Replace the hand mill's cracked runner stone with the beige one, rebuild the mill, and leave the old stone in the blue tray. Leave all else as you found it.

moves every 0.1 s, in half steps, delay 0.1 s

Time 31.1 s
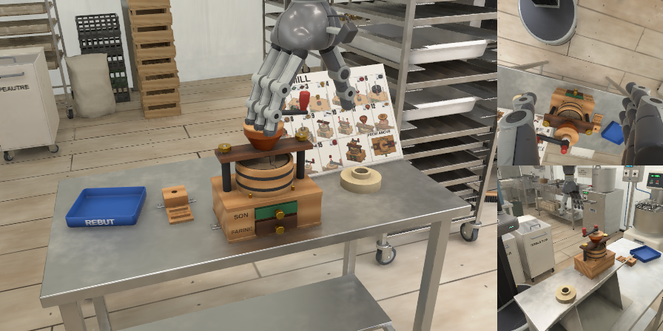C526 R524564438499600500412500453152t500408676i530590678m500590678r470590678e617466416

hold
Ri500503499r500503499
Ri500513494r500513494
Ri500520490r500520490
Ri500528483r500528483
Ri500521485r500521485
Ri500511491r500511491
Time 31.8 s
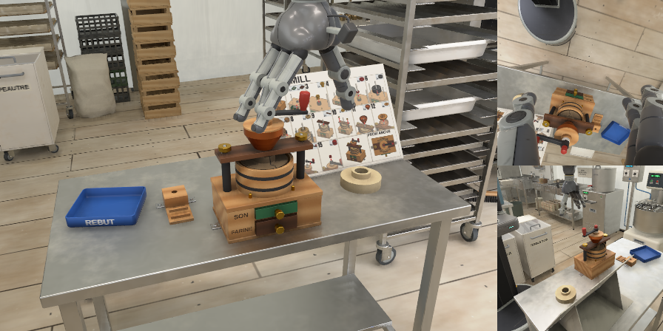C526 R524564438499600500412500453152t500407676i530616665m500590678r470616665e617466416

Ri500505496r500505496
hold
Rt500501500i500507494m500499500r500507494
R497496512t500509500m500491500
R492492533500502500500t500512500m500488500
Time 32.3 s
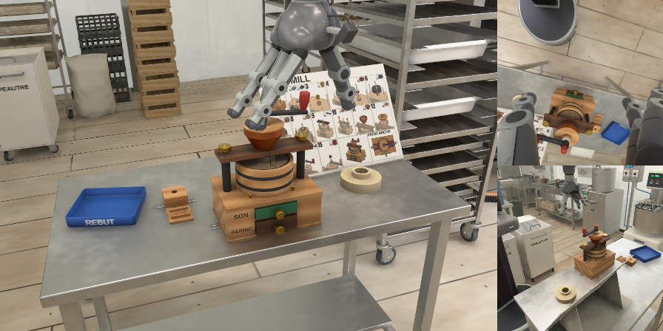C526 R524564438499600500412500453152t500408676i530623659m500589678r470623659e617466416

R486490560500508500500t500511499m500489499
R479486583500512500500t500509499m500490499
R474482599500514500500t500507500m500489500
R470480606500518500500t500507500m500488500
R468480604500518500500t500507500m500488500
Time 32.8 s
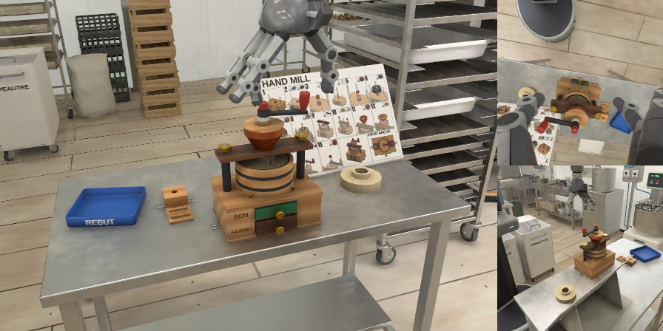C526 R520560456500600500408500460125t500423676i530625657m500572678r470625657e611471423

R469480600502516500500t500507500m500488500
R475482583502512500500t500508500m500488500
R482488560t500508499m500488500
R491492533502502500500t500509500m500488498
R497496512t500509500m500488492
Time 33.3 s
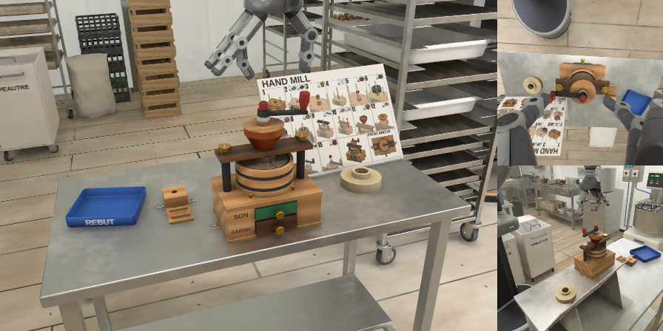C526 R513556481500600500404500472094t500434676i530625657m500551678r470625657e600484434

Rt500510500m500488487
Rt500510500m500488485
Rt500510500m500496493
R500500500t500510497m500497495
R500500500t500512490m500497498
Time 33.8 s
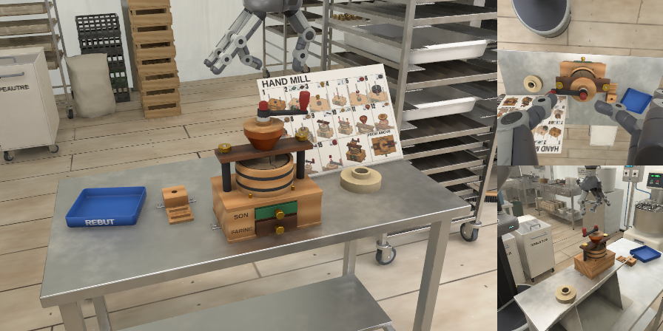C526 R512555481500600501404500472064t500448676i530625657m500535662r470625657e600485435

Rt500512486
Rt500512485
Rt500509495i500499500m500494498r500499500
Rt500495505i500500499m500500499r500500499
Rt500497502i500501499m500501500r500501499
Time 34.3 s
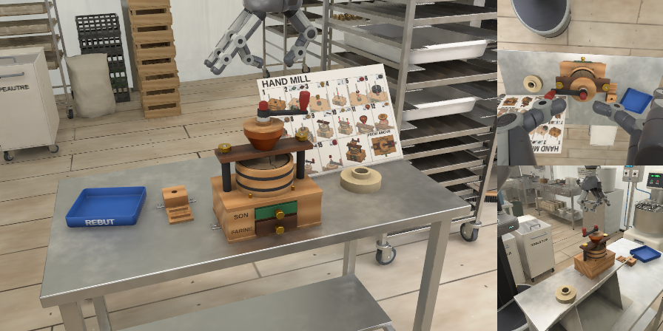C526 R512555482500600501404500472041t500465661i530623658m500529660r470623658e599485435

Rt500500496
R502500502t500504493
Rt500503497i500499501m500495498r500499501
Rt500509497i500494505m500483493r500494505 B500500502
Rt500501499i500499500m500501500r500499500
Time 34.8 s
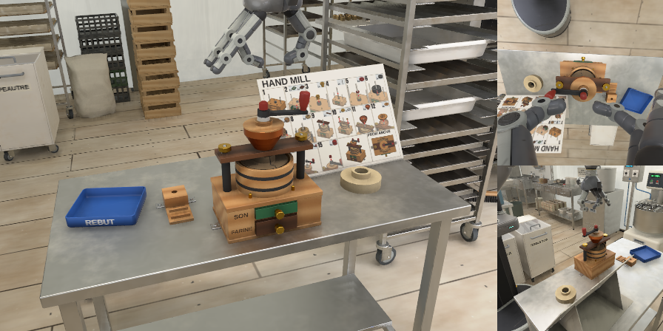C526 R513555482500600501404500472042t500465659i530625656m500530660r470625656e600485435

R502498502500502500500i500501499r500501499 B500500503
R503500505m500510504 B500500504
R505500505 B500500505
R507500506 B500500506
R506498510500502500500 B500500506
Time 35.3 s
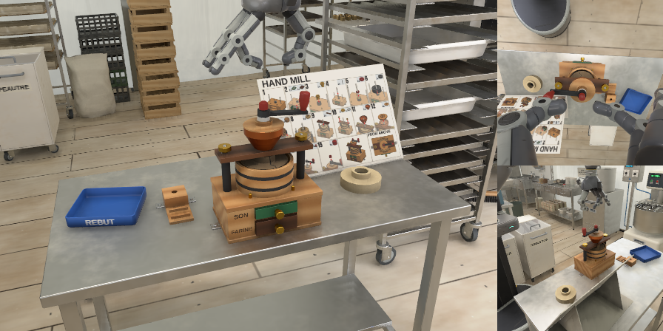C526 R512555481500600501404500472042t500466658i530625657m500531660r470625657e599485435

R508500510 B500500507
R509500512500502500500 B500500507
R509500512500504500500 B500500508
R511498515 B500500509
R511500517500502500500 B500500509
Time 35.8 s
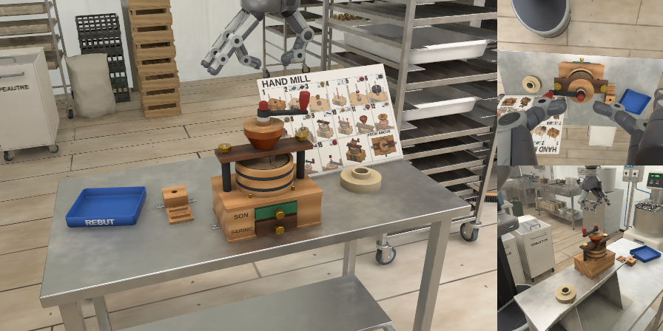C526 R511555480500600501404500472042t500466657i530625657m500531660r470625657e599485434

R512500519500504500500 B500500510
R514500520500504500500 B500500511
R514500520500504500500 B500500511
R516500522500504500500 B500500512
R517500524500504500500 B500500513
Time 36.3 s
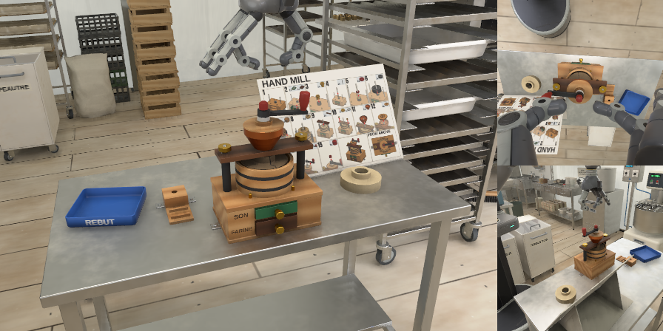C526 R510555479500600501404500471042t500466657i530625657m500531660r470625657e598485433

R517500524500504500500 B500500513
R519498525500506500500 B500500514
R519498527500506500500 B500500514
R521500527500506500500 B500500515
R520500529500506500500 B500500516
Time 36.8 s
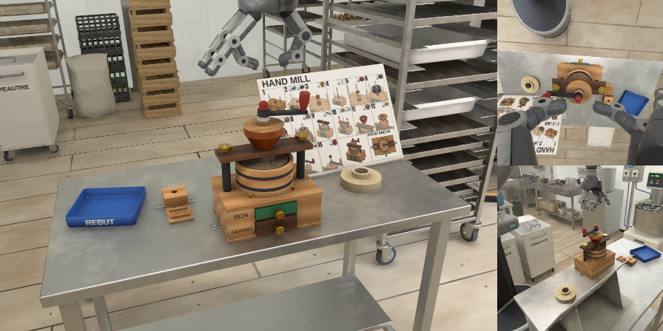C526 R510555478500600500404500470042t500466657i530625657m500531660r470625657e597484432

R520500529500504500500 B500500516
R522500532500506500500 B500500516
R525500534500506500500 B500500517
R525500534500506500500 B500500518
R523500534500506500500 B500500519
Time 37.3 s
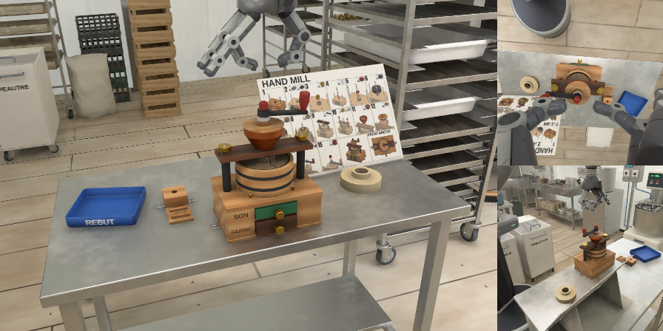C526 R509555477499600500405500469042t500466657i530625657m500531660r470625657e597484431

R525500534500506500500 B500500519
R527500537500508500500 B500500519
R528498539500508500500 B500500520
R526498539500508500500 B500500520
R526500541500508500500 B500500520
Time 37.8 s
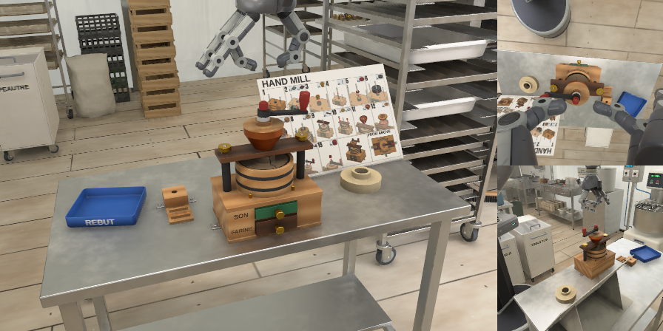C526 R509555476499600500405499469042t500466657i530625657m500531660r470625657e596483430

R528500541500508500500 B500500521
R529500543500508500500 B500500522
R530500542500508500500 B500500522
R531500544500508500500 B500500522
R531500546500508500500 B500500522
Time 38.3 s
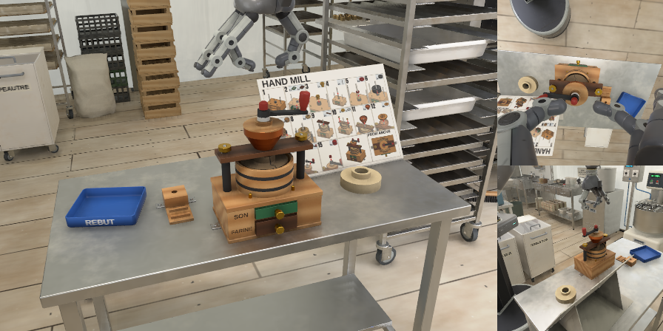C526 R508555476499600500405499469042t500466657i530625657m500531660r470625657e595483428

R531500546500510498500 B500500523
R531500546500510498500 B500500523
R531500546502508500500 B500500523
R535500547502508500500 B500500523
R535500547500510500500 B500500524
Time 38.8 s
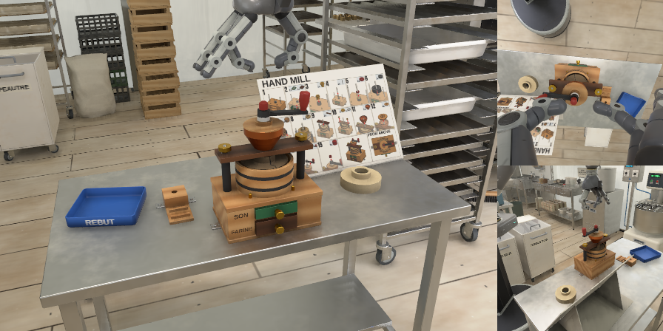C526 R508555475499600501405500468042t500466657i530625657m500531660r470625657e594483427

R532500548500510500500 B500500524
R532500548500508500500 B500500524
R534498549500508500500 B500500524
R534498551500510500500 B500500525
R532500550500510500500 B500500525
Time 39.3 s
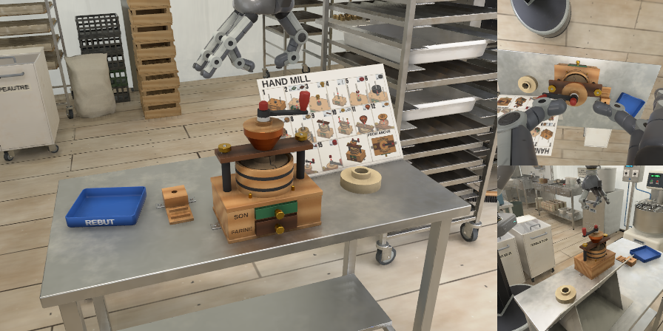C526 R508555475499600500405499468042t500466657i530625657m500531660r470625657e593483425

R532502548500510500500 B500500525
R536500551500510500500 B500500525
R535498553500510500500 B500500525
R535500553500510500500 B500500525
R536502551500510498500 B500500525
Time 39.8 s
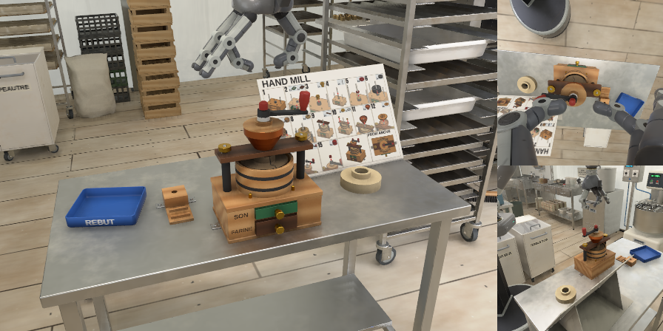C526 R507555474499600500405499468042t500466657i530625657m500531660r470625657e592483423

R534500551500510498500 B500500525
R534498551500510500500 B500500525
R536500551500510500500 B500500525
R536500551500510500500 B500500524
R534500551500510500500 B500500524
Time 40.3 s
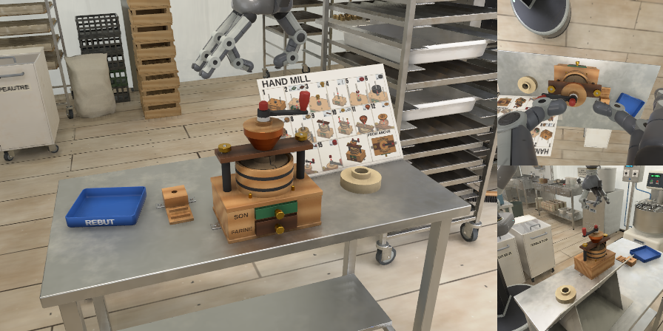C526 R507555474499600500405500468042t500466657i530625657m500531660r470625657e591483422

R533500553500510500500 B500500525
R534500551502508500500e517500524 B500500525
R534500549502508500500 B500500524
R536500551500510500500 B500500524
R534500551500510500500 B500500524
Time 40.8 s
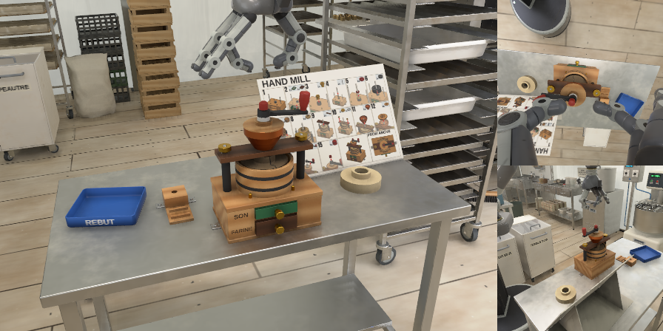C526 R507555474499600501406499467042t500466657i530625657m500531660r470625657e591483421

R532500548500510500500 B500500524
R532500548500510500500 B500500523
R534500551500510498500 B500500523
R534500551500510498500 B500500523
R530500548500508500500 B500500523
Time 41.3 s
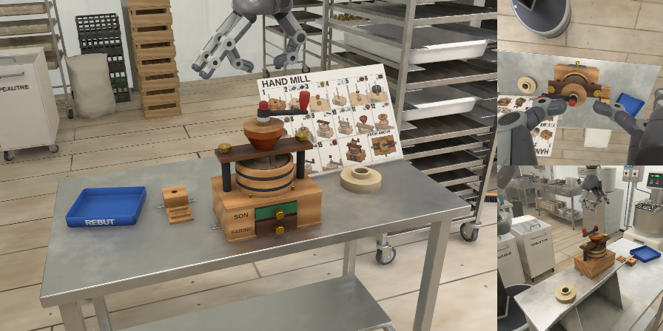C526 R507555474500600500405500468042t500466657i530625657m500531660r470625657e590484420

R531498546500508500500 B500500523
R533498546500510500500 B500500522
R533500546500510500500 B500500522
R531500546500508500500 B500500522
R529500545500508500500 B500500521
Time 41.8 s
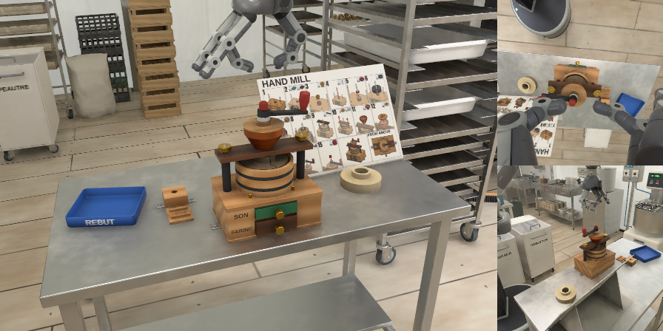C526 R507555474499600500405499468042t500466657i530625657m500531660r470625657e589485419

R529500545502508500500 B500500520
R529500543500508500500 B500500520
R530500542500508500500 B500500520
R528500541500508500500 B500500519
R528500541500508500500 B500500519
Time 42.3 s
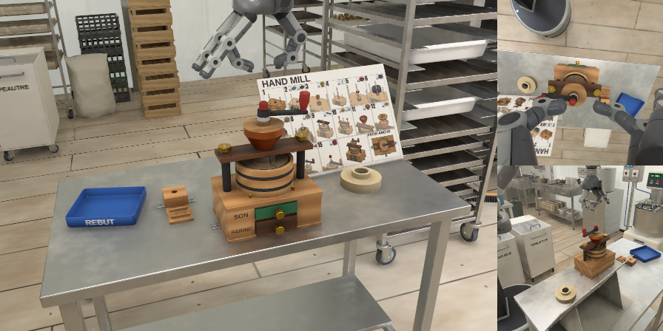C526 R507555474499600500405499468042t500466657i530625657m500531660r470625657e588485418

R528500541500508500500 B500500519
R526500539500508500500 B500500518
R526500539500508498500 B500500517
R525500536500506498500 B500500516
R523500536502506500500 B500500516
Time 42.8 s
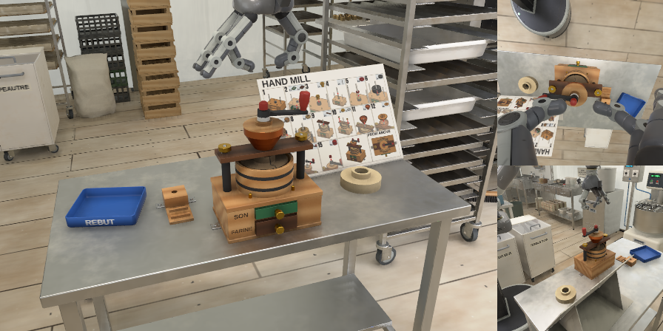C526 R508555475500600500405500468042t500466657i530625657m500531660r470625657e588486417

R523498536502506500500 B500500516
R524498532500506500500 B500500515
R522500532500506500500 B500500515
R522500532500506500500 B500500514
R520500529500506500500 B500500513
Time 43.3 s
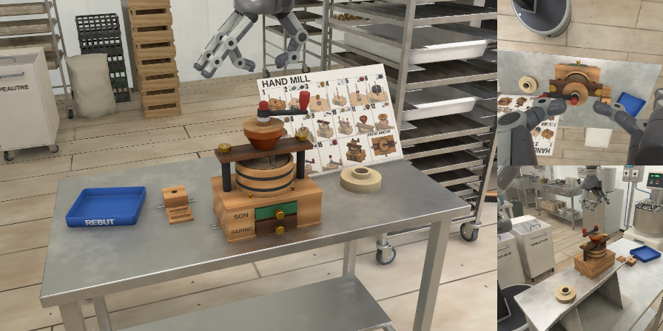C526 R508555475500600500405500468042t500466657i530625657m500531660r470625657e587487417

R520500529500506500500 B500500512
R519500527500506500500 B500500512
R517500524500506500500 B500500512
R517500524500504500500 B500500511
R515500524500504500500 B500500510
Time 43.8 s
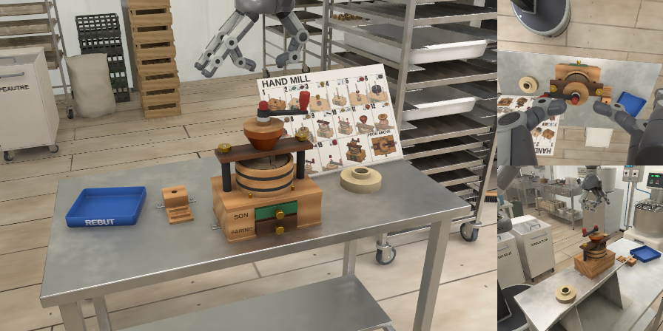C526 R508555476499600500405500469042t500466657i530625657m500531660r470625657e587487416

R515500524500504500500 B500500509
R514500522500504500500 B500500509
R514500520500504500500 B500500508
R513500517500504500500 B500500507
R511500515 B500500507
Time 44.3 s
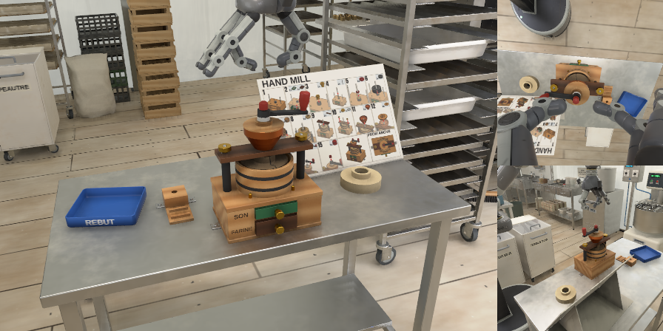C526 R509555477499600500405499469042t500466657i530625657m500531660r470625657e587488416

R509500514500502500500 B500500506
R509500512500504500500 B500500505
R509500512 B500500505
R508498512 B500500504
R506498510500502500500 B500500503
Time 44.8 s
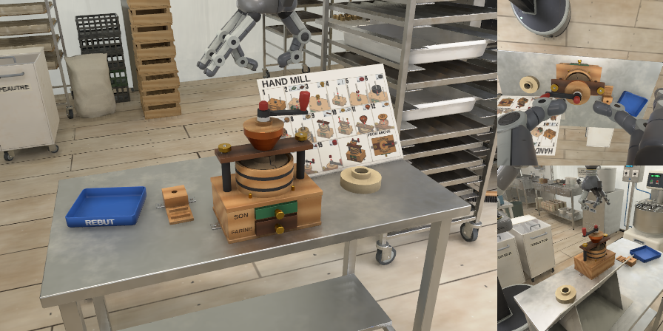C526 R509555477499600500405499470042t500466657i530625657m500531660r470625657e587488416

R506500510 B500500502
R505500507
R505500505 B500500501
R513500515502504500500
R517500522 B501500499
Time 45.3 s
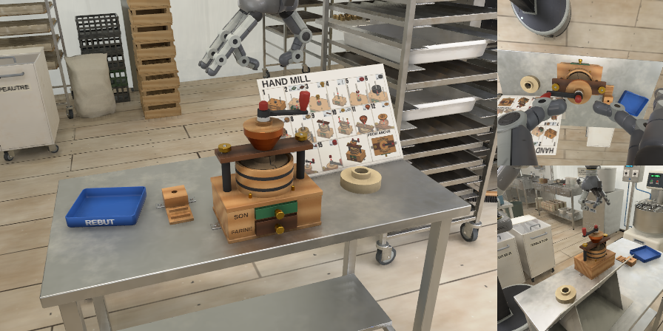C526 R510555479499600500405499470042t500466657i530625657m500531660r470625657e587489417

R513498513500502500500 B502500497
R505500503 B503500495
R505500497 B504500494
R505500495 B505500493
R506500493500498500500 B506500492
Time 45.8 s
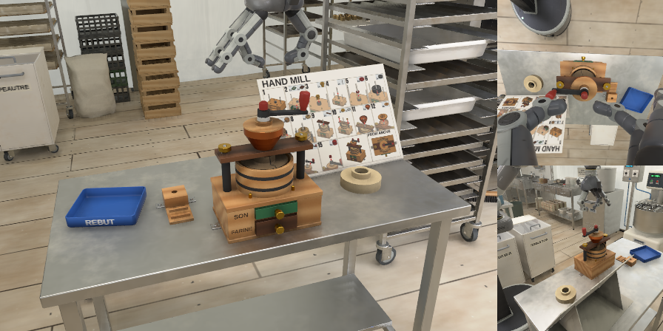C526 R513555483499600501404499473042t500466657i530625657m500531660r470625657e588488418

R505500489 B507500490
R505498487500496500500 B508500489
R505498485 B509500488
R504500484500496500500 B510500487
R504500482500494500500 B511500486
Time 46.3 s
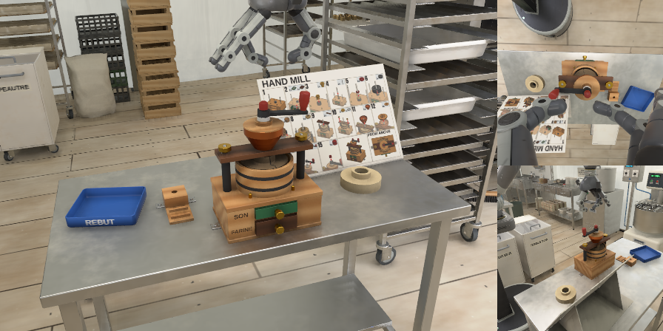C526 R515555484499600501403499475042t500466657i530625657m500531660r470625657e588484417

R504500480 B512500484
R505500479500496500500 B513500483
R505498477500494500500 B513500483
R504500474498492500500 B513500482
R504500472500492500500 B514500481
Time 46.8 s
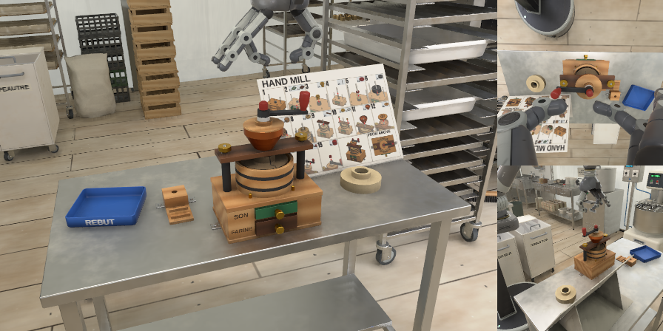C526 R516555485499600501403499475042t500466657i530625657m500531660r470625657e587480416

R504500472500494500500 B515500480
R503498470500494500500 B516500479
R505500470498492498500 B516500479
R503500468500492498500 B516500479
R501500467500492500500 B516500478
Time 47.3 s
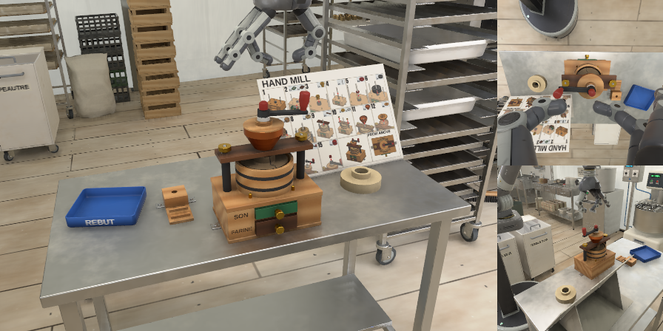C526 R517555486500600501403500476042t500466657i530625657m500531660r470625657e584475415

R504498466500492500500 B517500477
R503500468500492500500 B517500477
R502500466498492500500 B517500478
R502500464498492500500 B517500478
R500498465500492500500 B516500478
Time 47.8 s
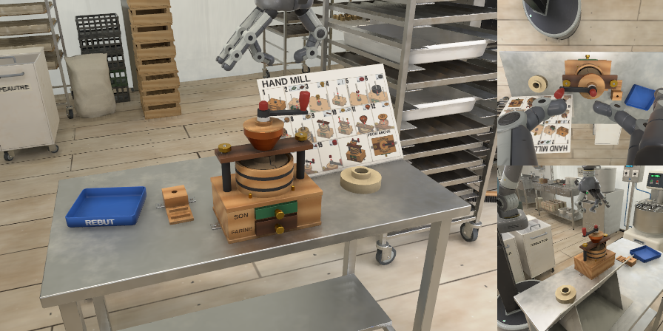C526 R518555486499600500403500476042t500466657i530625657m500531660r470625657e582471413

R502500466500492500500 B516500477
R502500466500492500500 B517499478
R500500465500492500500 B517500478
R498500465498492500500 B516500480
R498498465498490500500 B515500480
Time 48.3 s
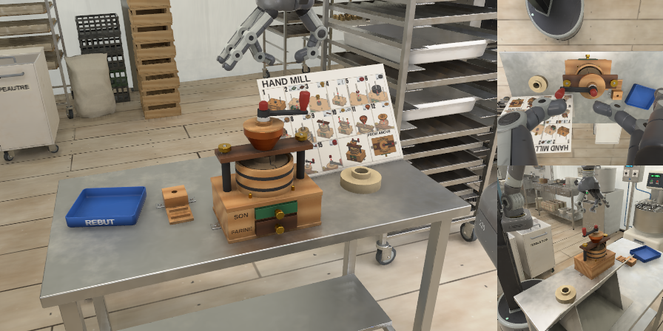C526 R518555486499600501403499477042t500466657i530625657m500531660r470625657e579467410

R501498469500492500500 B515500480
R501500469500492500500 B514500481
R499500469500492500500 B514500481
R498500471500494500500 B513500482
R498498473500494500500 B513500484
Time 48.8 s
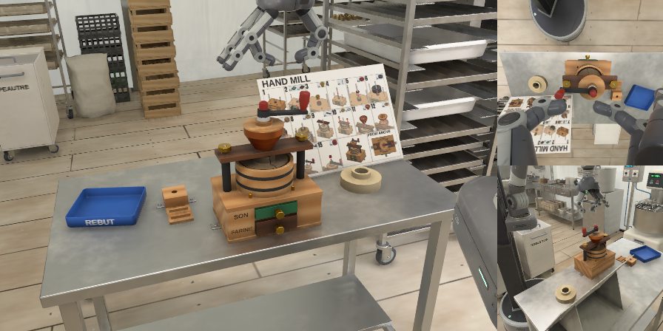C526 R519555486499600501403499476042t500466657i530625657m500531660r470625657e576464408

R498500473498494500500 B512500485
R496500472498494500500 B511500485
R497500477500494500500 B510500487
R497500479500494500500 B509500488
R497500479500494500500 B508500489
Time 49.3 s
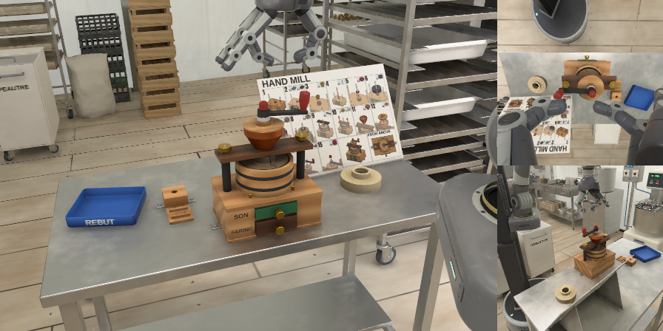C526 R518555485499600501403499476042t500466657i530625657m500531660r470625657e574462407

R496498481500494500500 B507500491
R496498483 B506500492
R495500487500496500500 B506500493
R496500489 B505500495
R496500489498498500500 B503500496
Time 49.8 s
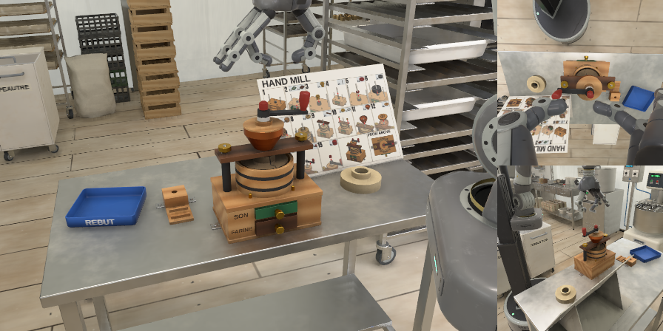C526 R517555484499600501403499475042t500466657i530625657m500531660r470625657e572461406

R496500491498498500500
R497500495500498500500 B501500499
R495500495
R495500495
hold
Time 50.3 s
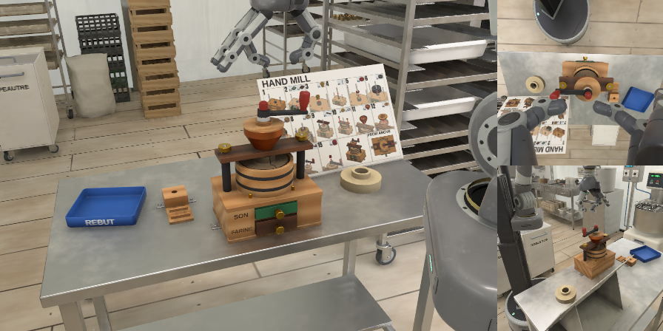C526 R515555483499600500403499474042t500466657i530625657m500531660r470625657e572460406

R500500500500498500500
hold
hold
hold
R500502500500502500500
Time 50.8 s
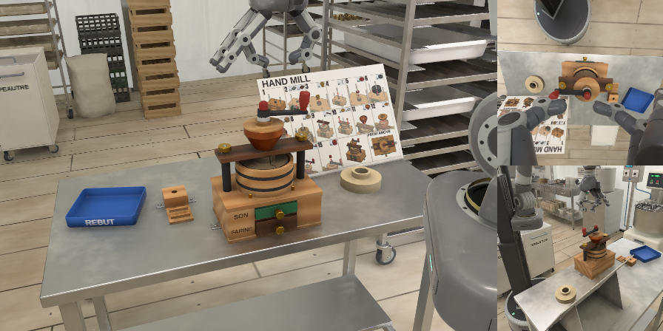C526 R515555483499600500404499473042t500466657i530625657m500531660r470625657e572460406

R497512505500508500500
R495524511500516500500
R493532515500530500500
R492538517500540502500
R490540516500546502500
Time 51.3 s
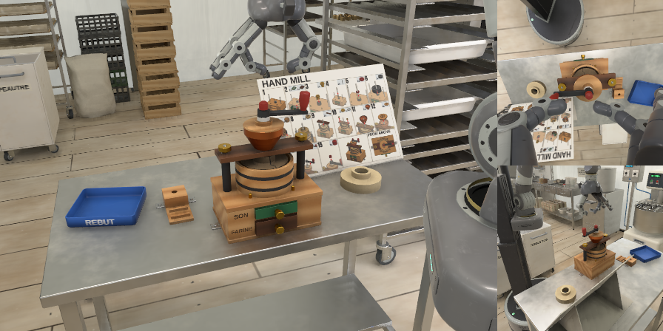C526 R514561485499600500400499491042t500466657i530625657m500531660r470625657e570461409

R490540518500548502500
R490538518500546502500
R493538515500542502500
R495532511500530500500
R499526506500518500500
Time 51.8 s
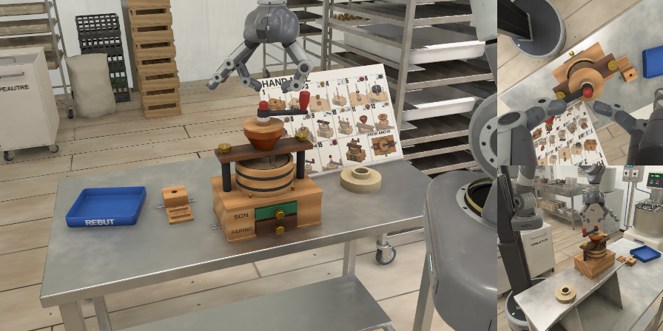C526 R511572490498600499406499533042t500466657i530625657m500531660r470625657e565465415

R498514502502510502500
R500504500
R500498500500500500500
R500500500
hold
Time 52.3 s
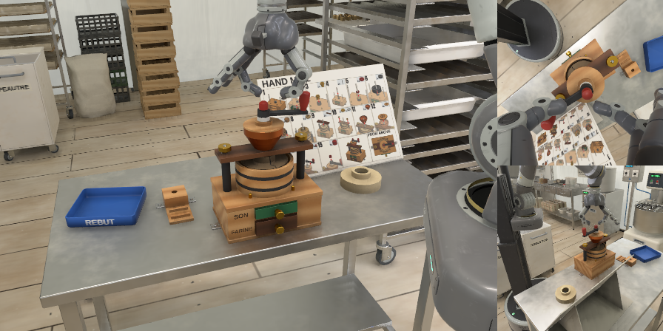C526 R511575491498600500408498540042t500466657i530625657m500531660r470625657e564466416

hold
hold
R488494497500500498500
R479492495
R479498493502498498500
R485506495503500497500
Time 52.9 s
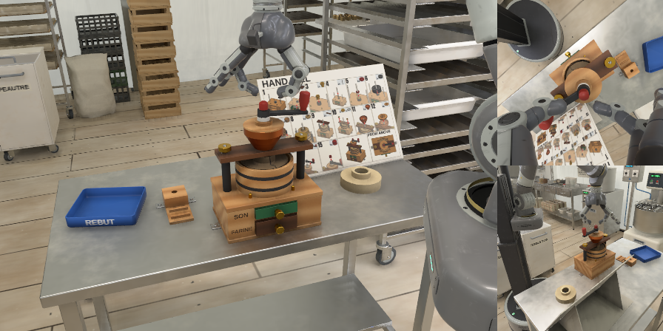C526 R508574491499600500408499539042t500466657i530625657m500531660r470625657e562466416

R493506496500500498500
hold
hold
hold
hold
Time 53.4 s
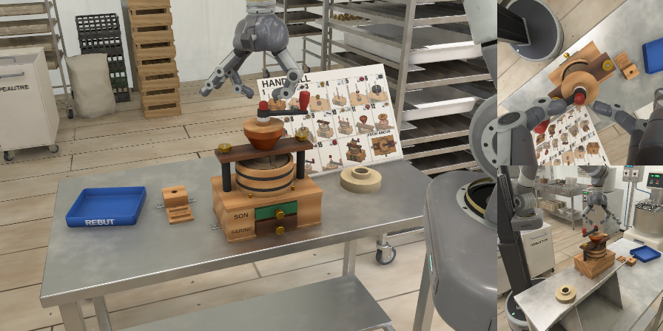C526 R507575490500600501408500539042t500466657i530625657m500531660r470625657e561466417

hold
hold
R500510502
R500520502
R500524500500502500500
R502522498
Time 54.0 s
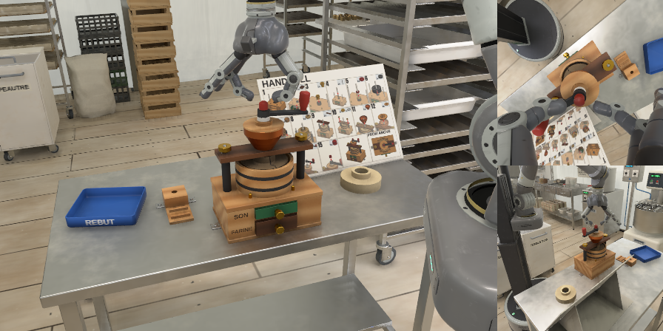C526 R506576490500600501408500539042t500466657i530625657m500531660r470625657e561467417

hold
R500504498
hold
hold
R500502500t500506500m500496500
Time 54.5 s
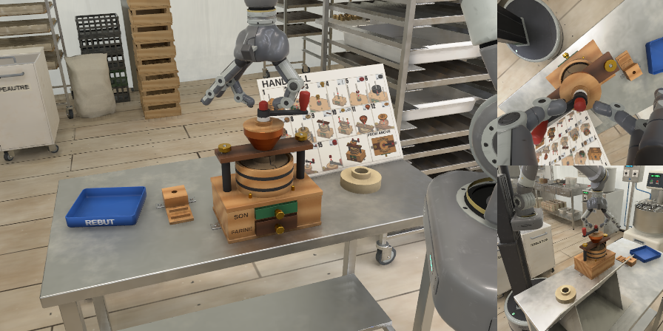C526 R507580490500600501408500540042t500466657i530625657m500531660r470625657e560467418

R500504502t500507500m500495500
Rm500495500
Rm500495500
Rt500502500m500495500
Rt500502500m500495500
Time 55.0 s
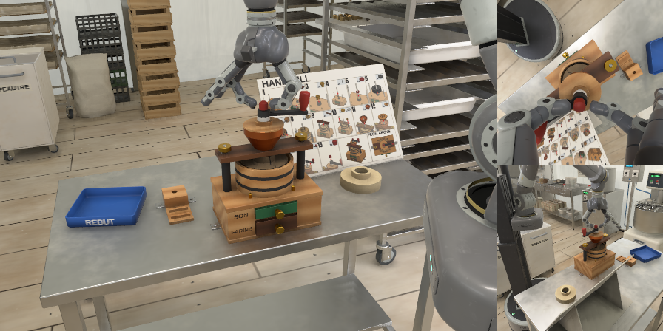C526 R507581490500600501408500540029t500472658i530625657m500525660r470625657e560468418

Rt500503500m500495500
Rt500503500m500495500
Rt500504500m500495500
Rt500504500m500495500
Rt500504500m500499500
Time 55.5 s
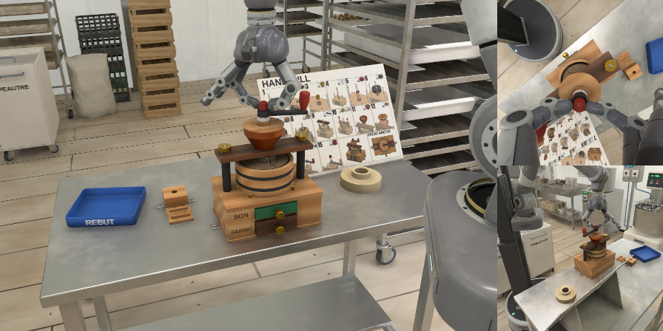C526 R507581490500600501408500540019t500476658i530625657m500518660r470625657e560468418

Rt500499500m500499500
Rt500505497i500496503m500490495r500496503
R500494500t500511493i500493506m500480488r500493506
R500486500t500515491i500493506m500475484r500493506
R500478500i500492506r500492506
R498476500t500516492i500492506m500476485r500492506
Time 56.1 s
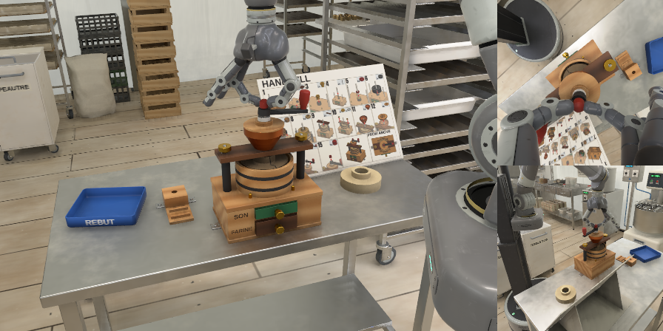C526 R507579490500600501408500540013t500478657i530618662m500515659r470618662e560467418

R498480500i500492506r500492506
R500480500i500492505r500492505
R502486498i500492505m500475485r500492505
Ri500492505r500492505
R500500500i500492505r500492505
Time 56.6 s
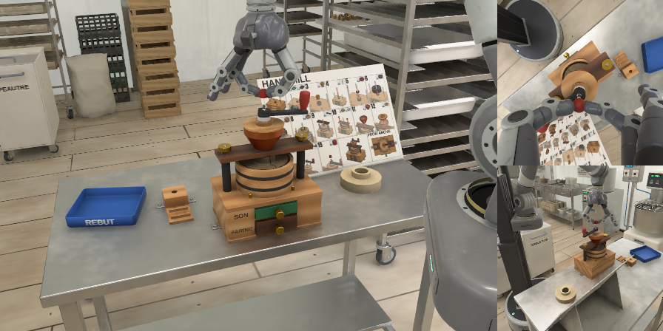C526 R507574490500600501408500540013t500479657i530606671m500515659r470606671e561466416

Ri500492504r500492504
Ri500509494r500509494
Ri500515491r500515491
Ri500515491r500515491
Ri500514490r500514490
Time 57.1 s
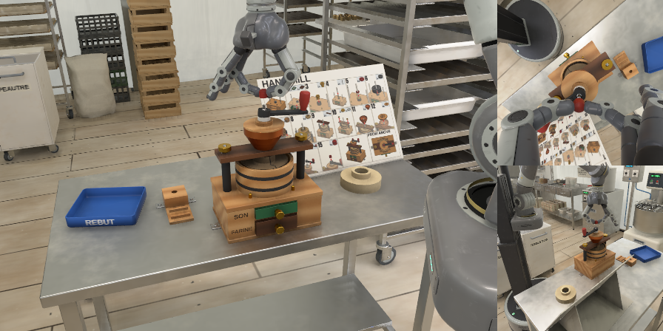C526 R507574490500600501408500540013t500479657i530611667m500515659r470611667e561466416

Ri500511491r500511491
Ri500509492r500509492
Ri500505495r500505495
Ri500505495r500505495
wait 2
R512486491
R527470479
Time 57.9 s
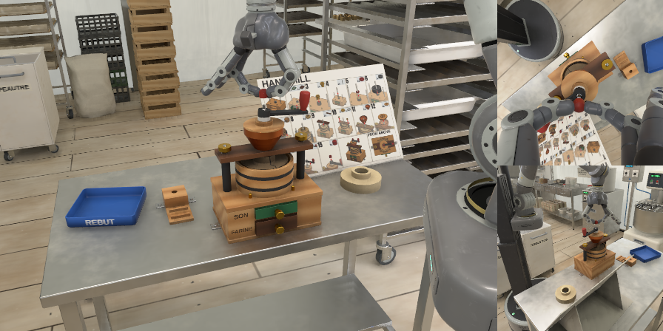C526 R507574490500600501408500540013t500479657i530622659m500515659r470622659e561466416

R554458463
R579458450
R600462447
R613468452
R622480468498498498500
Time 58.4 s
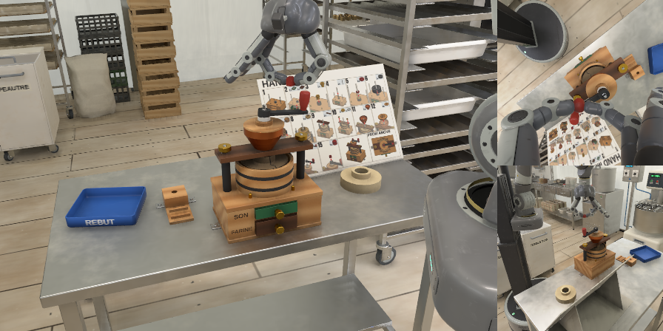C526 R524564479499600501408499540013t500479657i530623659m500515659r470623659e574459401

R626492487498496498500
R624510512498494498500
R621528529498492498500
R603556542498490498500
R582580545498488498500
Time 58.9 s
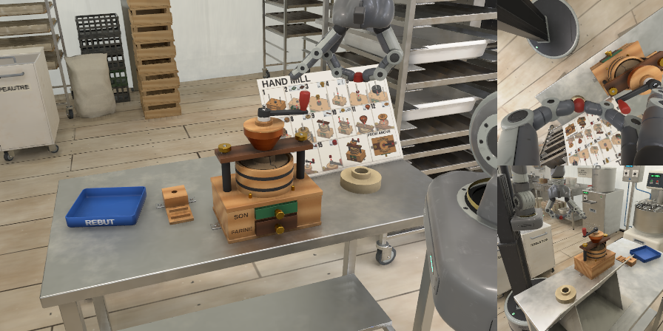C526 R557564477499600501406499535013t500479657i530623659m500515659r470623659e584456390

R557598546500488498500
R539606546500488498500
R533612542502486498500
R530616542502486500500
R525620534502486500500e493540595
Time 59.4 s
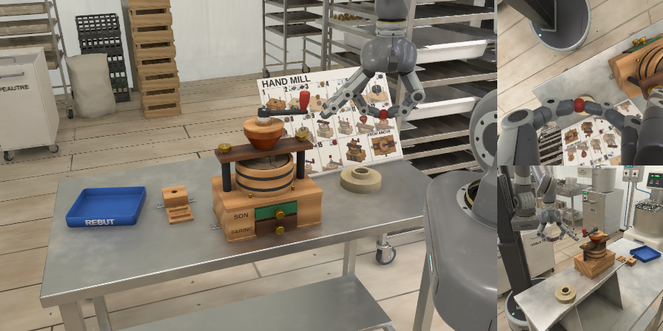C526 R573591489500600500403500523013t500479657i530623659m500515659r470623659e579461411

R521624527502486498500
R514628520504488501500
R509630516504488501500
R506628512502490500500
R501622506502492500500
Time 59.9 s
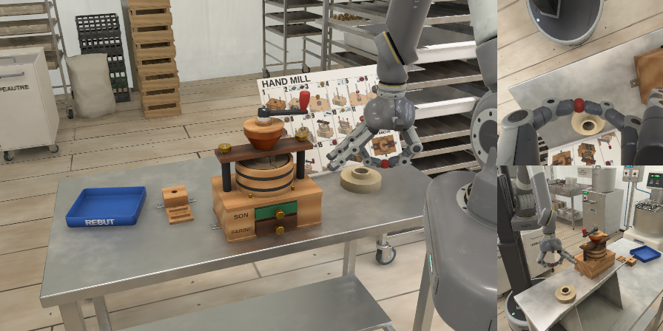C526 R579625496500600500401500511013t500479657i530623659m500515659r470623659e578476438

R501598504504494501500
R500572502504494501500
R502548502
R500532502
R500516500
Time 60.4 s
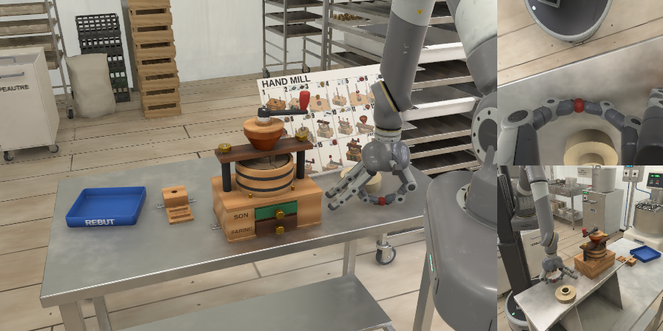C526 R580649498500600500400500506013t500479657i530623659m500515659r470623659e579490454

hold
hold
R500500500t500511495i500504496m500480490r500504496
R498498500t500504498i500502499m500493497r500502499
Rt500499500i500501500m500500501r500501500
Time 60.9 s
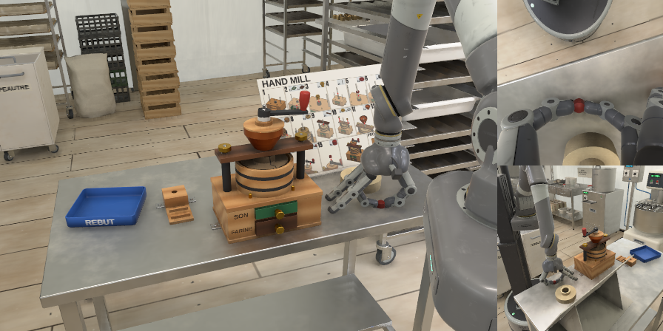C526 R580651498500600501400500505013t500479657i530623659m500515659r470623659e579491455

Rt500498500m500501500
Rt500497499m500502499
R500498502t500496500m500504499
R500482502t500488501i500501499m500515500r500501499
R500460502t500486502i500502498m500517500r500502498
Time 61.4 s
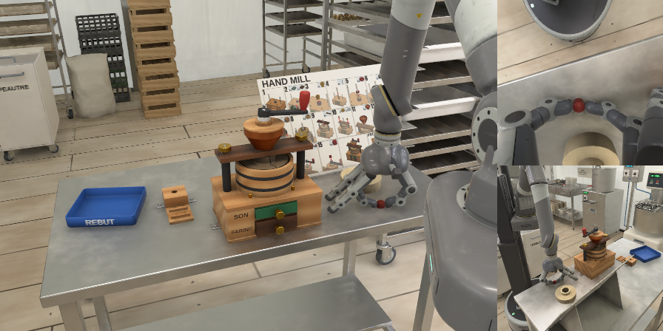C526 R580651498500600501400500506020t500475657i530622659m500518660r470622659e579491455

R498438498t500491501m500512500
R496420491t500496501m500505500r500503497
R491402477i500504497
R488388462t500501500r500504496
R482380453498498500500t500501500i500502498
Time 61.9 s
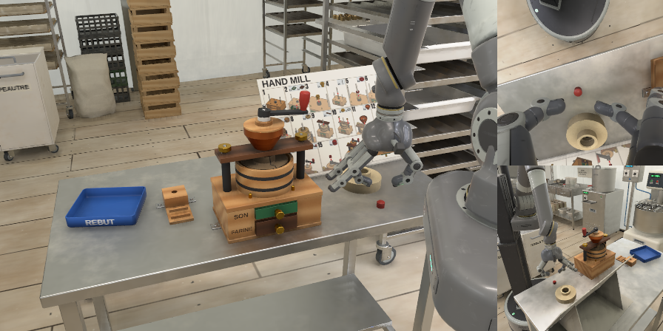C526 R578632496500600501400500505046t500464658i530622659m500534660r470621660e579478442

R475378447498492500500i500501499
R471380448498484500500r500503497
R468382452498478500500
R458384460496474499500
R445392469496472499500r500503497
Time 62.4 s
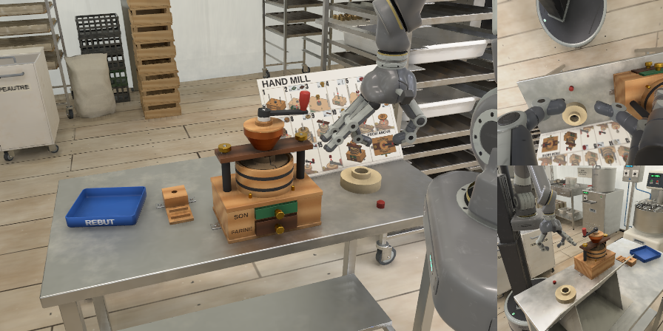C526 R571598482499600502400500494046t500465658i530625657m500534660r470621660e581460410

R425402485496474499500
R407410502496478499500
R398424526498484500500r500503497
R395444548498490500500
R399472565r500503497
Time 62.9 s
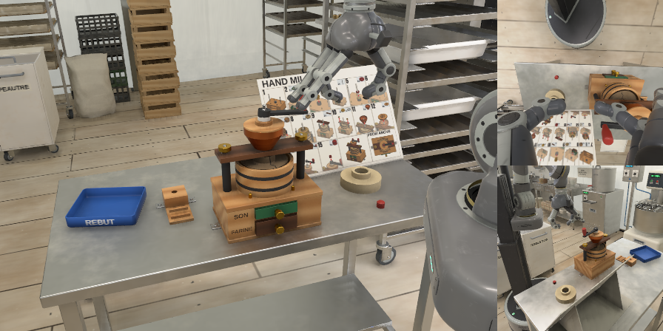C526 R551572480500600502404500472045t500465658i530625657m500534660r470619662e581457397

R411496574r500503497
R437520560r500503497
R465530537r500503497
R486522517
Rr500505496
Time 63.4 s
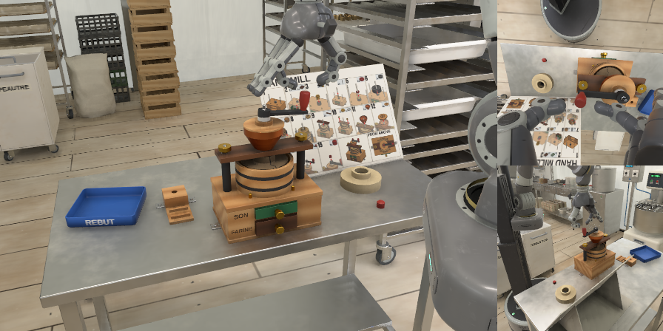C526 R531572496500600500404500471045t500465658i530625657m500534660r470616664e571463415

Rr500506495
hold
Rr500505496
Rr500505496
Rr500505496
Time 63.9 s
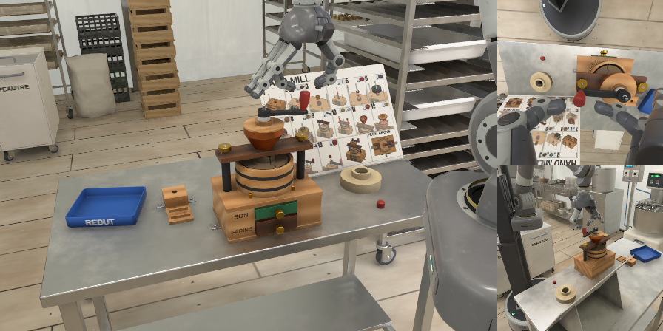C526 R531573496500600500404500471045t500465658i530625657m500534660r470619662e571464415

Rr500503497
hold
hold
R498512502
R498524502
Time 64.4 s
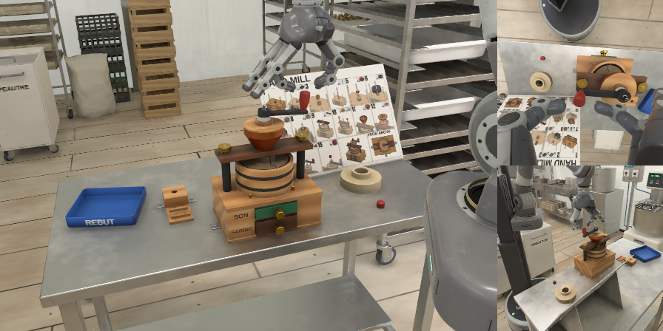C526 R531573496500600500404500471045t500465658i530625657m500534660r470624657e571464415

R500526502
R502520500
R502512500
hold
R500500500
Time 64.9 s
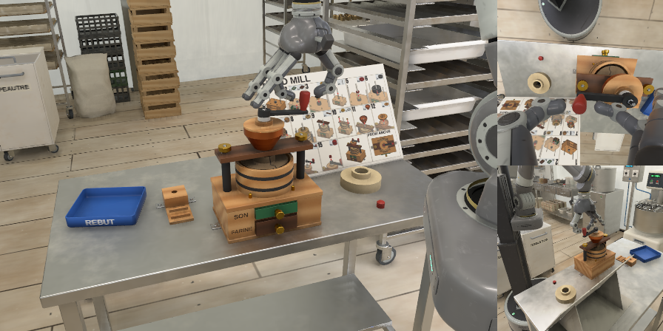C526 R531578497500600500404500471045t500465658i530625657m500534660r470624657e570465418

hold
Rt500502500m500496500
R500504500t500503500m500495500
R498506502t500505500m500495500
Rt500506500m500495500
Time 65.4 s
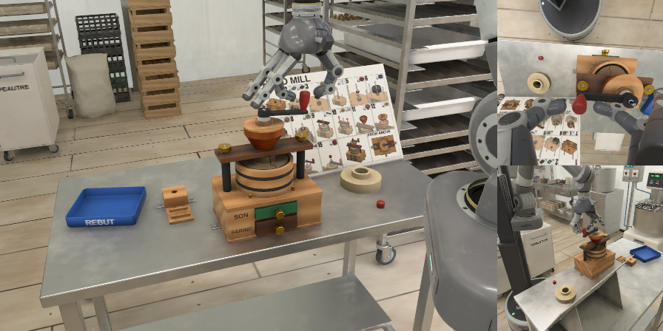C526 R531578497500600500404500471043t500465658i530625657m500532660r470624657e570465418

Rt500505500m500495500
Rt500504500m500495500
Rt500503500m500495500
Rt500503500m500495500
Rt500503499m500495500
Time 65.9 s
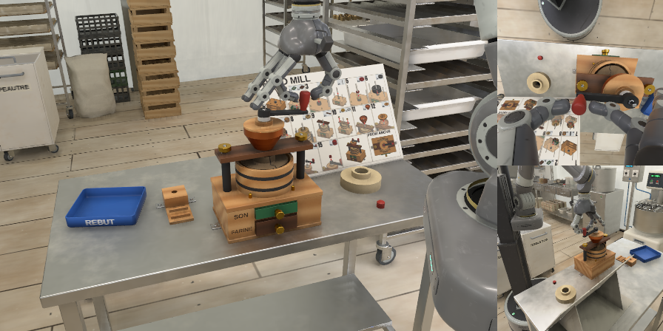C526 R530579497500600500404500471028t500472658i530625657m500524660r470624657e569465418

Rt500504499m500495500
Rt500504499m500495500
Rt500499500m500499500
Rt500504498i500497503m500492496r500497503
Rt500509495i500493506m500484491r500493506
R498494500t500516492i500493506m500477486r500493506
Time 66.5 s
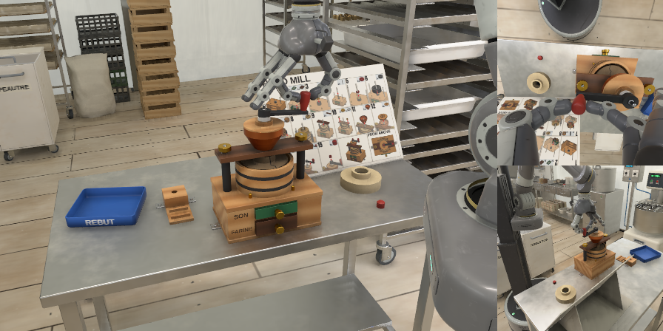C526 R530579497500600500404500471020t500475658i530624657m500518660r470624657e569465418

R496486499i500492506m500478487r500492506
R496480499i500492506r500492506
R498478498t500513494i500492506m500477486r500492506
R498474498i500492505m500476485r500492505
R498468500i500492505r500492505
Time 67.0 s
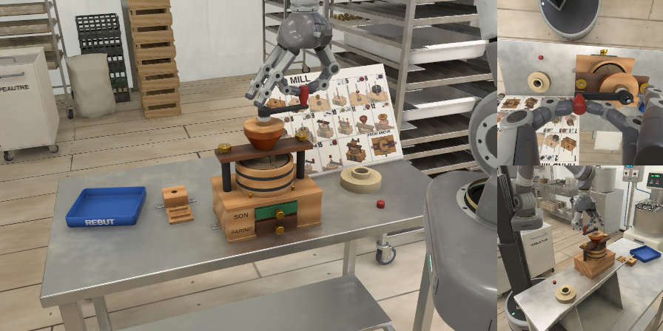C526 R530576497500600501404500471016t500478656i530613666m500518660r470613666e570464416

R498468502i500493504r500492505
R499472504i500492504r500492505
R500484502
R500494500i500494503r500497501
Rt500512495i500494503
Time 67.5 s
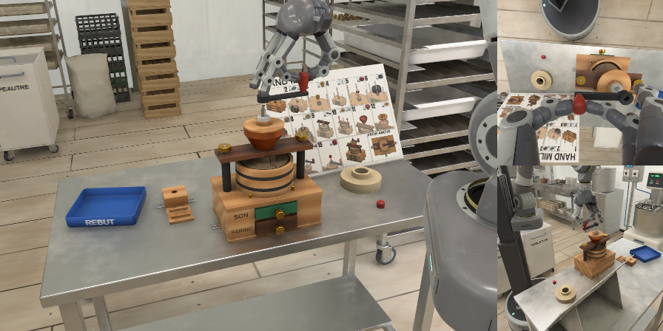C526 R529568497500600501404500471016t500478657i530600674m500517660r470601674e571463414

Rr500499500
Rr500497501
hold
Rr500496502
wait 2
R491488484500504500500
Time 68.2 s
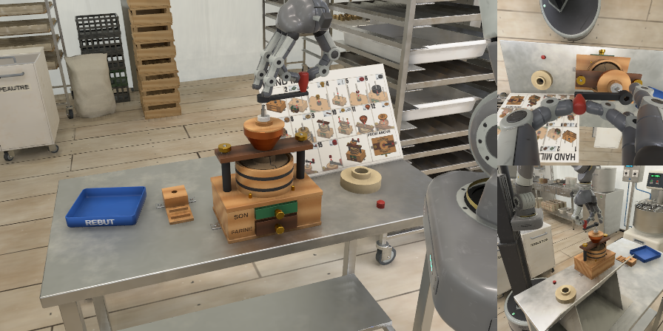C526 R529568497500600500404500471016t500478657i530595676m500517660r470595676e570463415

R476480462500506500500
R451500436500510500500
R430530419500516500500
R420554418500520502500
R421566425498522502500
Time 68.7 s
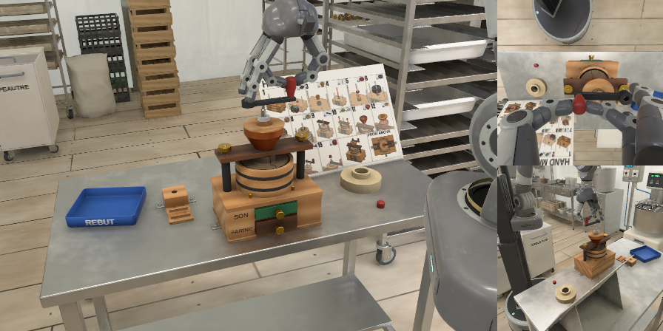C526 R519569484500600501402500479016t500478657i530595676m500517660r470594677e569462409

R424574429498524502500
R424580436500526502500m500476484
R426588444500528502500
R427596453499528504500
R427600461499528504500
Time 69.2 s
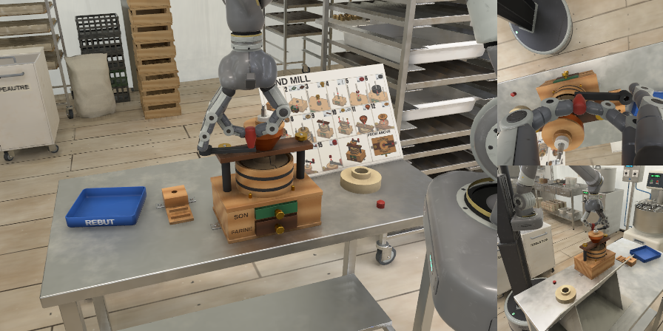C526 R497591466500600500400500503016t500478657i530595676m500517660r470594677e558465411

R427602467499528504500
R427604469499526504500
R425604471499524504500
R423604476501522504500
R428602484502518502500
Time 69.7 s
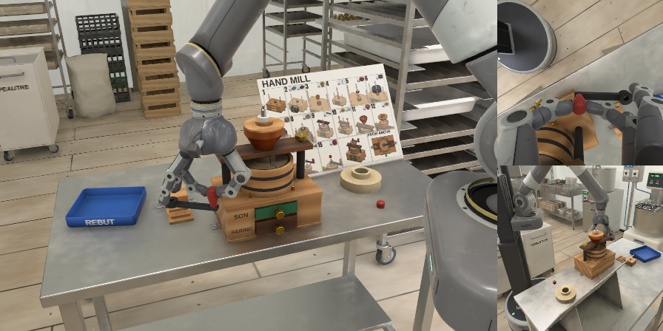C526 R476619457498600499404499529016t500478657i530595676m500517660r470594677e536479418

R445588490502512502500
R464570496501508504500
R484548500
R494532501
R498516502
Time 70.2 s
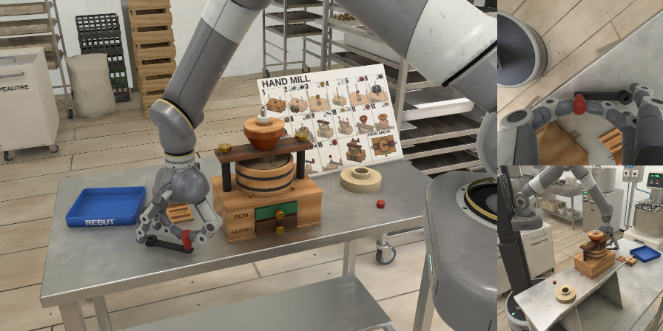C526 R463641454498600499408498540016t500478657i530595676m500517660r470594677e520496422

hold
hold
Rt500509497m500481488
R500502502t500503499m500493497
Rt500499500m500501500
Rt500498500m500502500
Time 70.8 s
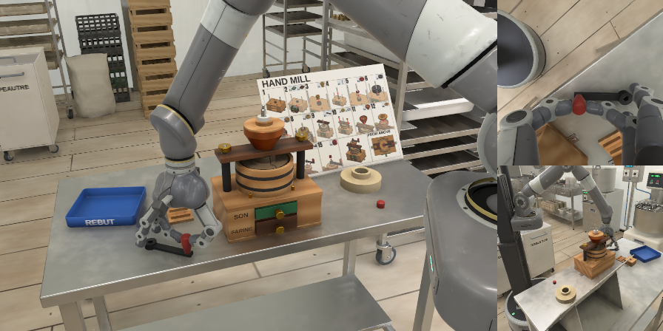C526 R463643454497600499408497540017t500477657i530595676m500518660r470594677e520497422

Rt500497500m500503500
R500498502t500496500m500504500
R500480500t500488501i500515492m500514500r500515492
R500460500500502500500t500485507i500519489m500520509r500520488
R503442505500506498500t500479517i500519489m500521516r500521487
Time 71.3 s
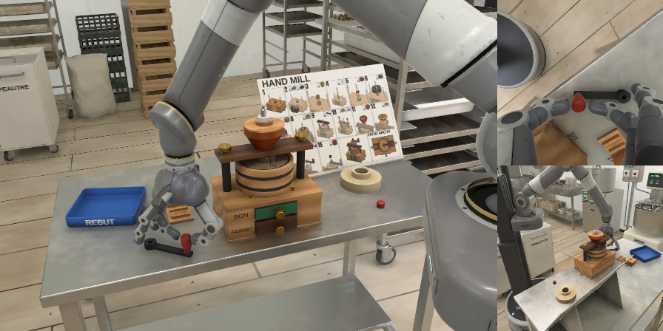C526 R462640454496600499408497540035t500469657i530602673m500527660r470602673e520496422

R509430514502514498500t500476517i500516489m500525516r500516489
R519418541503530497500t500473511i500511491m500527509r500511491
R528410568503544495500t500472504i500507494m500528503
R529418582503552495500t500471502i500505496m500527500r500503497
R530430587504554493500t500474501m500526500r500503497
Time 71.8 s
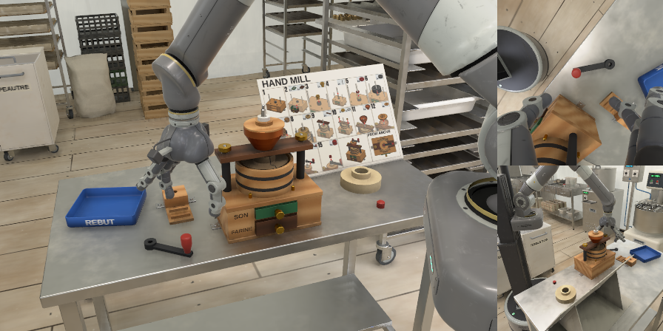C526 R467619465499600503422497563114t500431676i530621660m500569679r470619662e527485417

R531436589504556493500r500503497
R535440590504556493500r500503497
R537444590502548492500t500495499m500501500r500503497
R534450586501538494500i500503497r500503497
R526470565501526496500r500503497
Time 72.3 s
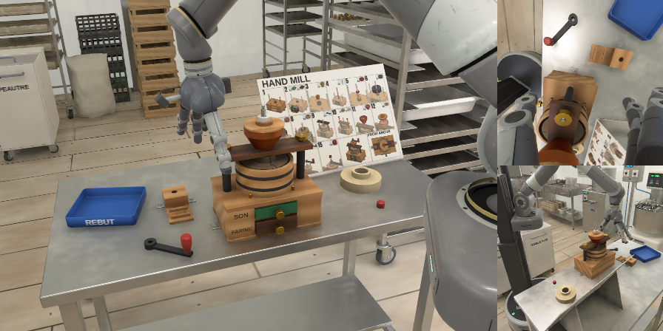C526 R477602490507600504462499593152t500409677i530623659m500590678r470617663e529485419

R518488539501514496500
R508498518r500505496
Rr500506495
R500500500r500505496
Rr500505496
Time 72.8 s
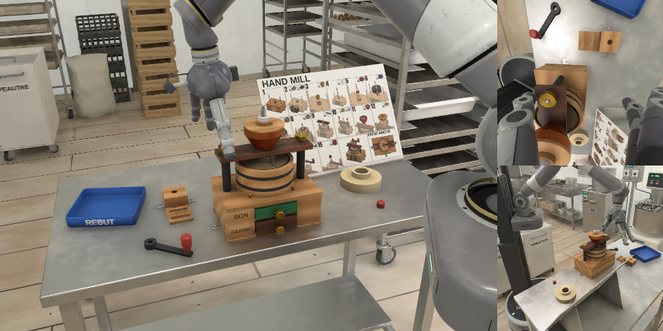C526 R481599498509600503472500596152t500407676i530622659m500590678r470618663e529488423

Rr500505496
Rr500505496
hold
hold
R509500531r500502498
R515502561
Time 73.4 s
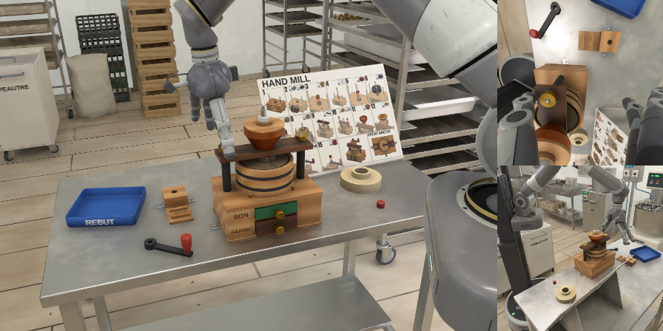C526 R481599498509600503471500596152t500407676i530622659m500590678r470623659e529488423

R505502567
R486500560t500506503
R460500540t500510505
R445504514t500509504
R446502484
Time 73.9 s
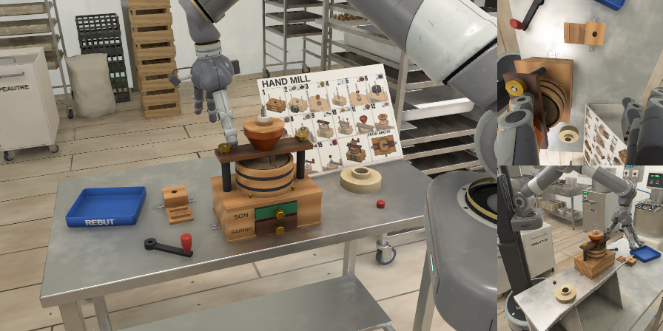C526 R480599513510599503470500595152t500405675i530622659m500590678r470623659e527497433

R460500466
R486498454
R506500446
R532502458t500495498
R553500483t500493497
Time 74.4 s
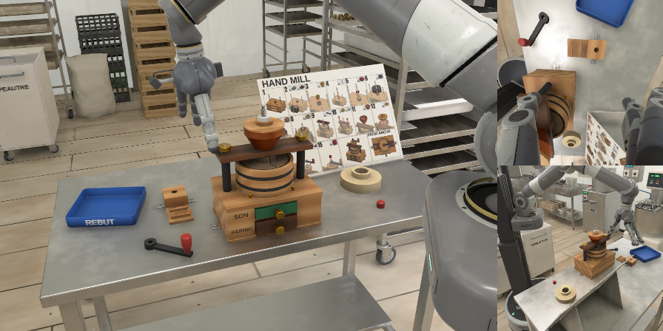C526 R472599504509600503471500596152t500415679i530622659m500590678r470623659e524496428

R561498522t500493497
R554498551t500497499
R516498565t500505502
R473500557t500510505
R439502523t500514507
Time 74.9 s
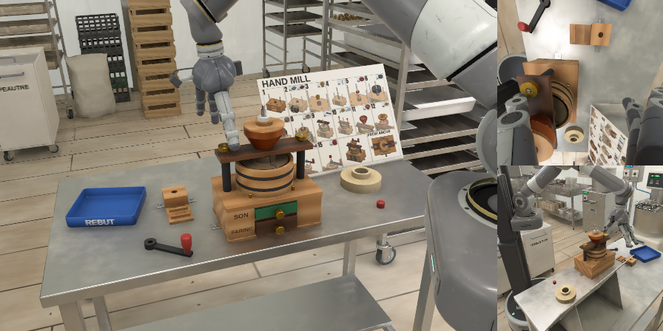C526 R483598508510600503472500596152t500396670i530622659m500590678r470623659e529493430

R429506486t500513506
R441508446t500513506
R484504435
R530496449t500499500
R558496478t500496499
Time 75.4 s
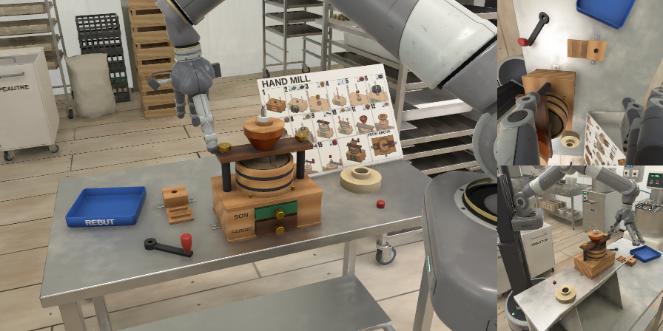C526 R471599506510599503470501595152t500413678i530622659m500590678r470623659e524497429

R564500517t500494498
R558500554t500497499
R519500572
R475502564500498500500t500509504
R441502524t500511505
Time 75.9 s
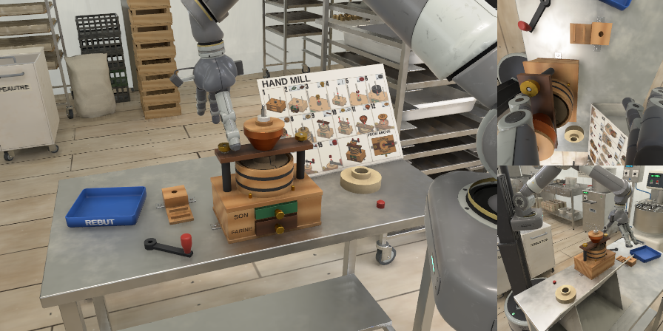C526 R483598509509600503472500596152t500399672i530622659m500590678r470623659e529493430

R432502483t500509503
R455502453
R492502443t500500499
R529498453t500496499
R555498475t500492498
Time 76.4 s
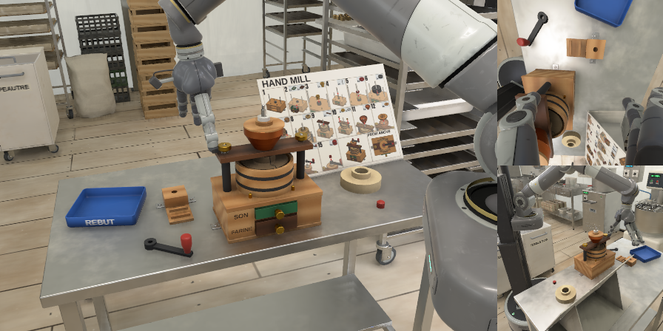C526 R472599505509600503472500596151t500416678i530622659m500590678r470623659e524496428

R564498517t500490497
R553496555t500496498
R517500569t500503501
R476504560t500509504
R443504526t500512506
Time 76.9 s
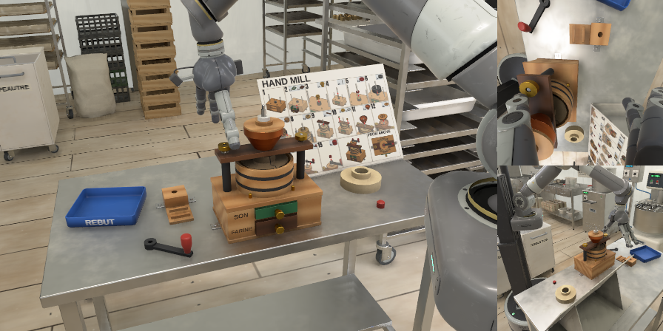C526 R483598509509600503472500596152t500397670i530622659m500590678r470623659e529493430

R433504489t500511505
R447506451t500508504
R485504439
R528502449
R555502474t500495498
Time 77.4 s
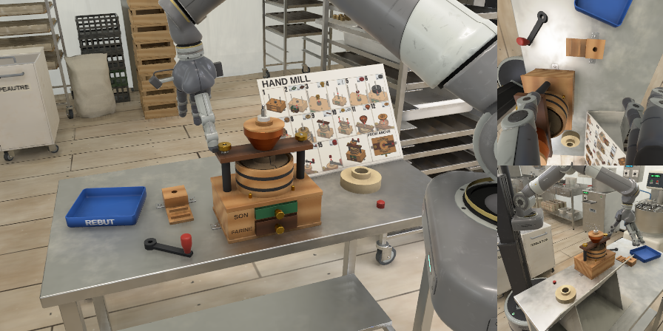C526 R472599505509600503471500596152t500415679i530622659m500590678r470623659e524497429

R562500514t500494497
R557496556t500497499
R522498575t500504502
R479504565t500511506
R445506526t500514507
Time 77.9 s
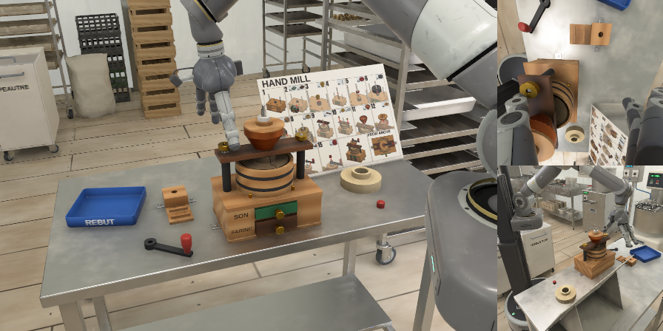C526 R483598508509600503472500596152t500397670i530622659m500590678r470623659e529493430

R435504487t500511505
R453500454
R489494442
R526496450t500498499
R556498472t500493497
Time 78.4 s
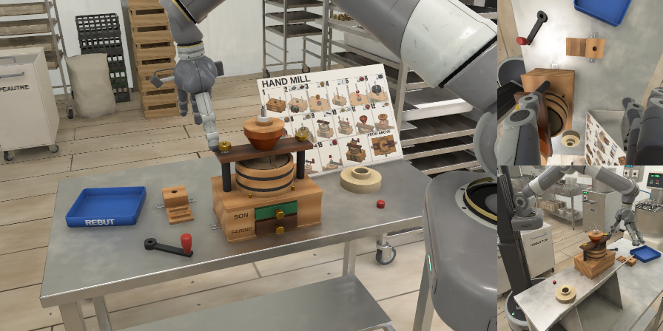C526 R472598507509600503471500596151t500416680i530622659m500590678r470623659e524497429

R567500511t500489496
R564498553t500492496
R524498575t500501500
R476502568t500507504
R443502526t500507504
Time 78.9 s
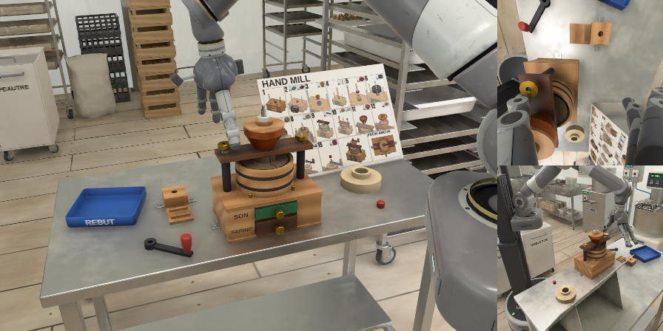C526 R484597509509600503472500596152t500401673i530622659m500590678r470623659e529493430

R437498488t500505502
R458496460
R490498446
R529502455t500498499
R556504470t500496499
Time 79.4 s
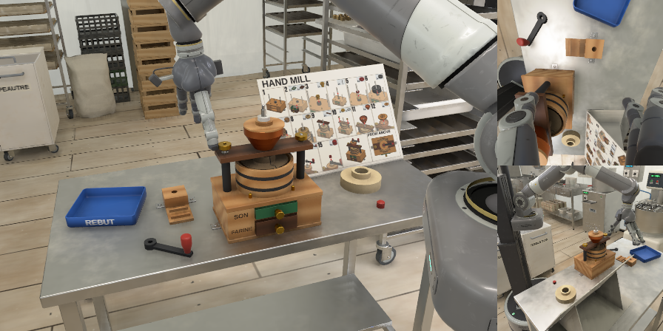C526 R472597505509600503472500596152t500412677i530623659m500590678r470623659e524497429

R561502485t500496499
R548498495
R523500497t500502501
R505500497
R500500498
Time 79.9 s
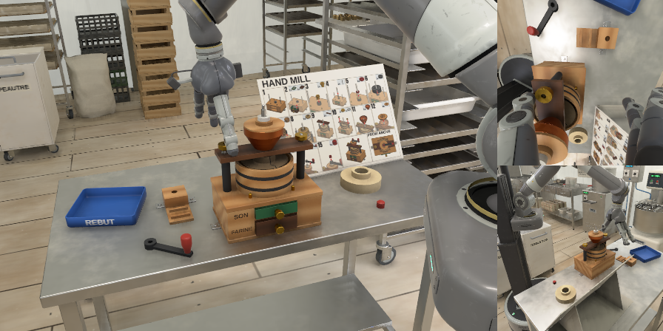C526 R483598500509600503472499596152t500406676i530623659m500590678r470623659e530487424

hold
hold
hold
hold
R512480494
R525458487500500502500
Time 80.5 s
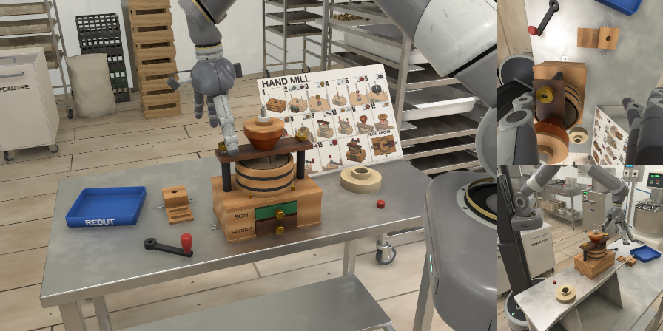C526 R483598499509600503472500596152t500407676i530623659m500590678r470623659e530487424

R549438482499500506500
R569430485496500507500
R589438498496500507500
R600456510496500509500
R606494530496500509500
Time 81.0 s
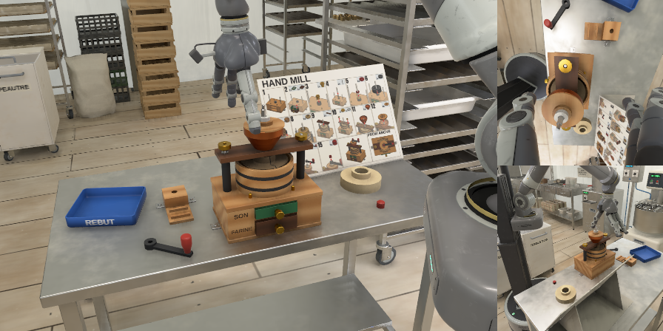C526 R498583496504600502471499596152t500407676i530623659m500590678r470623659e544474417

R600530547496500509500
R579558557496500507500
R555570556497500505500
R534562539497500503500
R519546523499502504500
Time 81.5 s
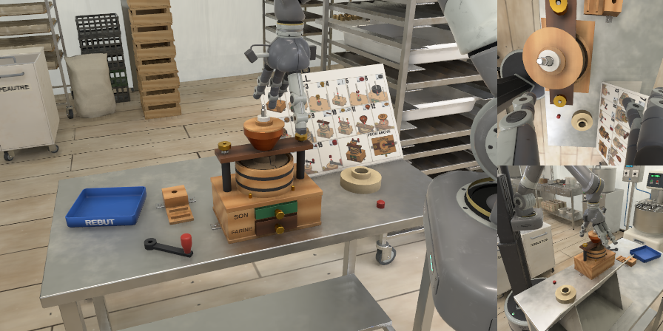C526 R521591508496600499471500596152t500407676i530623659m500590678r470623659e553474426

R508522510
R502506502502500500500
hold
hold
hold
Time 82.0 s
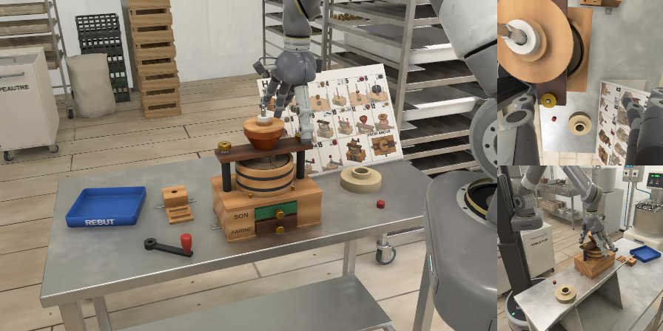C526 R524598511494600498471500596152t500407676i530623659m500590678r470623659e553477430

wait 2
R511502531
R518504564
R507506569
R486502560t500507503
R461500536t500511505
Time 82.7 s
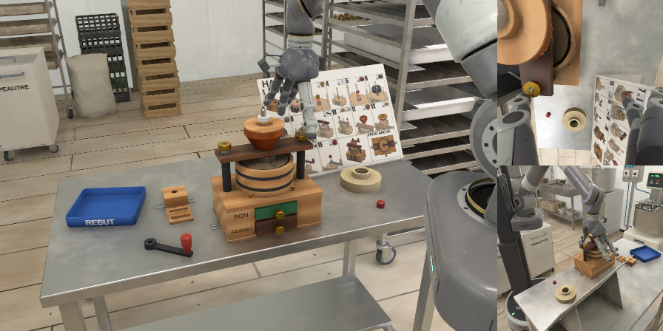C526 R527598521494600498471501596152t500399672i530623659m500590678r470623659e552482437

R446502510t500511505
R441502480t500510505
R452504460t500504502
R486498452t500499500
R515500452t500497499
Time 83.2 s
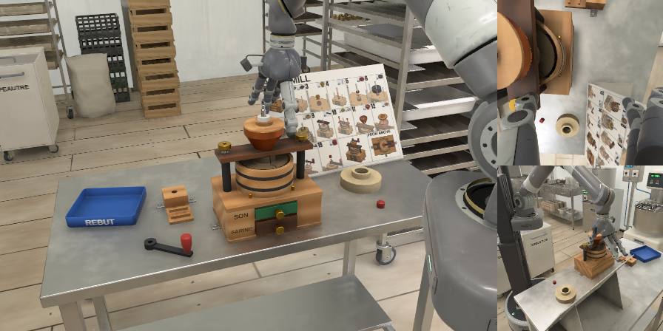C526 R516598522494600498471500596152t500411678i530623659m500590678r470623658e548486438

R535500465t500496498
R551500485t500494497
R561500520t500494497
R552498551
R516500565t500505502
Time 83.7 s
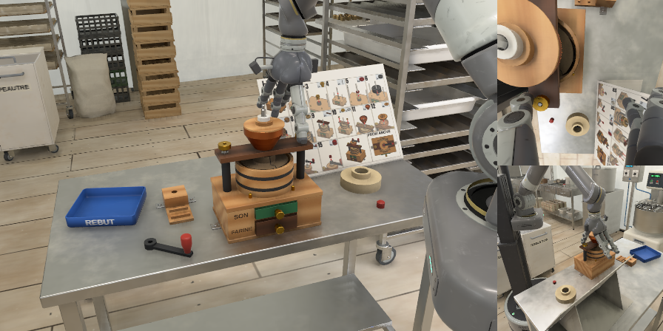C526 R524598515494600499473500596152t500401673i530623659m500590678r470623658e552480433

R477500558t500509504
R445502526t500510505
R434506491t500509505
R443508452t500509505
R480502436
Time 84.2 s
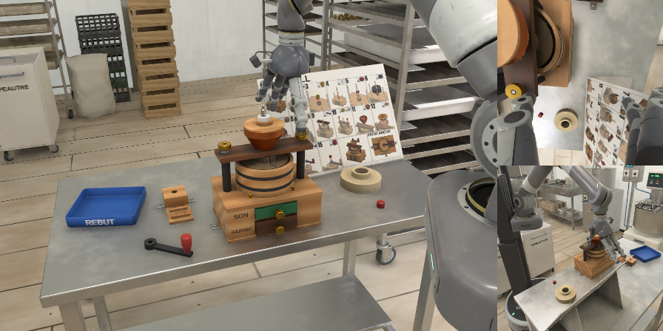C526 R520598525494600497469501595152t500409677i530623659m500590678r470623658e549487440

R528496447t500498499
R560500472t500494497
R567502513t500491496
R564498551t500492496
R527498570
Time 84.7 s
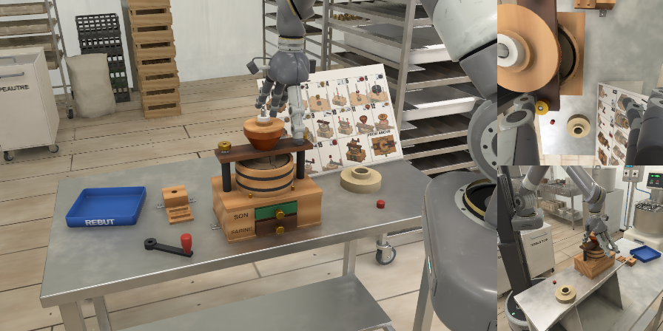C526 R522598514494600498474500597152t500403674i530623659m500590678r470623658e551480433

R478504561t500508504
R445506525t500509505
R437506488t500509504
R444506450t500509504
R475508431t500502501
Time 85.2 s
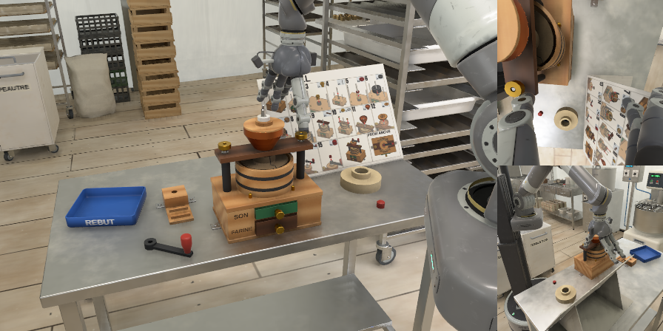C526 R521598526494600497469501595152t500409677i530623659m500590678r470623658e550486440

R525498442t500495498
R559502466t500489496
R572504508t500484494
R569500548t500484494
R527498572t500497499
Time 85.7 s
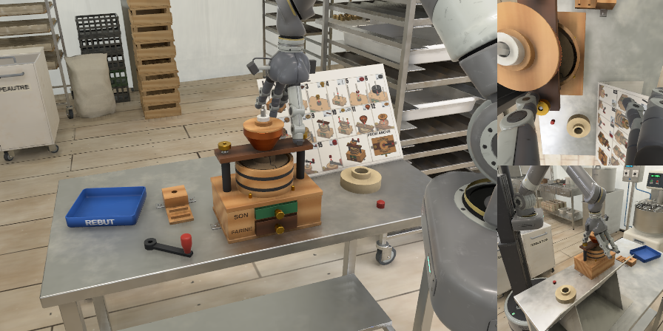C526 R523598514494600498474500597152t500405675i530623659m500590678r470623658e552479433

R476504562t500503501
R444502520t500504502
R437496482t500504502
R440500449t500505502
R457510427t500499499
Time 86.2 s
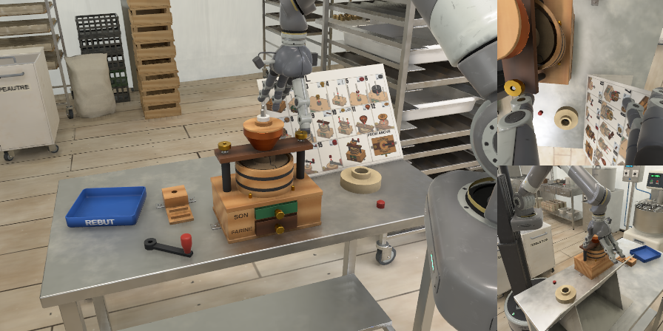C526 R523597526495600499468500595152t500408677i530623659m500590678r470623658e550485440

R514506440t500490496
R558500470t500488495
R566502515t500491496
R552502551t500497498
R514502565t500503501
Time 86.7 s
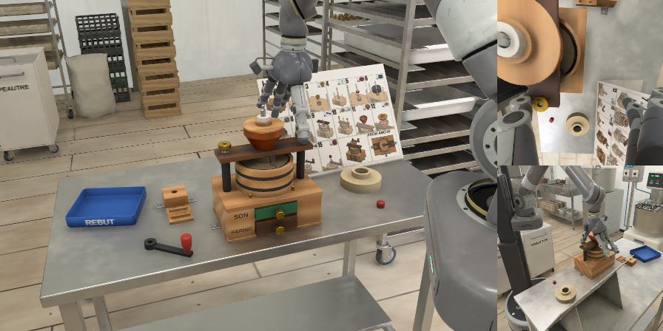C526 R524598515494600499472500596152t500401673i530623659m500590678r470623658e552479433

R477500558t500507504
R445500526t500510505
R433500489t500509505
R444502450t500508504
R484500435
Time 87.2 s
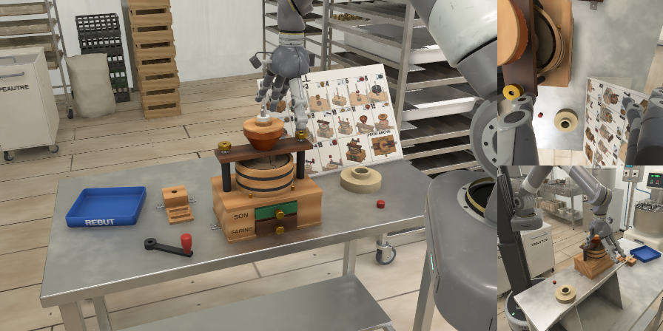C526 R519598525494600498469500595152t500409676i530623658m500590678r470623658e549486440

R530496449t500497499
R559496476t500495498
R566498515t500495498
R556496552
R516498567t500505502
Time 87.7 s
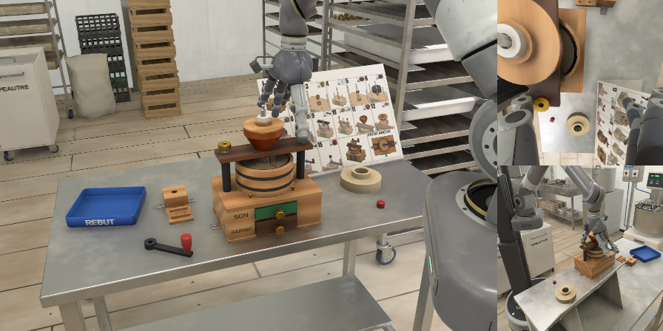C526 R524597515494600499473500596152t500402674i530623658m500590678r470623658e552479433

R473500557t500506503
R444502520t500505502
R438502486
R460502458
R492500445t500498499
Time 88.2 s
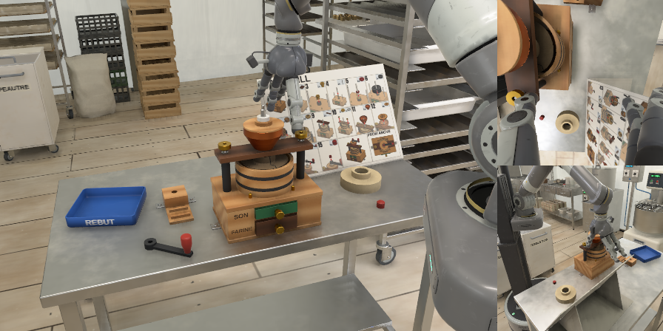C526 R518597524494600498471500596152t500411677i530623658m500590678r470623658e549486439

R531500456t500495498
R557500474
R562502487t500494498
R552502497
R523502497
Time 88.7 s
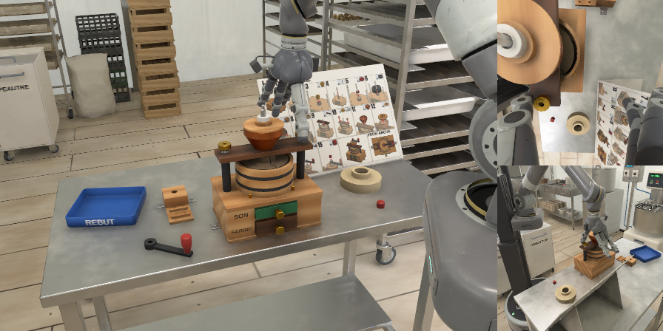C526 R524597514494600499473499596152t500404675i530623658m500590678r470623658e552478432

Rt500502501
hold
hold
Rt500501500
hold
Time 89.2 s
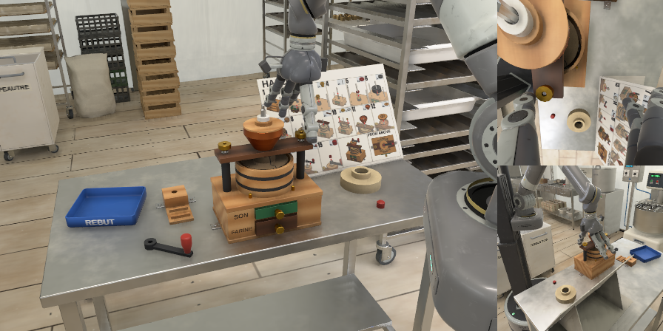C526 R527598513494600499472500596152t500406676i530623658m500590678r470623658e554477432

hold
hold
R501488486500504498500t500508500i500502498m500492500r500501499
R503478470501508496500t500512500m500488500
R504478448501512494500t500511499m500489499
R505486433502518490500t500509499i500502498m500490499r500502498
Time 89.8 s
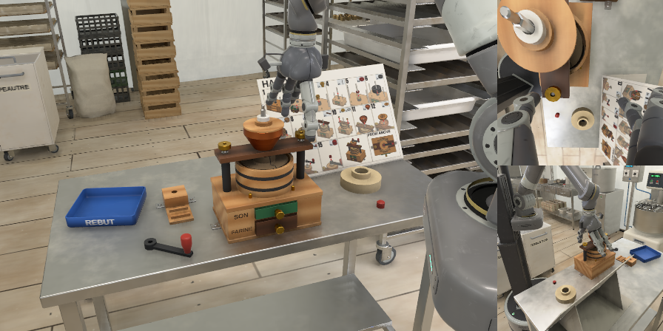C526 R528595509496600499476500597140t500416677i530623659m500580679r470623659e554475428

R505498442502516492500t500508500m500489500
R503508462501508494500t500507500m500488500
R502508484t500507500m500488500
R501504496t500507500m500489500
R500500498498500500500t500507500m500488500
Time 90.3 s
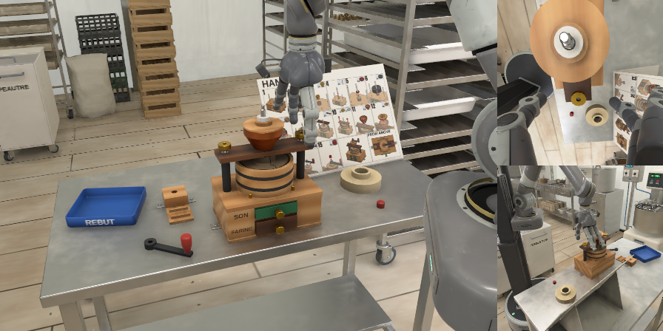C526 R528595498501600501485499599112t500428676i530622660m500563678r470622660e554470418

Rt500508500m500488500
Rt500509500m500488500
Rt500509500m500488494
Rt500510499m500488488
Rt500510499m500488483
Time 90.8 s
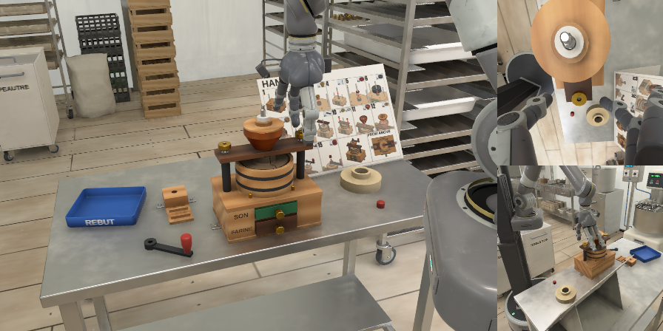C526 R529595498501600500485500599082t500438676i530622660m500544675r470622660e554470419

Rt500510500m500496493
Rt500509499m500497494
Rt500512491
Rt500512487
Rt500512484
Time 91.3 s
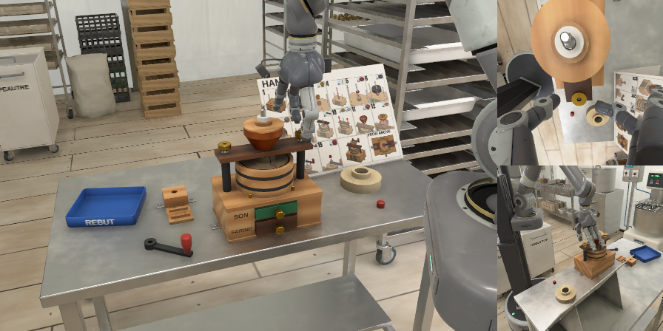C526 R529595498501600500485500599056t500455672i530622660m500534661r470622660e554470419

Rt500512495i500501499m500490496r500501499
Rt500499501i500503497m500500499r500503497
R500502500t500499498m500502500
R500514500t500500497i500503497m500501501
R502526498t500500497i500505496m500502501r500505496
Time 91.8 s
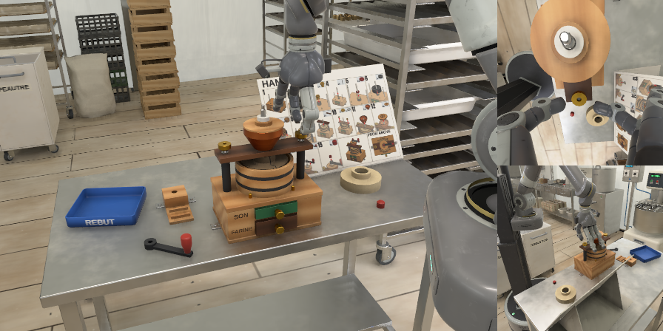C526 R529595498501600501485500599046t500464661i530621660m500533659r470621660e554470419

R502528498
R502522500t500499499i500503497r500503497
R502512498
Rt500500499
R500500500
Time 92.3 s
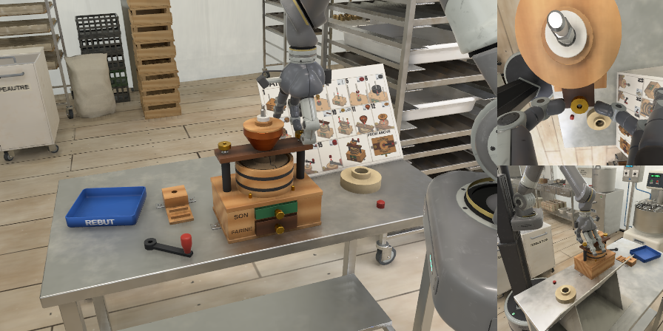C526 R529601498501600500485500599047t500464658i530624657m500533660r470625657e552472421

hold
Rt500503500m500496500
R500504500t500511500m500489500
R500506498
Rt500506500m500495500
Rt500503500m500497500
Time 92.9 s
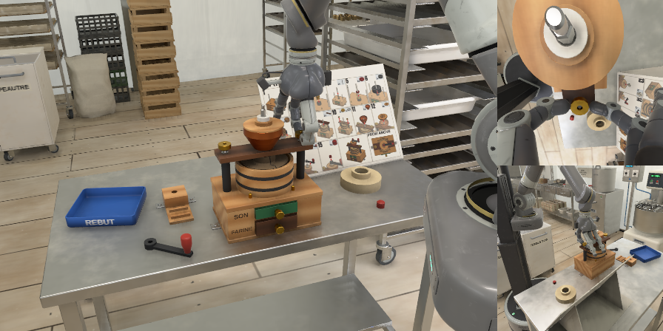C526 R529602498501600500485500599031t500471658i530625657m500525660r470625657e552472421

Rt500497500m500499500
Rt500499499i500498502m500496498r500498502
Rt500502498i500493506m500492497r500493506
Rt500504497i500493506m500490495r500493506
Ri500492506r500492506
Rt500506498i500492506m500491496r500492506
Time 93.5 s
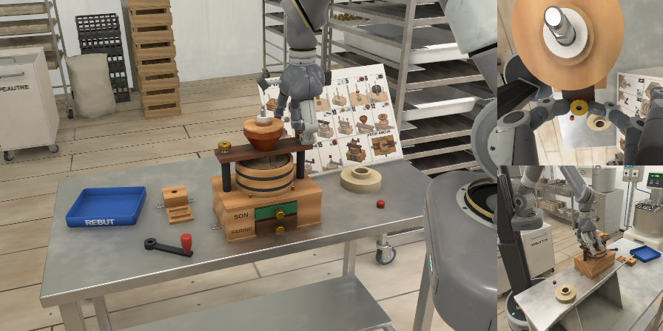C526 R529602498501600500485500599025t500473657i530619661m500521659r470620661e552472421

Rt500505499i500492506m500492497r500492506
R500500498500488500500i500492505r500492505
R500498498500474500500t500504499i500492505m500492498r500492505
R500498498500466500500t500502499i500492505m500493498r500492505
R498496498500466500500i500492505m500495498r500492505
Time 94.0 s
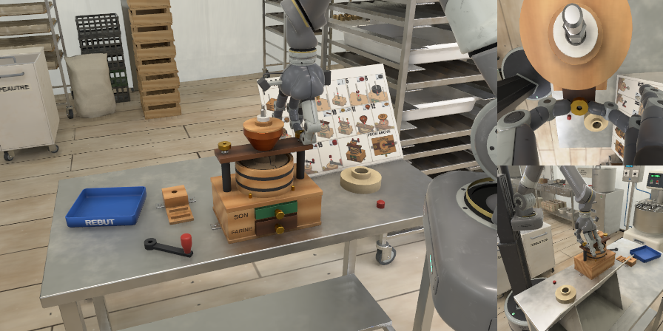C526 R529602498501600500475500597024t500474657i530607670m500521660r470608669e553472422

R500488498500470500500t500501500i500495503m500496498
R500480498500476500500t500501500i500500499m500496499r500499500
R500476498500488500500t500500501i500505497m500497499r500505497
R500478500i500509494r500509494
R500488500i500510494r500510494
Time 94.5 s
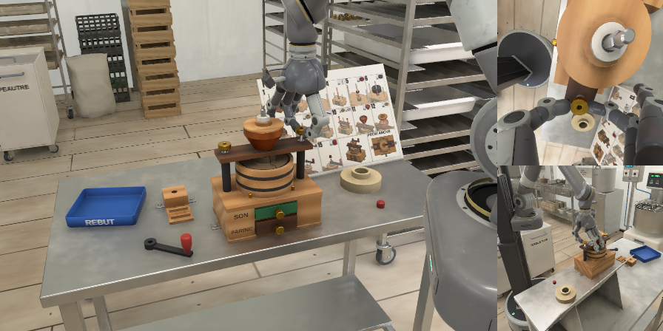C526 R529598497501600501452500588026t500473658i530602673m500522660r470602673e556470421

R500496500t500500499i500509494m500498499r500509494
Ri500508495r500508495
Ri500506496r500506496
Ri500504497r500504497
Rt500502500i500501499m500497499r500501499
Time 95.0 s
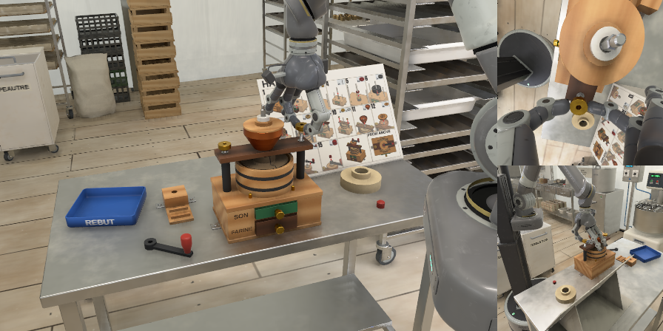C526 R529597497501600501453500588027t500472658i530617664m500522660r470616664e556470420

Rt500502499i500498501r500499501
Rt500503499i500496503m500496498r500497502
Rr500496503
Rt500502500m500497499
R500496498r500499500
R502478492i500501499r500501499
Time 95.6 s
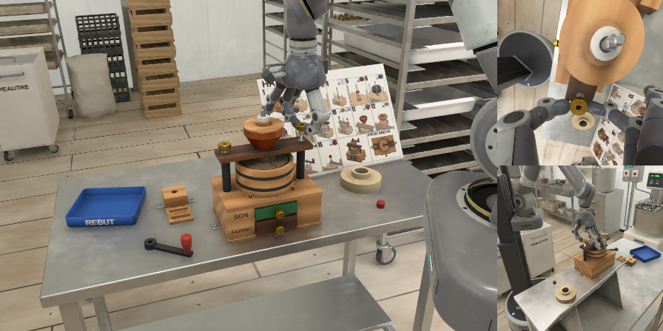C526 R529597497501600501453500588026t500472658i530614666m500521660r470614666e556470420

R506456481i500502499r500502498
R519438451t500501499i500503498m500498499r500503498
R534432422i500503498r500503498
R547442402500500500500i500502498r500503498
R555460393i500503498r500503498
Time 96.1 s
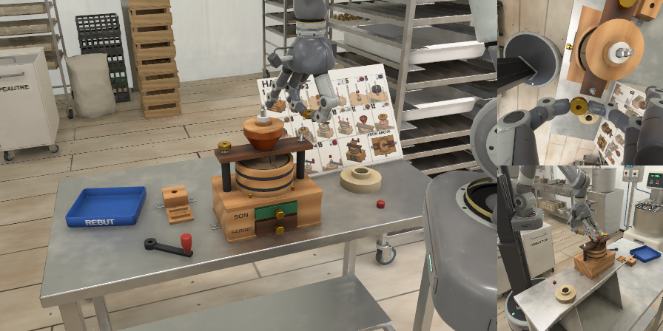C526 R533584487500600501453499588026t500472658i530616664m500522660r470616664e565462408

R562482389t500501500
R568500388498502500500i500502498r500502498
R572526397i500503498
R572550416r500501499
R564580455i500501499
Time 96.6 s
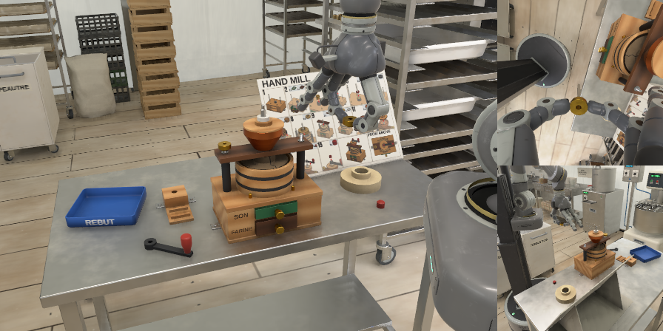C526 R550581457499600502454498589026t500472658i530619661m500521660r470619661e589456383

R551602493498502498500
R534606524
R518598539r500501500
R509592551502500500500
R504586562
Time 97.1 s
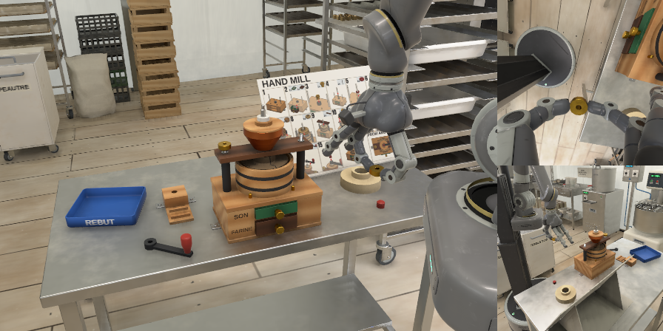C526 R562607455500600501454500589026t500472658i530620661m500521660r470621660e577458397

R500584572r500500499
R498586582
R496588589503502503500e481568621
R491586594e491574613
R488582590e492576597
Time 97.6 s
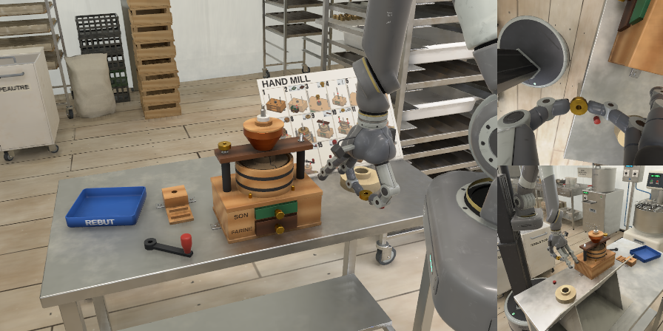C526 R562632476500600501455499589026t500472658i530620660m500521660r470621660e562473430

R490568570e496564571
R496550546e501546549
R498534526e505530532
R497524512e506518520
R499512504e506508510
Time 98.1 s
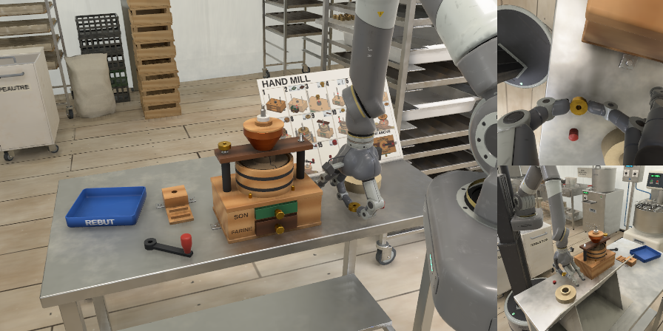C526 R561649492500600501455499589026t500472658i530620660m500521660r470621659e561489449

Re503500503
Rr500500501
R498502500i500499501r500499501
Rr500499501
R498500500t500501500i500499500m500499500
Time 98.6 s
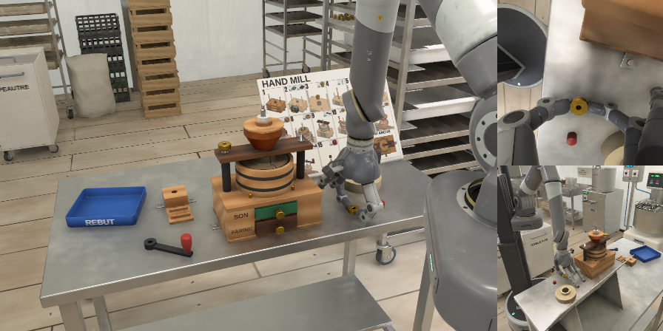C526 R561651493500600502455498589026t500472658i530620661m500521660r470622659e561490450

R498498500t500499500i500500499m500501500r500501499
Rt500497500i500501499m500503500
R500494500t500496500m500504500
R500478500t500495500m500505500
R500458498t500492501i500502499m500510500r500502499
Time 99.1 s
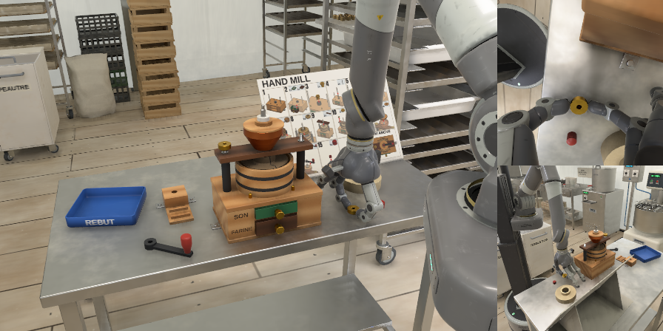C526 R561650493499600502455498589031t500470658i530620660m500524660r470621659e561490450

R502442498t500495500i500503498r500502498
R502426498500502500500i500503498r500502498
R498400498500504500500
R495380497498506498500i500501499r500505496
R495372497498506498500r500505496
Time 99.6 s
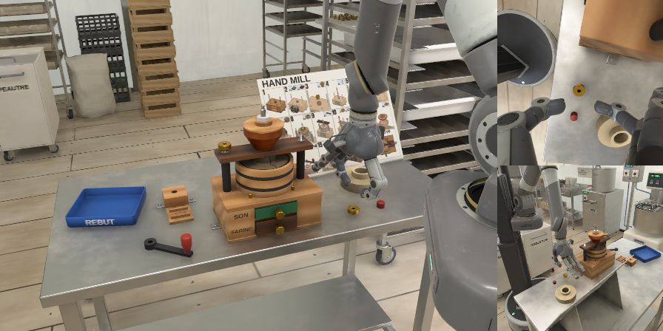C526 R561632492499600503456497590046t500464658i530623658m500534661r470620661e562478437

R494374501498506500500i500502498
R491372502496506499500
R488370499497506497500
R480372496498508498500
R477378495498508500500i500503497
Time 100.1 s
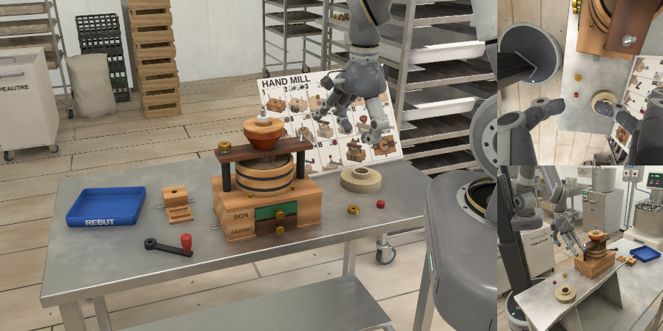C526 R559596492500600503462497592047t500464658i530623659m500534661r470625657e568463413

R470380497496508499500
R457384499496510499500
R437394496498510498500
R418412492498508498500
R396446489496508499500
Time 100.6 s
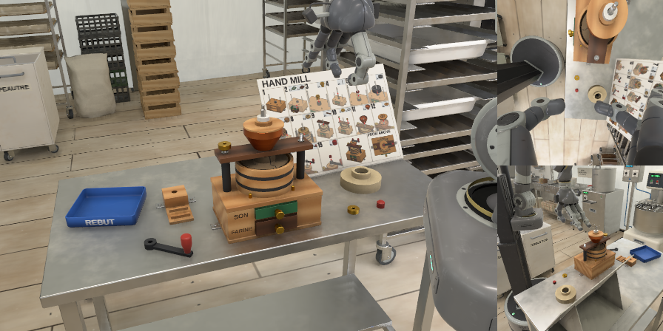C526 R548563491500600503470498595047t500464658i530622659m500534661r470625657e575458400

R382484488496508499500
R382522486498508500500
R389550481500508500500
R395572482500506500500
R397584485500506502500
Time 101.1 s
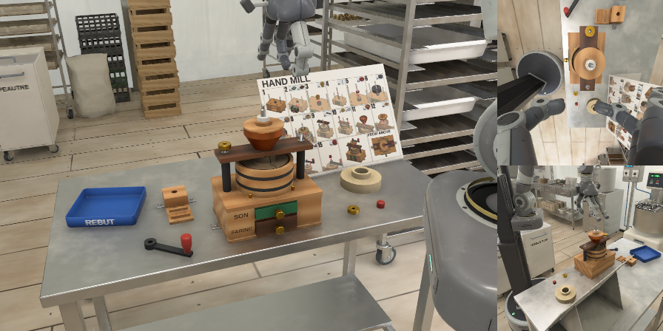C526 R519562487501600501478499598047t500464658i530622659m500534661r470625657e564461403

R400588488500506502500
R406586489502506502500
R420584492502506502500
R433578495
R451564497502502502500
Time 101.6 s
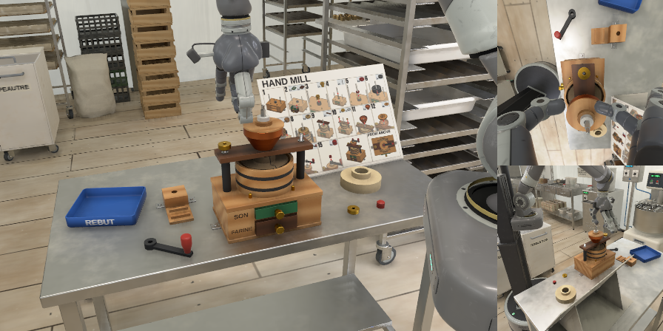C526 R493585484502600500484500599047t500464658i530622659m500534661r470625657e544471412

R470544497
R488522499
hold
R500500500500500502500
R500500500
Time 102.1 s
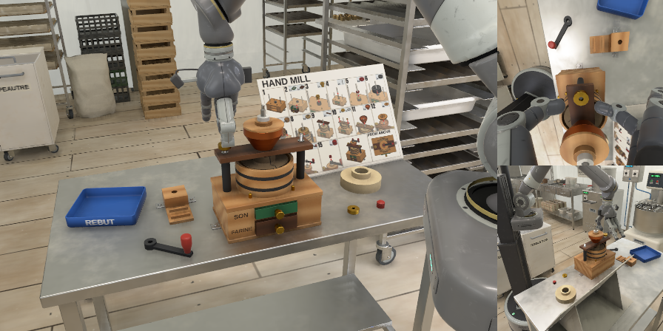C526 R485595484502600501485500599047t500464658i530622659m500534661r470625657e538476414

hold
hold
hold
R498512500500502500500
R498524502
R498526502
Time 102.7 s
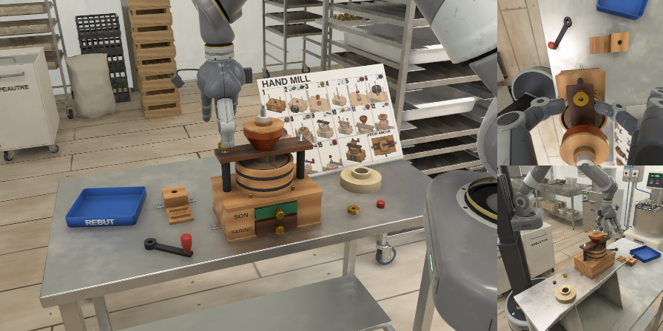C526 R485596484501600500485500599047t500464658i530622659m500534661r470625657e537477415

R498522502
R500512500
R500504500
hold
hold
R500504500t500507500i500502498m500492500
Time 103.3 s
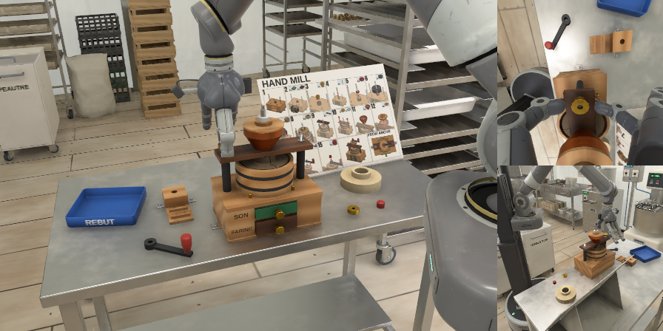C526 R485601484501600500486500599047t500464658i530622659m500534661r470625657e536478416

R500506502t500511500m500489500
Rm500494500
R500502500t500505500i500503497m500495500
Rt500499500
Rt500498499i500503497m500496498r500499501
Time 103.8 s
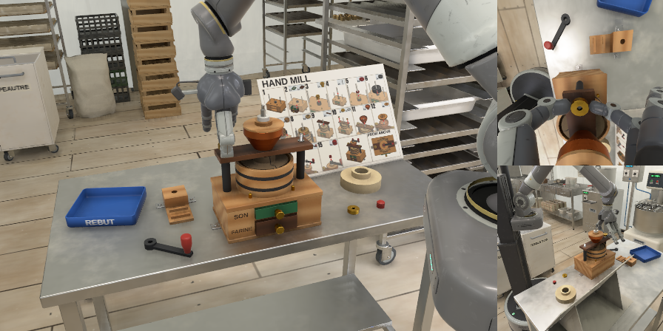C526 R485602484501600500486500599029t500473658i530621660m500525661r470625657e535479417

Rt500501498i500500499m500494497r500496503
Rt500504497i500496503m500491495r500492507
Ri500494505r500493506
Rt500506498i500495504m500491497r500492506
R500498500500498500500i500496503r500492506
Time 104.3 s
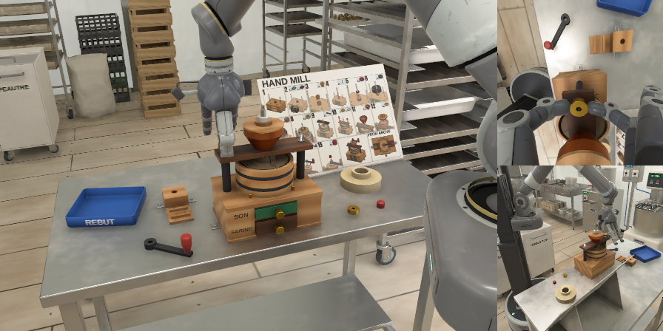C526 R485602484501600500486500599025t500473657i530613667m500521658r470618663e535479417

R498498500500486500500i500496502r500492506
R498498500500474500500t500505499i500497502r500492505
R500498500500468500500t500504499i500498501m500492497r500494504
R500494500500466502500t500503499i500495503m500494498r500497502
R500488500500470500500i500496503m500495498r500497502
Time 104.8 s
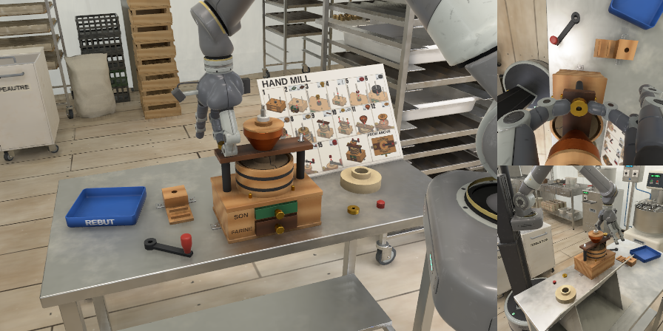C526 R484602484501600500466500594025t500473657i530608670m500521659r470606671e536479418

R502482500500478500500t500502500m500496499r500499500
R500478500500488500500t500501500i500502498m500497499r500503498
R500478500i500508494
R500486500i500510493m500498499r500504497
Ri500512491r500506496
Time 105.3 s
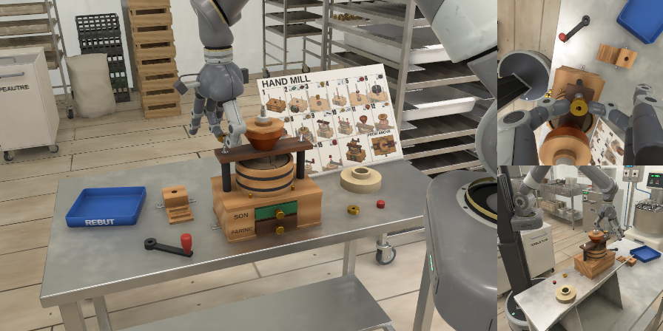C526 R484597484500600501453500588026t500472658i530605672m500522660r470608670e539477418

Rt500501500i500511492r500506496
Ri500508494m500498499r500506496
Rr500505496
Rm500497499r500505496
Rt500502499i500501499r500503497
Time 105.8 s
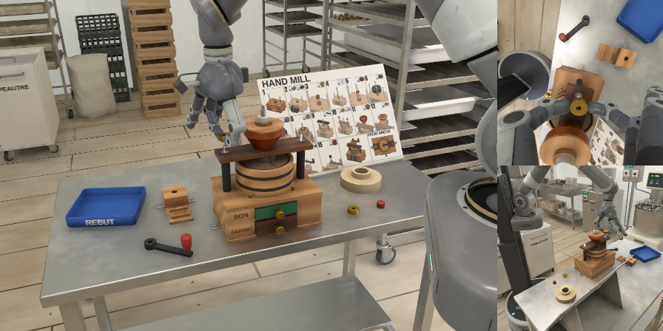C526 R484596484501600500453500588027t500472658i530618663m500522660r470616664e539477417

Rt500503499m500496499r500499500
Ri500499500
Rr500495504
R498498498t500502499m500497498r500496503
R488492489500498500500i500505496r500498501
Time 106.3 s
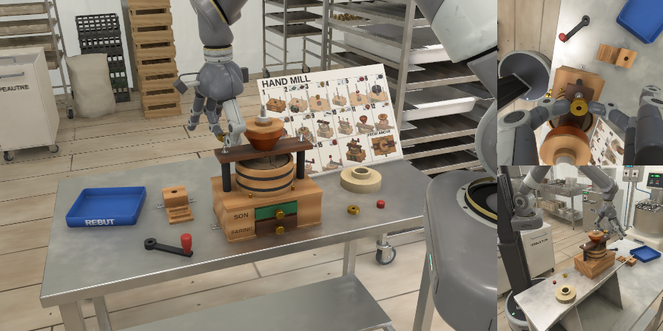C526 R484596484501600500453500588026t500472658i530613667m500522661r470615665e539477417

R476490480500496500500i500507494m500498499r500502499
R455512461500494500500r500504497
R438540447502492500500m500497499r500502499
R425560440502490500500i500505496m500496498
R421568439500486500500r500498501
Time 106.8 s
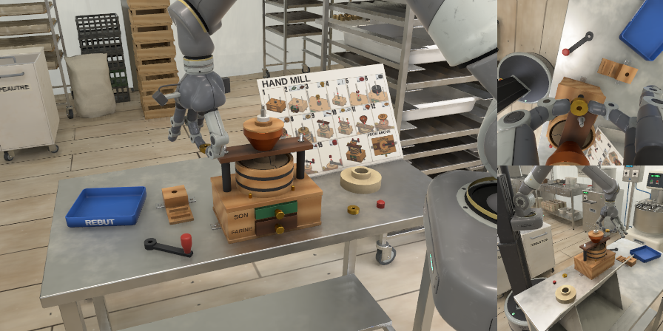C526 R475600476501600501449500586026t500473658i530614666m500522660r470616664e535478415

R423574440500484500500i500504497r500499500
R421576441502486502500
R423576442502486502500r500498501
R426576446502484502500i500500499r500497502
R431578452502484502500i500499500r500496503
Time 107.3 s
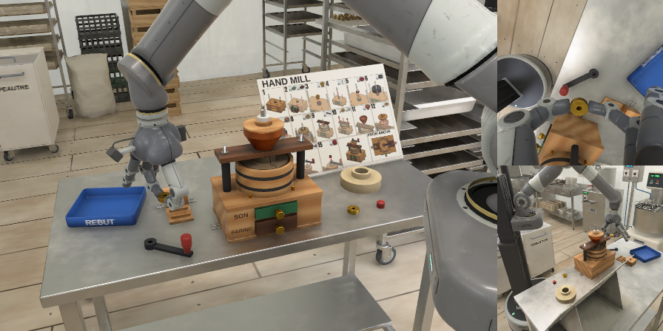C526 R451622458501600501437500578026t500473658i530618663m500522660r470614665e519492413

R435578452502486502500i500499501
R439580451502488502500i500494504
R443580454502490502500
R458566468500494502500i500498501r500499501
R477548485500496502500i500498501
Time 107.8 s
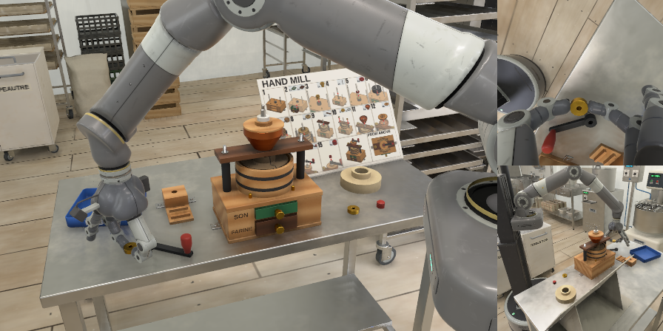C526 R433644445501600502428499570026t500473658i530611668m500522660r470611668e505511410

R493534496
R498524500
R500514500
R502510500
hold
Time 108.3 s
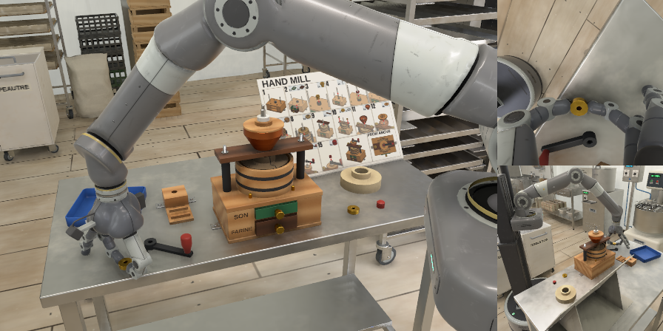C526 R431651444499600503428497569026t500473658i530611667m500522660r470612667e502517410

hold
R500506502i500499501m500498499r500499500
R500504502t500499500i500501500m500499500r500499500
Rt500498500i500499500m500502500r500500501
R502500502t500497500i500499500m500503500r500499501
R502482502t500496500i500499500m500504500r500499501
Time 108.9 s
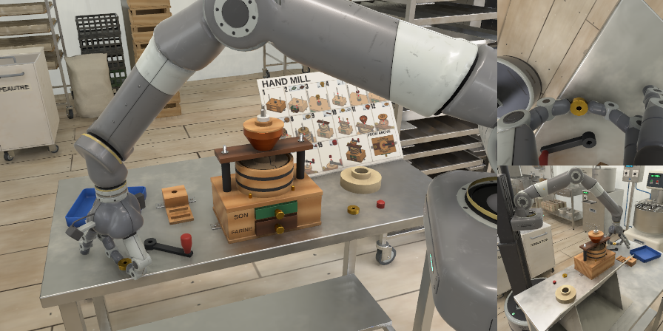C526 R431651444498600503428496569028t500472658i530613666m500523660r470613666e502517410

R503460505t500493500i500502499m500509500r500501499
R516444512498502500500i500508495m500509500r500507495
R534436520500506500500i500509494r500515488
R557426538500510500500i500508494r500512490
R574416552500512500500r500509493
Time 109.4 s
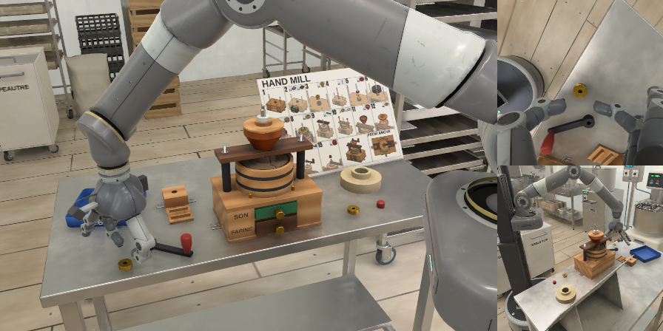C526 R435640447499600503429497570044t500465658i530619662m500533660r470615665e506508410

R586414556500516500500i500503497r500508493
R590418555500518498500r500505496
R590416555500520498500r500503498
R589414553500520500500i500504496
R590414553500522500500
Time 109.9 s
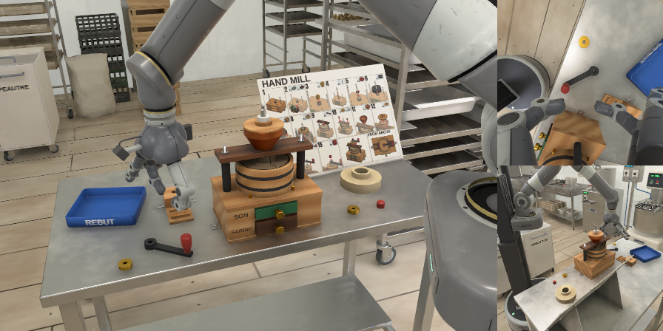C526 R455619460498600504439496579047t500464658i530622660m500534660r470624658e523486412

R590416553500522498500
R588418555502522498500
R588420557502522498500
R592418558500520498500
R593416558500518498500
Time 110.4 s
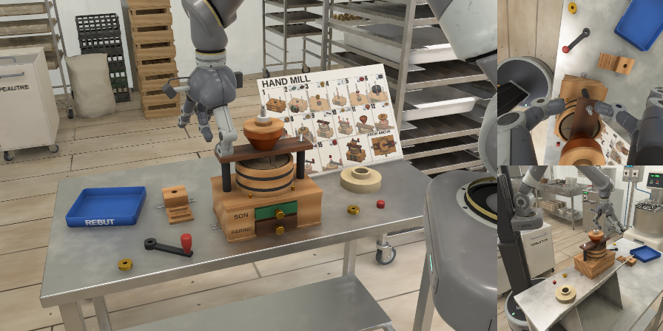C526 R482593476497600506459493591047t500464658i530622660m500534660r470624657e542471409

R587422552500514498500
R574432545500512498500
R554456535500508498500
R536476522500504498500
R518490510500502498500
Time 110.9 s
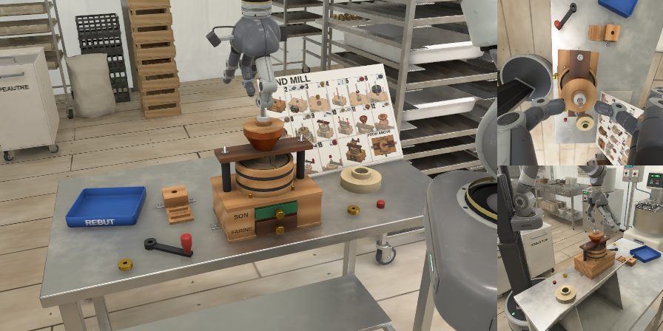C526 R503575488498600507470492595047t500464658i530622660m500534660r470624657e555465407

hold
R502500502
hold
R500500500m500501500
Rt500494507i500499500m500507506r500496504
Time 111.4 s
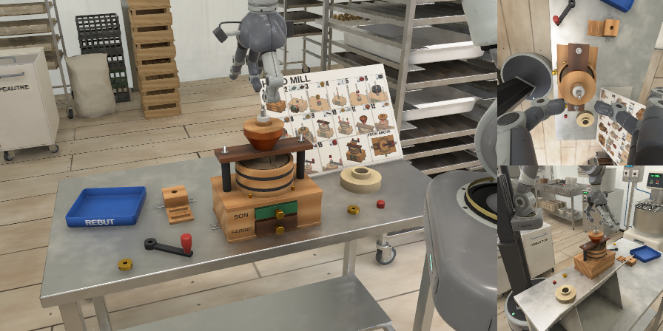C526 R506573490499600507471493596047t500464658i530622660m500534660r470624657e556465407

Rt500478517i500490508m500524516r500485512
Rt500460519i500478514m500543518r500473518
Rt500453511i500480512m500546510r500471517
Rt500469504i500481509r500480510
Rt500480497m500514498
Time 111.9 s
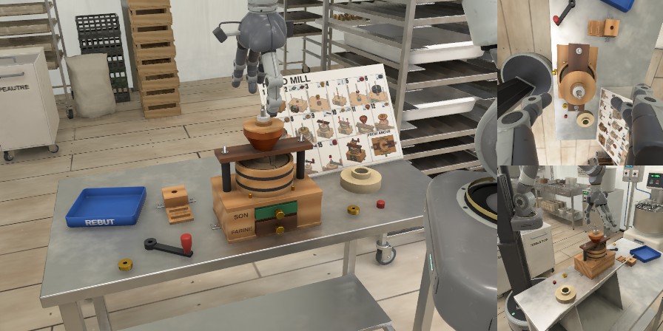C526 R506573490499600507471493596126t500427678i530599676m500576679r470601674e556465407

Rt500492498
Rm500502500
R500506500t500502499i500497499m500495500r500495500
R502532502t500511499i500489499m500487500r500487500
R503562503t500511499i500489499m500488500r500488500
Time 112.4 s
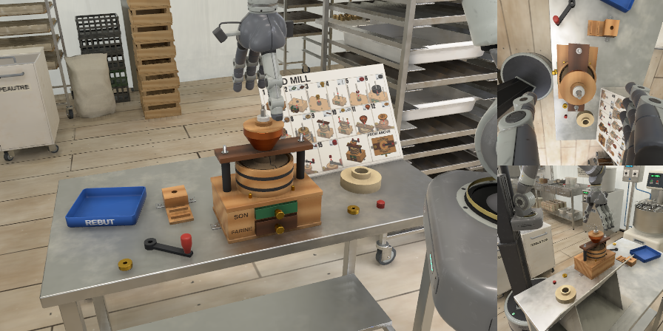C526 R506574490499600507472493596152t500409676i530589679m500589678r470590678e556465407

R502580502t500510500i500490500m500489500r500489500
R498586502500502500500t500508500i500489500m500488500r500488500
R500586502t500507500i500488500m500488500r500488500
R502578502t500506500i500489500m500489500r500489500
R502552502t500507500i500489500m500488500r500488500
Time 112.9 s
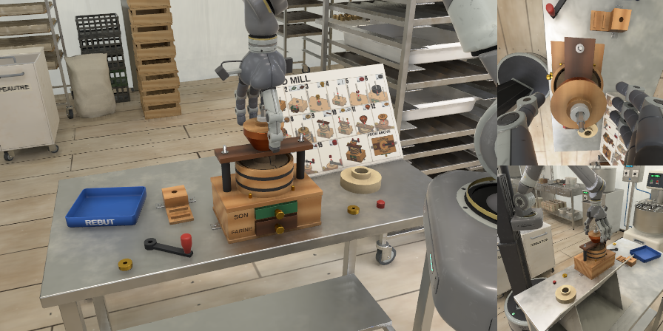C526 R506595491499600507472494596121t500424676i530570678m500568678r470569678e549470414

R500526500t500507500i500488500m500488500r500488500
R500510498t500509499i500488500m500488500r500488500
Rt500509499i500488500m500488500r500488500
R502500500t500510500i500488500m500488500r500488500
Rt500510500i500488500m500488500r500488500
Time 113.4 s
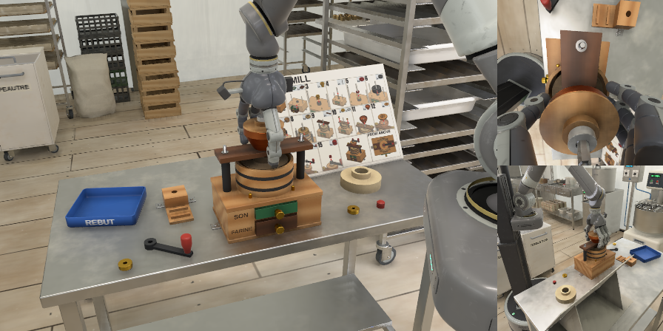C526 R507603491499600507472493596092t500435676i530552678m500551678r470551678e546473417

Rt500511500i500488500m500488500r500488500
Rt500511500i500488500m500490500r500489500
Rt500511500i500495500m500495500r500495500
Rt500512500i500495500m500496500r500496500
Rt500512500
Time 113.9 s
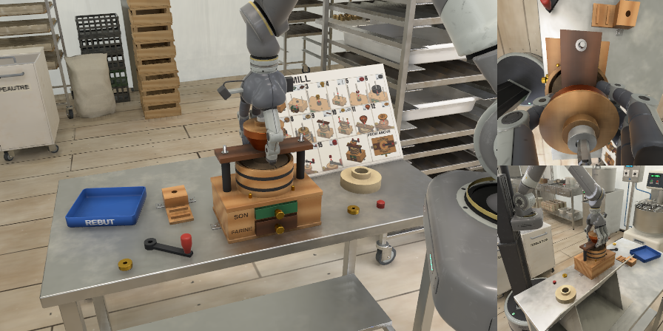C526 R507603491499600507472493596065t500448676i530536678m500536678r470536678e546472417

Rt500512500m500499500
Rt500503499i500497499m500496499r500496499
Rt500510498i500492498m500491498r500491498
Rt500518495i500487497m500487497r500487497
Rt500520495
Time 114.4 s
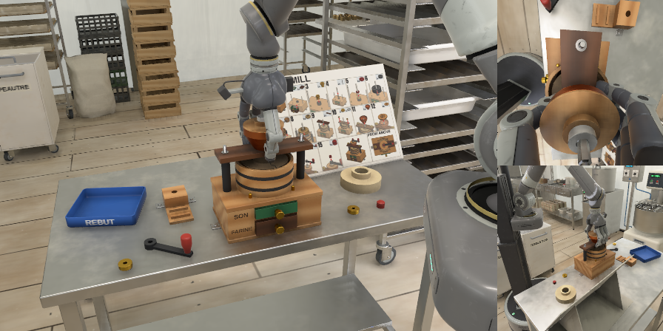C526 R507603491499600507472493596055t500457676i530535678m500535678r470535678e546472417

R500496498t500522495i500487497m500486497r500486497
R500486498t500521495
R500472498
R500464498
R499462496
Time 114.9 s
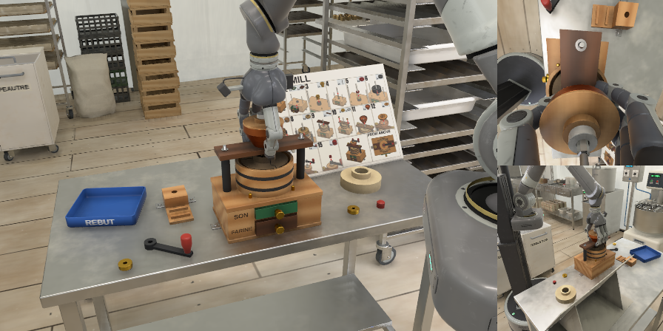C526 R507601491499600507472493596052t500458676i530533678m500533678r470533678e547471416

R499456496
R499446496
R498432498
R500422500
R500424500
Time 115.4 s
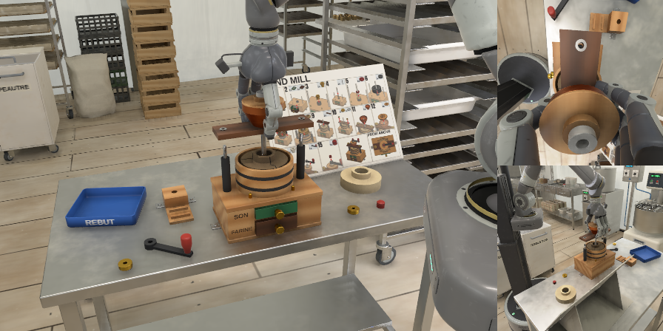C526 R506587491499600507472493596052t500457676i530533678m500533678r470533678e552467411

R502432500
R500442502
R498456502
R498474502
hold
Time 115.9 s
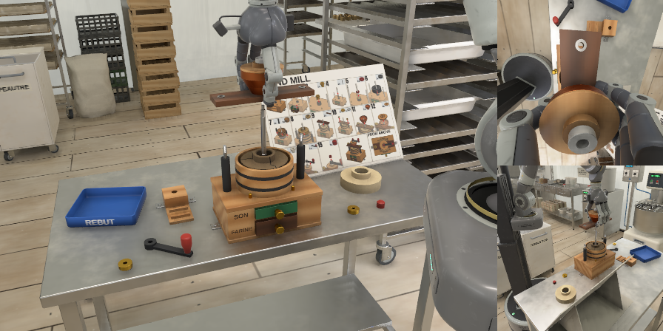C526 R506569491499600507472493596052t500457676i530533678m500533678r470533678e557464407

hold
hold
hold
hold
hold
R481490504
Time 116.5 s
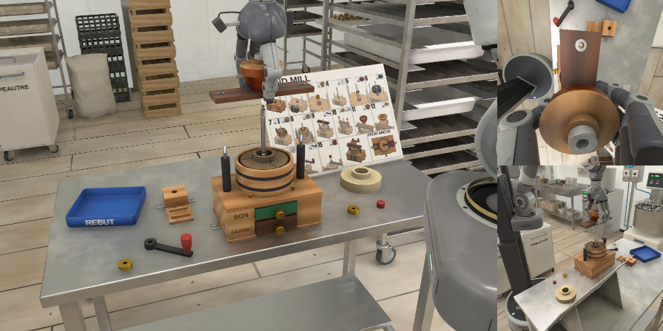C526 R506569491499600507472493596052t500457676i530533678m500533678r470533678e557464407

R459484511
R432494521
R415512532
R409534533
R409550529
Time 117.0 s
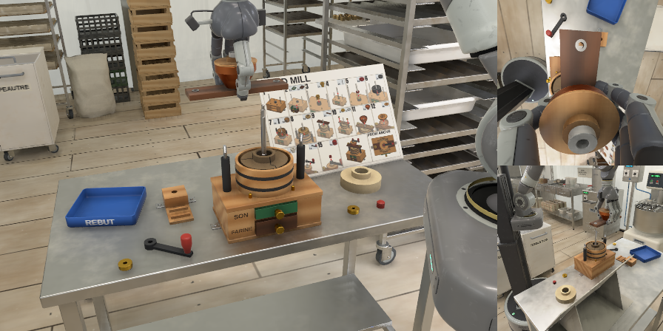C526 R490569497499600507472493596052t500457676i530533678m500533678r470533678e548470412

R416562526
R424570526
R431578523
R434580520500502502500
R441584517
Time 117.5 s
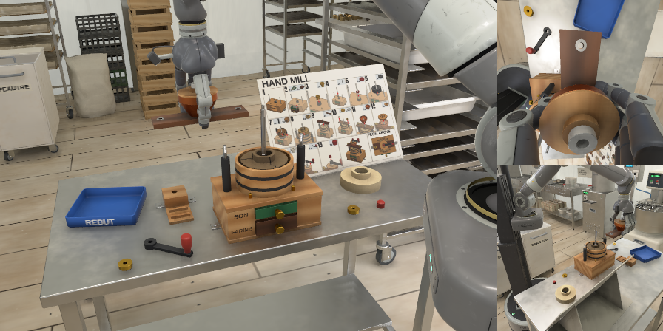C526 R468588504500600506472494596052t500457676i530533678m500533678r470533678e530488424

R449588519
R453594518
R453598516
R455600517
R462598516
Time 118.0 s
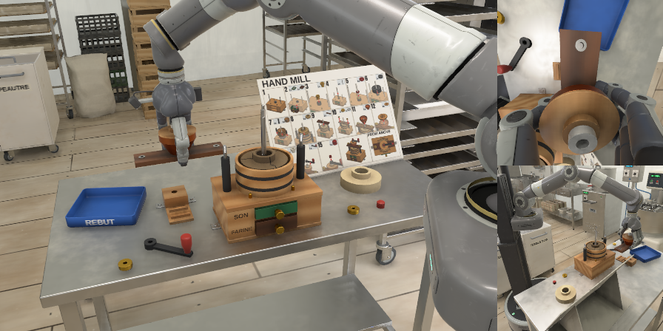C526 R454615509500600505473495596052t500457676i530533678m500533678r470533678e518510434

R472588514
R481576510
R490554506
R497534503
R502522502
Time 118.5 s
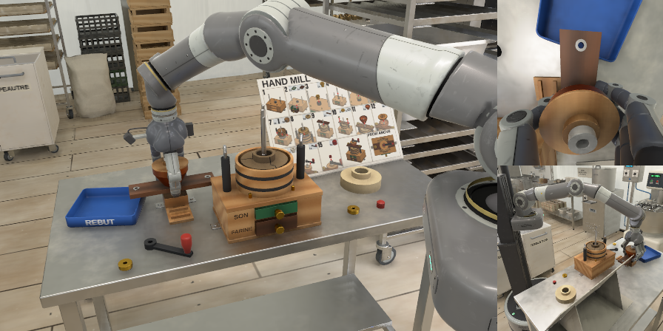C526 R448636511500600506473494596052t500457676i530533678m500533678r470533678e513531439

R502518500
R502510500
hold
hold
R500504500t500515497i500496500m500490498r500495499
Rt500502504i500513504m500506504r500512504
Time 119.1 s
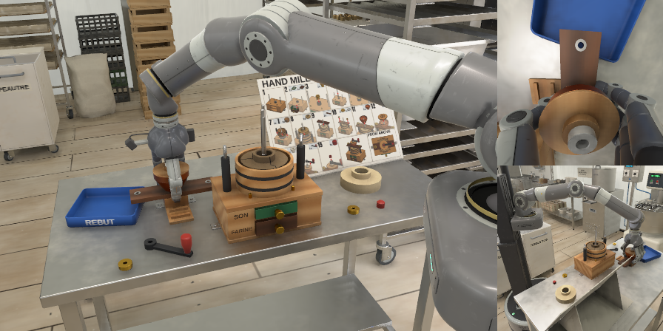C526 R448639512499600506473494596052t500457676i530532678m500532678r470533678e513533440

Rt500477506i500555500m500532505r500553501
Rt500459503i500573490m500551501r500573490
Rt500455497i500573475m500544497r500574475
Rm500526495
Rt500485496i500520487m500513496r500520487
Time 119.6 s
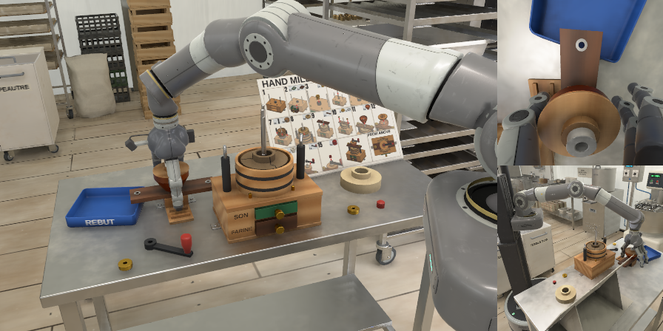C526 R448639512499600506473494596131t500424681i530603672m500578682r470603672e513533440

Rt500493498i500508494r500508494
Rt500495498
R500488498t500498499
R501466496
R500440498r500502498
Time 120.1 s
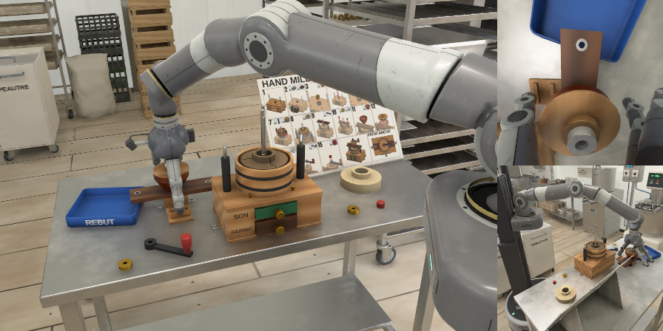C526 R448639512499600506473494596152t500408676i530625657m500590678r470623658e513533440

R500420500
R502424502
R502440502
R500464500
R500484500
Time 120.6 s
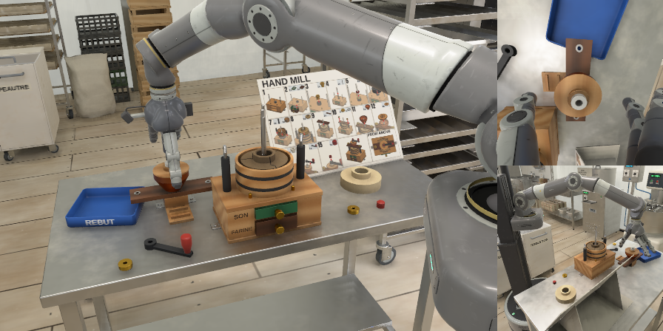C526 R448622512499600506473493596152t500408676i530625657m500590678r470623659e515522437

hold
hold
hold
hold
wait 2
R512492482501500496500t500508500m500492500r500502498
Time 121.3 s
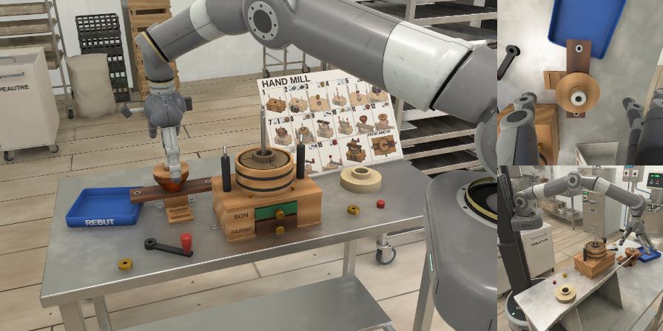C526 R448619512499600506473494596152t500408676i530625657m500590678r470623659e515522437

R529480463502500492500t500511500m500488500
R548466441503500486500t500510499m500489500
R568458427504500480500t500508499m500489500
R577454421504500474500t500507499m500489499
R586452421505500470500t500507500m500489500e513428431
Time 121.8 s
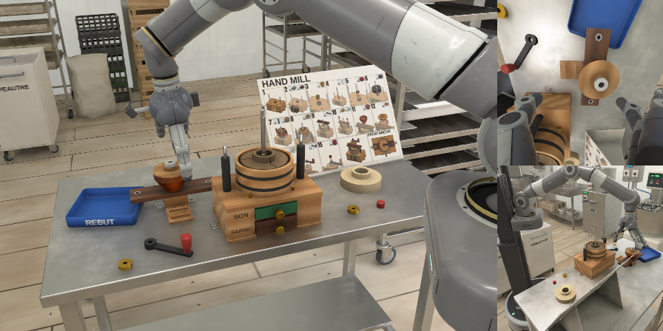C526 R459612500508599509472494596133t500420676i530625657m500576679r470622659e516505426

R592454427506500466500t500507500m500489500
R602458439506500464500t500507500m500488500
R612466458506500464500t500507500m500488500
R619476482506502466500t500508500m500488500
R611492519503502470500t500509499m500488499
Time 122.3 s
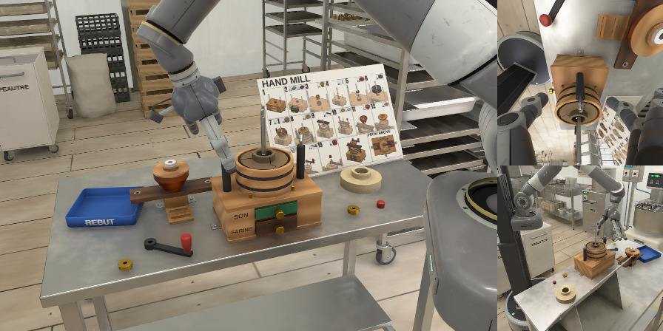C526 R486601482535593514471496596105t500430676i530625657m500558678r470622659e521487408

R594510548504502474500t500509499m500489495
R562524553502500480500t500509500m500495499
R532526542501500488500t500510500m500497497
R512516521t500510500
R503506507t500510499
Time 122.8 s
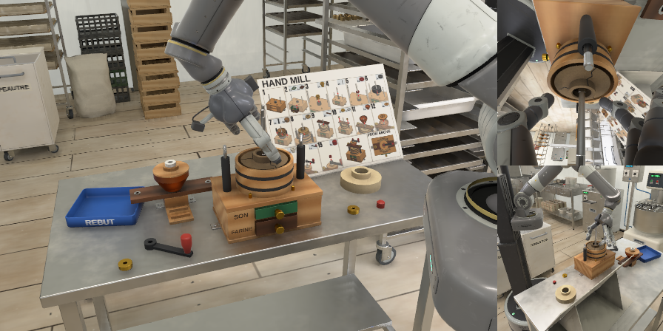C526 R508603491552584516471500596080t500442676i530625657m500545676r470622659e519490411

Rt500503499m500498499
Rt500508499i500498502m500487497r500501499
Rt500503499i500499500m500501500r500503497
Rt500508499i500499501m500494499r500502498
Rt500502496i500502498m500507501r500504496
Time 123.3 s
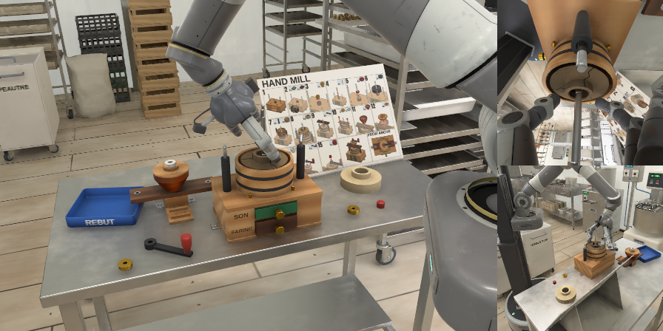C526 R508604492553583516471500596061t500452675i530623658m500537672r470621660e518491411

Rt500501497i500504496r500505496
Ri500503497
Ri500503497r500503497
R500502500i500504496
R500510498
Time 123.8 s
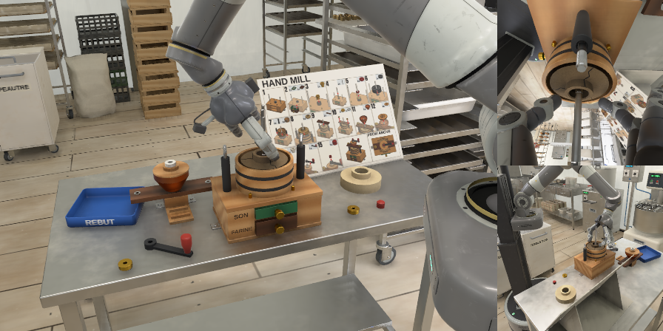C526 R508604492553583516471500596065t500455672i530622660m500543673r470625657e519491411

R498518498502500500500
R498518498
R501514496
R500508498
hold
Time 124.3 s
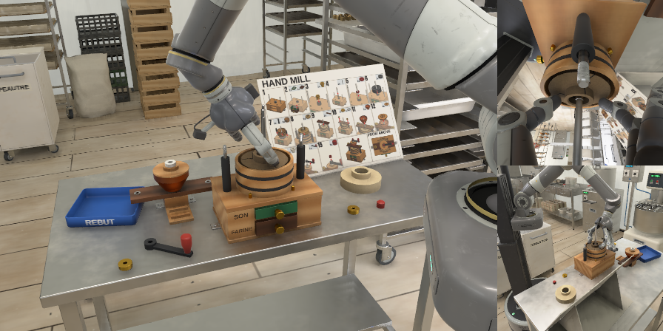C526 R508607491553583517471499596066t500455671i530622659m500544673r470625657e517492411

hold
R500516498t500504493i500503497m500494492
R500524498t500505492
R500524498t500506492m500494492
R496520501i500503497m500495493
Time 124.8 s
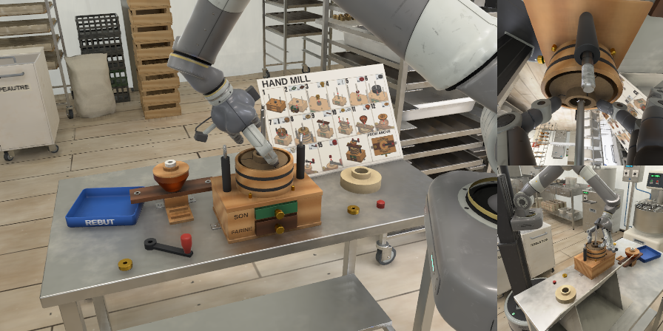C526 R509609491553583516471500596059t500456665i530621660m500538666r470625657e517493412

R496516501m500495495
Rt500505498m500500499
Rt500505497m500501501
Rt500507497
Rt500506498
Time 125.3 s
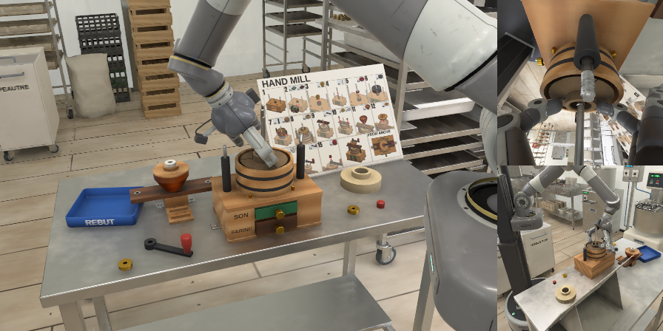C526 R509610491553583516471500596053t500460659i530621661m500536662r470625657e517494412

Rt500505500
Rt500501502m500499500
Rt500504501i500502498m500489496r500497503
Rt500511499i500499501m500478492r500493506
R498498500t500517495i500495504m500472487r500493506
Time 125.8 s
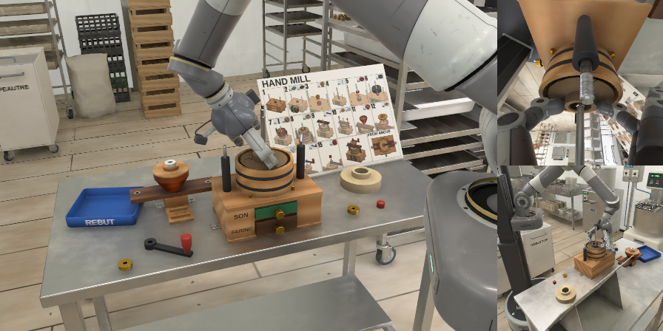C526 R508610491552583517471499596047t500463659i530620661m500534660r470624658e517494412

R498488500t500517495i500493505m500474489r500492506
R498478500500500500500t500518491i500492506m500473487r500492506
R500470500i500492505r500492506
R500476500i500492505r500492505
R500488500r500492505
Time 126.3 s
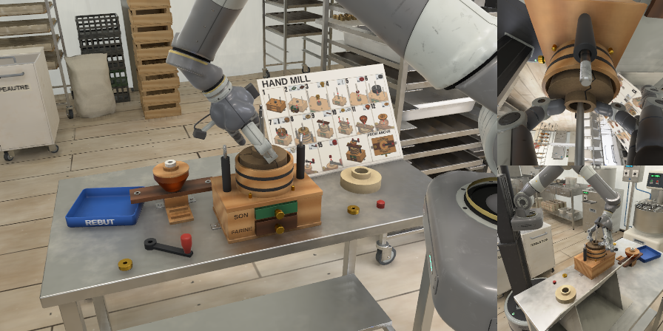C526 R508606491553583517471499596045t500465659i530609669m500533660r470612667e518492411

Ri500493504m500473488r500492505
Ri500494503r500492505
hold
Ri500496502r500496502
Ri500496502
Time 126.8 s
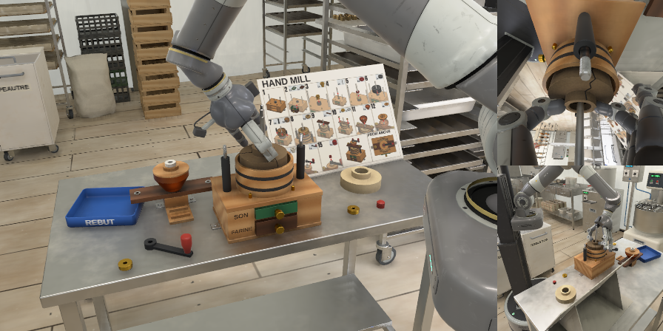C526 R508606491553583517471499596045t500465658i530600674m500533660r470600674e518492411

hold
Ri500497501r500498501
hold
R500496500
R502484500500500502500i500499500r500498500
R504468501
R504452499500500502500r500498500
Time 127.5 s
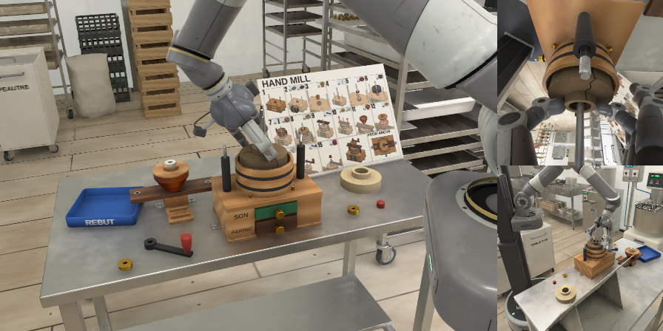C526 R508605491552584516471499596045t500465658i530595676m500533660r470597676e519491411

R501446494497500503500
R499438494
R499428496
R498420500
R500416502
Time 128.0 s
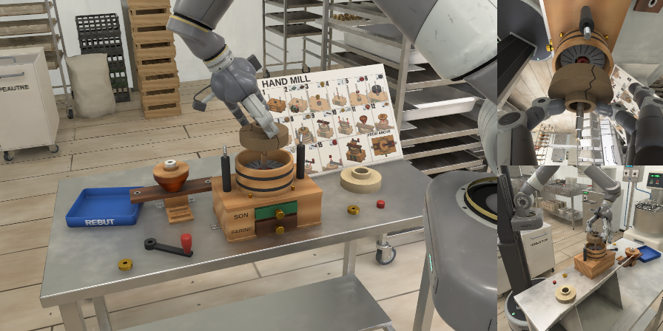C526 R509592491551585516471500596045t500465658i530595676m500533660r470595676e525483408

R499416504
R497420503
R479426503500494498500
R456434504500484498500
R431462505500474500500
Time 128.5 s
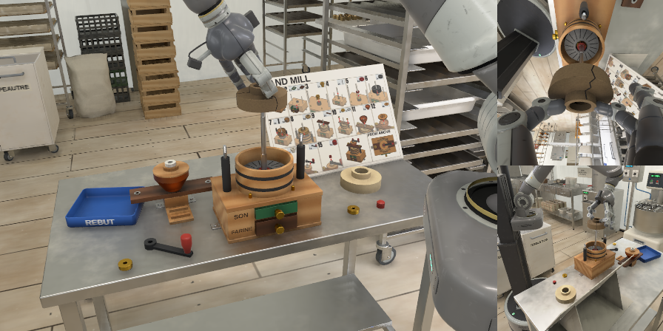C526 R507568492550585517469499595044t500465658i530595676m500533660r470595676e530478405

R415494503500466500500
R414516501500464498500
R421522503500462500500
R431522507500462500500
R436522510502462502500t500517491m500474489
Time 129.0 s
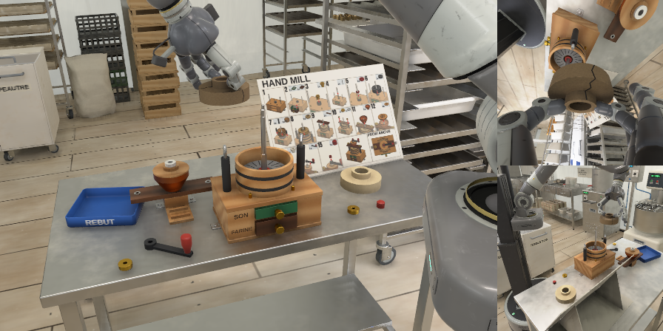C526 R485567493544584531442500581044t500465658i530595676m500533660r470595676e524483404

R437526508502462502500
R441528505500462502500
R444528504500462502500
R446528504502462502500
R448526505502462502500
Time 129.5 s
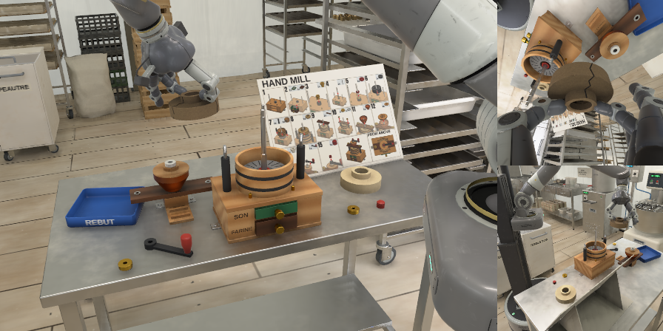C526 R468575496530584544417501555044t500466657i530595676m500533661r470595676e520486405

R448522503500462502500
R452522505500462502500
R452524505500462502500
R452526504500462502500
R454526502500462502500
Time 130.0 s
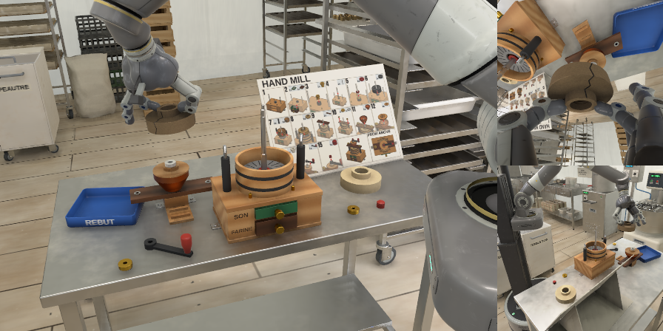C526 R453583498513585552403501523044t500466657i530595676m500533661r470595676e519488406

R456530502500462502500
R456532504500462502500
R456534506500464502500
R457534507500462502500
R458534505500462502500
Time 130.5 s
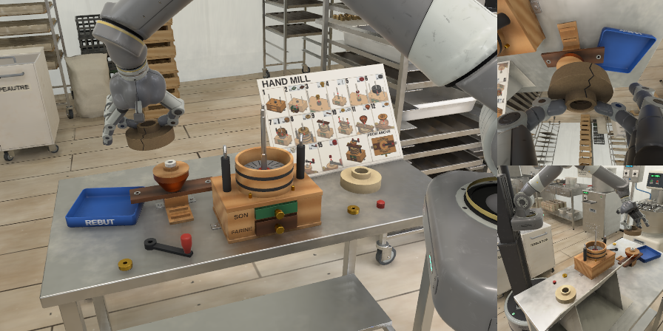C526 R439593499494585553401501487044t500466657i530595676m500533661r470595676e518492411

R454534502500462502500
R450534503500462502500
R449536507500462502500
R451540507499462504500
R454542504499462504500
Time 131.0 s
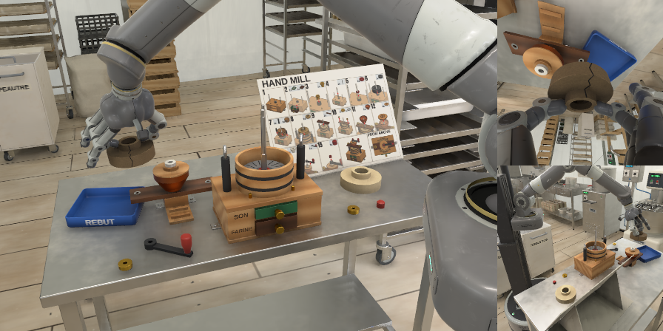C526 R426604500476585547412501453044t500466657i530595676m500533661r470595676e517499421

R454550504500462502500
R451558507500462502500
R449566509500464502500
R448570511500464502500
R461562508500472502500
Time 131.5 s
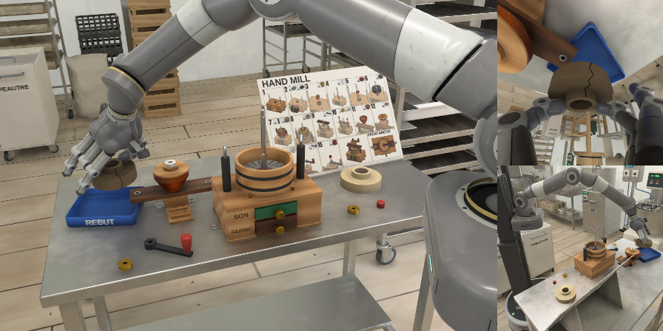C526 R412621502461585535434501425044t500466657i530595676m500533661r470595676e516515435

R480548508499480504500
R493524503
hold
R498494498500498502500
hold
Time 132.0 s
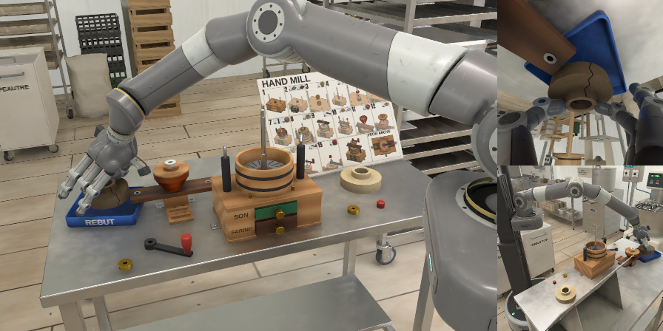C526 R406633504455585529446500416044t500466657i530595676m500533661r470595676e516530442

hold
hold
hold
hold
R502472498
R502446498
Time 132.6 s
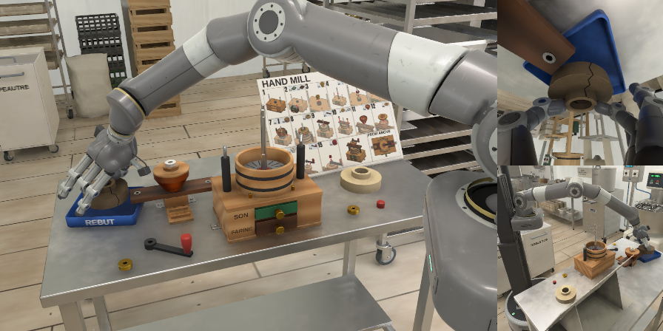C526 R405633503454585528447500415044t500466657i530595676m500533661r470595676e516530443

R502418500
R502404498
R503394497
R504392493
R502392492
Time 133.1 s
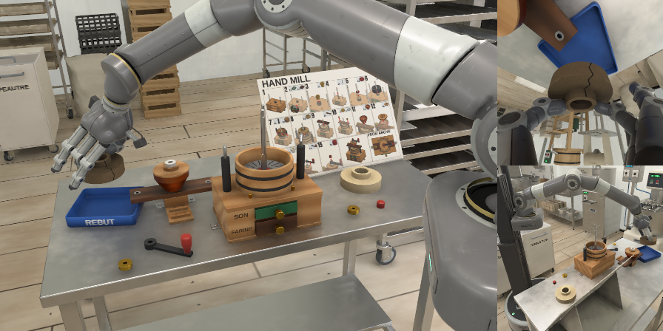C526 R406612503454584528447500415044t500466657i530595676m500533661r470595676e520517441

R501392496
R500392500
R500392500
R502394500
R504400501
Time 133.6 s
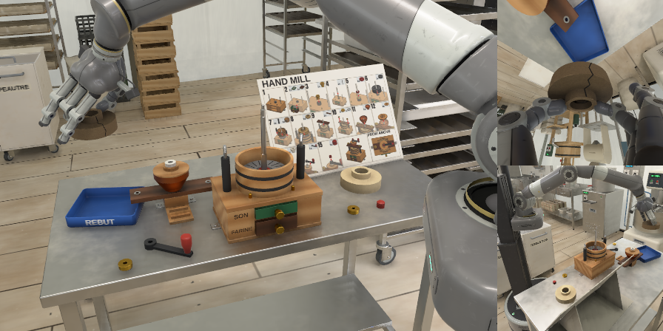C526 R406583502454584528447500415044t500466657i530595676m500533661r470595676e523506437

R504418501
R500444500
R498470502
hold
hold
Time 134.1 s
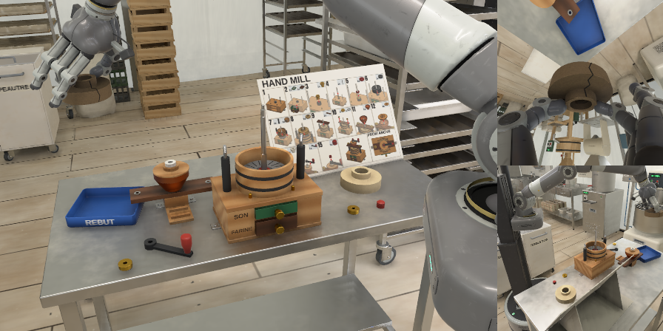C526 R406565503454585528447499415044t500466657i530595676m500533661r470595676e523504435

hold
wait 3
R504494499
hold
hold
hold
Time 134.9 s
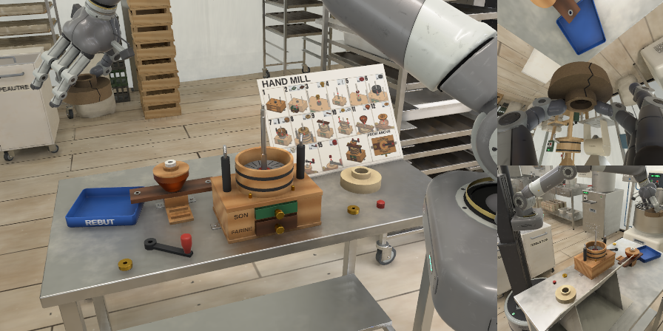C526 R406565503454585528447500415044t500466657i530595676m500533661r470595676e523504435

B504500500
B515500500
B525500500
B527500500
B517500500
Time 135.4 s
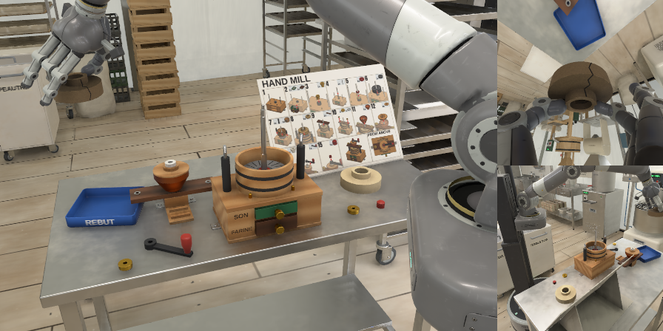C526 R398565505454585528447500415044t500466657i530595676m500533661r470595676e518503436

hold
hold
hold
hold
hold
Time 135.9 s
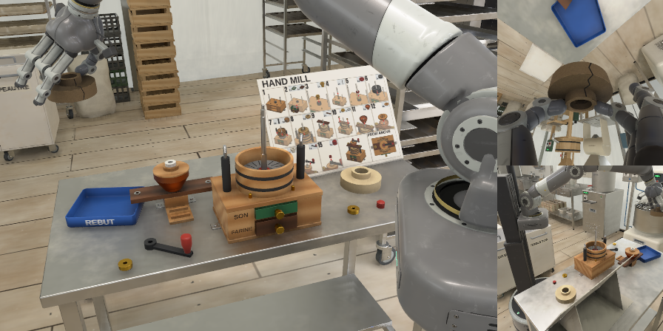C526 R396565506454585528447500415044t500466657i530595676m500533661r470595676e514504438

hold
hold
hold
hold
R501514496
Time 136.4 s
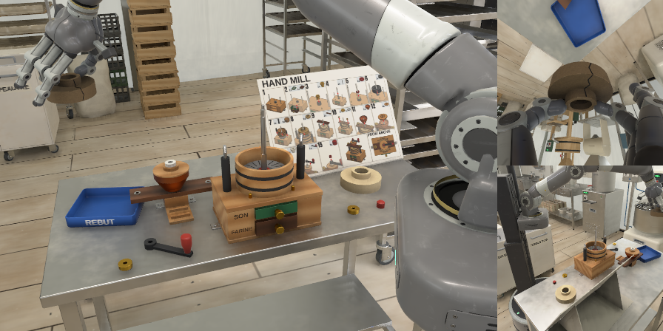C526 R396565506454585528447500415044t500466657i530595676m500533661r470595676e513504438

R501538496
R499568494
R501586494
R501600494
R499602496
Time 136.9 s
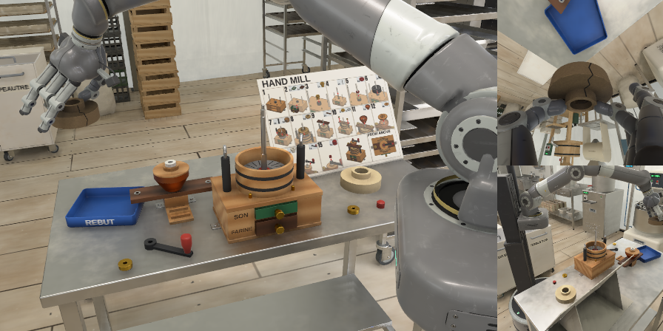C526 R396583505455585528447500415044t500466657i530595676m500533661r470595676e513506439

R499602494
R500598492
R502598490
R504600491500498500500
R504596493
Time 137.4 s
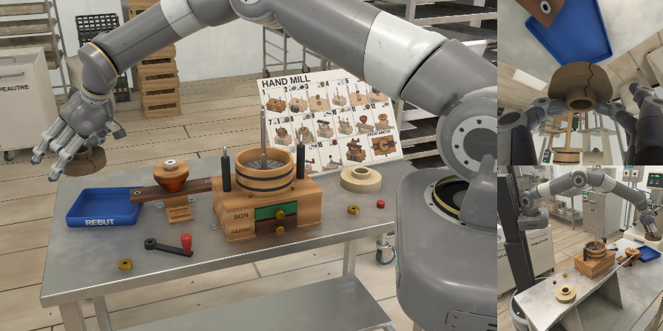C526 R395612503455585528447500415044t500466657i530595676m500533661r470595676e509515442

R503588495
R501566496
R503542497
R504516499
hold
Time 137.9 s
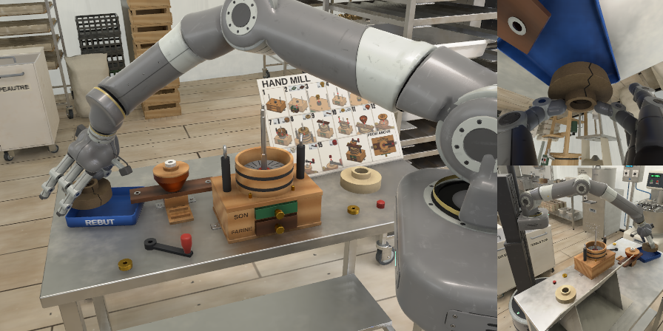C526 R395632502454585527448499415044t500466657i530595676m500533661r470595676e506527443

R502494498
hold
hold
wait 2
R508508502500502500500
R513522505
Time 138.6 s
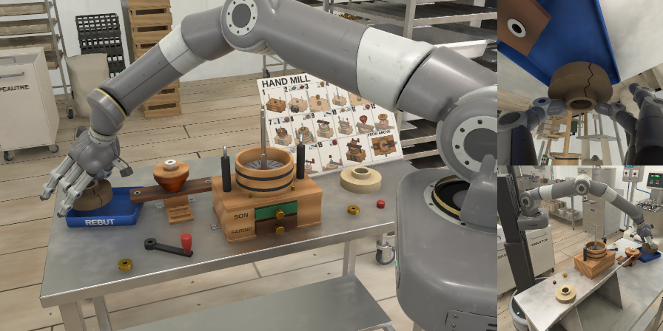C526 R395632502454585527448500415044t500466657i530595676m500533661r470595676e506527443

R512532503500502500500
R504530501
R500530500
R502530498
R502532498
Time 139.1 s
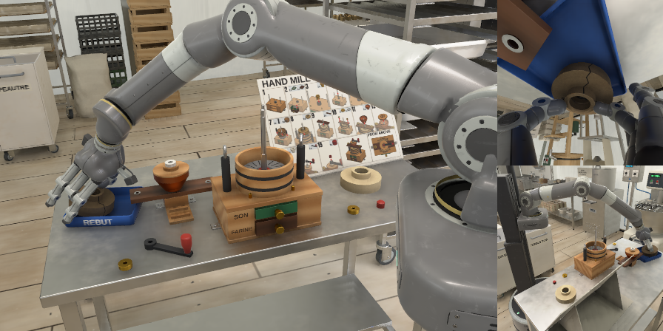C526 R397638503454584528447499415043t500465657i530595676m500532660r470595676e505530444

Rt500516494m500474488
hold
hold
R502524500t500508497m500486495
R502514500t500501500m500499500
R502506500t500498500m500501501
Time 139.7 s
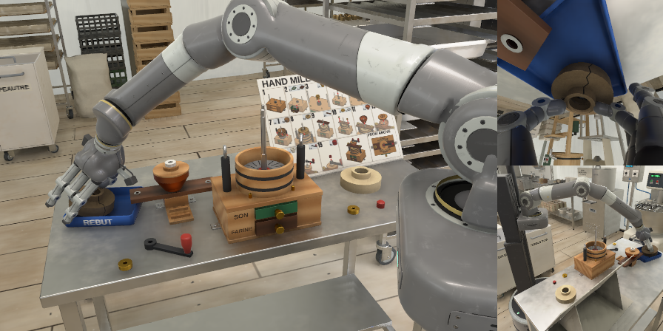C526 R397638503454584529446499416043t500465657i530595676m500532659r470595676e505530444

R502500500t500497500m500502502
R502496498t500496502m500503504
R502492500t500494507i500509496m500508510r500509496
R504488499499500506500t500491514i500519490m500510514r500516492
R505486497497500512500i500520488m500508510r500517491
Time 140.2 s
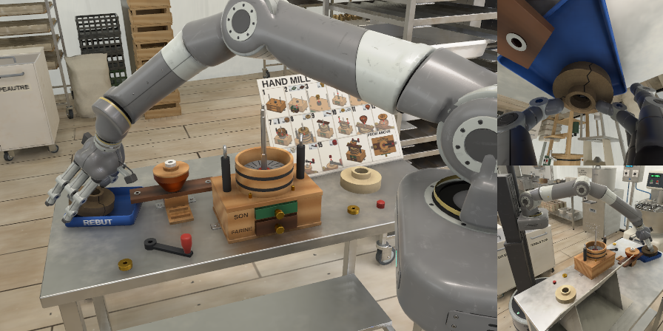C526 R397636503454584528447499416054t500460661i530599674m500537666r470599674e505529444

R507488495498502518500i500516489m500507507r500516489
R505490495497502522500i500512490m500505504r500514489
R504492499497500522500t500500501i500509493m500501501r500511491
R504496501498500520500t500501500m500498499
R502500498499500514500t500501499i500503498m500498498
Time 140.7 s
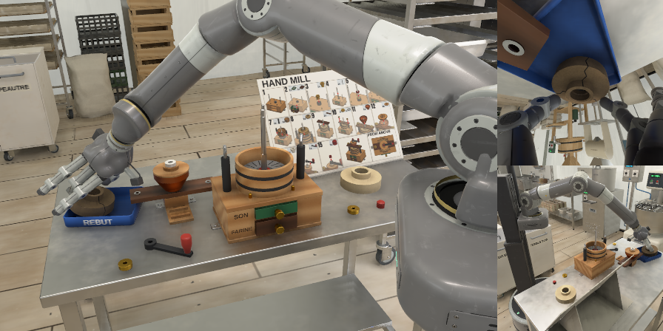C526 R398633503440575527447488416069t500453672i530623658m500546676r470622659e512522448

R500500498500500508500m500499498r500502499
hold
hold
R500502500
hold
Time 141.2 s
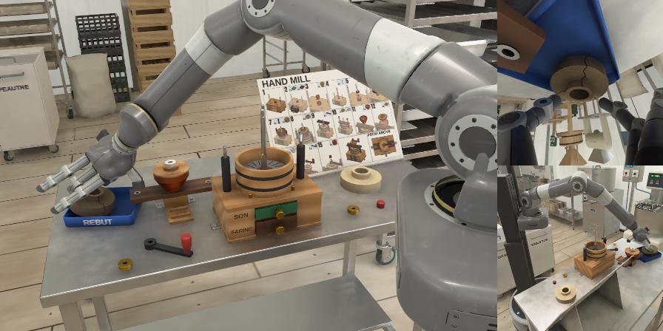C526 R398633503436572527447485416066t500454671i530625657m500544673r470625657e514522450

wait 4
R500502500
hold
hold
hold
R498506502
R495514503
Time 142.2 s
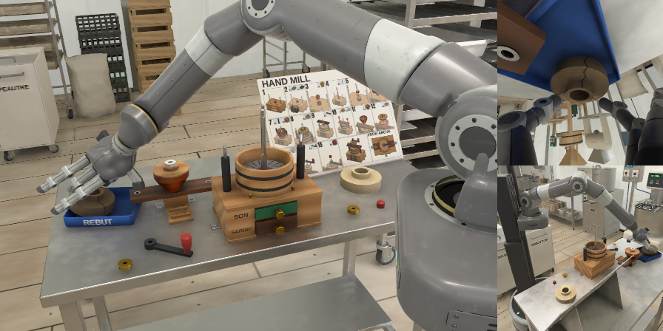C526 R398633503436572527447485416066t500455671i530624657m500544673r470625657e514522450

R496516501
R496510499
R498506498
hold
hold
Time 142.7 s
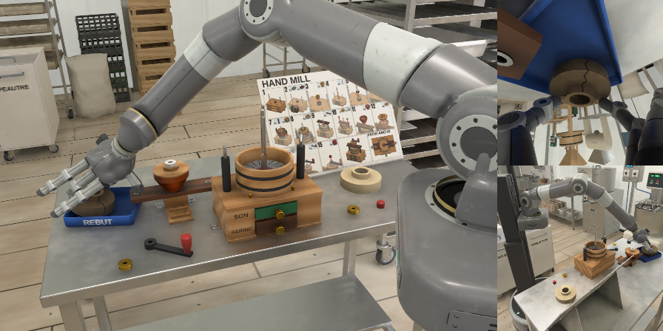C526 R397636503436572528447485416066t500454671i530624657m500544673r470625657e513525450

R496514499t500505494m500495493
R494520499t500506492
R495522497m500495492
R497518495t500505495m500495492
Rm500495494
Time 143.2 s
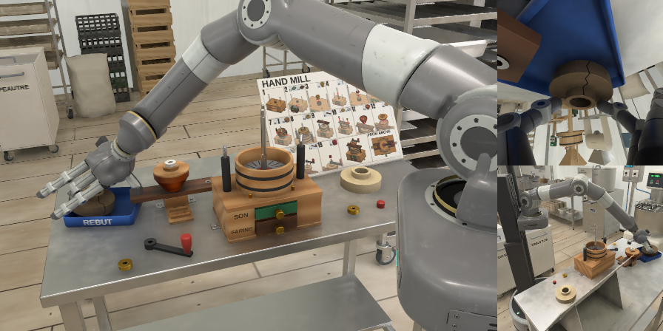C526 R397637504436572528447486416057t500457664i530624657m500538665r470625657e512526450

R497512495t500503498m500495497
Rt500503497m500495499
Rt500504497m500501500
Rt500505498m500501500
Rt500503502m500495498
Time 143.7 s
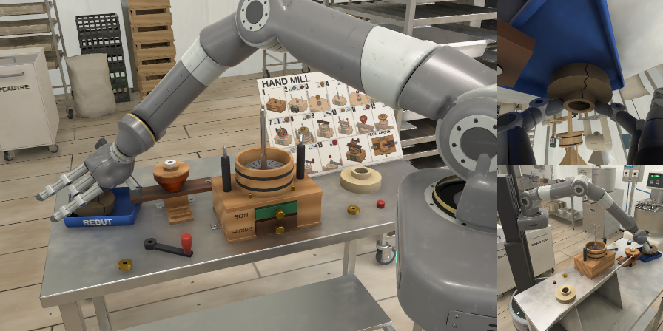C526 R396638503436572528447485416049t500462658i530624657m500534660r470625657e511527450

Rt500509500i500497503m500484494r500497503
Rt500515497i500493506m500475489r500493506
Rt500518495i500491507m500473487r500492507
R500496498499500496500t500518494i500490508m500473487r500492506
R502486498498500489500t500518492i500493505r500492506
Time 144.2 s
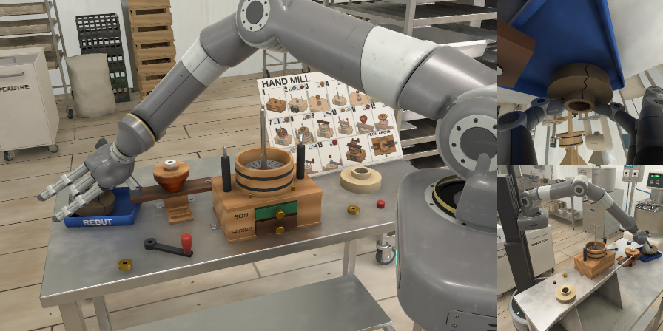C526 R396638503437572528447485417044t500464659i530614666m500531660r470618663e511527450

R506476499499500485500i500497502r500492506
R512466503500500482500i500498501r500492505
R522472503501500478500i500497502r500493504
R526486502501500478500i500496503r500496502
R524492501500500482500i500495503r500494503
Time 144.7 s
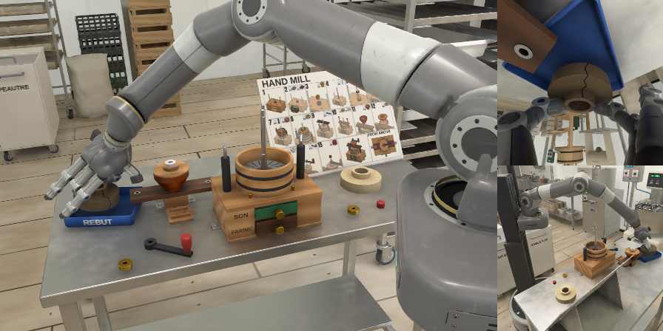C526 R401635503450582527445494416043t500464659i530608670m500531660r470606671e510523447

R518488500501500488500i500499501r500493504
R511488498499500494500
Ri500500499m500473488r500495502
R502496500500500498500i500501499
Ri500499500r500498501
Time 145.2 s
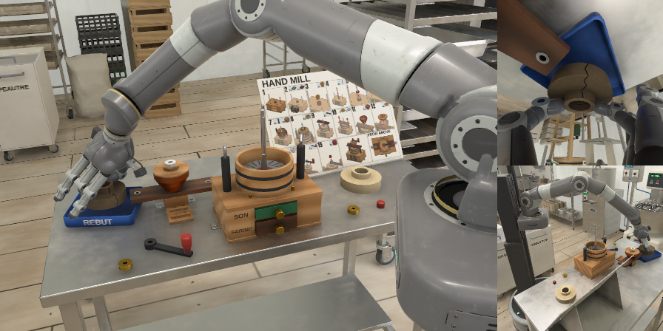C526 R404634503457586527445498416044t500464659i530605672m500531660r470597675e509522445

R500494498i500496502r500498501
hold
Ri500495503
Ri500496502
hold
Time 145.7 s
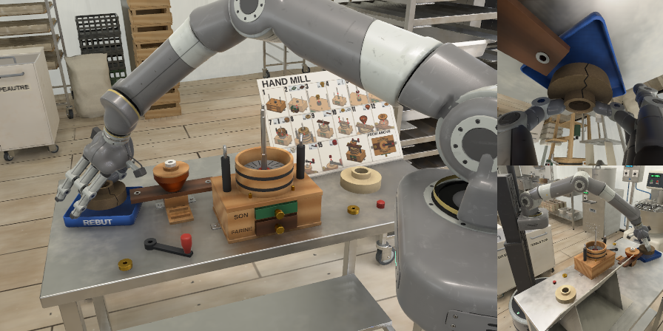C526 R404634503457586527445499416044t500464659i530600674m500531660r470595676e509522445

hold
R500510500i500498501r500499500
R500522500500500498500
R500528500
R500524500
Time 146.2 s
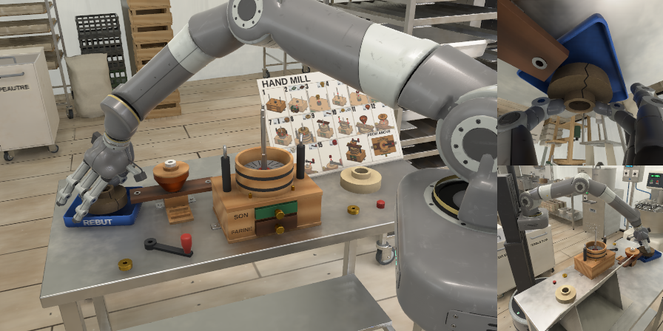C526 R404638503458586527445499416044t500464659i530597676m500531660r470594676e508524445

R502520498
R500512500
R502504498
R502502498
hold
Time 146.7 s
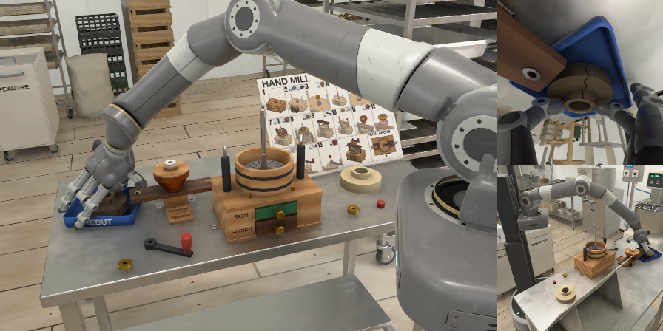C526 R404642503458586527445500416043t500465658i530597676m500531660r470594676e507528445

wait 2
R500504498t500509497m500485495
Rt500499500m500499500
Rt500498502m500501500
Rt500498504m500502500
Rt500497508m500503501
R502502498t500493512i500508496m500510512r500509496
R503488497t500488515i500516491m500512515r500519489
R505472495t500490512i500521487m500507510r500520489
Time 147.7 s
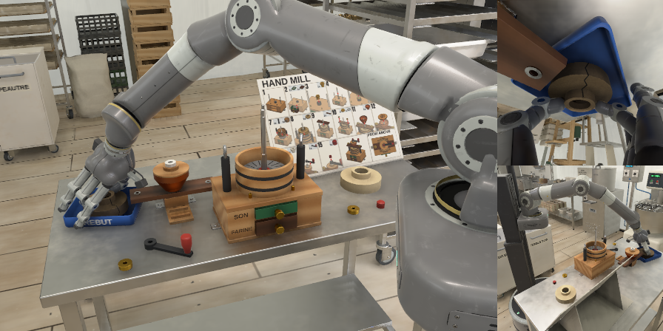C526 R404641503458586528445500416051t500463664i530598675m500537664r470596676e507527445

R511448496500502500500t500494506i500517488r500518488
R519422498500504500500t500500499r500512491
R538400503500508500500t500502495i500507494m500499499
R561392510500512500500i500505496
R577392511498516500500r500505496
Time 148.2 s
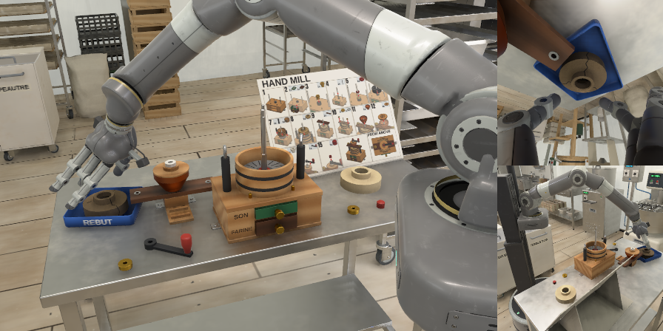C526 R409624503458586530442500418068t500453674i530621660m500544674r470618663e512511442

R586400511498518500500t500500499r500505496
R595410517500518500500r500505496
R603420523500520500500r500503497
R611428525498522498500
R615436526498522498500
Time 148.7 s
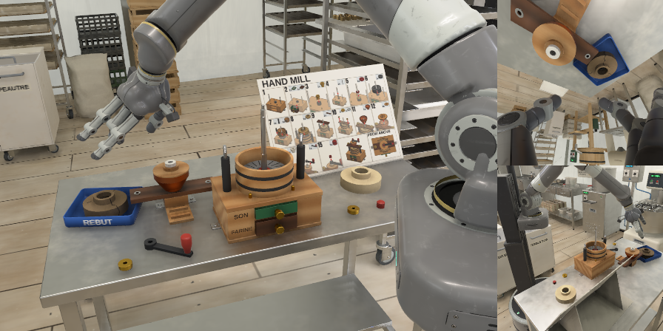C526 R433597507462585536430499429066t500455671i530624657m500544673r470623658e529485434

R621444525500524498500
R626452522500524500500
R627460520500524500500
R628470523498526498500
R626486522498526498500
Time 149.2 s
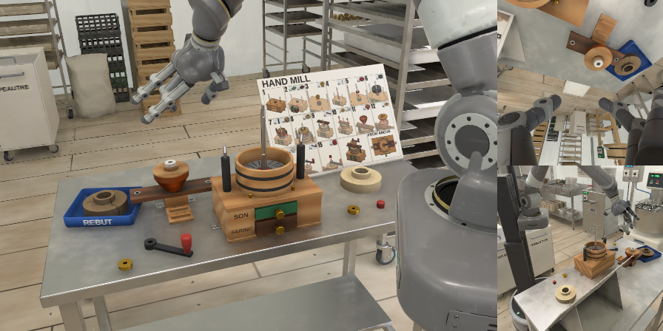C526 R467582513470585544416499446066t500454671i530624657m500544673r470625657e547470424

R626498524500526498500
R632504522500526498500
R637510519500526500500
R635522518500526500500
R627532520500526498500
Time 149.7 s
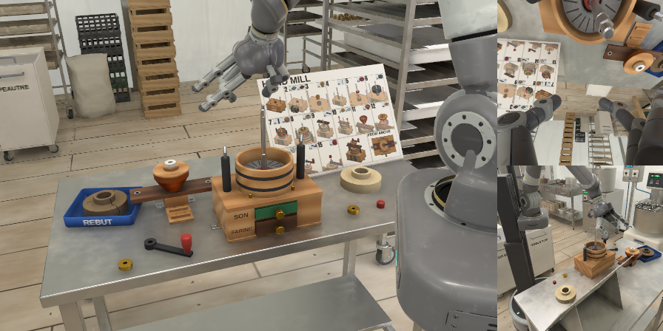C526 R500581518481585549406499465066t500454671i530624657m500544673r470625657e558463416

R620542523500526498500
R617550525502524500500
R617560526502522500500
R615568526500522498500
R609574525500522498500
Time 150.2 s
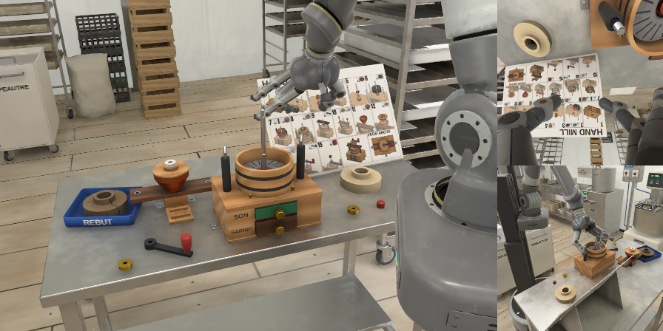C526 R538594525493584554400498490066t500454671i530624657m500544673r470625657e561464420

R602580521502520498500
R595592517502518498500
R582602517502516498500
R569608513502514498500
R556606508502512498500
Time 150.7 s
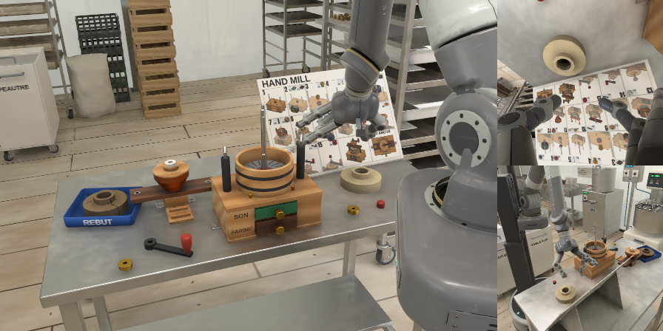C526 R566618530504584554400499509066t500454671i530624657m500544673r470625657e555476439

R536586504502510498500
R516560502500506500500
R504530499500502500500
hold
R498500500
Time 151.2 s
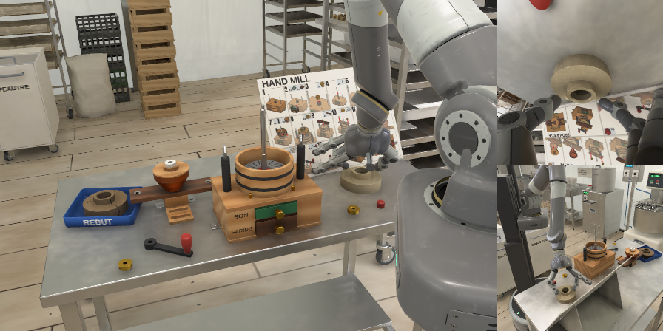C526 R575638531508584554401499517066t500454671i530624657m500544673r470625657e548492453

hold
hold
hold
hold
R497504497
R493510494
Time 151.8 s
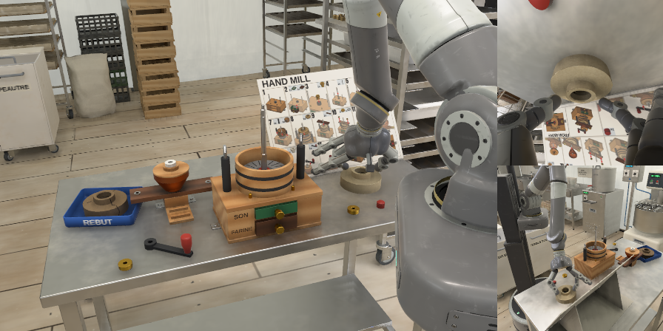C526 R575639531508584554401499517066t500454671i530624657m500544673r470625657e548492453

R495512495
R498510498
R498508500
R498508500500502500500
hold
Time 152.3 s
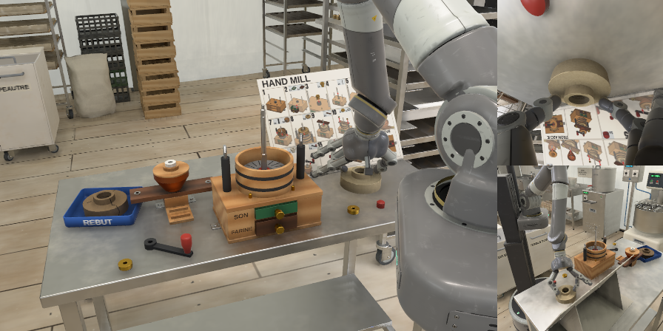C526 R574640531509583554401500517066t500454671i530624657m500544673r470625657e545493453

hold
R500516498500500502500t500503497m500496494
R500522500t500506492m500495492
R500524500m500495492
R497522497t500505494m500495492
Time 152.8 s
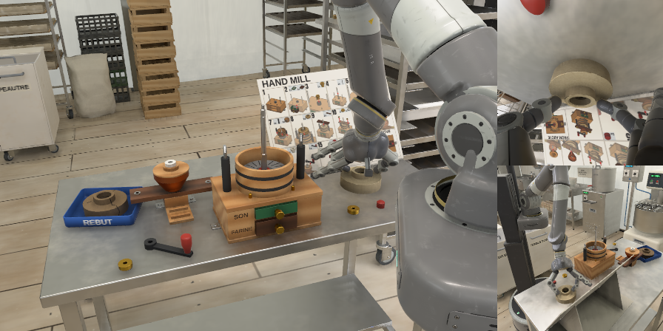C526 R575641531511583555401501517059t500456666i530624657m500538667r470625657e543495453

Rm500495495
Rt500505497m500500499
Rt500505497
Rt500505497
Rt500505498
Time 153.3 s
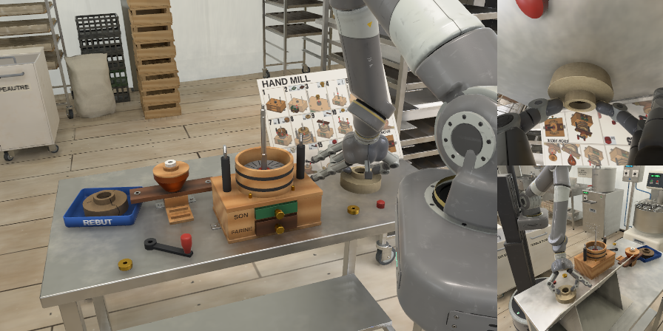C526 R574643531510583554401501517051t500461659i530624657m500535661r470625657e543496454

Rt500501502m500499500
Rt500506502i500497502m500489497r500496503
Rt500513499i500494505m500479492r500493506
R497502497t500518496i500493506m500473488r500493506
R497490497i500492506r500492506
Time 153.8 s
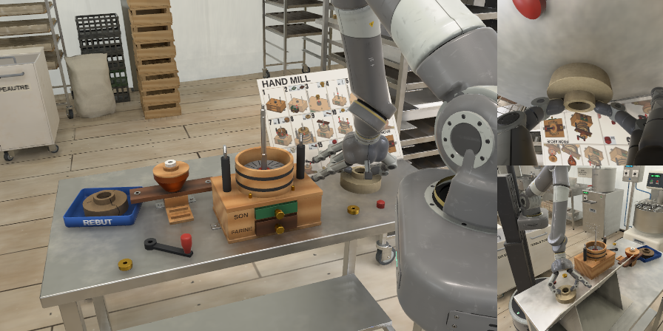C526 R574643531510583554402500517045t500464659i530620661m500532661r470620661e544496454

R497476495t500518491i500492506m500473486r500492506
R498462498t500518490i500492506r500492506
R500462498i500492505r500492505
R500476498i500492505r500492505
R500486498t500517492i500492505r500492505
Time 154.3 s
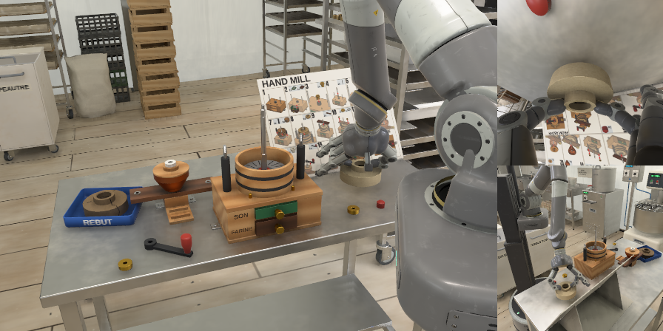C526 R574637530509583554401500517044t500465658i530608670m500532661r470608669e546491451

Ri500492505r500492505
Rr500493504
hold
hold
hold
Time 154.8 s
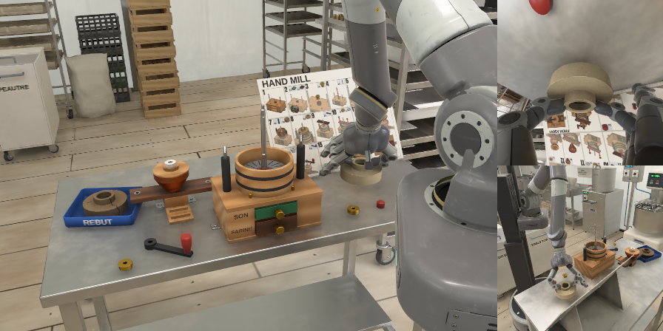C526 R574636530509583554402500517044t500465658i530599675m500532661r470598675e546490450

R491478494500502500500
R482454490500506500500
R471428483500512500500
R466414480498518500500
R460406477498522502500
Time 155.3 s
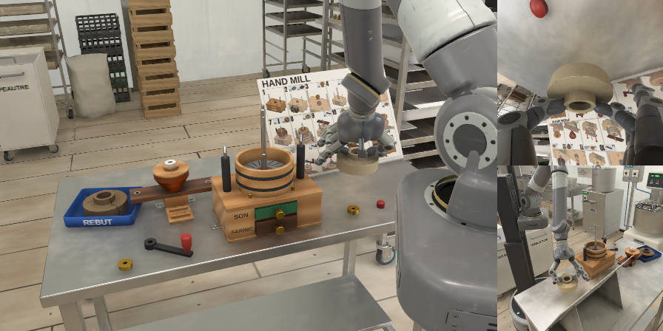C526 R569625528513583554403499524044t500465658i530599675m500532661r470598675e544484443

R457406472498524502500
R454408467498524500500e469464409
R450412466498526500500e476470415
R448412466498530500500e483476420
R448412466498532500500e486480425
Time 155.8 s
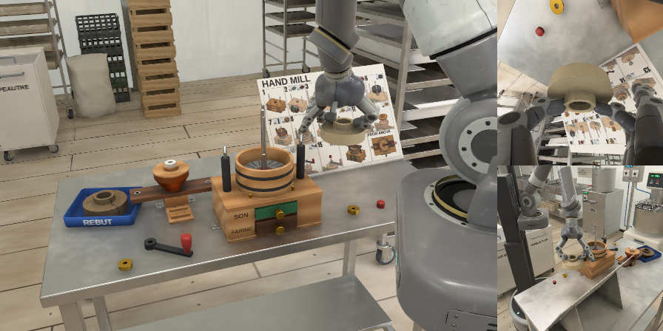C526 R558603521522584549410498543044t500465658i530599675m500532661r470598675e538471418

R442412464500532500500e488486434
R438416465500532500500e490490444
R434418465498532500500e487496456
R428418463498532500500e486500464
R423422458498532500500e482504469
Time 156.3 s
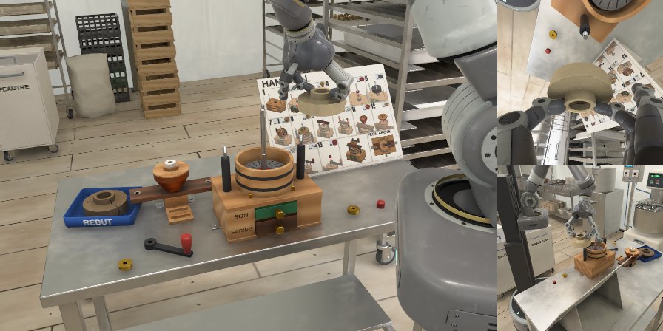C526 R541578510535585539428498570044t500465658i530599675m500532661r470598675e535467401

R424430454498530500500e479508473
R424440456498528500500e472514479
R421452458498526500500e464518486
R418476455498522500500e458522488
R418498453500520500500e455526490
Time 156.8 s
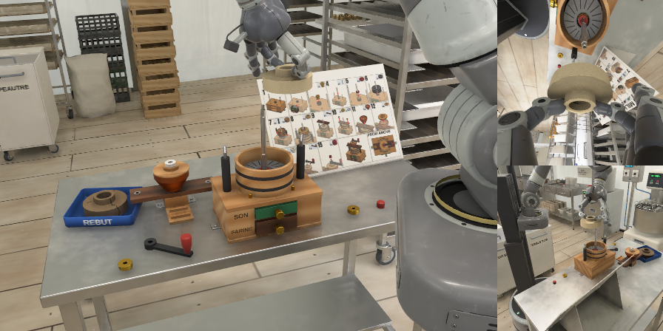C526 R520562498543586528449498586044t500465658i530599675m500532661r470598675e529469393

R439518464500516498500
R466530480498510500500
R487522493
R498506500
hold
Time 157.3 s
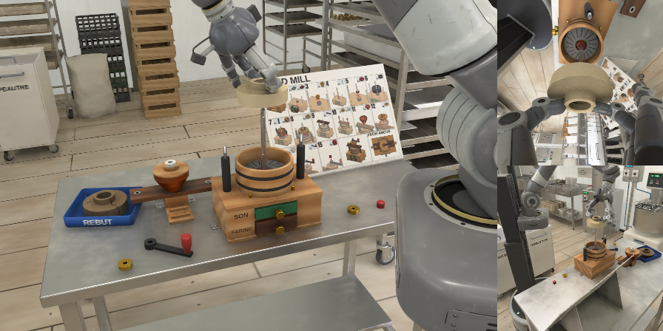C526 R508568492546586523458499591044t500465658i530599675m500532661r470598675e520475392

hold
hold
hold
hold
R502508500502500502500
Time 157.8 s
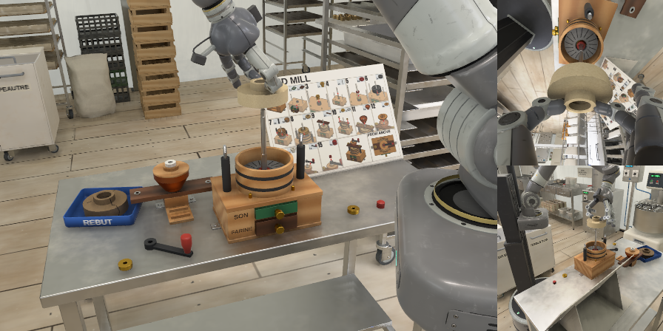C526 R508568492546586523458499591044t500465658i530599675m500532661r470598675e520475392

R504522501501502504500
R504528499
R500530500
R498538500
R500548500
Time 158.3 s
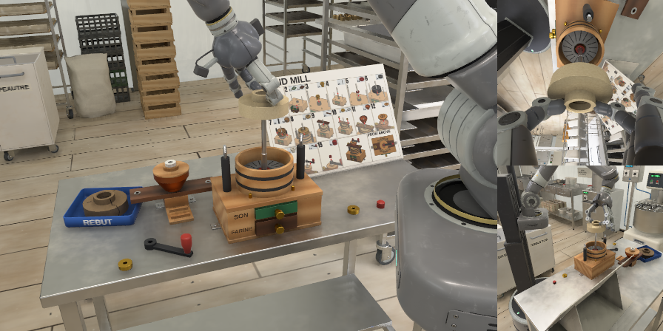C526 R509576492545586523459497591044t500465658i530599675m500532661r470598675e518476393

R498560502
R496570499
R498574498
R502568498
R504554501
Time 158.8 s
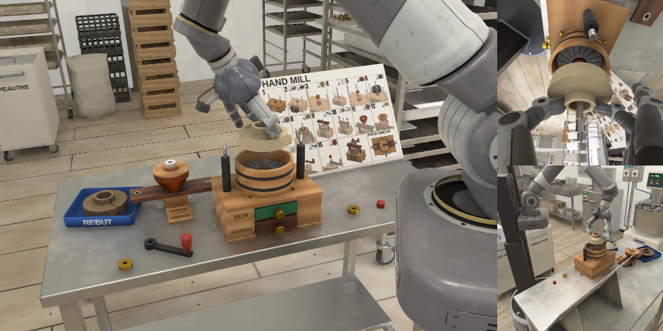C526 R509595492545586522459498591044t500465658i530599675m500532661r470598675e511483397

R502542500
R502536498t500518492i500500499m500473487r500499500
R500528500
R500514500i500499500r500498500
Rt500519491i500496501r500498501
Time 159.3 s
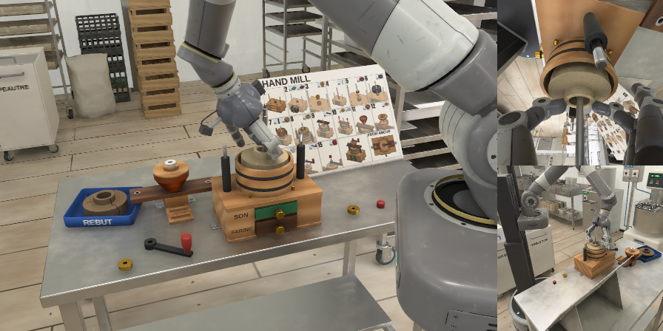C526 R509606492545586523459498591041t500466659i530598675m500530661r470597675e506488400

R500496500
hold
hold
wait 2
R498500498502500498500
R497506495503498497500
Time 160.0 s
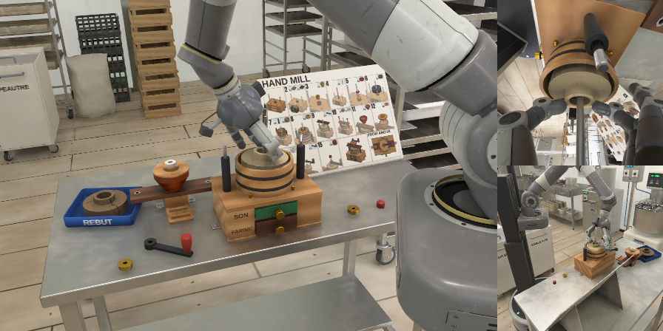C526 R509607492545587523459498591041t500466659i530594676m500530661r470595676e506489400

R495512493
R499514496500500498500
R501514496
hold
hold
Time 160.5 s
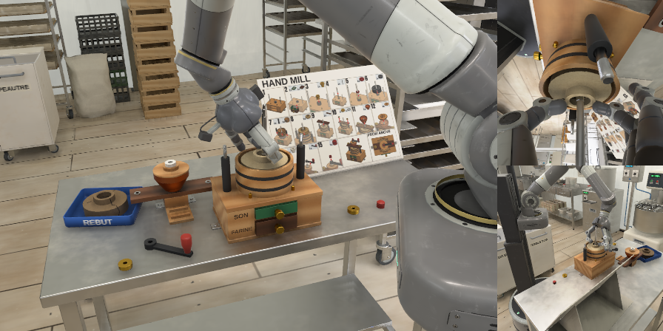C526 R509608492546585524458497591041t500466658i530594676m500531661r470595676e504490399

hold
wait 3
R499502496500500500500
R497494495500498500500
R499494496500492500500
R500494498500486500500
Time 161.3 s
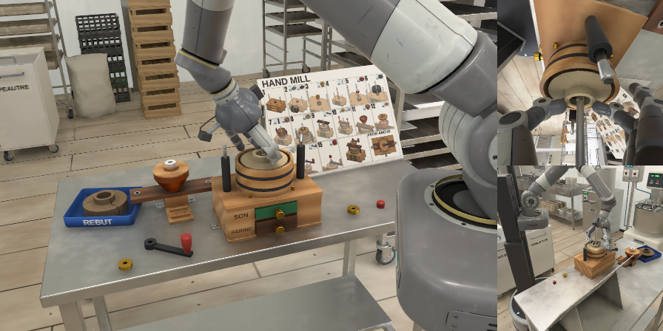C526 R508608492546585525457496590041t500466659i530594676m500530661r470595676e505490398

R500494498500480500500
R498496500500478500500
R498500498500486500500
R500504498500494500500
R500510498
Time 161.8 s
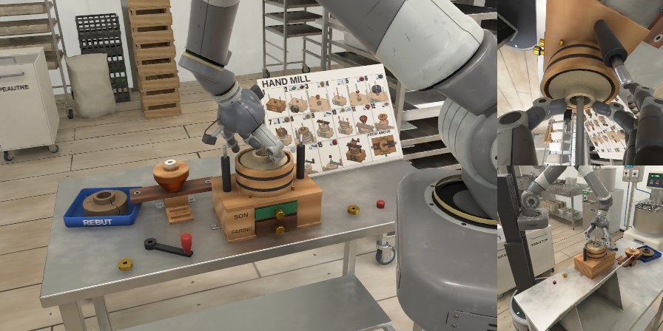C526 R508608491542585532444496583041t500466659i530594676m500530661r470595676e507487396

R499516496
R499516496
Rt500517492m500471485
R498516498
hold
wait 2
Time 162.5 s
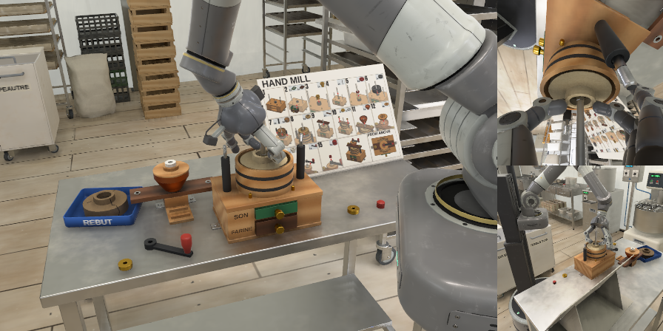C526 R508608492541585533443496582041t500466658i530594676m500531661r470595676e507487396

hold
R500512498498506500500
R500508498498512502500
R500502498498520502500
R500498498498526502500
R500496498500528502500
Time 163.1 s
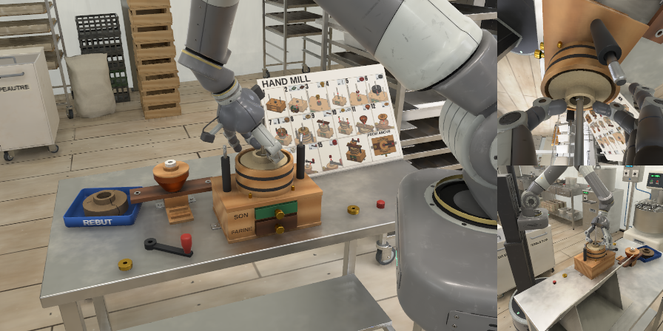C526 R508608491543586527452497588041t500466658i530594676m500531661r470595676e507487397

R502496500500528500500
R502496500500524500500
R500498500500520500500
R500504498500512500500
R500508498
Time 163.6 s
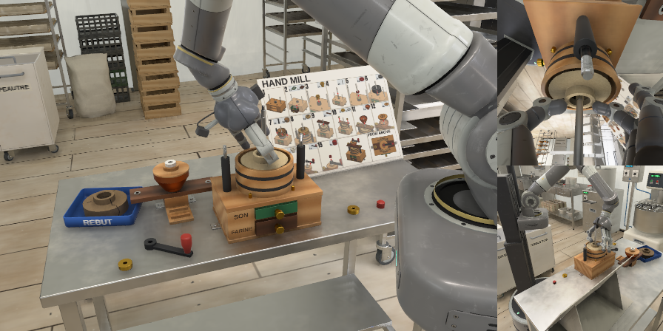C526 R509608491548586516473497596041t500466658i530594676m500530661r470595676e504492401

R500514498
R500520498
R500520498
R500520498
hold
R500520498
hold
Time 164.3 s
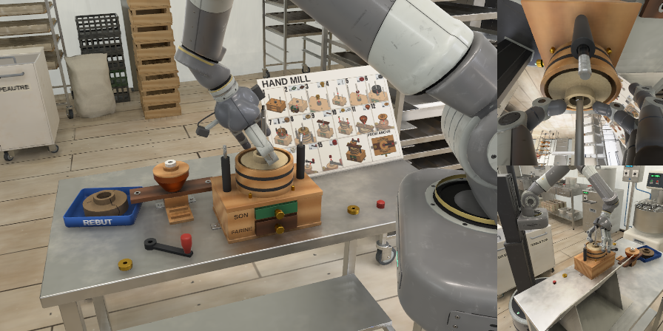C526 R509608491547587516474496596042t500466657i530594676m500531660r470595676e503492402

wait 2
R500522500t500509497m500485494
Rt500501500m500499500
R500520500t500499500m500501500
Rt500497500m500503501
Rt500497501m500504502
R500504500t500494507i500509496m500507509r500508496
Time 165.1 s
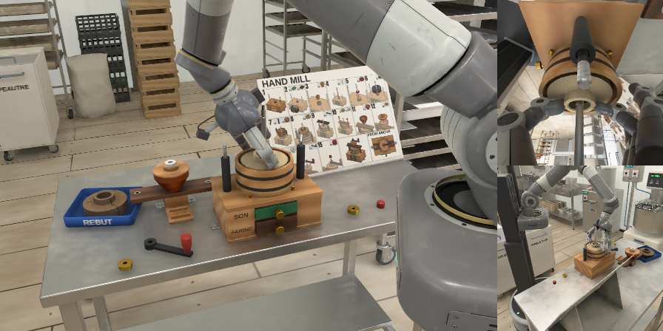C526 R509610491548587516474497597048t500463657i530594676m500534660r470595676e503493402

R498482498t500489515i500519490m500512516r500517491
R497464497500500502500i500518490r500517490
R497450497499502506500t500495509i500516489m500507509r500515490
R497436497495502513500t500499503i500513491m500499501r500512491e539456492
R500422498489500528500t500502500i500510493m500497498r500511491e564436498
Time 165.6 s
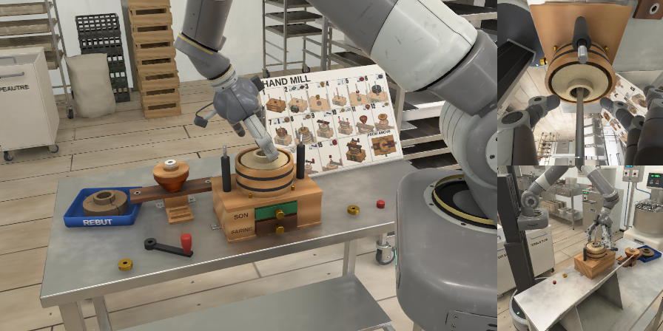C526 R508601491545588515475496597072t500452672i530615664m500547677r470615665e506489401

R502414498484500542500i500506495m500497497e594418509
R504414501483502547500r500504496
R502418502484502545500i500502498
R500432502488500534500
R498448502493500523500r500501499
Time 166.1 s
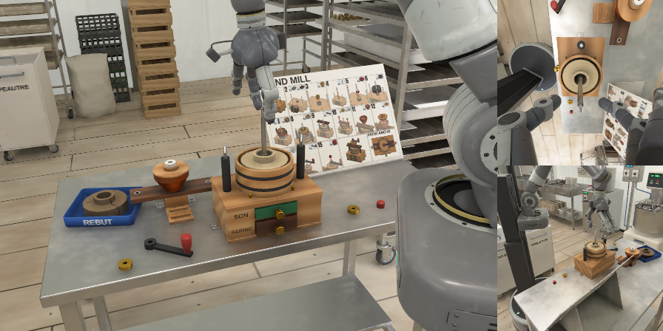C526 R507581490511599504476499597066t500454671i530624658m500543674r470624658e530470403

R498472502495502511500
R500492502
R500500500
hold
hold
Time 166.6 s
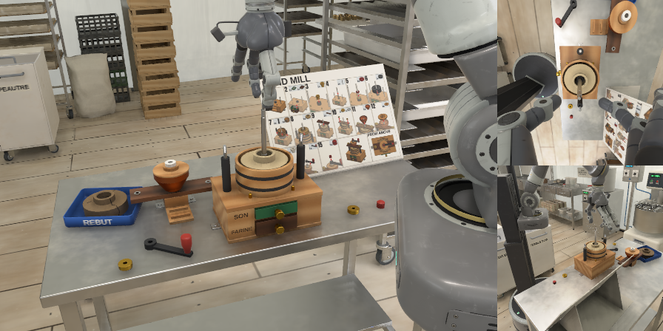C526 R506574490501600501476499597066t500455671i530625657m500544674r470624657e537466403

hold
hold
R484514507
R464528514
R437544523502498500500
R420554529
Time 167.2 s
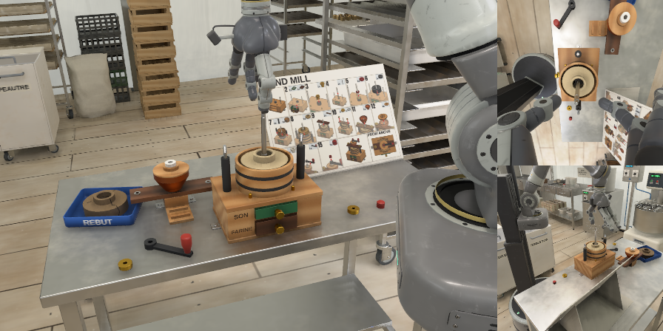C526 R503576492501600501476500597066t500455671i530625657m500544674r470624657e534469405

R411560531503500503500
R404564534505498503500
R402564533
R401564531505498503500
R403566531e441576526
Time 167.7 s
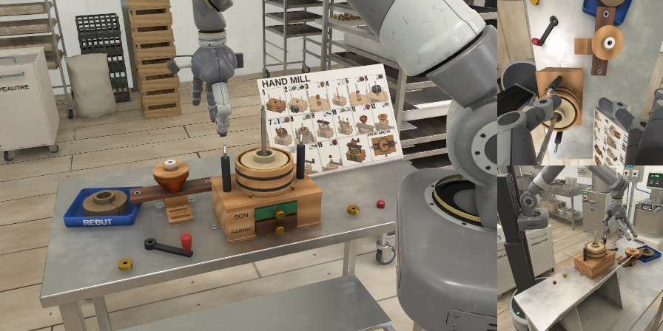C526 R478593501501600502475498597066t500455671i530625657m500544674r470624657e515485415

R405566530505498503500e445582526
R410564527505498503500
R417560524505500503500
R438546519
R460534512
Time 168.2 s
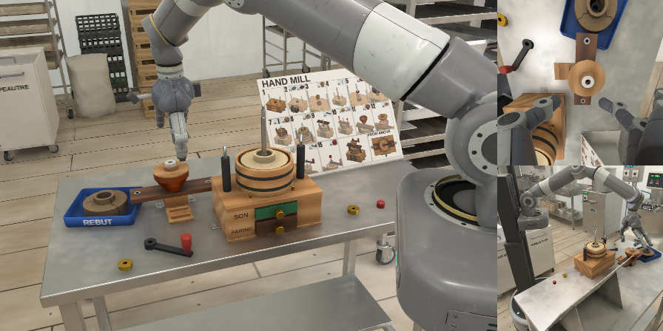C526 R453611509500600506474495596066t500455671i530625657m500544674r470624657e501508424

R480516506
hold
R500498500502498502500
hold
hold
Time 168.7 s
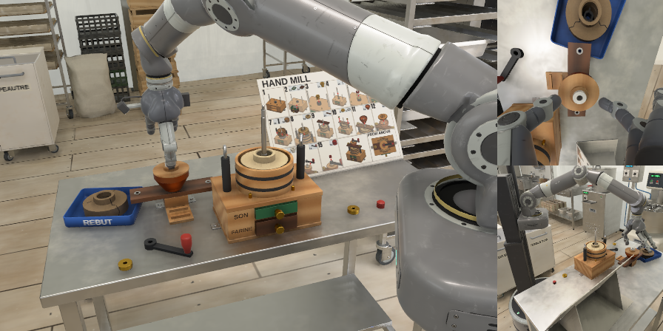C526 R447615511499600506474494596066t500455671i530625657m500544674r470624657e500514427

hold
Rt500493504i500495504m500507503r500496504
Rt500478508i500485512m500522507r500485512
Rt500467507i500474517m500534506r500474518
Rt500461501i500472517m500532502r500471517
Ri500480511m500526498
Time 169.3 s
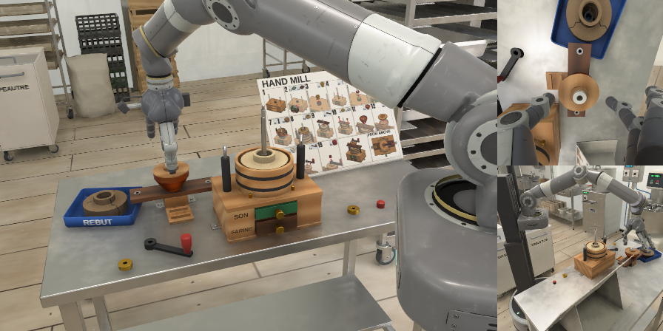C526 R447615511499600507473493596106t500436678i530611668m500565680r470611667e500513427

Rt500484497
hold
Ri500498500r500498501
R500504500t500503500i500495500m500496500r500495501
R500530500t500511500i500488500m500488500r500487501
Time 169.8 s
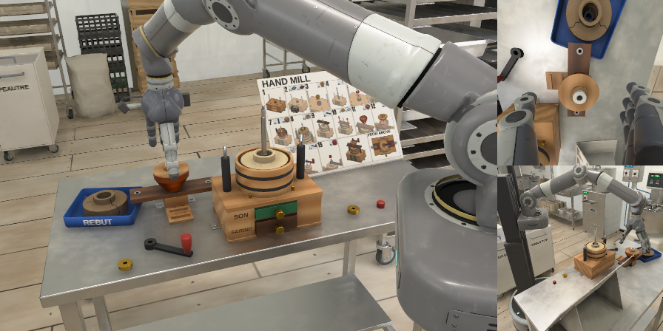C526 R447615511499600507473493596152t500408676i530591678m500591678r470592678e500513427

R500560500500502500500i500489500r500488500
R500580500t500509499i500490499m500490499r500490499
R502580500t500507499i500490499m500490499r500491499
R504562501502500500500t500507499i500490499m500489499r500490499
R502540500t500506500i500488500m500489500r500489500
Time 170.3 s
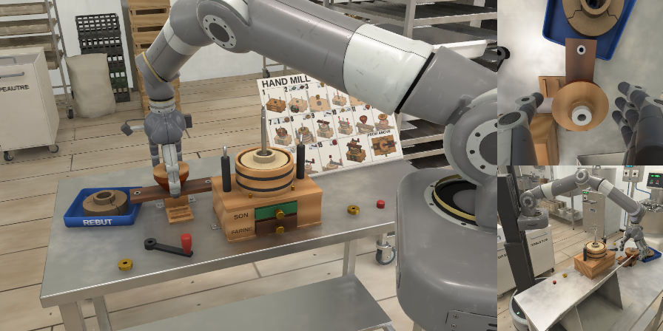C526 R447631511499600507474493596130t500421676i530574678m500574678r470574678e498521429

R502524500t500507500i500488500m500488500r500488500
R502518500t500508499i500487500m500487500r500487500
R500510500t500509499i500488500m500488500r500488500
R500504500t500509499i500488500m500488500r500488500
Rt500509500i500488500m500488500r500488500
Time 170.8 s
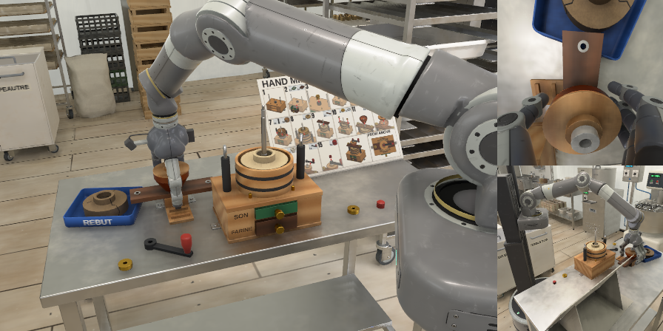C526 R448639511499600507474493596100t500432676i530556678m500556678r470556678e497525430

R500500500t500510500i500488500m500488500r500488500
Rt500511500i500488500m500488500r500488500
Rt500511500i500488500m500488500r500488500
Rt500511500i500495500m500495500r500495500
Rt500512500i500495500m500495500r500495500
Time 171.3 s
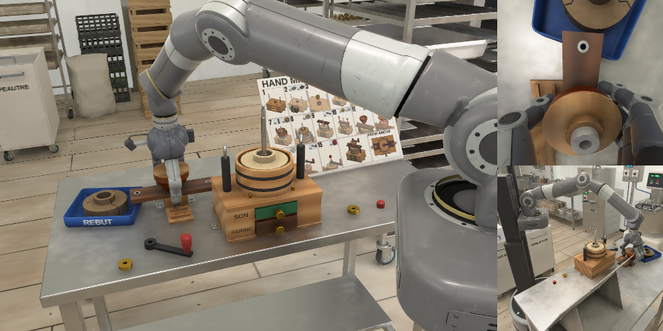C526 R448639511499600507474493596073t500444676i530540678m500540678r470540678e497525430

R500500500t500512500i500501500m500501500r500501500
Rt500512500
Rt500501500i500499500m500499500r500499500
Rt500506499i500493499m500493499r500492499
Rt500514497i500488498m500488498r500487498
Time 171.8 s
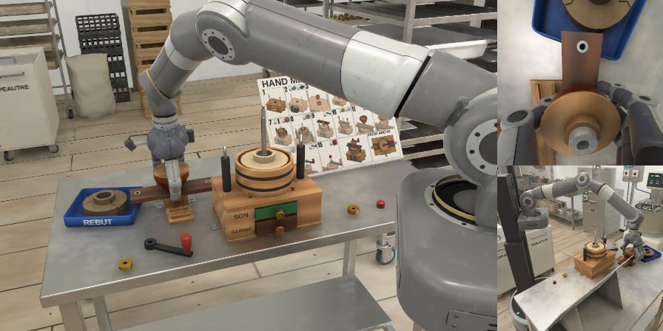C526 R448639511499600507474492596056t500457676i530536678m500537678r470537678e497525430

Rt500519495i500487497m500487497r500487497
Ri500489497r500489497
R500490498t500522494i500487497m500487497r500487497
R500480498
R500470500
R502466500
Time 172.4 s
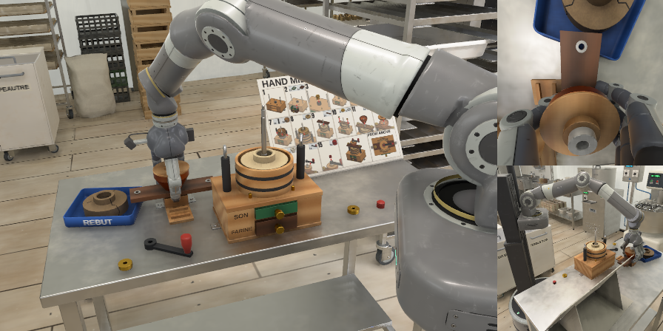C526 R448637511499600507474493596052t500458676i530533678m500533678r470534678e497524430

R502476500
hold
hold
hold
hold
hold
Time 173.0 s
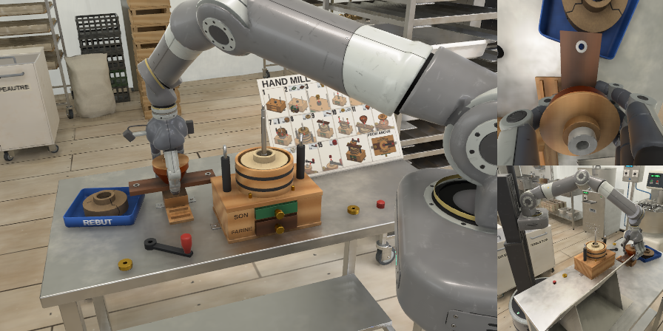C526 R448633511499600507474493596052t500458676i530533678m500533678r470534678e498521429

hold
R504476499
R511452498
R522428495
R531416491
R536408486e521434470
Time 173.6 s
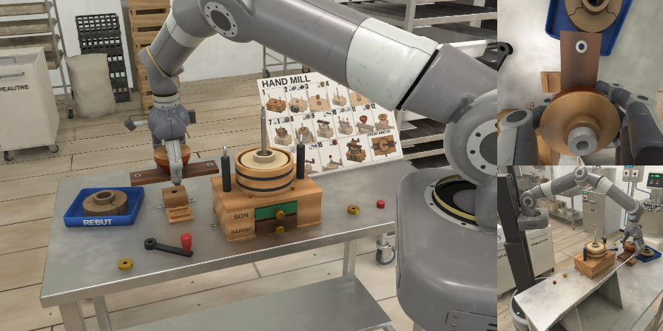C526 R451624510499600508474492596052t500458676i530533678m500533678r470534678e499514427

R539404482
R541404483
R544406485498498498500
R551410485
R559412483
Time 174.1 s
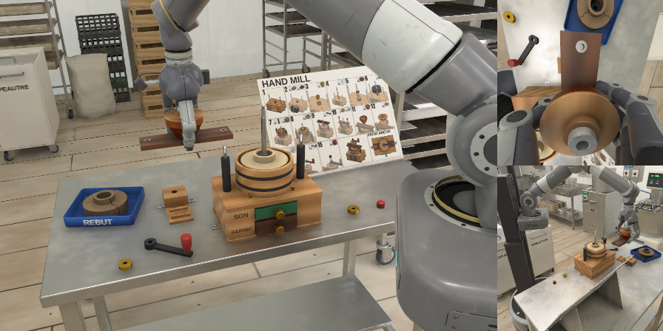C526 R461598506498600508473492596052t500458676i530533678m500533678r470534678e508495418

R564416480
R567422476
R576430474
R586436472498498498500
R593446470
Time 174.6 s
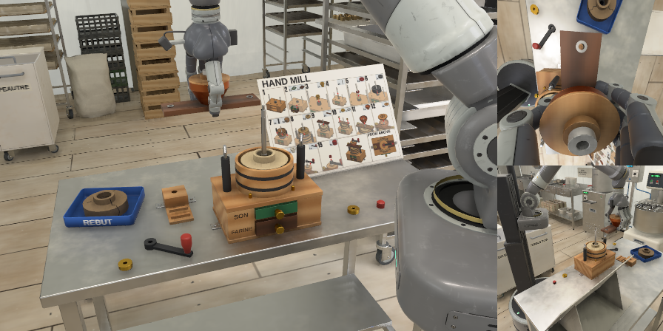C526 R479577500498600508473492596052t500458676i530533678m500533678r470534678e522477409

R593460468e565452466
R591486467e558462470
R584512472
R555540484
R520556492
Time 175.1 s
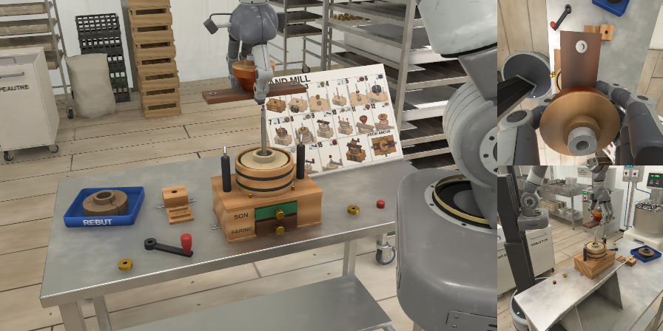C526 R504570492498600508472492596052t500458676i530533678m500533678r470534678e540465400

R500562498
R498558500
R502550500500500500500
R502542498
R502524500
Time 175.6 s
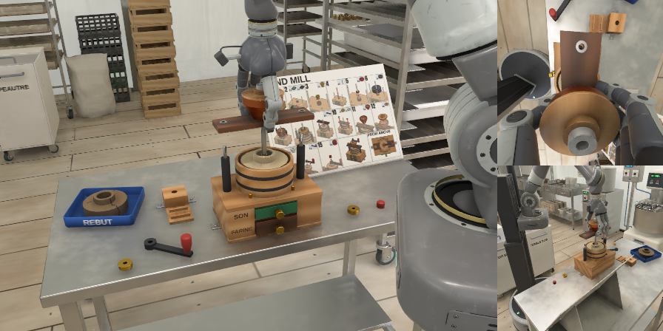C526 R507586491499600507472493596052t500458676i530533678m500533678r470534678e535468404

hold
hold
R500496498
hold
hold
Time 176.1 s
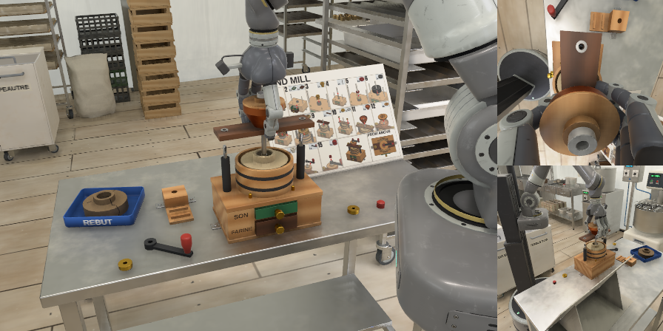C526 R507589491499600507472493596052t500458676i530533678m500533678r470533678e534468404

hold
R498500500
R496502499500500502500
R496506499
R500510500
R500514500
R502514500
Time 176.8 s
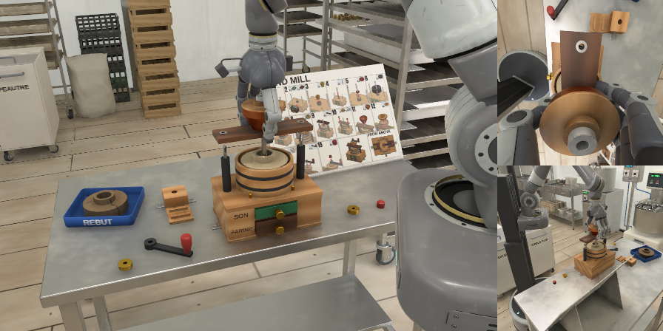C526 R506592491498600507472493596052t500458676i530533678m500533678r470533678e533469405

R502512500
R500508500
R498502502
R500500502
R500498502
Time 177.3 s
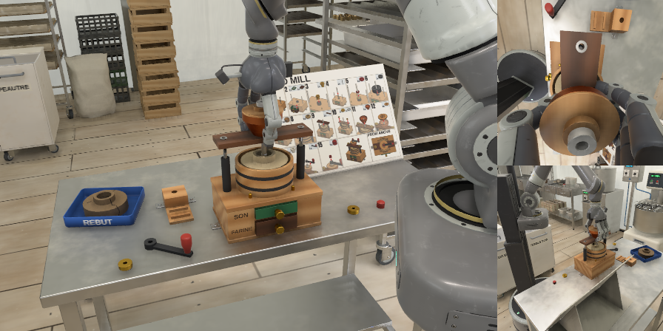C526 R506594491498600507472493596052t500458676i530533678m500533678r470533678e532470406

hold
hold
hold
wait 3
R502498500
R504500499
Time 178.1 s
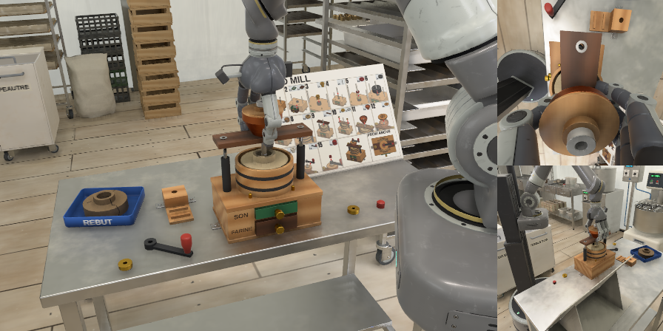C526 R506594491498600507472493596052t500458676i530533678m500533678r470533678e532470407

R504504499
R502506500
R500508500
R500508500
R500504500
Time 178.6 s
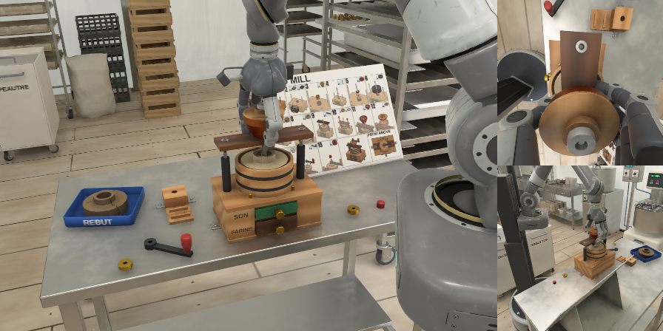C526 R507596491498600507472493596052t500458676i530533678m500533678r470533678e531471407

R500500500500500498500
hold
hold
hold
hold
hold
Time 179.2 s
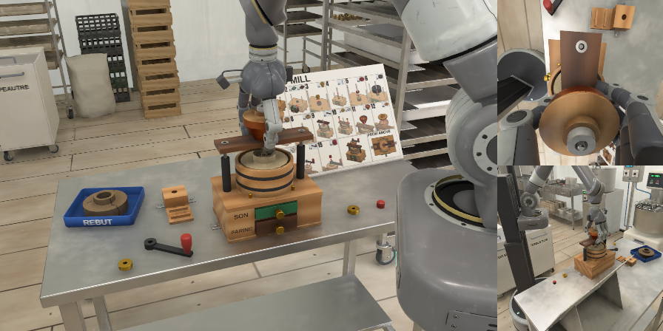C526 R507597491499600507472493596052t500458676i530533678m500533678r470533678e530471407

R500500498500500502500
R500504498
R500506498
R500506498
R500506498
R502506500
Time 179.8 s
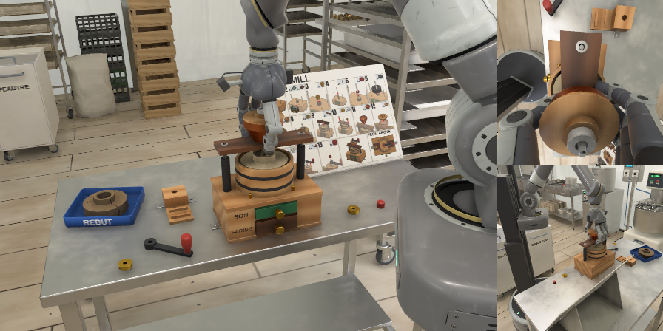C526 R506598491498600507472493596052t500458675i530533678m500533678r470534678e530471408

R502504500
R502502502
R498502500
R495502495
R495500497
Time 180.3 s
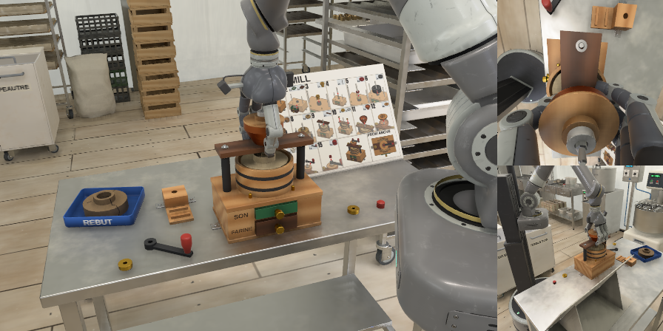C526 R507600491498600507472493596052t500458675i530533678m500533678r470534678e530472409

hold
R500500498
R504502499
R504502499
R500502498
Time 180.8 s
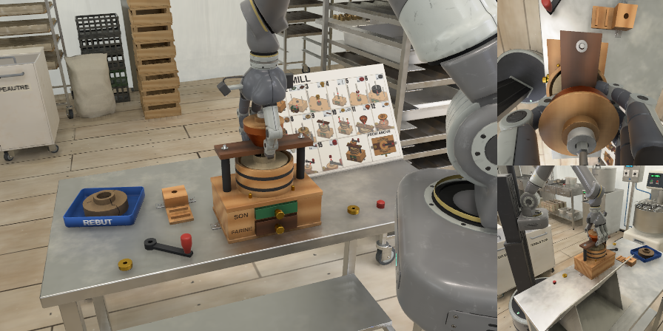C526 R507601491498600507472493596052t500458675i530533678m500533678r470534678e530472409

hold
hold
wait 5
R500504500
R500508500
R502510502
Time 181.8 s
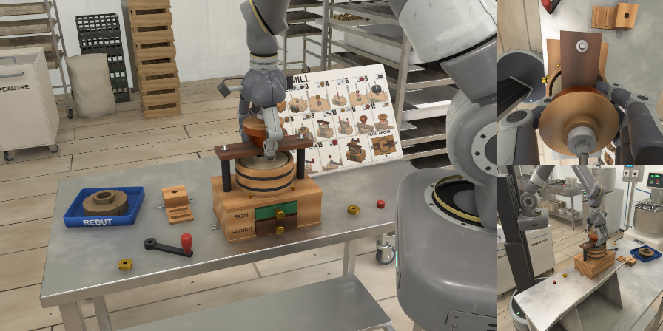C526 R506602491498600507472493596052t500458675i530533678m500533678r470534678e529473409

R502508502
hold
hold
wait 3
R500504500t500518498i500496500m500491499r500496500
Rt500501504i500516505m500508504r500513504
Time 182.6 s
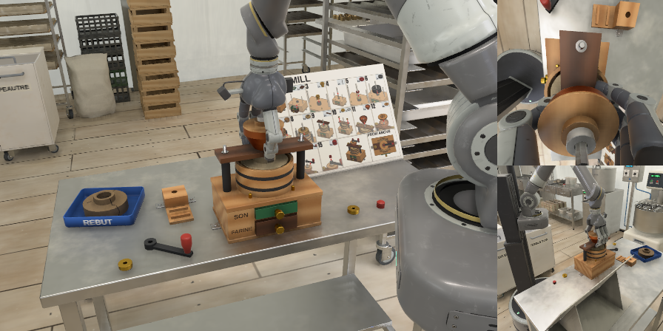C526 R506603491498600507472493596051t500458675i530532678m500533678r470533678e528473410

Rt500477507i500555500m500533505r500555500
Rt500457503i500572490m500544502r500573490
Rt500455498i500571475m500546496r500573475
Rt500467494i500543477m500528495
Rt500481495m500516496
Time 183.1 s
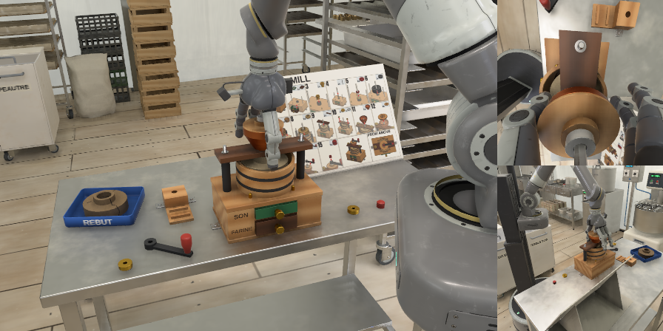C526 R506604492498600507472493596125t500427681i530603672m500575682r470604672e528473410

Rt500491497i500508494r500507494
Rt500495498
R502488500
R502468500
R502442498t500499500
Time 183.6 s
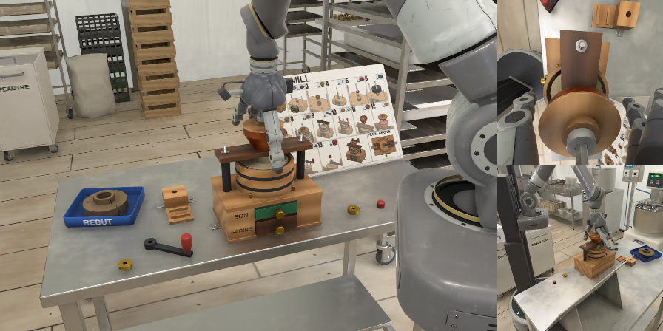C526 R507603491498600507472493596152t500408676i530625657m500591678r470624657e529473410

R500420498
R500418498
R500436500e519484480
R502462500498502500500
R498486500
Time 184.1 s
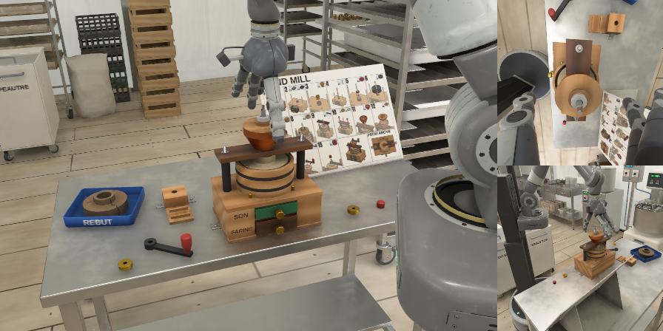C526 R507584491498600507472492596152t500407676i530625657m500591678r470624657e537467403

hold
R500500500
hold
hold
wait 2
R480506489500498500500t500509500m500491500
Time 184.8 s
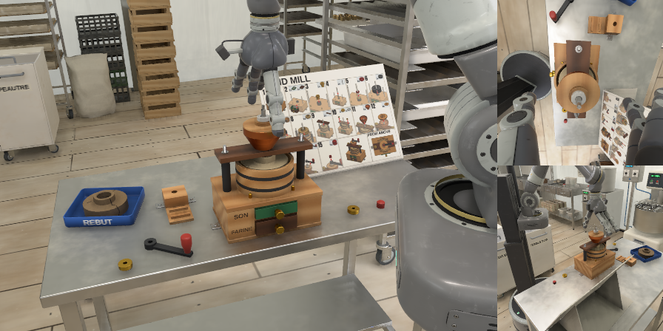C526 R507582491498600507473493596152t500407676i530625657m500591678r470624657e537466403

R459514474500494500500t500512500m500488500
R433528460500490500500t500511500m500489500
R417540450498488500500t500509499m500489500
R408554444498486498500t500507499m500489500
R407562442498482500500t500507499m500489499
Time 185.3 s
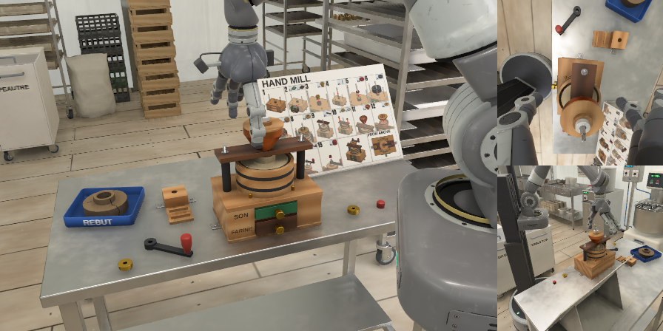C526 R493588483498600506466494594133t500420677i530625657m500576678r470624657e531469401

R405564440498480500500t500507500m500489500
R409564438498478500500t500507500m500488500
R407570438498478500500t500508500m500487500
R409574440498478500500t500508500m500488500
R410576445498478502500t500509500m500488499
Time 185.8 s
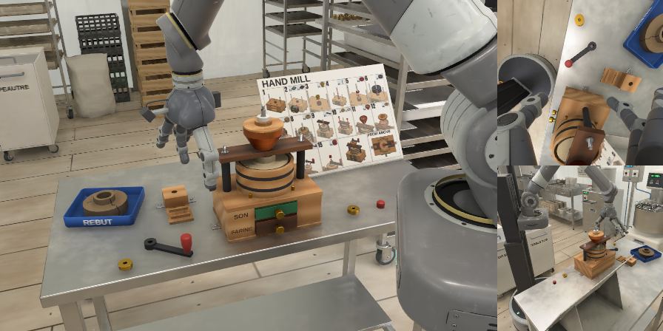C526 R470604468499600503451497587107t500429676i530625657m500560678r470624657e516479399

R412578445498478502500t500509500m500488493
R417580450500480502500t500509499m500488488e443564491
R418582455500482502500t500510500m500488484
R423586458500484500500t500510500m500496493
R433586462500486500500t500510499m500497494
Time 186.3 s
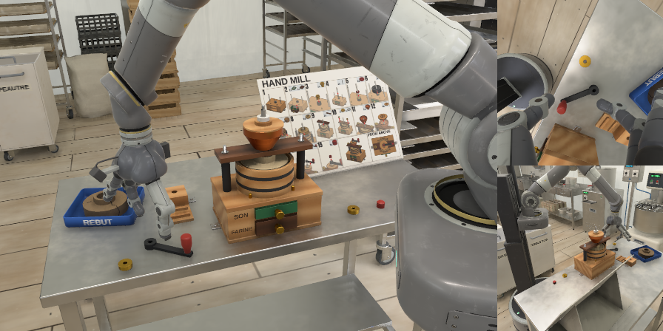C526 R443629452500600501433499574072t500442676i530625657m500537666r470624657e499497397

R449570470500490502500t500512491
R468546480t500512487
R485520493499498504500t500511484
Rt500512494i500498502m500491497r500498502
Rt500498501i500499500m500499500r500501500
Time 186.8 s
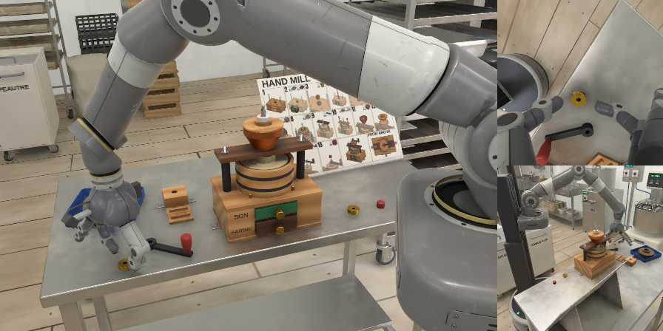C526 R431645444501600500427500569050t500461664i530625657m500534660r470624657e490511397

Rt500499498m500501500
R500500500t500501498m500501500r500501500
Rt500501496m500503501
Rt500500498i500503497
Ri500503497
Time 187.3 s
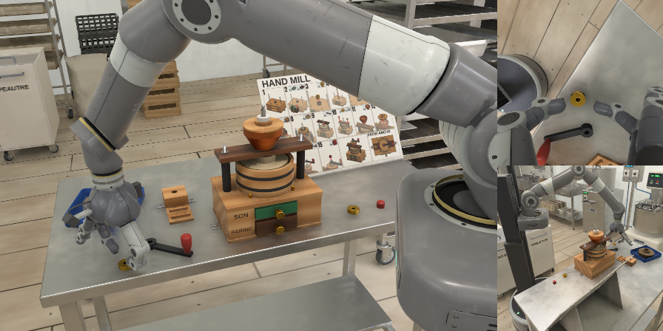C526 R431645445500600500427500569044t500465659i530619662m500532659r470625657e491511398

Ri500506495r500501499
Ri500507494
R500502500i500508493
R502512498i500503497
R507520497r500502498
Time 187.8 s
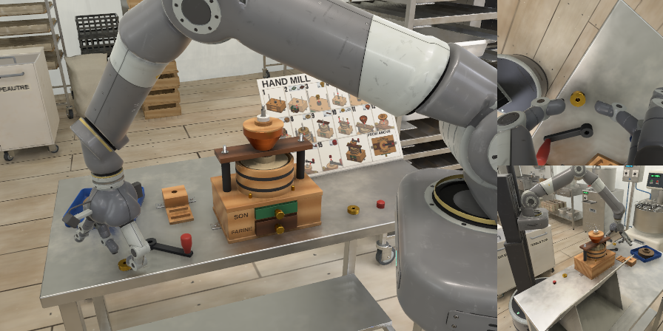C526 R431645445500600500427500569047t500464658i530625657m500534660r470623658e491511398

R505522497502502498500
R502520498
R500512500500500500500
hold
hold
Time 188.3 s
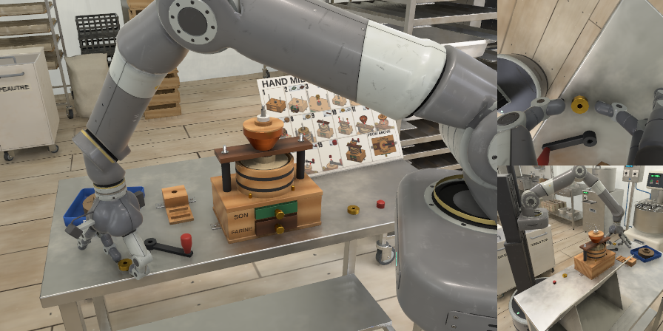C526 R431650444501600501428500569047t500464658i530624657m500534660r470623659e489514398

hold
R500502498t500503500m500496500r500502498
R500504498t500504500
R498504500m500495500
R498502500t500506500m500495500
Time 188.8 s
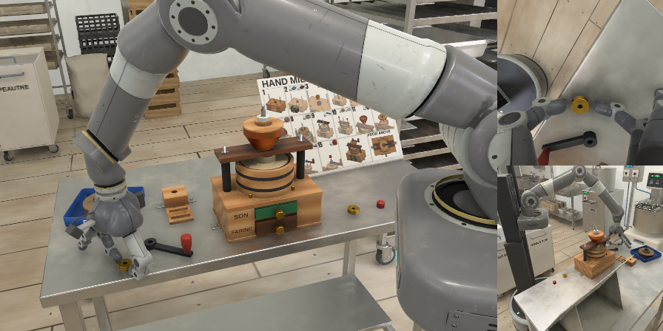C526 R431651444500600501428500569042t500466658i530624657m500531660r470622659e489514398

Rt500506500m500495500
Rm500495500
Rt500503500m500495500
Rt500503500m500495500
Rt500503500m500495500
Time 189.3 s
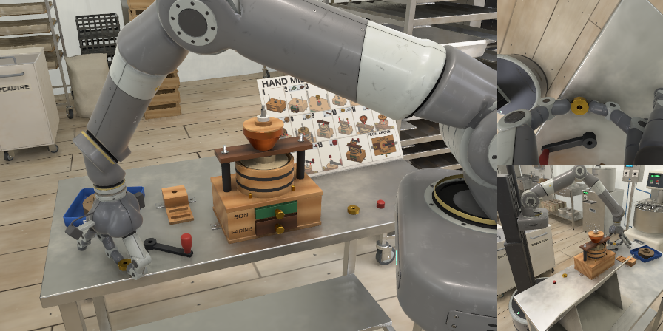C526 R431651444500600501428500569028t500472658i530624657m500524660r470622659e489514398

Rt500499499m500499499
R500496500t500501498i500498502m500496497r500501499
R502484500t500503498i500493506m500492496r500498502
R502468500t500505498i500493506m500491496r500494505
R500446502t500505498i500492506r500492506
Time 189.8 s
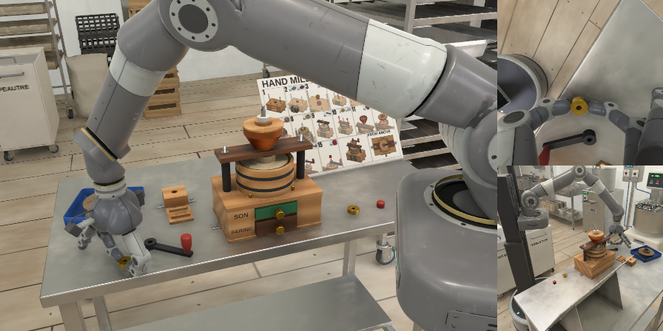C526 R431648444500600501428500569025t500473658i530621660m500521659r470620661e490513398

R498434502t500507498i500492506m500491497r500492506
R498438500i500492506r500494504
R500454498i500492505r500498501
R500476500i500492505
Ri500492505m500490496r500502498
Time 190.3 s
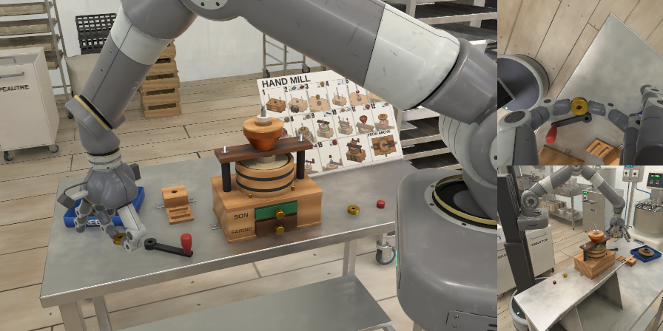C526 R431634444500600501428499569024t500474658i530608669m500521660r470605672e494504395

R500500500i500492505
hold
hold
hold
hold
R512480509500502500500
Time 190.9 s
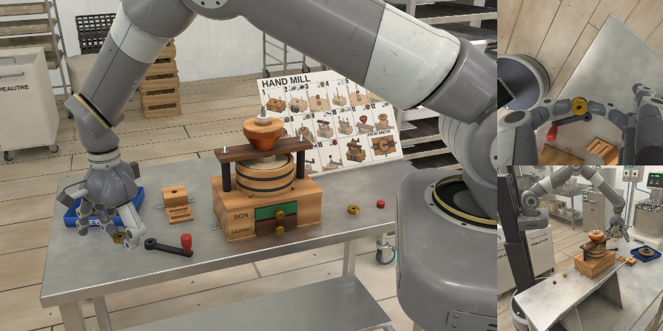C526 R431634444500600501428500569024t500474658i530600675m500521660r470602674e494504395

R527460518500504500500
R543438534500510500500e529456500
R557426548500514500500
R565420558500518500500
R572420563500522498500
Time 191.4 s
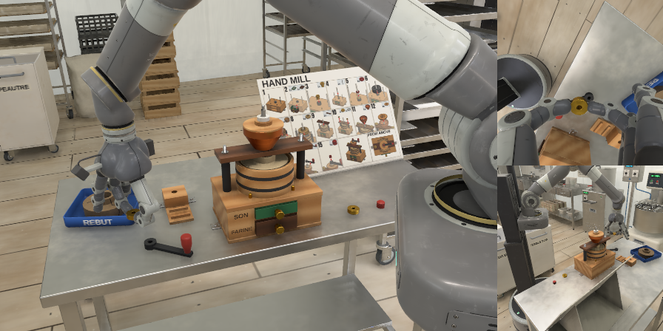C526 R438623450500600501432499573024t500474658i530600675m500521660r470602674e501494396

R580426565498522498500
R583434566498522498500
R591442568498524498500
R595450569500522498500
R593462570500518498500
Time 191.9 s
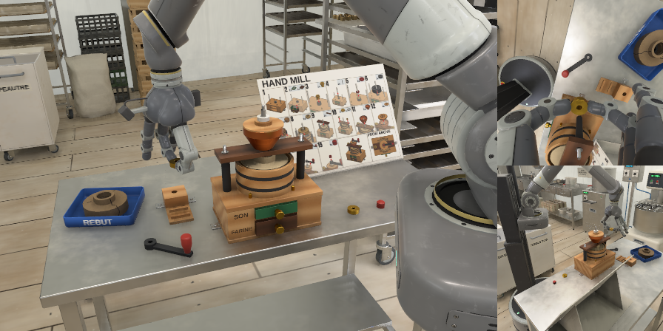C526 R463602469500600501450499587024t500474658i530600675m500521660r470602674e514481400

R585474568500516498500
R566492552498510498500
R544504532498506500500
R521506515
R505502503502500498500
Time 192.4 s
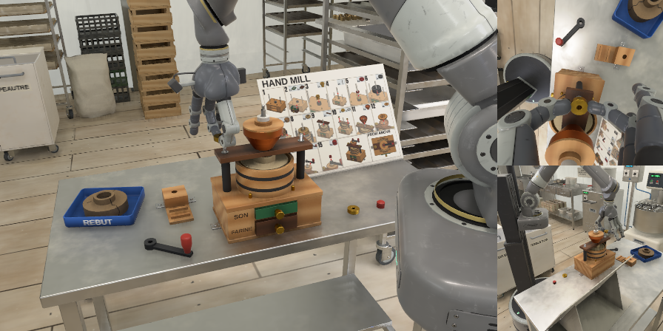C526 R483597484501600500461500592024t500474658i530600675m500521660r470602674e522477407

hold
hold
hold
hold
hold
R503500497
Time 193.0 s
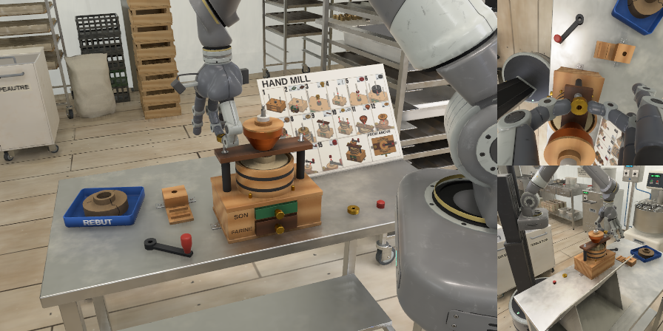C526 R484597485501600501461500592024t500474658i530600675m500521660r470602674e521477407

R505504495500502502500
R503512497
R502520498e487510501
R500520500498504500500
R500514498500508500500
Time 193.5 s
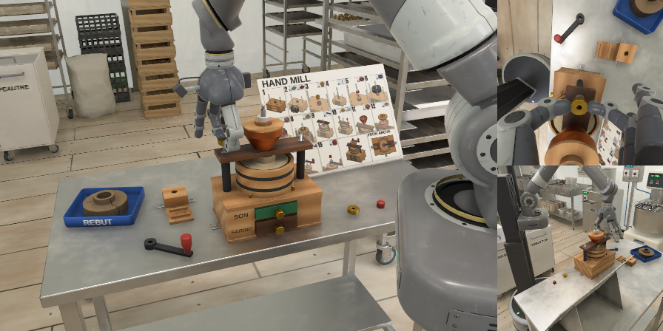C526 R485599484500600501462499593024t500474658i530600675m500521660r470602674e521477407

R502506498500518500500
R500500498500524500500
R500498498500522500500
R501498496500518500500
R501498496500510500500
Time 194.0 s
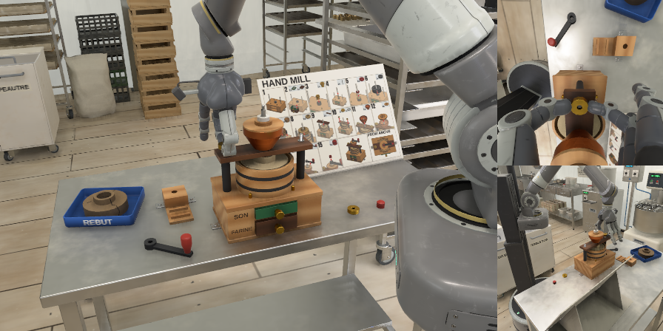C526 R485601484501600500477500597024t500474658i530600675m500522660r470602674e518479406

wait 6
R500498498t500502499m500494498r500503498
R500496498t500501500m500499500r500501500
Rt500498500m500501500
R500494498t500497500m500502500
R500480498t500496499m500503499
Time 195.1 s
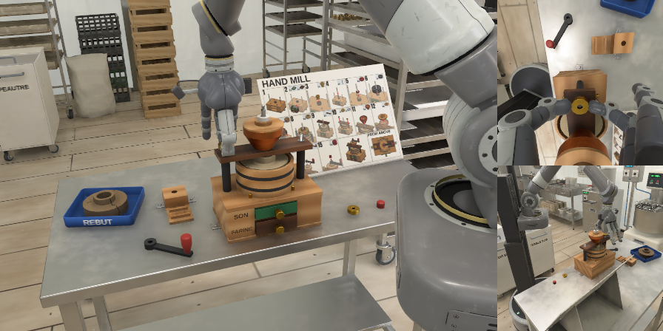C526 R485601484501600500482500598026t500474658i530600675m500523661r470601674e518479406

R503460497t500492500i500507496m500508499r500507496
R516438500t500492500i500514491m500511499r500513491
R534420506500498500500i500515490m500508499r500511492
R554408506500496500500i500514490r500510492
R573402504498496500500i500512490r500512491
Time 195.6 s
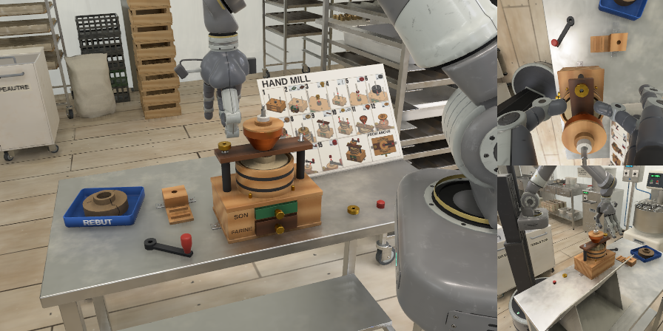C526 R488588484500600501481499598045t500465658i530611668m500534660r470612667e526473403

R584406509498496500500i500509493r500510492
R589414514498494498500i500506495
R596420518498494498500m500499500r500503497
R605426518498494498500
R615442518498492498500
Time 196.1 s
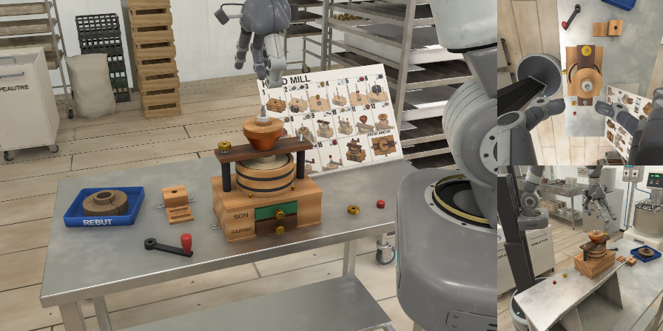C526 R511563486500600501476499597048t500464658i530624658m500535660r470624658e548461398

R619464517498492498500
R617500516498494498500
R611534517498494498500
R595570515498492498500
R575596513500492498500
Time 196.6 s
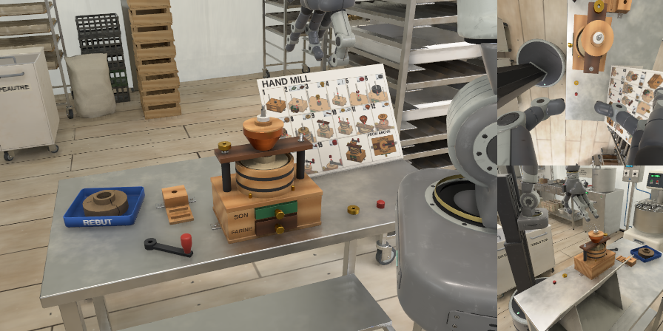C526 R543558490500600500470500595047t500464658i530624657m500534660r470624657e562458398

R556610508500492498500e455516537
R542614503502492498500e447522545
R530622503502494498500e449528554
R520630501502494500500e452536565
R516634502502494500500
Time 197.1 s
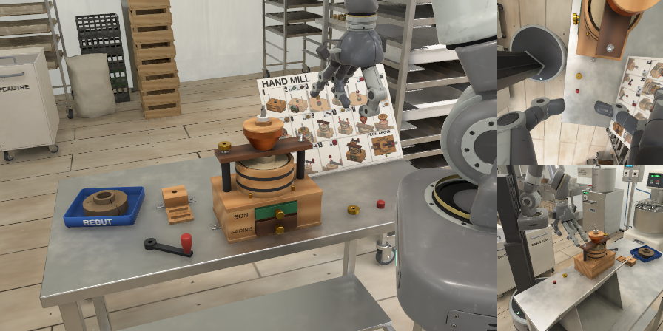C526 R558588492500600500463501593047t500464658i530624657m500534660r470624657e550463410

R510634502502494500500
R506632501502494500500
R504628501504494501500
R502620498504496501500
R501608496504496501500
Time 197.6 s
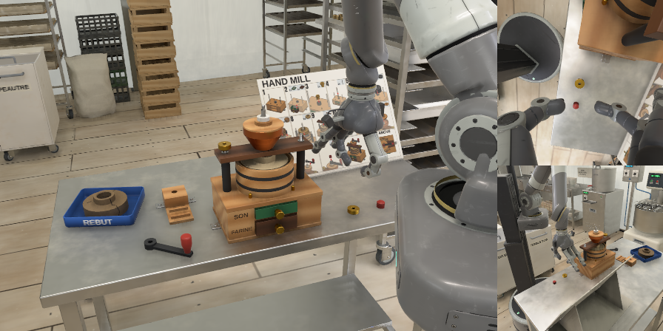C526 R561625493501600499457501590047t500464658i530624657m500534660r470624657e541478434

R498582498
R500556500
R500528500502500500500
hold
hold
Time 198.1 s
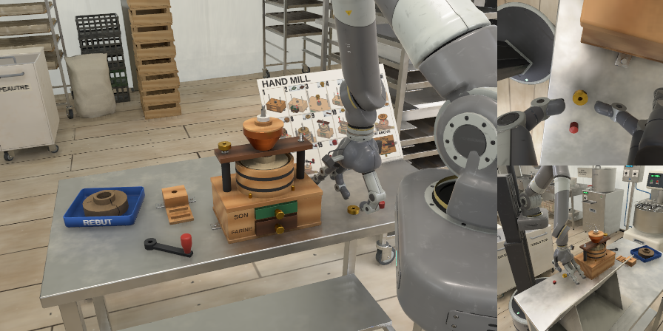C526 R562645492501600500455500590047t500464658i530624657m500534660r470624657e542489447

hold
hold
hold
hold
R500512502
R499524504
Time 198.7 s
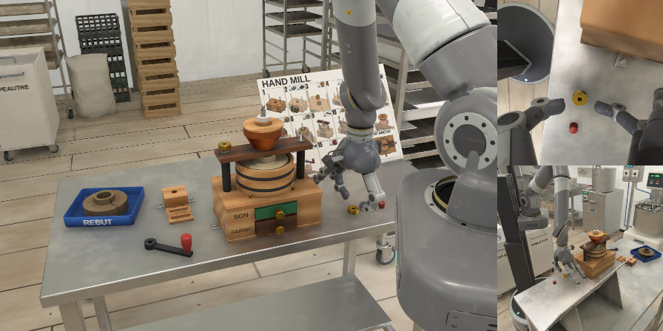C526 R561645492501600501455500589047t500464658i530624657m500534660r470624657e542488447

R500526502
R500522500
R500512498
hold
R500500500
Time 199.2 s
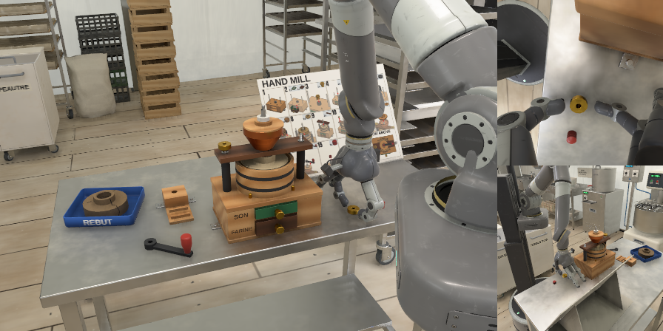C526 R561650493501600500455500589047t500464658i530624657m500534660r470624657e543492451

hold
Rt500503500m500496500
R500504500t500504500m500495500
R500506500
Rt500506500m500495500
Rt500506500m500495500
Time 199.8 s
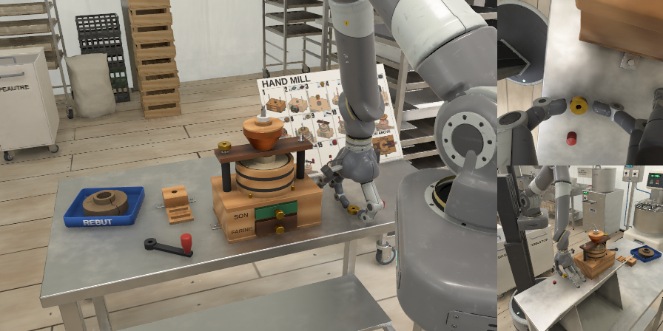C526 R561651493501600500455500589040t500467658i530624657m500530660r470624657e543493451

hold
Rt500504500m500495500
Rm500495501
Rt500503500
Rt500499499m500499499
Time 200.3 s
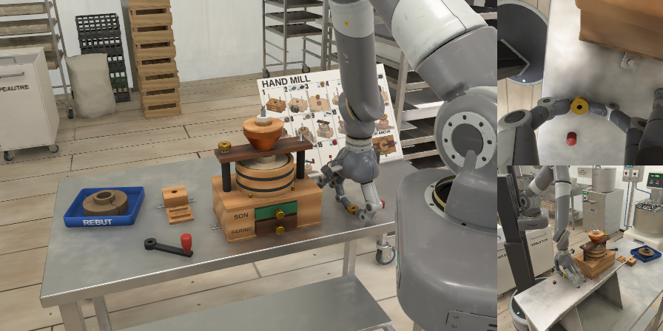C526 R561651493501600500455500589027t500473658i530624657m500523660r470624657e543493451

Rt500501498i500497503m500496497r500497503
R500500498t500504498i500493506m500492496r500494505
R500488500t500505497i500493506m500492496r500493506
R500476500t500506498i500492506m500491497r500492506
R500472500t500507498i500492506r500492506e492484482
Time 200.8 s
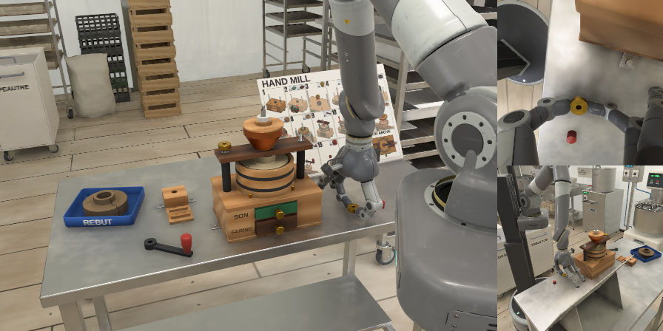C526 R561649493500600501455500589024t500473657i530618663m500521659r470619662e543492450

R500474500t500506498i500492506r500492506e492486482
R500484500i500492505m500491496r500492505e496492489
Ri500492505r500492505e498498498
Ri500493504r500492505
Ri500492504r500492505
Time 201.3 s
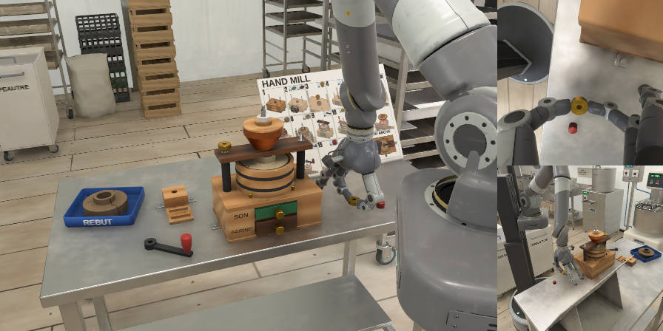C526 R561645493500600501455500589024t500474657i530606671m500521660r470606670e542489447

Rr500492504
Ri500494503r500494503
Ri500494503r500495502
hold
hold
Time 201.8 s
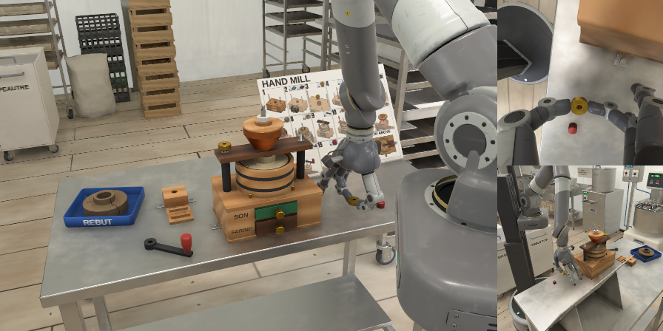C526 R561645493501600501455500589024t500474657i530596676m500521660r470597675e542489447

R500476500
R500448500
R500412500
R500388498
R500376498500502500500
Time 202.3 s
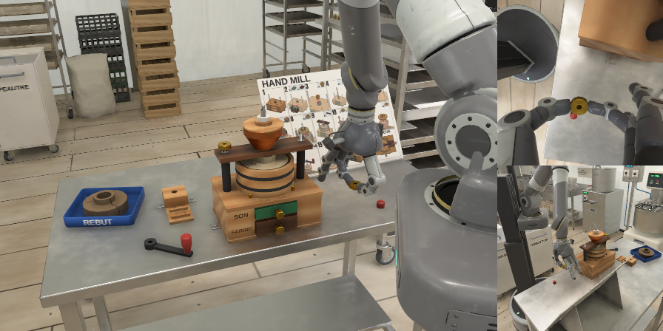C526 R561634493500600501455499589024t500474657i530595677m500521660r470596676e542482440

R498374498
R496372501498502500500e518452420
R493372505e525458426
R488372506496502499500
R488372508496504499500
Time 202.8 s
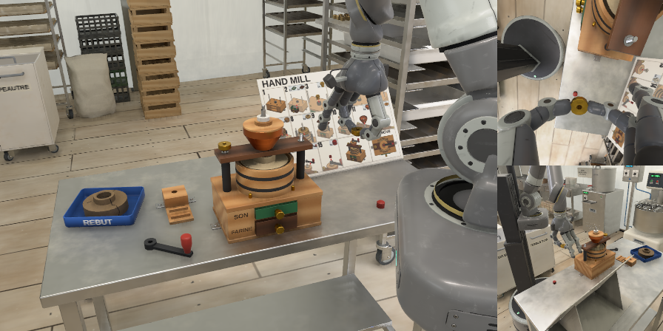C526 R560595493499600502457498590024t500474657i530595677m500521660r470596676e548466416

R486372507
R480374506498502498500
R466384507
R446406510498502500500
R425480514
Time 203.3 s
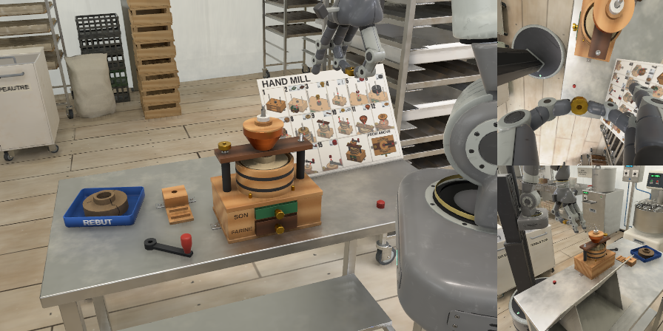C526 R553562495500600502459498591024t500474657i530595677m500521660r470596676e561459401

R415558512498502500500
R424602509
R441610507500502500500
R454606506e432536538
R460600505e439538533
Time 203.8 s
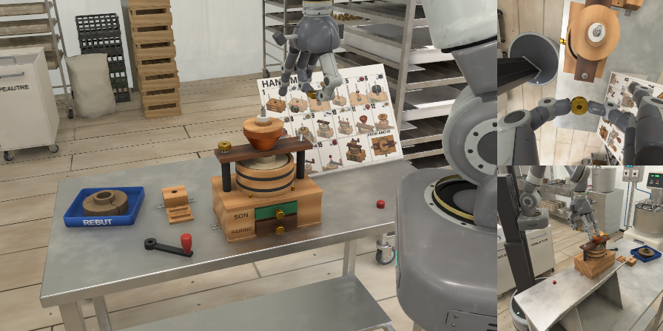C526 R534580497501600500461500592024t500474657i530595677m500521660r470596676e545464409

R469582503502500502500
R483556502
R494528501
hold
hold
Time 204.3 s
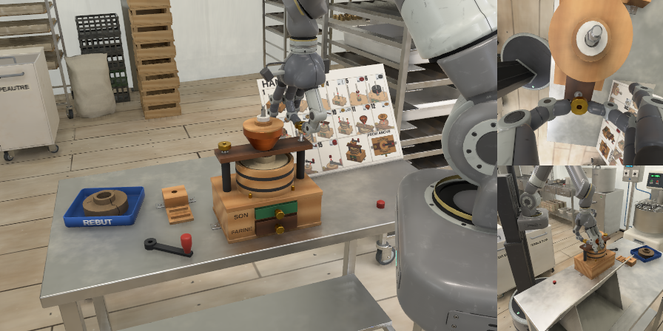C526 R529596498500600500461500592024t500474657i530595677m500521660r470596676e535472416

R500500500
hold
hold
hold
R499504496502502502500
R499508494501502504500t500505499m500490495r500499501
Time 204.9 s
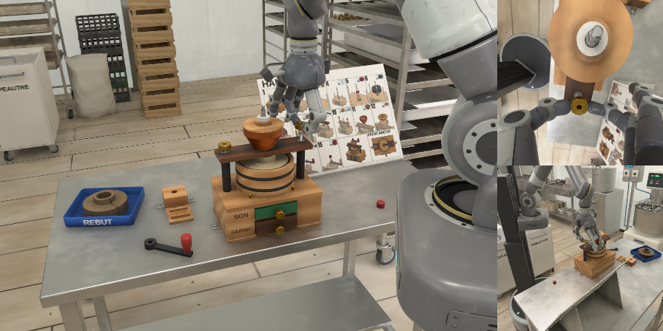C526 R529597498499600501461499592024t500474657i530595677m500521660r470596676e535472416

R499514496
R498520498
R498520498500504500500
R500514498500510500500
R498508498500518500500
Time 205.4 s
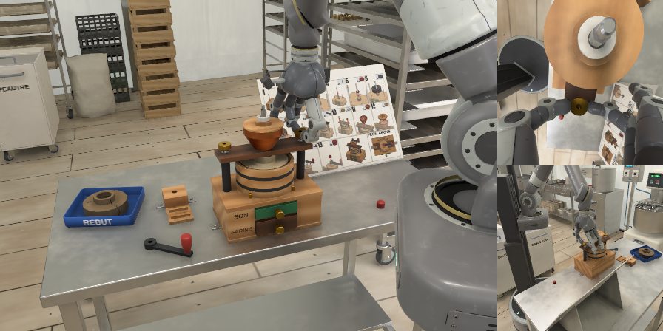C526 R528601497498600501464498593024t500473658i530595677m500520659r470595677e534472417

R498506498500524500500
R499506496498524500500
R501506496498518500500
R501504496500510500500
hold
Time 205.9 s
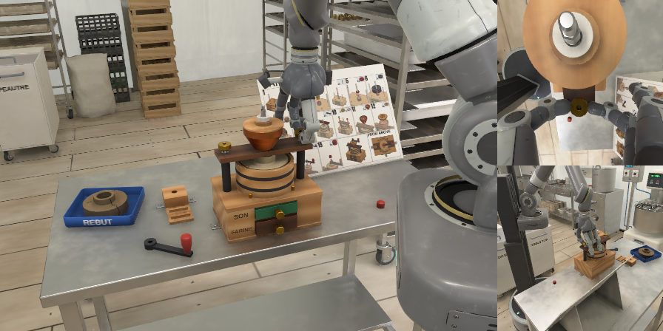C526 R528601498498600501482499598024t500474658i530595677m500521658r470595677e532473416

hold
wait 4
Rt500503499m500495499
R498500498t500499500m500499500
Rt500498500m500501500
R498496498t500497500m500502499
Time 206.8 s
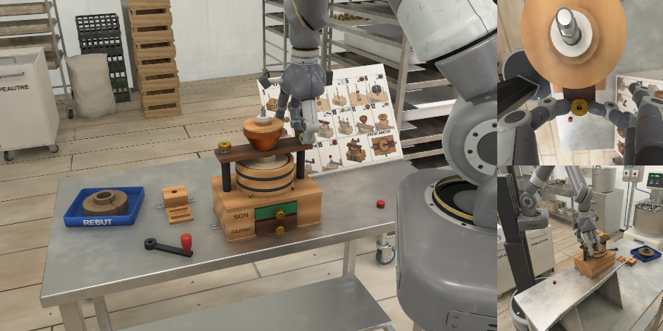C526 R529601498498600501482499598025t500474658i530595677m500522660r470595677e532473416

R498482498t500496500m500503499
R498464498t500492500i500509496m500508500r500509496
R499444494t500489505i500517491m500517510r500517491
R502426490500498500500t500484515i500517490m500518517r500521487
R502404492498496502500t500474517i500514490m500524516r500517488
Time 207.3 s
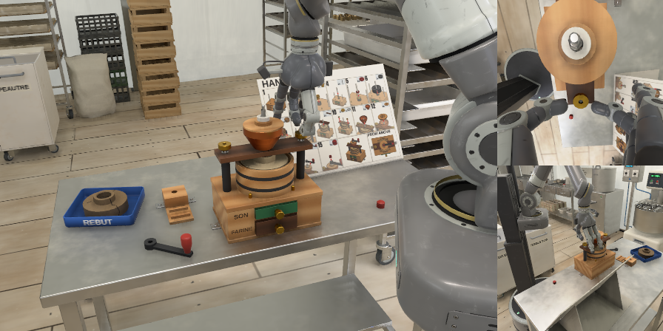C526 R528594497498600501482498598042t500466659i530603673m500532662r470603673e535470412

R503388497498496502500t500470512i500512491m500526509r500513490
R496384507498494502500t500469505i500512491m500528503r500509493
R491402523498494502500t500472501m500528500e511494496
R485466548498494502500t500476501m500527500r500502498
R479538565496494501500t500485500i500502498r500502498
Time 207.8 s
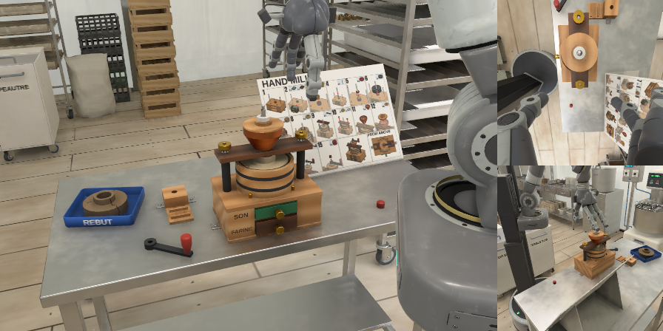C526 R528565498495600501478498598124t500425677i530623659m500573678r470623659e546463404

R483588558496494501500
R490610537500494502500t500495499m500501500r500503497
R498608520502496502500
R499598512502496502500
R500578508r500504496
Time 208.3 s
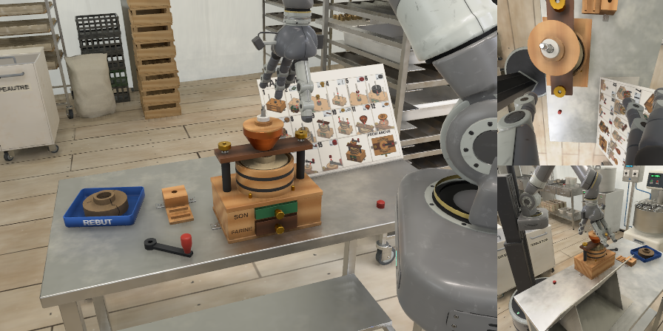C526 R524584509495600498473501596152t500409676i530625657m500591678r470622659e533475421

R503554503
R502526498
hold
hold
hold
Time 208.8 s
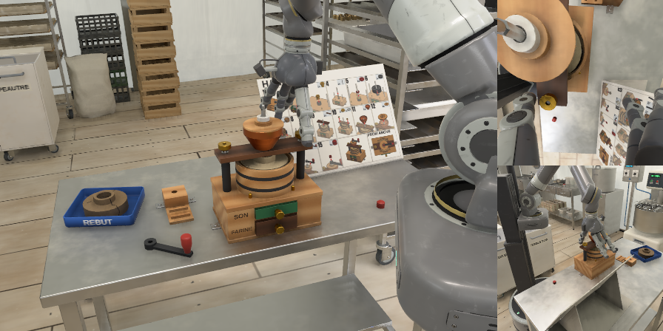C526 R524599511494600498471500596152t500407676i530625657m500590678r470622659e530479426

hold
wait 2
R473498519
R448494538
R456496548
R482496553t500503501
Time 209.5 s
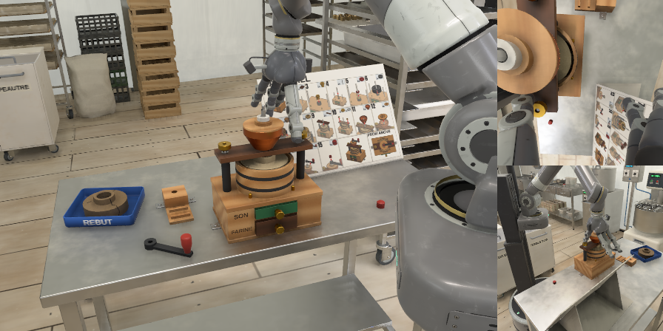C526 R517598516494600498472500596152t500404675i530625657m500590678r470622659e528482428

R511498552e496528536
R533500544t500503501
R549502521
R557504494
R542502468t500498499
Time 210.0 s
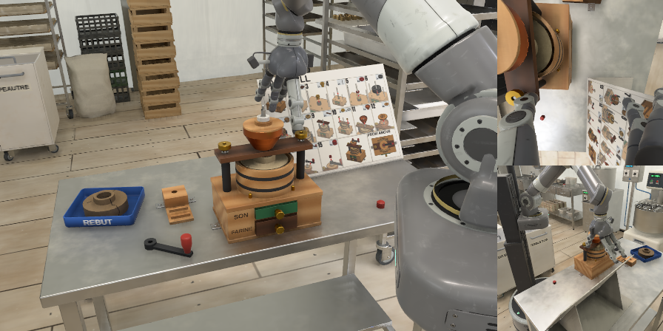C526 R522598525494600498473500596152t500412677i530625657m500591678r470622659e528488436

R525502452t500493498
R496504446t500490496
R468502450t500488495
R443500473t500492496
R434502501
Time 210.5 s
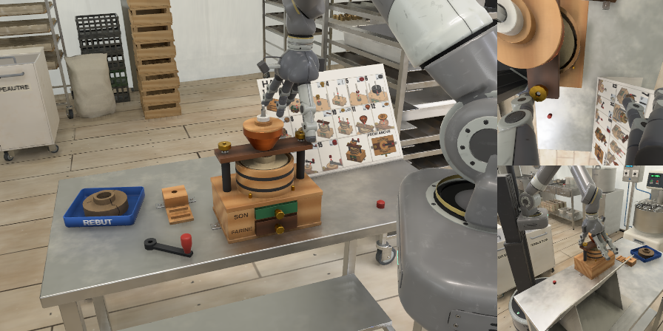C526 R524598515494600499470499595152t500402674i530625657m500591678r470622659e531481429

R454504531t500503502
R483502547t500506503
R513500550t500507503
R535502543t500508504
R554502524t500506503
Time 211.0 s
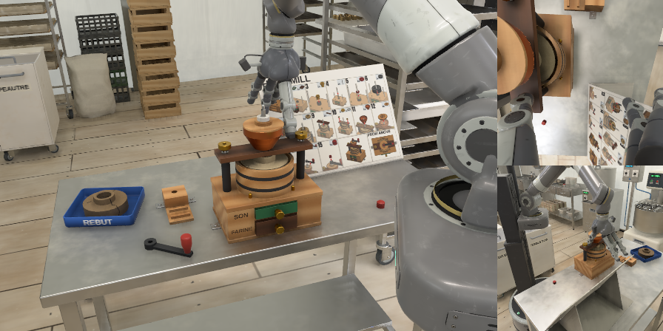C526 R516598523494600498473501596152t500404674i530625657m500591678r470622659e527487434

R567504501t500504502e518488502
R547502472
R522502450t500496498
R492502447t500495497
R466502451t500492496
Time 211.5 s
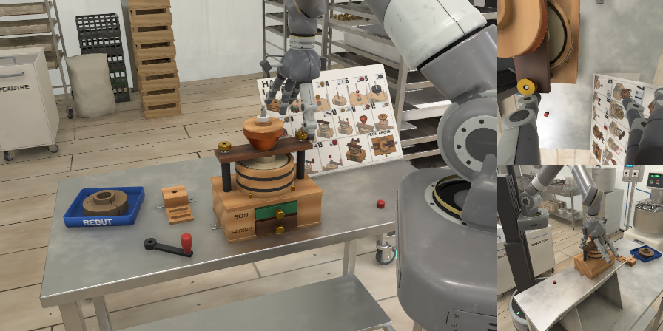C526 R528599520494600499471500596152t500414679i530625657m500591678r470622659e530484433

R441502472t500493497
R431500499t500498499
R452500530t500505502
R483500549t500507504
R513498550t500507504
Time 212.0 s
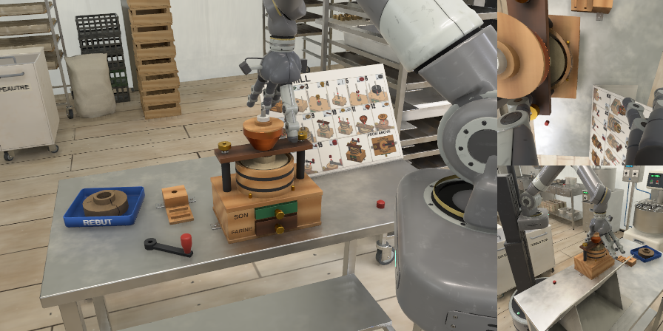C526 R516599518494600498471500596152t500402673i530625657m500591678r470622659e527484430

R533498542t500507504
R554498523t500505502
R564500498
R544500469t500499499
R519502451t500495498e505474468
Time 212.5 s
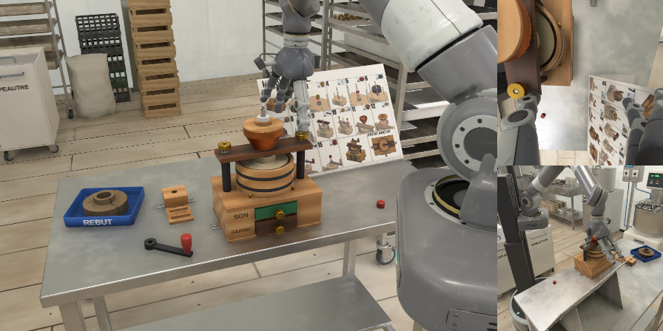C526 R526598524494600498473500596152t500414679i530625657m500591678r470622659e530487436

R489502448t500492497e494480464
R465502455t500490496e489486467
R442500475t500492497e482498480
R434498500e476512497
R454500531t500504502e480524516
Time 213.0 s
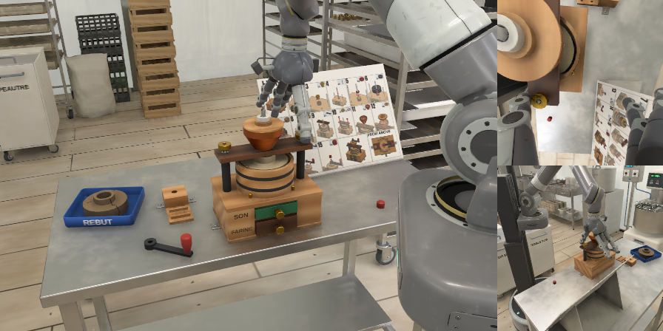C526 R520598515494600498470500595152t500400672i530625657m500591678r470622659e529482429

R483500549t500507503e489532532
R515500553t500507503e502526537
R537500545t500507503e513516534
R558500525t500505503e520500519
R564504498t500502501e522484503
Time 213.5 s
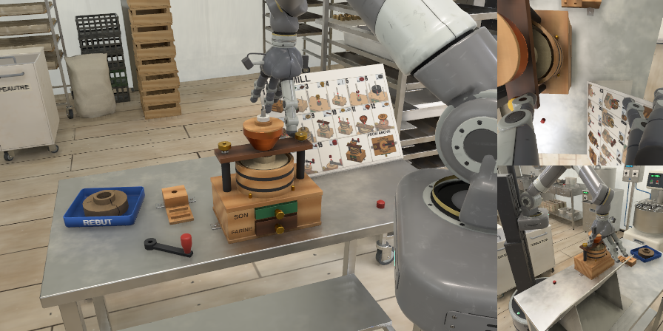C526 R520598525495600498474501596152t500409676i530625657m500591678r470622659e527488435

R540498470t500499500e517472481
R515496452t500497499
R489498450t500496498
R467500458t500494497
R444500477t500495497
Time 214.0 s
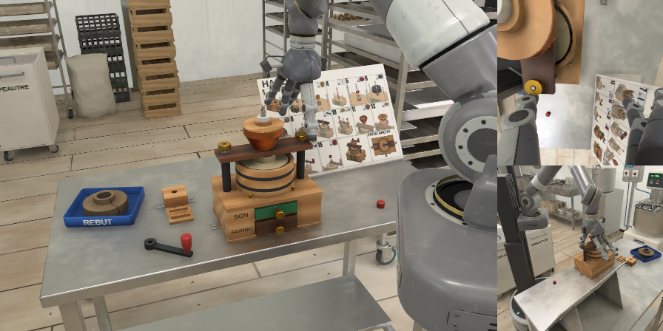C526 R527598517494600499470499595152t500408676i530625657m500591678r470622659e531482431

R434500501
R452502530t500505503
R479502549t500508504
R509502551t500510505
R533502546t500510505
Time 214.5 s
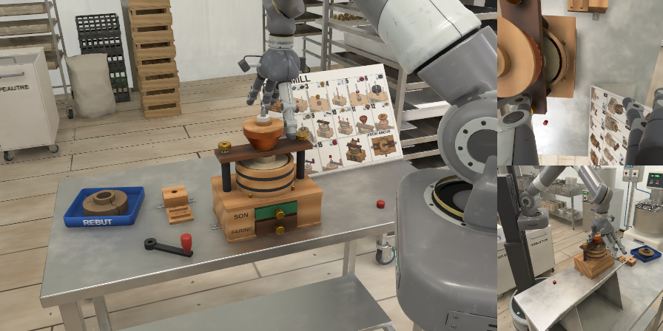C526 R515598521494600498472501596152t500402673i530625657m500591678r470622659e526486432

R550502524t500508504
R561504502t500505502
R548498488t500499499
R533498481t500496498
R520500474
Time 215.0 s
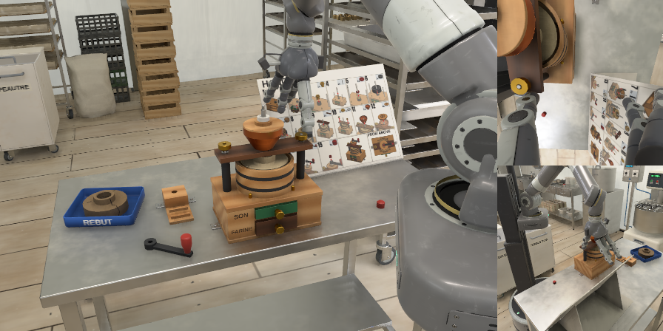C526 R527598524494600498472500596152t500412678i530625657m500591678r470622659e531486436

R509502467t500497499
R489500477e490494481
R467498491
R450500487
R434498473
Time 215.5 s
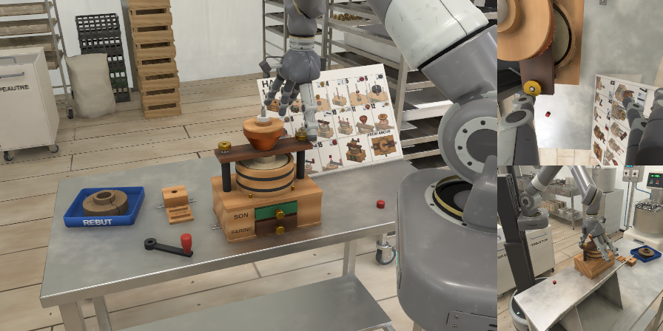C526 R527599518495600499470500595152t500404674i530625657m500591678r470622659e530483432

R449496456t500507503
R486502454t500511505
R512500472t500505502
Rt500501501
hold
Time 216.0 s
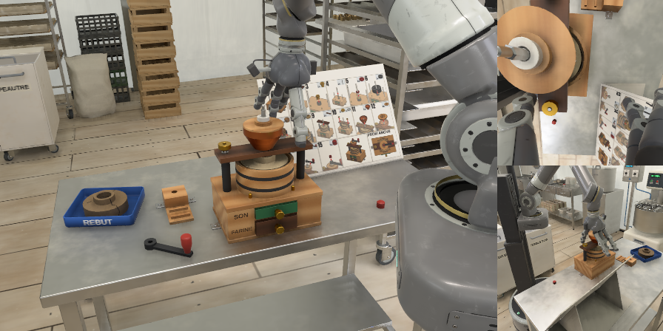C526 R520598509494600499471499596152t500408676i530625657m500591678r470622659e529479424

R496502499
hold
hold
hold
R488502526
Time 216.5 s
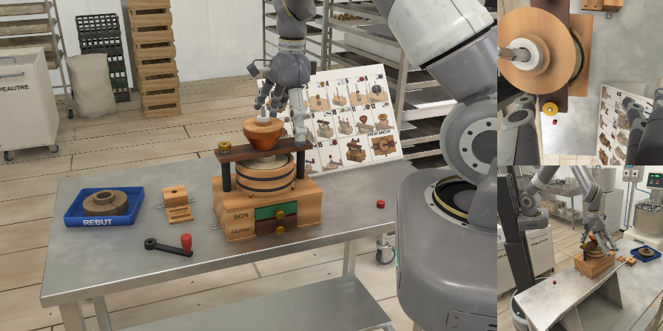C526 R520598509494600498471500596152t500407676i530625657m500591678r470622659e529479424

R476502550
R477504556
R486502552
R511496550
R532496542
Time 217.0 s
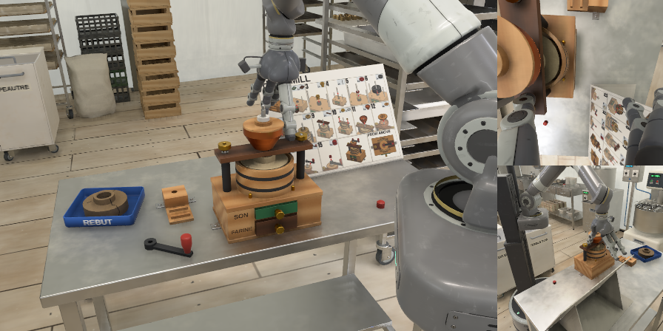C526 R516599521494600498472501596152t500406676i530625657m500591678r470622659e526486432

R550498522t500501500
R559500501t500499499
R548500488t500497498
R535500481t500494497
R524500475t500495497e504484482
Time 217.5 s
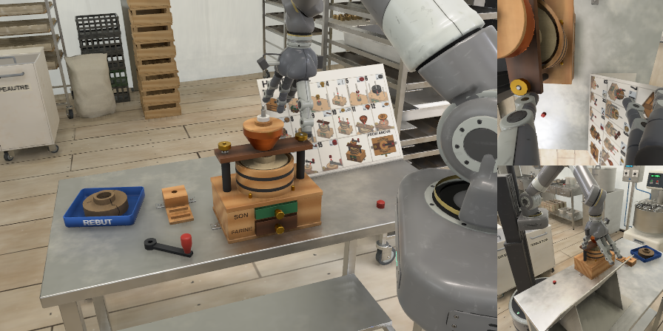C526 R527598524494600498472500596152t500410677i530625657m500591678r470622659e531486436

R515498469t500498499
R491500477
R468500489t500500501
R447502488
R435502477
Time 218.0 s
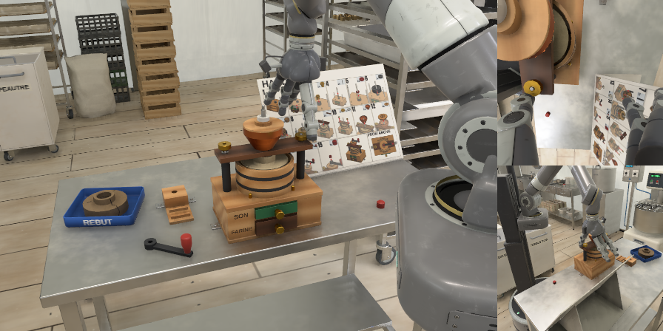C526 R527598519494600499471499596152t500405675i530625657m500591678r470622659e530483432

R448502459t500508504
R480504454t500514507
R509502469t500509504
Rt500503501
hold
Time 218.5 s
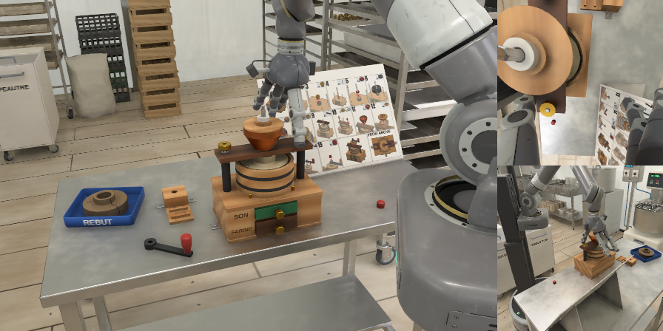C526 R520599510494600499471500596152t500408677i530625657m500591678r470622659e529480425

Rt500498499
hold
hold
hold
hold
R494484488
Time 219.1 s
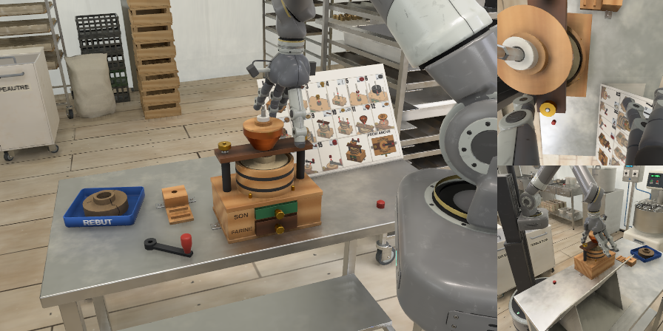C526 R520599510494600498471500596152t500408676i530625657m500591678r470622659e529480425

R485462476500500498500
R468438458501500496500
R455426445502500492500
R434434440502500490500e494476429
R412456443503498488500
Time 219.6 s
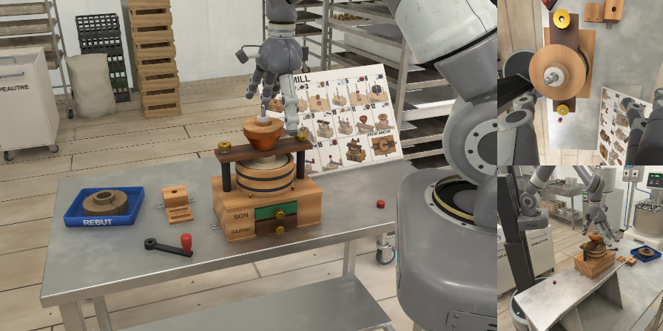C526 R515589503496600499472500596152t500408676i530625657m500591678r470622659e531473414

R397496464503498488500
R392532486503500488500
R405560505500500490500
R425572514501500494500
R453562516502500498500
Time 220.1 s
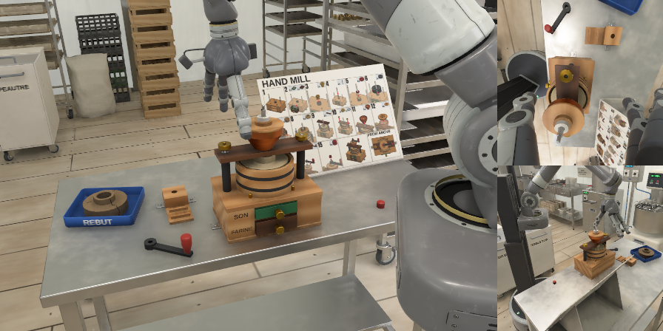C526 R488588494507600502471500596152t500408676i530625657m500591678r470622659e517480408

R477542511502500498500
R490520506
hold
R502500500
hold
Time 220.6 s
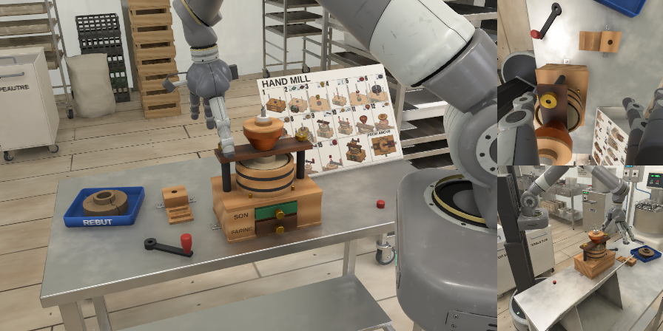C526 R481598497509600503472500596152t500408676i530625657m500591678r470622659e510489411

hold
hold
hold
R470500522
R445502543
R452504549
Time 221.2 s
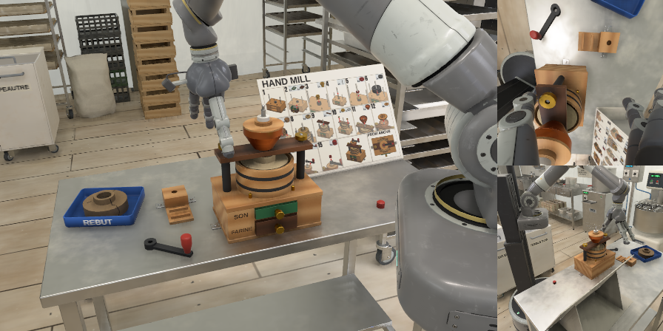C526 R479598499509600503472499596152t500408676i530625657m500591678r470622659e509490413

R476502552
R509500551t500506503
R533500544e506510526
R553500526t500505502e512490509
R565500502e518470492
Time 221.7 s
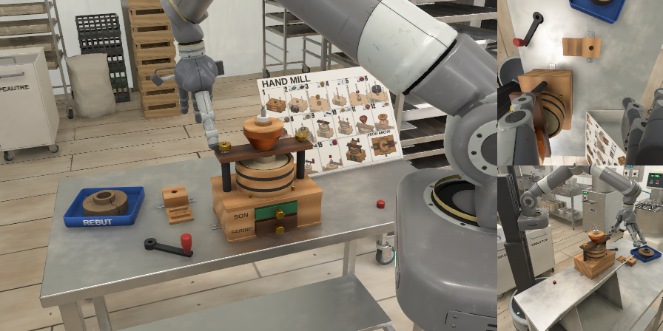C526 R473598511509600502474500597152t500408676i530625657m500591678r470622659e506499422

R542496470t500499500e515460471
R517498451t500498499e509466461
R489500448500498500500t500496498e500478463
R466500451t500492497e491494469
R445500469t500491496
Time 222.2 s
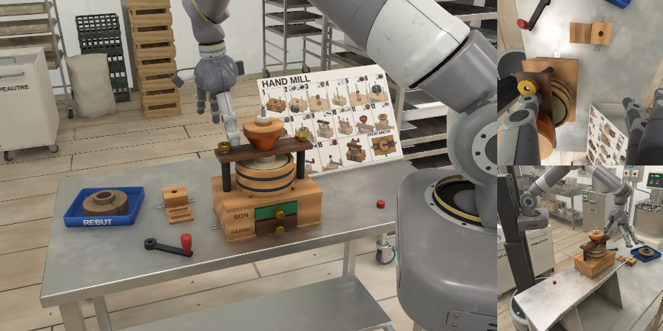C526 R484598507509600504471499596152t500415679i530625657m500591678r470622659e510491417

R432502493t500496498
R451504528t500503501
R480502551t500505502
R509498551t500505502
R533498544t500505503
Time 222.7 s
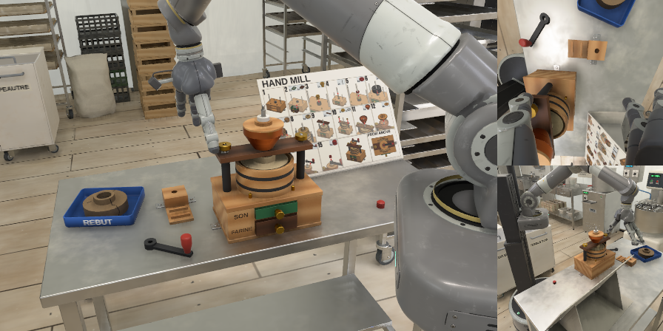C526 R471599506509600503471500596152t500403673i530625657m500591678r470622659e506498419

R555498527t500505503
R572498508
R553500473
R524500450t500496498
R489500448t500496498
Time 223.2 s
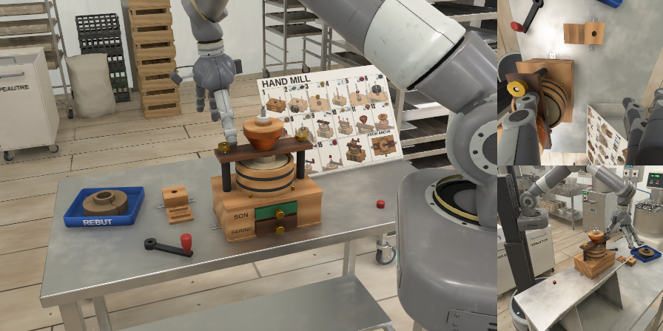C526 R483598510508600503473500596152t500411678i530625657m500591678r470622659e510494420

R463500457
R441500472t500495498
R431500497
R453504528t500505502
R481504549t500506503
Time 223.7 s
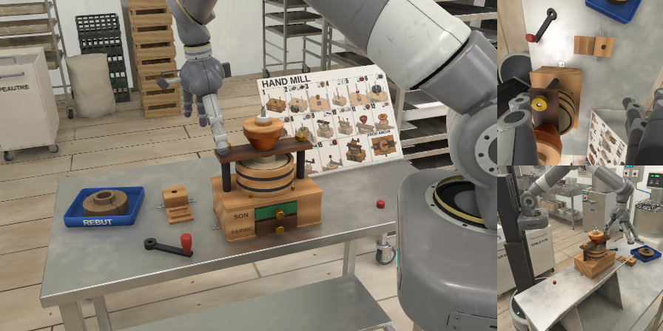C526 R474598501509600503470500595152t500402673i530625657m500591678r470622659e508493415

R511498552t500506502
R533496546
R555498527t500505502e510490508
R570502506
R545500471t500498500
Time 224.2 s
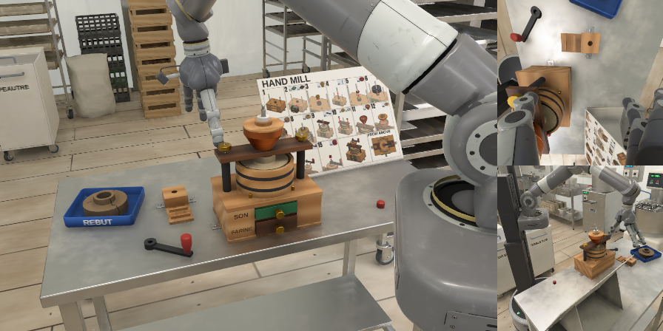C526 R475598511509600503473500596152t500410677i530625657m500591678r470622659e508498422

R520500449t500497499
R491500449t500497499
R465500455t500495498
R442500475t500495498
R433502499
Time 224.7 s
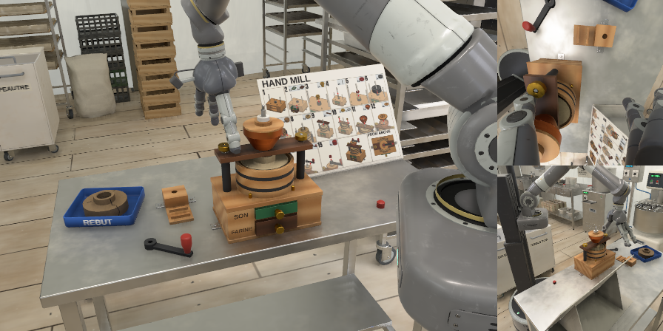C526 R483598503509600503470499595152t500408676i530625657m500591678r470622659e510490415

R452504530t500504502
R480502551t500505502
R511498552t500505502
R535498545t500505502
R555500527t500504502
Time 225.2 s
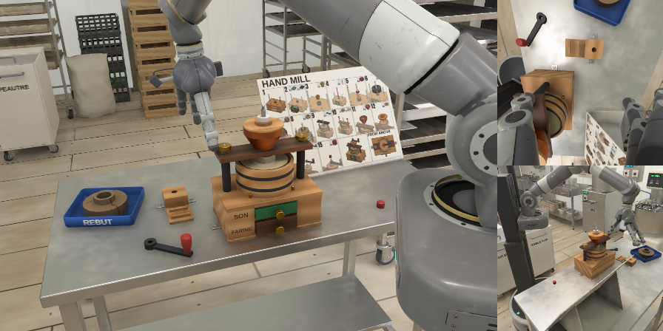C526 R472598508509600502472500596152t500405675i530625657m500591678r470622659e506498421

R572500508t500503501
R551500473
R520498447t500495498
R488500444t500494498e496480456
R466502451t500493497
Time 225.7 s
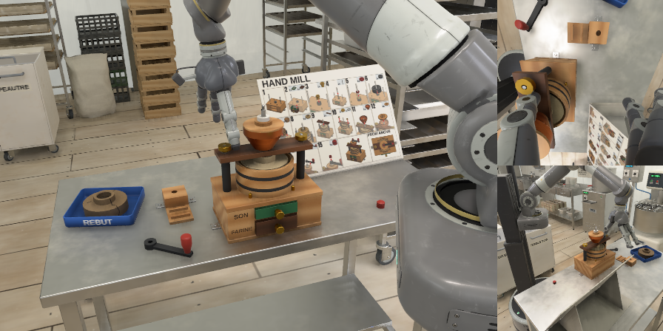C526 R484598507508600503472499596152t500413678i530625657m500591678r470622659e511491418

R442502475t500495498
R438502504
R460504534
R485504548t500503501
R511502550t500504502
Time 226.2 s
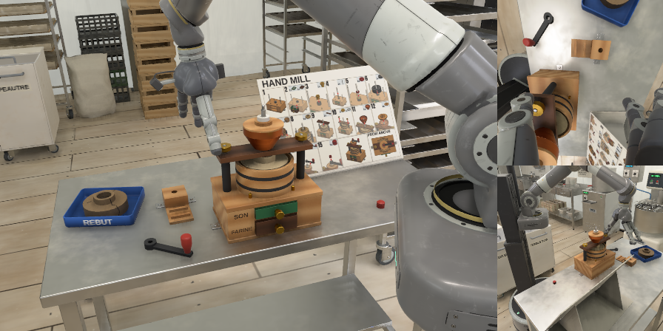C526 R473598502509600503471500596152t500404674i530625657m500591678r470622659e506495416

R535500547t500506502
R555500527t500505502
R573498512t500506503
R580500508t500506503
R585504505
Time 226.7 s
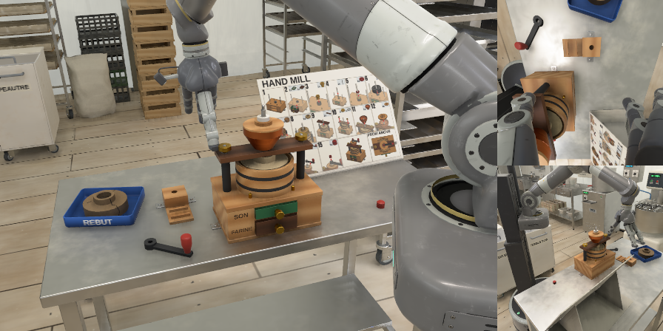C526 R473599508507600501479500598152t500406675i530625657m500591678r470622659e508496421

R583508494t500498499
R579510485t500493497
R509496504500498500500t500487494 B500500500
Rt500478492
R499496504t500481492
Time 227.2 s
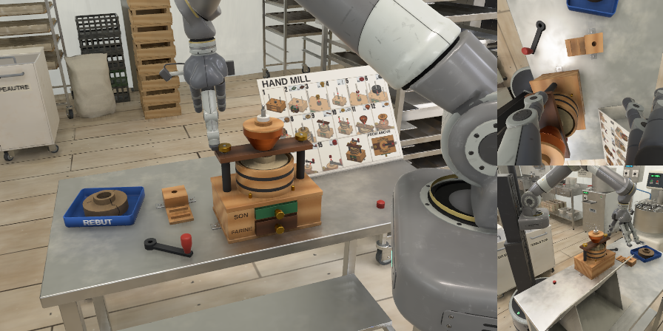C526 R477597506505600497495503600146t500421681i530625657m500591678r470622659e508495420

R498500491504480499500t500491496
R499502494
R496504499502486498500
R488506499503482497500
R479508495505478495500t500501501
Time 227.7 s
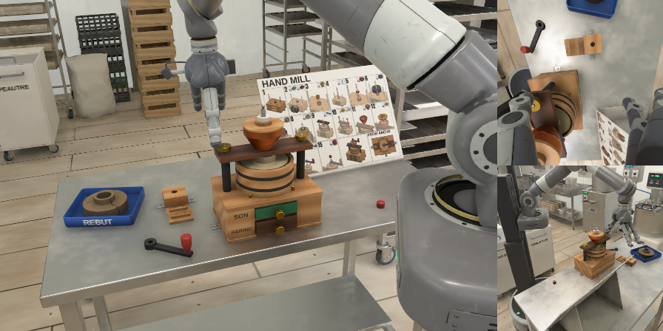C526 R477596506504600499486502599152t500403674i530625657m500591678r470622659e509494420

R470512495508472494500t500502502
R476512486508474494500t500504502
R494508474507484497500t500506503
R516502467504492499500t500506503
R532498468t500504502
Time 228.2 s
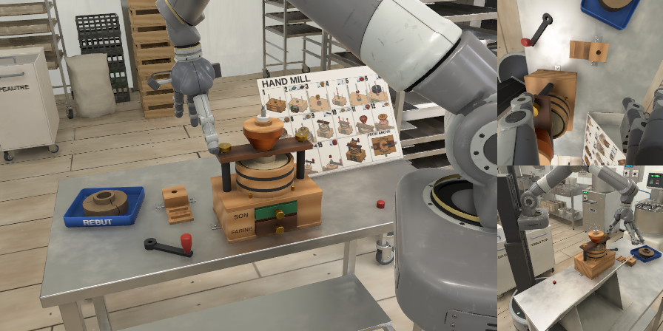C526 R471599503509600504467499594152t500405675i530625657m500591678r470622659e507494416

R540498478
R541498489
R530500494500500500500t500501500
R513500497t500499499
hold
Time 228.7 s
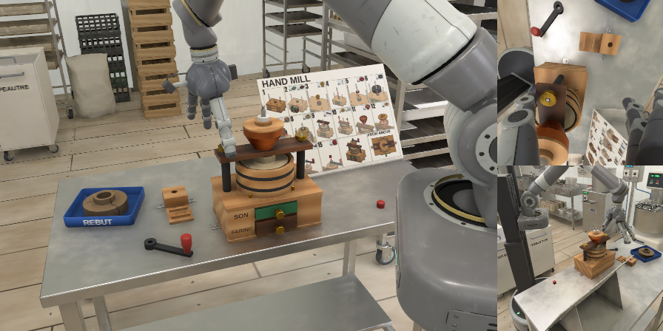C526 R481598497509599505466498594152t500409677i530625657m500591678r470622659e511487411

hold
hold
hold
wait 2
R471500520498508502500
R446500541498512502500
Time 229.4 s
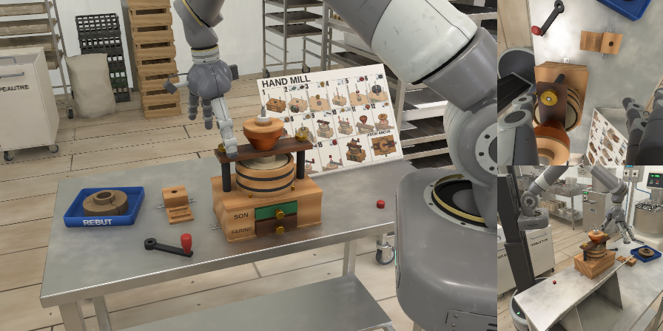C526 R481598497509599505466499594152t500407676i530625657m500591678r470622659e511487411

R454504551498508500500
R478502552t500504502e483542539
R511500550t500505503
R535500543t500506503
R558502525
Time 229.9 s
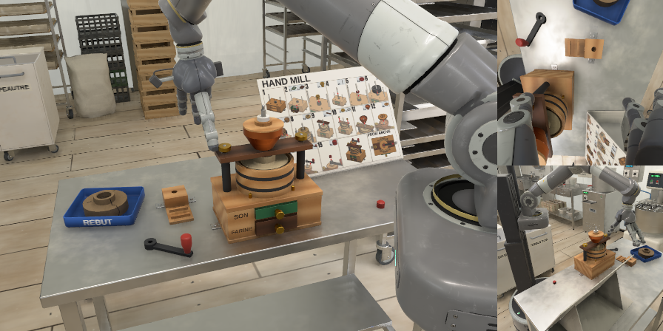C526 R472599508509600502473500596152t500405675i530625657m500591678r470622659e506498421

R575504511t500505502
R559506491
R532502478t500497499
R519502471t500497499
R513500468t500497499
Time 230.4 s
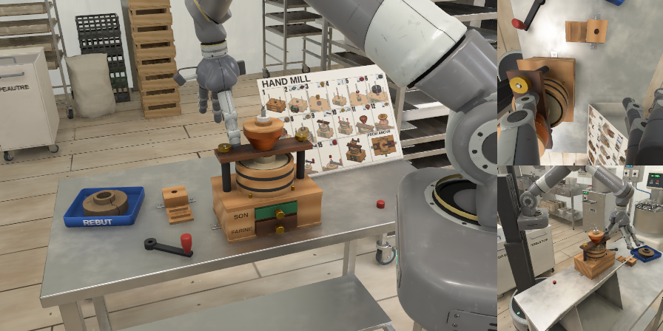C526 R484599509508600502472500596152t500411677i530625657m500591678r470622659e510493421

R490500473t500498499
R461500483t500498499
R445504488t500499499
R435504479
R455502465t500510505
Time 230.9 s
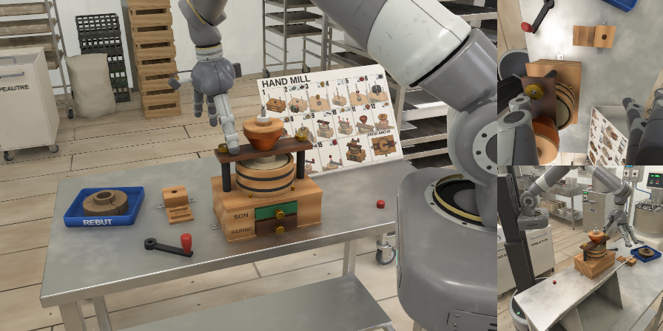C526 R482599504509600503470500595152t500402673i530625657m500591678r470622659e509491417

R495504458t500512506
R515500471t500505503
Rt500503501
Rt500500499
Rt500499499
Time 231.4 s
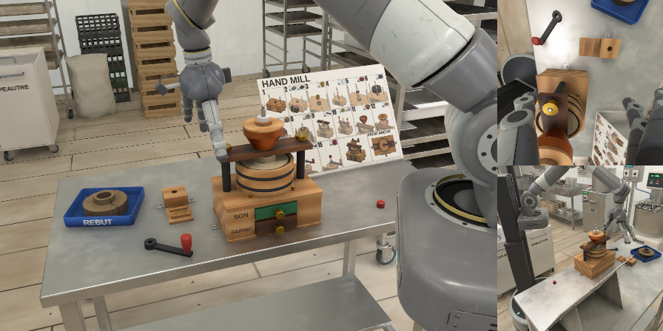C526 R476599496509600503471499596152t500409677i530625657m500591678r470622659e508489411

hold
hold
R500500500
hold
hold
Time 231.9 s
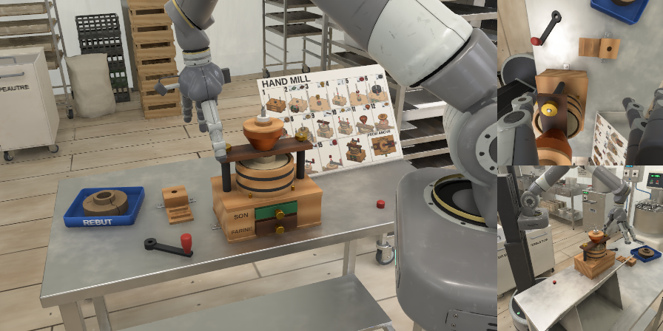C526 R476600496509600503471500596152t500407676i530625657m500591678r470622659e508489411

hold
R543498520
R578498538
R557496548e510502527
R509496543
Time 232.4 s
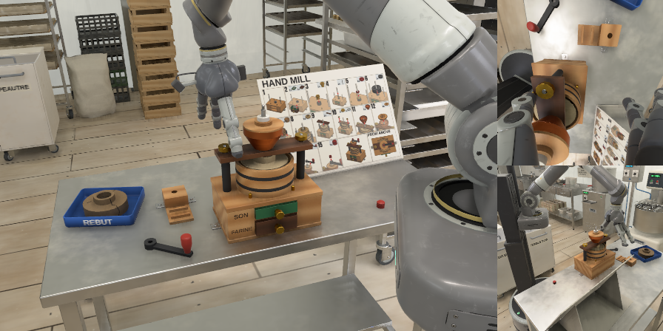C526 R487599501509600503472500596152t500407675i530625657m500591678r470622659e511487413

R473500521
R462500497
R450498485
R434498473
R443498454t500505503
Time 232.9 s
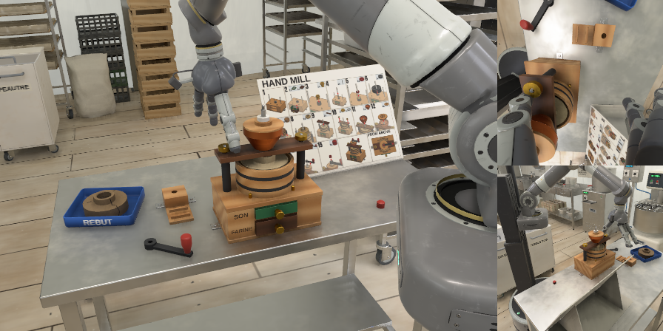C526 R482599504510599503468500595152t500400672i530625657m500591678r470622659e509492417

R473500447t500512506
R508500467t500507503
Rt500502501
Rt500499500
R498502502
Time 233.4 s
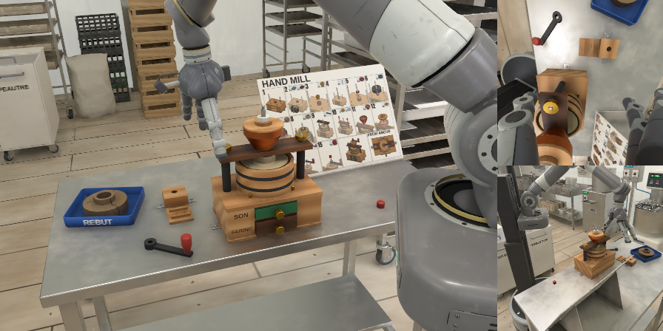C526 R476598496509600503471499596152t500409676i530625657m500591678r470622659e508489410

hold
hold
hold
hold
hold
R494510480500494500500t500508500m500492500r500502498
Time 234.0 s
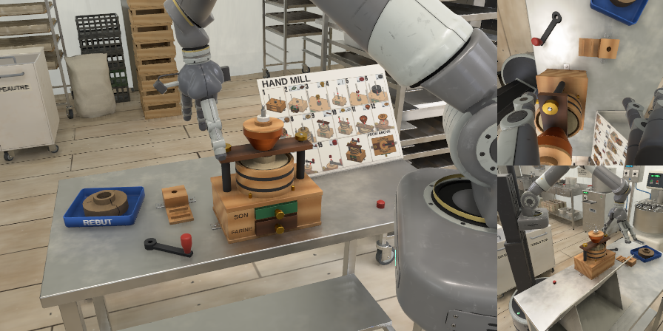C526 R476598496509600503471500596152t500407676i530625657m500591678r470622659e508489411

R487524458500486502500t500512500m500488500
R478540434499472504500m500489499
R474552416499460504500t500509499m500490499r500503497
R471560409497450503500t500507499m500489500
R471560411497446503500t500507499m500488500
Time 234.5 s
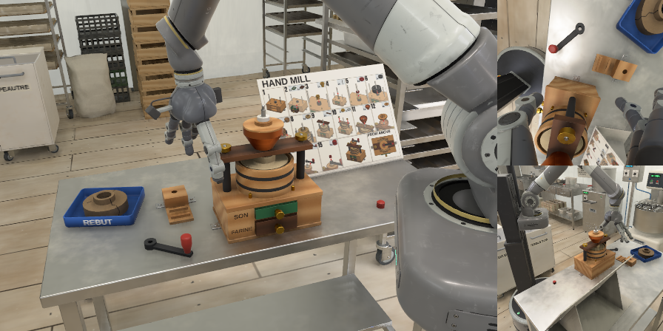C526 R471609480505600504448499586130t500421676i530625657m500575678r470621660e509486405

R473562418497446503500t500507499m500488500
R478562423495448505500t500507500m500488500e494502490
R481572430495450503500t500508500m500488500e488514499
R481582438495456503500t500508500m500488500e481524510
R488572460497470503500t500509500m500488499e482524516
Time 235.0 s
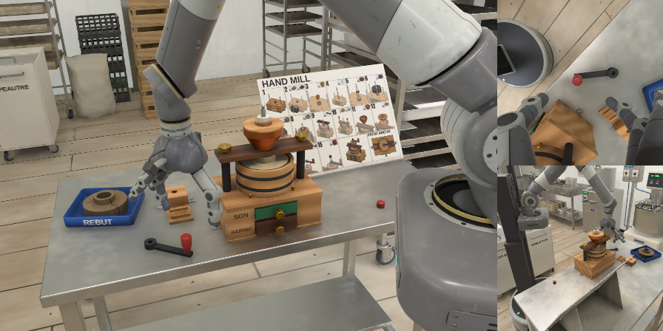C526 R464628457501600502413500549102t500431676i530625657m500556678r470621661e508487401

R498548483498484502500t500509500m500488494
R503524495t500510500m500488488
R500506500500498502500t500510500m500487484
Rt500510500m500496493
Rt500509499m500497494
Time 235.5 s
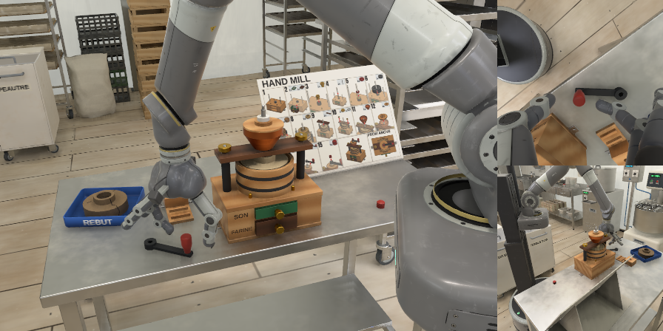C526 R462637454500600501408500539071t500443676i530625657m500537666r470621661e504491404

R502500500t500512491m500499497
Rt500512487m500498497
Rt500512484
Rt500512494i500497502m500491497r500503497
Rt500498501i500500501m500500499r500504496
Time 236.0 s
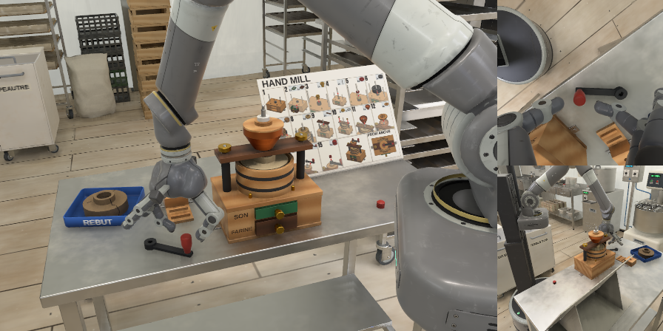C526 R463637454500600501408499539048t500462662i530625657m500533660r470620661e505491404

Rt500499498m500502500
R500502500t500499496
R500514500t500505499i500498502m500493498r500503497
R500526500t500509500i500493506m500482493r500499500
R500528500t500499500i500501499m500502501r500505495
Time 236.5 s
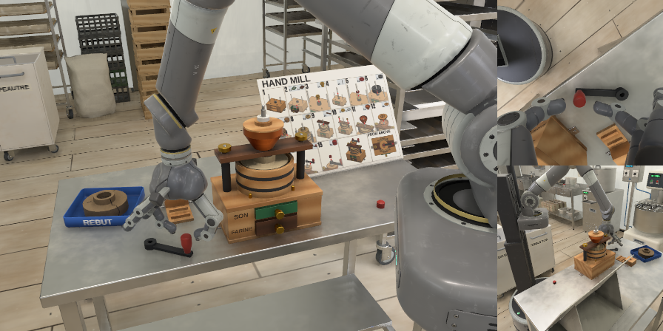C526 R463639454500600501408500539040t500465660i530623658m500529658r470619662e504492405

R498520500500498500500t500498498m500508503
R500510500t500496498
Rt500498499
hold
hold
R500504500t500503500m500495500
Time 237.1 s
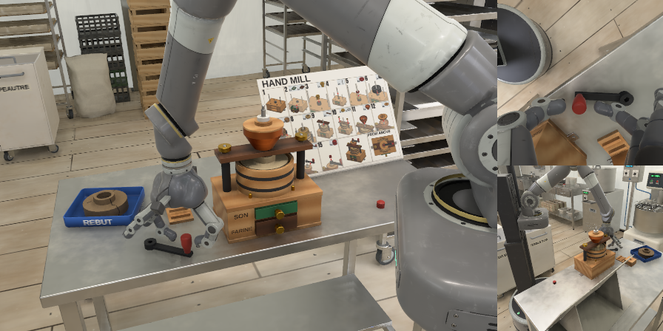C526 R463643454500600500407500538045t500465658i530625657m500533660r470619662e502495406

R500506500
Rm500495500
Rt500506500m500495500
Rm500495500
Rm500495500
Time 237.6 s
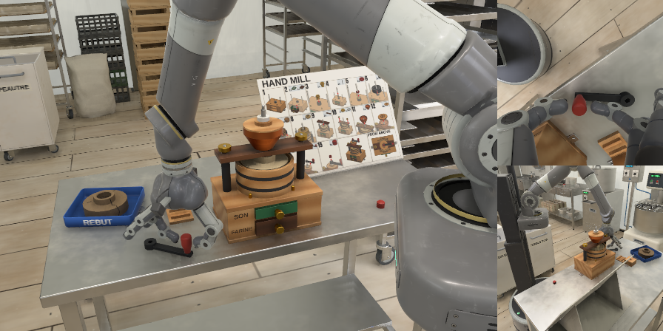C526 R463644454500600500407500538034t500469658i530625657m500526660r470619662e502495407

Rt500503500m500495500
Rt500503500m500495500
Rt500503500m500495500
Rt500504499m500495500
Rt500504499m500500501
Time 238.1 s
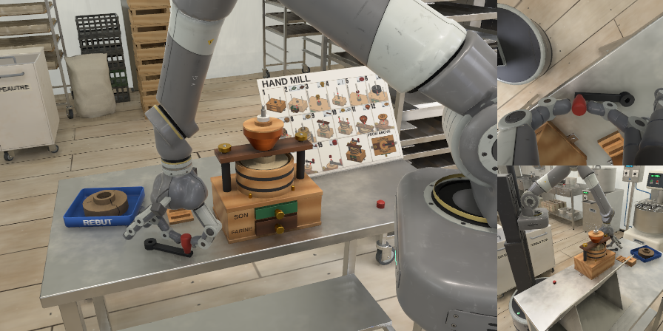C526 R463643454500600501407500538022t500474658i530625657m500519660r470619662e502495407

Rt500500499m500499500
R500498500t500504498i500497503m500491496r500504496
R500484500t500509495i500493506m500482490r500501499
R500466502t500514493i500493506m500477486r500497503
R500444502i500492506m500479487r500495504
R500430500t500515494i500492506m500478487r500494504
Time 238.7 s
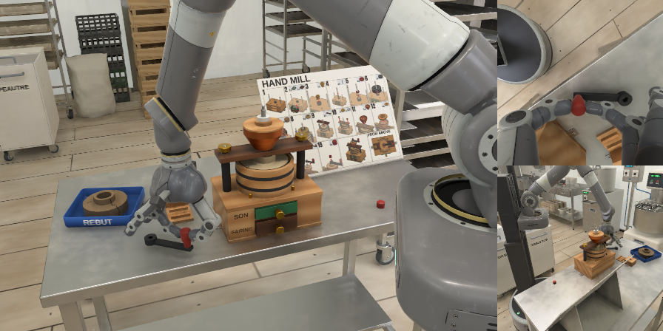C526 R463638454500600501407500538017t500476657i530619662m500516659r470616665e503493406

R500438498i500492506r500494504
R500456500i500492505r500495503
R498478502t500514493i500492505m500477486r500494504
R498492502i500492505r500493504
Ri500492505
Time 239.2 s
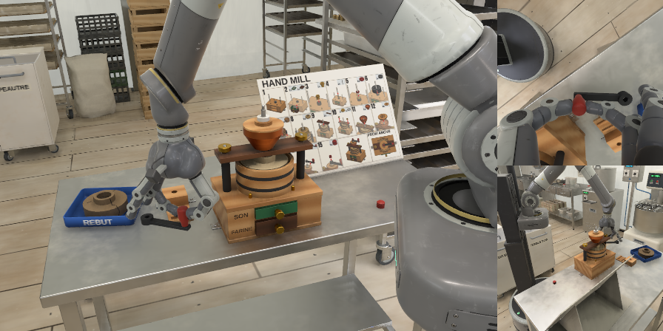C526 R462626454500600501407500538016t500477657i530606670m500517660r470607671e509485402

Ri500492504r500496502
Rr500496502
hold
Ri500497501r500496502
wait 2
R516484500
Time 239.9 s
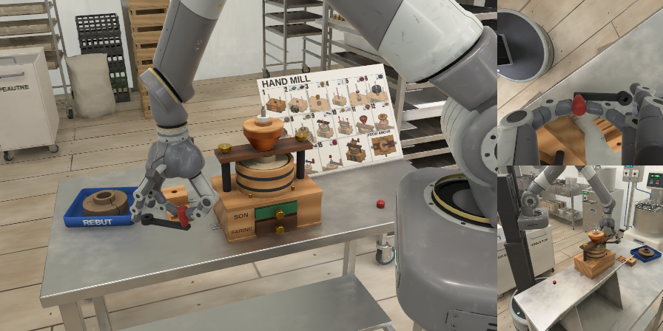C526 R462626454500600500407500538016t500477657i530596676m500517660r470599675e509486402

R534464502500496500500r500498501
R554442506502492502500
R570428510500490502500
R580420516500486500500
R587416522500484500500
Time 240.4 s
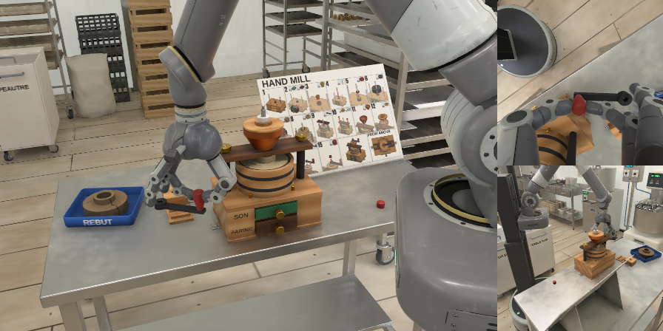C526 R473615455499600501406498533016t500477657i530595676m500517660r470597676e521475401

R588416530498482502500
R586416538498480500500
R582418543500480500500
R580418545500480500500
R581422551498482500500
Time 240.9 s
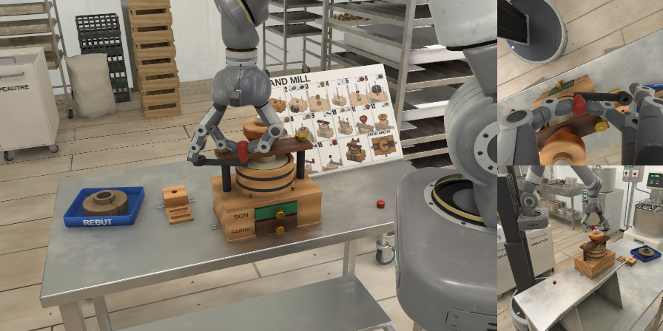C526 R497592463496600501401496515016t500477657i530595676m500517660r470596676e546462399

R579426561498482500500
R577432569498482500500
R574434570498484500500
R570442571500486500500
R560456569500488500500
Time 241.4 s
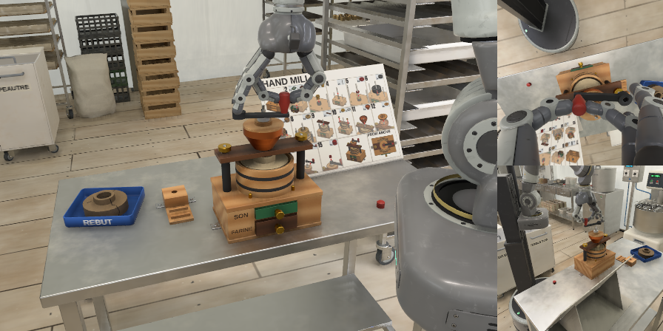C526 R519572479495600499400495498016t500477657i530595676m500517660r470596676e559458400

R543484555500492500500
R525508536500496500500m500476485e477510521
R511510517
hold
hold
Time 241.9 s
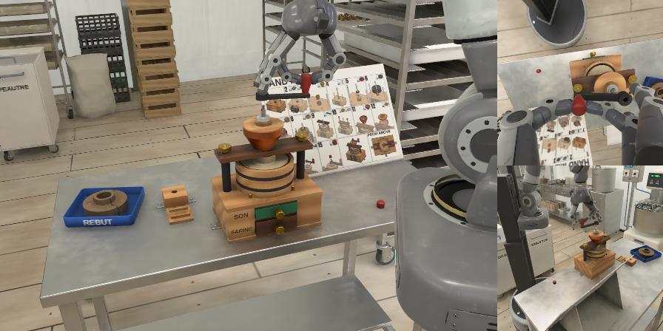C526 R529568491494600498401494491016t500477657i530595676m500517660r470596676e556460405

hold
hold
hold
hold
R503512503500498500500
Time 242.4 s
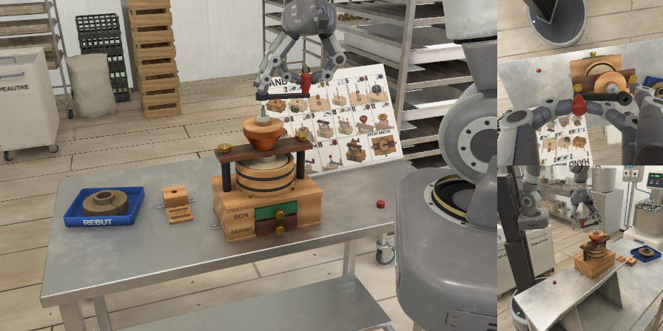C526 R530568491494600498401494491016t500477657i530595676m500517660r470596676e556460405

R503526505498498500500
R502528502
R500524500
R500520498
R500520500
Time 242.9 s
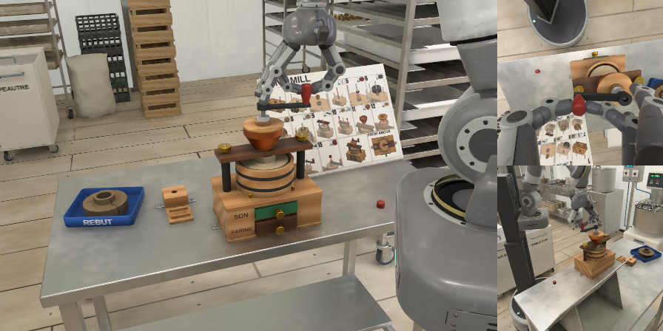C526 R530574492495600497401495490016t500477657i530595676m500517660r470596676e554461407

R500520502
R500520500
hold
R500504500
hold
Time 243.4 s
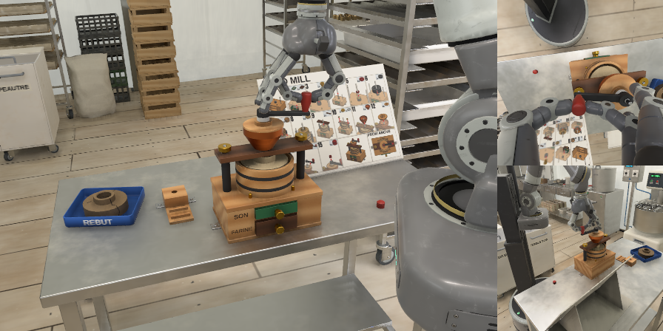C526 R530578492494600498401494490016t500477658i530595676m500517660r470596676e552462409

hold
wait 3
Rt500507497m500487493
R500500500t500501500m500499500
Rt500499500m500501500
Rt500497500m500502500
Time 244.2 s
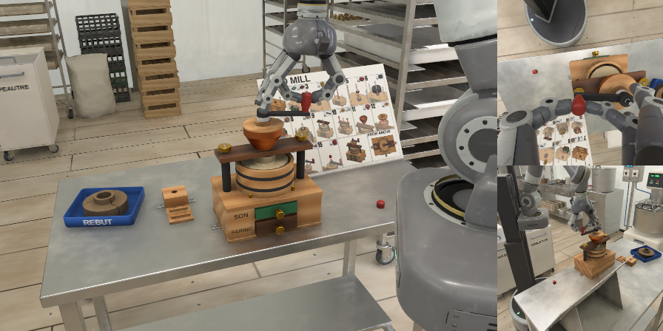C526 R530578492494600498401494490018t500476658i530595676m500517660r470596676e552462409

Rt500496499m500503499
R500496500t500493499i500508496m500510499r500508496
R500480498t500488500i500516491m500513500r500516491
R502464498t500493500i500517490r500521487
R503462497t500497500i500516490r500518487
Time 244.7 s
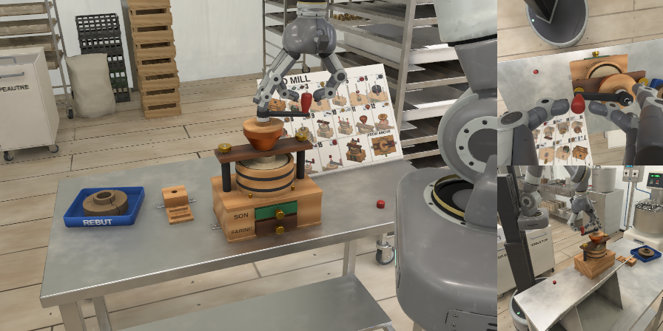C526 R530577492495600497401494490034t500469658i530602672m500526659r470604672e553462408

R508472492t500501500i500512492r500510492
R526484475i500510493r500505496
R551496456i500507494r500505496
R576510443i500504496
R594526439r500504496
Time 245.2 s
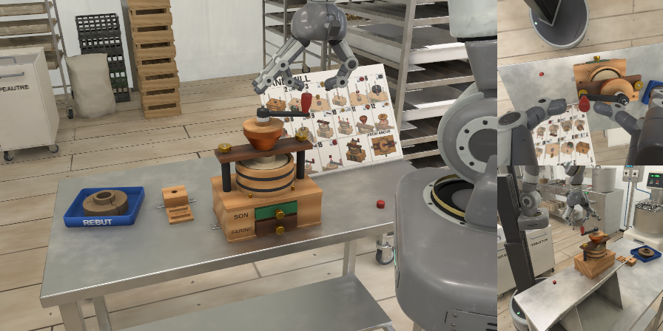C526 R536570486495600498401494490043t500466658i530623659m500532660r470620661e561458402

R602546449i500505496r500503497
R602562466500502498500i500505496
R590576492500506498500
R578588516501508496500
R565594537501508496500
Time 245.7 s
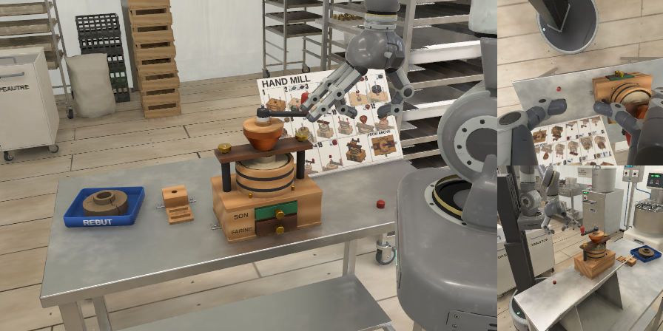C526 R563584475494600499400494492042t500466658i530624658m500532660r470625657e571456397

R553594549501508496500
R542600550503508497500
R532606550503508497500
R523610554505508497500
R514612555505508497500e479572604
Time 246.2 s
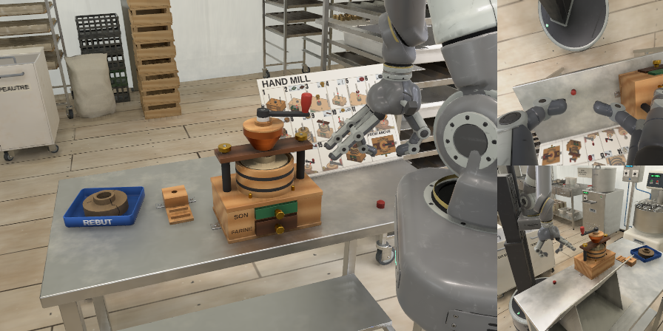C526 R577612487497600498400497500042t500466658i530624657m500532660r470625657e556468427

R510608545505506497500e485574593
R507602534504504499500
R503582521504504499500
R502558511
R497530503
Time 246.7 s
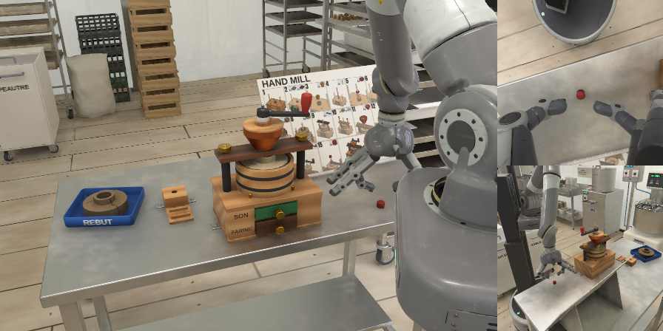C526 R581641497500600499400500506042t500466658i530624657m500532660r470625657e553488451

hold
hold
R498498502
hold
hold
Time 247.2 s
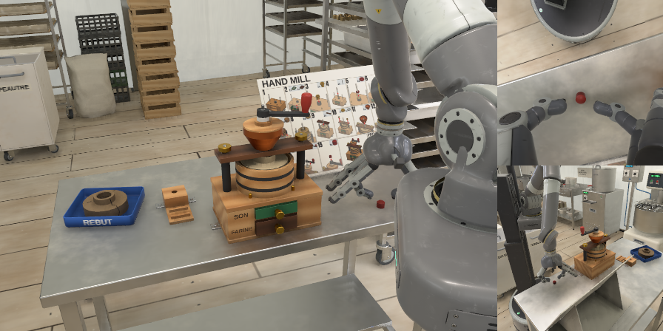C526 R580644498500600501400500506042t500466658i530624657m500532660r470625657e554490454

hold
R498512502
R496526501
R496528499
R497524497
hold
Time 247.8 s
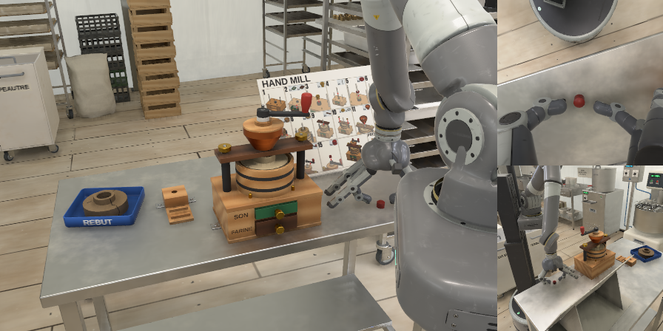C526 R580649498500600501400500506042t500466658i530624657m500532660r470625657e555493456

R498504500
hold
hold
R502502500t500505500m500496500
R502506500t500506500m500495500
Rm500495500
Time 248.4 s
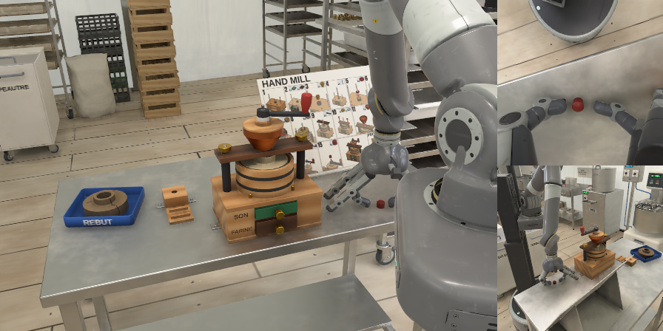C526 R579651498500600501400500506041t500467658i530624657m500531660r470625657e555494457

R500502500t500504500m500496500
Rm500496500
Rt500502500m500496500
Rt500502500m500496500
Rt500503500m500496500
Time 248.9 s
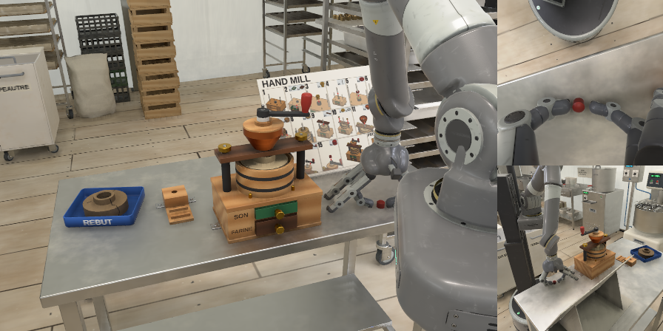C526 R580651498500600501400500506028t500473658i530624657m500524659r470625657e555494457

Rm500496501
Rt500504501m500496501
Rt500504500m500496500
Rt500504500m500495500
R500500500t500504500m500495500
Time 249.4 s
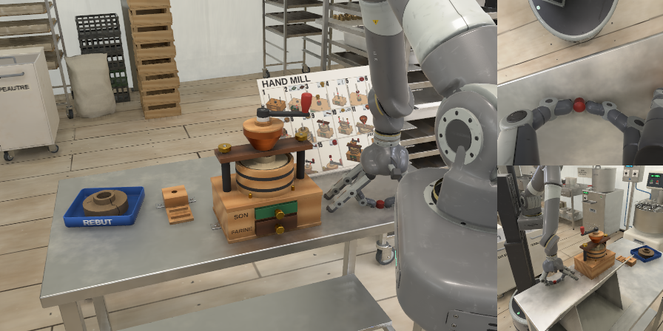C526 R579651498500600501400500506019t500477658i530624657m500519660r470625657e555494457

R500486498t500503498i500499501m500494497r500497502
R500468498t500507495i500495504m500487492r500493506
R500444498t500511493i500492507m500480487r500493506e485468468
R500430500i500493506m500482489r500492506
R498436502t500512495i500492506m500481490r500492506
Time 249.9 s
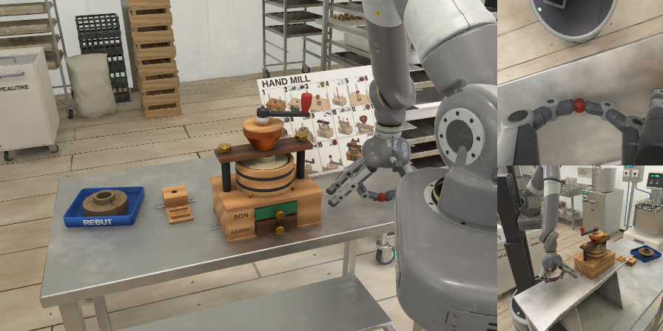C526 R580644498500600501400500506014t500479657i530620661m500516659r470619661e554489453

R498454500498500500500t500511495i500491506r500492506
R500476500i500493505r500492505
R500492500i500492505r500492505
Ri500492505r500492505
Rr500492505
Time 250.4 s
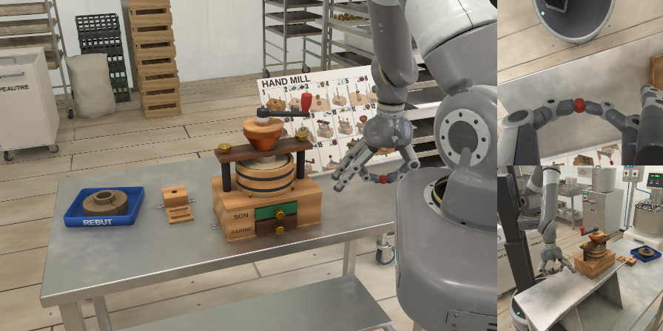C526 R579633498500600501400500506013t500479657i530609669m500516659r470607670e552483447

Ri500495503r500492504
hold
hold
R500476500500502500500r500497501
R498448500500506500500
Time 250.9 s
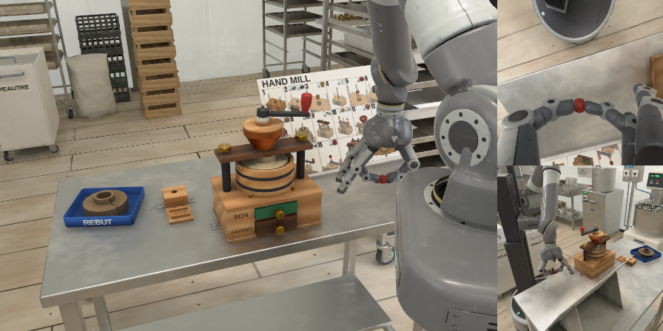C526 R579633498500600501400500506013t500479657i530601674m500516659r470597675e552483447

R494418499500510500500
R492396500500514500500
R490382500498518500500e496452425
R488376499498520500500e499456422
R482374500498522500500e507460424
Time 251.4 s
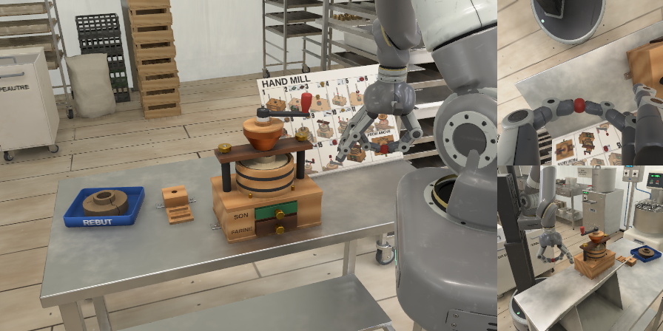C526 R578610498500600501401499517013t500479657i530601674m500516659r470595676e551472431

R475376501498524500500e512464429
R467382499498524500500e517470434
R456390494498524500500e520474439
R441394491498524500500e521478443
R425400489498524500500
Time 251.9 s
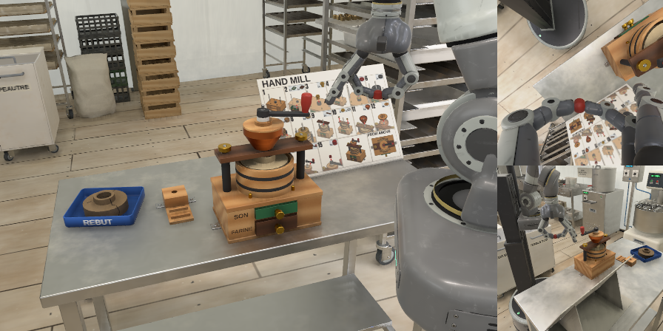C526 R571579498500600502407499536013t500479657i530601674m500516659r470595676e556461410

R407422487498522500500
R392446486498520500500
R381476483498516500500
R377504480498510502500
R377530480498506502500
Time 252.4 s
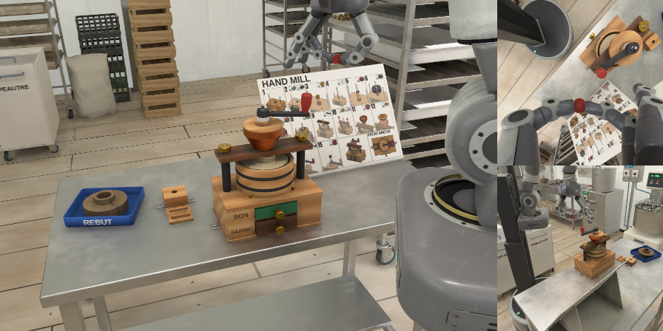C526 R543558494500600502417499556013t500479657i530601674m500516659r470595676e557459400

R382546486
R390560487e428526508
R403564486e431528507
R432554491
R464538496
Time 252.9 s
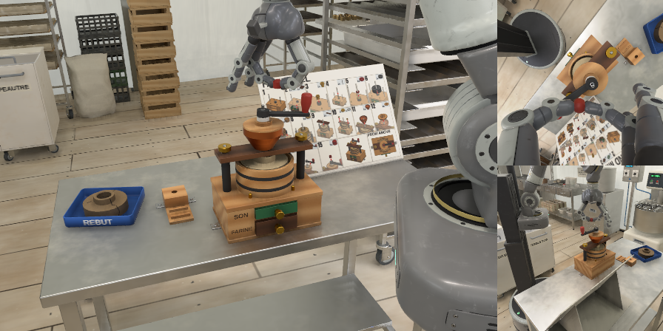C526 R512571490501600500419500558013t500479657i530601674m500516659r470595676e539465402

R485520501
hold
R500500500
hold
hold
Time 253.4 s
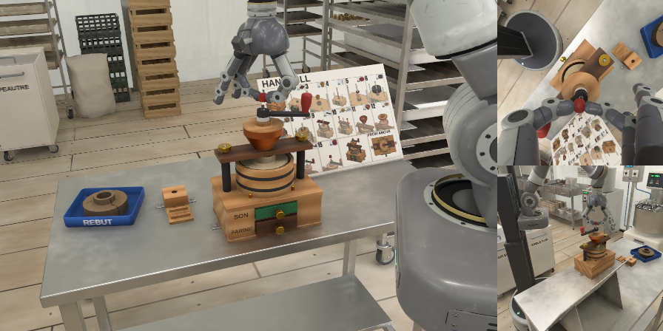C526 R507576490500600501418500558013t500479657i530601674m500516659r470595676e535467403

hold
hold
R499508504
R497516505502500498500
R497520505
R498518502
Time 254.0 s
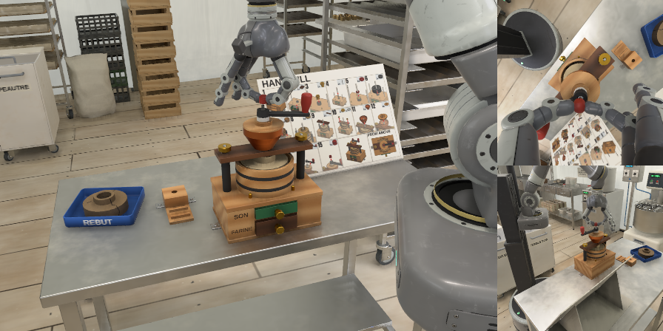C526 R507578490500600501418499558013t500479657i530601674m500516659r470595676e534468404

R500518500
R500518500
hold
hold
R500500498
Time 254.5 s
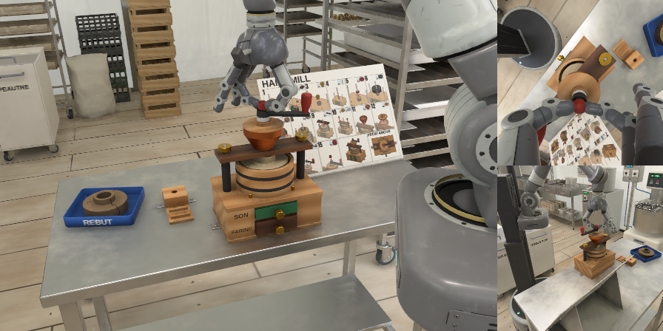C526 R506581491500600502418499558013t500480656i530601674m500516658r470595676e533469405

R500492498
R500492498
hold
R500498500
hold
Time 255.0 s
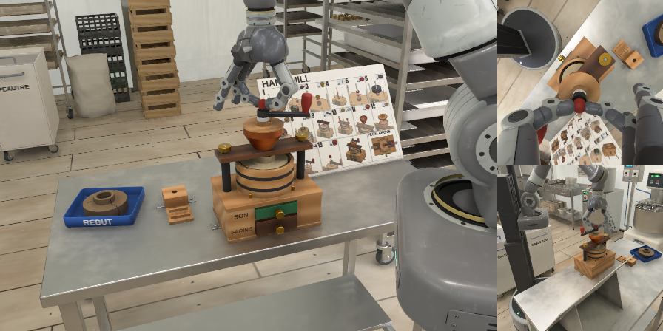C526 R506580490500600502418499558013t500479656i530601674m500516659r470595676e534468404

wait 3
R500490500
R500482502
R500480502
R500484502
R500490502
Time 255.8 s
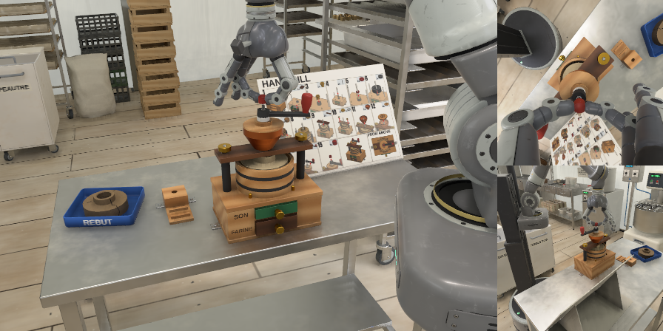C526 R506577491500600502418499558013t500479656i530601674m500516659r470595676e535467404

R500496500
hold
hold
Rm500480489
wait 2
R501510496
R503520495500498500500
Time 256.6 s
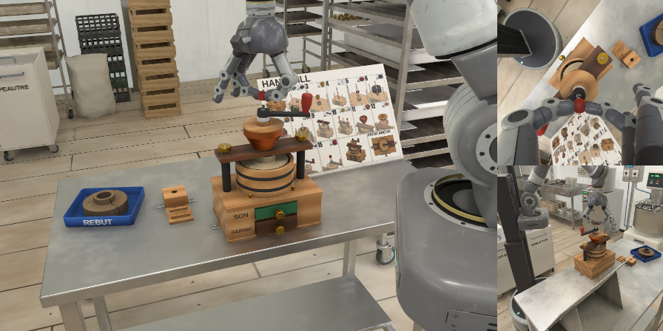C526 R506576491500600502418499558013t500479656i530601674m500516659r470595676e535467403

R503524497
R502522500
R502522500
R502520500
hold
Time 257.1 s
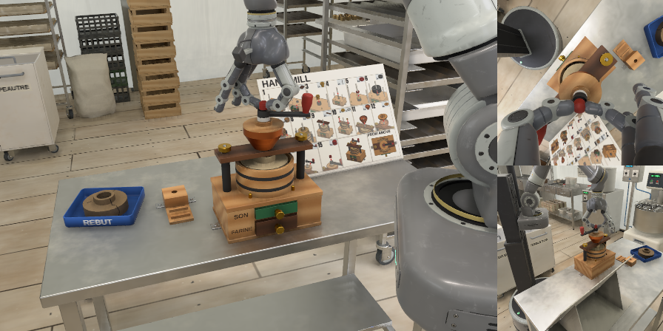C526 R507581490500600502418499557013t500480656i530601674m500516658r470595676e534468405

hold
R500500500
R500490498
R498490498
hold
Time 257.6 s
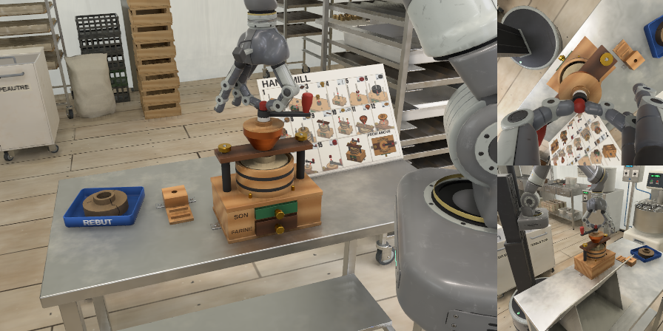C526 R507581490500600502418499557013t500479657i530601674m500516659r470595676e534468404

hold
R500496502
hold
hold
hold
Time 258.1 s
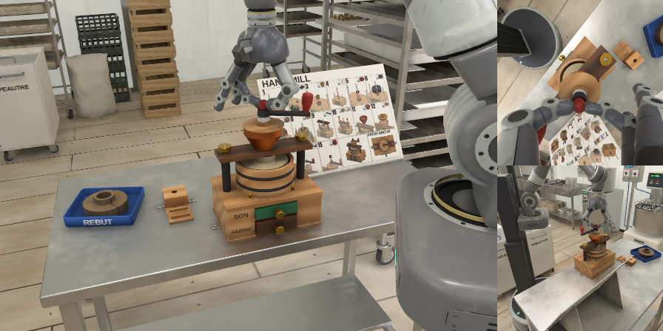C526 R507581490500600502418499557013t500479657i530601674m500516659r470595676e534468404

hold
R500500500
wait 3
R500498498t500506498m500489495
R500496498t500500499m500499500
Rt500499500m500501500
Rt500497499m500502499
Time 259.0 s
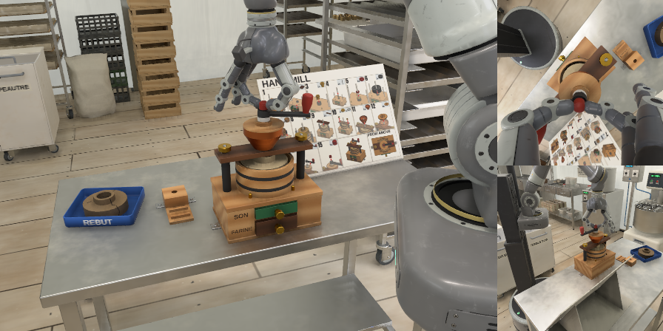C526 R507581490500600502418499557015t500478658i530601674m500516660r470595676e534468404

Rt500497499m500503499
R500496500t500492500i500507496m500509499r500509496
R502484500t500486502i500513491m500517501r500516491
R502470498t500484510i500517488m500523514r500517490
R504458491500498500500t500476518i500516488m500525518r500516489
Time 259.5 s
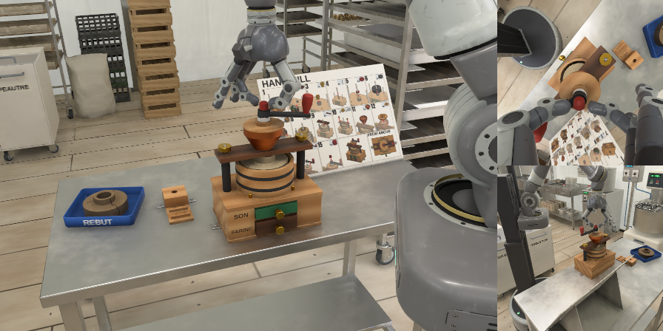C526 R507579490500600502418499557032t500470658i530606671m500526660r470603672e535467404

R504450480500494500500t500478516i500512491m500518513r500513491
R510440457498484500500t500485509m500512506r500510493
R517432436498476500500i500503497r500507494
R521434427498474500500
R520442431498474500500t500500499i500501499
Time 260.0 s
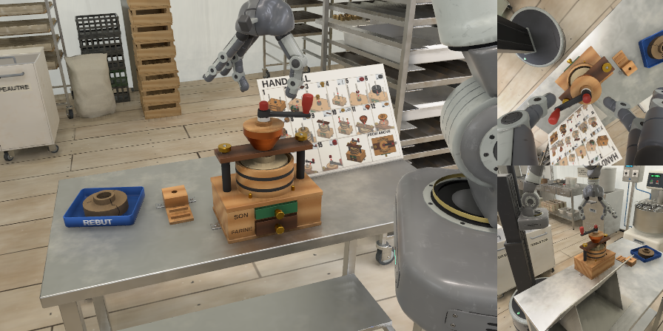C526 R509564481499600502412499547088t500442677i530624658m500554678r470623658e550460396

R516456448498482498500r500503497
R512470464497490497500i500503497r500503497
R506486481i500504496r500503497
hold
R500500500i500503497r500503497
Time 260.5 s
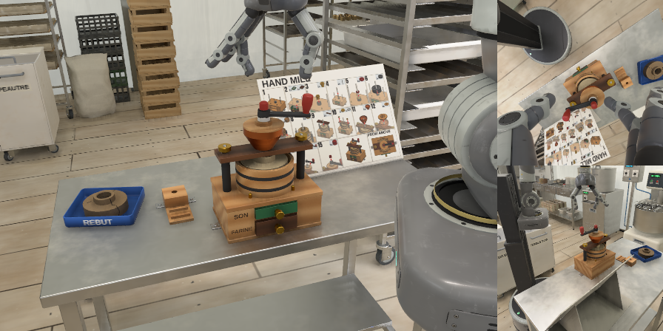C526 R513553468499600501406499534089t500443676i530621660m500555678r470618663e569456391

Rr500503497
hold
Rr500505496
Ri500503497r500506495
Rr500505496
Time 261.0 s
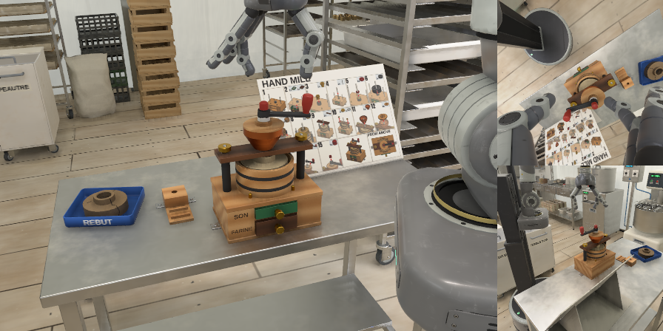C526 R513553468500600500406500534089t500443676i530620661m500555678r470616664e569456391

Rr500505496
Ri500503497r500505496
Rr500505496
Ri500506494
hold
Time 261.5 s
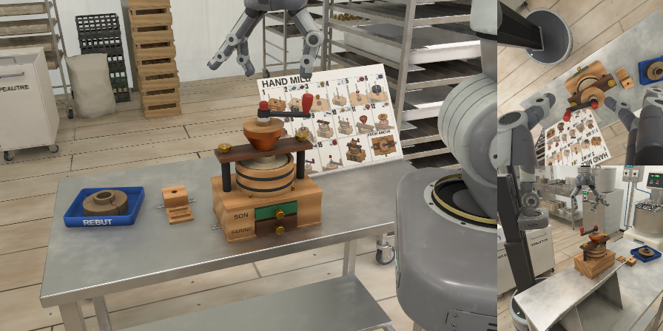C526 R513553468500600500406500534089t500443676i530618663m500555678r470623659e569456391

Rr500502498
hold
hold
hold
hold
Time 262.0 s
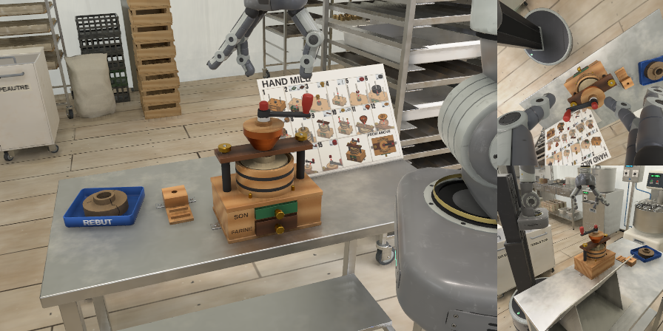C526 R513553468500600500406500534089t500443676i530619662m500555678r470623659e569456391

hold
hold
hold
hold
hold
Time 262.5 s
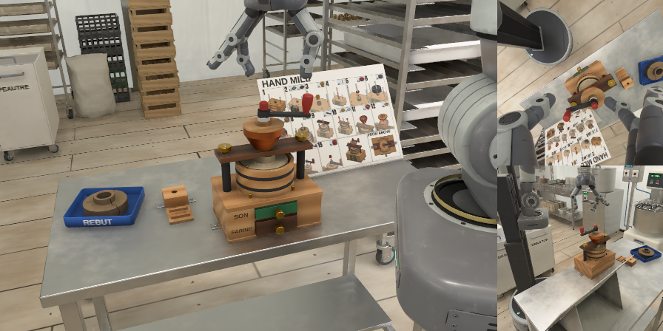C526 R513553468500600500406500534089t500443676i530619662m500555678r470623659e569456391

done
